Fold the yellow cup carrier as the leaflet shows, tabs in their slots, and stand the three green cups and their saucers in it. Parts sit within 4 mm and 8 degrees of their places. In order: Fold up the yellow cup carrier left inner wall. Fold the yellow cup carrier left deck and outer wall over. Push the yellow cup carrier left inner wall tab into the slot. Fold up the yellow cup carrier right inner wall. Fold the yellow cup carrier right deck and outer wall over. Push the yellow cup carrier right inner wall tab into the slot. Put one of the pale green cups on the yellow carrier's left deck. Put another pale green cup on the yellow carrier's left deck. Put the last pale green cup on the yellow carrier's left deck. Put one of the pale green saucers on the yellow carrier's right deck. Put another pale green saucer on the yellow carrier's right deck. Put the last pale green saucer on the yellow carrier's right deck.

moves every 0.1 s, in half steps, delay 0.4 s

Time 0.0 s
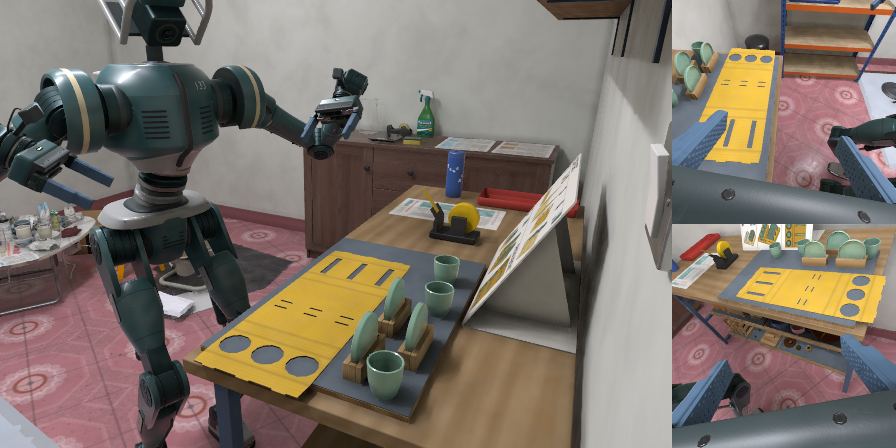C520 R395558458584553514513505401110e298574482 L494550543464554424415516551110e488569635

hold
B501498502
B505493508
B511487516
B517481524
B521476530
B524471535
B526468538
B528467540
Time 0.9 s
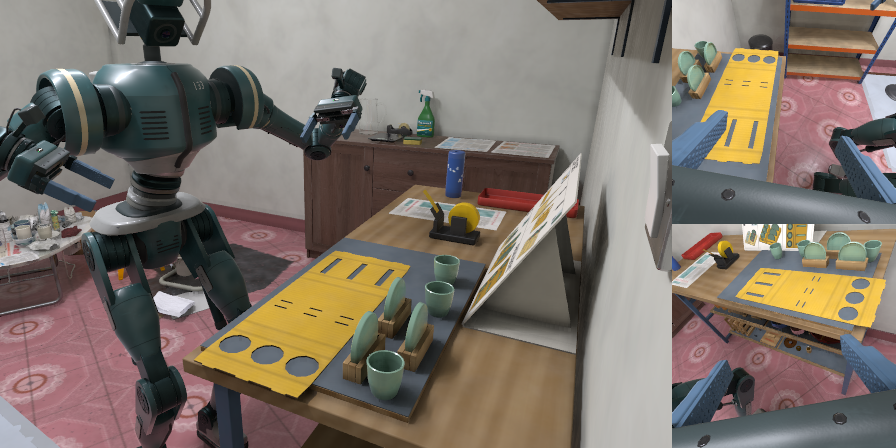C520 R398558454583553517516505402110e299574477 L494550542467554423414516548110e486569634

B528468540
B528468540
B525470537
B522474532
B518479526
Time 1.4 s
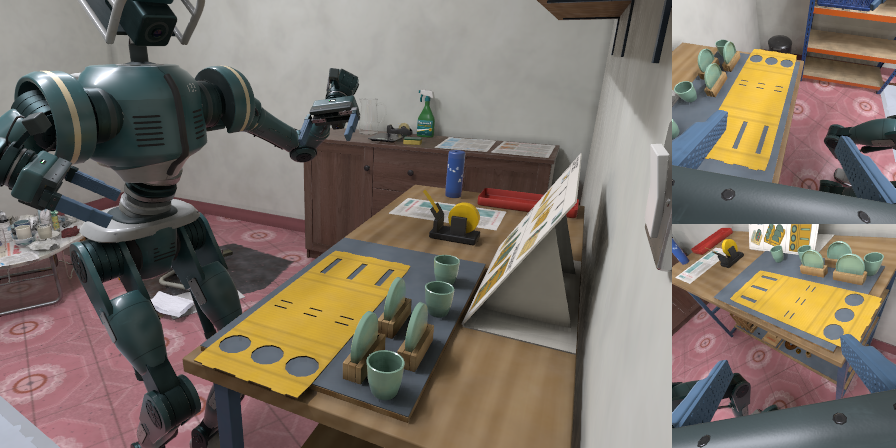C520 R412558435580553528530506405110e310574445 L494550535478554419408516536110e474569626

B513485519
B507491511
hold
hold
hold
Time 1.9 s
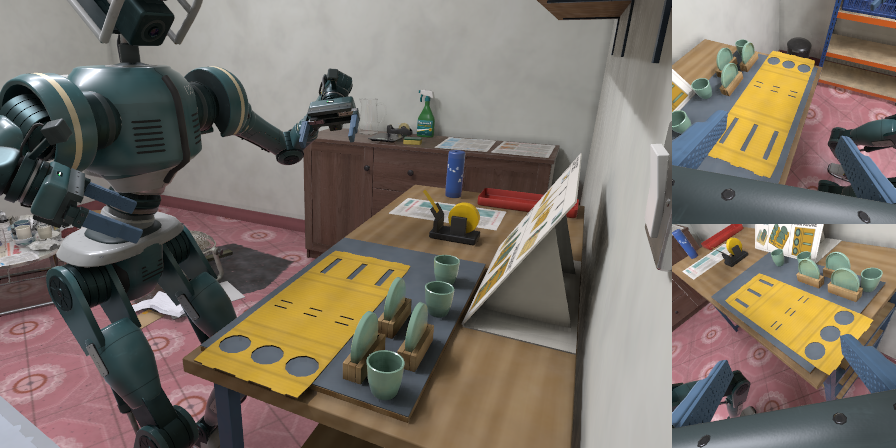C520 R426558420576553538541506409110e325574416 L496550530488554417404516524110e464569617

hold
hold
R500502500 L500502500
R500510500e500510500 L500510500e500510500
R500524500e500524500 L500524500e500524500
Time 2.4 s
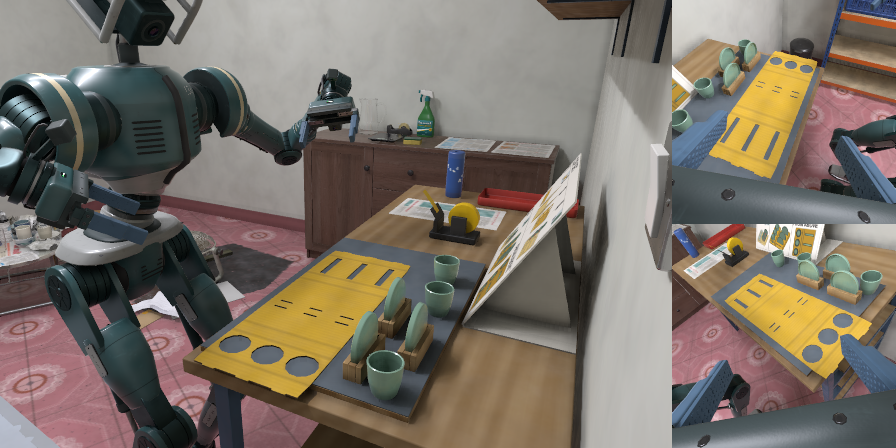C520 R428558419576553539543505410110e327574412 L496550530489554417404516523110e463569616

R500538500e499538501 L500538500e499538499
R500550500e497546506 L500550500e496548499
R500550500e499546504 L500550500e496548499
R500546500e500544503 L500546500e497544500
R500542500e500540500 L500542500e500540500
R500538500e500540497 L500538500e501538501
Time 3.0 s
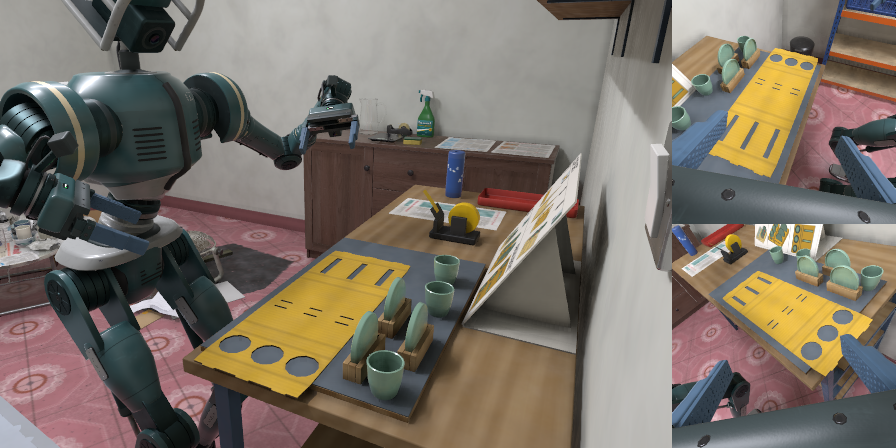C520 R428563419576553539542505410110e327579413 L496555530489554417404516523110e462574616

R500538500e500540497 L500538500e501540501
R500542500e500542500 L500542500e500542500
R500542500e500542500 L500542500e500542500
R500538500e501540499 L500538500e503538500
R500528500e502534491 L500528500e507530501
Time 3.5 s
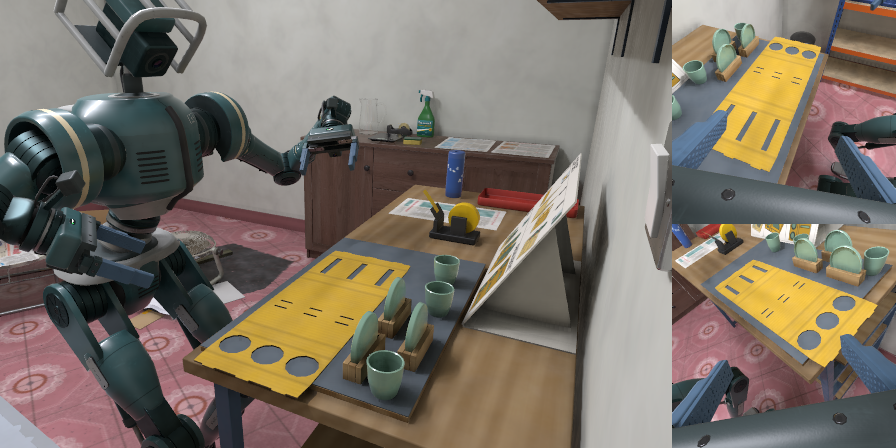C520 R428576419576553539543506410110e327591414 L496567530489554417404516523110e462587616

Re502518491
hold
hold
R500502500
hold
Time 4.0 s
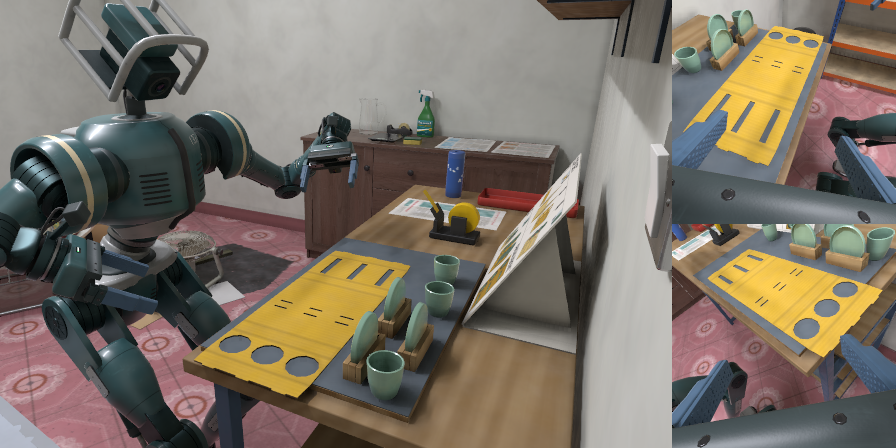C520 R428586419576553539543506410110e327602413 L496577530489554417404516523110e462597616

R501502499500502500460 L501500499501498501500
R513506482500510500460 L505496486506488505500
R526512465501520499460 L510492471512476511500
R533514460503526500467 L512492463516470515500
R535514461503526500500 L512492460518468513500
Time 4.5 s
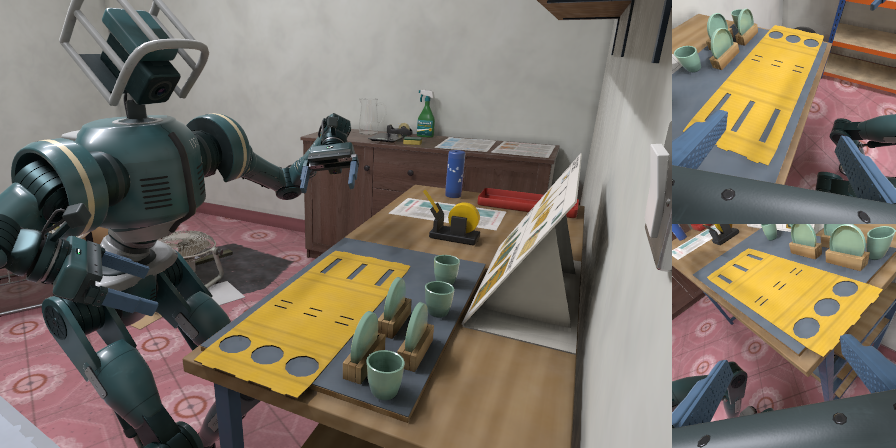C520 R428586419576553539543505410110e328602412 L496578530489554417404516523110e463597616

R534514468501524501500 L511494461515470511500
R528514474502522504500 L509498466512472508500e524430506
R529512480502520504500 L510502468510472507500e536478478
R534514480503522505500 L509504463510468507500e554516449
R537516482503524508500 L509508454513466506500
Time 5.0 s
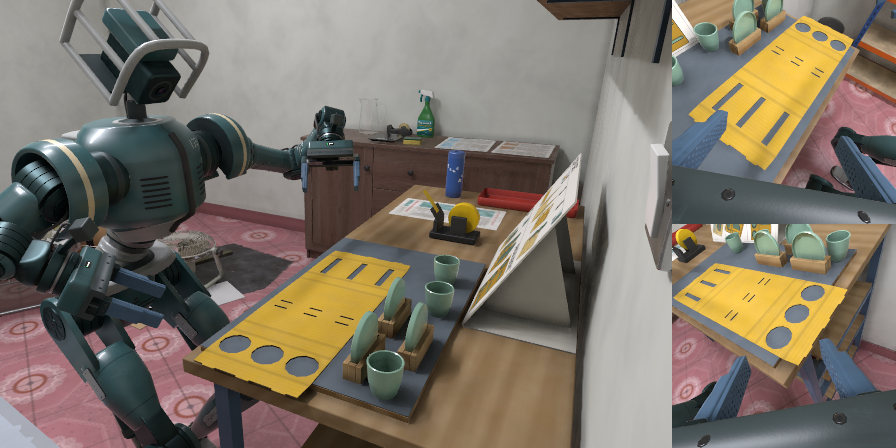C520 R435589410582552524524507403067e328601411 L498576521502564423400504501110e468582620

R540516485503524511500 L507510450513464504500
R541516491502524513500e524436446 L506514449511462502500
R539516495502522513500e530420443 L503520449509462502500
R537516498502520513500e538412446 L503524449506464500500e544506418
R531514498502518510500e539422457 L500524455504470498500e532504432
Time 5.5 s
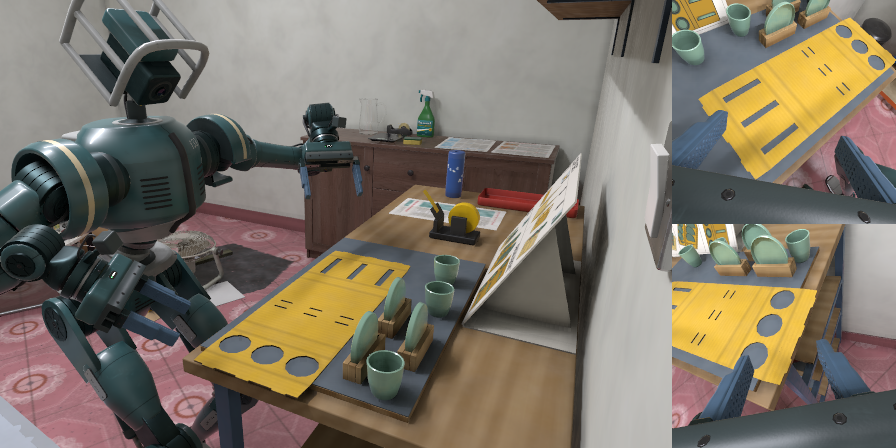C520 R445593405582557509503511401065e331596404 L501577510518573434404499473110e481577611

R522510496502516510500e537456471 L499520462503476497500
R521508497502514510500e543510482 L498522466501478499500
R528512501501516511500e570560491 L496532456500472497500
R537514507501518514500 L494542444498466496500e515514417
R540514509501518517500 L491550435495464493500e515498417
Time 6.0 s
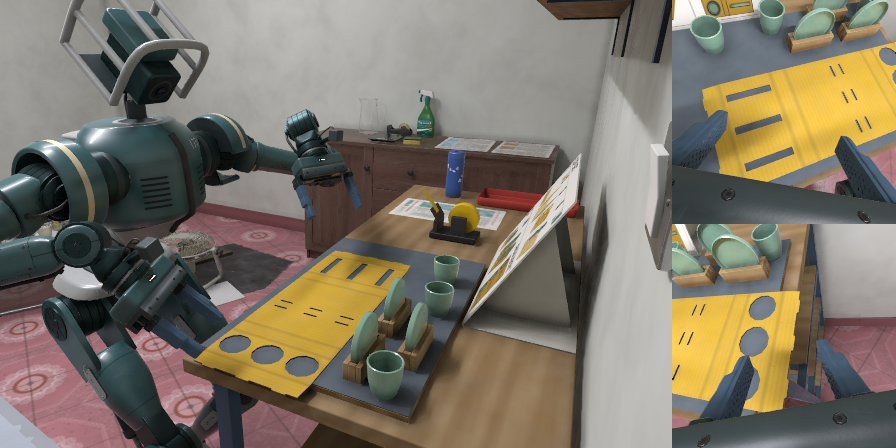C520 R455597403575566495483512402065e340575390 L501583497537577448417502444110e494580589

R540514509500520518500e605546503 L489556434491464492500e516484420
R539514511498520517500 L487560437488464492500e510482423
R537512512498518517500 L484562437485466492500e504484418
R525508509499512513500 L488544457490478493500e501488442
R510504504 L495518485
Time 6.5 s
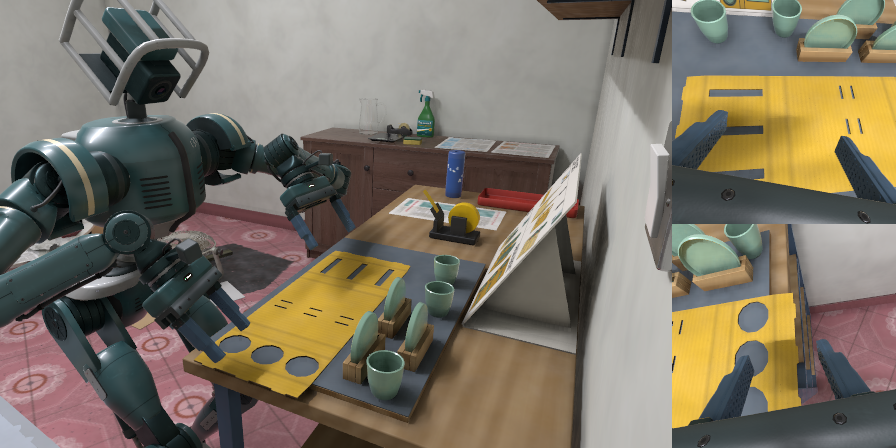C520 R464601404564575484465510407065e361588387 L500593482554574460437504422110e499582569

hold
hold
R497524500501502499500 L499532504e502494510
R496546502 L497560506e503488511
R497550500500502500500 L499556507e503490511
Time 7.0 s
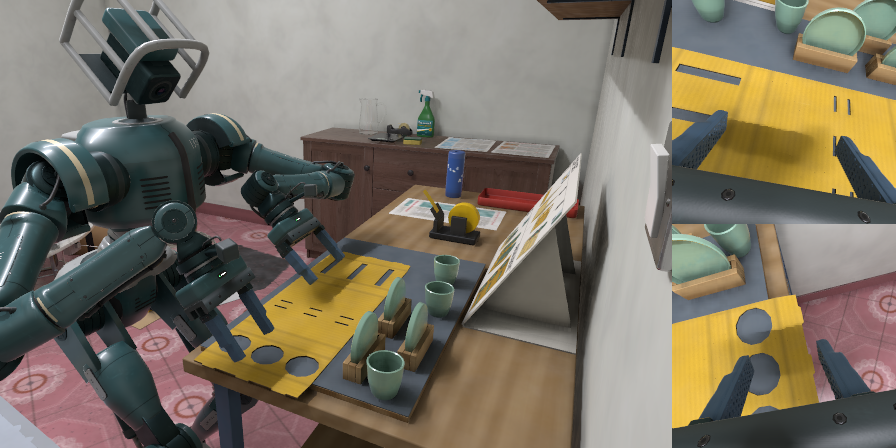C520 R470603406554581477454505411065e381593389 L497604472565568467454501411110e500579553

R499540501 L500538503e502498507
R499528501 L500530500e500504503
R500518500 L500530500
R506508505 L499532501
R509502514
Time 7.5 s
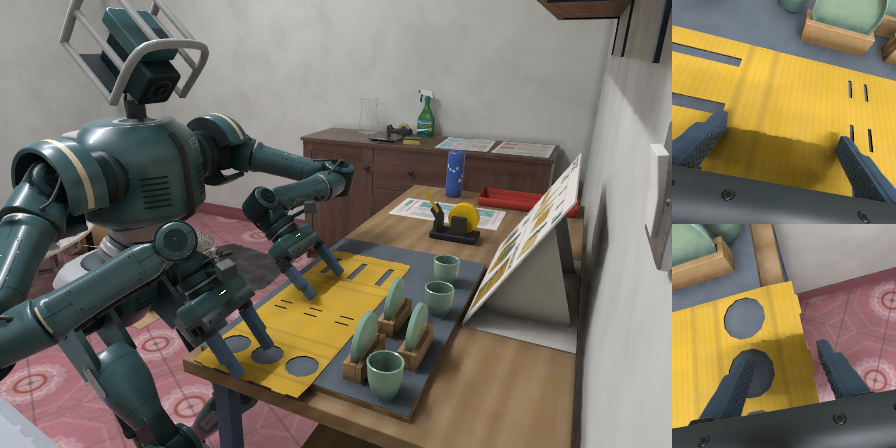C520 R470611406554581476453505412065e377595390 L497614473565568466454500411110e501577555

R511502515
R509498508504500498500
R509488508514498494500
R507476507519498490500
R508466510522498487500
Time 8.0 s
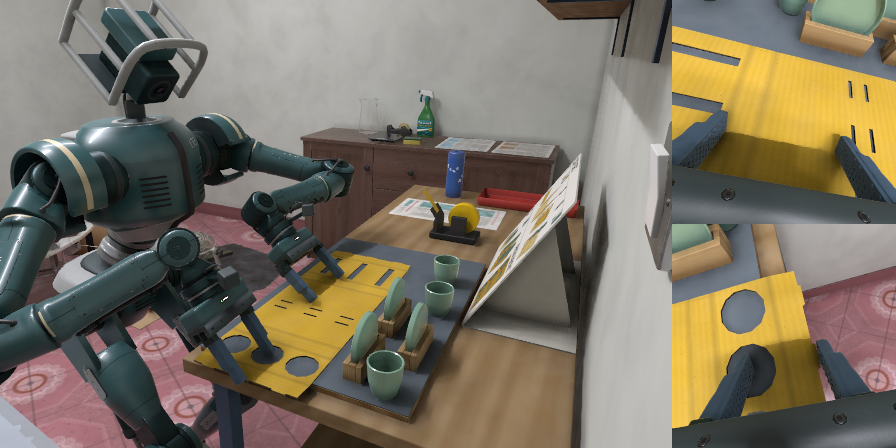C520 R470614408554581475452505412066e377597391 L497614472567565465454501411110e501577555

R511458512522498487500
R512452516518498489500
R515450522516498491500
R518452527
R522456533505496497492
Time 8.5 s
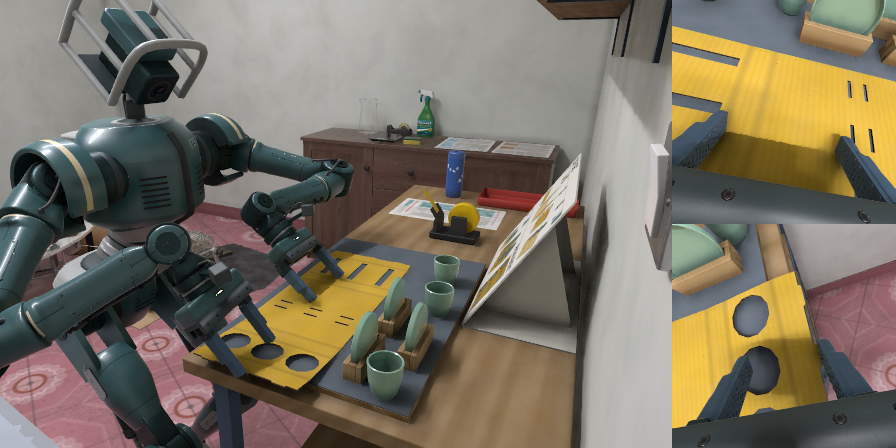C520 R470610408558580484453517414067e375596391 L497614472567565465454501411110e501577555

R522460533
R520464529501500499480
R517472523
R512482516500498500481
R509490511
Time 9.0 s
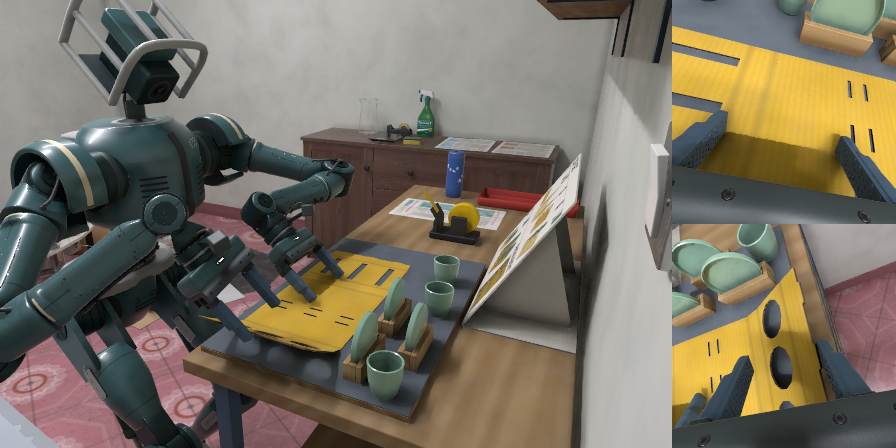C520 R473595413563578492454528416061e381594390 L497614472567565465454501411110e501577555

R507498507501500501481
R504506501
R501514496500500500476
R500518492
R499512489
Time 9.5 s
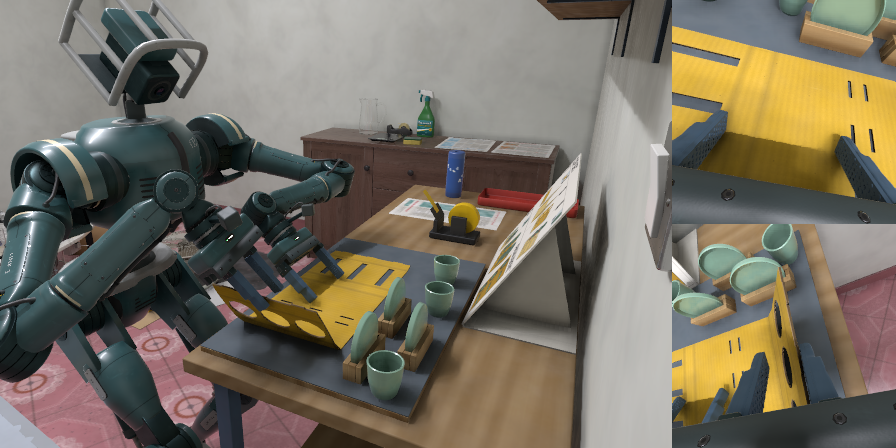C520 R476589418563577493455529415029e390593391 L497614472567565465454501411110e501577555

R498508490501500501500
R500506492
hold
hold
hold
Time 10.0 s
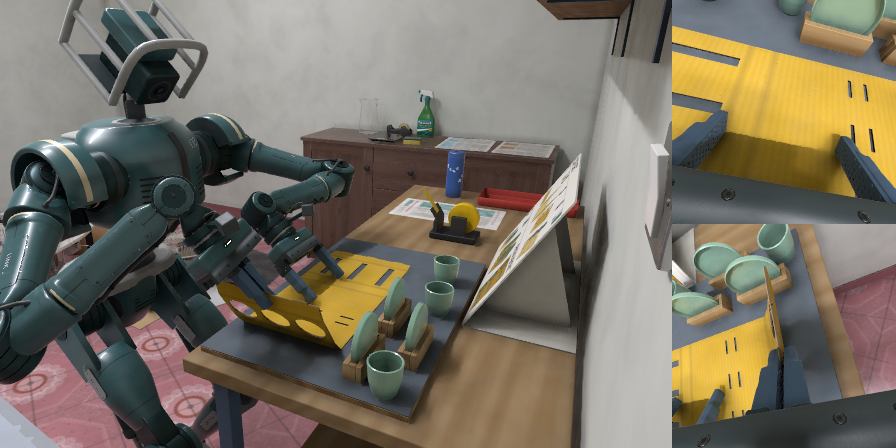C520 R475592417563577493455529416003e387593391 L497614472567565465454501411110e501577555

R506496505485500508500
R512490514471500517500
R515486519466500520500e577452502
R515490519464500519500e566436498
R514492518464500519500e564428501
R515494519466500520500e564430506
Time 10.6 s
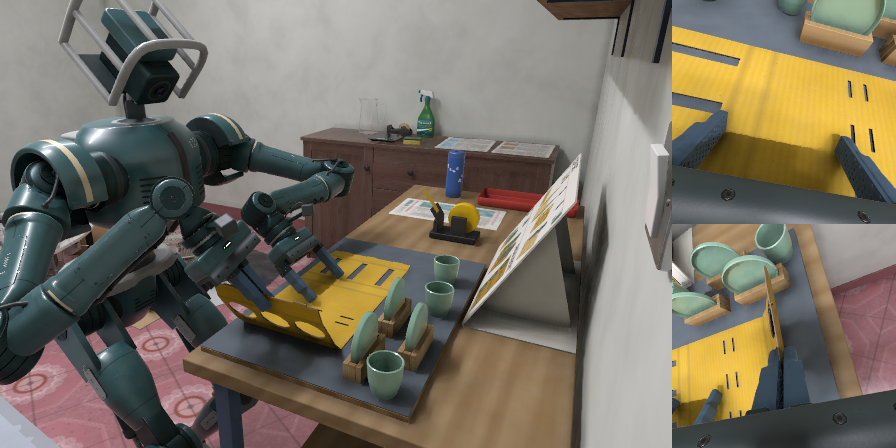C520 R475592417562578491455526415003e388593391 L497614472567565465454501411110e501577555

R515500519466500520500e565440518
R517508520468500517500e558450522
R515518516478500513500e539464516
R514528515490500508500e523488513
R515540516496500504500e516492509 L500534503
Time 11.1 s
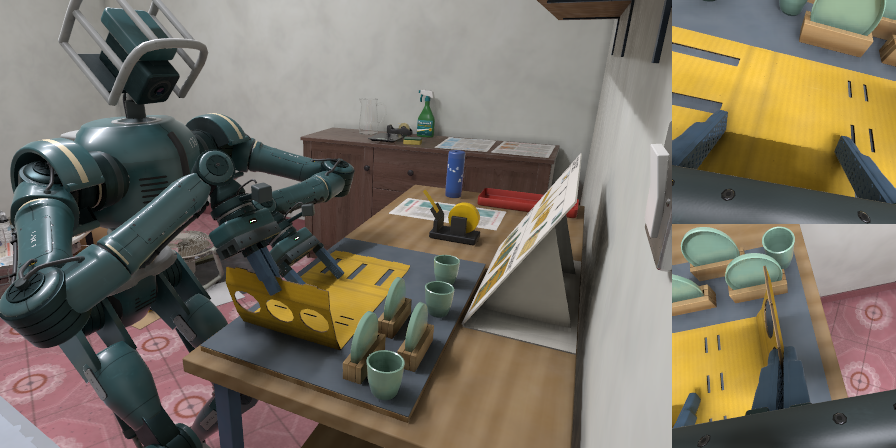C520 R478589423549581467453493412003e407577391 L497614472567565465454501411110e501577555

R517544520496500504500e519488512
R515536519496500504500e519488512
R512528514499500504500e515492511
R509522505499500504500e507490504
R504514496497500506500e501484499
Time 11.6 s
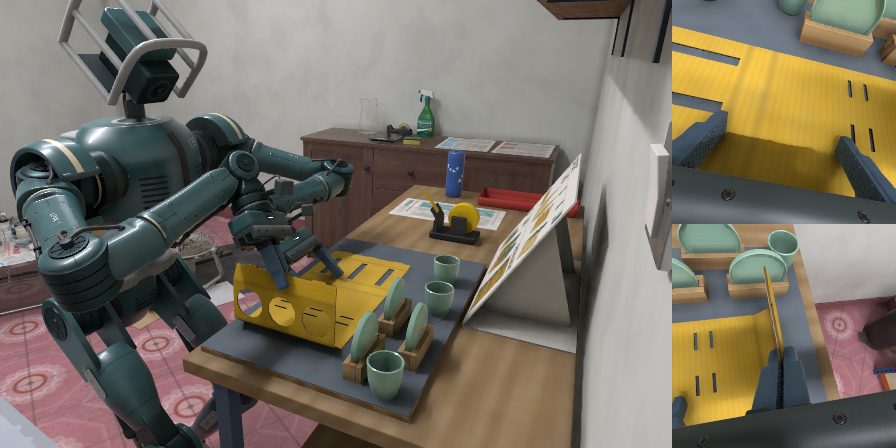C520 R480591428541576450455469416003e417568396 L497614472568565465454501411110e501577555

R493506475489500509500e496474496
R480502453479500514500e487460488
R473510438474500517500e476454481
R469522432474500517500e477454487
R476528446475502515500e488460495
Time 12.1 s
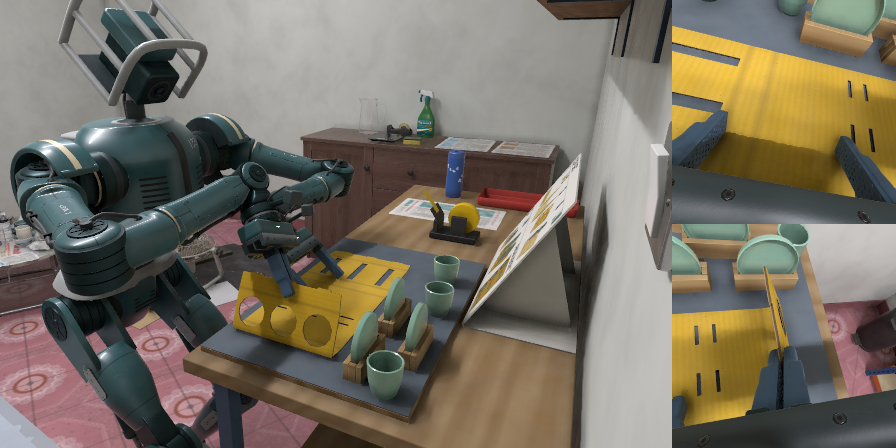C520 R482595431538575446456463418003e421563398 L497614472568565465454501411110e501577555

R485528465479502514500e505468507
R492526476482502514500e513474512
R492526479482502514500e516478515
R492528479479502514500e522480520
R492530482479500514500e528482528
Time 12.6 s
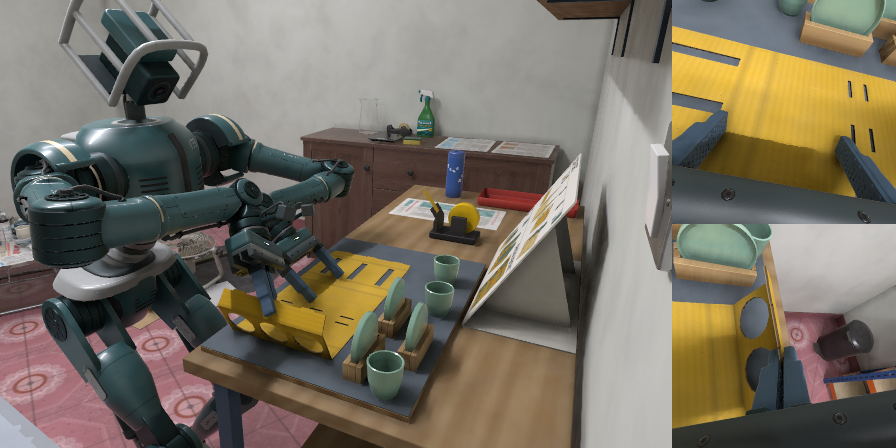C520 R475597417530565430462441429003e416552395 L497614473568565465454501411110e501577555

R497522489482500511500e525488523
R500508494490502508500e518486519
R504492501507502498500e497470506
R508476510525502490500
R511468515532502486500
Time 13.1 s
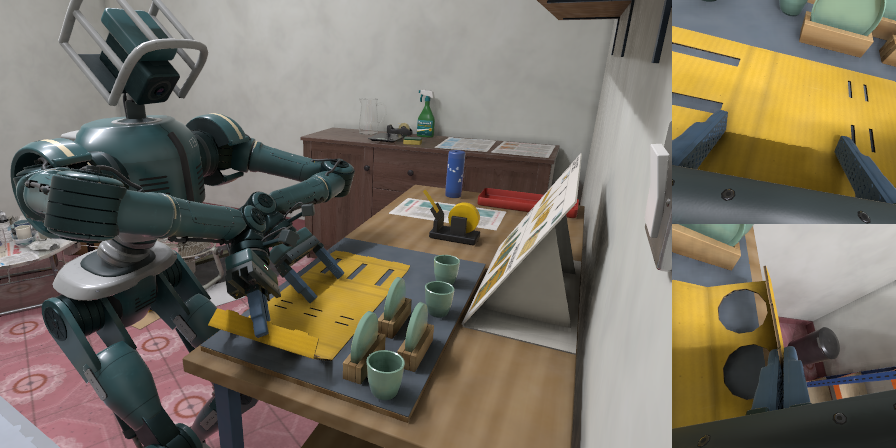C520 R473603412524553419468425442003e421546399 L497614472568565465454501411110e501577555

R512470516533502484500
R514472521533500484500
R515474522533500484515
R514482518530500484513
R511486512526500486540
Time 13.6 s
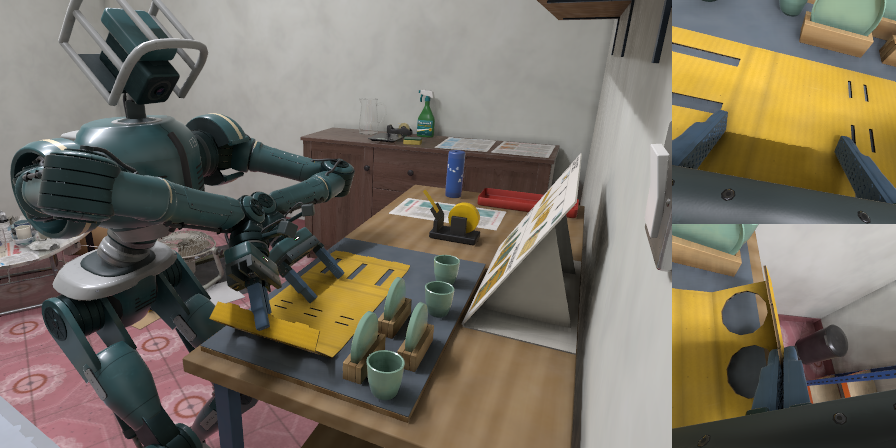C520 R473599414527560425465434434003e418540399 L497614472568565465454501411110e501577555

R511468515515500492540
R514448521505500497540
R512462516500500500539
hold
hold
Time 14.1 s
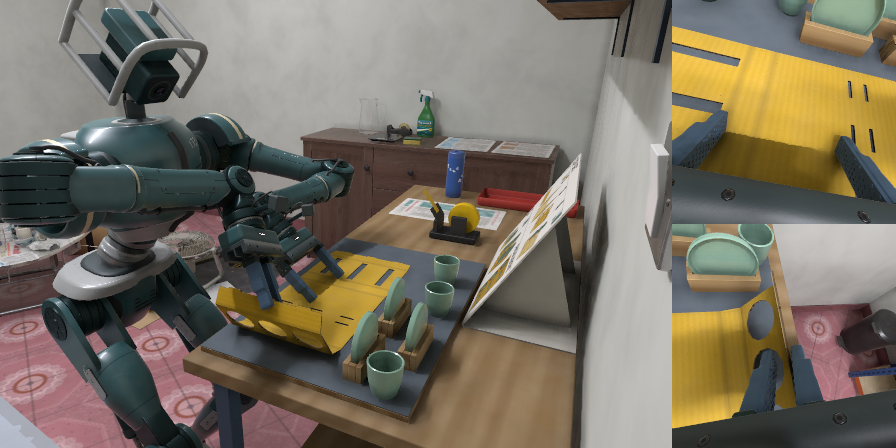C520 R476593419537574444457460419022e409539393 L497614472568565465454501411110e501577555

hold
hold
hold
R504504498
R505504497
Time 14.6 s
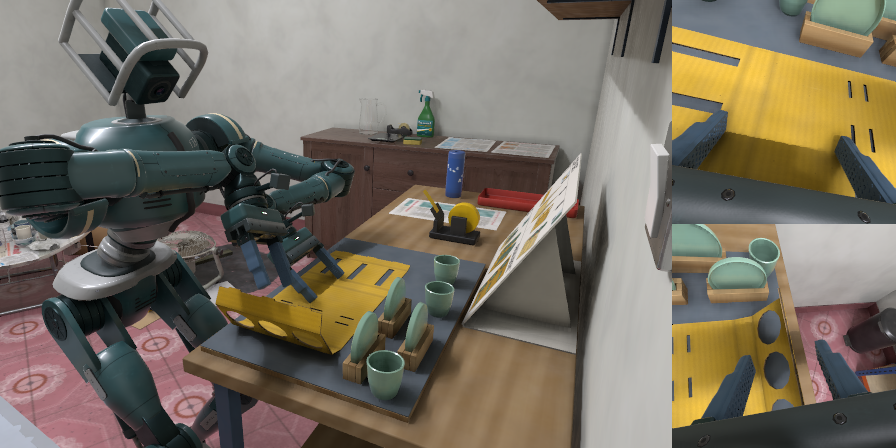C520 R477585422538575445456463418067e410536394 L497614472568565465454501411110e501577555

hold
hold
hold
R498508490503500500476
R493514481506500500467
R492524479
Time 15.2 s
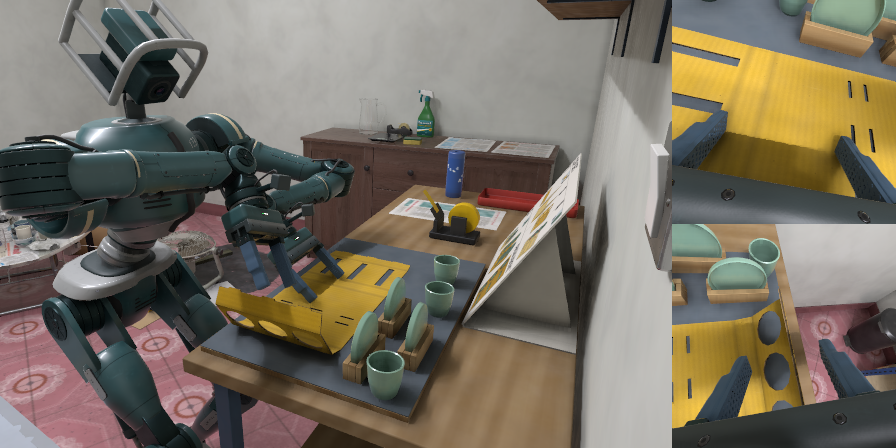C520 R478586422538575445456463418070e410536394 L497614472568565465454501411110e501577555

R493532483501500499466e487510491
R495536488500500500500
R498532490500500500460
R498524493
R501514496
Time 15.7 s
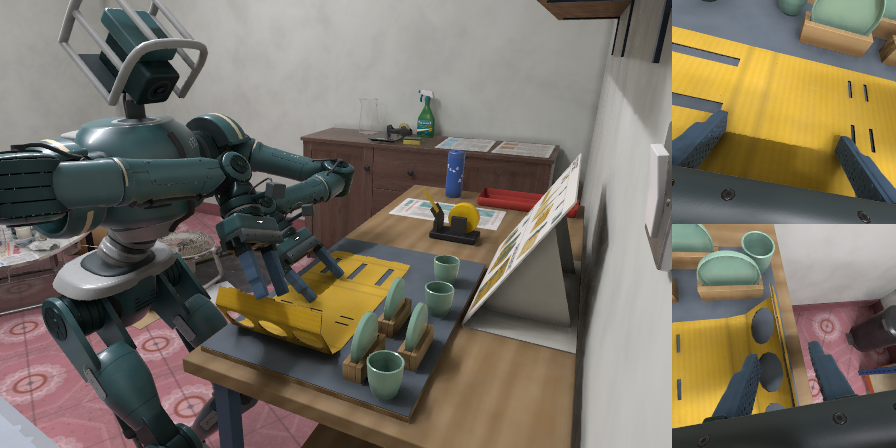C520 R476589418538576447456465417045e406538392 L497614472568565465454501411110e501577555

hold
hold
hold
R512490516504500498500
R522476536508500497500
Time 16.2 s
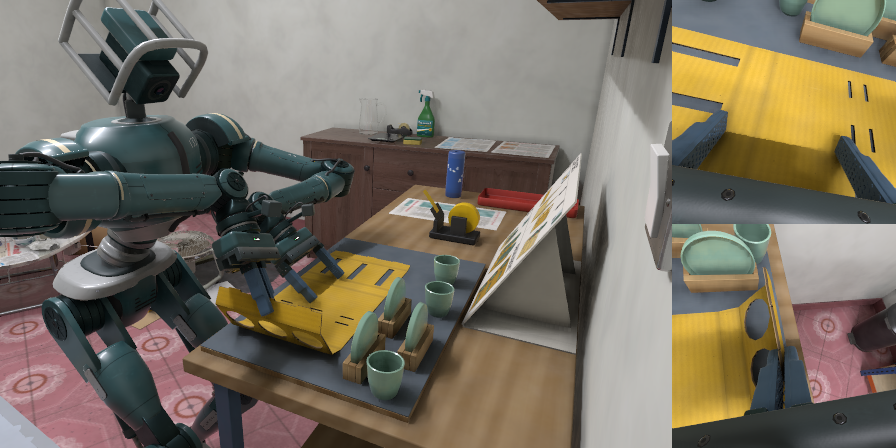C520 R475595417539576447456465417003e405541390 L497614472568565465454501411110e501577555

R528472544510500495500
R528478541508500497500
R521494530
R515512519500500500500
R514524515496500502500
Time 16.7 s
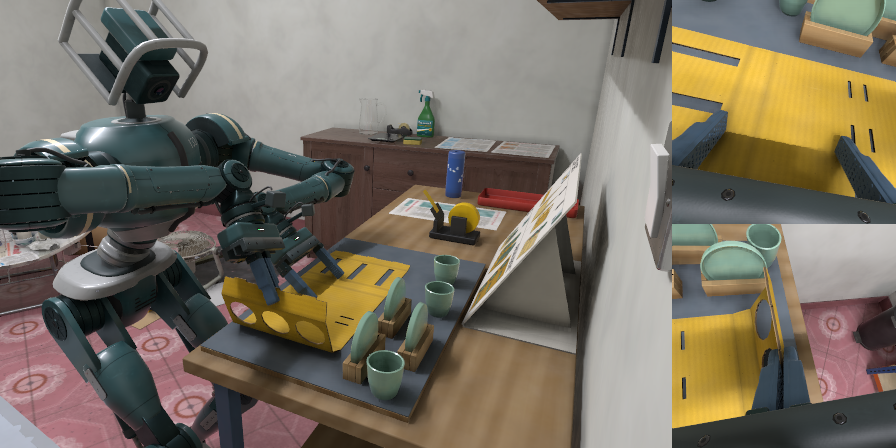C520 R478591422540577450455469416003e407540392 L497614472568565465454501411110e501577555

R515528516492500503500
R515528516495500503500
R513526512496500502500
R509520505496500502500
R504512496495500503500
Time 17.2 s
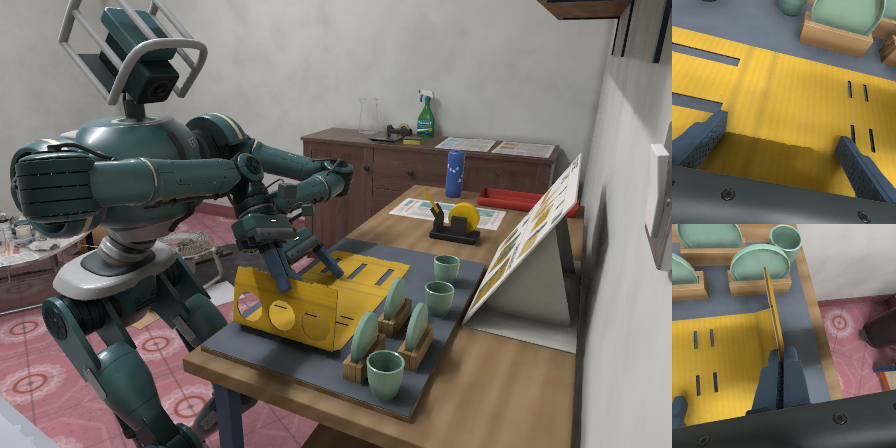C520 R481591428540577451455470416003e415539396 L497614472568565465454501411110e501577555

R493504472488500508500e494486500
R480498450478500513500
R471508436473500516500
R469522432473500516500
R477526447474500514500
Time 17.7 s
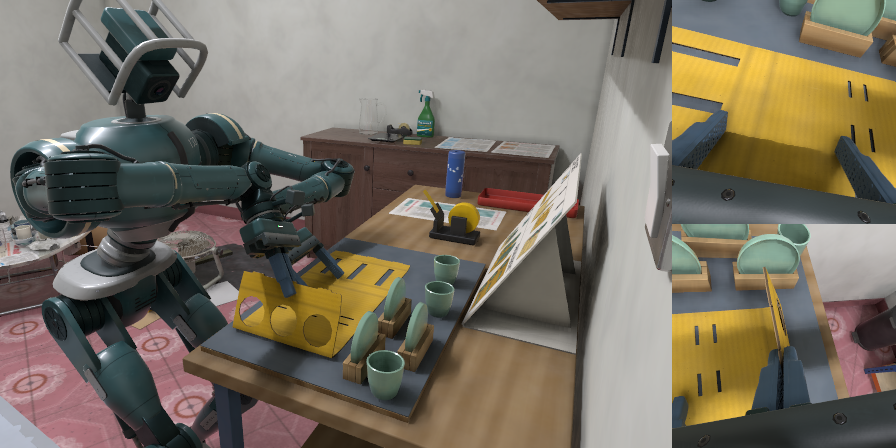C520 R482595431537575445456462418003e420540400 L497614472568565465454501411110e501577555

R487526467478500513500
R492526476481500512500
R492526479482500511500
R493528481481500512500
R493530483477500514500
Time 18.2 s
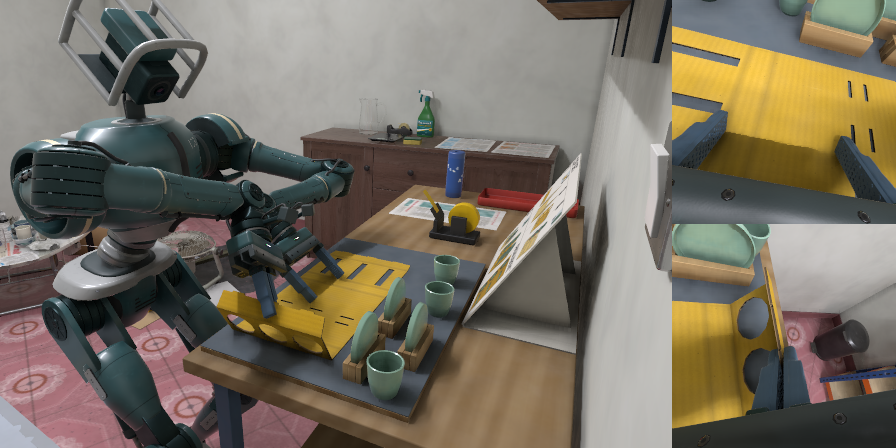C520 R475597417529564429462439430003e417538399 L497614472568565465454501411110e501577555

R498524490478500513500
R501512496485500511500
R504500501497500503500
R504492504511500497500
R506486505518500492500
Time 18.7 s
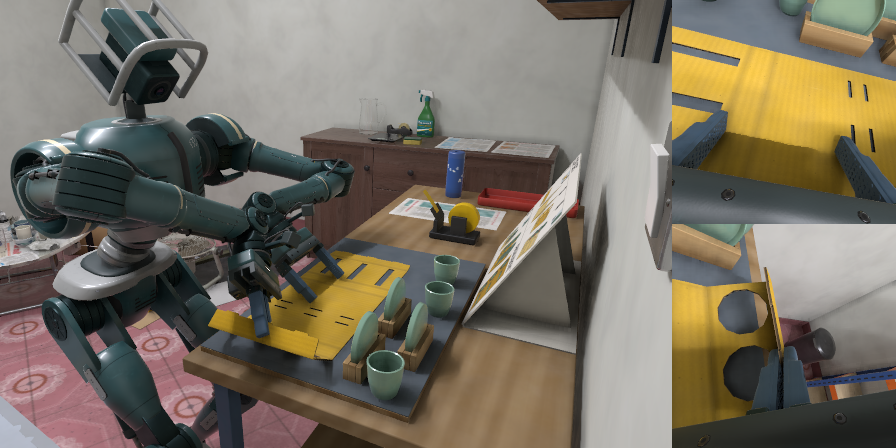C520 R473603412523551417469423444003e423541402 L497614472568565465454501411110e501577555

R507484507518500492500
R507484507518502492500
R507484507518502492500
R507486507518500492500
R507486507518500492500
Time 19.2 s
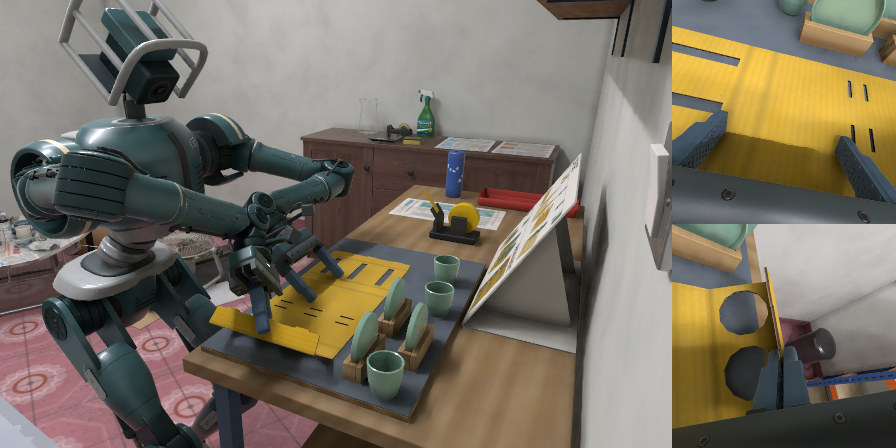C520 R474601414524555420468427440003e422541402 L497614472568565465454501411110e501577555

R508486510516500491500
R509488511516502491500
R509488511516502491500
R510488509518500492514e483490492
R509490508519500490500e477494487
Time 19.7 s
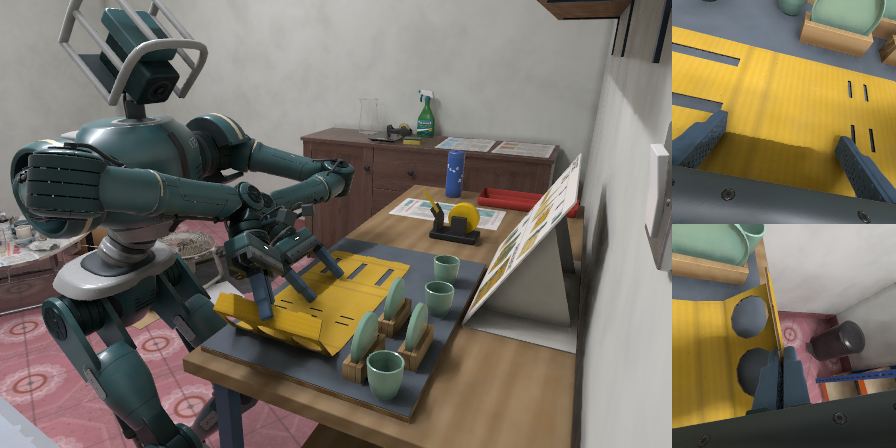C520 R475597416529564429463440430003e416539398 L497614472568565465454501411110e501577555

R507490507521500489540
R511472512515500492540
R514456518505500497540
R511466512500500500536
R504490504
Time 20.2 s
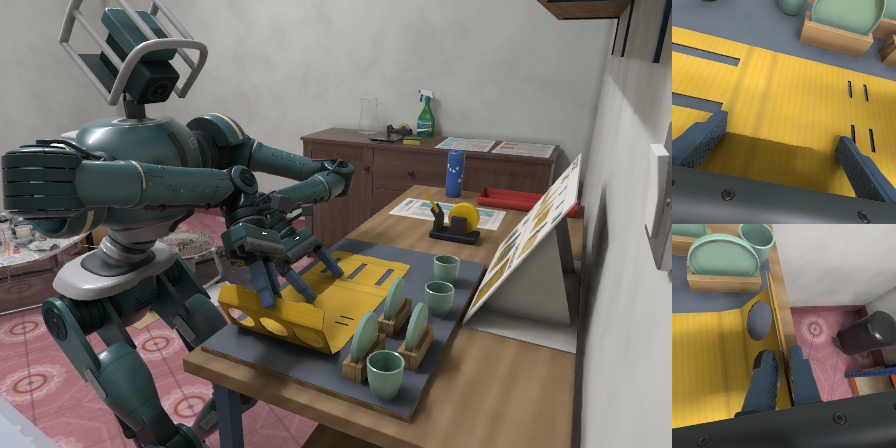C520 R476593419536573442457458420019e411538395 L497614472568565465454501411110e501577555

hold
hold
R513494458514500494500
R520486418528500487500
R499494408533502484500
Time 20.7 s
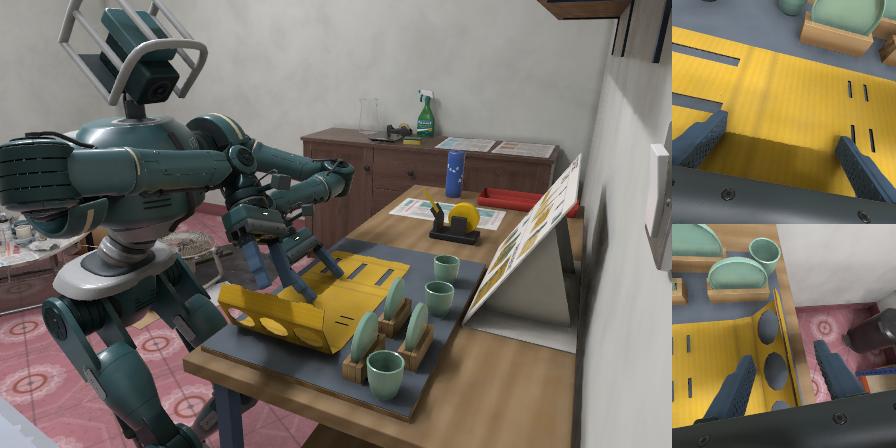C520 R478586422538575446456463418064e410535395 L497614472568565465454501411110e501577555

R478508426532502483500
R478526453527502484500
R487538475522502487500
R493542483519504490500e456522490
R494542486519504490500
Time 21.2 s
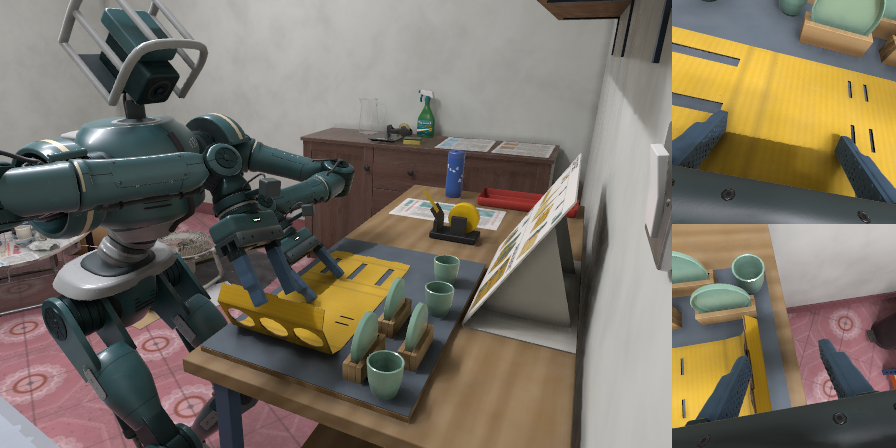C520 R478584407545580460453483413069e396540387 L497614472567565465454501411110e501577555

R498542493518504492500
R503542500518506492500
R507540504518506492500
R508536510518506492500
R514520523512510495500
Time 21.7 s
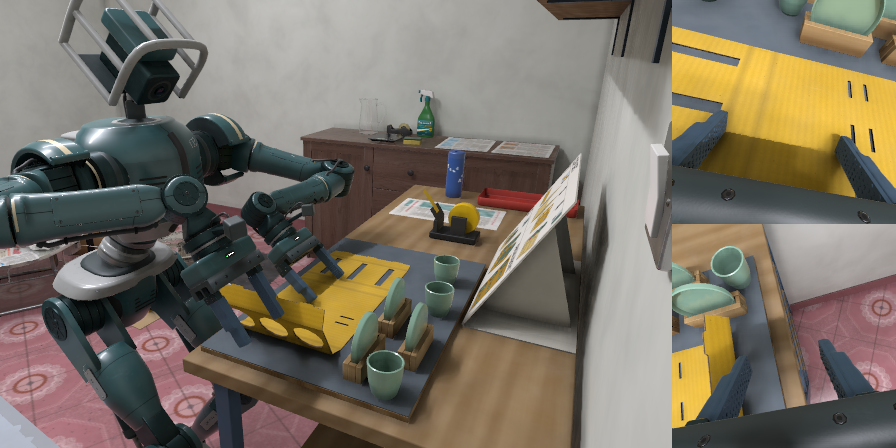C520 R475592401553581474451504413069e379548382 L497614472567565465454501411110e501577555

R522502541508512500500
R525492552507512501500
R524494551507514501500
R518502546507520501500e553490510
R513510539510526501500e547490510
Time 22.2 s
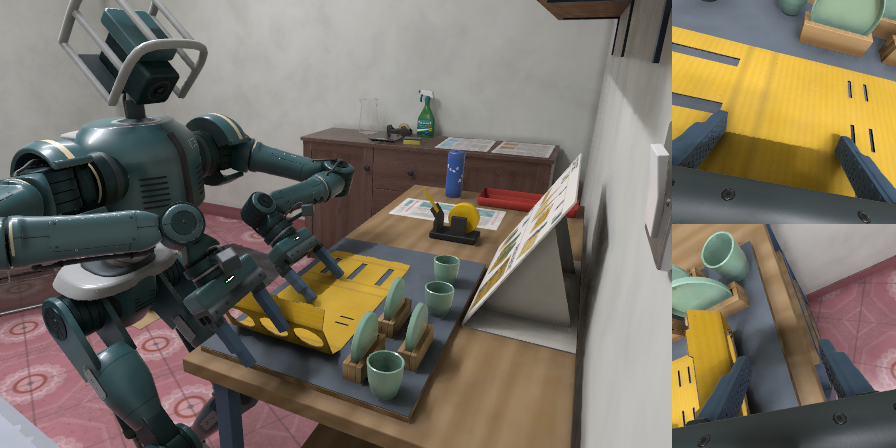C520 R477601404557580483445522419069e377553381 L497614472567565465454501411110e501577555

R510516533513530501500
R510522533513530501500
R509530532511528499500
R507536531511528499500
R504540525511526499500
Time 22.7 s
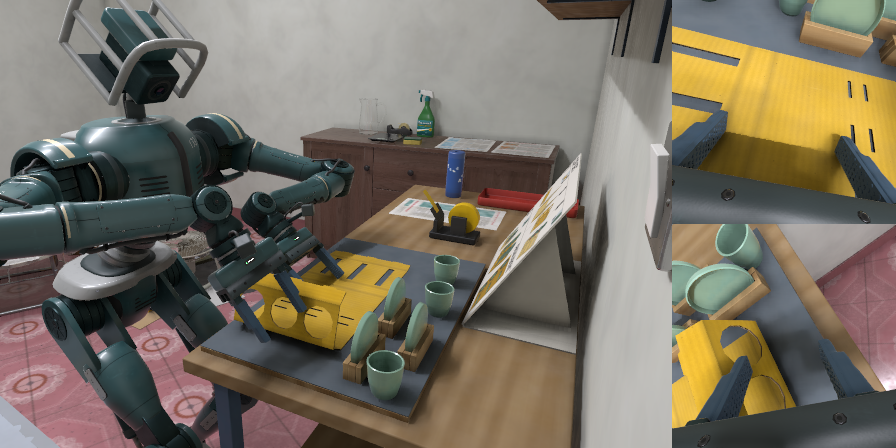C520 R481600417554582479431528433069e391551383 L497614472568565465454501411110e501577555

R504538520513522498500
R505528515508512500500
R508514512
R508500512497500503500
R508494512493500505500
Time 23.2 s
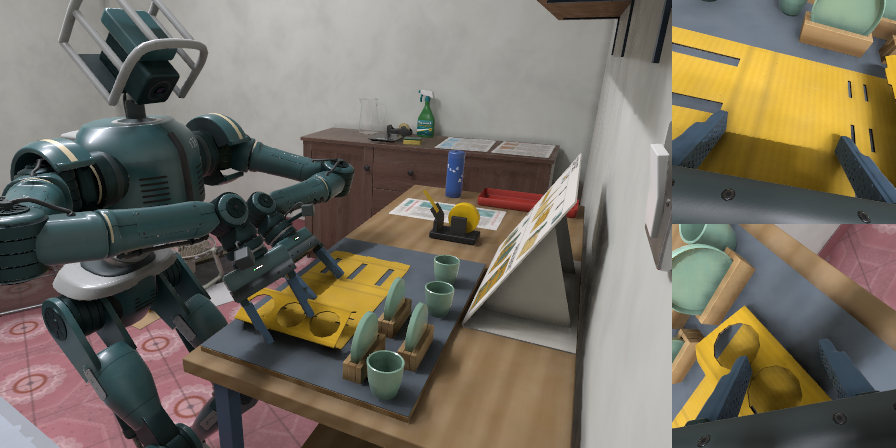C520 R482608425550583475417537457069e401554387 L497614472568565465454501411110e501577555

R509492511490498508500
R510492509489498509500
R510494509489500506500
R511496512493500505500
R509500514499500501500e515492508
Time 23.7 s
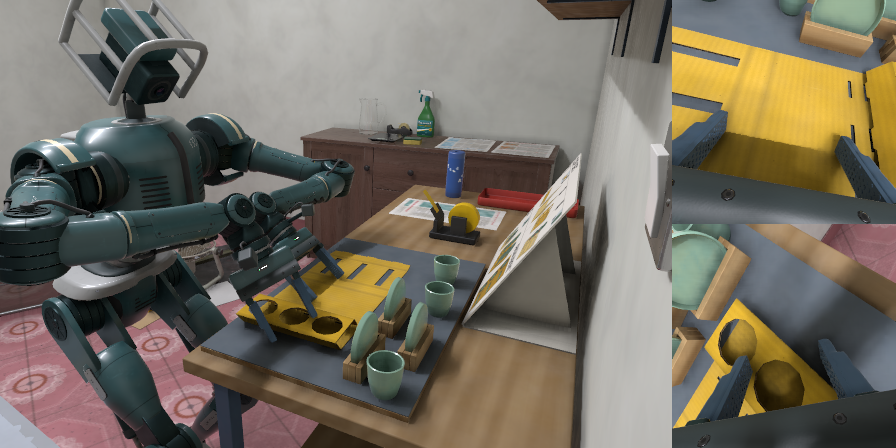C520 R484609429548583472415535460069e406556389 L497614472568565465454501411110e501577555

R511504515505500497500e506498503 L500530503
R511508515512500495500e494508495 L501518501
R509510511517500493500e488512495 L503502500503500508500
R506508505 L500482494e504488493
L495464488e505464483
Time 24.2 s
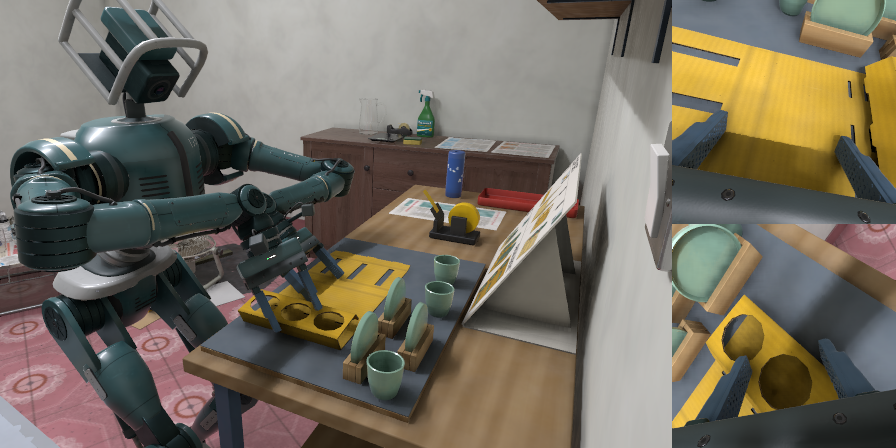C520 R485607432545583467414530458069e413553393 L497614472567565465454501411110e501577555

L489466477e503460470
R500504500 L483490471e499478462
R501504501 L484500473e498486466
R502502504 L489500477e497484470
R505502507 L491500484e499484480
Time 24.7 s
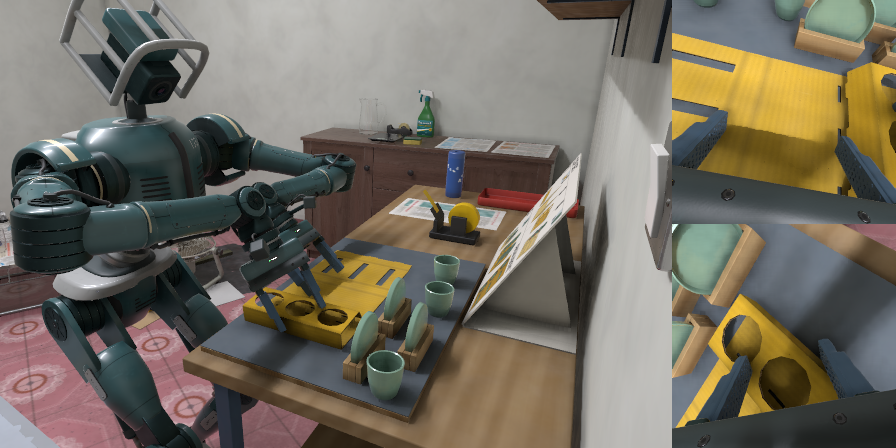C520 R487607434548584474415536461069e412553392 L496609471565568466454500411110e502573553

R506502511 L494500486e499484486
R506504514501498499500
R508504515504498498500 L497498495
R506506514
hold
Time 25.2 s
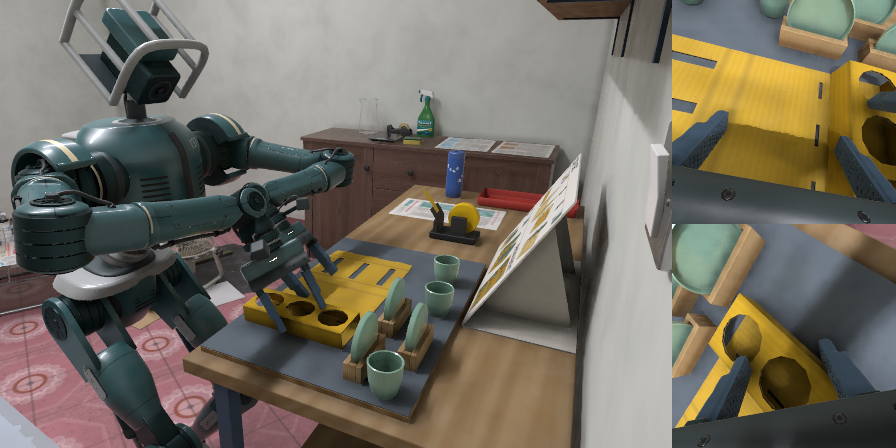C520 R487608434548584473415536461070e412553392 L494609465565568467454501411108e501568545

hold
hold
L495504493495502503500
L495510493486502506500
L495512493486502506500
hold
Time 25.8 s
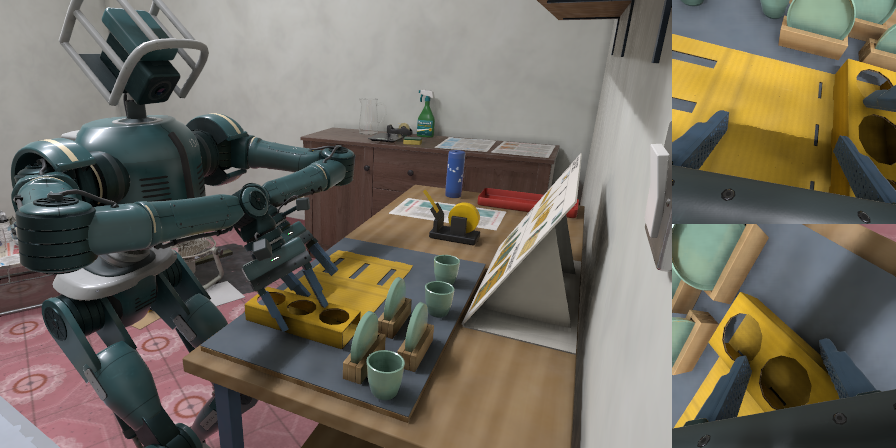C520 R488608435548584474415536460070e413554393 L494609465566568468455502411108e501566544

L495502493495502503500
L497504495495504503500
L495504493493504505500
L495504493493502505500
L495504493493502505500
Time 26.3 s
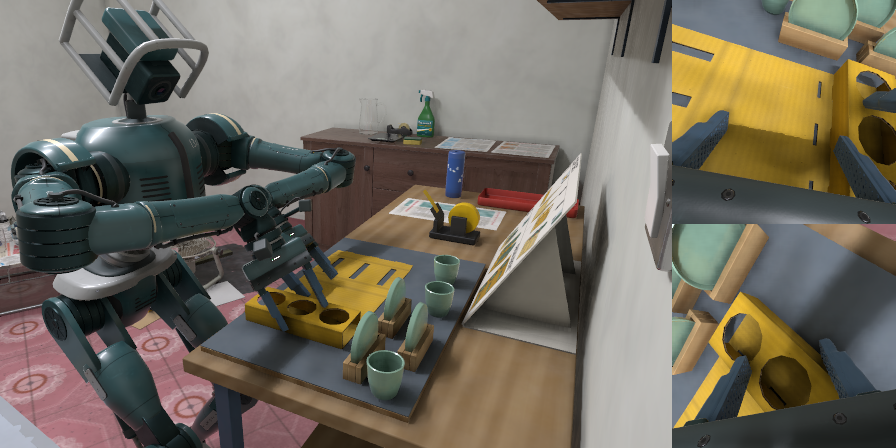C520 R488608435548584474416536460070e413554393 L494610465564568463455494411108e502568547

L497504495493502505500
L497502495493502505500
hold
hold
hold
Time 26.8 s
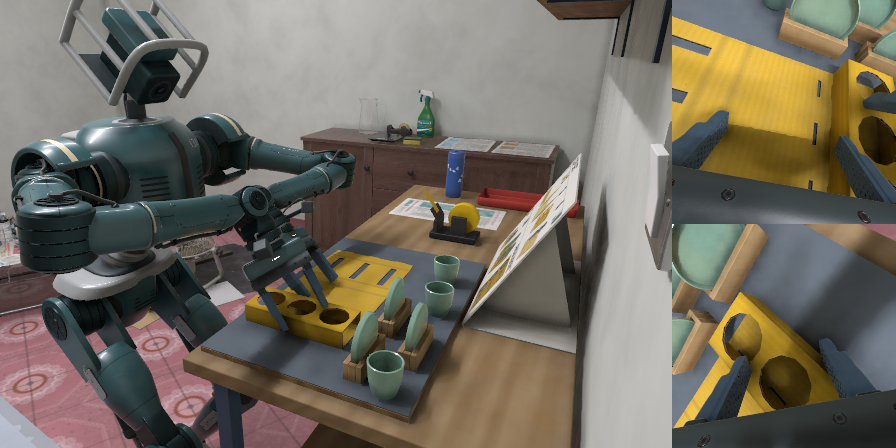C520 R488608435548584474415536460070e413554393 L494611465562568460455488411108e502570549

R502502504501502499500 L506488508512504492500
R500500500 L515480522523504486500
R500498497 L520484529518504489500
R500498497500502500500 L519500530
L516522527
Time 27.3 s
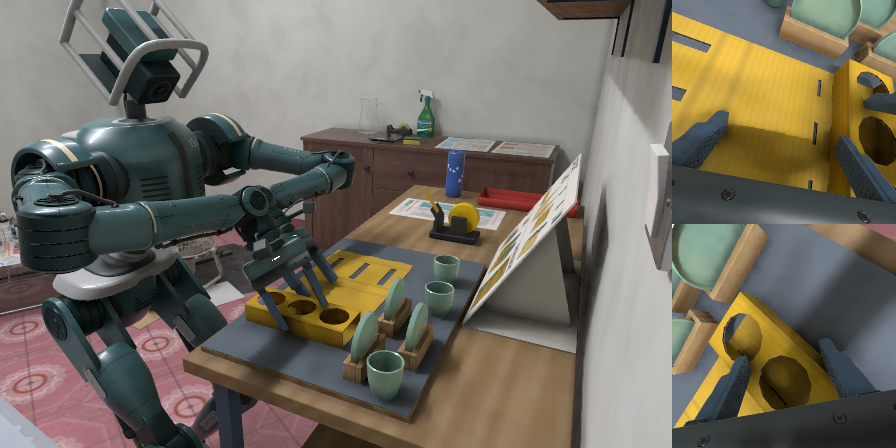C520 R488608435548584474415536460070e413554393 L494611465561568459455488412109e502571551

L510536519
L505528510
hold
hold
hold
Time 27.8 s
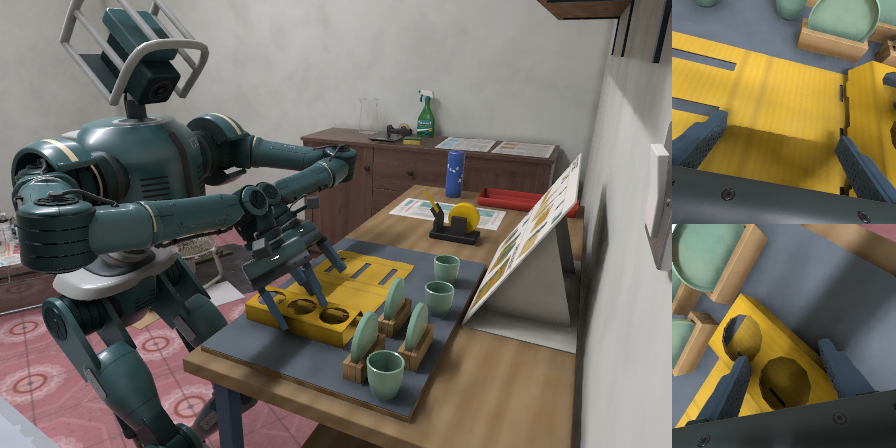C520 R488607435548584474415536461069e413553393 L498612473564568465452500412110e503567555

hold
hold
R497500500
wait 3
L497516500
L496530502
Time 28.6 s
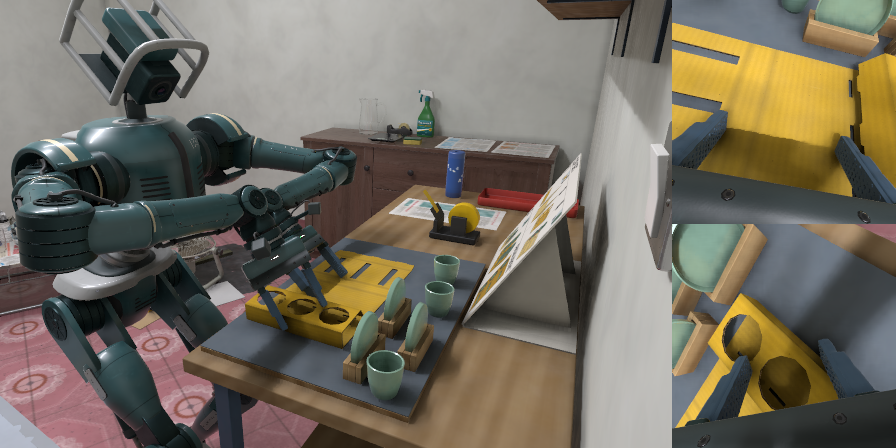C520 R487607435548584474415536461069e413553392 L499614473564568465452500412110e502569556

L495532503
L496532504
R504504501
R504502504 L499530504
R504502501 L500518503e500498503
R501500499 L503500500e501486501
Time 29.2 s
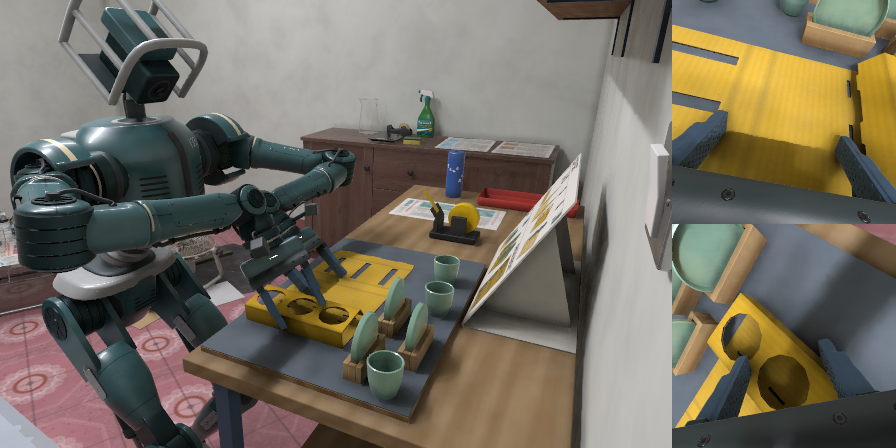C520 R487607435548584474415536461069e413553392 L498614473566566464452500412110e502570556

R501500496 L500480494
R500500497 L496462486
L489470477
L486488471
R501502501 L484498473
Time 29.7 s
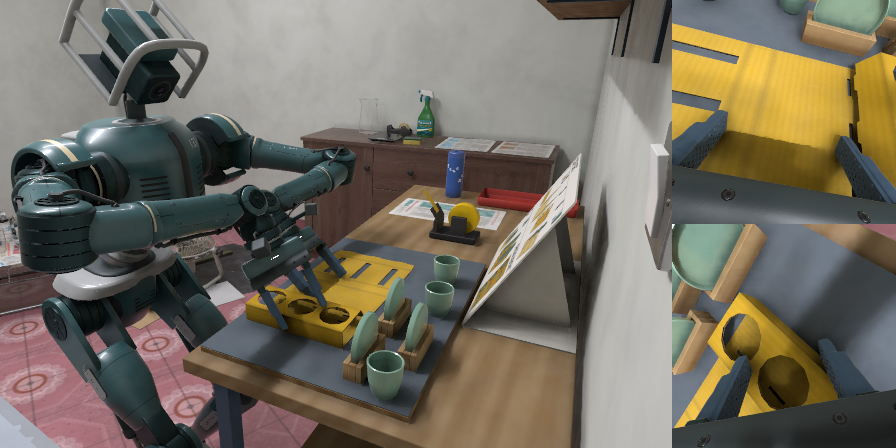C520 R487607435548584474415536461069e413553393 L498614473565567465452501412110e502569555

R502502504 L487500478
R503500508 L489500482500500500500
R505502512 L492500485
R508504515 L495498490
R508504515503500500500 L497498497
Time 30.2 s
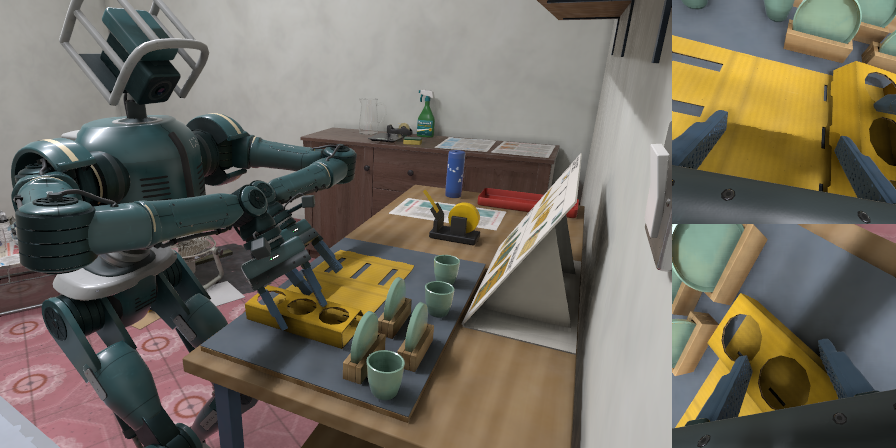C520 R487607435548584474415536462069e413553393 L495609467565568465453500412109e502567549

R506504514504498498500
hold
hold
hold
L494502492500502500500
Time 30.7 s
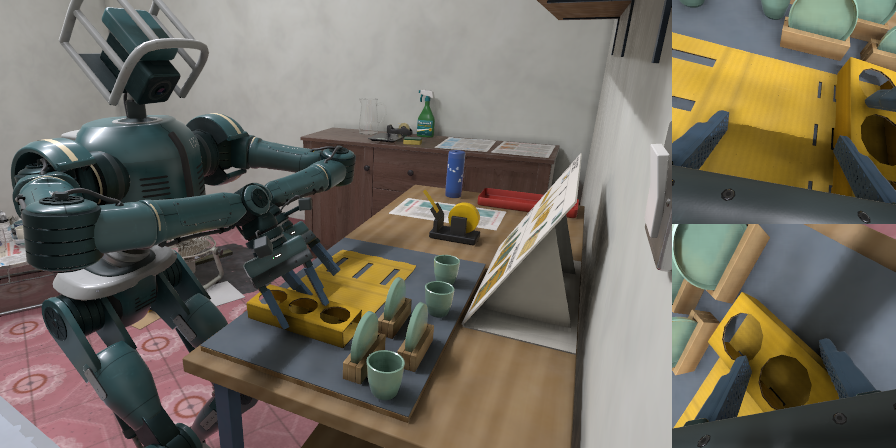C520 R488607436547584473415536462070e414553393 L495609466565568467454502411108e502567546

L494506492503502497500
L494508492501504499500
L495506490
L494508492495504503500
L494506492493502505500
L494506492493502505500
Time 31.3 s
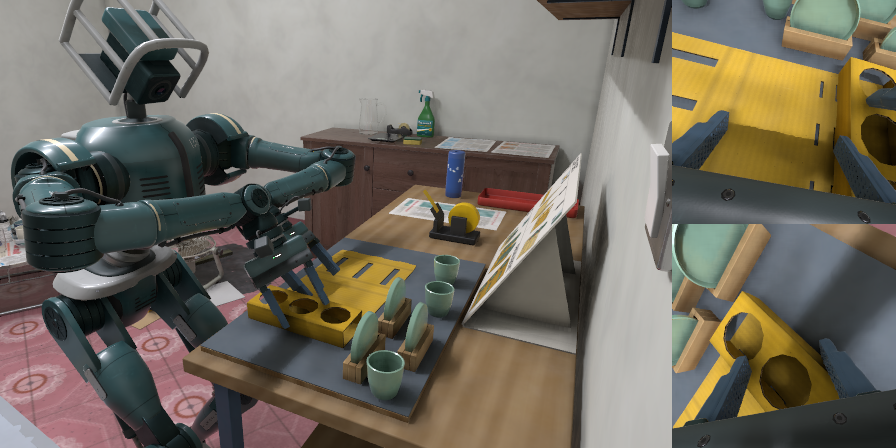C520 R488607436548584473415536461070e414553393 L495610466566568469454504411107e501567545

L495504493492504503500
L495504493490504505500
L494504492493502505500
L494504492493502505500
L495504493492504503500
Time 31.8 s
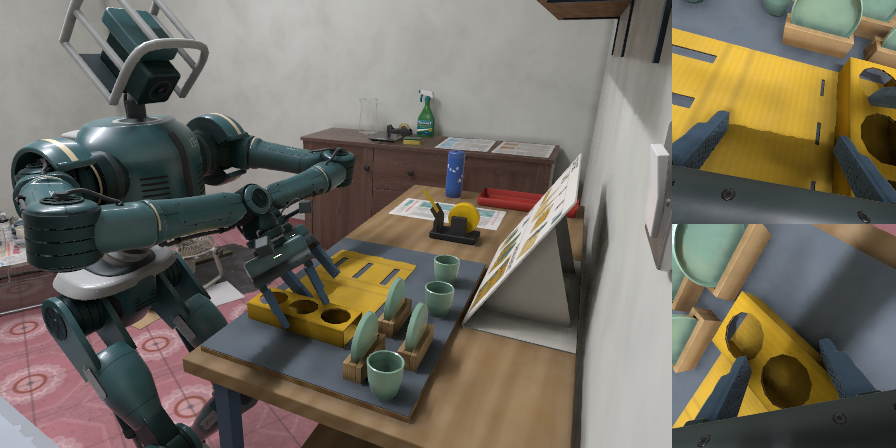C520 R488607436547584474415536461070e414553393 L495611466565568467454501411107e501568546

L495504493490504505500
L495504493492502506500
L495502493495502503500
hold
hold
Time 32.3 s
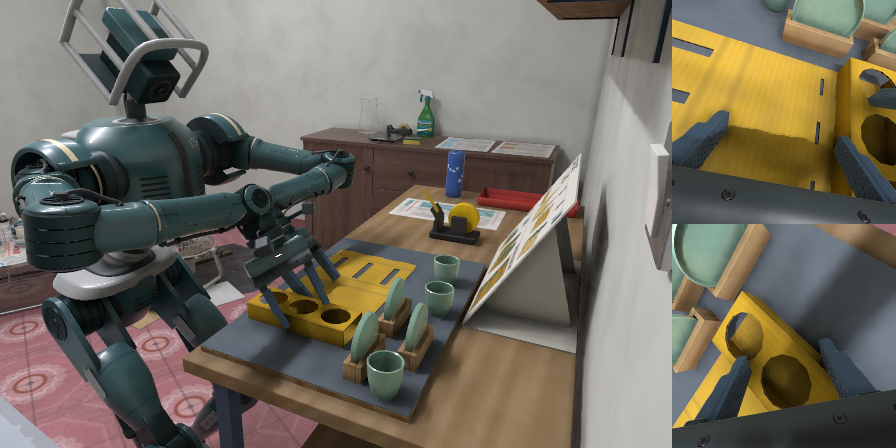C520 R488607436547584474415536461070e414553393 L495612466563568463454494412108e502570549

R499502501501504499500 L505492507505504497500
R496500496501506499500 L514486518514506494500
R494488492 L512478516512506492500
R494476492500500500540 L508474510507502495460
R493468499492490500540 L518472525504500501460
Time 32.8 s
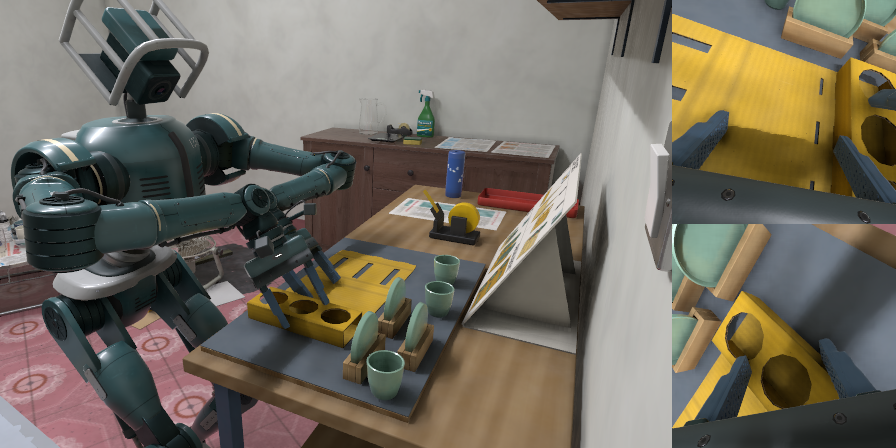C520 R488607436547584474415536461070e414553393 L495612466562568461454491412109e502571551

R493468507482480500540 L534474549502500507460
R492470512477476501533 L543476560500500508466
R491474513476476503500 L544482561503500508500e498476589
R491480510477476501500 L543486560503500508500
R491484513477476501500 L543490563502500510500
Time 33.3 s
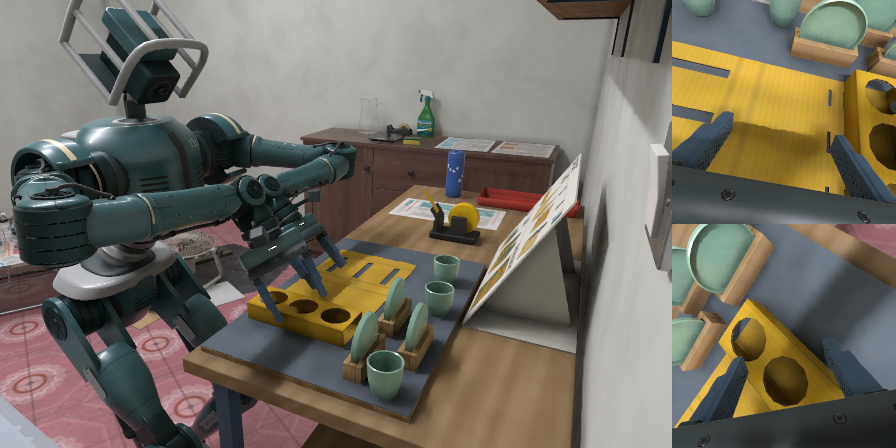C520 R486602435549583472416534457082e413551393 L499606472563569465451500413094e503566555

R491488513477476501500 L543494563502500510500
R491492513477476501500 L546498563502500507500
R492498512477476501500 L544504561502500507500
R492502515477474501500 L544508561502500510500
R491506513476474503500 L544512561502500510500
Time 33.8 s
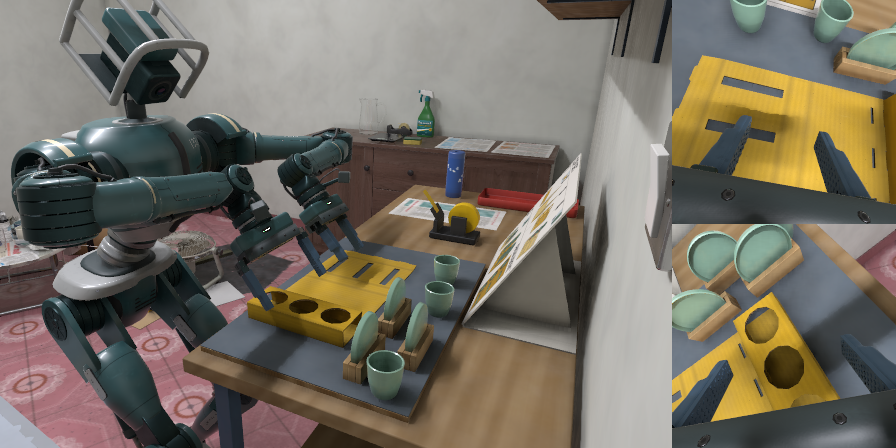C520 R484596439555576466429521433110e414546394 L511602489556575466451497413065e501561578

R492508512479478503500 L541514556502500507500
R495508509487486502500 L526510537502500504500
Le495492509
hold
hold
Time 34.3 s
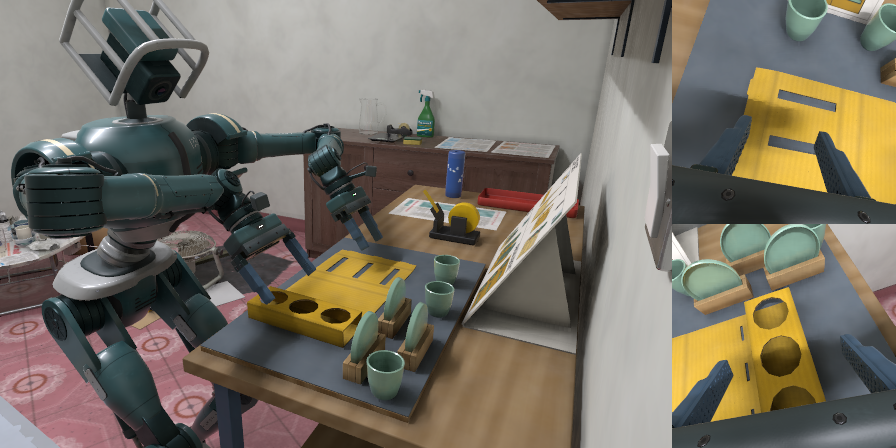C520 R482596442562569463447503415110e416543396 L523604506550580467451495413065e493561598

R499534499e504512498 L501518501
R497566497e511530502 L500534503
R499568499500498500500 L500542503
R499554501 L500540500
R499538501 L500532500
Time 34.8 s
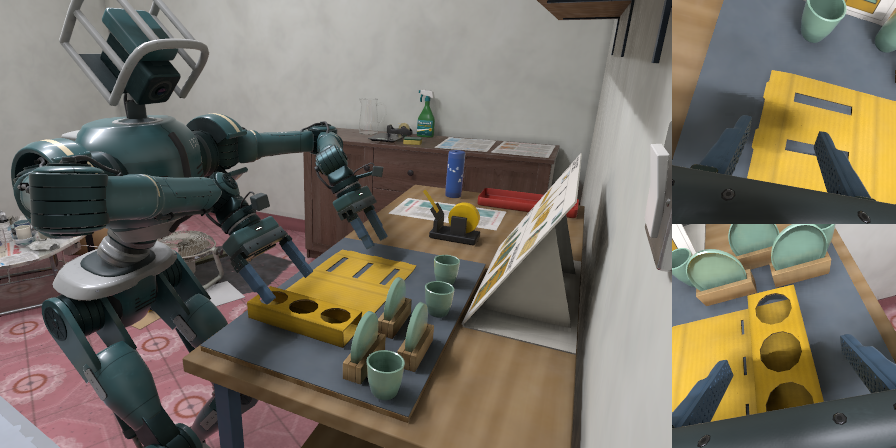C520 R481597443563568464450500413110e417543397 L525604509549581468451495413065e491560602

R500530500 L500524500
R500524500 L500514500
R497530500 L499510499
R496530499499500504500 L495510493
L492510485
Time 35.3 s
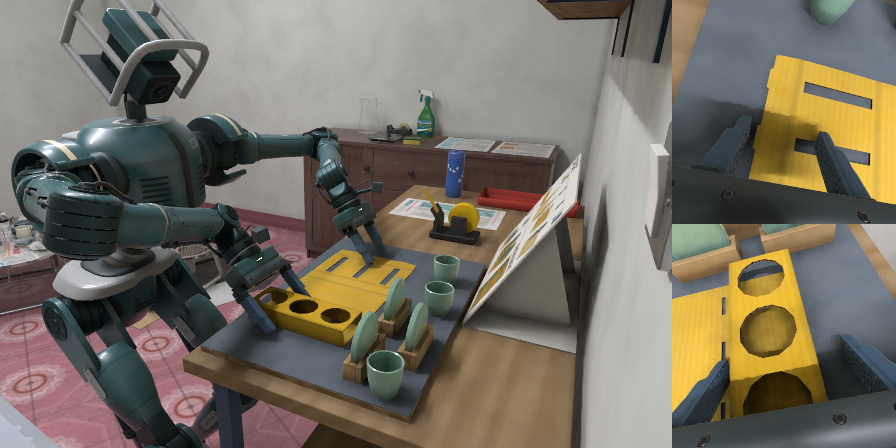C520 R481612443564568464451500413110e419551397 L526615510549581468451495413065e491564602

R496530496 L491508484499502504500
L492502485493502507500
L495492490486502509500
L495476490481502512500
L494458489477502514500
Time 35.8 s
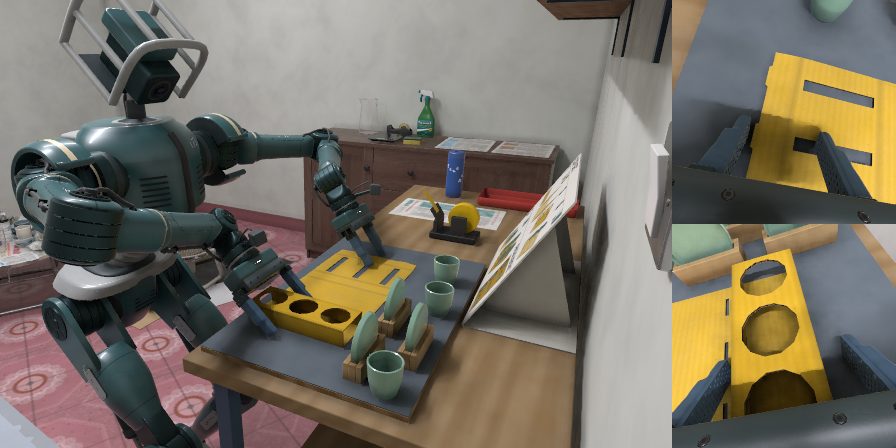C520 R482613444567565464451503413110e419553397 L525615509551580469452497413066e491564601

L492444485477502514500
L487436478481502512500
L484434473486502509500e503478500
L480438466489502506500
L475442459493504505493
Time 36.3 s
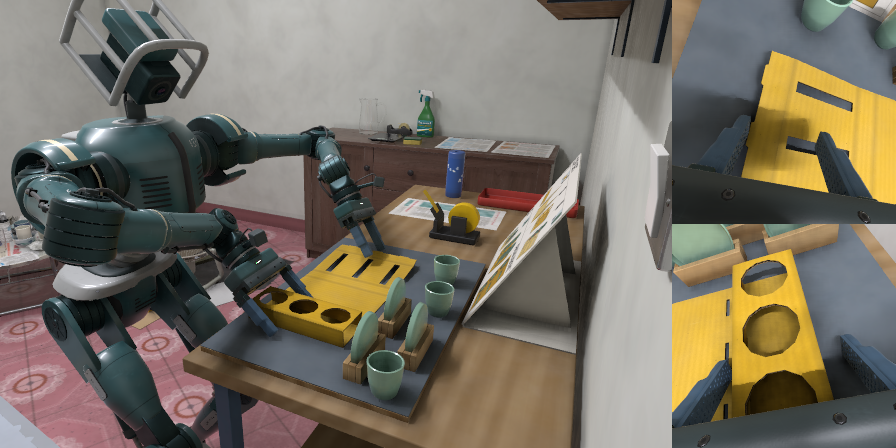C520 R482613444567565464451503413110e419553397 L525609508544579458452481414067e489563605

L472448453
L476456455499502501486
R493530496 L484462467
L489472474499500501480
L492484479
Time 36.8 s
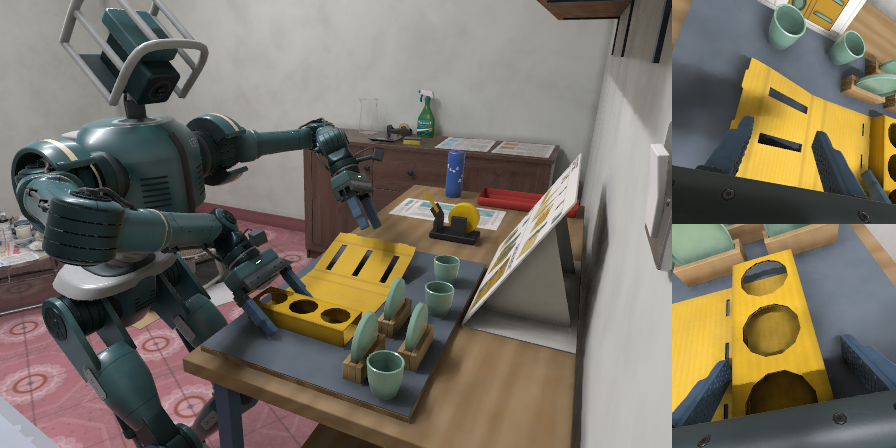C520 R482613443567565464451503413110e419553397 L520592502540578451453472417060e490558604

L493494483500500500481
L500504494
L504510504500500500477
L507512507
L507510507
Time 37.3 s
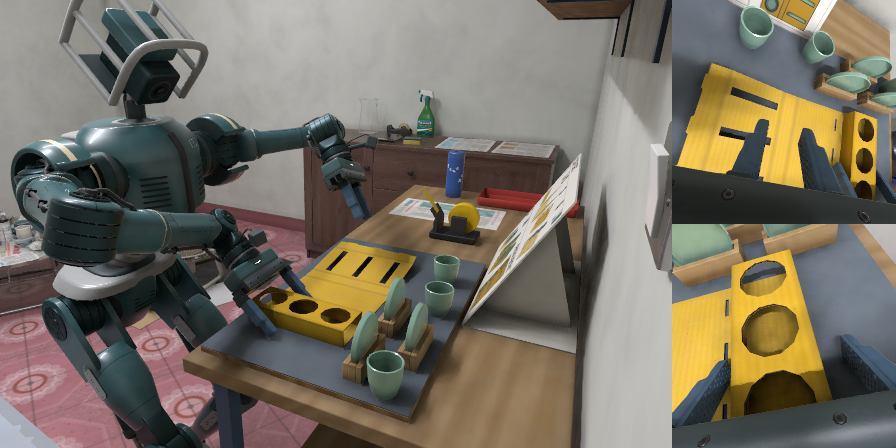C520 R482613443567565464451503413110e419553397 L516584494539577451453471417028e495555595

L507506507
L504504504
hold
hold
hold
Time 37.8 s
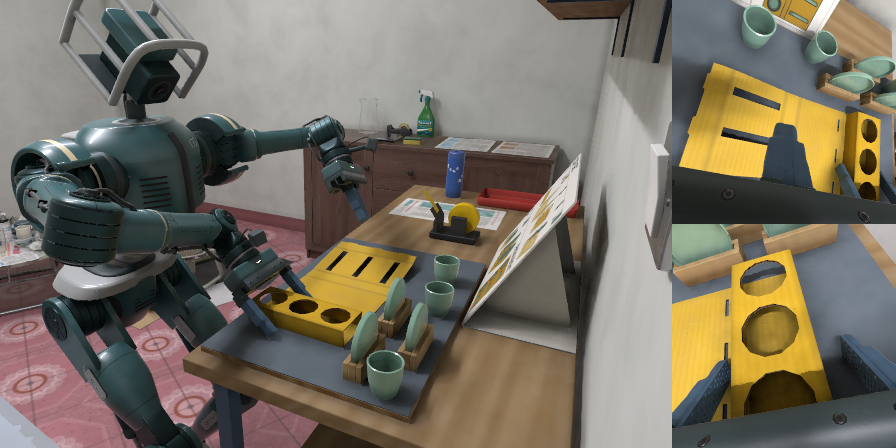C520 R482613443567565464451503413110e419553397 L517585495540577450453471417000e494556596

hold
L504504498
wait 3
L515512519504500498540
L528524541508500497540
L534530552510500495540
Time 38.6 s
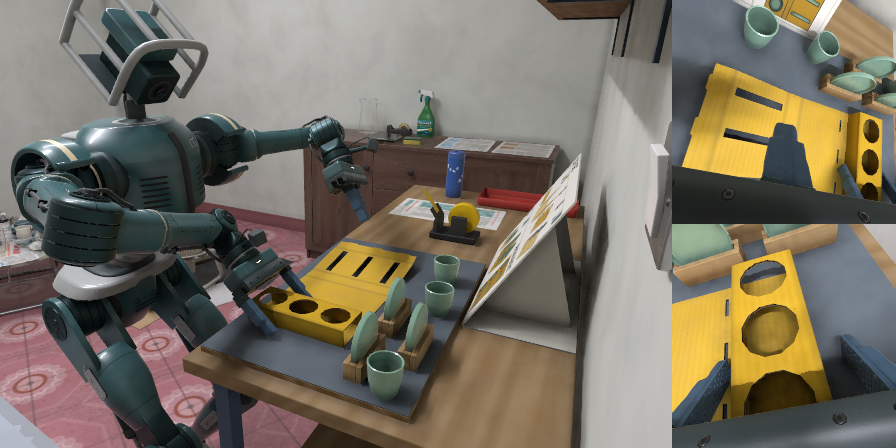C520 R482613443567565464451503413110e419553397 L517586496540577451453471417000e494556597

L532528551508500494540e475502537
L528534541507500495540
L520540532507500498540
L514548518
L506548505
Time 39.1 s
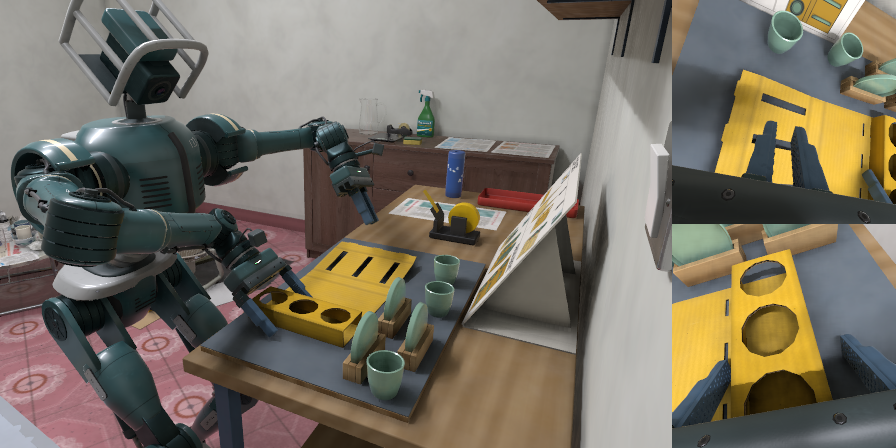C520 R482613443567565464451503413110e419553397 L523591504542579455452477415021e491557602

L501548499
L501548496
L500542494
L498534490
L494520486
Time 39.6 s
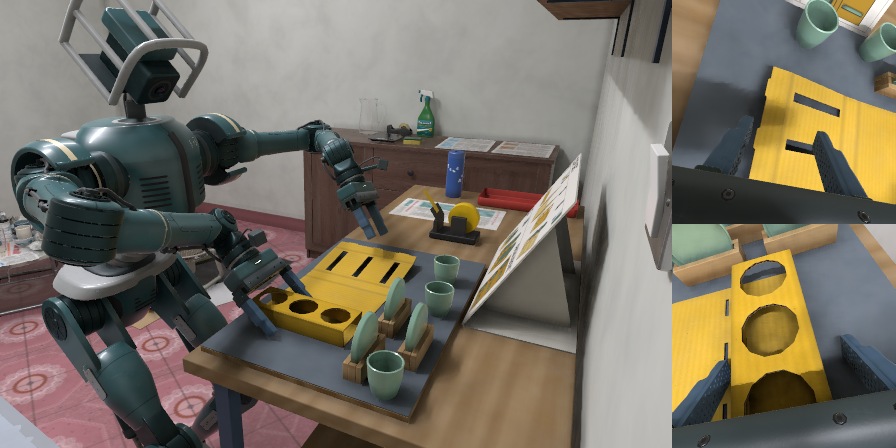C520 R482613443567565464451503413110e419553397 L526602510543580458452481415065e487560607

L493506483
L492490485495500503500
L494472486490500505500
L490454481488500508500
L487442475488502508500e503478500
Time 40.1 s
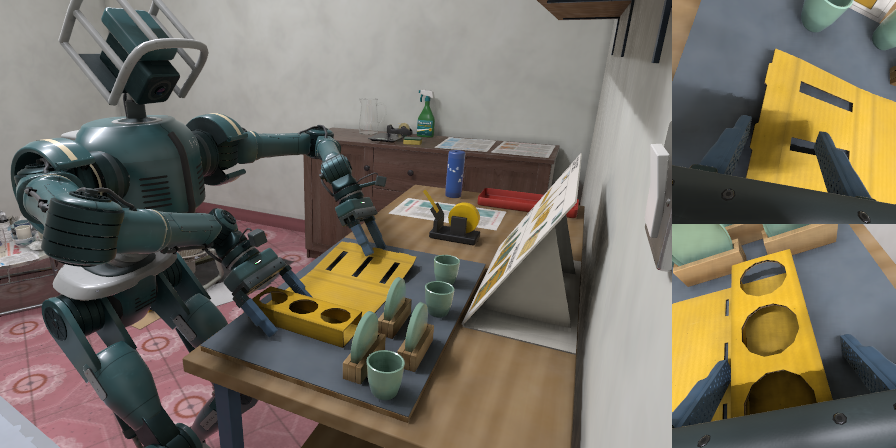C520 R482613443567565464451503413110e419553397 L525610508543580458452481415065e488563606

L483438468
L481438464496502502494
L479442460
L479450460499500501484
L483462466
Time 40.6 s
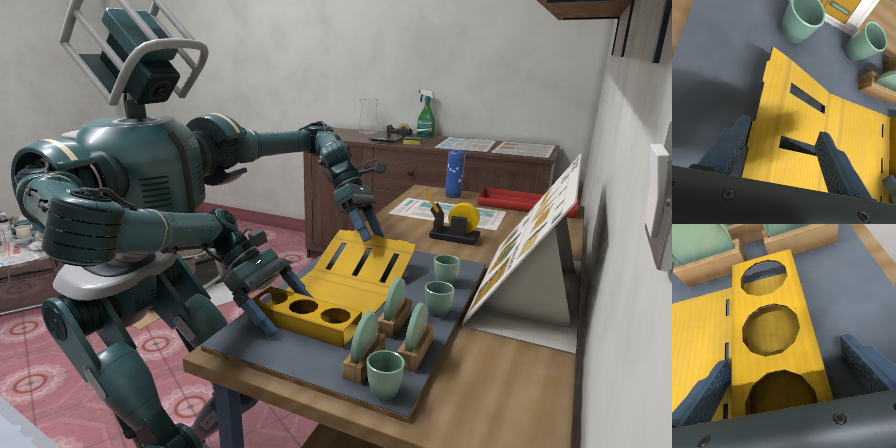C520 R482613444567565464451503413110e419553397 L523599505540578452453472416066e488560606

L486472471499502501480
L490484478
L493492483500500500480
L498502493
L504510501500500500476
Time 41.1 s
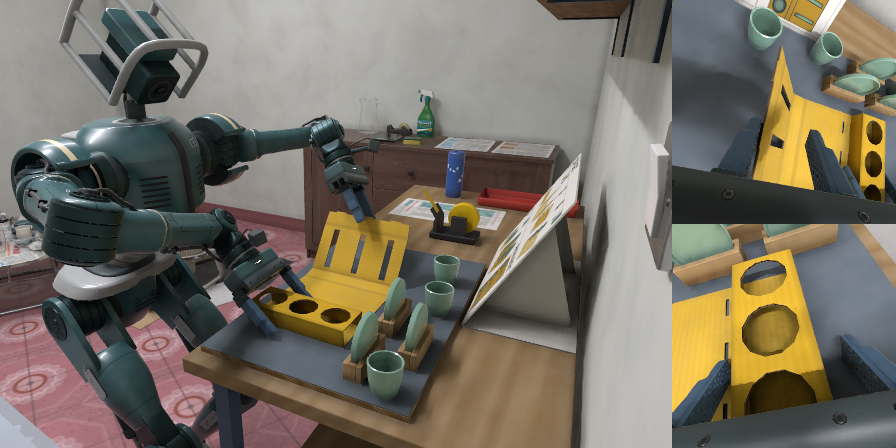C520 R482613443567565464451503413110e419553397 L518586496540577451453471416042e493556597

L507512507
L507510507
L506508505
L504506504
hold
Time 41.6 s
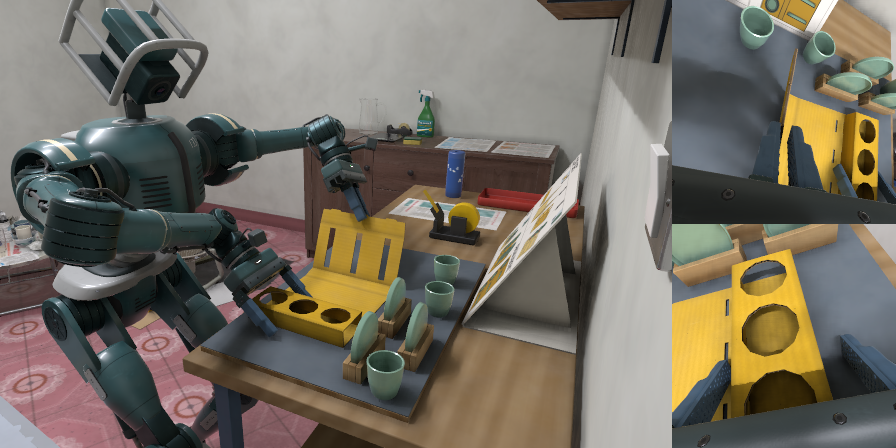C520 R482613443567565464451503413110e419553397 L517585494540577451453471417005e495555595

hold
hold
L498496490508502497500
L493490483516502491500
L490484481521500489500
L490482481521500489500
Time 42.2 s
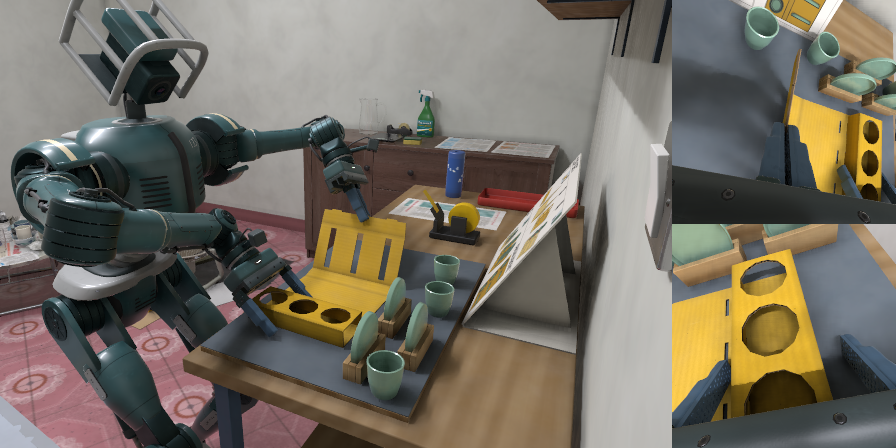C520 R482613443567565464451503413110e419553397 L518586496540577451453471417002e494556597

L490484481521502489500
L490486481521502489500
L489482479522502487500e511466443
L487482478522500487500e508462440
L489486477521500489500
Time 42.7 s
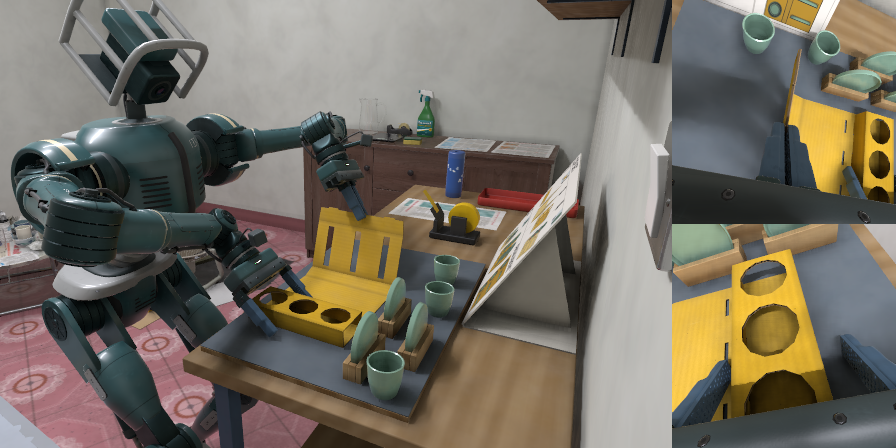C520 R482613443567565464451503413110e419553397 L516584492545580460452484414002e498552587

L489488477521502489500
L489488477521502486500
L487488475519502488500
L487490475516502491500
L490494481511502494500
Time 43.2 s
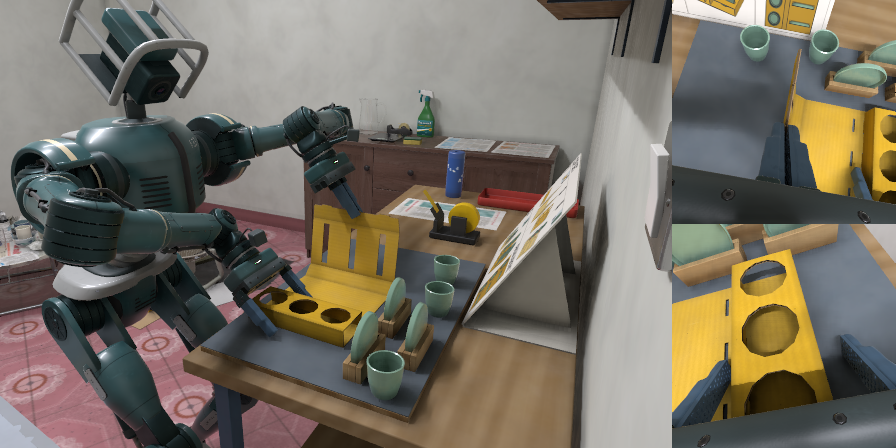C520 R482613443567565464451503413110e419553397 L512580487553581476451506413002e501544571

L501502501507502495500
L509510516505502497500
L503518505504502496500
L492526485507502495500
L484534470508500497500
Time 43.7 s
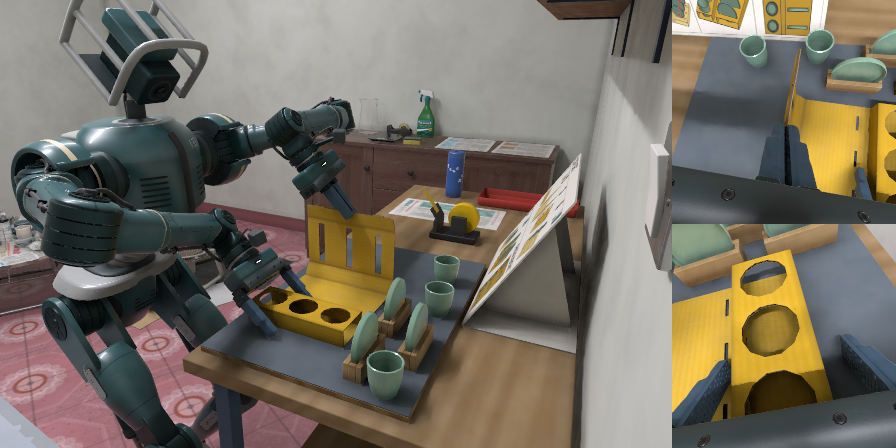C520 R482613443567565465451504413110e419553397 L509578480560579489453524415002e501539557

L481540467510500498500
L483542471508502500500e493498456
L487538478506502500500e491486468
L494528489504502501500e492488479
L502516504507500501500
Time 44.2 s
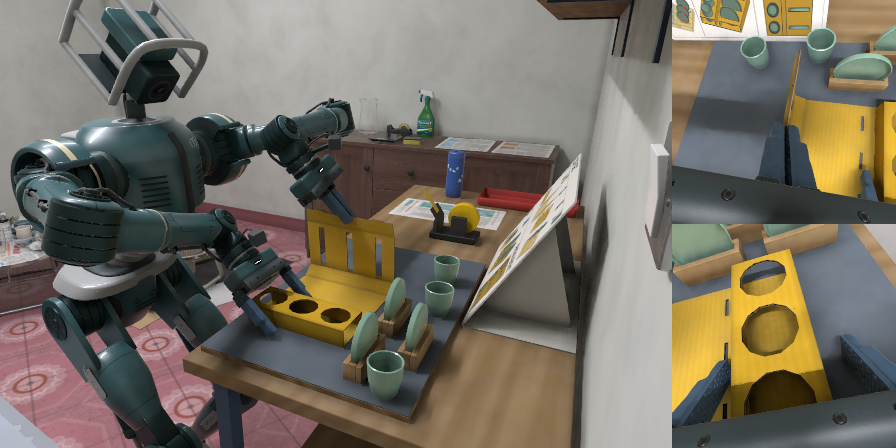C520 R482613443567565464451503413110e419553397 L509580480564577492454530417002e501540553

L520506534515500495500e498486514
L536502562525500490500e495466533
L539508567524500492500e496472537
L534520558519500493500e502492534
L531528552518500492500e504504528
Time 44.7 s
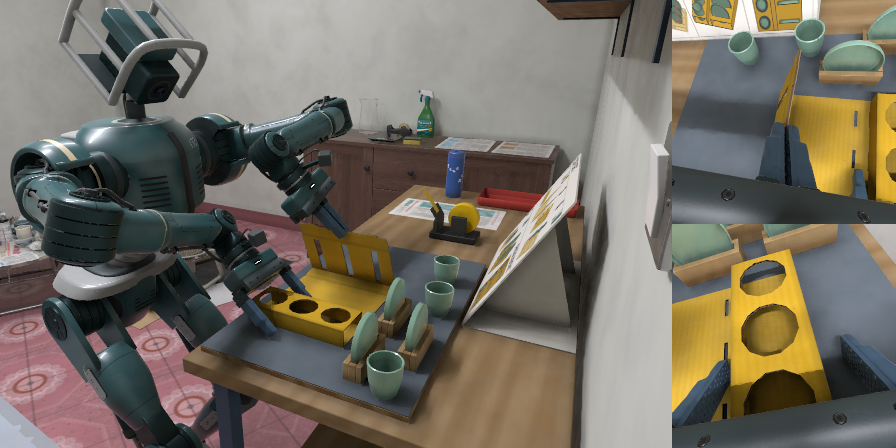C520 R482613443567565464451503413110e419553397 L506585474566575496455536418002e499537545

L531530549517500493500e504508525
L525534541518500495500e503510511
L522538533519500493500e504512498
L518540527521498492500e504512490
L518540525521498492500e503514484
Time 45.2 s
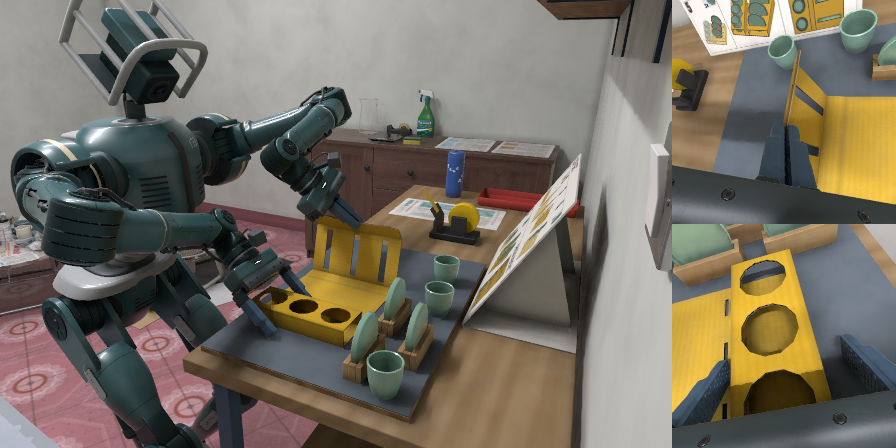C520 R482613443567565464451503413110e419553397 L514586489573567508459554426002e498532554

L517546523522500490500e505518480
L515546519525500490500e503518470
L510536509528498487500e496510451
L504522501529498486500e487494437
L501502493512500495500e488482465
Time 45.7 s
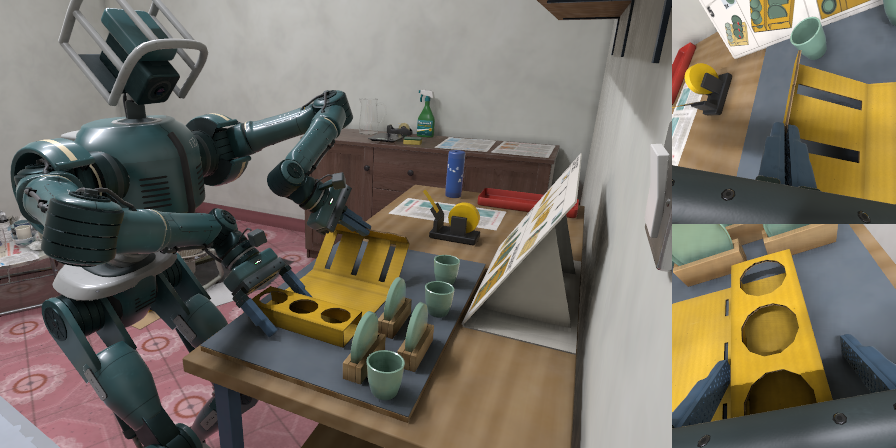C520 R481613443567565464451503413110e419553397 L519594499579558519465569436002e499534554

L498486490490500508500
L498480490481500512500
L497478489481500512500
L496478486481500512500
L495478488481500512500
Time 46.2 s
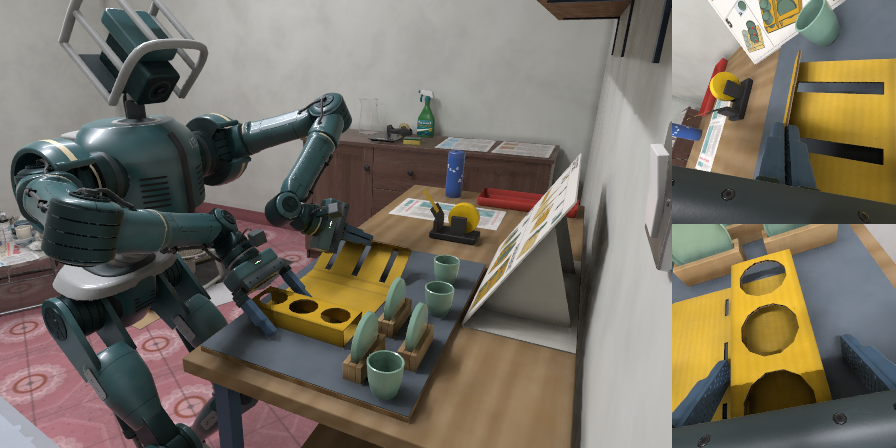C520 R482613443567565464451503413110e419553397 L520599501585544529473584452002e498534544

L497480489481500512500
L495480488484500512500
L495480485484500512500
L495482485481500512500
L494482486481500512500
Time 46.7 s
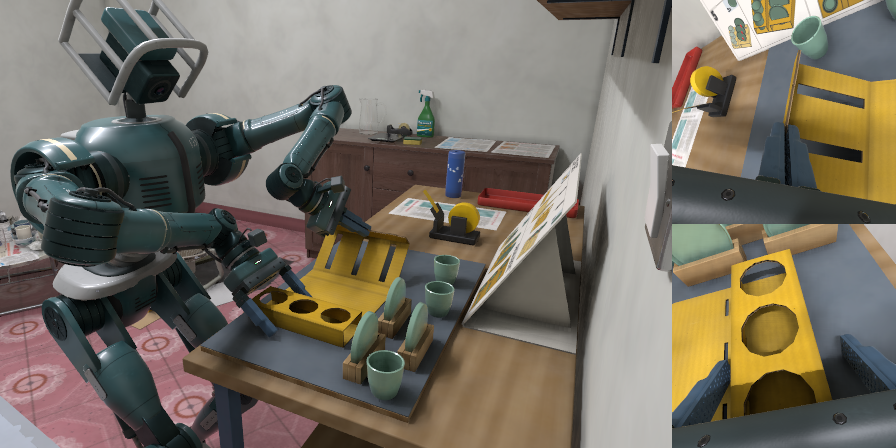C520 R482613443567565464451503413110e419553397 L518592498579558519464569437002e498531552

L495486485481498512514
L495490485479498514500e499498526
L495488488479500514540
L494478486489500509540
L495468485496500504540
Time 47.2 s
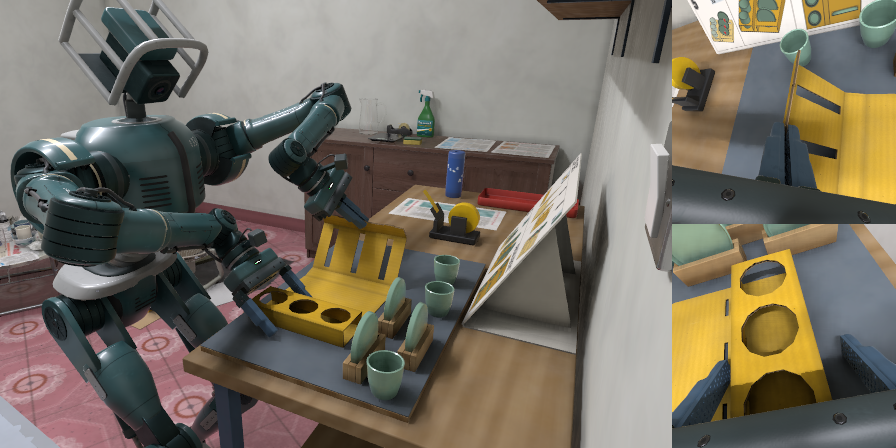C520 R482613443567565464451503413110e419553397 L516587494572569507458552426002e498530560

L495476488499500501540
L500494497500500500540
L503502500501500501540
L504504498501500501533
hold
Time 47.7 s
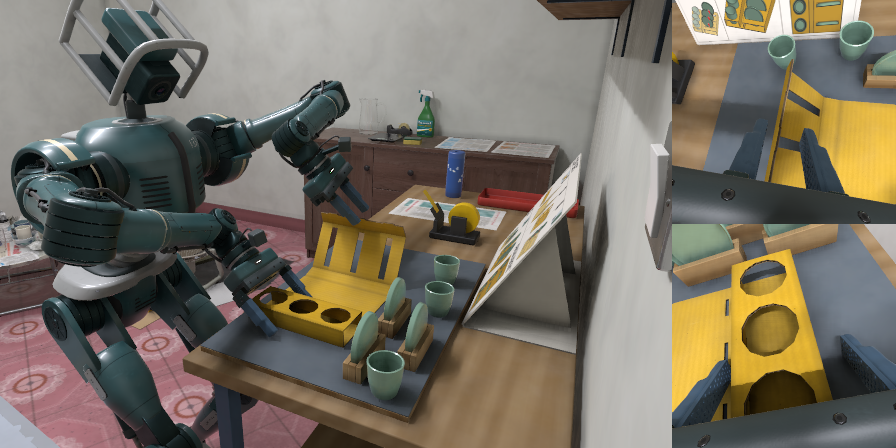C520 R482613443567565464451503413110e419553397 L515581490566575497455537419039e497528564

L501502499
L501502499
R496518496 L516500503496500502500
R495496493e500478503 L540496515490500505500
R504476496498500509486e499470501 L557492524485500508500
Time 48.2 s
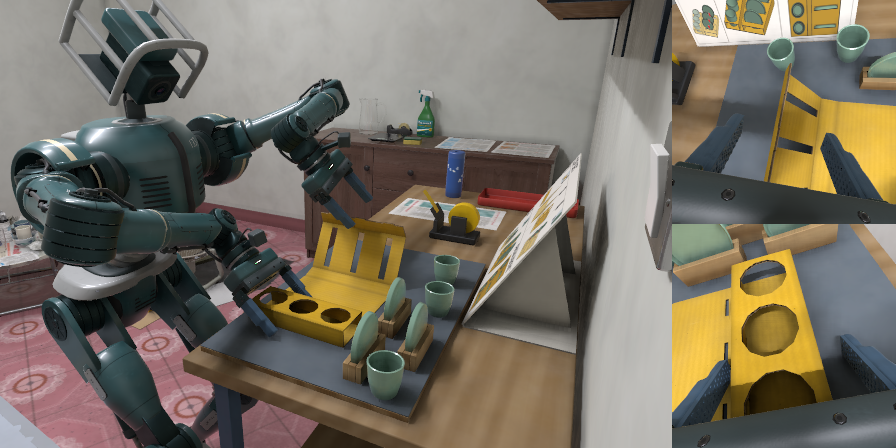C520 R482613443567565464451503413110e419553397 L514579490566575498454537419084e497528563

R519462503 L559488527484500509500
R519472506497500503477 L553494537479500511500
R510488504 L547506553474500514500
R501498501500500500479 L533520553473500516500
R500500500500500500500 L519532536477500514500
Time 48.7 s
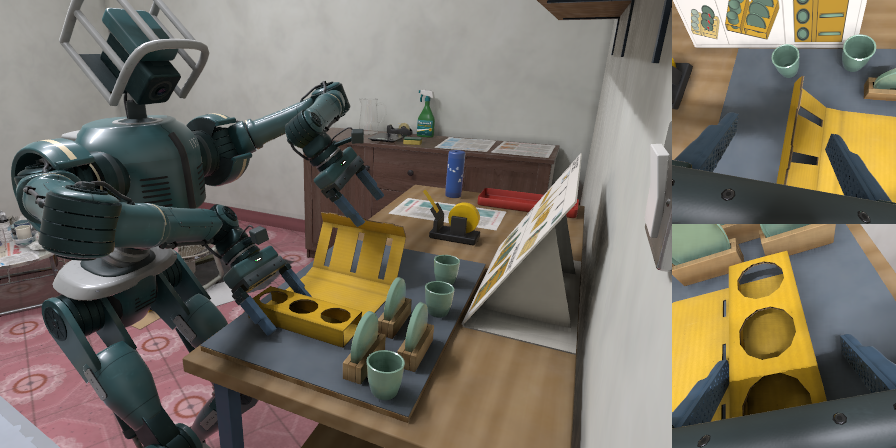C520 R482611443565568465451501413109e418550397 L522579493563577493453531417090e497530571

L510540519482498511500
R500504500 L508544515482496511500
R500506500 L505558510478496513500e488530535
R500508500 L499582499473494516500e489534530
L483572477477492514500e502528504
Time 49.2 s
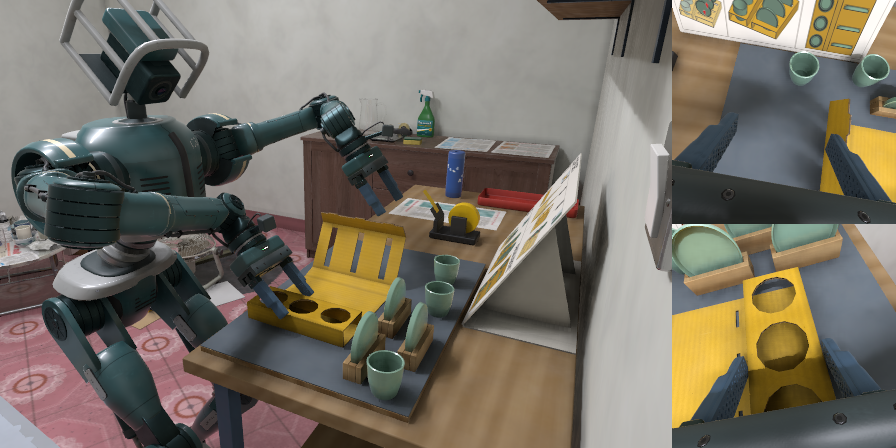C520 R484607444564568464451500413075e420548398 L532580504554581477451508413090e494540592

L466526451488490511500
L457488434497490506500
L458484436500490503500
L463494445499488504500
L468506455497484506500
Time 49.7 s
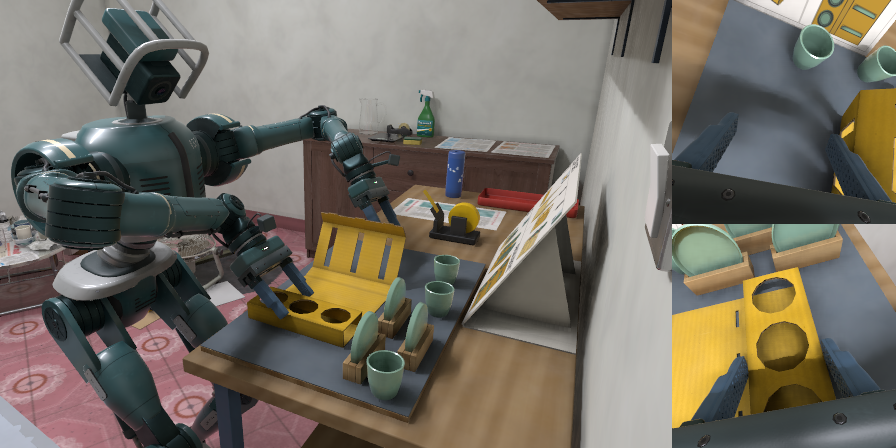C520 R484607444564568464451500413074e420548398 L532598505545580461457482412090e492549599

L470514462496480507500
L470522465498478509500
L471530466499478507500e514502445
L473538467497480506500e511504446
L474550472497480506500
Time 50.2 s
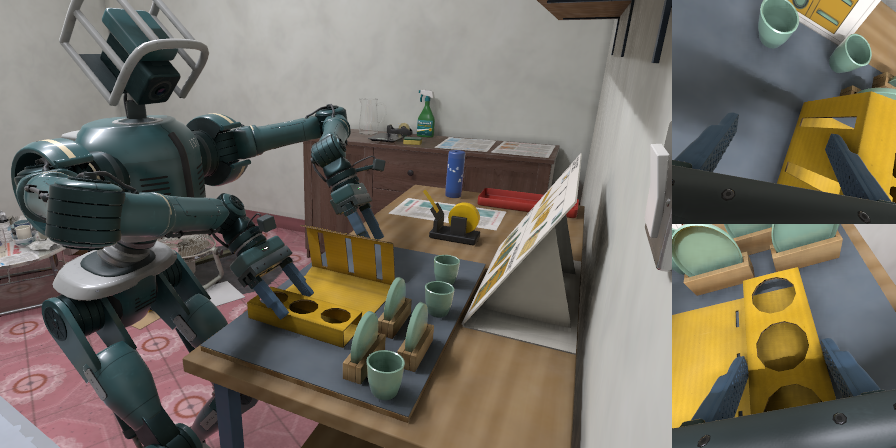C520 R484607444564568464451500413074e420548398 L522596490546581464466478408090e498546583

L476560473496482507500
L480552477495488506500
L488528481
L492504485501500501500
L492494488504502498500
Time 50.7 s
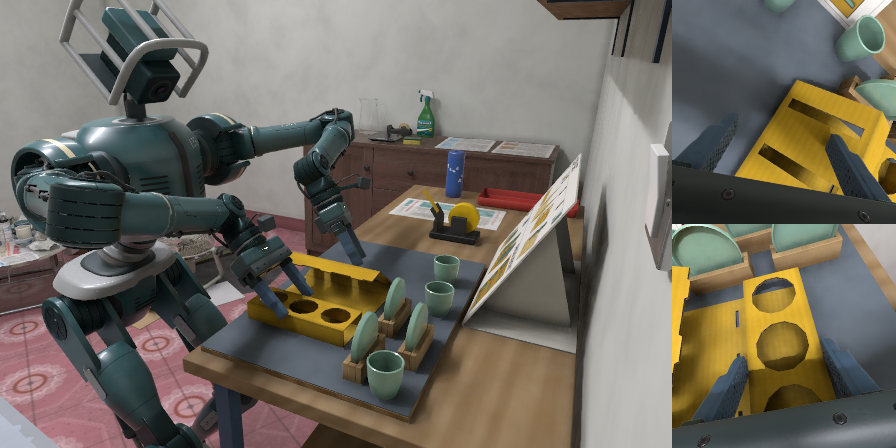C520 R484607444564568464451500413074e420548398 L513605480548583471489473404090e502547569

L495490490507500495500
L494490489511500494500
L492490485511500494500
R500508500 L491492484510502495500
L489494482
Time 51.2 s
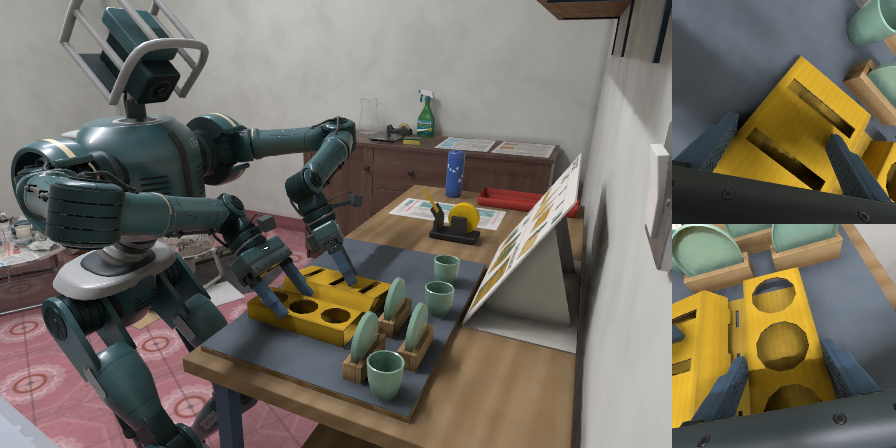C520 R484607444564568464451500413074e420548398 L510611475548584473495472404090e503551561

L488498481497500503500
R500508500501500501514 L489502479489500506500
R501506501 L488506481484502509500
L492508485485500508500
R503498508500500500493 L494504489490500505500
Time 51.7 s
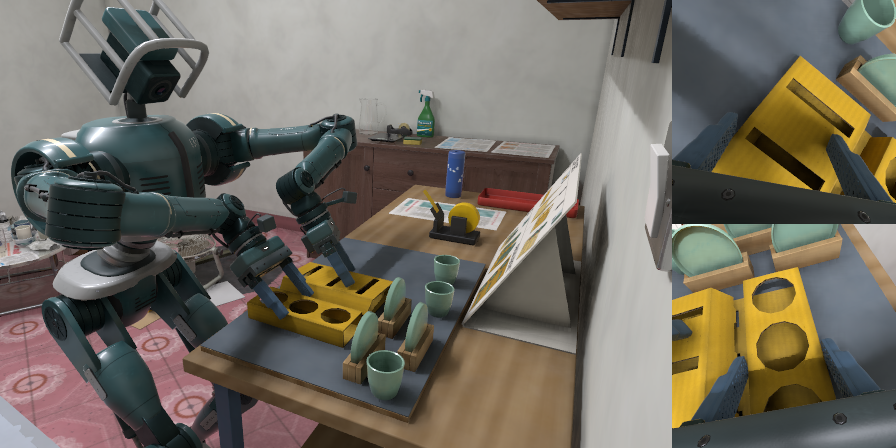C520 R484607444564568463451500413074e420548398 L509609473552583481494482402091e502548554

R505498510501500499497 L492504488e500500497
R508498515 L491504486e498496487
L489504485497500503500
L489504482499500501500
L491506486
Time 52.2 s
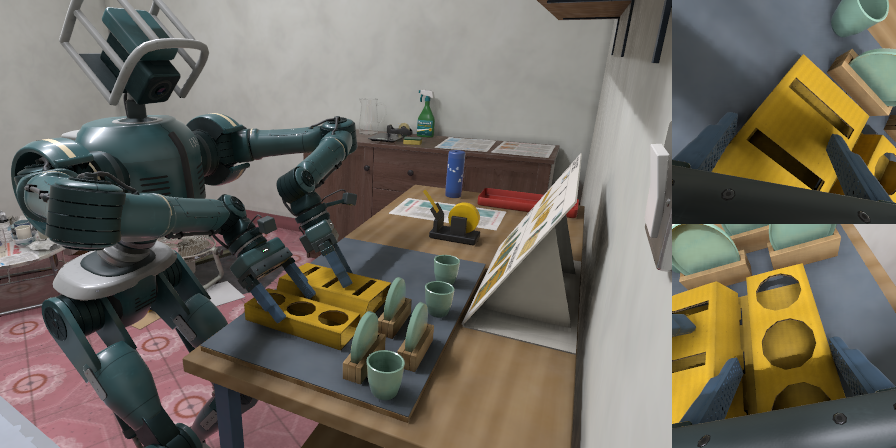C520 R484608443563568462450499414087e420548398 L507609470549584475495474404091e503550555

hold
hold
R505498510 L491506486
R503498505 L488506484
R503498505 L489508485
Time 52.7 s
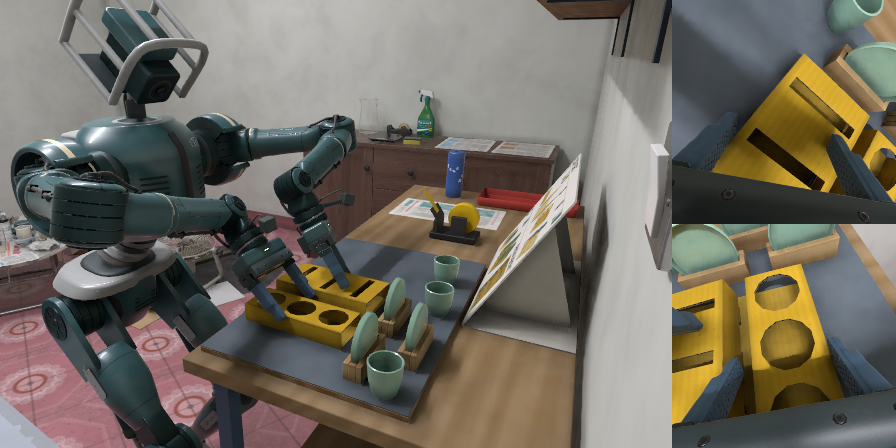C520 R484608443562568462449498414086e421548399 L506609468549584476495475403092e502549552

hold
R503498508503498500503
hold
R503496508503498497500
hold
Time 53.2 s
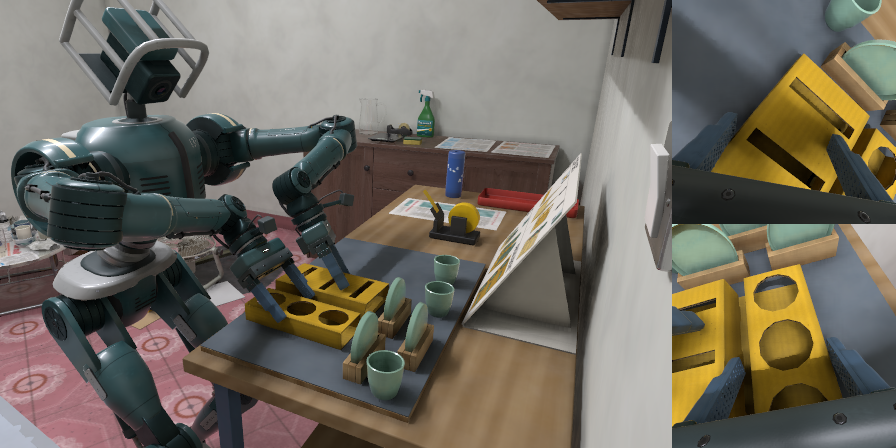C520 R484608443563568462449499414084e420548398 L506609467549584476495475403092e502549551

hold
R503498508503496497507
R505504507
R503512505501498499500
R502512504
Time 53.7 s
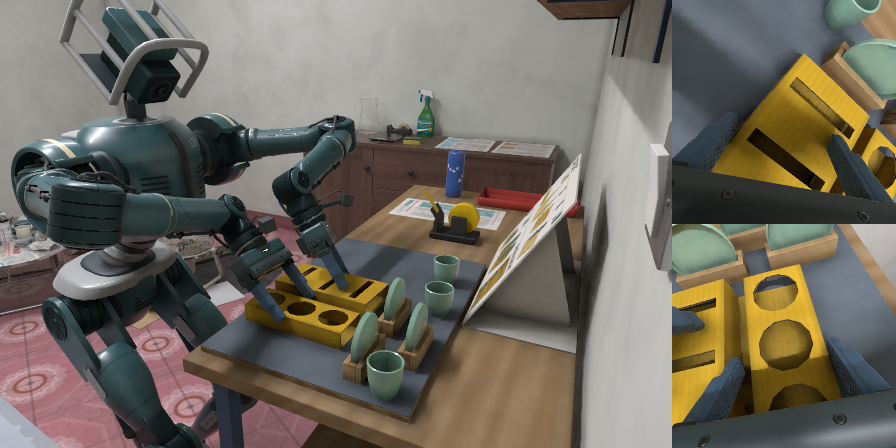C520 R484608443562568462449498414085e420548398 L506609467549584476494475403092e502549551

R503508505504498498500
R502506507505498497500
R502506507505498497500
R502506507508498497500
R503506505508498497500
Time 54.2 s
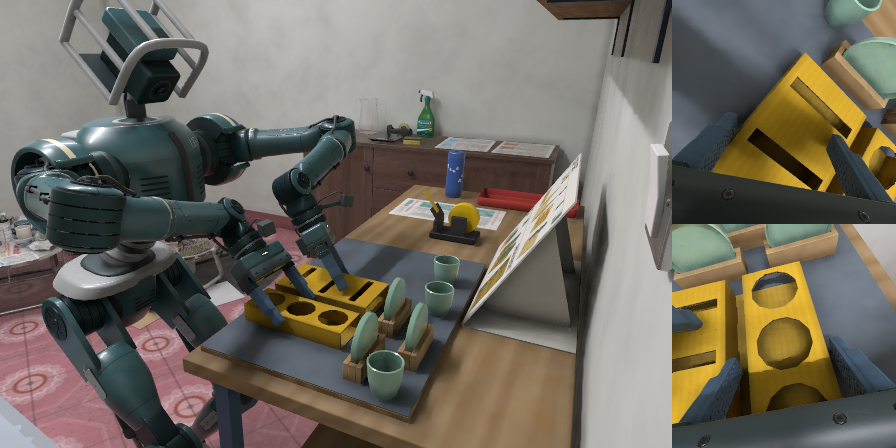C520 R484609443563568462450499414090e420549398 L506609467549584476494475403092e502549551

R503504505508498497500
R502504507510498495500
R500504506511498494500
R500504506510498495500
R502502507508496497500
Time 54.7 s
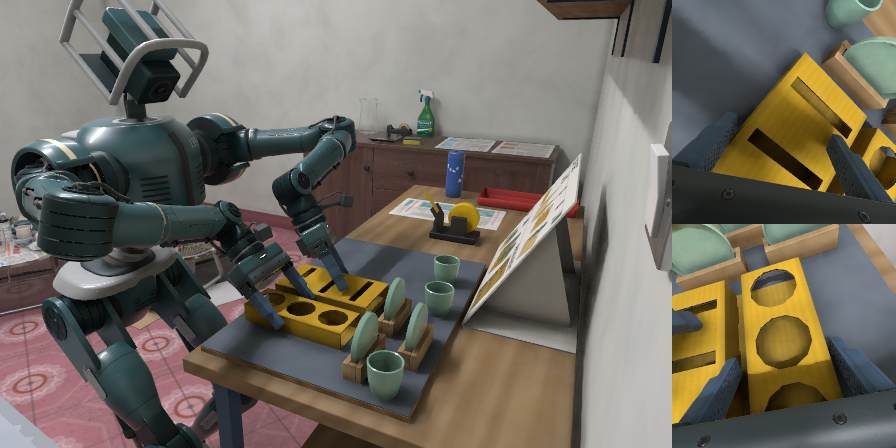C520 R484610443565568466449505414090e418551396 L506609467549584476494475403092e502549551

R503502508505498497500
R502500507501498499500
R503498505499498501500
hold
hold
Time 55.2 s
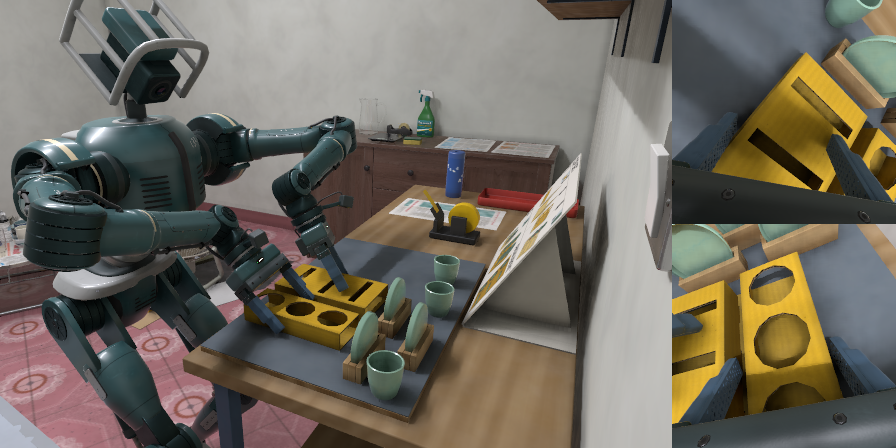C520 R483611442567568471450513414090e415553394 L505609467549584476494475403091e502549551

R499494499490496505500 L501502501
R495486490482496511500 L506500508495498503500
R495478490485498508500 L509488511
R497470495492500503500 L508470510
R499458499 L505448507
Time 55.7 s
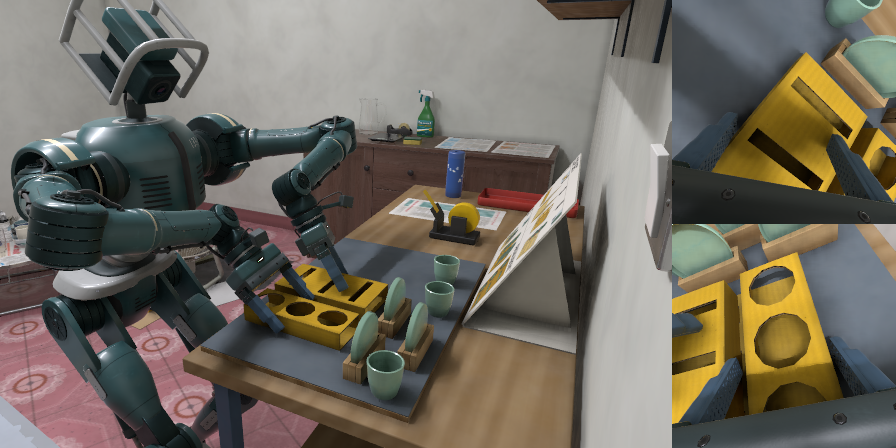C520 R483611442567568470450511414091e415553394 L505610467548584475494475403091e502549551

R501450501 L502438507
R500466500e495476503 L500460506
L501486501
hold
hold
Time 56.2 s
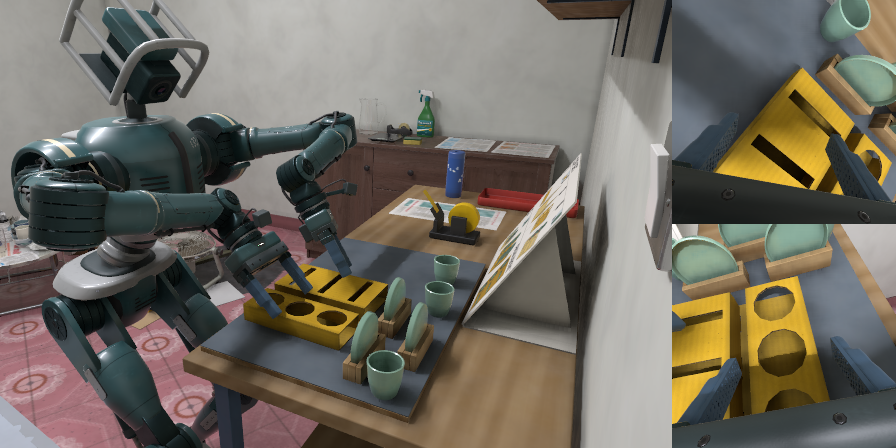C520 R482602441564568464451500413092e416547395 L507602469548584474496472404090e502547555

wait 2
L499502501
hold
L500500503
Le499492501
hold
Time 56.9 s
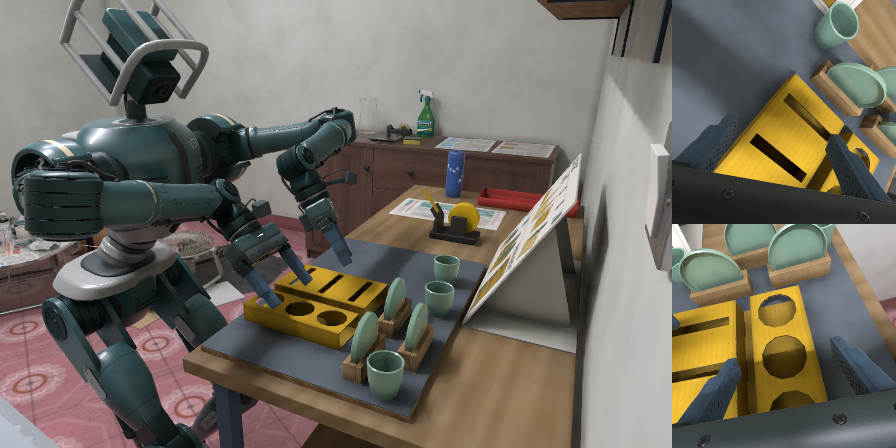C520 R482599441564568464451500413092e415544395 L507598470548584474496472404090e502545556

hold
R498468496 L533492508504510496484
R491440486 L569486516507518490500
R471448463502502504500 L590488522508522485500
R451478437505502507500 L598494523510524482500
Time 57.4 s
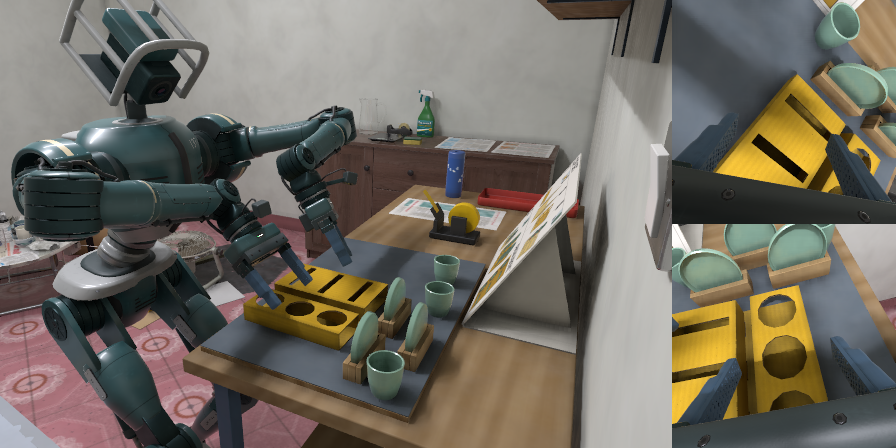C520 R482599441564568464451500413092e415544395 L507598470548584474496472404090e502544556

R442496424505502507500e399504457 L600498523512524484500
R439500424505504507500e393508463 L599498524512524484500
R439502427503504508500e389514468 L599498524510524482500
R441502425503502508500 L598498523509524484500
R441502425505502507500 L598498523509524484500e498502517
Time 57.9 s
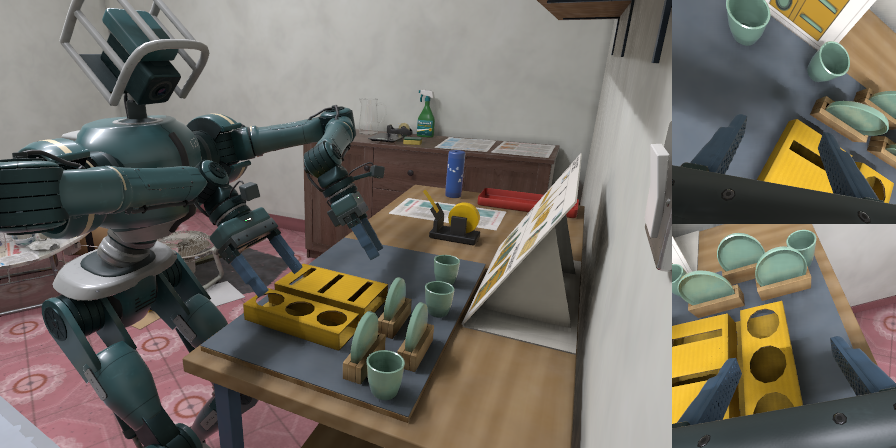C520 R476590433562570465450500413092e403541389 L525596475552581472478480404074e502544565

R445500429503504505500 L592498523509522484500
R465500455502502504500 L557496514507514490500
L520500505
hold
hold
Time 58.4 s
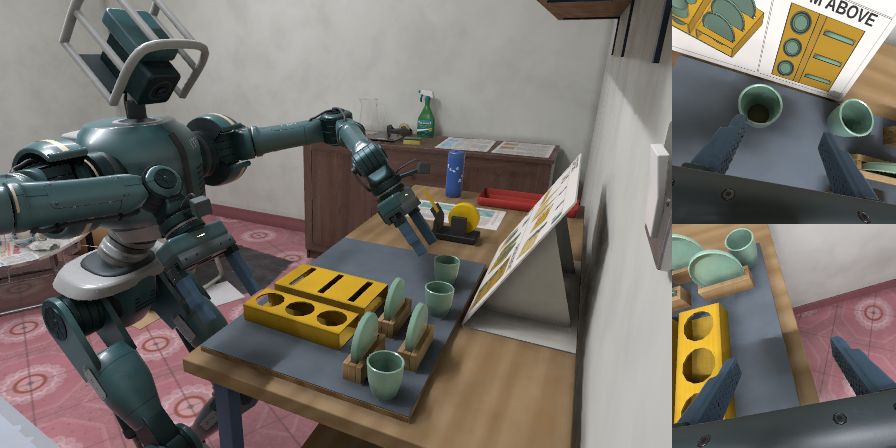C520 R460590412556575466448500414092e372546382 L552596481556576468455495411074e501546572

hold
hold
hold
L499500499
hold
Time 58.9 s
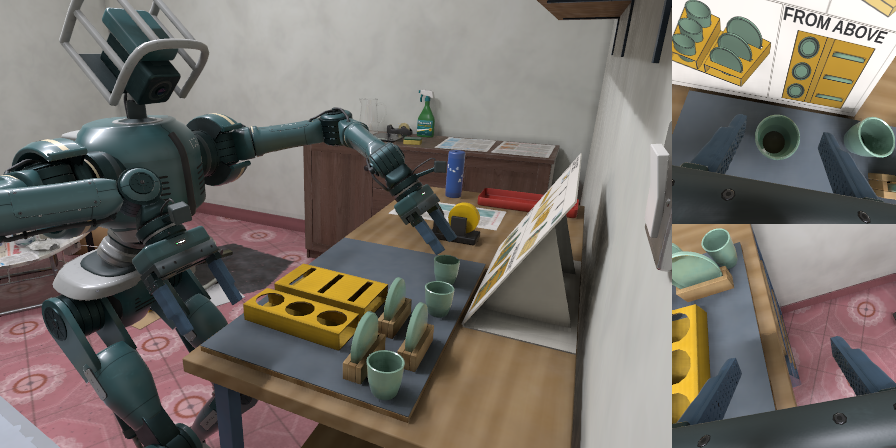C520 R456590407555577466448500415092e364548382 L559595483558575466450500414074e501547572

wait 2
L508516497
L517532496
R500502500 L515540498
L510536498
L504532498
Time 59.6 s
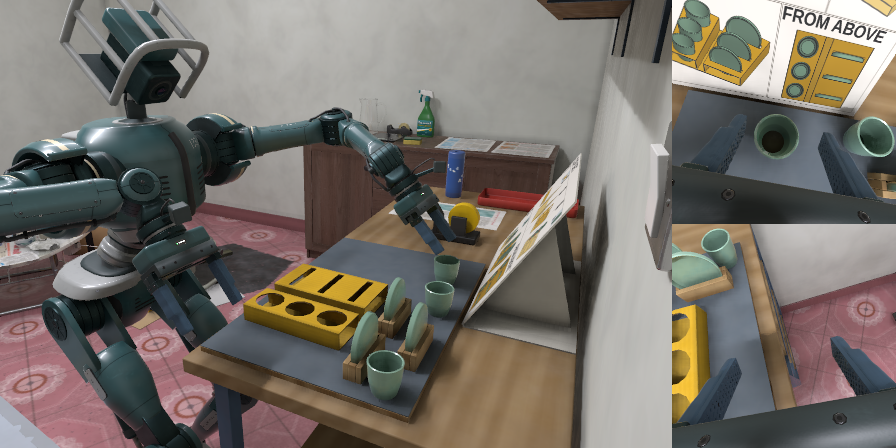C520 R456590407555577466447500415092e364548382 L559596483558575466450500413074e501547572

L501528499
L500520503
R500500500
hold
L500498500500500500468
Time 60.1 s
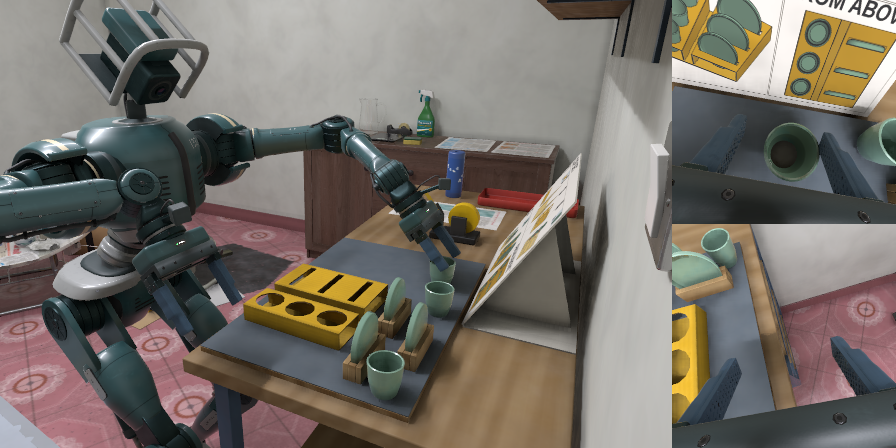C520 R456590407555577466447500415092e364548382 L562605482558575466450500414074e502551570

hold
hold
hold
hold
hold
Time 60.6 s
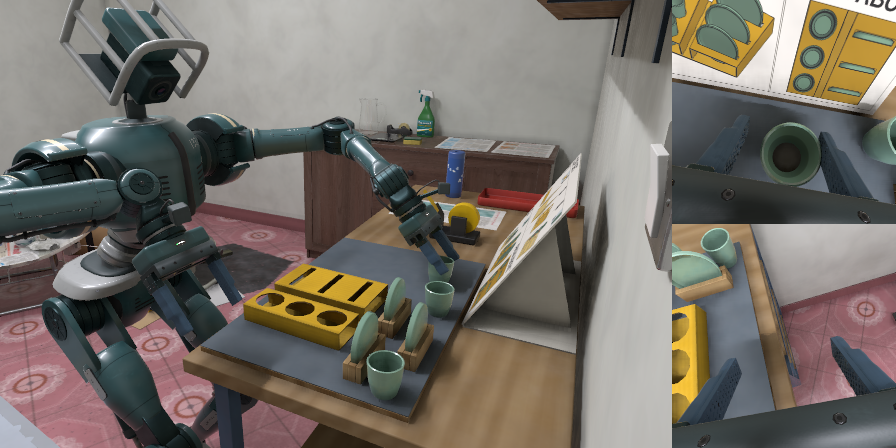C520 R455591407555577466447500415092e364548382 L562607482557575467450500414064e502552569

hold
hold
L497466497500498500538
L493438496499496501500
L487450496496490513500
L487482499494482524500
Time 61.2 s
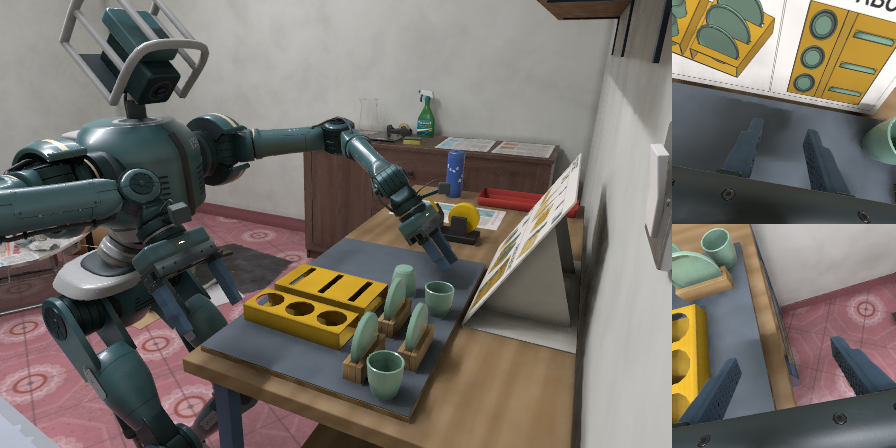C520 R456590407555577466447500415092e364548382 L562607482557575467450500414042e502552569

L487498496493476529500
L486500495493474529500e500488476
L483502495494476527500e500492479
L483502495494476527500
L483504495493476529500
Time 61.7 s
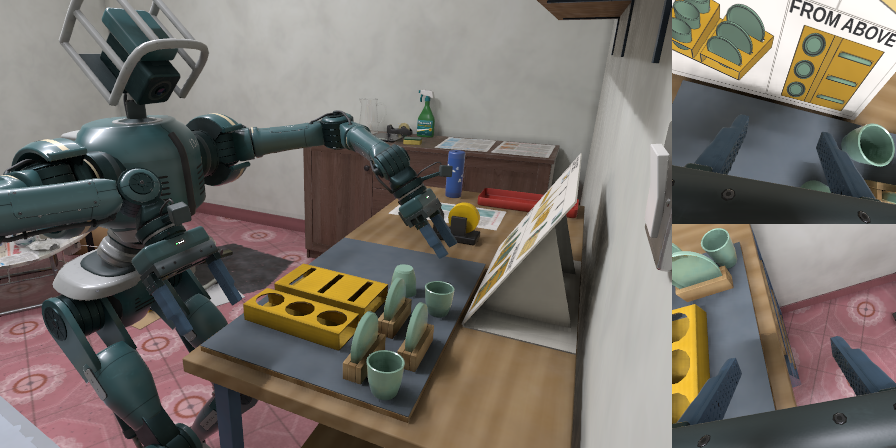C520 R455590407555577466447500415092e364548382 L560598482553579469457493410075e502548568

L481502494493476529500
L481502494493476529500
L480502493493476529500
L480502493493476529500
L481500494493476529500
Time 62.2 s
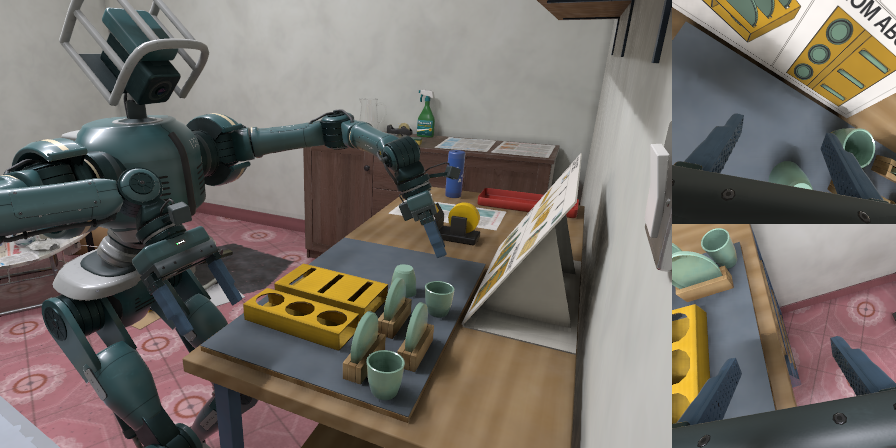C520 R456590407555577466447500415092e364548382 L556598480537589474483479404080e502547563

L481500494493478529500
L481500494493478526500
L483500492493476526500
L483500492493476529500
L481500491493476529500
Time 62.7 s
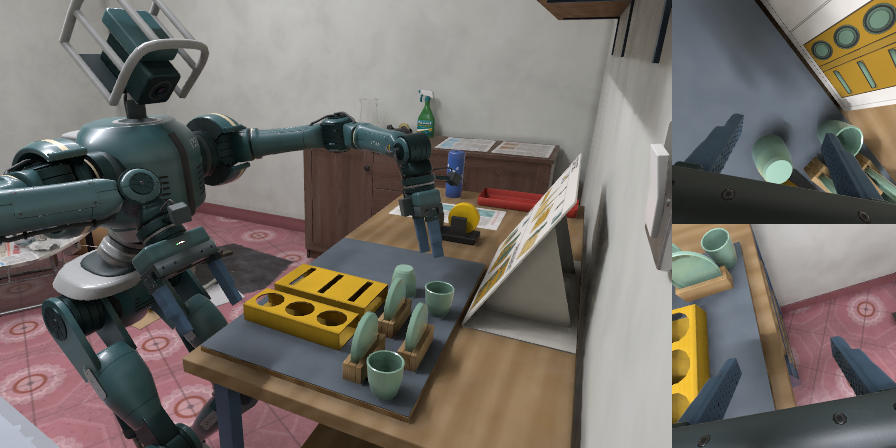C520 R456591407555577466447500415092e364548382 L550598479518595474513472405080e503548558

L480498493493476529500
L481498491493476529500
L483500492493476529500
L483500492493476529500
L483498492493476529500
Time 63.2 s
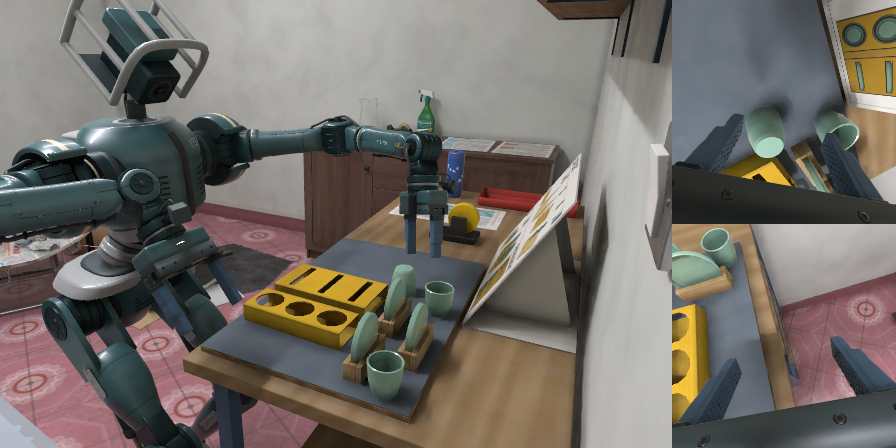C520 R456591407555577466447500415092e364548382 L545598477500595469541472413080e503551556

L481496491493476529500
L483496492493476529500
L484496491494476527500
L484498491493476526500
L485508492493478526500
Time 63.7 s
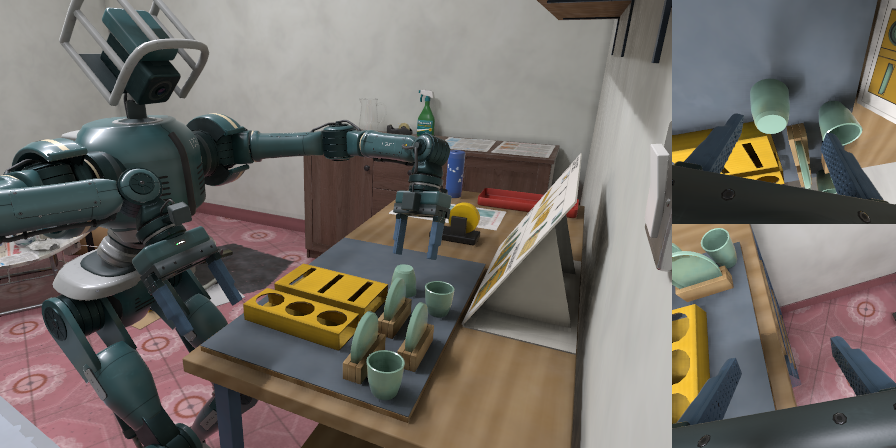C520 R456590407555577466447500415092e364548382 L540598474483590461566481427080e503554555

L488516492494482522500
L494512495496490513500
hold
hold
hold
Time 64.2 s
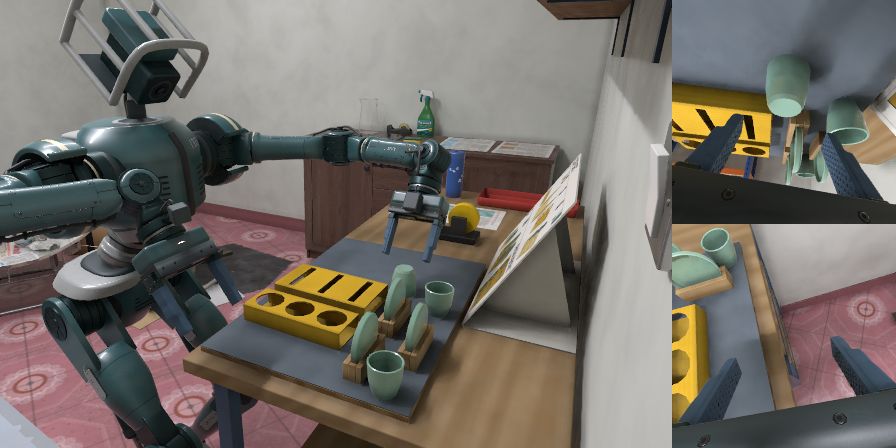C520 R455590407555577466447500415092e364548382 L536598472471581450584496445080e503558557

L500500500
L500504500
L499524501
L499546501
L499554501
L500550500
L500542500
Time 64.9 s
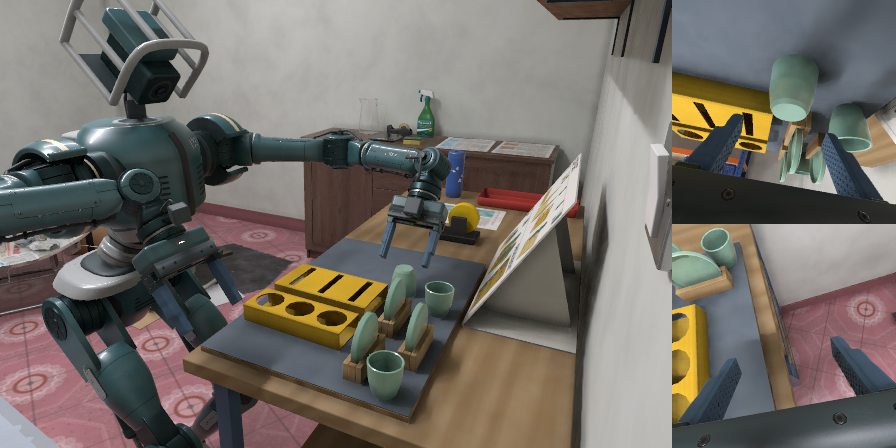C520 R455590407555577466447500415092e364548382 L535600471469579447586500449080e503559558

L500532500
L500518500
L500506500
hold
L501500501500500500460
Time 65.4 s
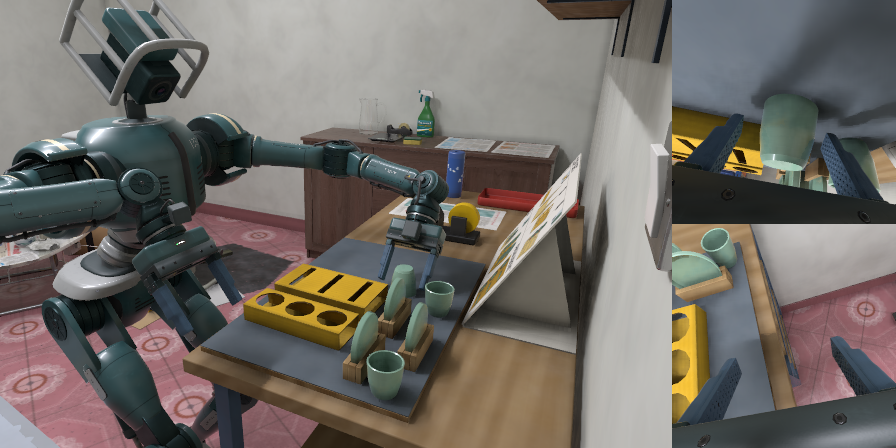C520 R456590407555577466447500415092e364548382 L534613472468579447586500449080e503565558

hold
hold
hold
hold
hold
hold
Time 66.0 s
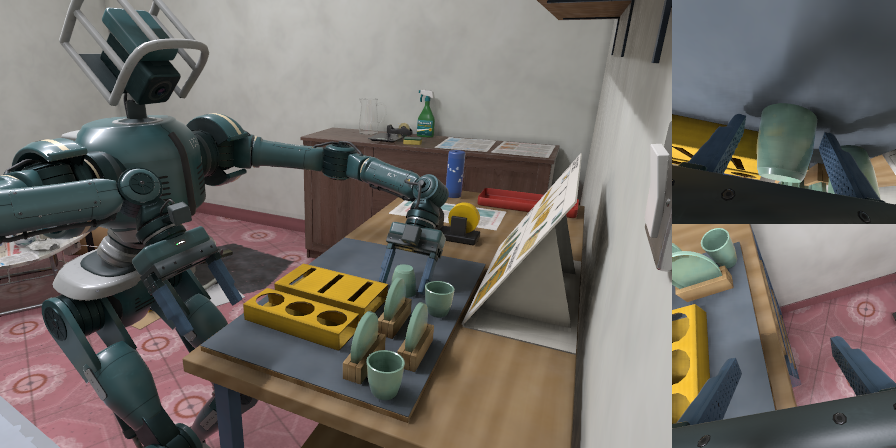C520 R456590407555577466447500415092e364548382 L535615472468579447586500449071e503566558

hold
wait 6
L500472503
L500446506501500499500
L502452510509502490500
L499478516519506482500
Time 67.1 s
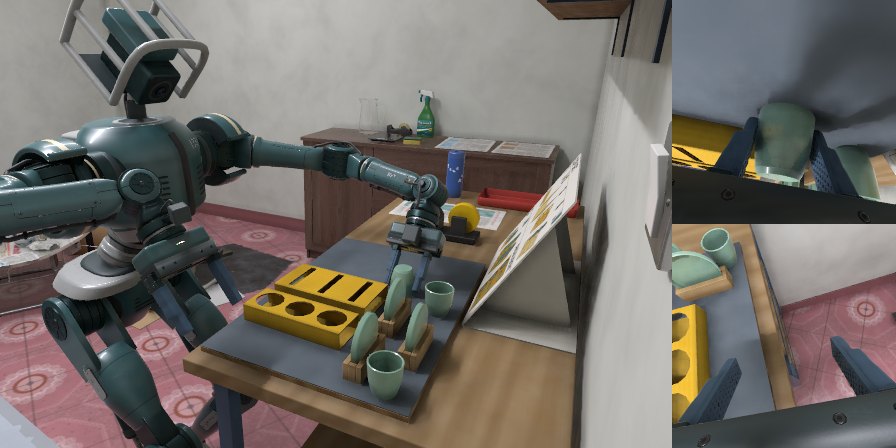C520 R456590407555577466447500415092e364548382 L535615472469579447586500449050e503566558

L500494518523508478500
L503500521526508475500
L504502522527508473500
L504502522527508473500
L503504524527510473500
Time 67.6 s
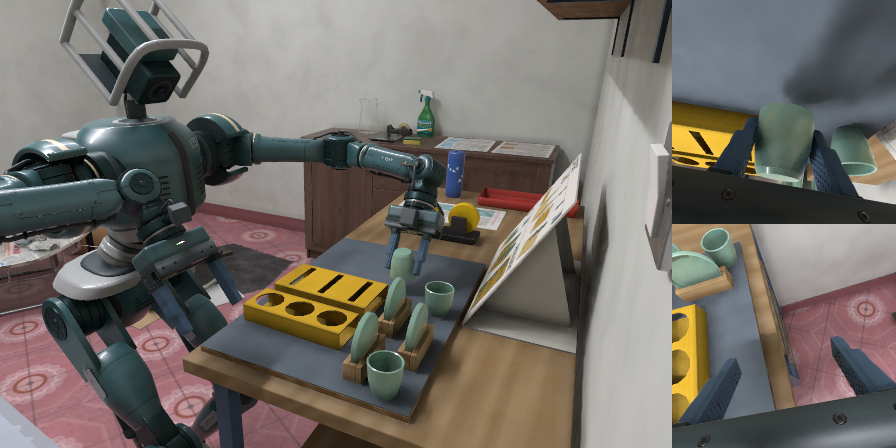C520 R456591407555577466447500415092e364548382 L535606474475586455585497447050e503560559

L503504524527510473500
L503502524525508472500
L503500524524508473500e497466492
L504500525526508475500e495468490
L506500524527508473500
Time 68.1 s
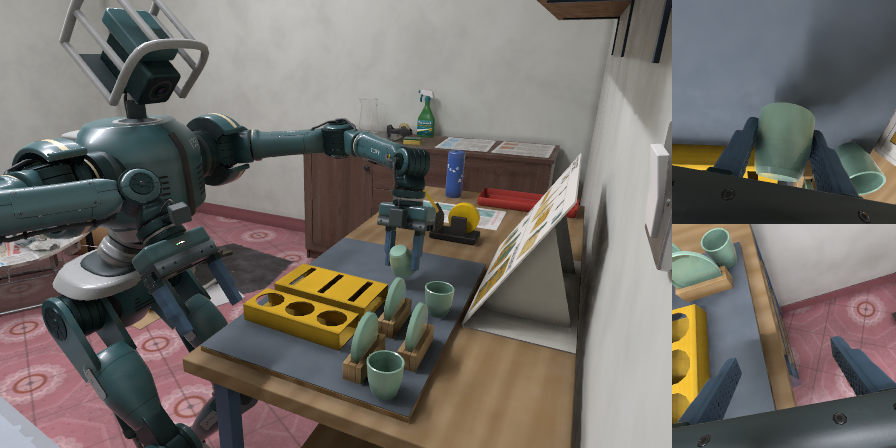C520 R456591407555577466447500415092e364548382 L536607481496598480578491438050e503552559

L504500522527508473500
L504498522527508473500
L503498524527508473500
L504496522527508473500
L504496522527508473500
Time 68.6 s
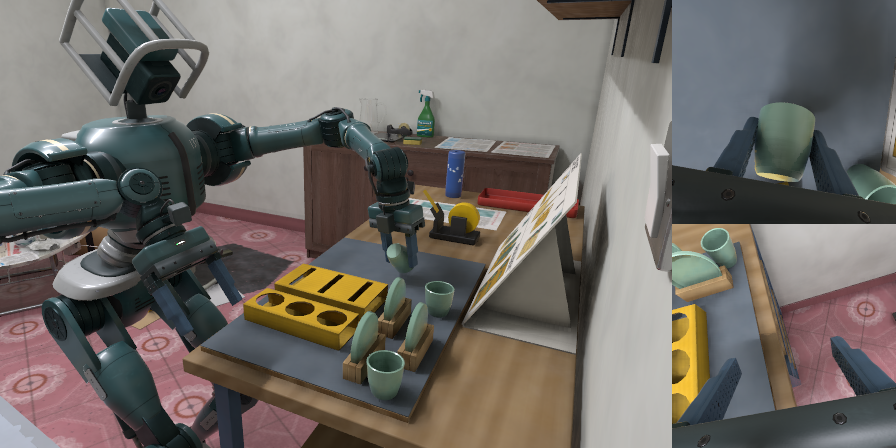C520 R456591407555577466447500415092e364548382 L537607487520598503570488430050e502545557

L504496522527508473500
L504496522527508473500
L504494522527508473500
L503494521526508475500
L504496520526508475500
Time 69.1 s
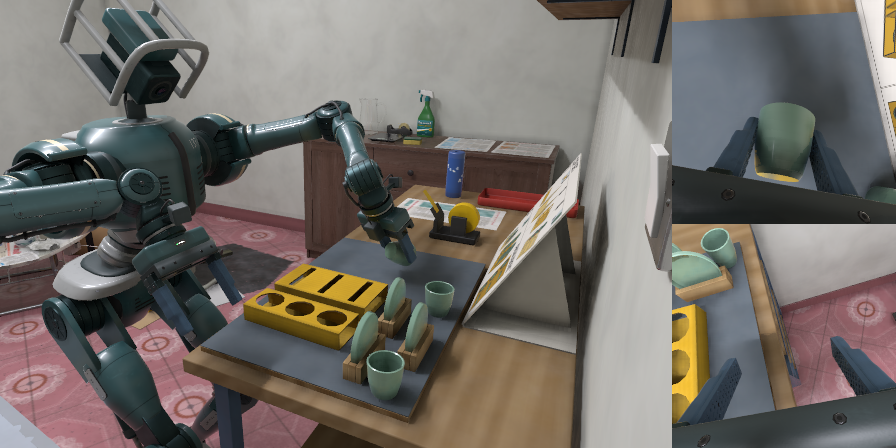C520 R456590407555577466447500415092e364548382 L538606493545586524561490422050e501540552

L504496517527508473500
L502500515526508475500
L501512514519506482500
L501524511511504488500
L499532507
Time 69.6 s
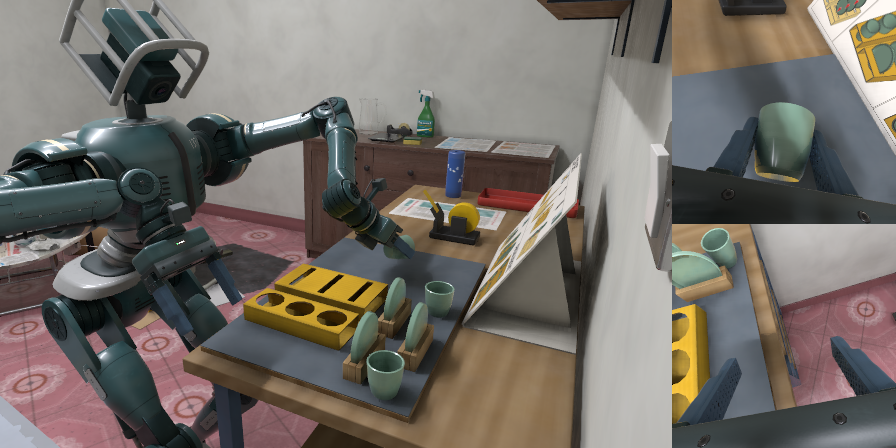C520 R456590407555577466447500415092e364548382 L539605498564567537554495416050e499537547

L499532501501500499500
L500526500
L500516500
L500508500
hold
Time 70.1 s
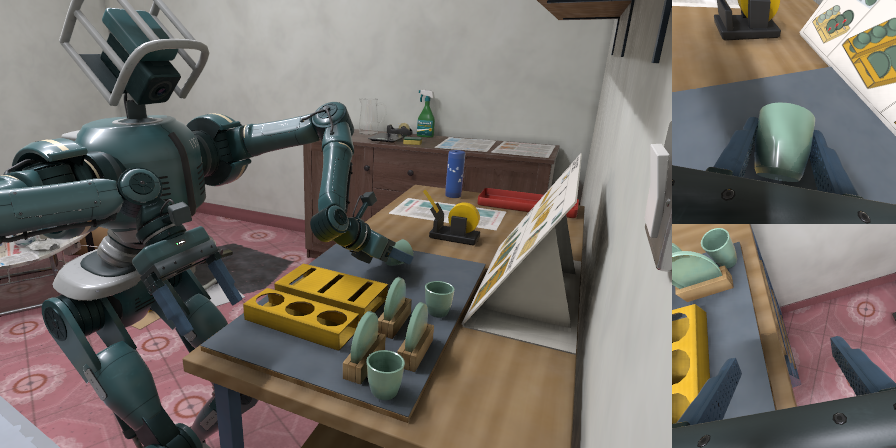C520 R456590407555577466447500415092e364548382 L539610502575550543549500413050e499540542

L500502500
hold
L500502500500500500522
hold
hold
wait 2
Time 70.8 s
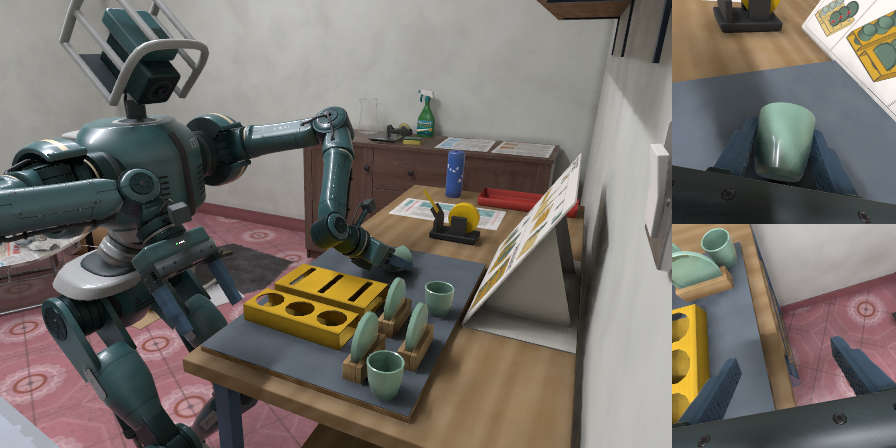C520 R455590407555577466447500415092e364548382 L539613502575550543549500413050e499543541

hold
L500500500497500503500
L501500501492500515500e502488518
L501500501486500525500
L500500500483500531500
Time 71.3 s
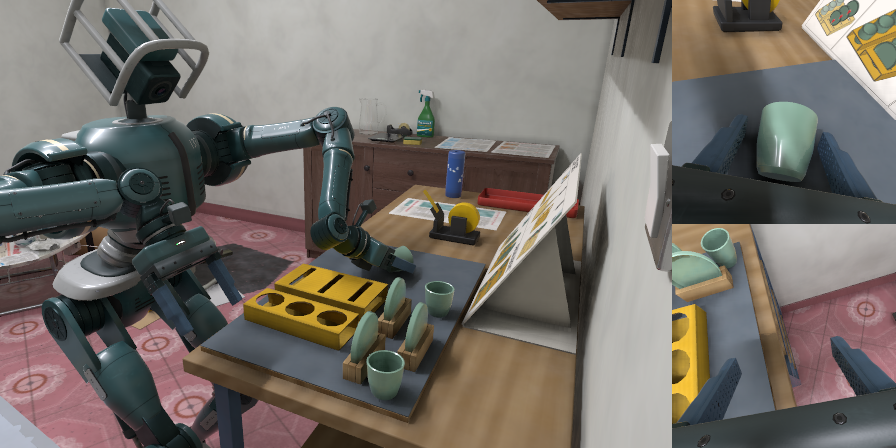C520 R456591407555577466447500415092e364548382 L539613502575550543549500413072e499543540

L500500500482500532500
L503500500482500532500
L503500500482500532500
L500500500482500529500
L500500500482502529500
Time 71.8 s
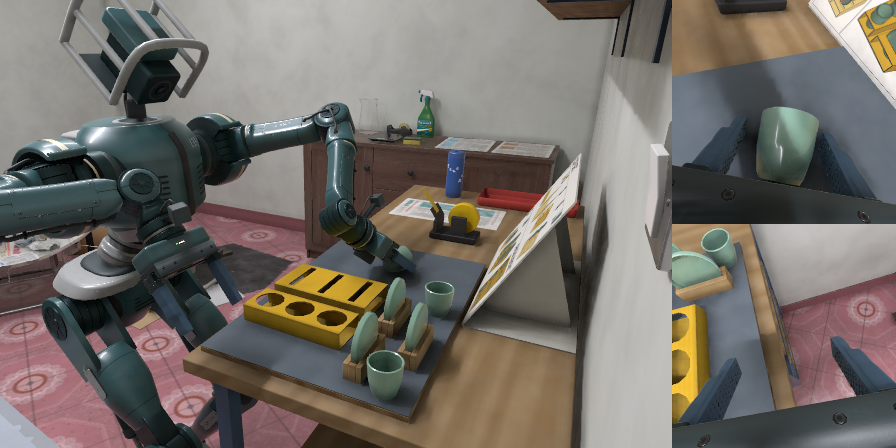C520 R456590407555577466447500415092e364548382 L539613502566565538549500413072e500541547

L501502499482502532500
L501502499482500532500
L500500500483500531500
L501500501482500532500
L500502500482500532500
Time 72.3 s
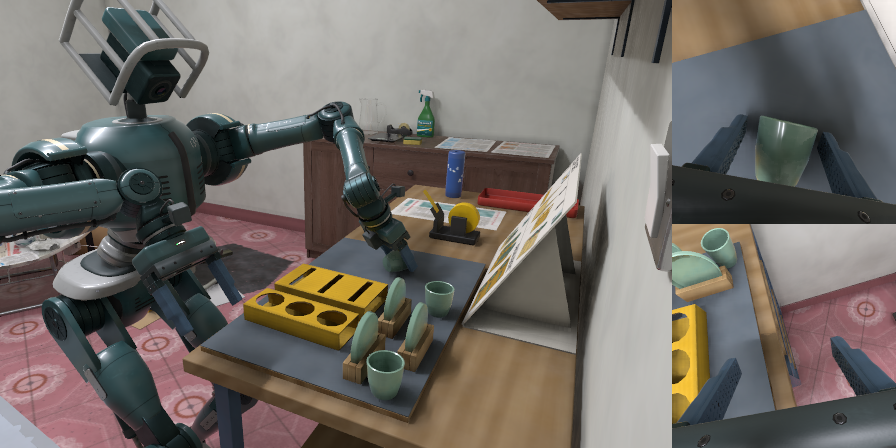C520 R455591407555577466447500415092e364548382 L540613502544586525549500413072e501541559

L500502500483500531500
L500500500482500532500
L500500500482500532500
L500502500483500531500
L501502499482500529500
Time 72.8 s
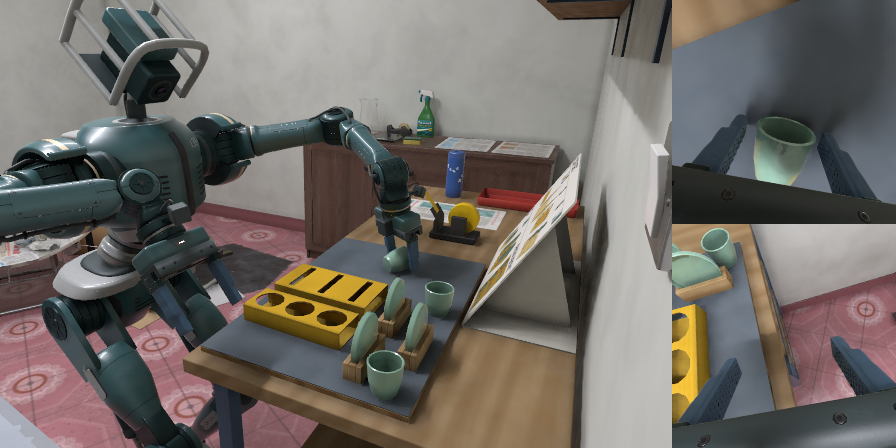C520 R456590407555577466447500415092e364548382 L540614502516598509549500413072e502545565

L501500499480500531500
L500502500482500532500
L500502500483500531500
L500500500485500529500
L500500500490500518500
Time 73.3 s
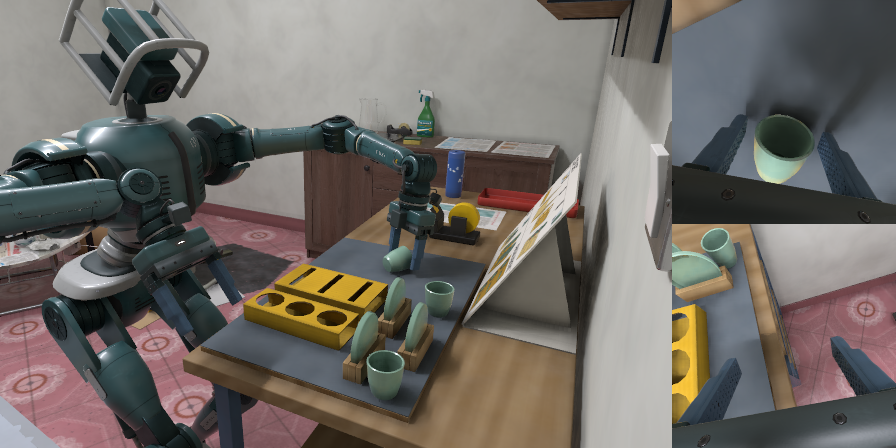C520 R456590407555577466447500415092e364548382 L540614502487599492549500413072e503551567

hold
hold
L501500501500500500500
hold
hold
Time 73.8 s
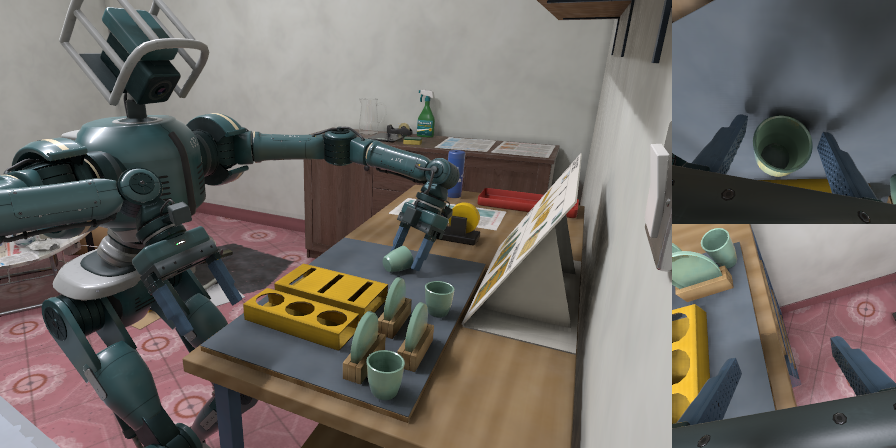C520 R456591407555577466447500415092e364548382 L540614502462590479549500413072e503558562

L496500499500502500500
L493502502500502500470
hold
L499500501
hold
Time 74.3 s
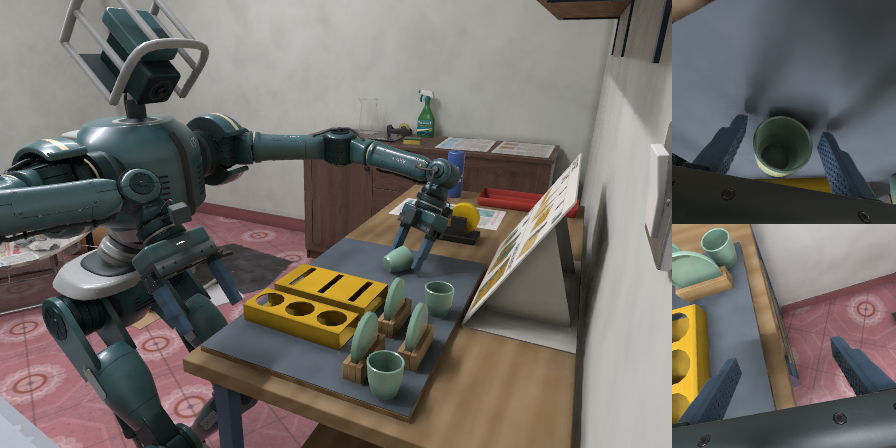C520 R456590407555577466447500415092e364548382 L540614502462590478549500413072e503558562

hold
hold
hold
hold
L500462500
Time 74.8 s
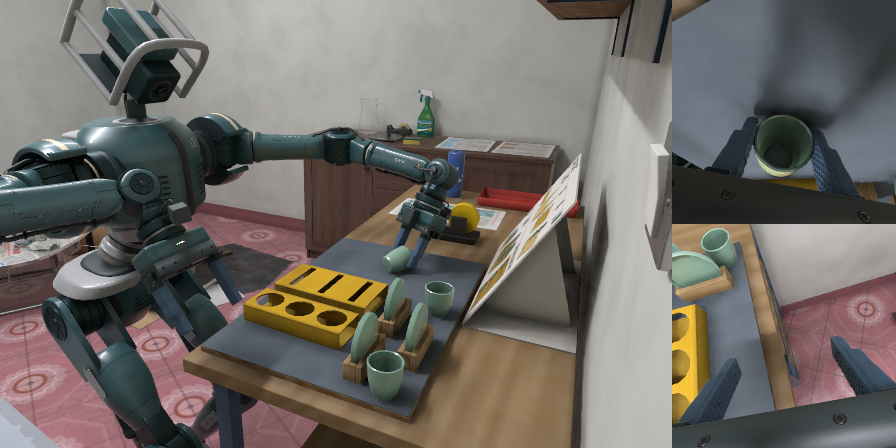C520 R456590407555577466447500415092e364548382 L539615503462590478549500413052e503558563

L500422500
L497406497500502500500
L494416492501504499500
L489444479497510489500
L481474470493518478500e496472513
L478494462493522472500
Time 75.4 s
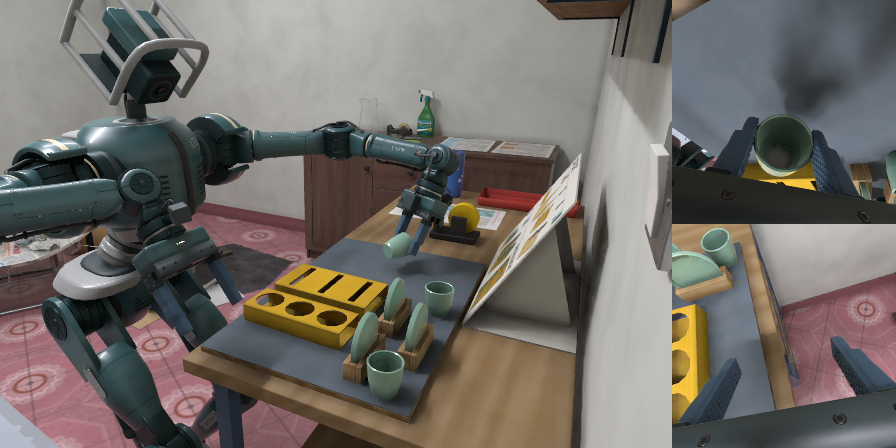C520 R456590407555577466447500415092e364548382 L539606502462590478549500413052e503554564

L475500456491524471500
L476502455490524472500
L476500455490524472500
L476500455491524471500
L475500453491524471500
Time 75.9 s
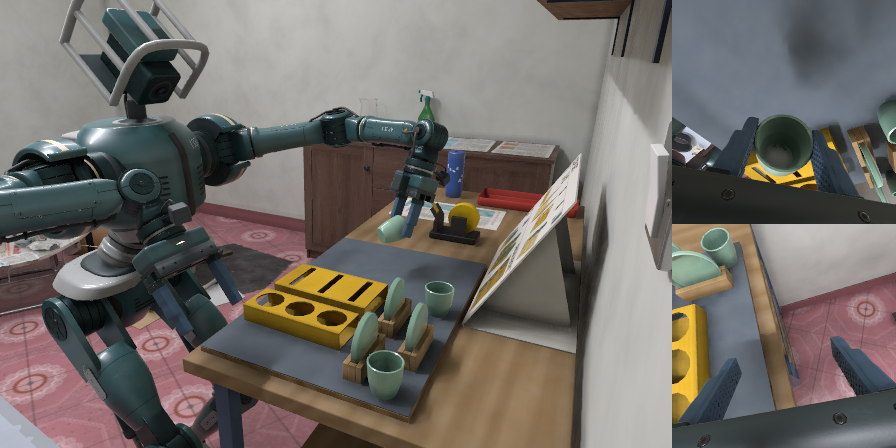C520 R455591407555577466447500415092e364548382 L535594495475595480535489407052e502546565

L476500455491524471500
L475500453491524471500
L475500453493524472500
L475498453492524474500
L475498453490524472500
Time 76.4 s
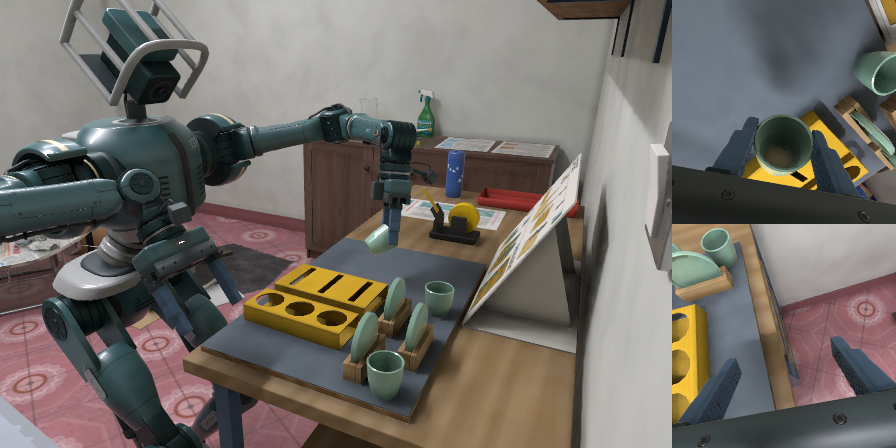C520 R456590407555577466447500415092e364548382 L528594482495597475507476403052e502544565

L475498453491524471500
L475498453491524471500
L475498453490524472500
L475498453492524474500e497490479
L473498452493524472500
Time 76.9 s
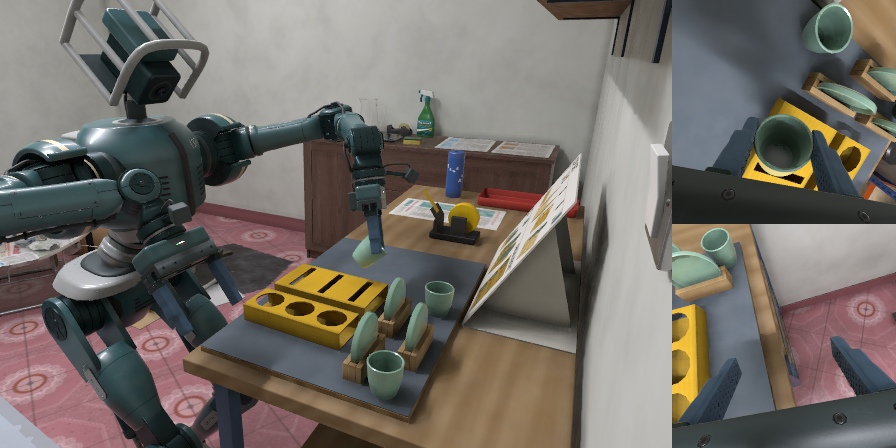C520 R456590407555577466447500415092e364548382 L522594469515593467478470407052e501542562

L473496452491524471500
L475496453490522472500
L473496452490524472500
L472496451491524471500
L473496452491524471500
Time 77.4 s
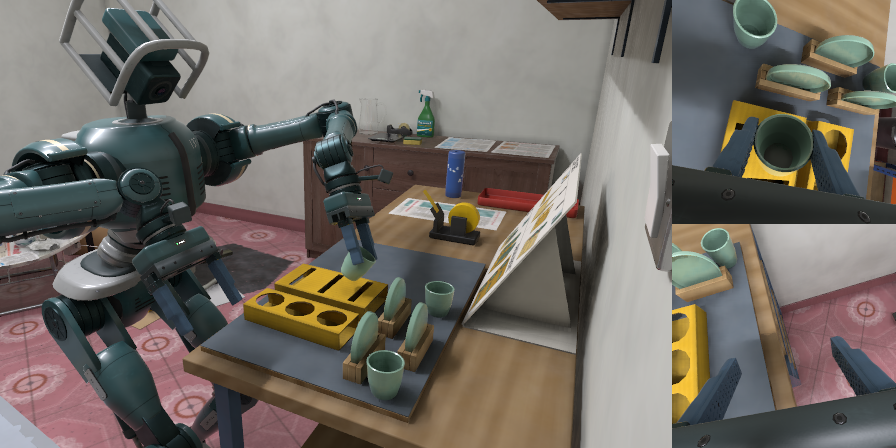C520 R456590407555577466447500415092e364548382 L515593456530584455449474418052e501540556

L473496452491524471500e496500469
L472496451491524471500e494500468
L471496452492524474500e494506465
L474506458493522475500e497514470
L480514463493518478500e499520475
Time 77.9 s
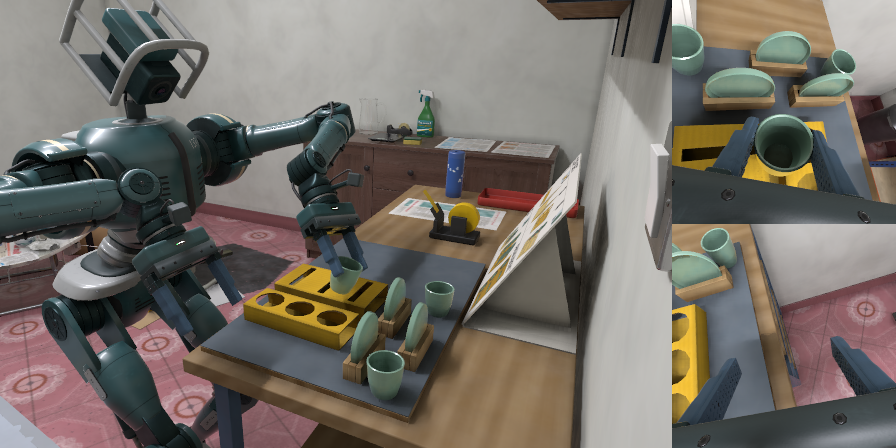C520 R456590407555577466447500415092e364548382 L507592442539570440426485434052e500540549

L487512478495510488500e501518487
Le501508499
hold
hold
L501514499
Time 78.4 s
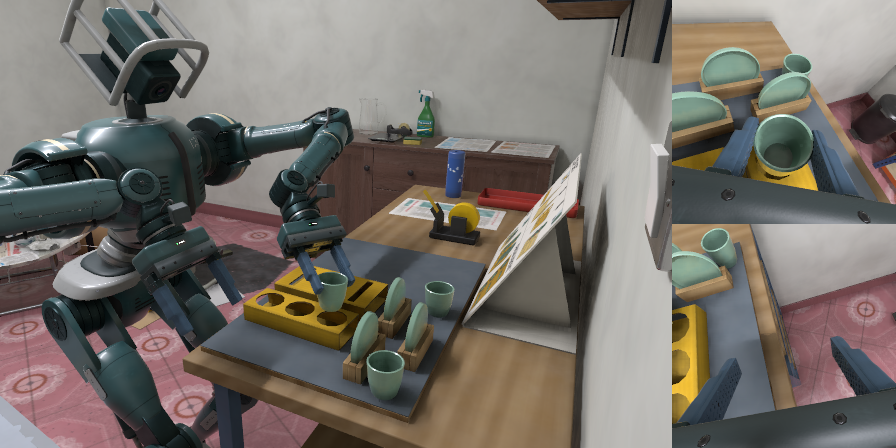C520 R456591407555577466447500415092e364548382 L500594431541557428413500450052e499543541

L503528500
L503536500
L504534498e503522497
L503532500e501516496
L503528500e500512494
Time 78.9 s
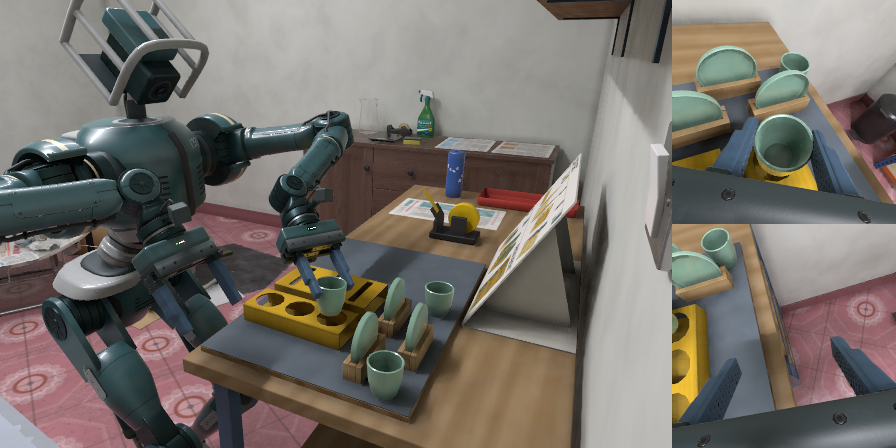C520 R455590407555577466447500415092e364548382 L500596430541556428413500451052e499545540

L500522500e500514494
L500518500
hold
L501504501500500500514
L501504501500500500512
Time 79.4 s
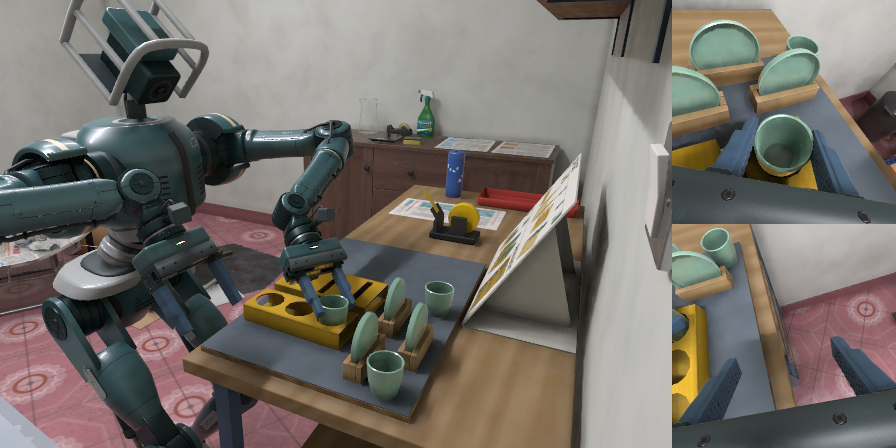C520 R456591407555577466447500415092e364548382 L501604430541556428413500451052e500550539

hold
hold
hold
hold
R524480494501502501482 L500464500
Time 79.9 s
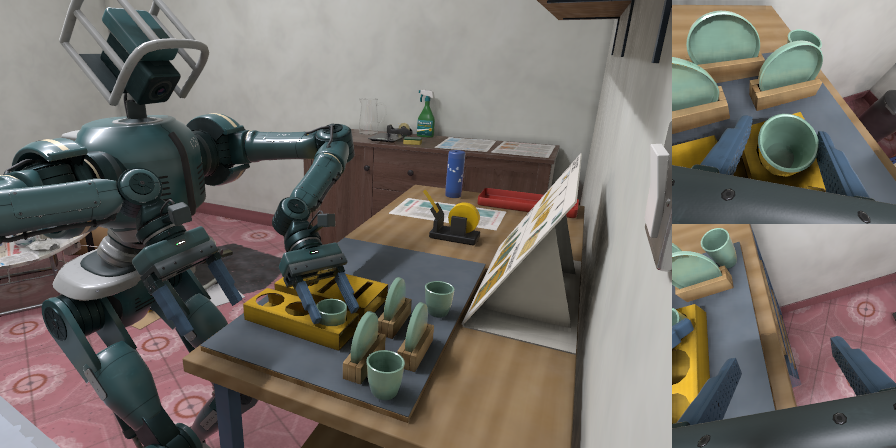C520 R456591407555577466447500415092e364548382 L501606430541556428413500451064e500552539

R549464490 L500426500500500500511
R574474486500500503500 L506412503e494436516
R588494483502500504500e578476506 L517424508503504500500e493438520
R598502481502502504500e583476510 L548452519509512502500
R598502481503502503500 L577482531512518505500
R601502480503502503500 L593496538513520506500
R599502479502500504500 L594500539512522505500
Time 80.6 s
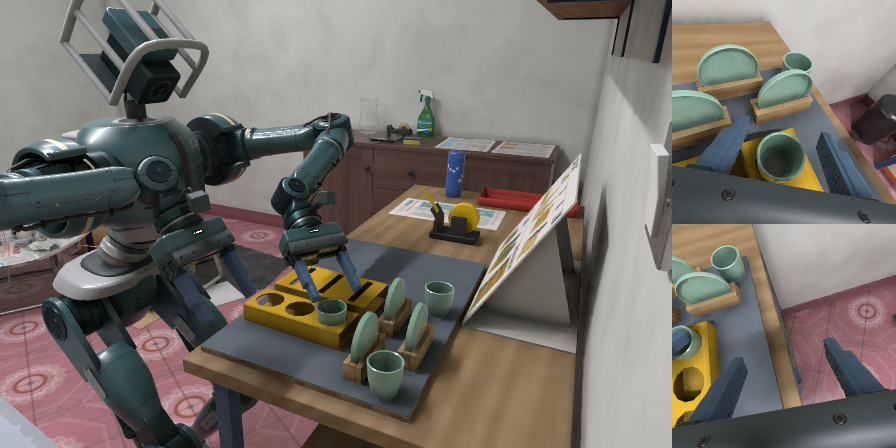C520 R462586405554577466447500415079e373545382 L501596430541556428413500451069e499544541

R597500479500500503500 L593500538512522505500
R594500482501502501500 L590502538513520504500
R594502482501502501500e579500538 L588504536513520504500
R595504481503500503500e580502545 L588504536511522502500
R576526485 L575520533509520502500
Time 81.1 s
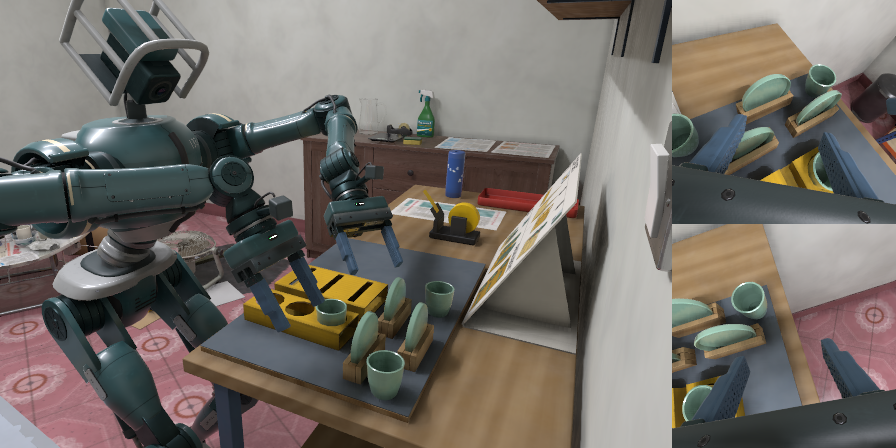C520 R492586400549581468446500416074e396541387 L521587439528564429407501464075e500537552

R546550490500500500500 L557536524509514502500
R519542493 L533528514504508501500
R505516497
R500500500
L500500500
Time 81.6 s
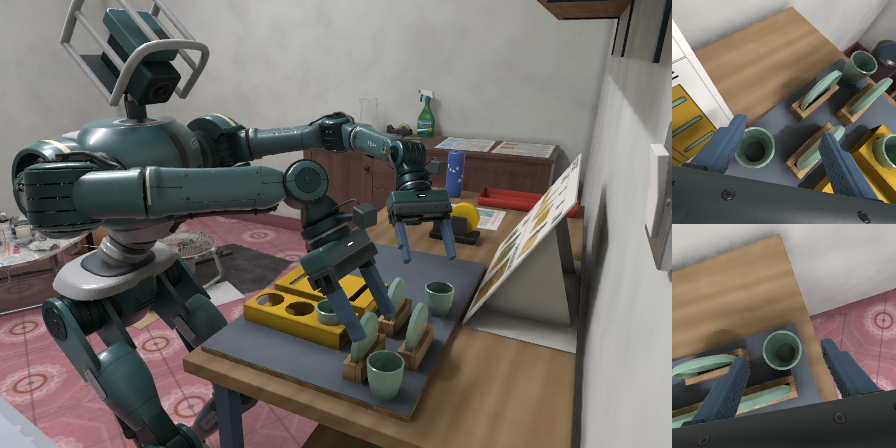C520 R516588395546583470445500416074e417543397 L545589449512573432402500482075e502548552

hold
hold
R505524497
R512548495
R510556495
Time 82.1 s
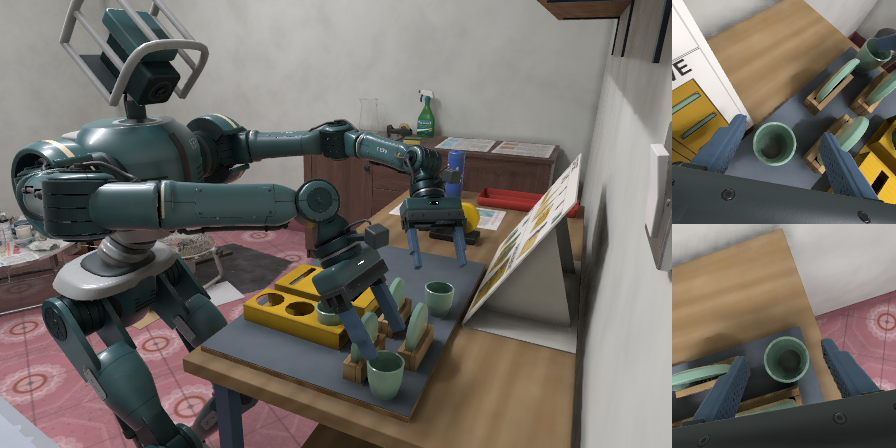C520 R518593395547583469445500417074e419545398 L549593451510574433401500485075e502552550

R503544500
R499526501
R500508500
hold
R500500500500500500469
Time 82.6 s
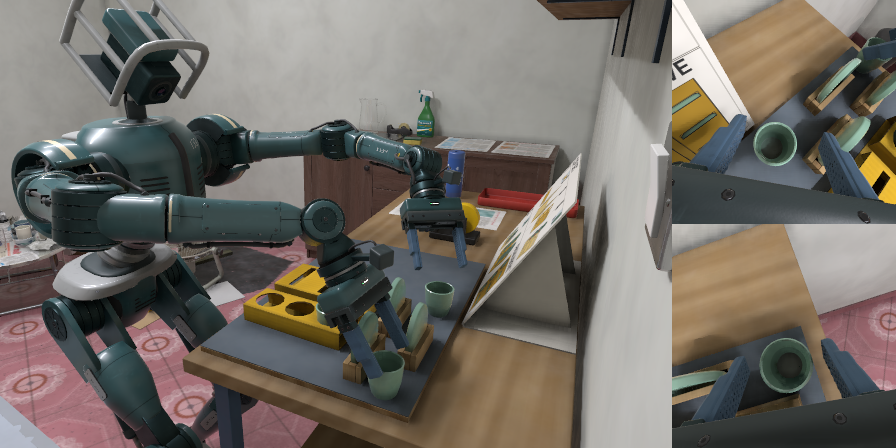C520 R520601394546583469445500417074e421549399 L549593451510574434401500485075e502552550

hold
hold
hold
hold
hold
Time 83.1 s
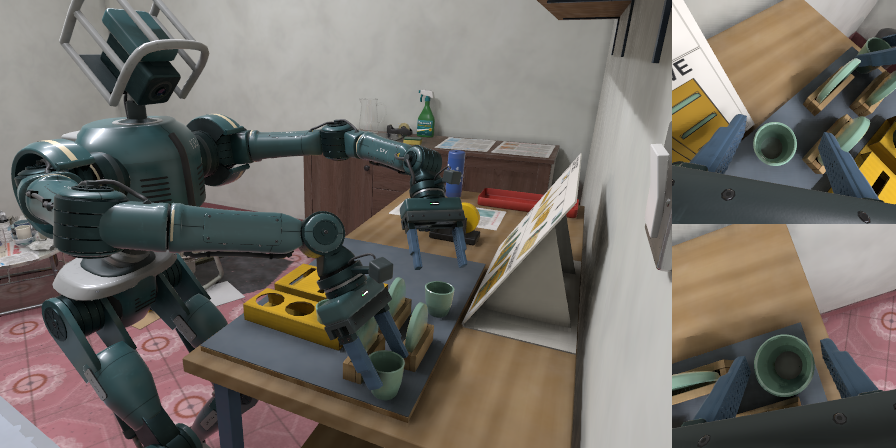C520 R520605394547583469445500417073e421551399 L549593451510574434401500485075e502552550

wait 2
R500464500
R501426499
R501410499
R500414503
R494420513500498500500
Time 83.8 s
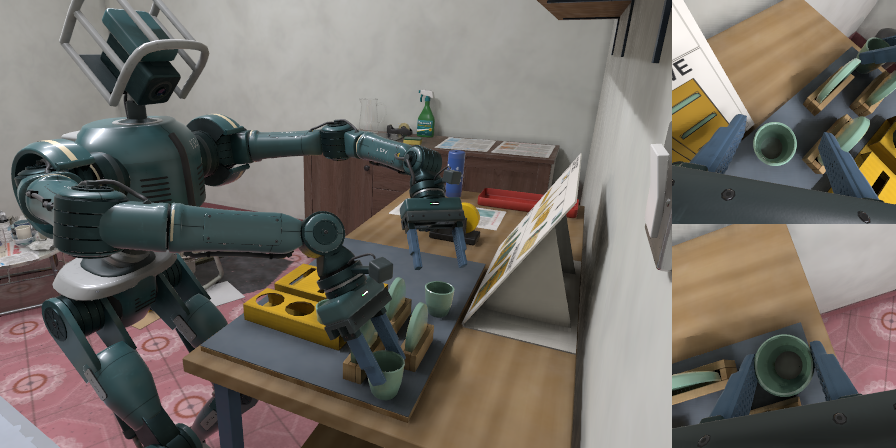C520 R520605394547583469445500417053e421551399 L549593451510574434401500485075e502552550

R482430526500494500500
R463458550500486500500
R449484572500480500500e459478477
R442498585501476501500
R441500587501476501500
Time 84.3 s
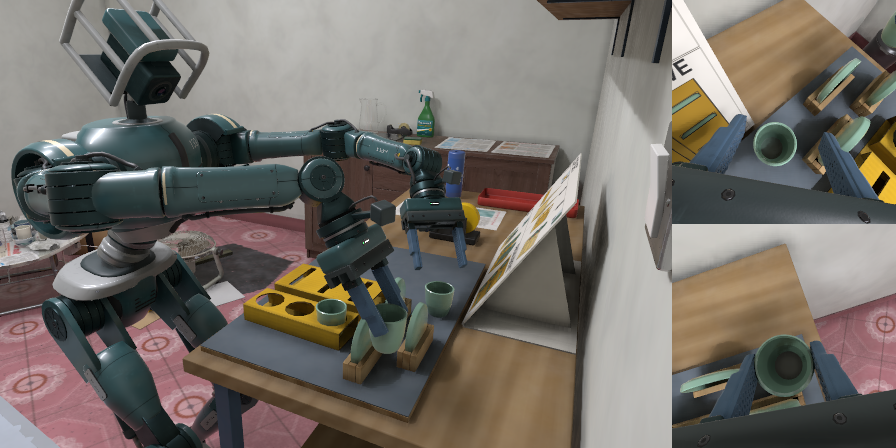C520 R520583395547583470446500416053e420542399 L549593451510574434401500485075e502552550

R440502588501476501500
R439500585501478501500
R441500587501478501500
R441504587501476501500e483490495
R450522573501480501500
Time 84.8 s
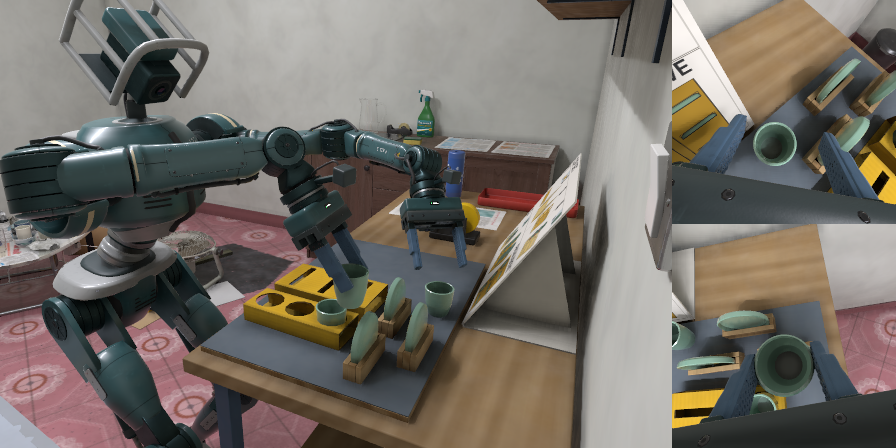C520 R506578414552583478462500408053e410537394 L549593451510574433401500485075e502552550

R460544556501486501500
R478570531501492501500
R493576510
R499550501
hold
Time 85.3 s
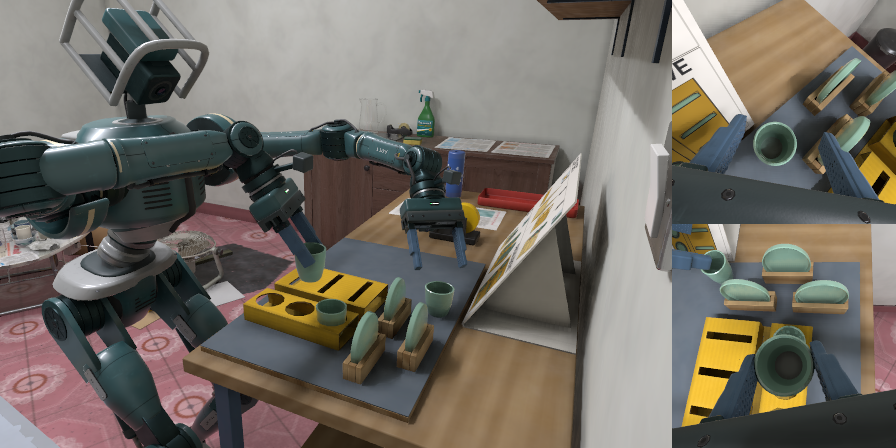C520 R492578434555583489480500402053e405535392 L549593451510574433401500485075e502552550

hold
hold
hold
hold
hold
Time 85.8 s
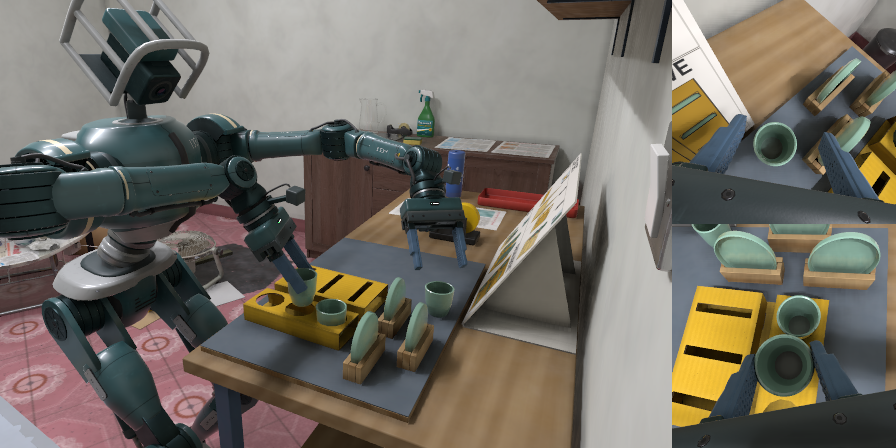C520 R488593440555583492485500401053e406542391 L549593451510574434401500485075e502552550

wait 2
R499518501
R497536500
R494542500e503516497
R494538500e501510499
R497530500
R499524501
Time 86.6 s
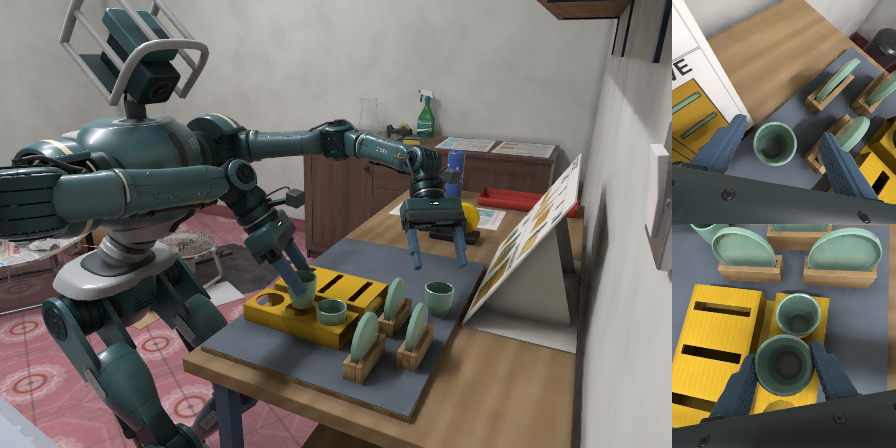C520 R488595440555583492484500401053e406542391 L549593451510574433401500485075e502552550

R499512501
R499506501500500500514
R500500500500500500511
hold
hold
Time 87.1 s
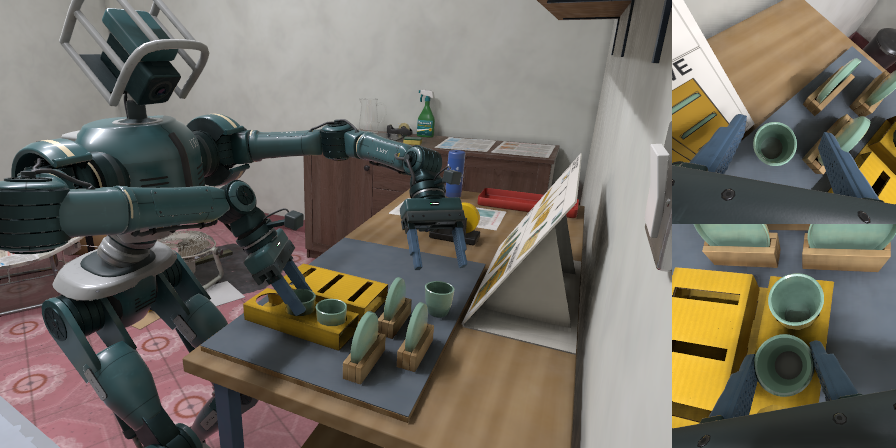C520 R487604440555583491484500401053e407546390 L549593451510574434401500485075e502552550

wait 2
R501462499 L499508504
R497428495 L496516507
R474432472497508497500 L497512506
R450458447498518496500 L499504501
R434480430498526493500e416494470
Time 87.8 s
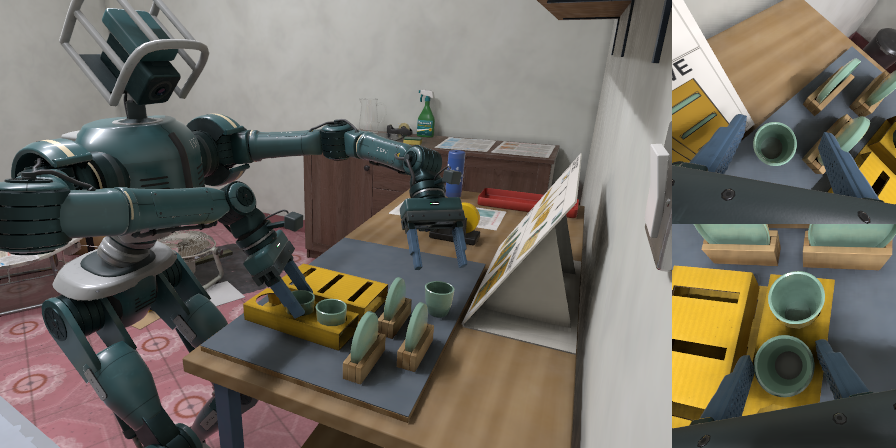C520 R487604440555583492484500401064e407546390 L549593451510574434401500485075e502552550

R428492425498528493500
R425498422497528495500
R422500419497528495500
R422500419497528495500
R427500426497526495500
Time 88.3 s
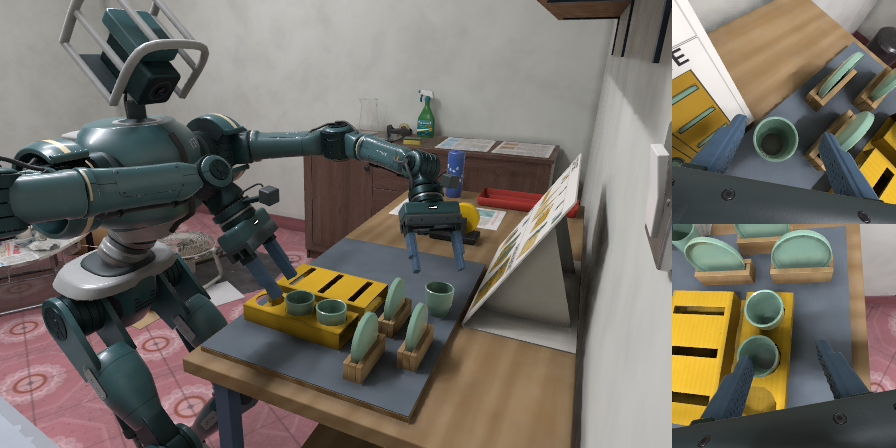C520 R478591430556581484473500404064e394541386 L549595452510574434401500485075e503553552

R457500456497516497500
R485500484
hold
hold
L504518493
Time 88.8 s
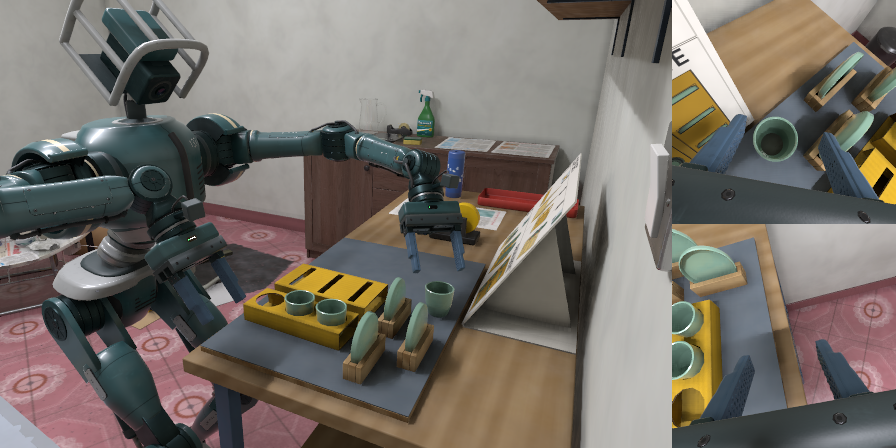C520 R457590409555577468450500414064e367548382 L549595452510574433401500485075e503553552

L508536485
L506542487
L504534493
L501532499
L500530500
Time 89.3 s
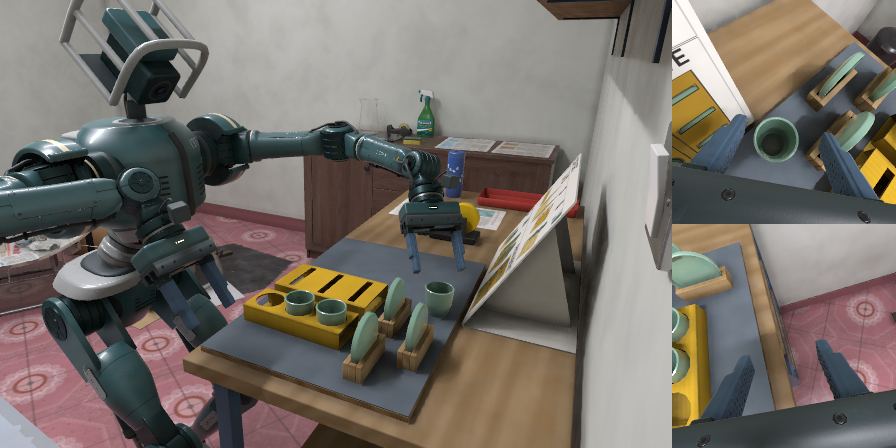C520 R455590407554577466447500415064e364549382 L549596452510574433401500485075e503553551

L500518500
L500506500
hold
L500500500500500500468
hold
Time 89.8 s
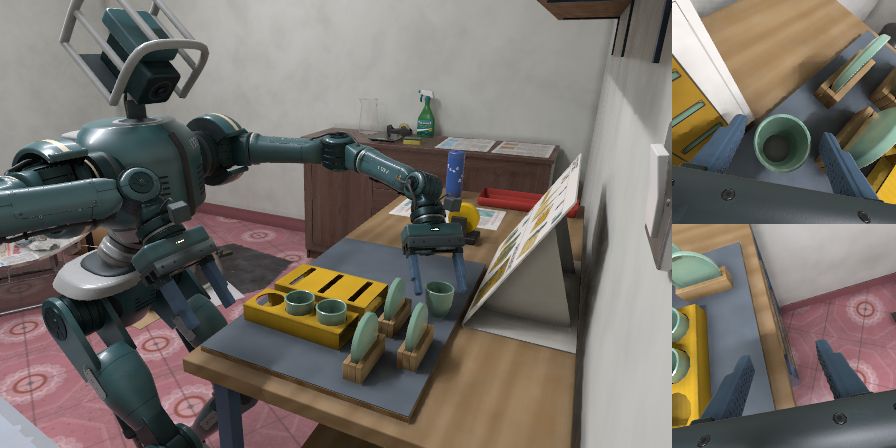C520 R455590407554577466447500415064e364549382 L550606450509574434401500486075e502559548

hold
hold
hold
hold
hold
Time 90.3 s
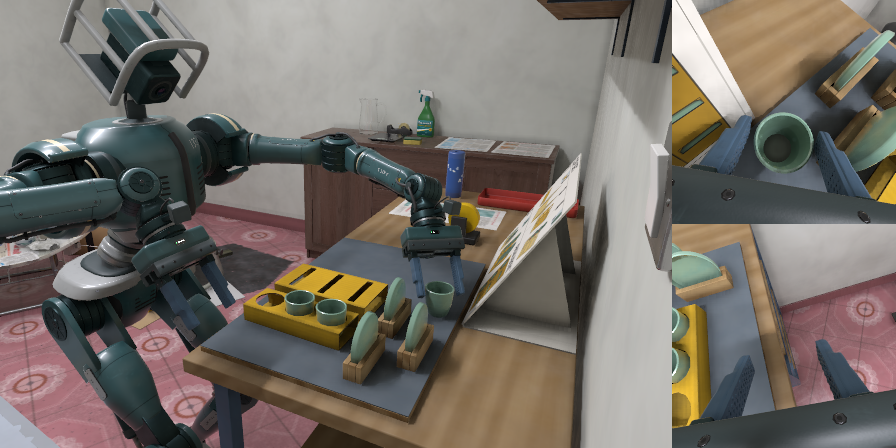C520 R455590407554577466447500415064e364549382 L550607450510574433401500485061e502559548

hold
L500464500
L500426500
L500408500
L496412502
L484418499501498501500
L466428499
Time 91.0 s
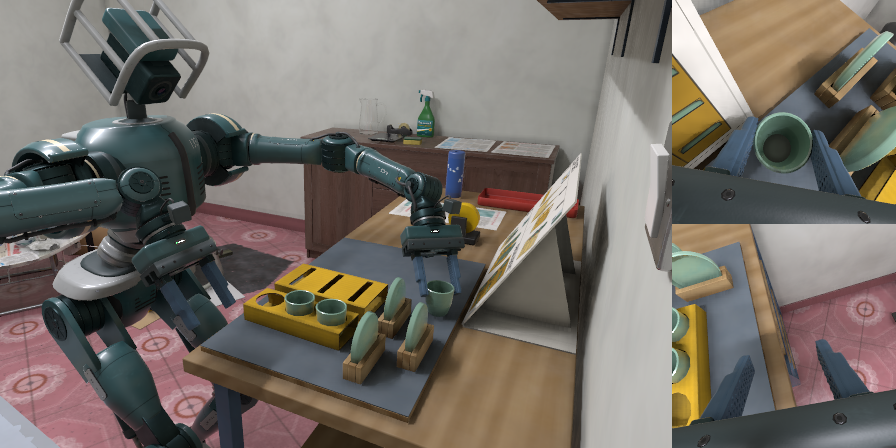C520 R455590407554577466447500415064e364549382 L550605450510574434401500485053e502558548

L436456499501494499500e496452534
L409486499501492499500e495454544
L398500500500492500500e493458537
L394502499500492503500
L397502498500490503500
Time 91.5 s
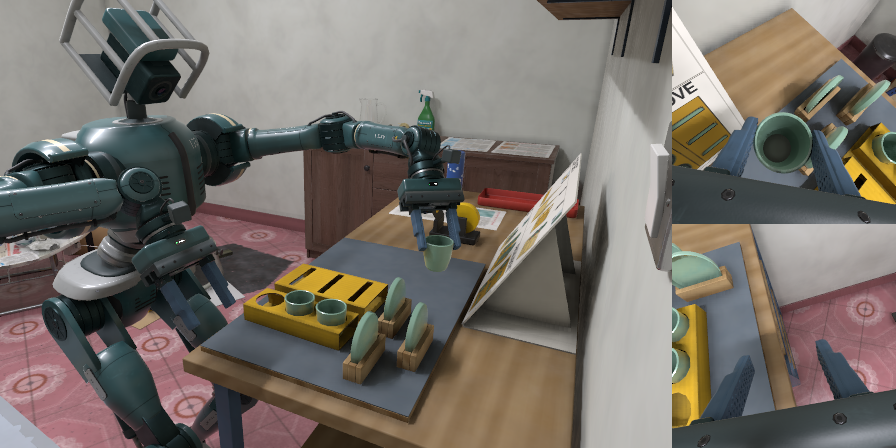C520 R455590407554577466447500415064e364549382 L547581449510574434401499484053e502546550

L397502498500490500500
L397502498500492500500
L394502499501492501500
L395500497501490501500
L397500498501490501500e474454472
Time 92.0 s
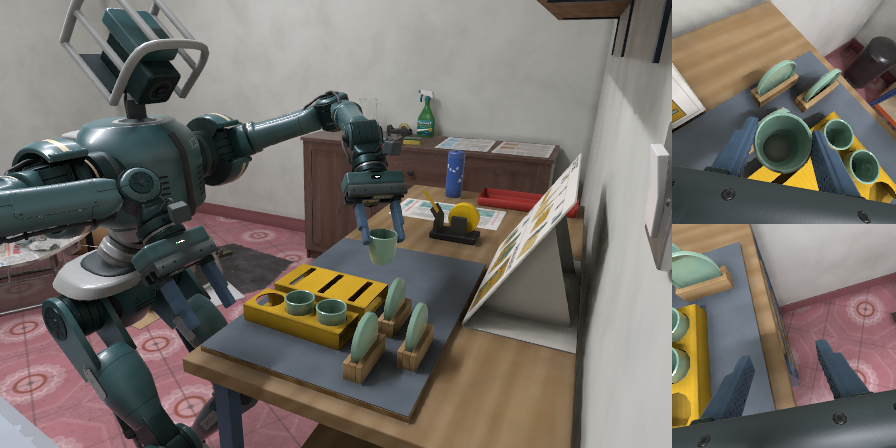C520 R455590407554577466447500415064e364549382 L520580449516574435403500476053e499534559

L398502500501490501500e473456465
L401504500500490500500
L413520498500492500500
L433544499500494500500
L463566499
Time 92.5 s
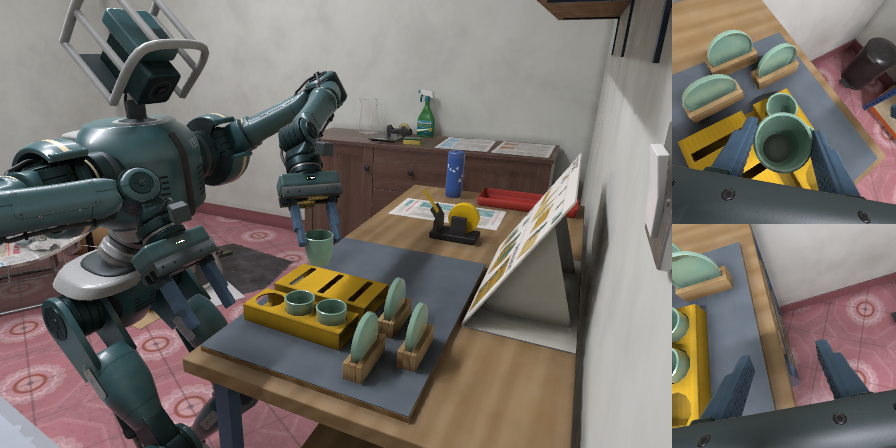C520 R455590407554577466447500415064e364549382 L491579448521574437405500468053e494521555

L487574499e512534468
L500550500
hold
hold
L500498500
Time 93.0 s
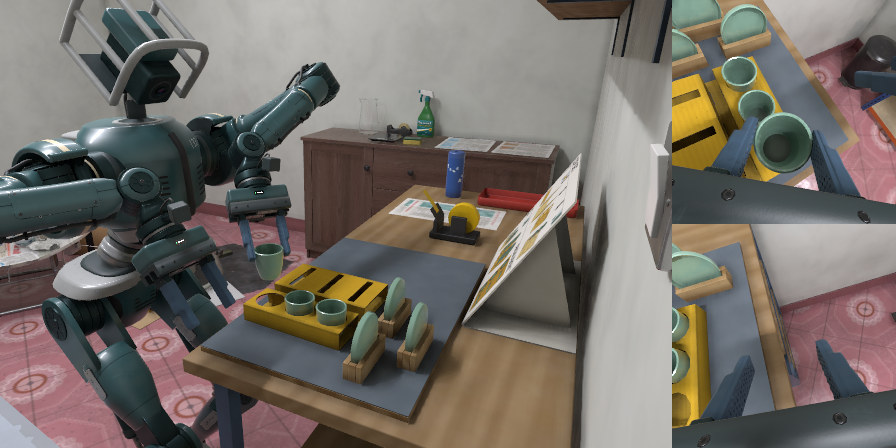C520 R455590407554577466447500415064e364549382 L471588447526574438407501462053e490519543

L500502500
L501518496
L501536493
L501542493
L501538496e506524484
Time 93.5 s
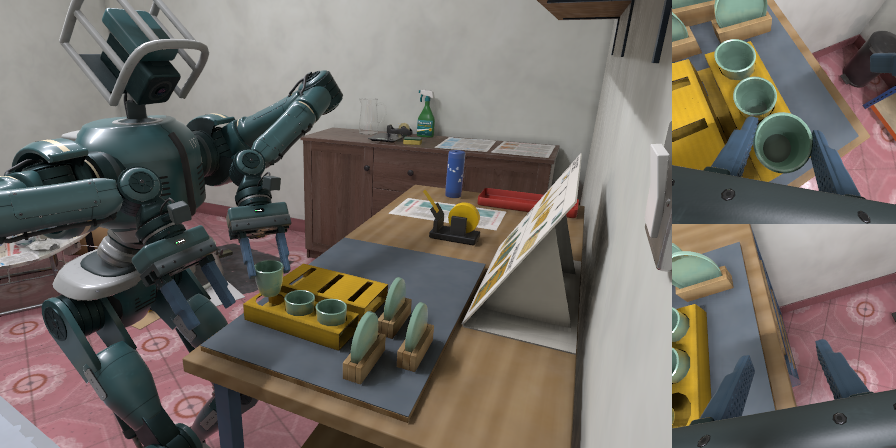C520 R455590407554577466447500415064e364549382 L471595447525574438407500462053e491522541

L501532499e504518487
L501524499
L500512500
L499506501501498501514
L499506501501498501510
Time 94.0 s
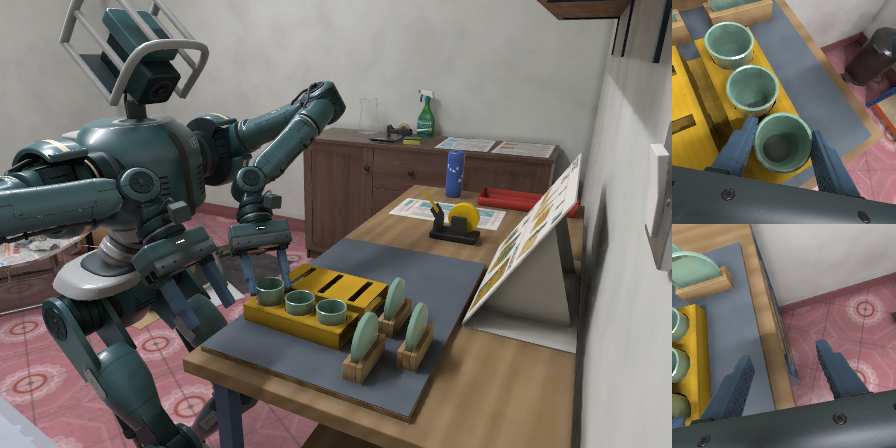C520 R455590407554577466447500415064e364549382 L471604446525574438407500462053e493528537

L499506501501500501500
L500500500
hold
hold
R531490504501500501540e537480501 L500462500
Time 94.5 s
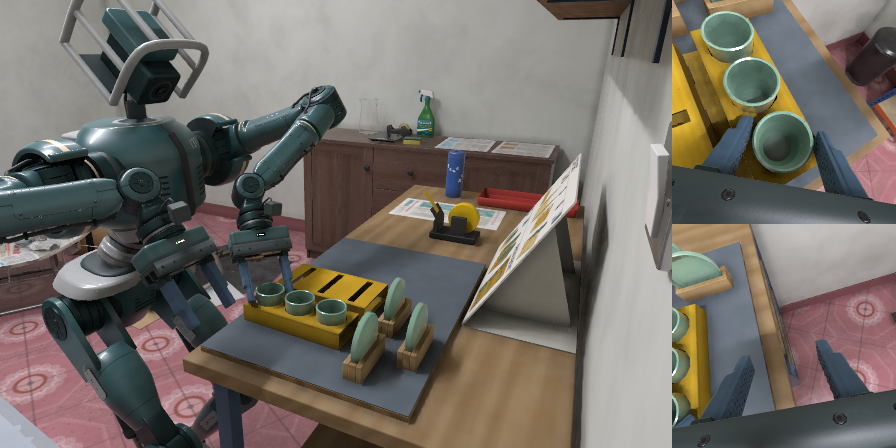C520 R455590407554577466447500415064e364549382 L471606446526574438408500462063e494530536

R564484509502498504540e569466501 L501426501
R584488514503498505539e589466505 L508414512500498500500
R590498514505498507500 L516426527500494500500
R596500513503498505500 L534452555500484500500e495468563
R597502515503496505500 L552482579501476501500e503484575
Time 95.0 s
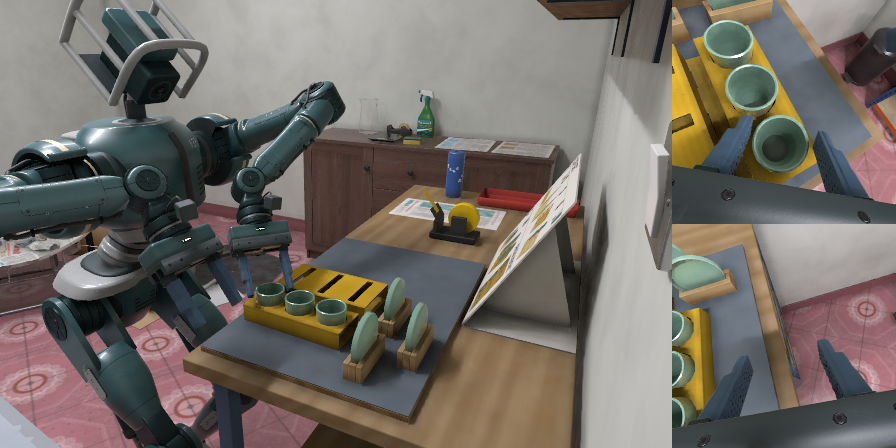C520 R460589407554577467448500415071e367548382 L471601446525574438408500462063e493528537

R596502516503496505500 L562498593501472501500e506496583
R594502515503496505500 L562502593501470501500e505502585
R596502513503498505500 L560502595503472500500e500506586
R594502512503498505500 L559502593503472500500e496510588
R596500513503496505500 L560500595501472501500e492514590
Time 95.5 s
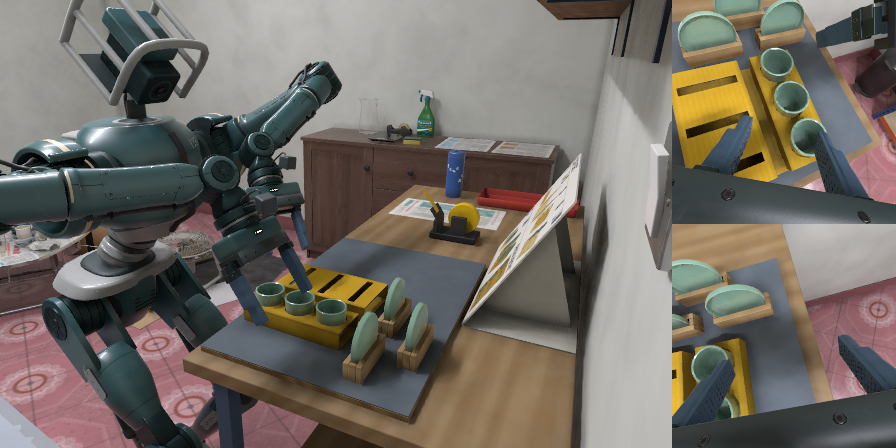C520 R485588411550582471450500413106e392541385 L480588460533575442414499450063e491517552

R594500515503496505500 L559500593501472501500e488518588
R594500515502496504500 L559502593501472501500e483524587
R594504515502498504500 L560502595501472501500e479534586
R586510512504498504500 L560500595503472500500e482552589
R573516509503498503500 L553500588503474500500e481556577
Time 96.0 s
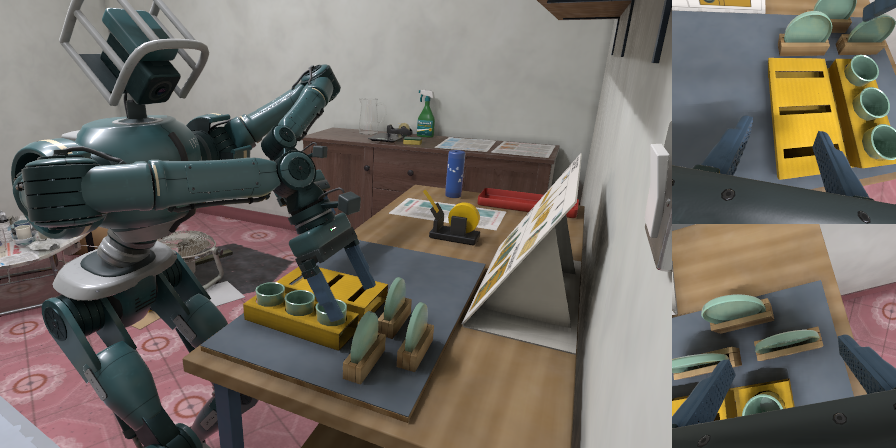C520 R511588415545586475452499412106e416541397 L496588486546576454430499429063e491520577

R543514503 L533502553501482501500
L511500518
hold
hold
R504520498500500500500
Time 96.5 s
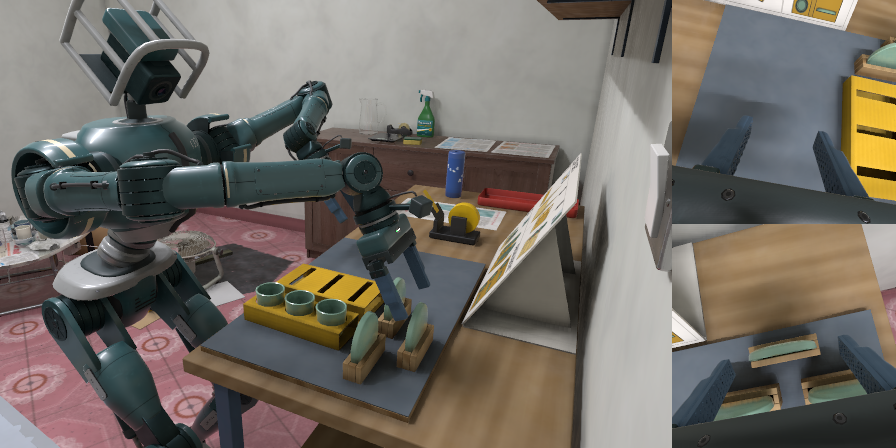C520 R533591419541589479454500411106e435545415 L511588510555577467449499414063e485531601

R507542498 L501500499
R506548500
R503542500500502500500
R500538500
R500534500
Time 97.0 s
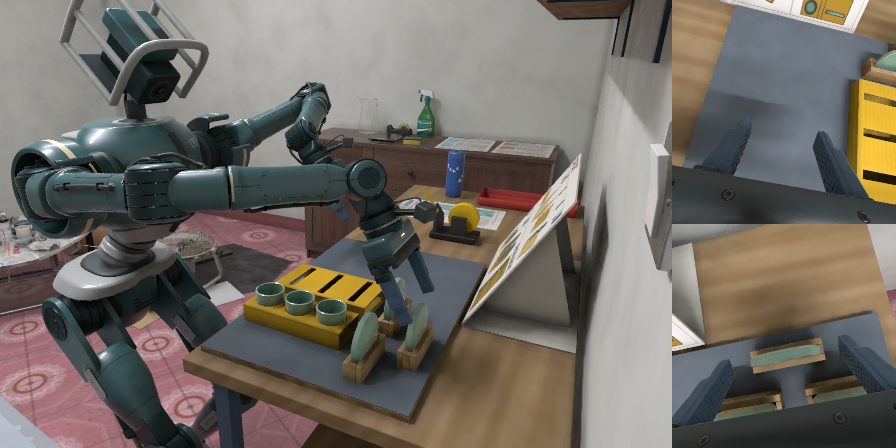C520 R534594419542588479454500411106e437547417 L512588511556577468451500413063e485532602

R500520500
R500506500
hold
R500498500500500500472
hold
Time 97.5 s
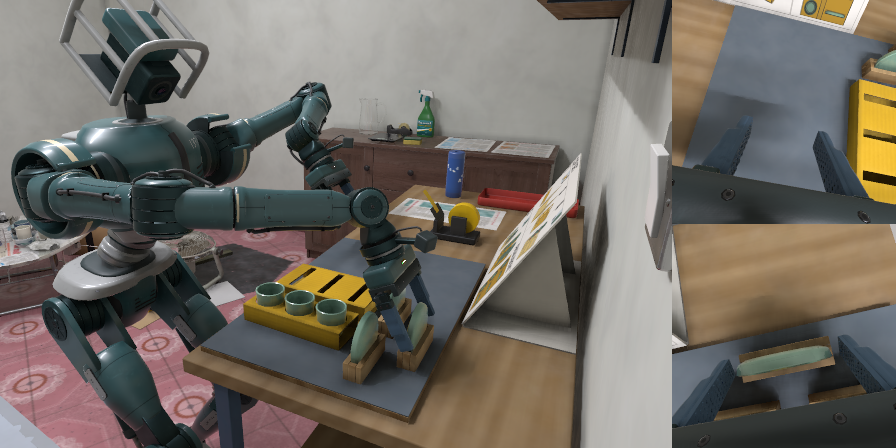C520 R534605419541588478453500412106e438552418 L512588511556577468451500413063e485532602

R500500500
hold
hold
hold
hold
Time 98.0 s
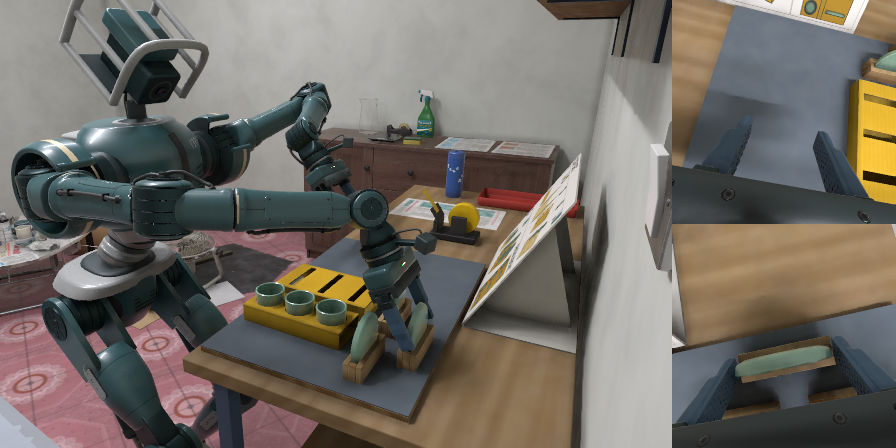C520 R534605419541588478453500412090e438553418 L512588511556577468451500413063e485532602

hold
R500464500
R501426499
R501406499
R501410501
R496424507500494500500
R492436512500488500500
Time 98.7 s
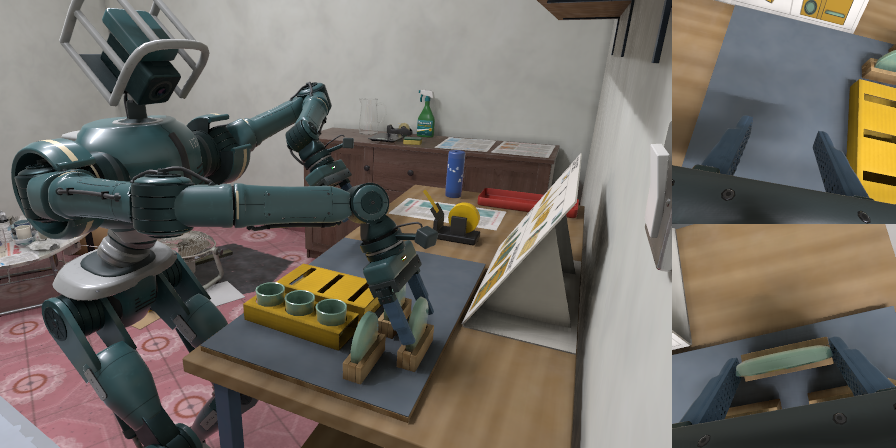C520 R535600419541588478453500412089e438551418 L512588511556577468451500413063e485532602

R489460515501478499500
R490484520503468500500
R488496522503462500500
R484498524503462500500
R483500525504462498500
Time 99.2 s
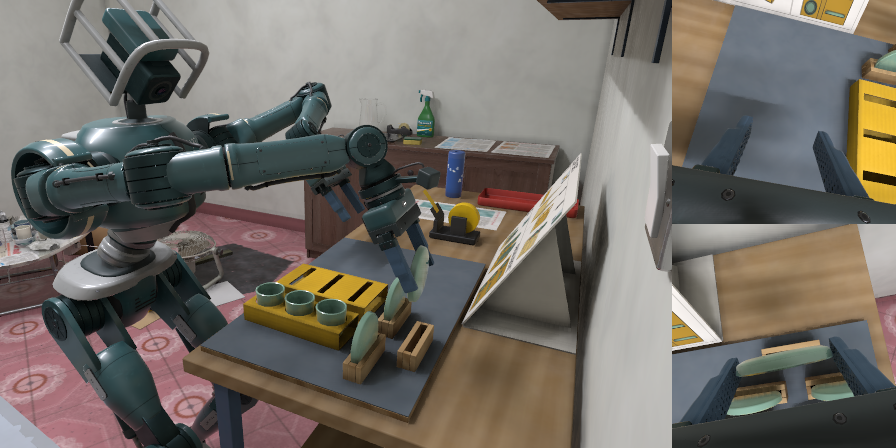C520 R533579420543588481459500409089e437541419 L512588511556577468451500413063e485532602

R482500526504464498500
R482500526503464500500
R482500526501462499500
R483500525504462498500
R481500524504464498500
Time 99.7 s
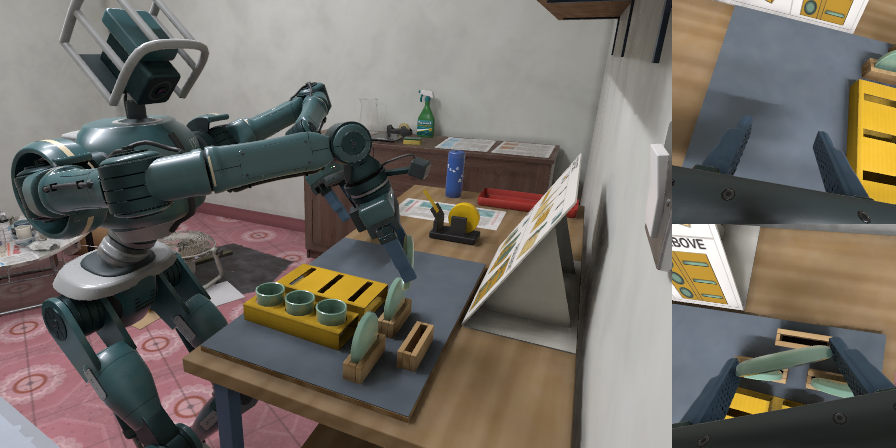C520 R530578426547588497489502401089e432542412 L512588511556577468451500413063e485532602

R480500525503464500500
R479500527503462500500
R480500525503462500500
R480500525503464500500
R480498525503464500500
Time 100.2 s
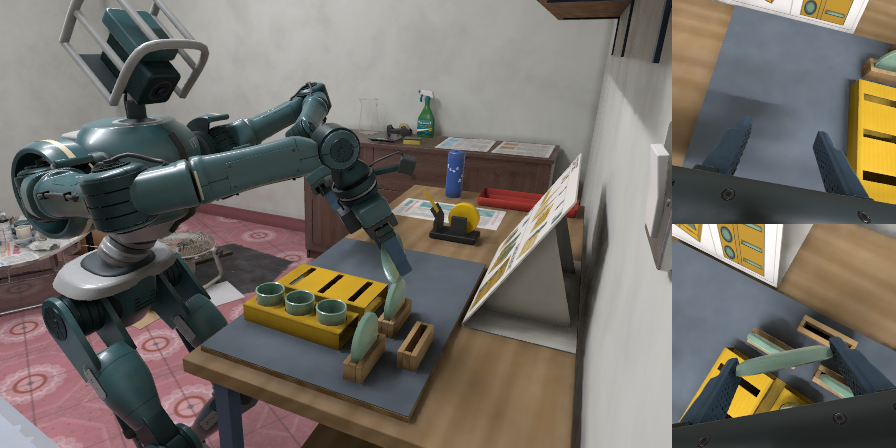C520 R525578433546587516524505403089e428545406 L512588511556577468451500413063e485532602

R480498525503462497500
R480500525504462498500
R479500524503464500500
R479498524503464500500
R479500524503462500500
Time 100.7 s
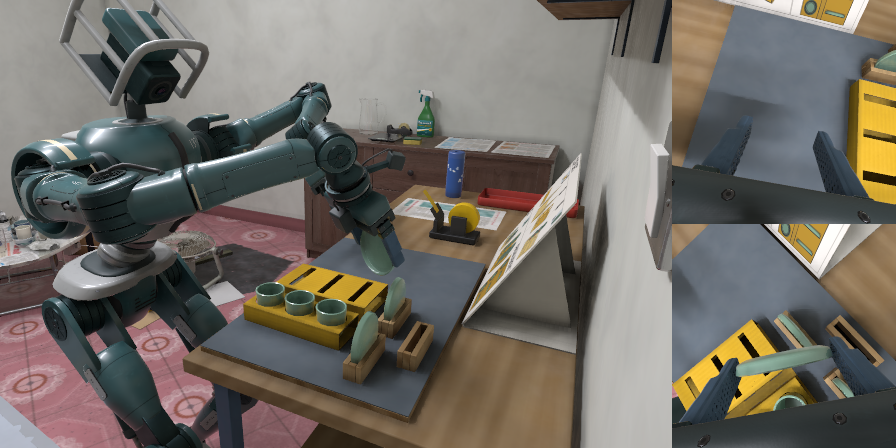C520 R519578441537586534559506420089e428548405 L512588511556577468451500413063e485532602

R479500524503462500500
R479498524501464499500
R477498522501464499500
R477500522503464500500
R478500521503464500500
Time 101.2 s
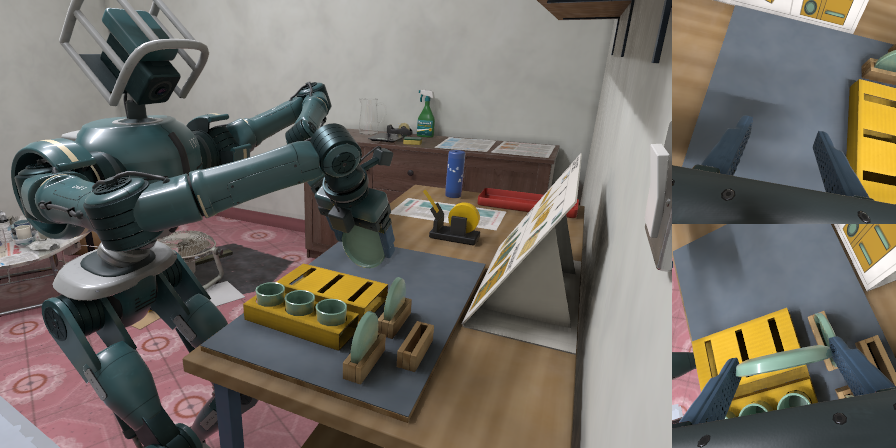C520 R513578447523585547584507446089e429551406 L512588511556577468451500413063e485532602

R477498522504462498500
R477498522504462498500
R478500521503464500500
R478500521501464499500
R477498520501462499500
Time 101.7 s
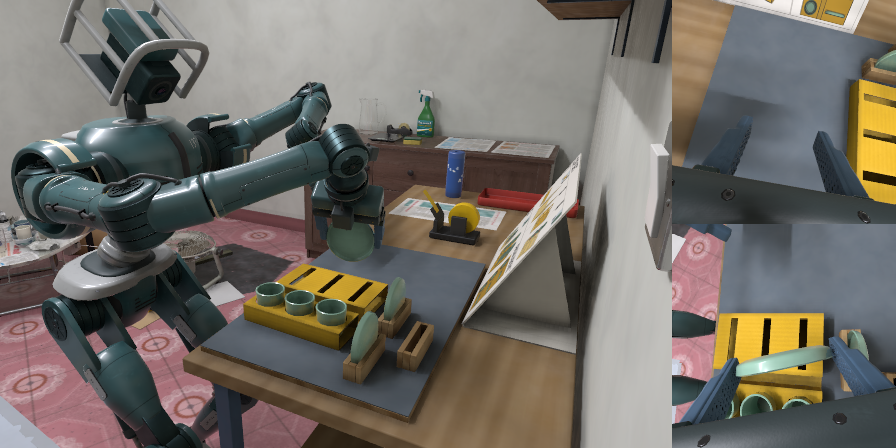C520 R507578453507584554597506478089e432552409 L512588511556577468451500413063e485532602

R477498520503462500500
R477498520503462500500
R477500520503464500500
R477498520501464499500
R478498518501464499500e511488521
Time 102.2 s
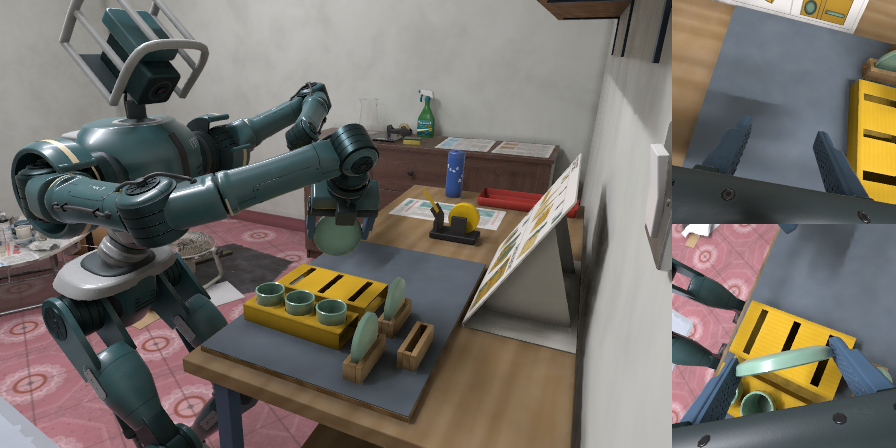C520 R501578459488583555599505513089e436553414 L512588511556577468451500413063e485532602

R478498518503462500500e510478522
R477500517503462500500e508474521
R477500517503464500500e508474521
R478500515503464500500e507478522
R480498517501462499500e507478525
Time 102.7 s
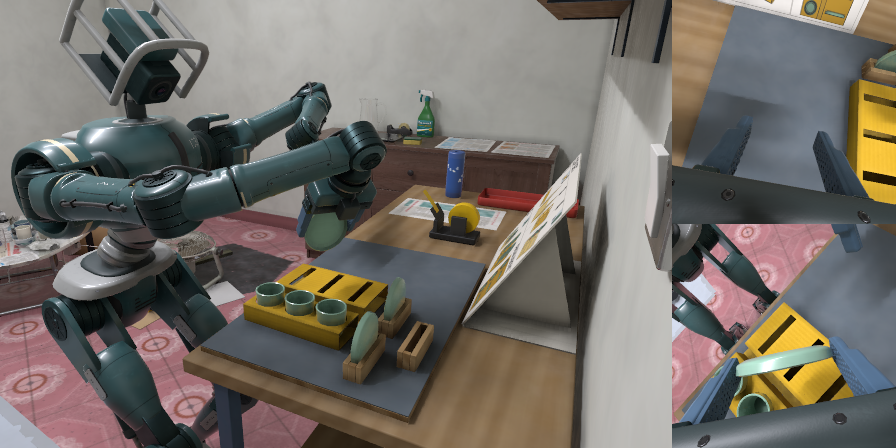C520 R495577464471582549589504546089e439552420 L512588511556577468451500413063e485532602

R481502515501464499500e506476524
R482506514503464500500e507480525
R484520512503470500500e505496515
R485538511501478499500
R490562508501488499500
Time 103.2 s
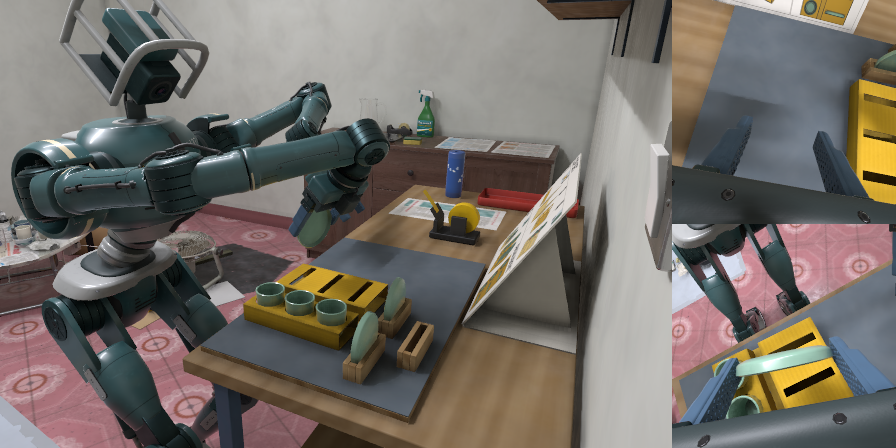C520 R489577469456581538567502575089e442545426 L512588511556577468451500413063e485532602

R496574502
R500552500
hold
R500500500
hold
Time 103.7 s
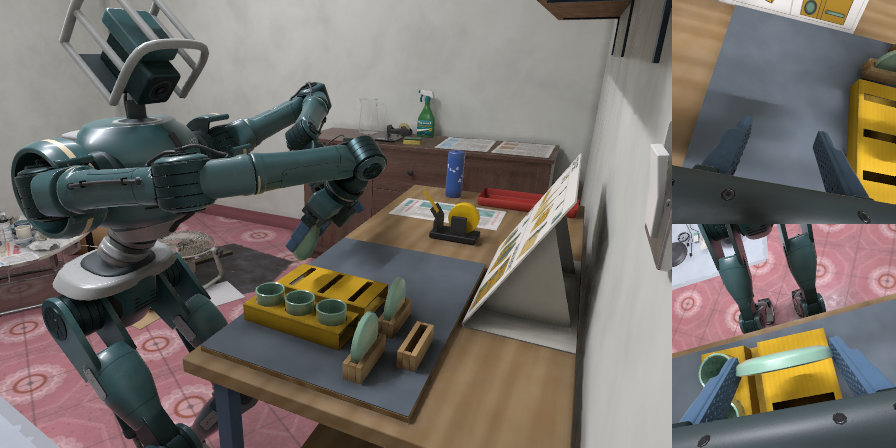C520 R485588471450581529550500587089e443546429 L512588511556577468451500413063e485532602

R500500500
R498506509
R495514514501500501500
R496520510
R499522504
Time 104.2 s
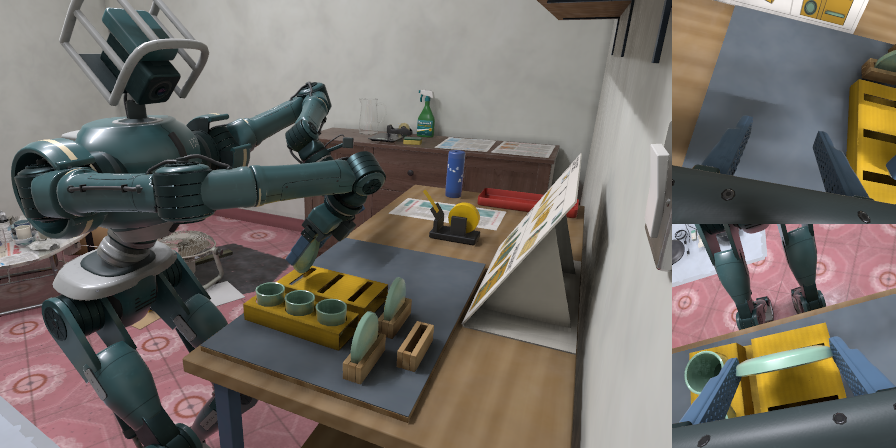C520 R485593471450581529550500587089e443550428 L512588511556577468451500413063e485532602

R499524501
R497528500
R497526500
R499520501
R499510501
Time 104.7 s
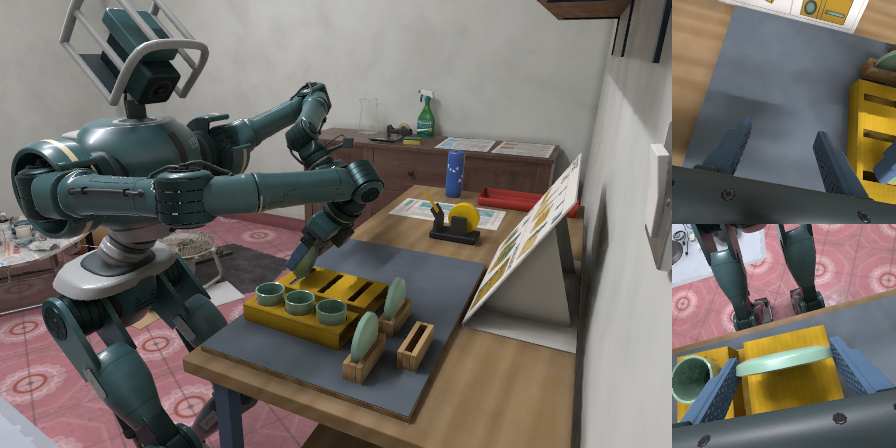C520 R484597473449581530550500587089e443552428 L512588511556577468451500413063e485532602

R500504500
hold
hold
hold
R500502500
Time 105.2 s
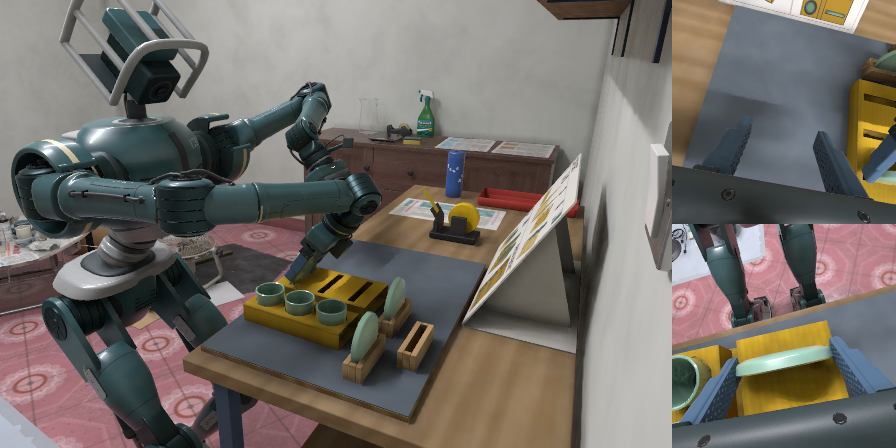C520 R484602474449581530550500587089e443555427 L512588511556577468451500413063e485532602

R500506500
R500510500
R499510501
R499510501
R500510500
R500500500
hold
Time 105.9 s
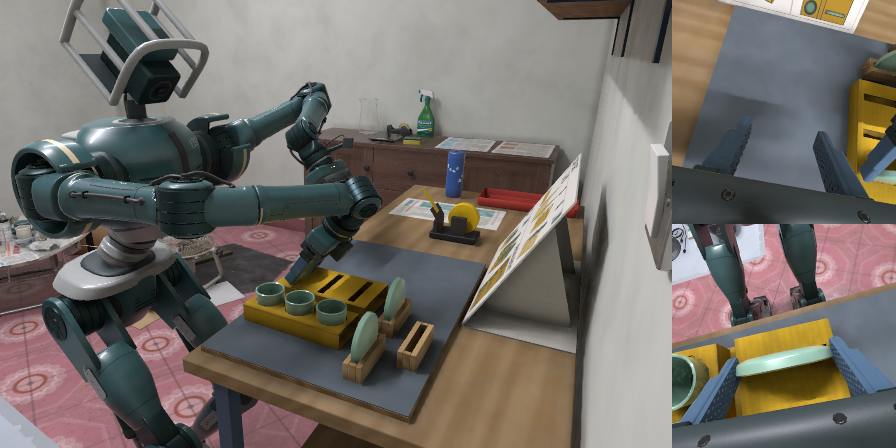C520 R484604473449581530550500587089e443556427 L512588511556577468451500413063e485532602

hold
hold
hold
hold
R500500500500500500514
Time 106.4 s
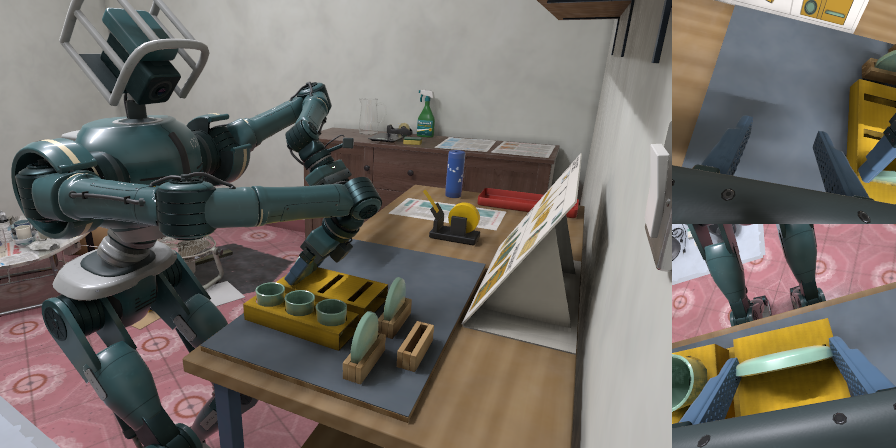C520 R484604474449581530550500587089e443556427 L512588511556577468451500413063e485532602

R500500500500500500508
hold
hold
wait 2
R500462500
R500428500500502500500
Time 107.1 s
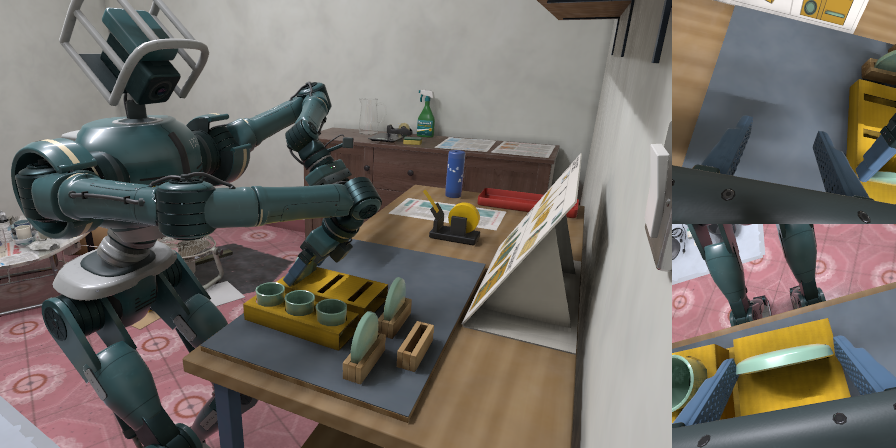C520 R484604474449581530550500587097e443556427 L512588511556577468451500413063e485532602

R497434495500510500500
R494460489500522500500
R494482486500532500500
R492492488501536499500
R492496488503536500500
R492498485503538500500 L501500493501500501540
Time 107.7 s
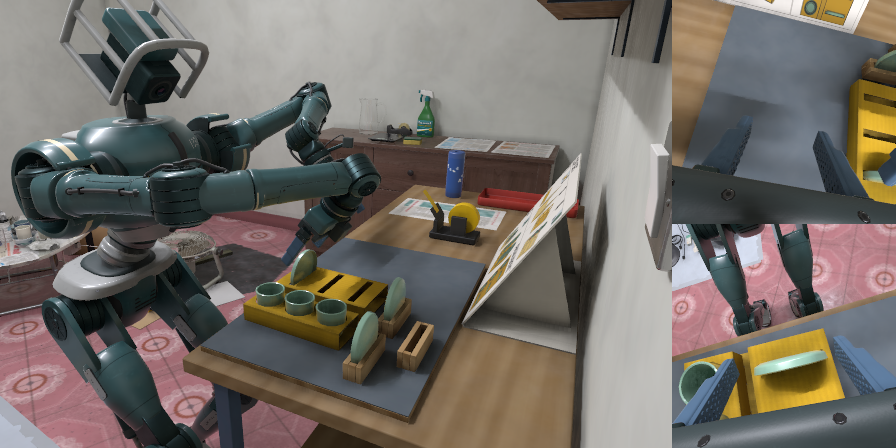C520 R483593473451581532555500584097e442551426 L512588511556577468451500413063e485532602

R492500485501538501500e461492451 L509500460503500505540
R493500483500538500500e462494455 L517502424506498511540
R493500483501538499500e459496455 L520502405508498512500
R492502482503538500500 L520502403506498514500
R493500483503536500500 L519500404506498514500
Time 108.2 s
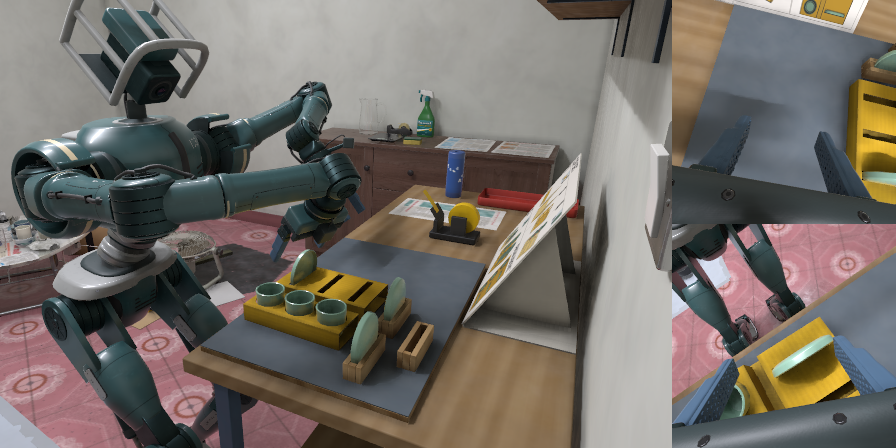C520 R481591470464581546577498563097e434550412 L512588510555577468451500413066e485531602

R495500482500536500500 L520502403506498514500
R493500481500538500500 L522502404508500512500
R492500482501538499500 L520500405508500512500
R495500482501536499500 L520500405505498512500
R495498482501536499500 L522500404505498512500
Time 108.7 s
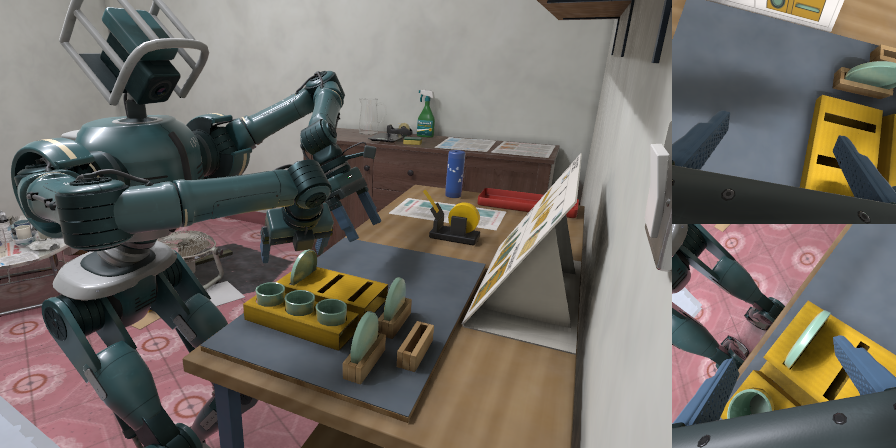C520 R480591465485580558596497529097e422549400 L518589484545586475453500412106e494523574

R493500481500538500500 L522500404506498514500
R492500479501538501500e452486478 L519504407508500512500
R495500479501536499500 L517518421505500510500
R495498479501536499500 L514530443502500507500
R493498481500538500500 L510524468502500504500
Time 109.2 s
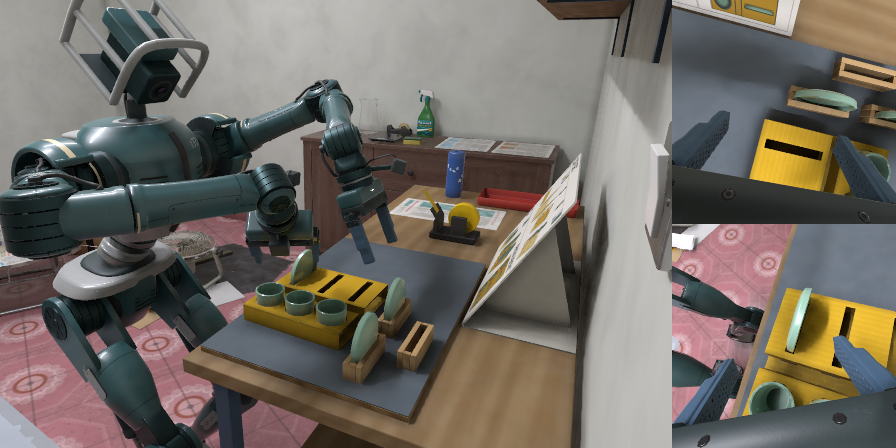C520 R478591460507580560600496494097e410548391 L524589458534592482454500411106e495527545

R492500479500538500500
R492500479501536499500
R493500478503538500500
R494500476501538501500
R493498475500538500500 L501500501
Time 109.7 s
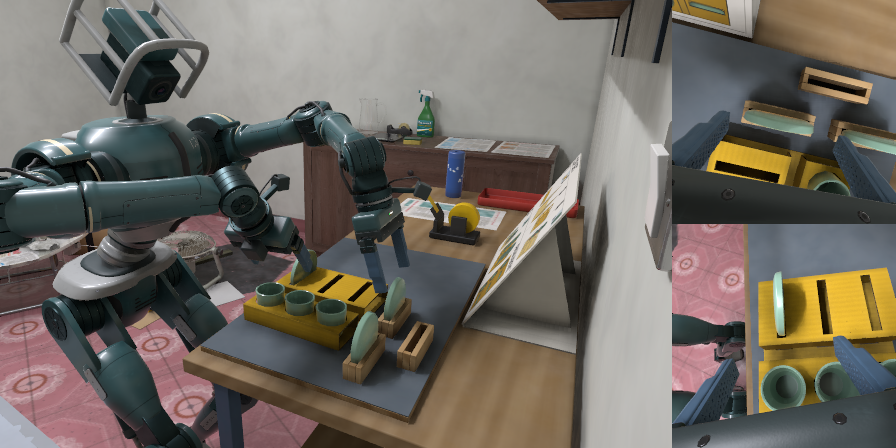C520 R476590454528579555591496459097e397545386 L527594442527595486454500411106e490537522

R492500476500536500500e467480497
R490500478500536500500
R492500476500538500500
R492500476501538499500
R492500476501538499500
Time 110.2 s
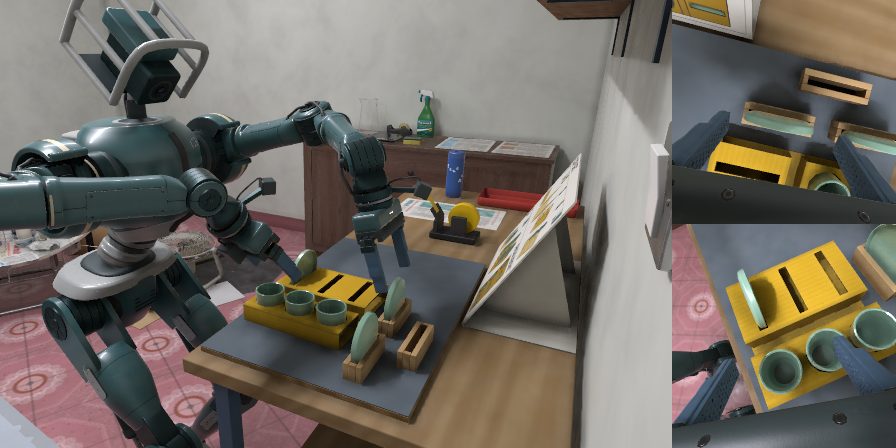C520 R474590448546578543571497430097e387542384 L527594442527595486454500411106e490537522

R490500475501538501500
R490500475501536501500
R490500475500538500500
R490500475500538500500e493490502
R487500475500538500500e493488502
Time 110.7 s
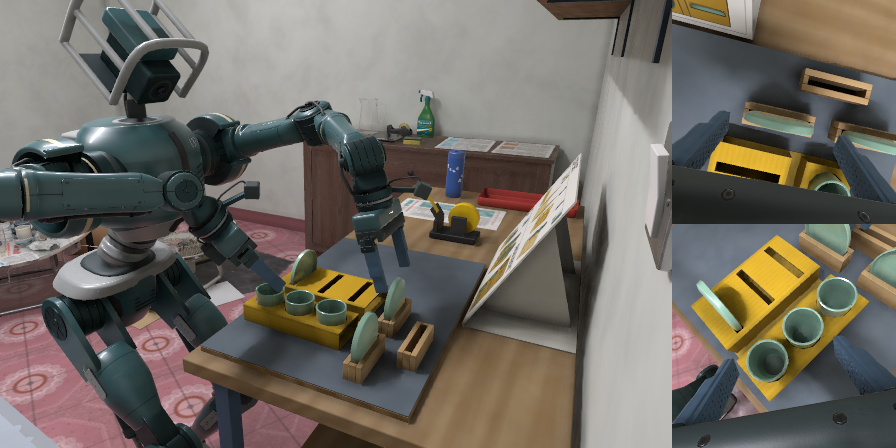C520 R472590441559577525542497410097e380539384 L527594442527595486454500411106e490537522

R487500475501538499500
R489500474503538500500
R489500474501538501500
R487500475500538500500
R486500477500538500500
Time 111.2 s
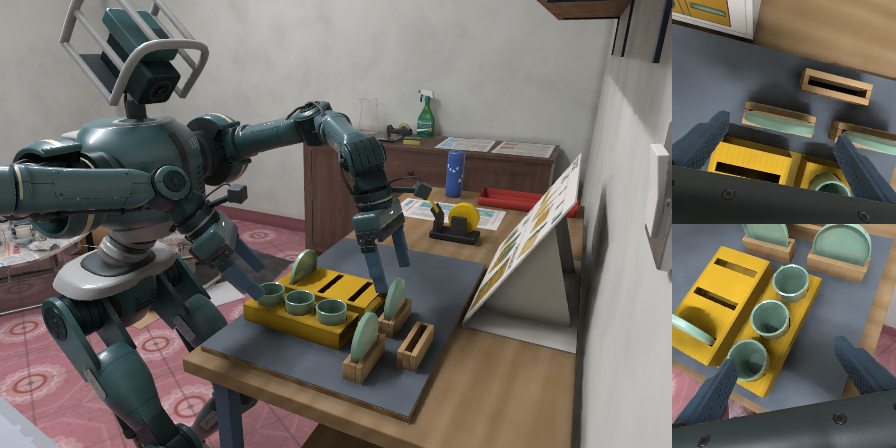C520 R469590435564577506512498401097e377537384 L527594442527595486454500411106e490537522

R487500478500534500500
R494500486500522500500e510488504
hold
hold
hold
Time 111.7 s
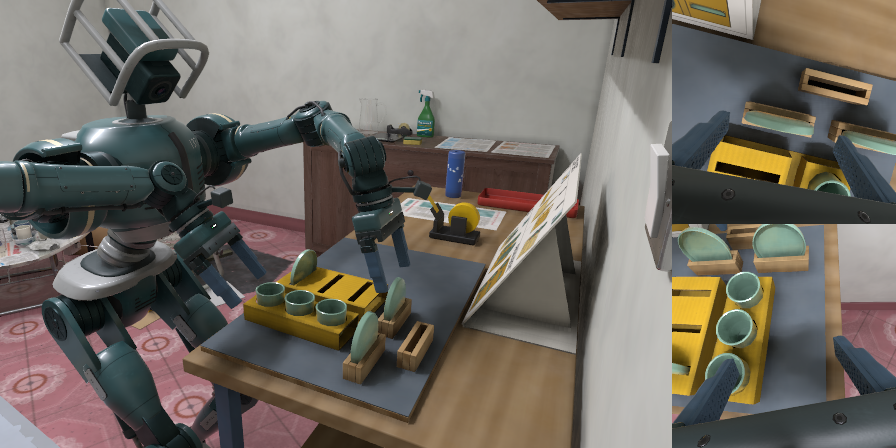C520 R465590427562577483473500404097e379536384 L527594442527595486454500411106e490537522

hold
hold
R500502500
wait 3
L506522500
L510542501
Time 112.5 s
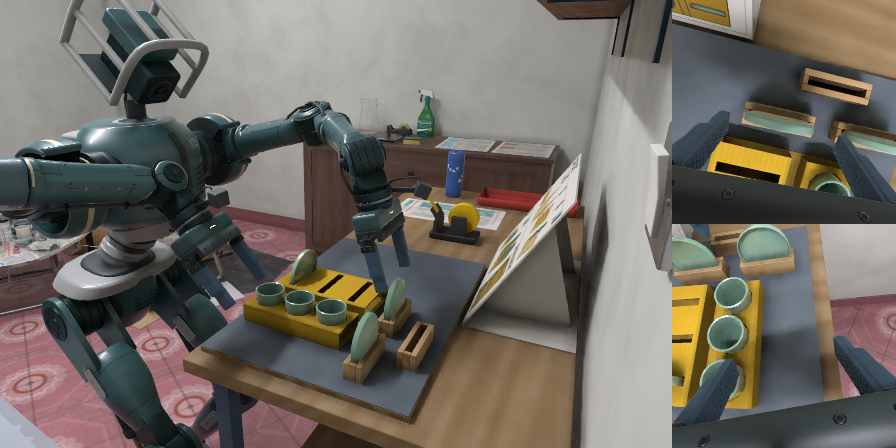C520 R465590426561576479467500406097e380535385 L527594442527595486454500411106e490537522

L510548501
L506542500
L503538500
L501532499
L500520500
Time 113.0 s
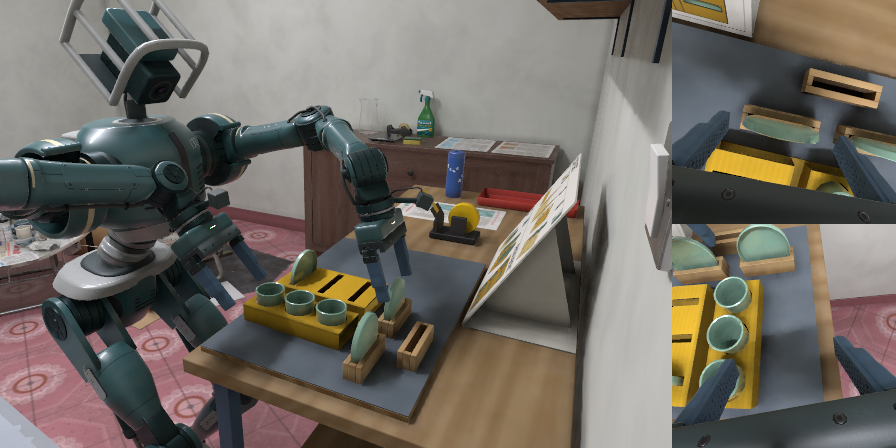C520 R465590426561577479467500406097e380535385 L528598442527595486454500411106e491540522

hold
hold
L500500500500500500472
hold
hold
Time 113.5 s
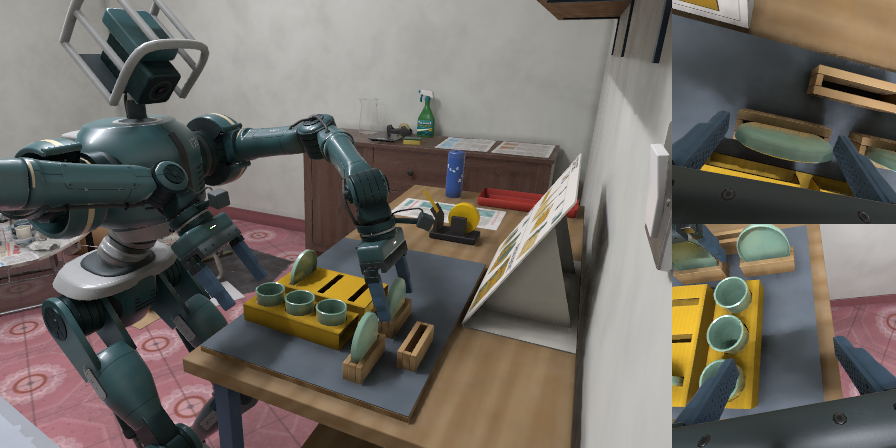C520 R465590426561577479467500406097e380535385 L529608442527595486454500411106e491544521

hold
hold
hold
hold
hold
L501462501
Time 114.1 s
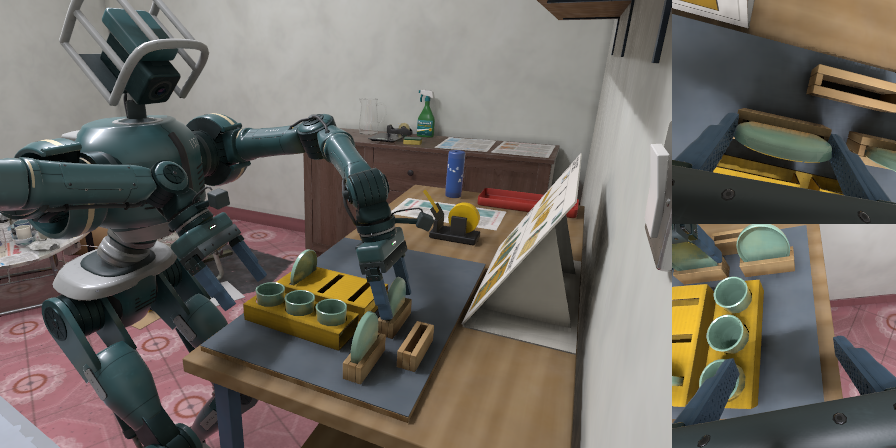C520 R465590426561576479467500406097e380535385 L529608442527595486454500411089e491544521

L499428501500502500500
L493430505499512499500
L489460506499522499500e505472521
L489480506499530501500e507480525
L489490503499534501500e511496526
L489496503499536501500e513504525
L489498503497538503500
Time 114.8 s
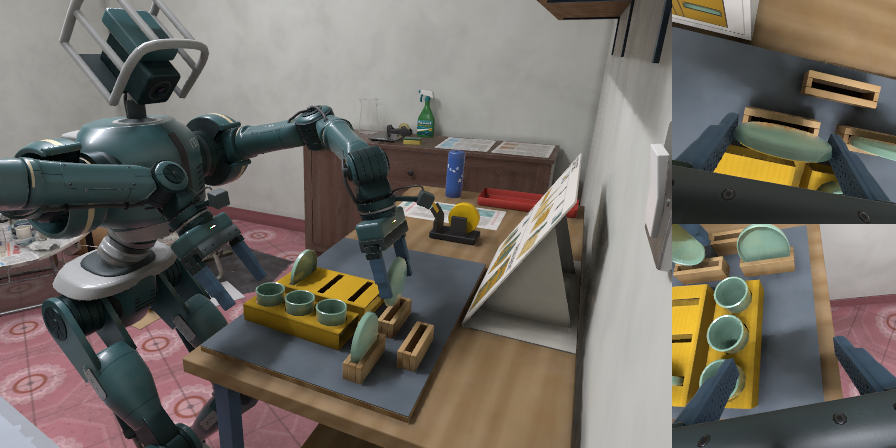C520 R465590426561576479467500406097e380535385 L529598443527595485453500412089e491539523

L488498505496538502500
L488498508497536500500
L488500508499536501500
L486500506499538501500
L486500506499538501500
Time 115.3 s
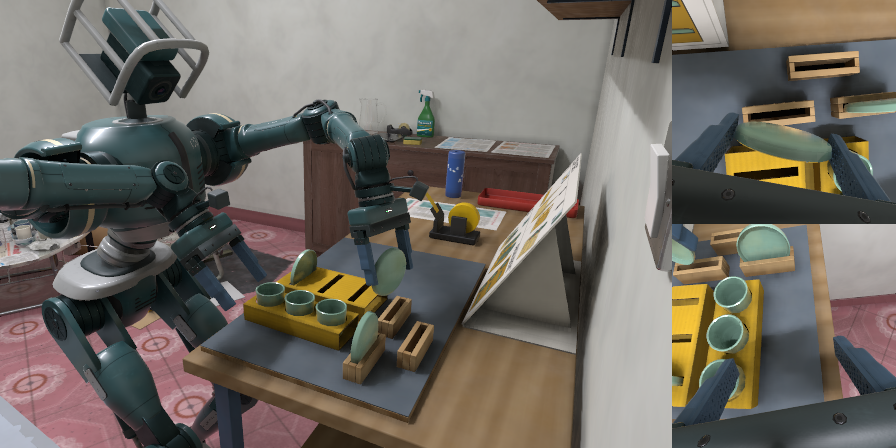C520 R465591426561577479467500406097e380535385 L525594444519595476426498433089e494537530

L486498506497536500500
L485500508496536502500
L485498508497538503500
L486498509499538501500
L486500509499538501500
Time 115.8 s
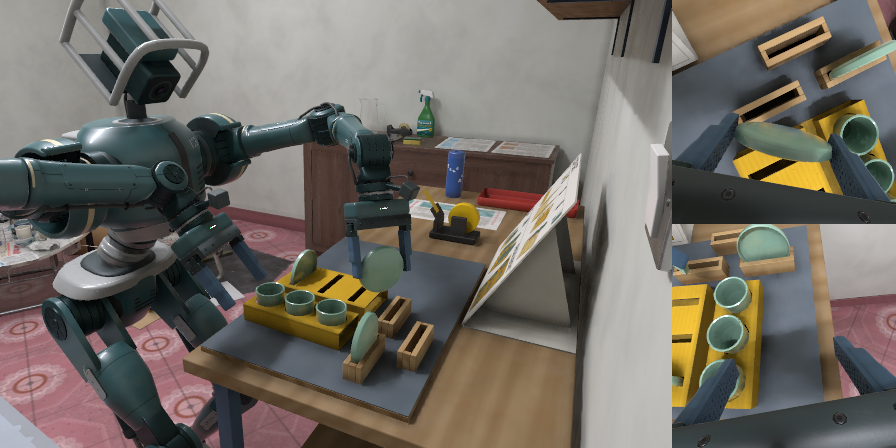C520 R465590426561576479467500406097e380535385 L522594446509595469407496463089e497540535

L486500509497536500500
L488498508497536500500
L485498508499538501500
L486500509499538501500
L486500509499538501500
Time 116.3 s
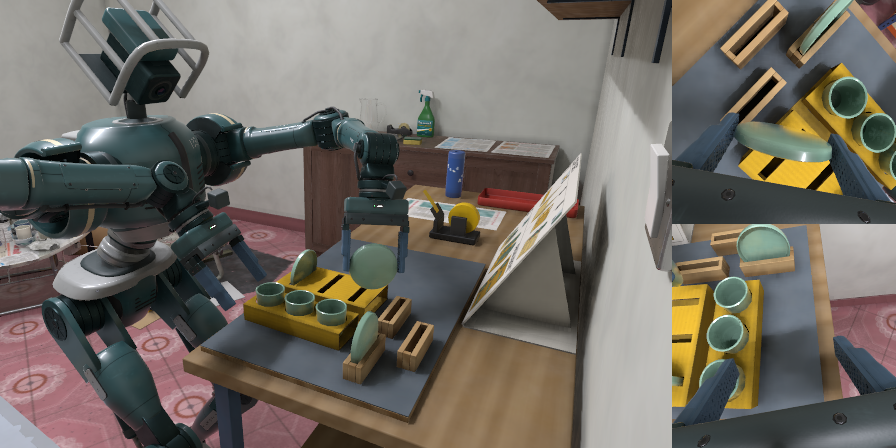C520 R465590426561576479467500406097e380535385 L518594448496594466400495497089e499543539

L488500511497536500500
L485500511497536500500
L485498511499536501500
L486498509499538501500
L488500511499538501500
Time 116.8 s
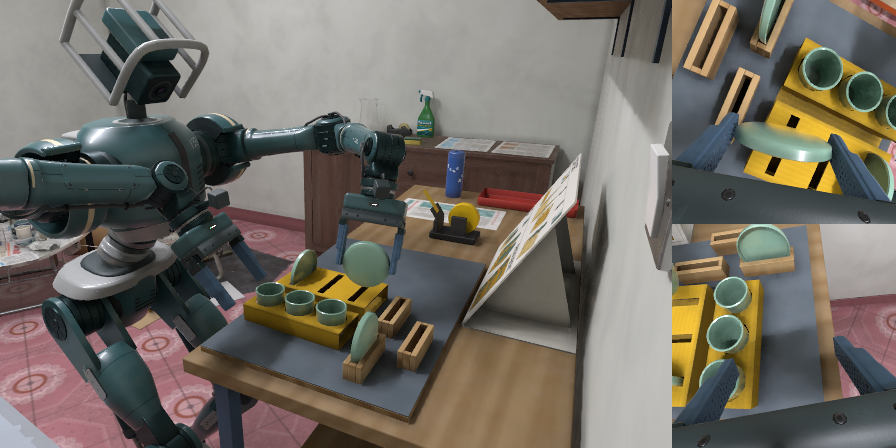C520 R465590426561577479467500406097e380535385 L514594450483593468405494532089e500546539

L488500511499538501500
L486500512497538500500
L486500512497536500500
L488498511499536501500
L488498511499538501500
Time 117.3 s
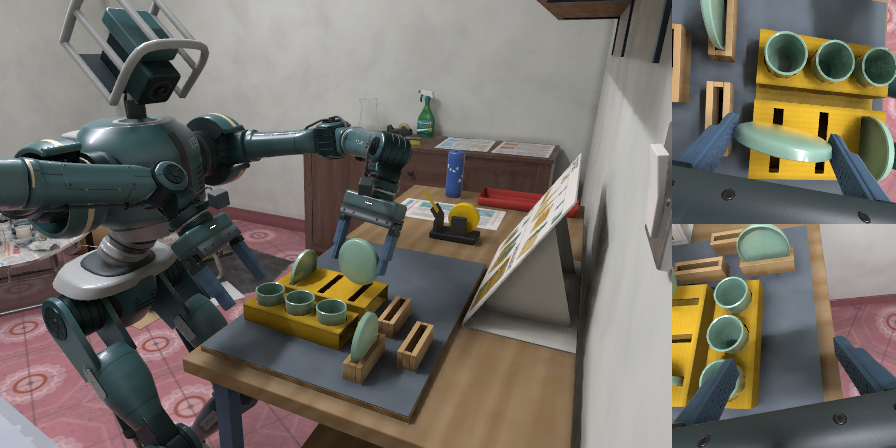C520 R465590426561577479467500406097e380535385 L511594453472593475422494563089e499549538

L488500511499538501500
L488500513499536501500
L489500512499536501500e494498489
L488500511497538500500e494494489
L488500511497538500500
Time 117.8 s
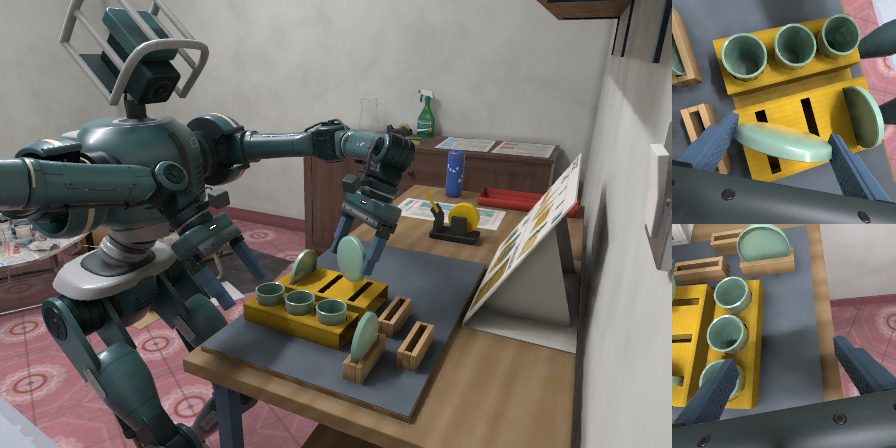C520 R465590426561577479467500406097e380535385 L507593456464592484449495586089e499550534

L491500513499536501500
L491498513499536501500
L489500512499536501500
L489500512499538501500
L489500512499538501500
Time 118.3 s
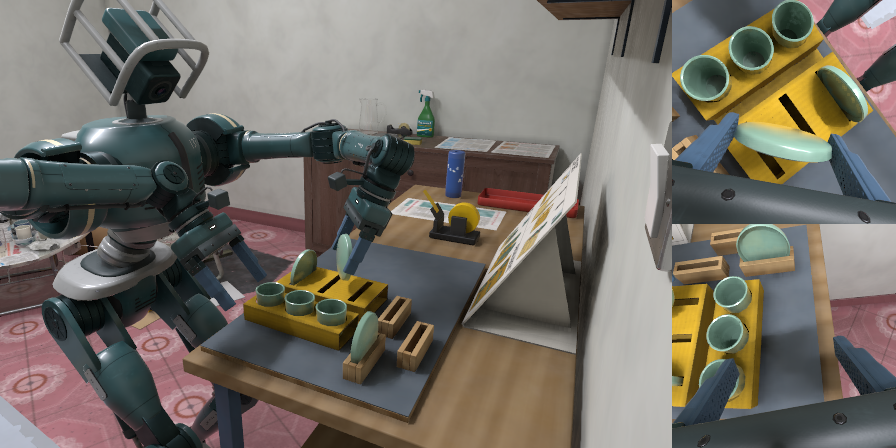C520 R465591426561577479467500406097e380535385 L504594460460591496482496598089e497550531

L489500512497536500500
L489500512497536500500
L491500513499536501500e494480495
L493508510499534501500
L495516509499528501500
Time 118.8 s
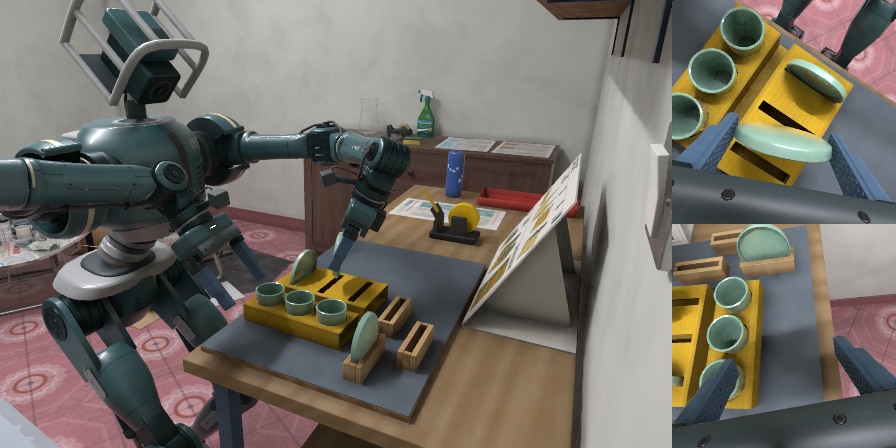C520 R465590426561577479467500406097e380535385 L501594463459591509517498598089e496550527

L496514504500516500500
hold
L500500500
hold
hold
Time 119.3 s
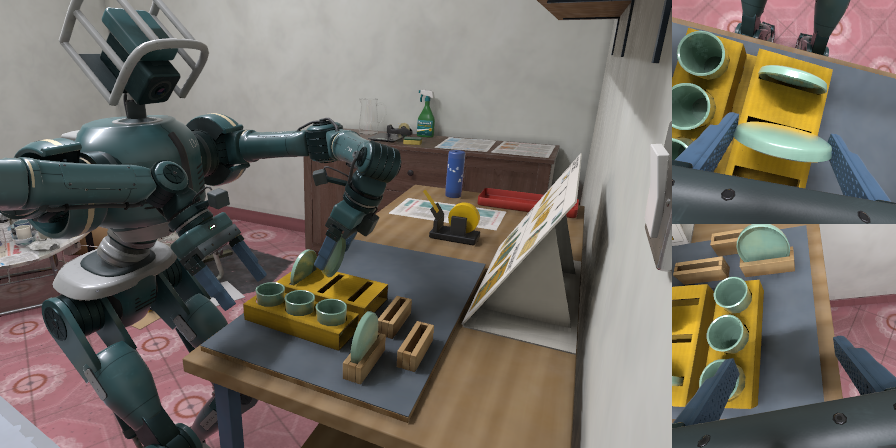C520 R465590426561576479467500406097e380535385 L499595466463591520547500588089e495548526

hold
L501508496
L503516494501500501500
L501520496
L501520499
L500524500
L499528501
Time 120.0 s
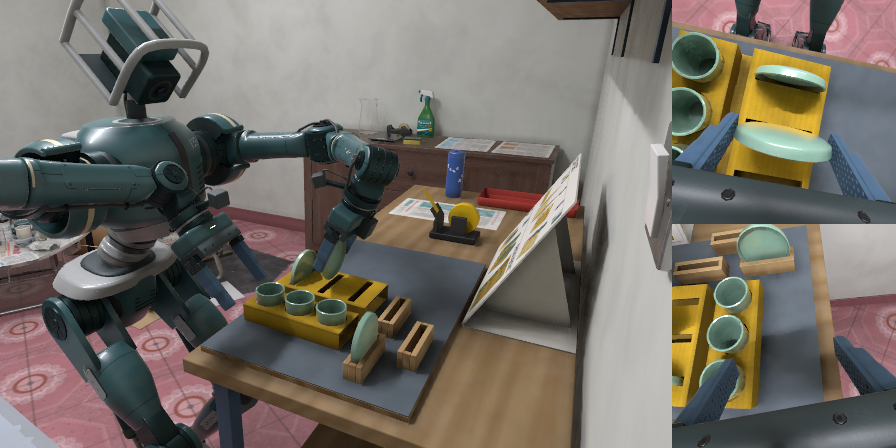C520 R465590426561577479467500406097e380535385 L499596466464591521549499587089e495549526

L499526501
L499520499
L499510499
hold
L501500501
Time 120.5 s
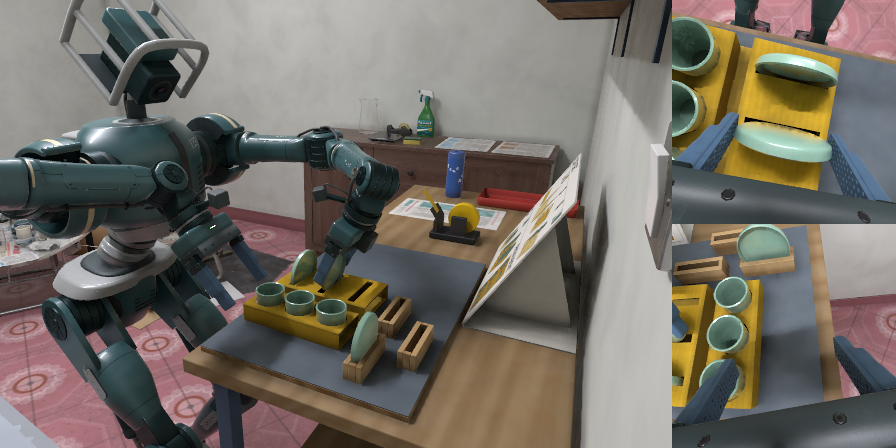C520 R465590426561577479467500406097e380535385 L499603465463590522550499587089e495552525

hold
hold
L500500500
L500502500
L499506501
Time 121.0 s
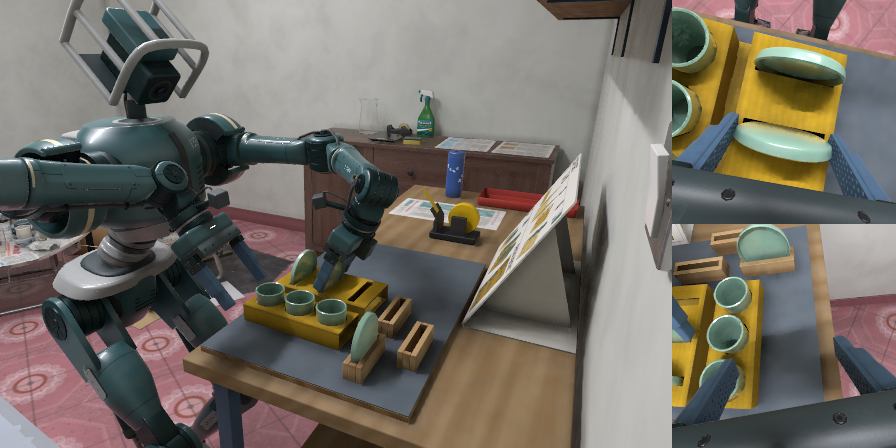C520 R465590426561576479467500406097e380535385 L498606465463591522549499587089e495554525

L497508500
L497510500
L500510500
L500500500
hold
hold
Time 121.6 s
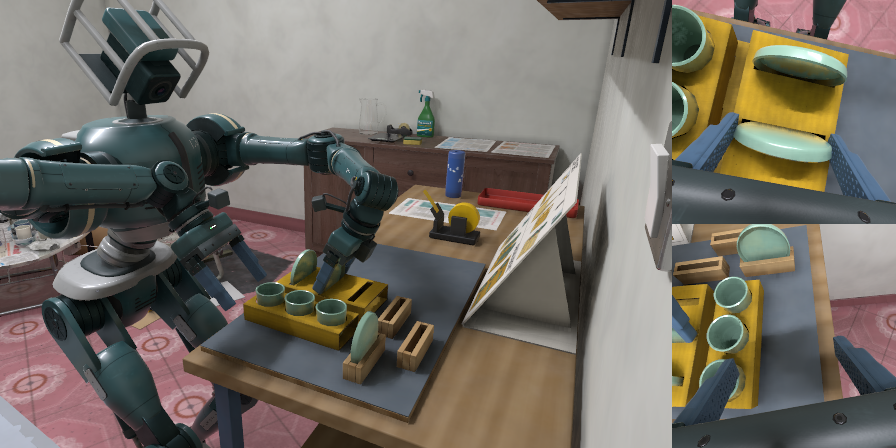C520 R465590426561577479467500406097e380535385 L498607466464591522549499587089e495554525

hold
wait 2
L500500500500498500514
L500500500500498500508
hold
hold
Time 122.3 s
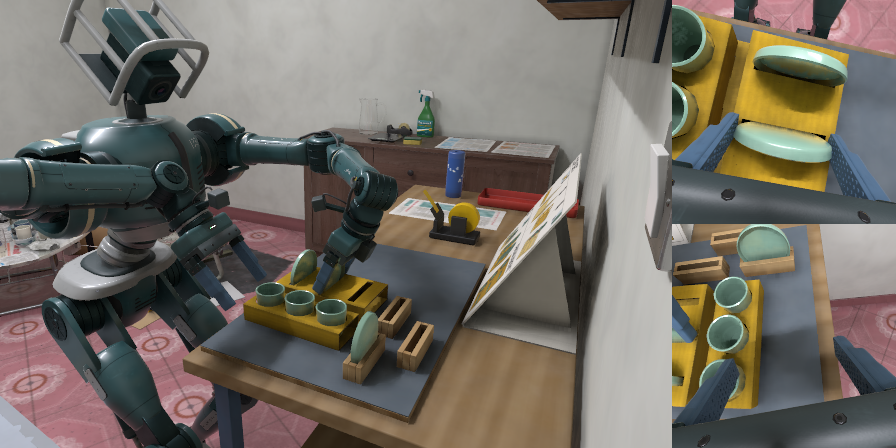C520 R465590426561577479467500406097e380535385 L498607466464591522550499587089e495554525

hold
hold
R532504488505502512509 L500462500
R563506478510506525500 L500426500e494454500
R577504475513506530500 L500420506499496501500e497446506
R574502475513506530500 L501440511499490501500e502462518
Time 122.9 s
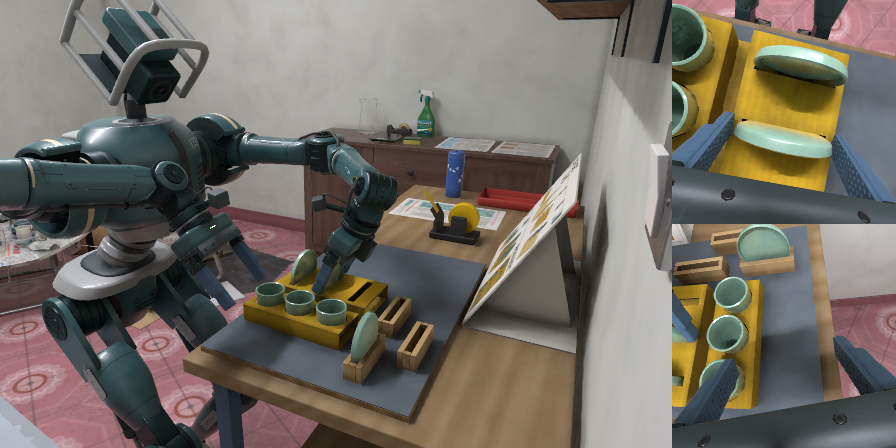C520 R465590426561576479467500406097e380535385 L498607466463591521549499587097e495554525

R575504476511506529500 L499462513499478501500e510480531
R575504476511506529500 L498484509497468503500e515490537
R575502476513506528500 L498494509496462504500e519500544
R574500475513506528500 L499496510497462503500
R570502476511506526500 L501500511497466503500
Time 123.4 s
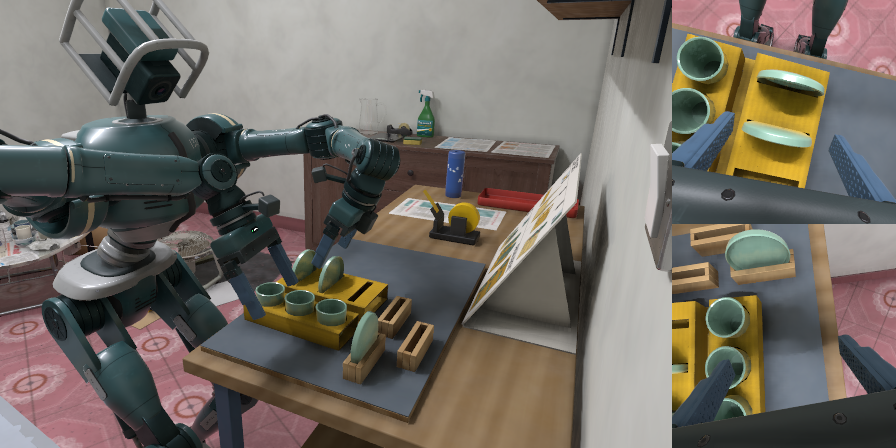C520 R478591422545588483464501407106e395531389 L498594466463591520547500588097e495545527

R565502478508506524500 L502500510497468503500
R553500480507504519500 L500500508497474503500
R536498487505504512500 L499498507496482502500
R526498489503504508500 L499498504497488500500
R525500490503502508500 L500500503500488500500
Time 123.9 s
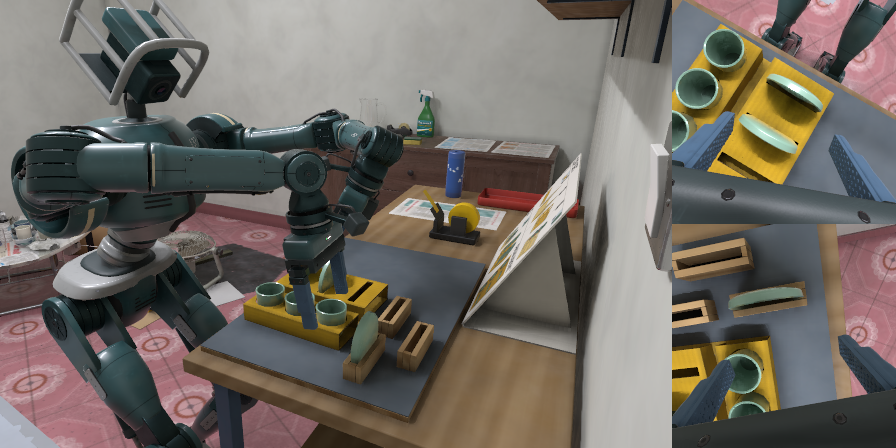C520 R499592415516599494459501409106e418534401 L498590469457590503515503599097e499544539

R528500490503502508500 L500500503499488501500
R526500489500502508500 L500500506499488501500
R518498495502502507500 L500500506499486501500
L500500508499476501500
L502500510496466502500
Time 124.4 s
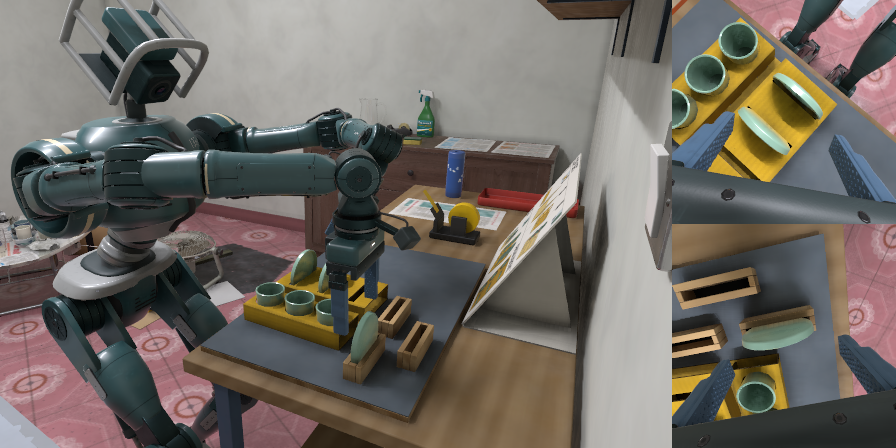C520 R509592412502600500456501410106e434540414 L498590471456590493497506600097e501545546

L502498513495462503500
L504500514496462504500
L504500514497462503500
L502500513496464502500
L502498513496464502500
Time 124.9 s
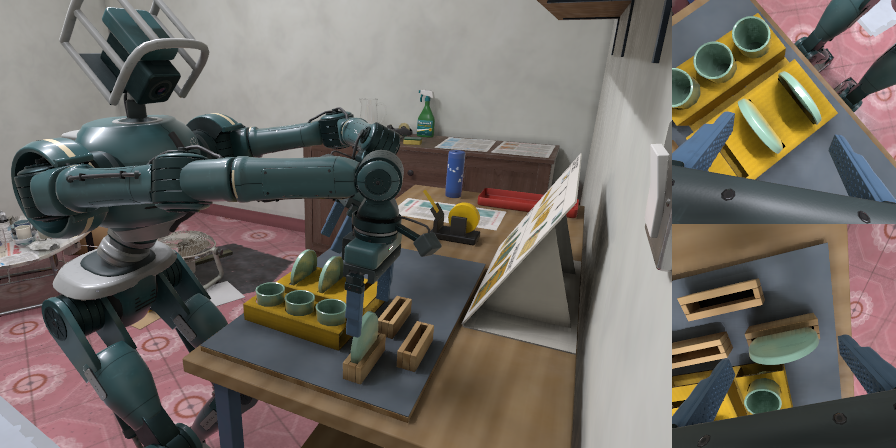C520 R513592411497600502455500411106e442546427 L498590473457589483477508597097e502545555

L504500514497462503500
L505500512496464504500
L506500514495464503500
L505498515496464502500
L505498515497464503500
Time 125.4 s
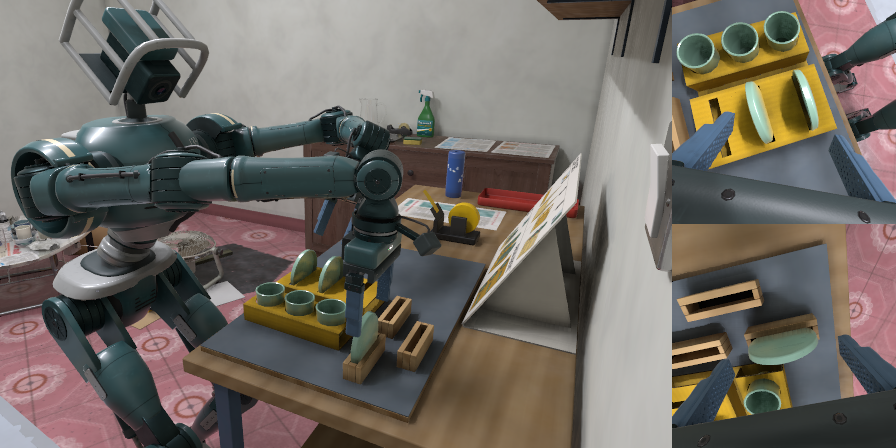C520 R513592411497600502455500411106e442546427 L499590476465587465444511582097e502546569

L505500515497462503500
L505502515496462502500
L505500515496462502500
L506500514497464503500
L506500514497464503500
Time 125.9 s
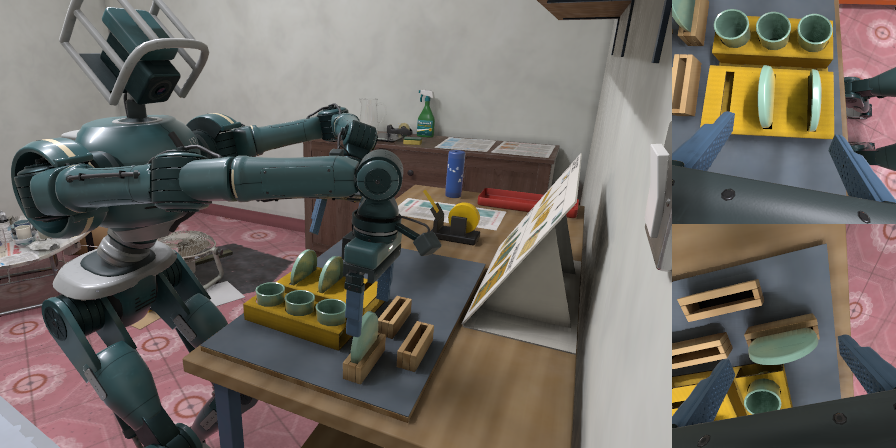C520 R513592411497600502455500411106e442546427 L500589480477584451419511558097e499545581

L507500517496462504500
L505500518495462503500e483488531
L507500517496464502500
L507500517497464503500
L508500518497462503500
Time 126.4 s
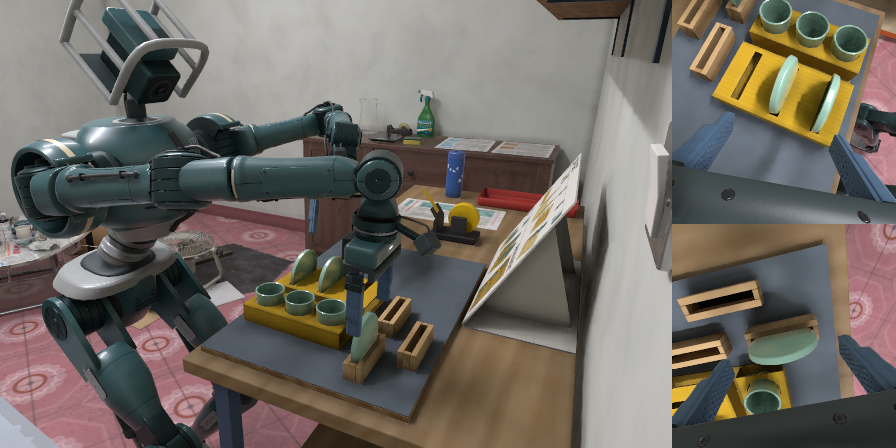C520 R513592411497600502455500411106e442546427 L502589484492582444405511529097e496544590

L505500518497462503500
L505500518496462502500
L507500519496462502500
L507500519497464503500
L507500519497464503500
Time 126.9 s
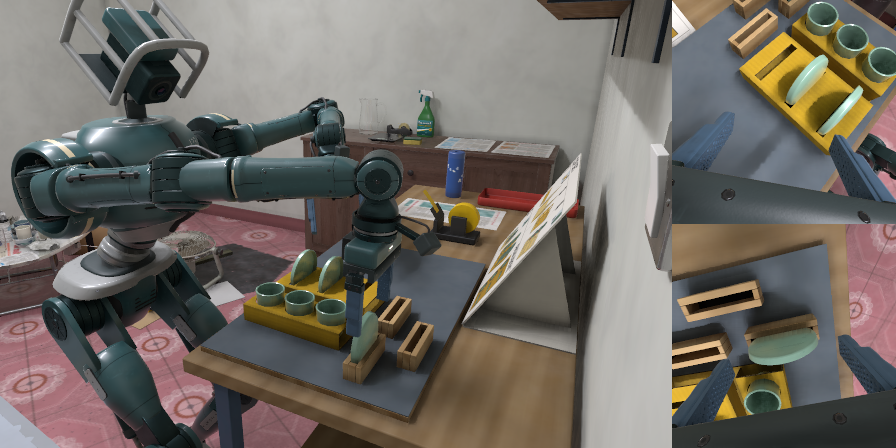C520 R513592411497600502455500411106e442546427 L504589489513580441401509490097e492542597

L507500519496462502500
L505500521496462502500
L505500521496462504500
L507500519496462504500e501488493
L504500520496464502500
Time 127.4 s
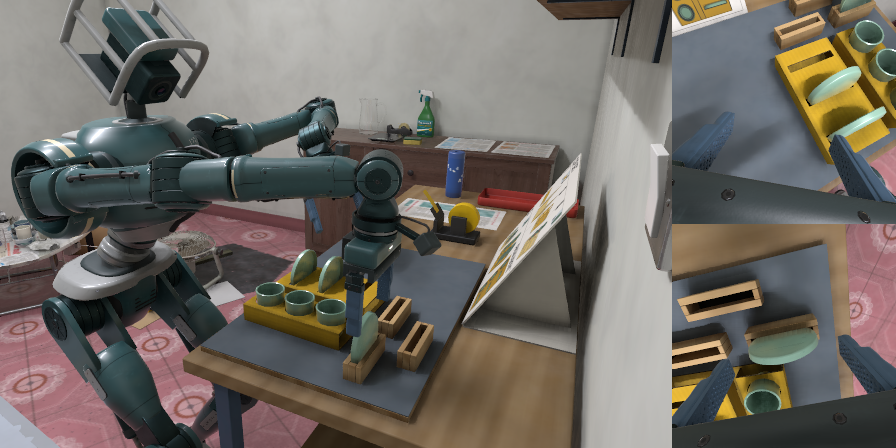C520 R513592411497600502455500411106e442546427 L505589494531578446410506457097e490542599

L503500521496464502500
L502500518497468503500
L505500510
L501500501500496500500
hold
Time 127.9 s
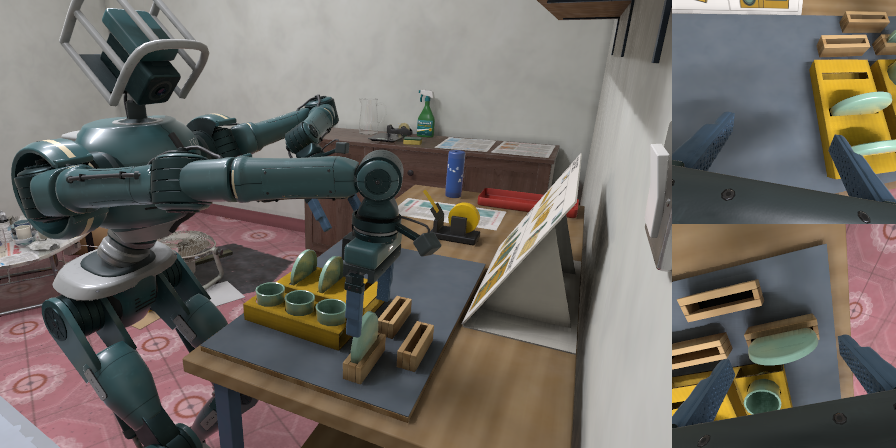C520 R513592411497600502455500411106e442546427 L507589499546577455428502430097e491541598

hold
R497522503
R493542507500502500500
R492548506
R495542506
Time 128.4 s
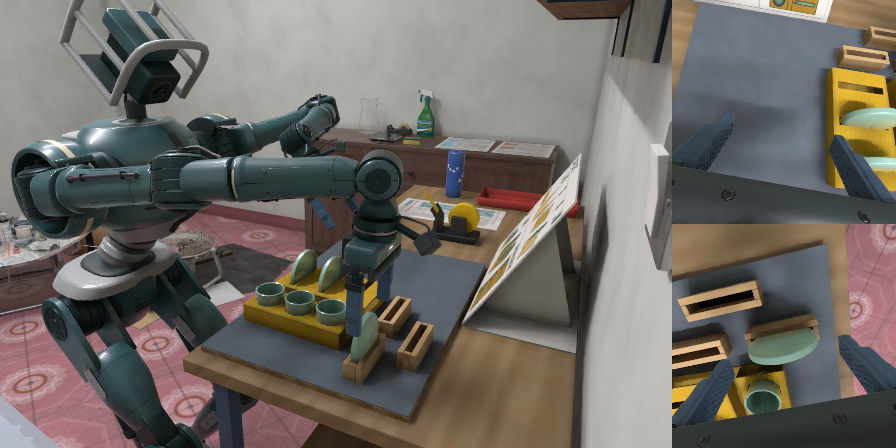C520 R513592411497600502455500411106e442546428 L507589502552577462442499419097e491540597

R499538504
R499534501
R500520500
hold
R500500500
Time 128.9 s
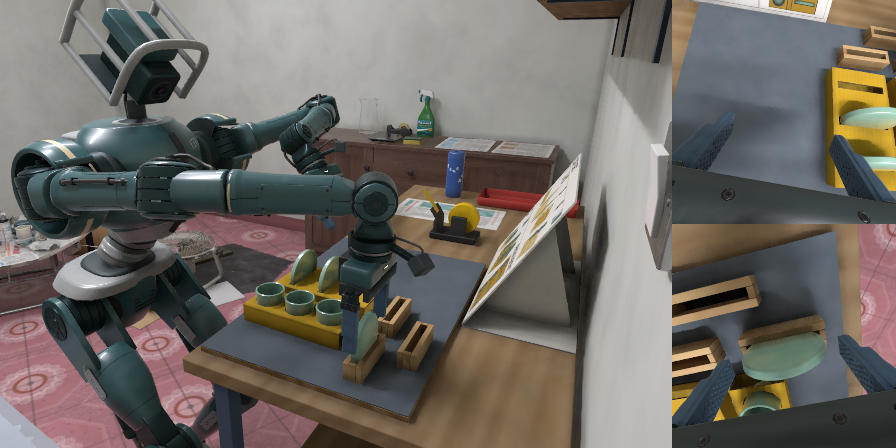C520 R512601412497600501454500411106e439548421 L507589502552577462442500419097e491540597

R500500500500500500472
hold
hold
hold
hold
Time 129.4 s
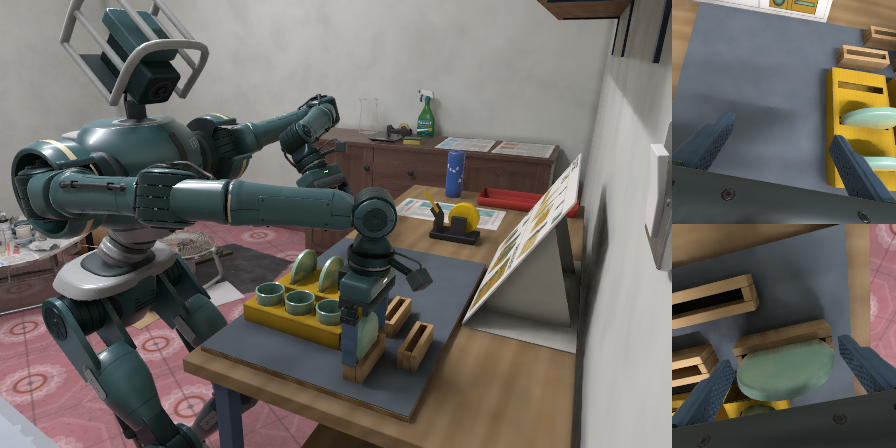C520 R512606412497600501454500411106e439550420 L507589502552577462442500419097e491540597

hold
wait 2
R500462500
R501424501
R500414506500498500500
R501430511500492500500
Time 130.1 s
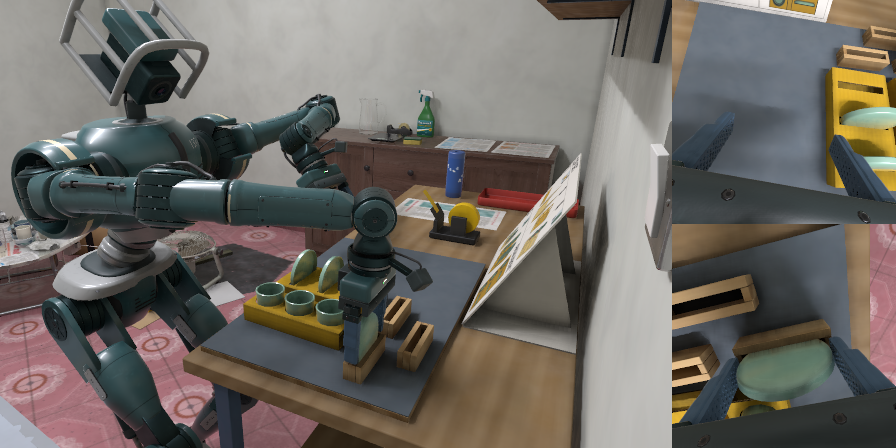C520 R512606412497600501454500411089e439550420 L507589502552577462442500419097e491540597

R501458511501480501500
R501482514503468500500
R501494514503462500500
R501496514501462499500
R501498517503462497500
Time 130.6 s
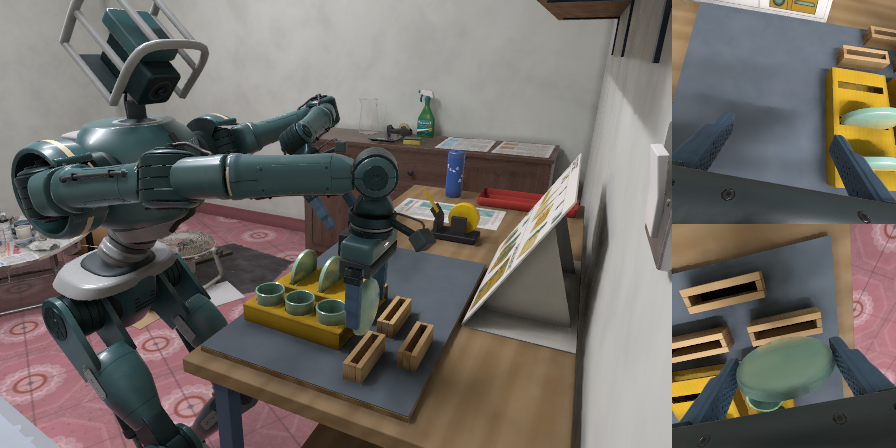C520 R512590414497600502456500410089e440543423 L507589502552577462442500419097e491540597

R501498517504462498500
R501498517503462500500
R501500520503464500500
R500500518503464500500
R501500517504462498500
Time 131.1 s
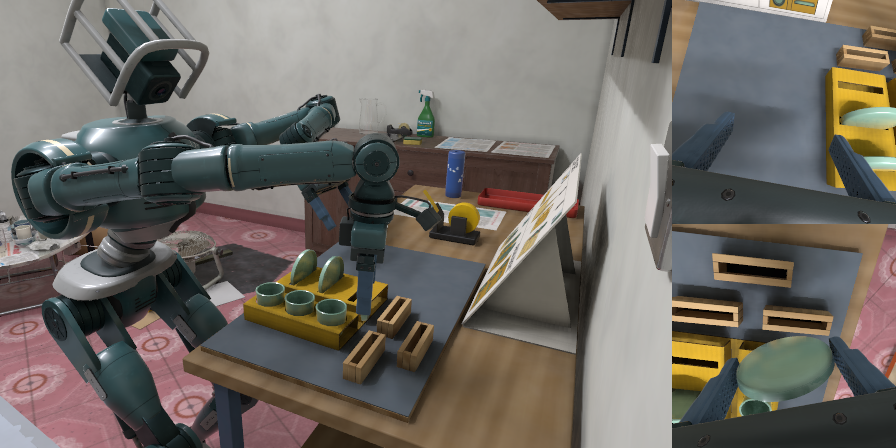C520 R512587418497600502489502401089e439541424 L507589502552577462442500419097e491540597

R502500518503462497500
R501500520501464499500
R500500518503462500500
R501500520503462500500
R502500518504462498500
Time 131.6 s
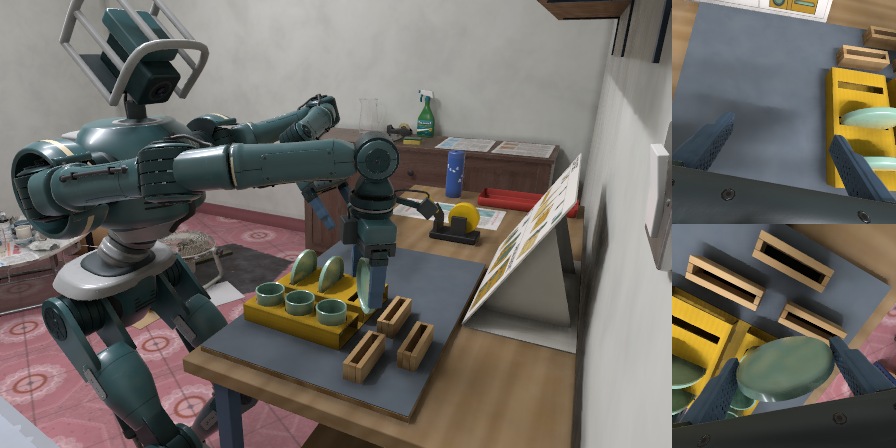C520 R512587423497600504525505403089e440541424 L507589502552577462442500419097e491540597

R500500518504462498500
R500500518503462500500
R501500517501464499500
R501500520501462499500
R500498518503462500500
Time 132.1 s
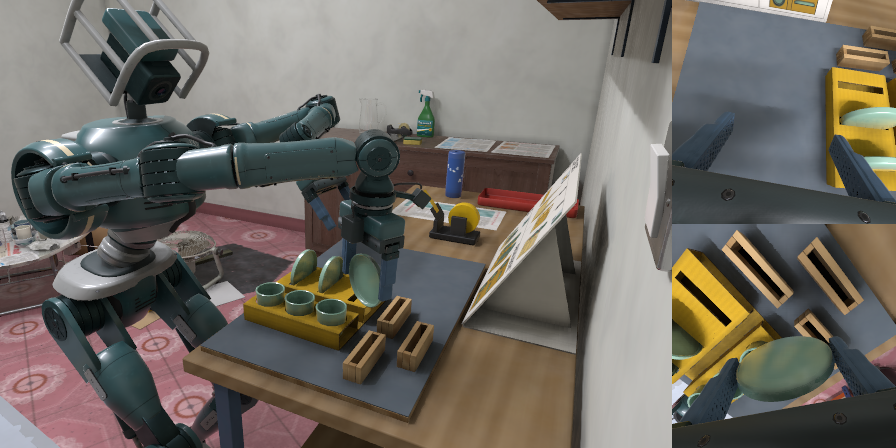C520 R513587428497600505557506418089e440542425 L507589502552577462442500419097e491540597

R501498520503462500500
R502500518504462498500
R501500517503462497500
R501500517501464499500
R500500518503462500500
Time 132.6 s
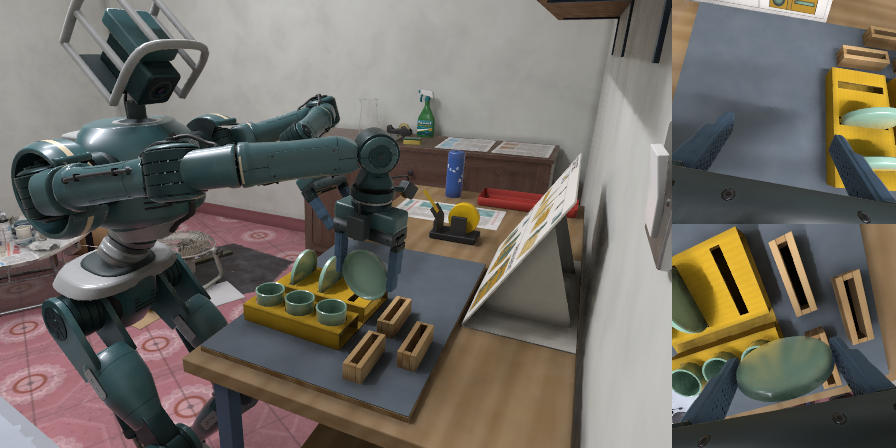C520 R513587433496600506582507444089e441542426 L507589502552577462442500419097e491540597

R501500520503462500500
R501500520504464498500
R500498518504464498500e505496507
R501500517503462500500e501496511
R502500518501462499500e506498514
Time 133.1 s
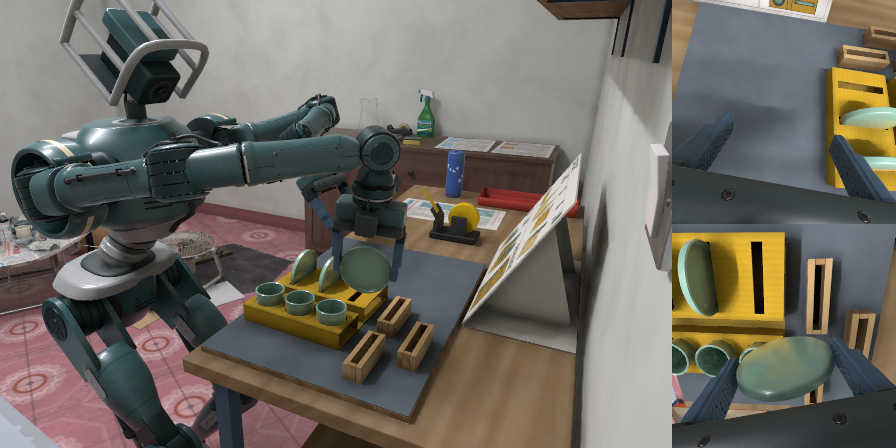C520 R513587438495600506597507477089e442542428 L507589502552577462442500419097e491540597

R501500520501462499500e502498510
R500498518501462499500
R501498517503462500500
R501500517503464500500
R500500518504464498500
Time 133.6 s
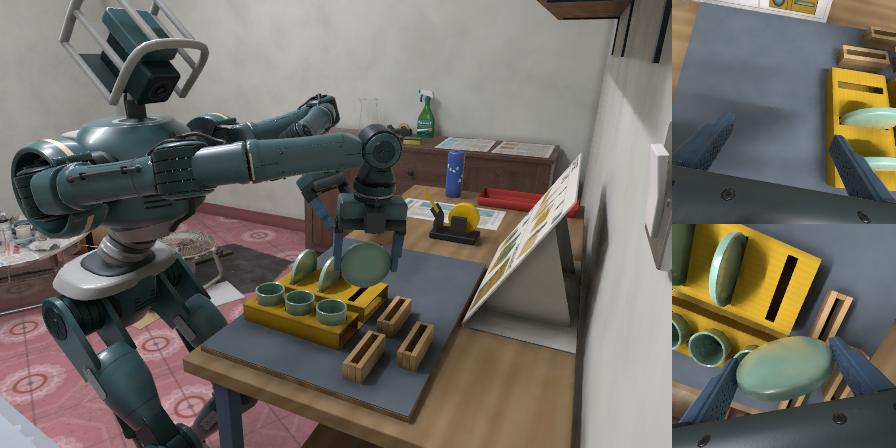C520 R513587443494600507599505512089e443542431 L507589502552577462442500419097e491540597

R500500518504462498500
R501500517503462500500
R501500517501462499500
R502500518501462499500
R501500517501464499500
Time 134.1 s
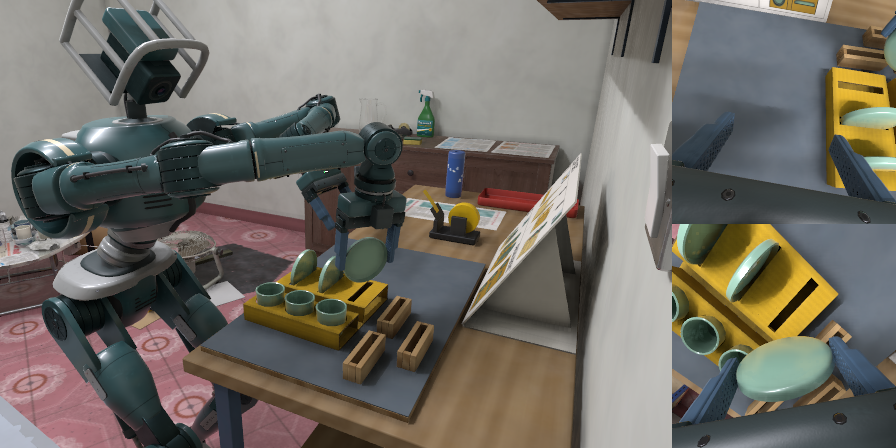C520 R514587447493600506590504543089e444542433 L507589502552577462442500419097e491540597

R499502516503464500500
R501508514504464498500
R501528514503472500500
R501546511501484499500
R500536506500494500500
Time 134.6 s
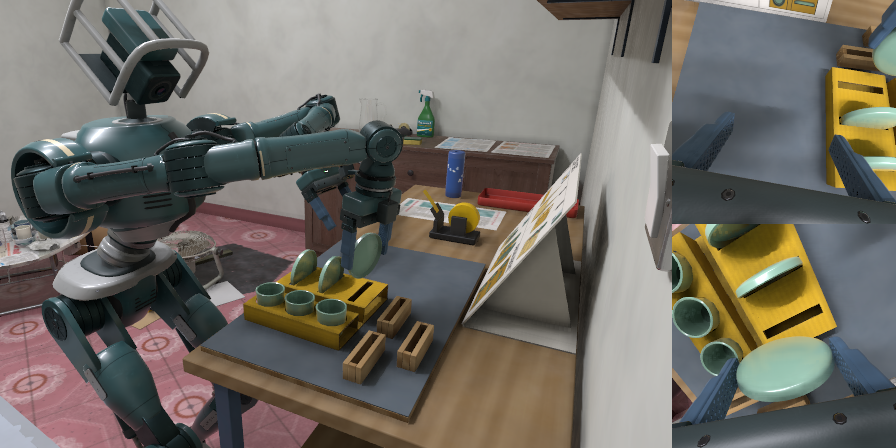C520 R514588452492600505567502575089e445542437 L507589502552577462442500419097e491540597

R500512500500498500500
hold
hold
hold
hold
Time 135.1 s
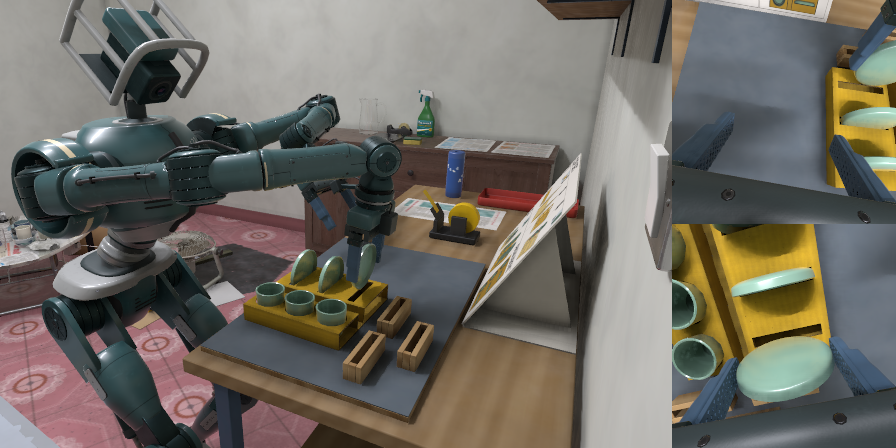C520 R514595455491599505549500587089e446546436 L507589502552577462442500419097e491540597

hold
hold
R499498499
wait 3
R502506504499500499500
R500512508498500496500
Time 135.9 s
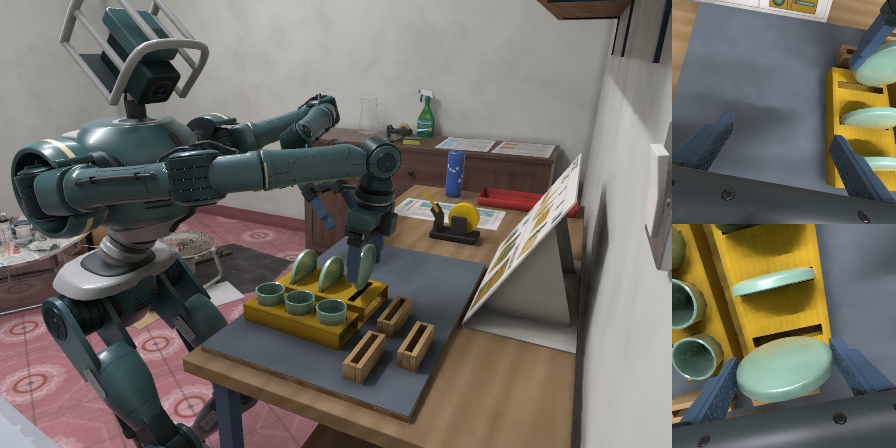C520 R514595455491599505549500587089e446546436 L507589502552577462442500419097e491540597

R499518507
R499520501
R499526499
R499528501
R499526501
R499520501
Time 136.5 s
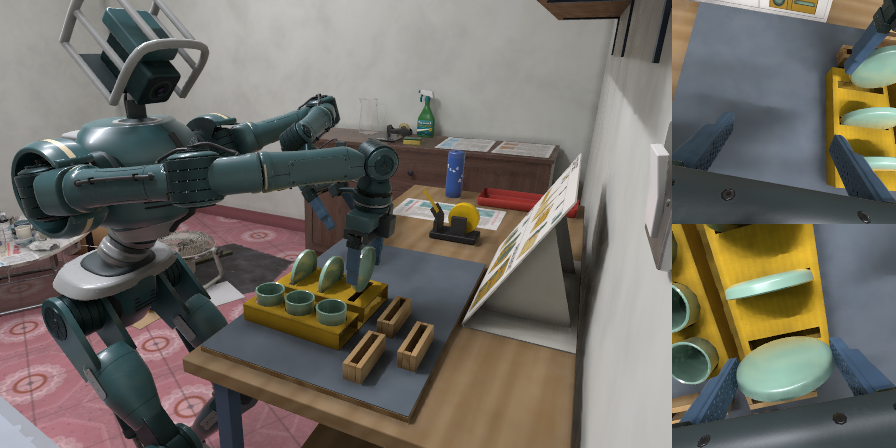C520 R514597457493600504549500587089e445547435 L507589502552577462442500419097e491540597

hold
R500502500
hold
hold
R500502500
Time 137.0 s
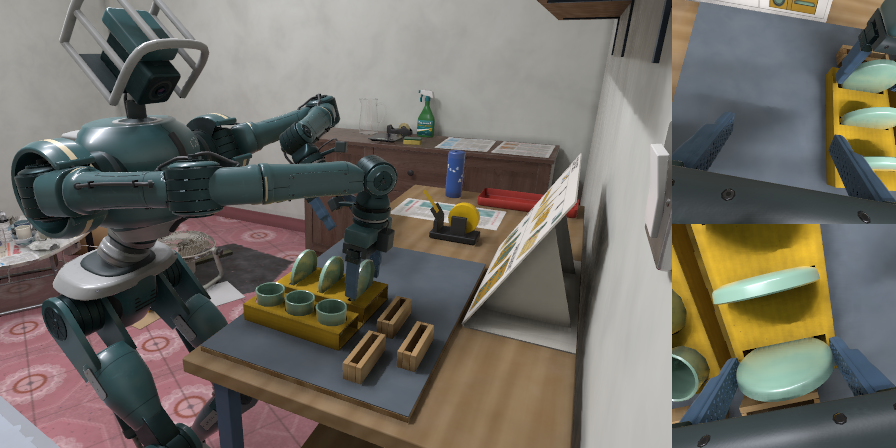C520 R513604457493600504549500587089e445550433 L507589502552577462442500419097e491540597

R500504500
R497506500
R497508500
R500510500
R500500500
hold
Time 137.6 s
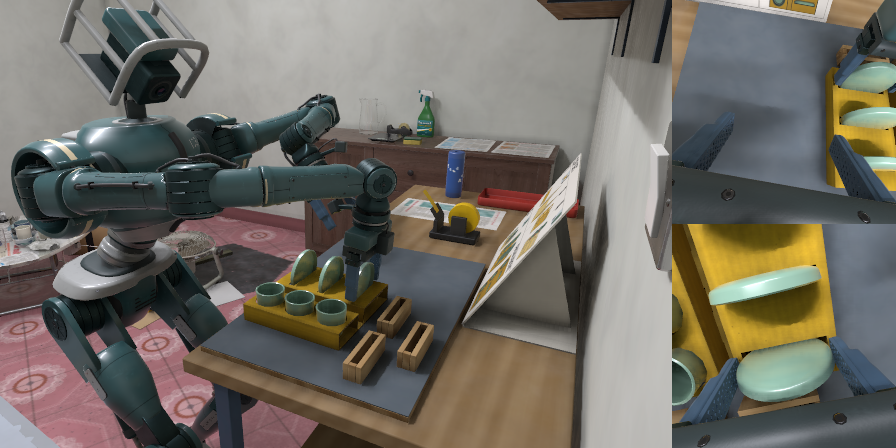C520 R513605457493600504549500587089e445550433 L507589502552577462442500419097e491540597

hold
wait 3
R500500500500500500514
R500500500500500500508
hold
hold
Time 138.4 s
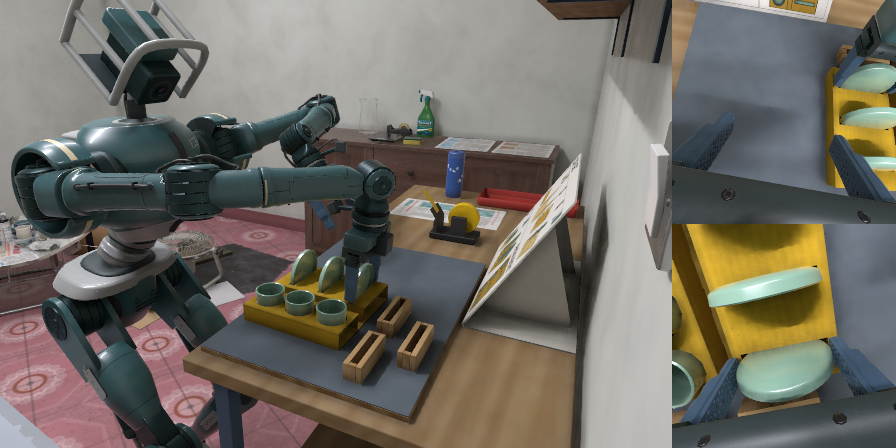C520 R513605457493600504549500587089e445551433 L507589502552577462442500419097e491540597

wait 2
R500466500500502500508
R500432500
R499418499500500500500
R490424499
R463434499
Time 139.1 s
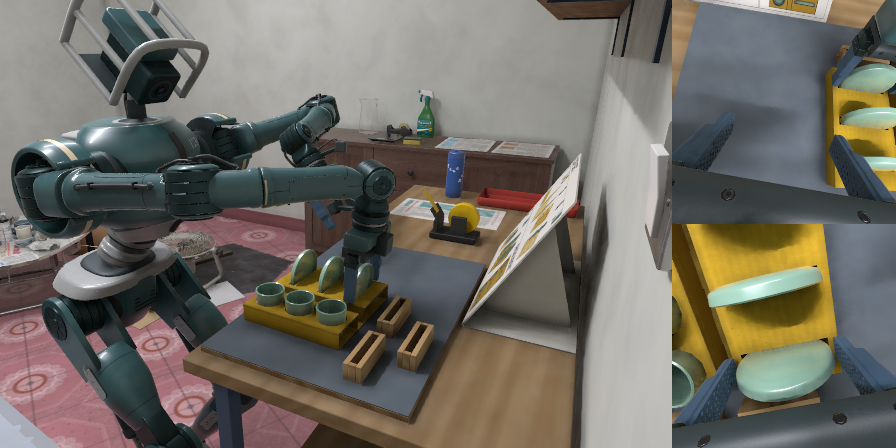C520 R513605457493600504549500587097e445551433 L507589502552577462442500419097e491540597

R433448496
R416458495
R412464496
R409464496
R415468496
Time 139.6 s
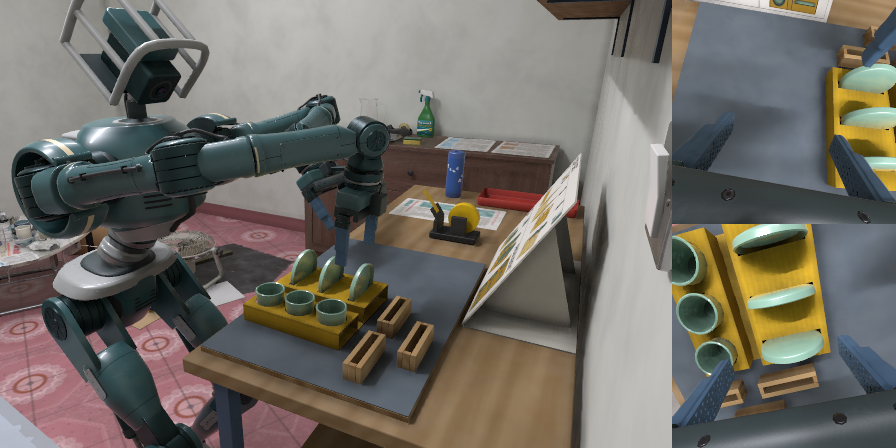C520 R508585457493600504549500587105e443541431 L507589502552577462442500419097e491540597

R446480497
R480494498
hold
hold
hold
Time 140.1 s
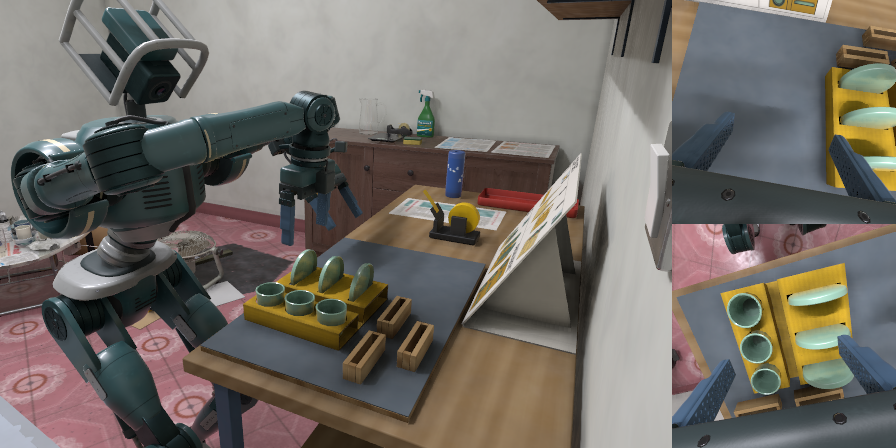C520 R485575455494600504549499587105e429534412 L507589502552577462442500419097e491540597

hold
R501502501
hold
hold
hold
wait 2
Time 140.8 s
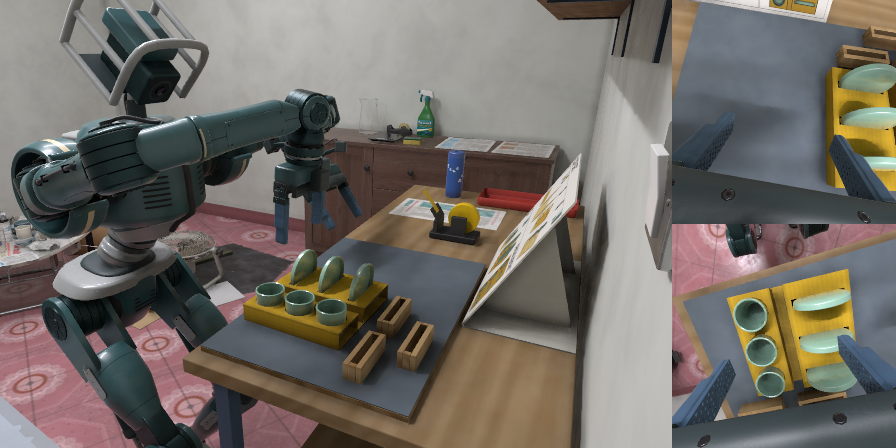C520 R484575455493600504549500587105e428533410 L507589502552577462442500419097e491540597

hold
hold
hold
hold
hold
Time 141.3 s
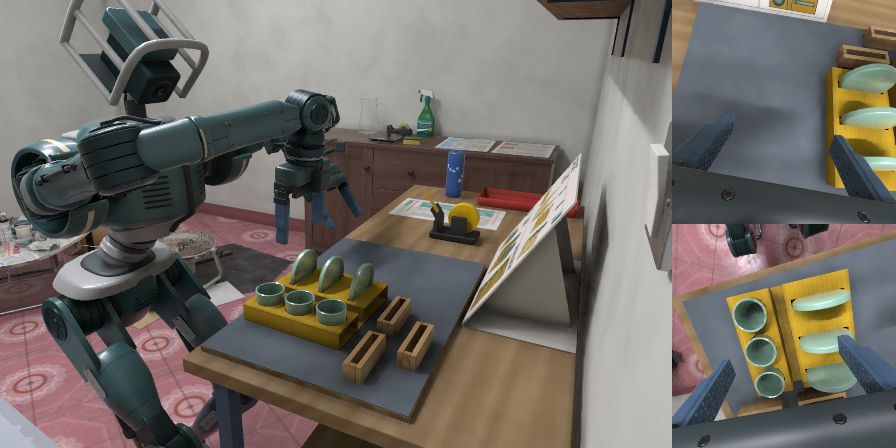C520 R484575455493600504549500587105e428533410 L507589502552577462442500419097e491540597

hold
hold
hold
hold
hold
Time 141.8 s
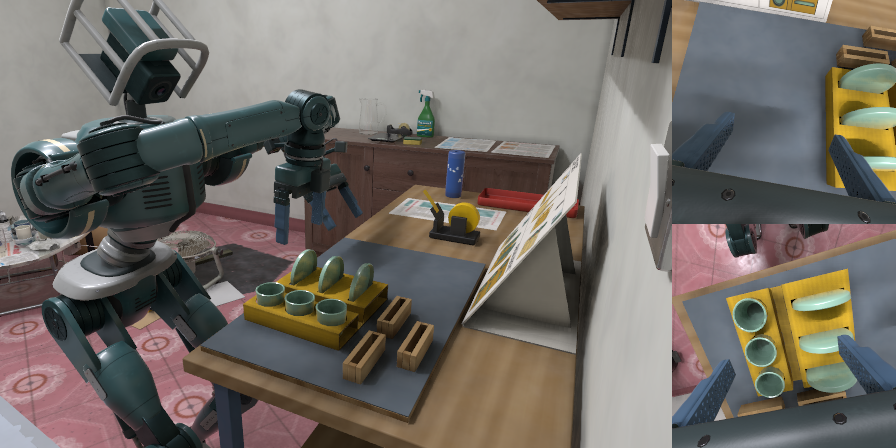C520 R484575455493600504549500587105e428533410 L507589502552577462442500419097e491540597

done
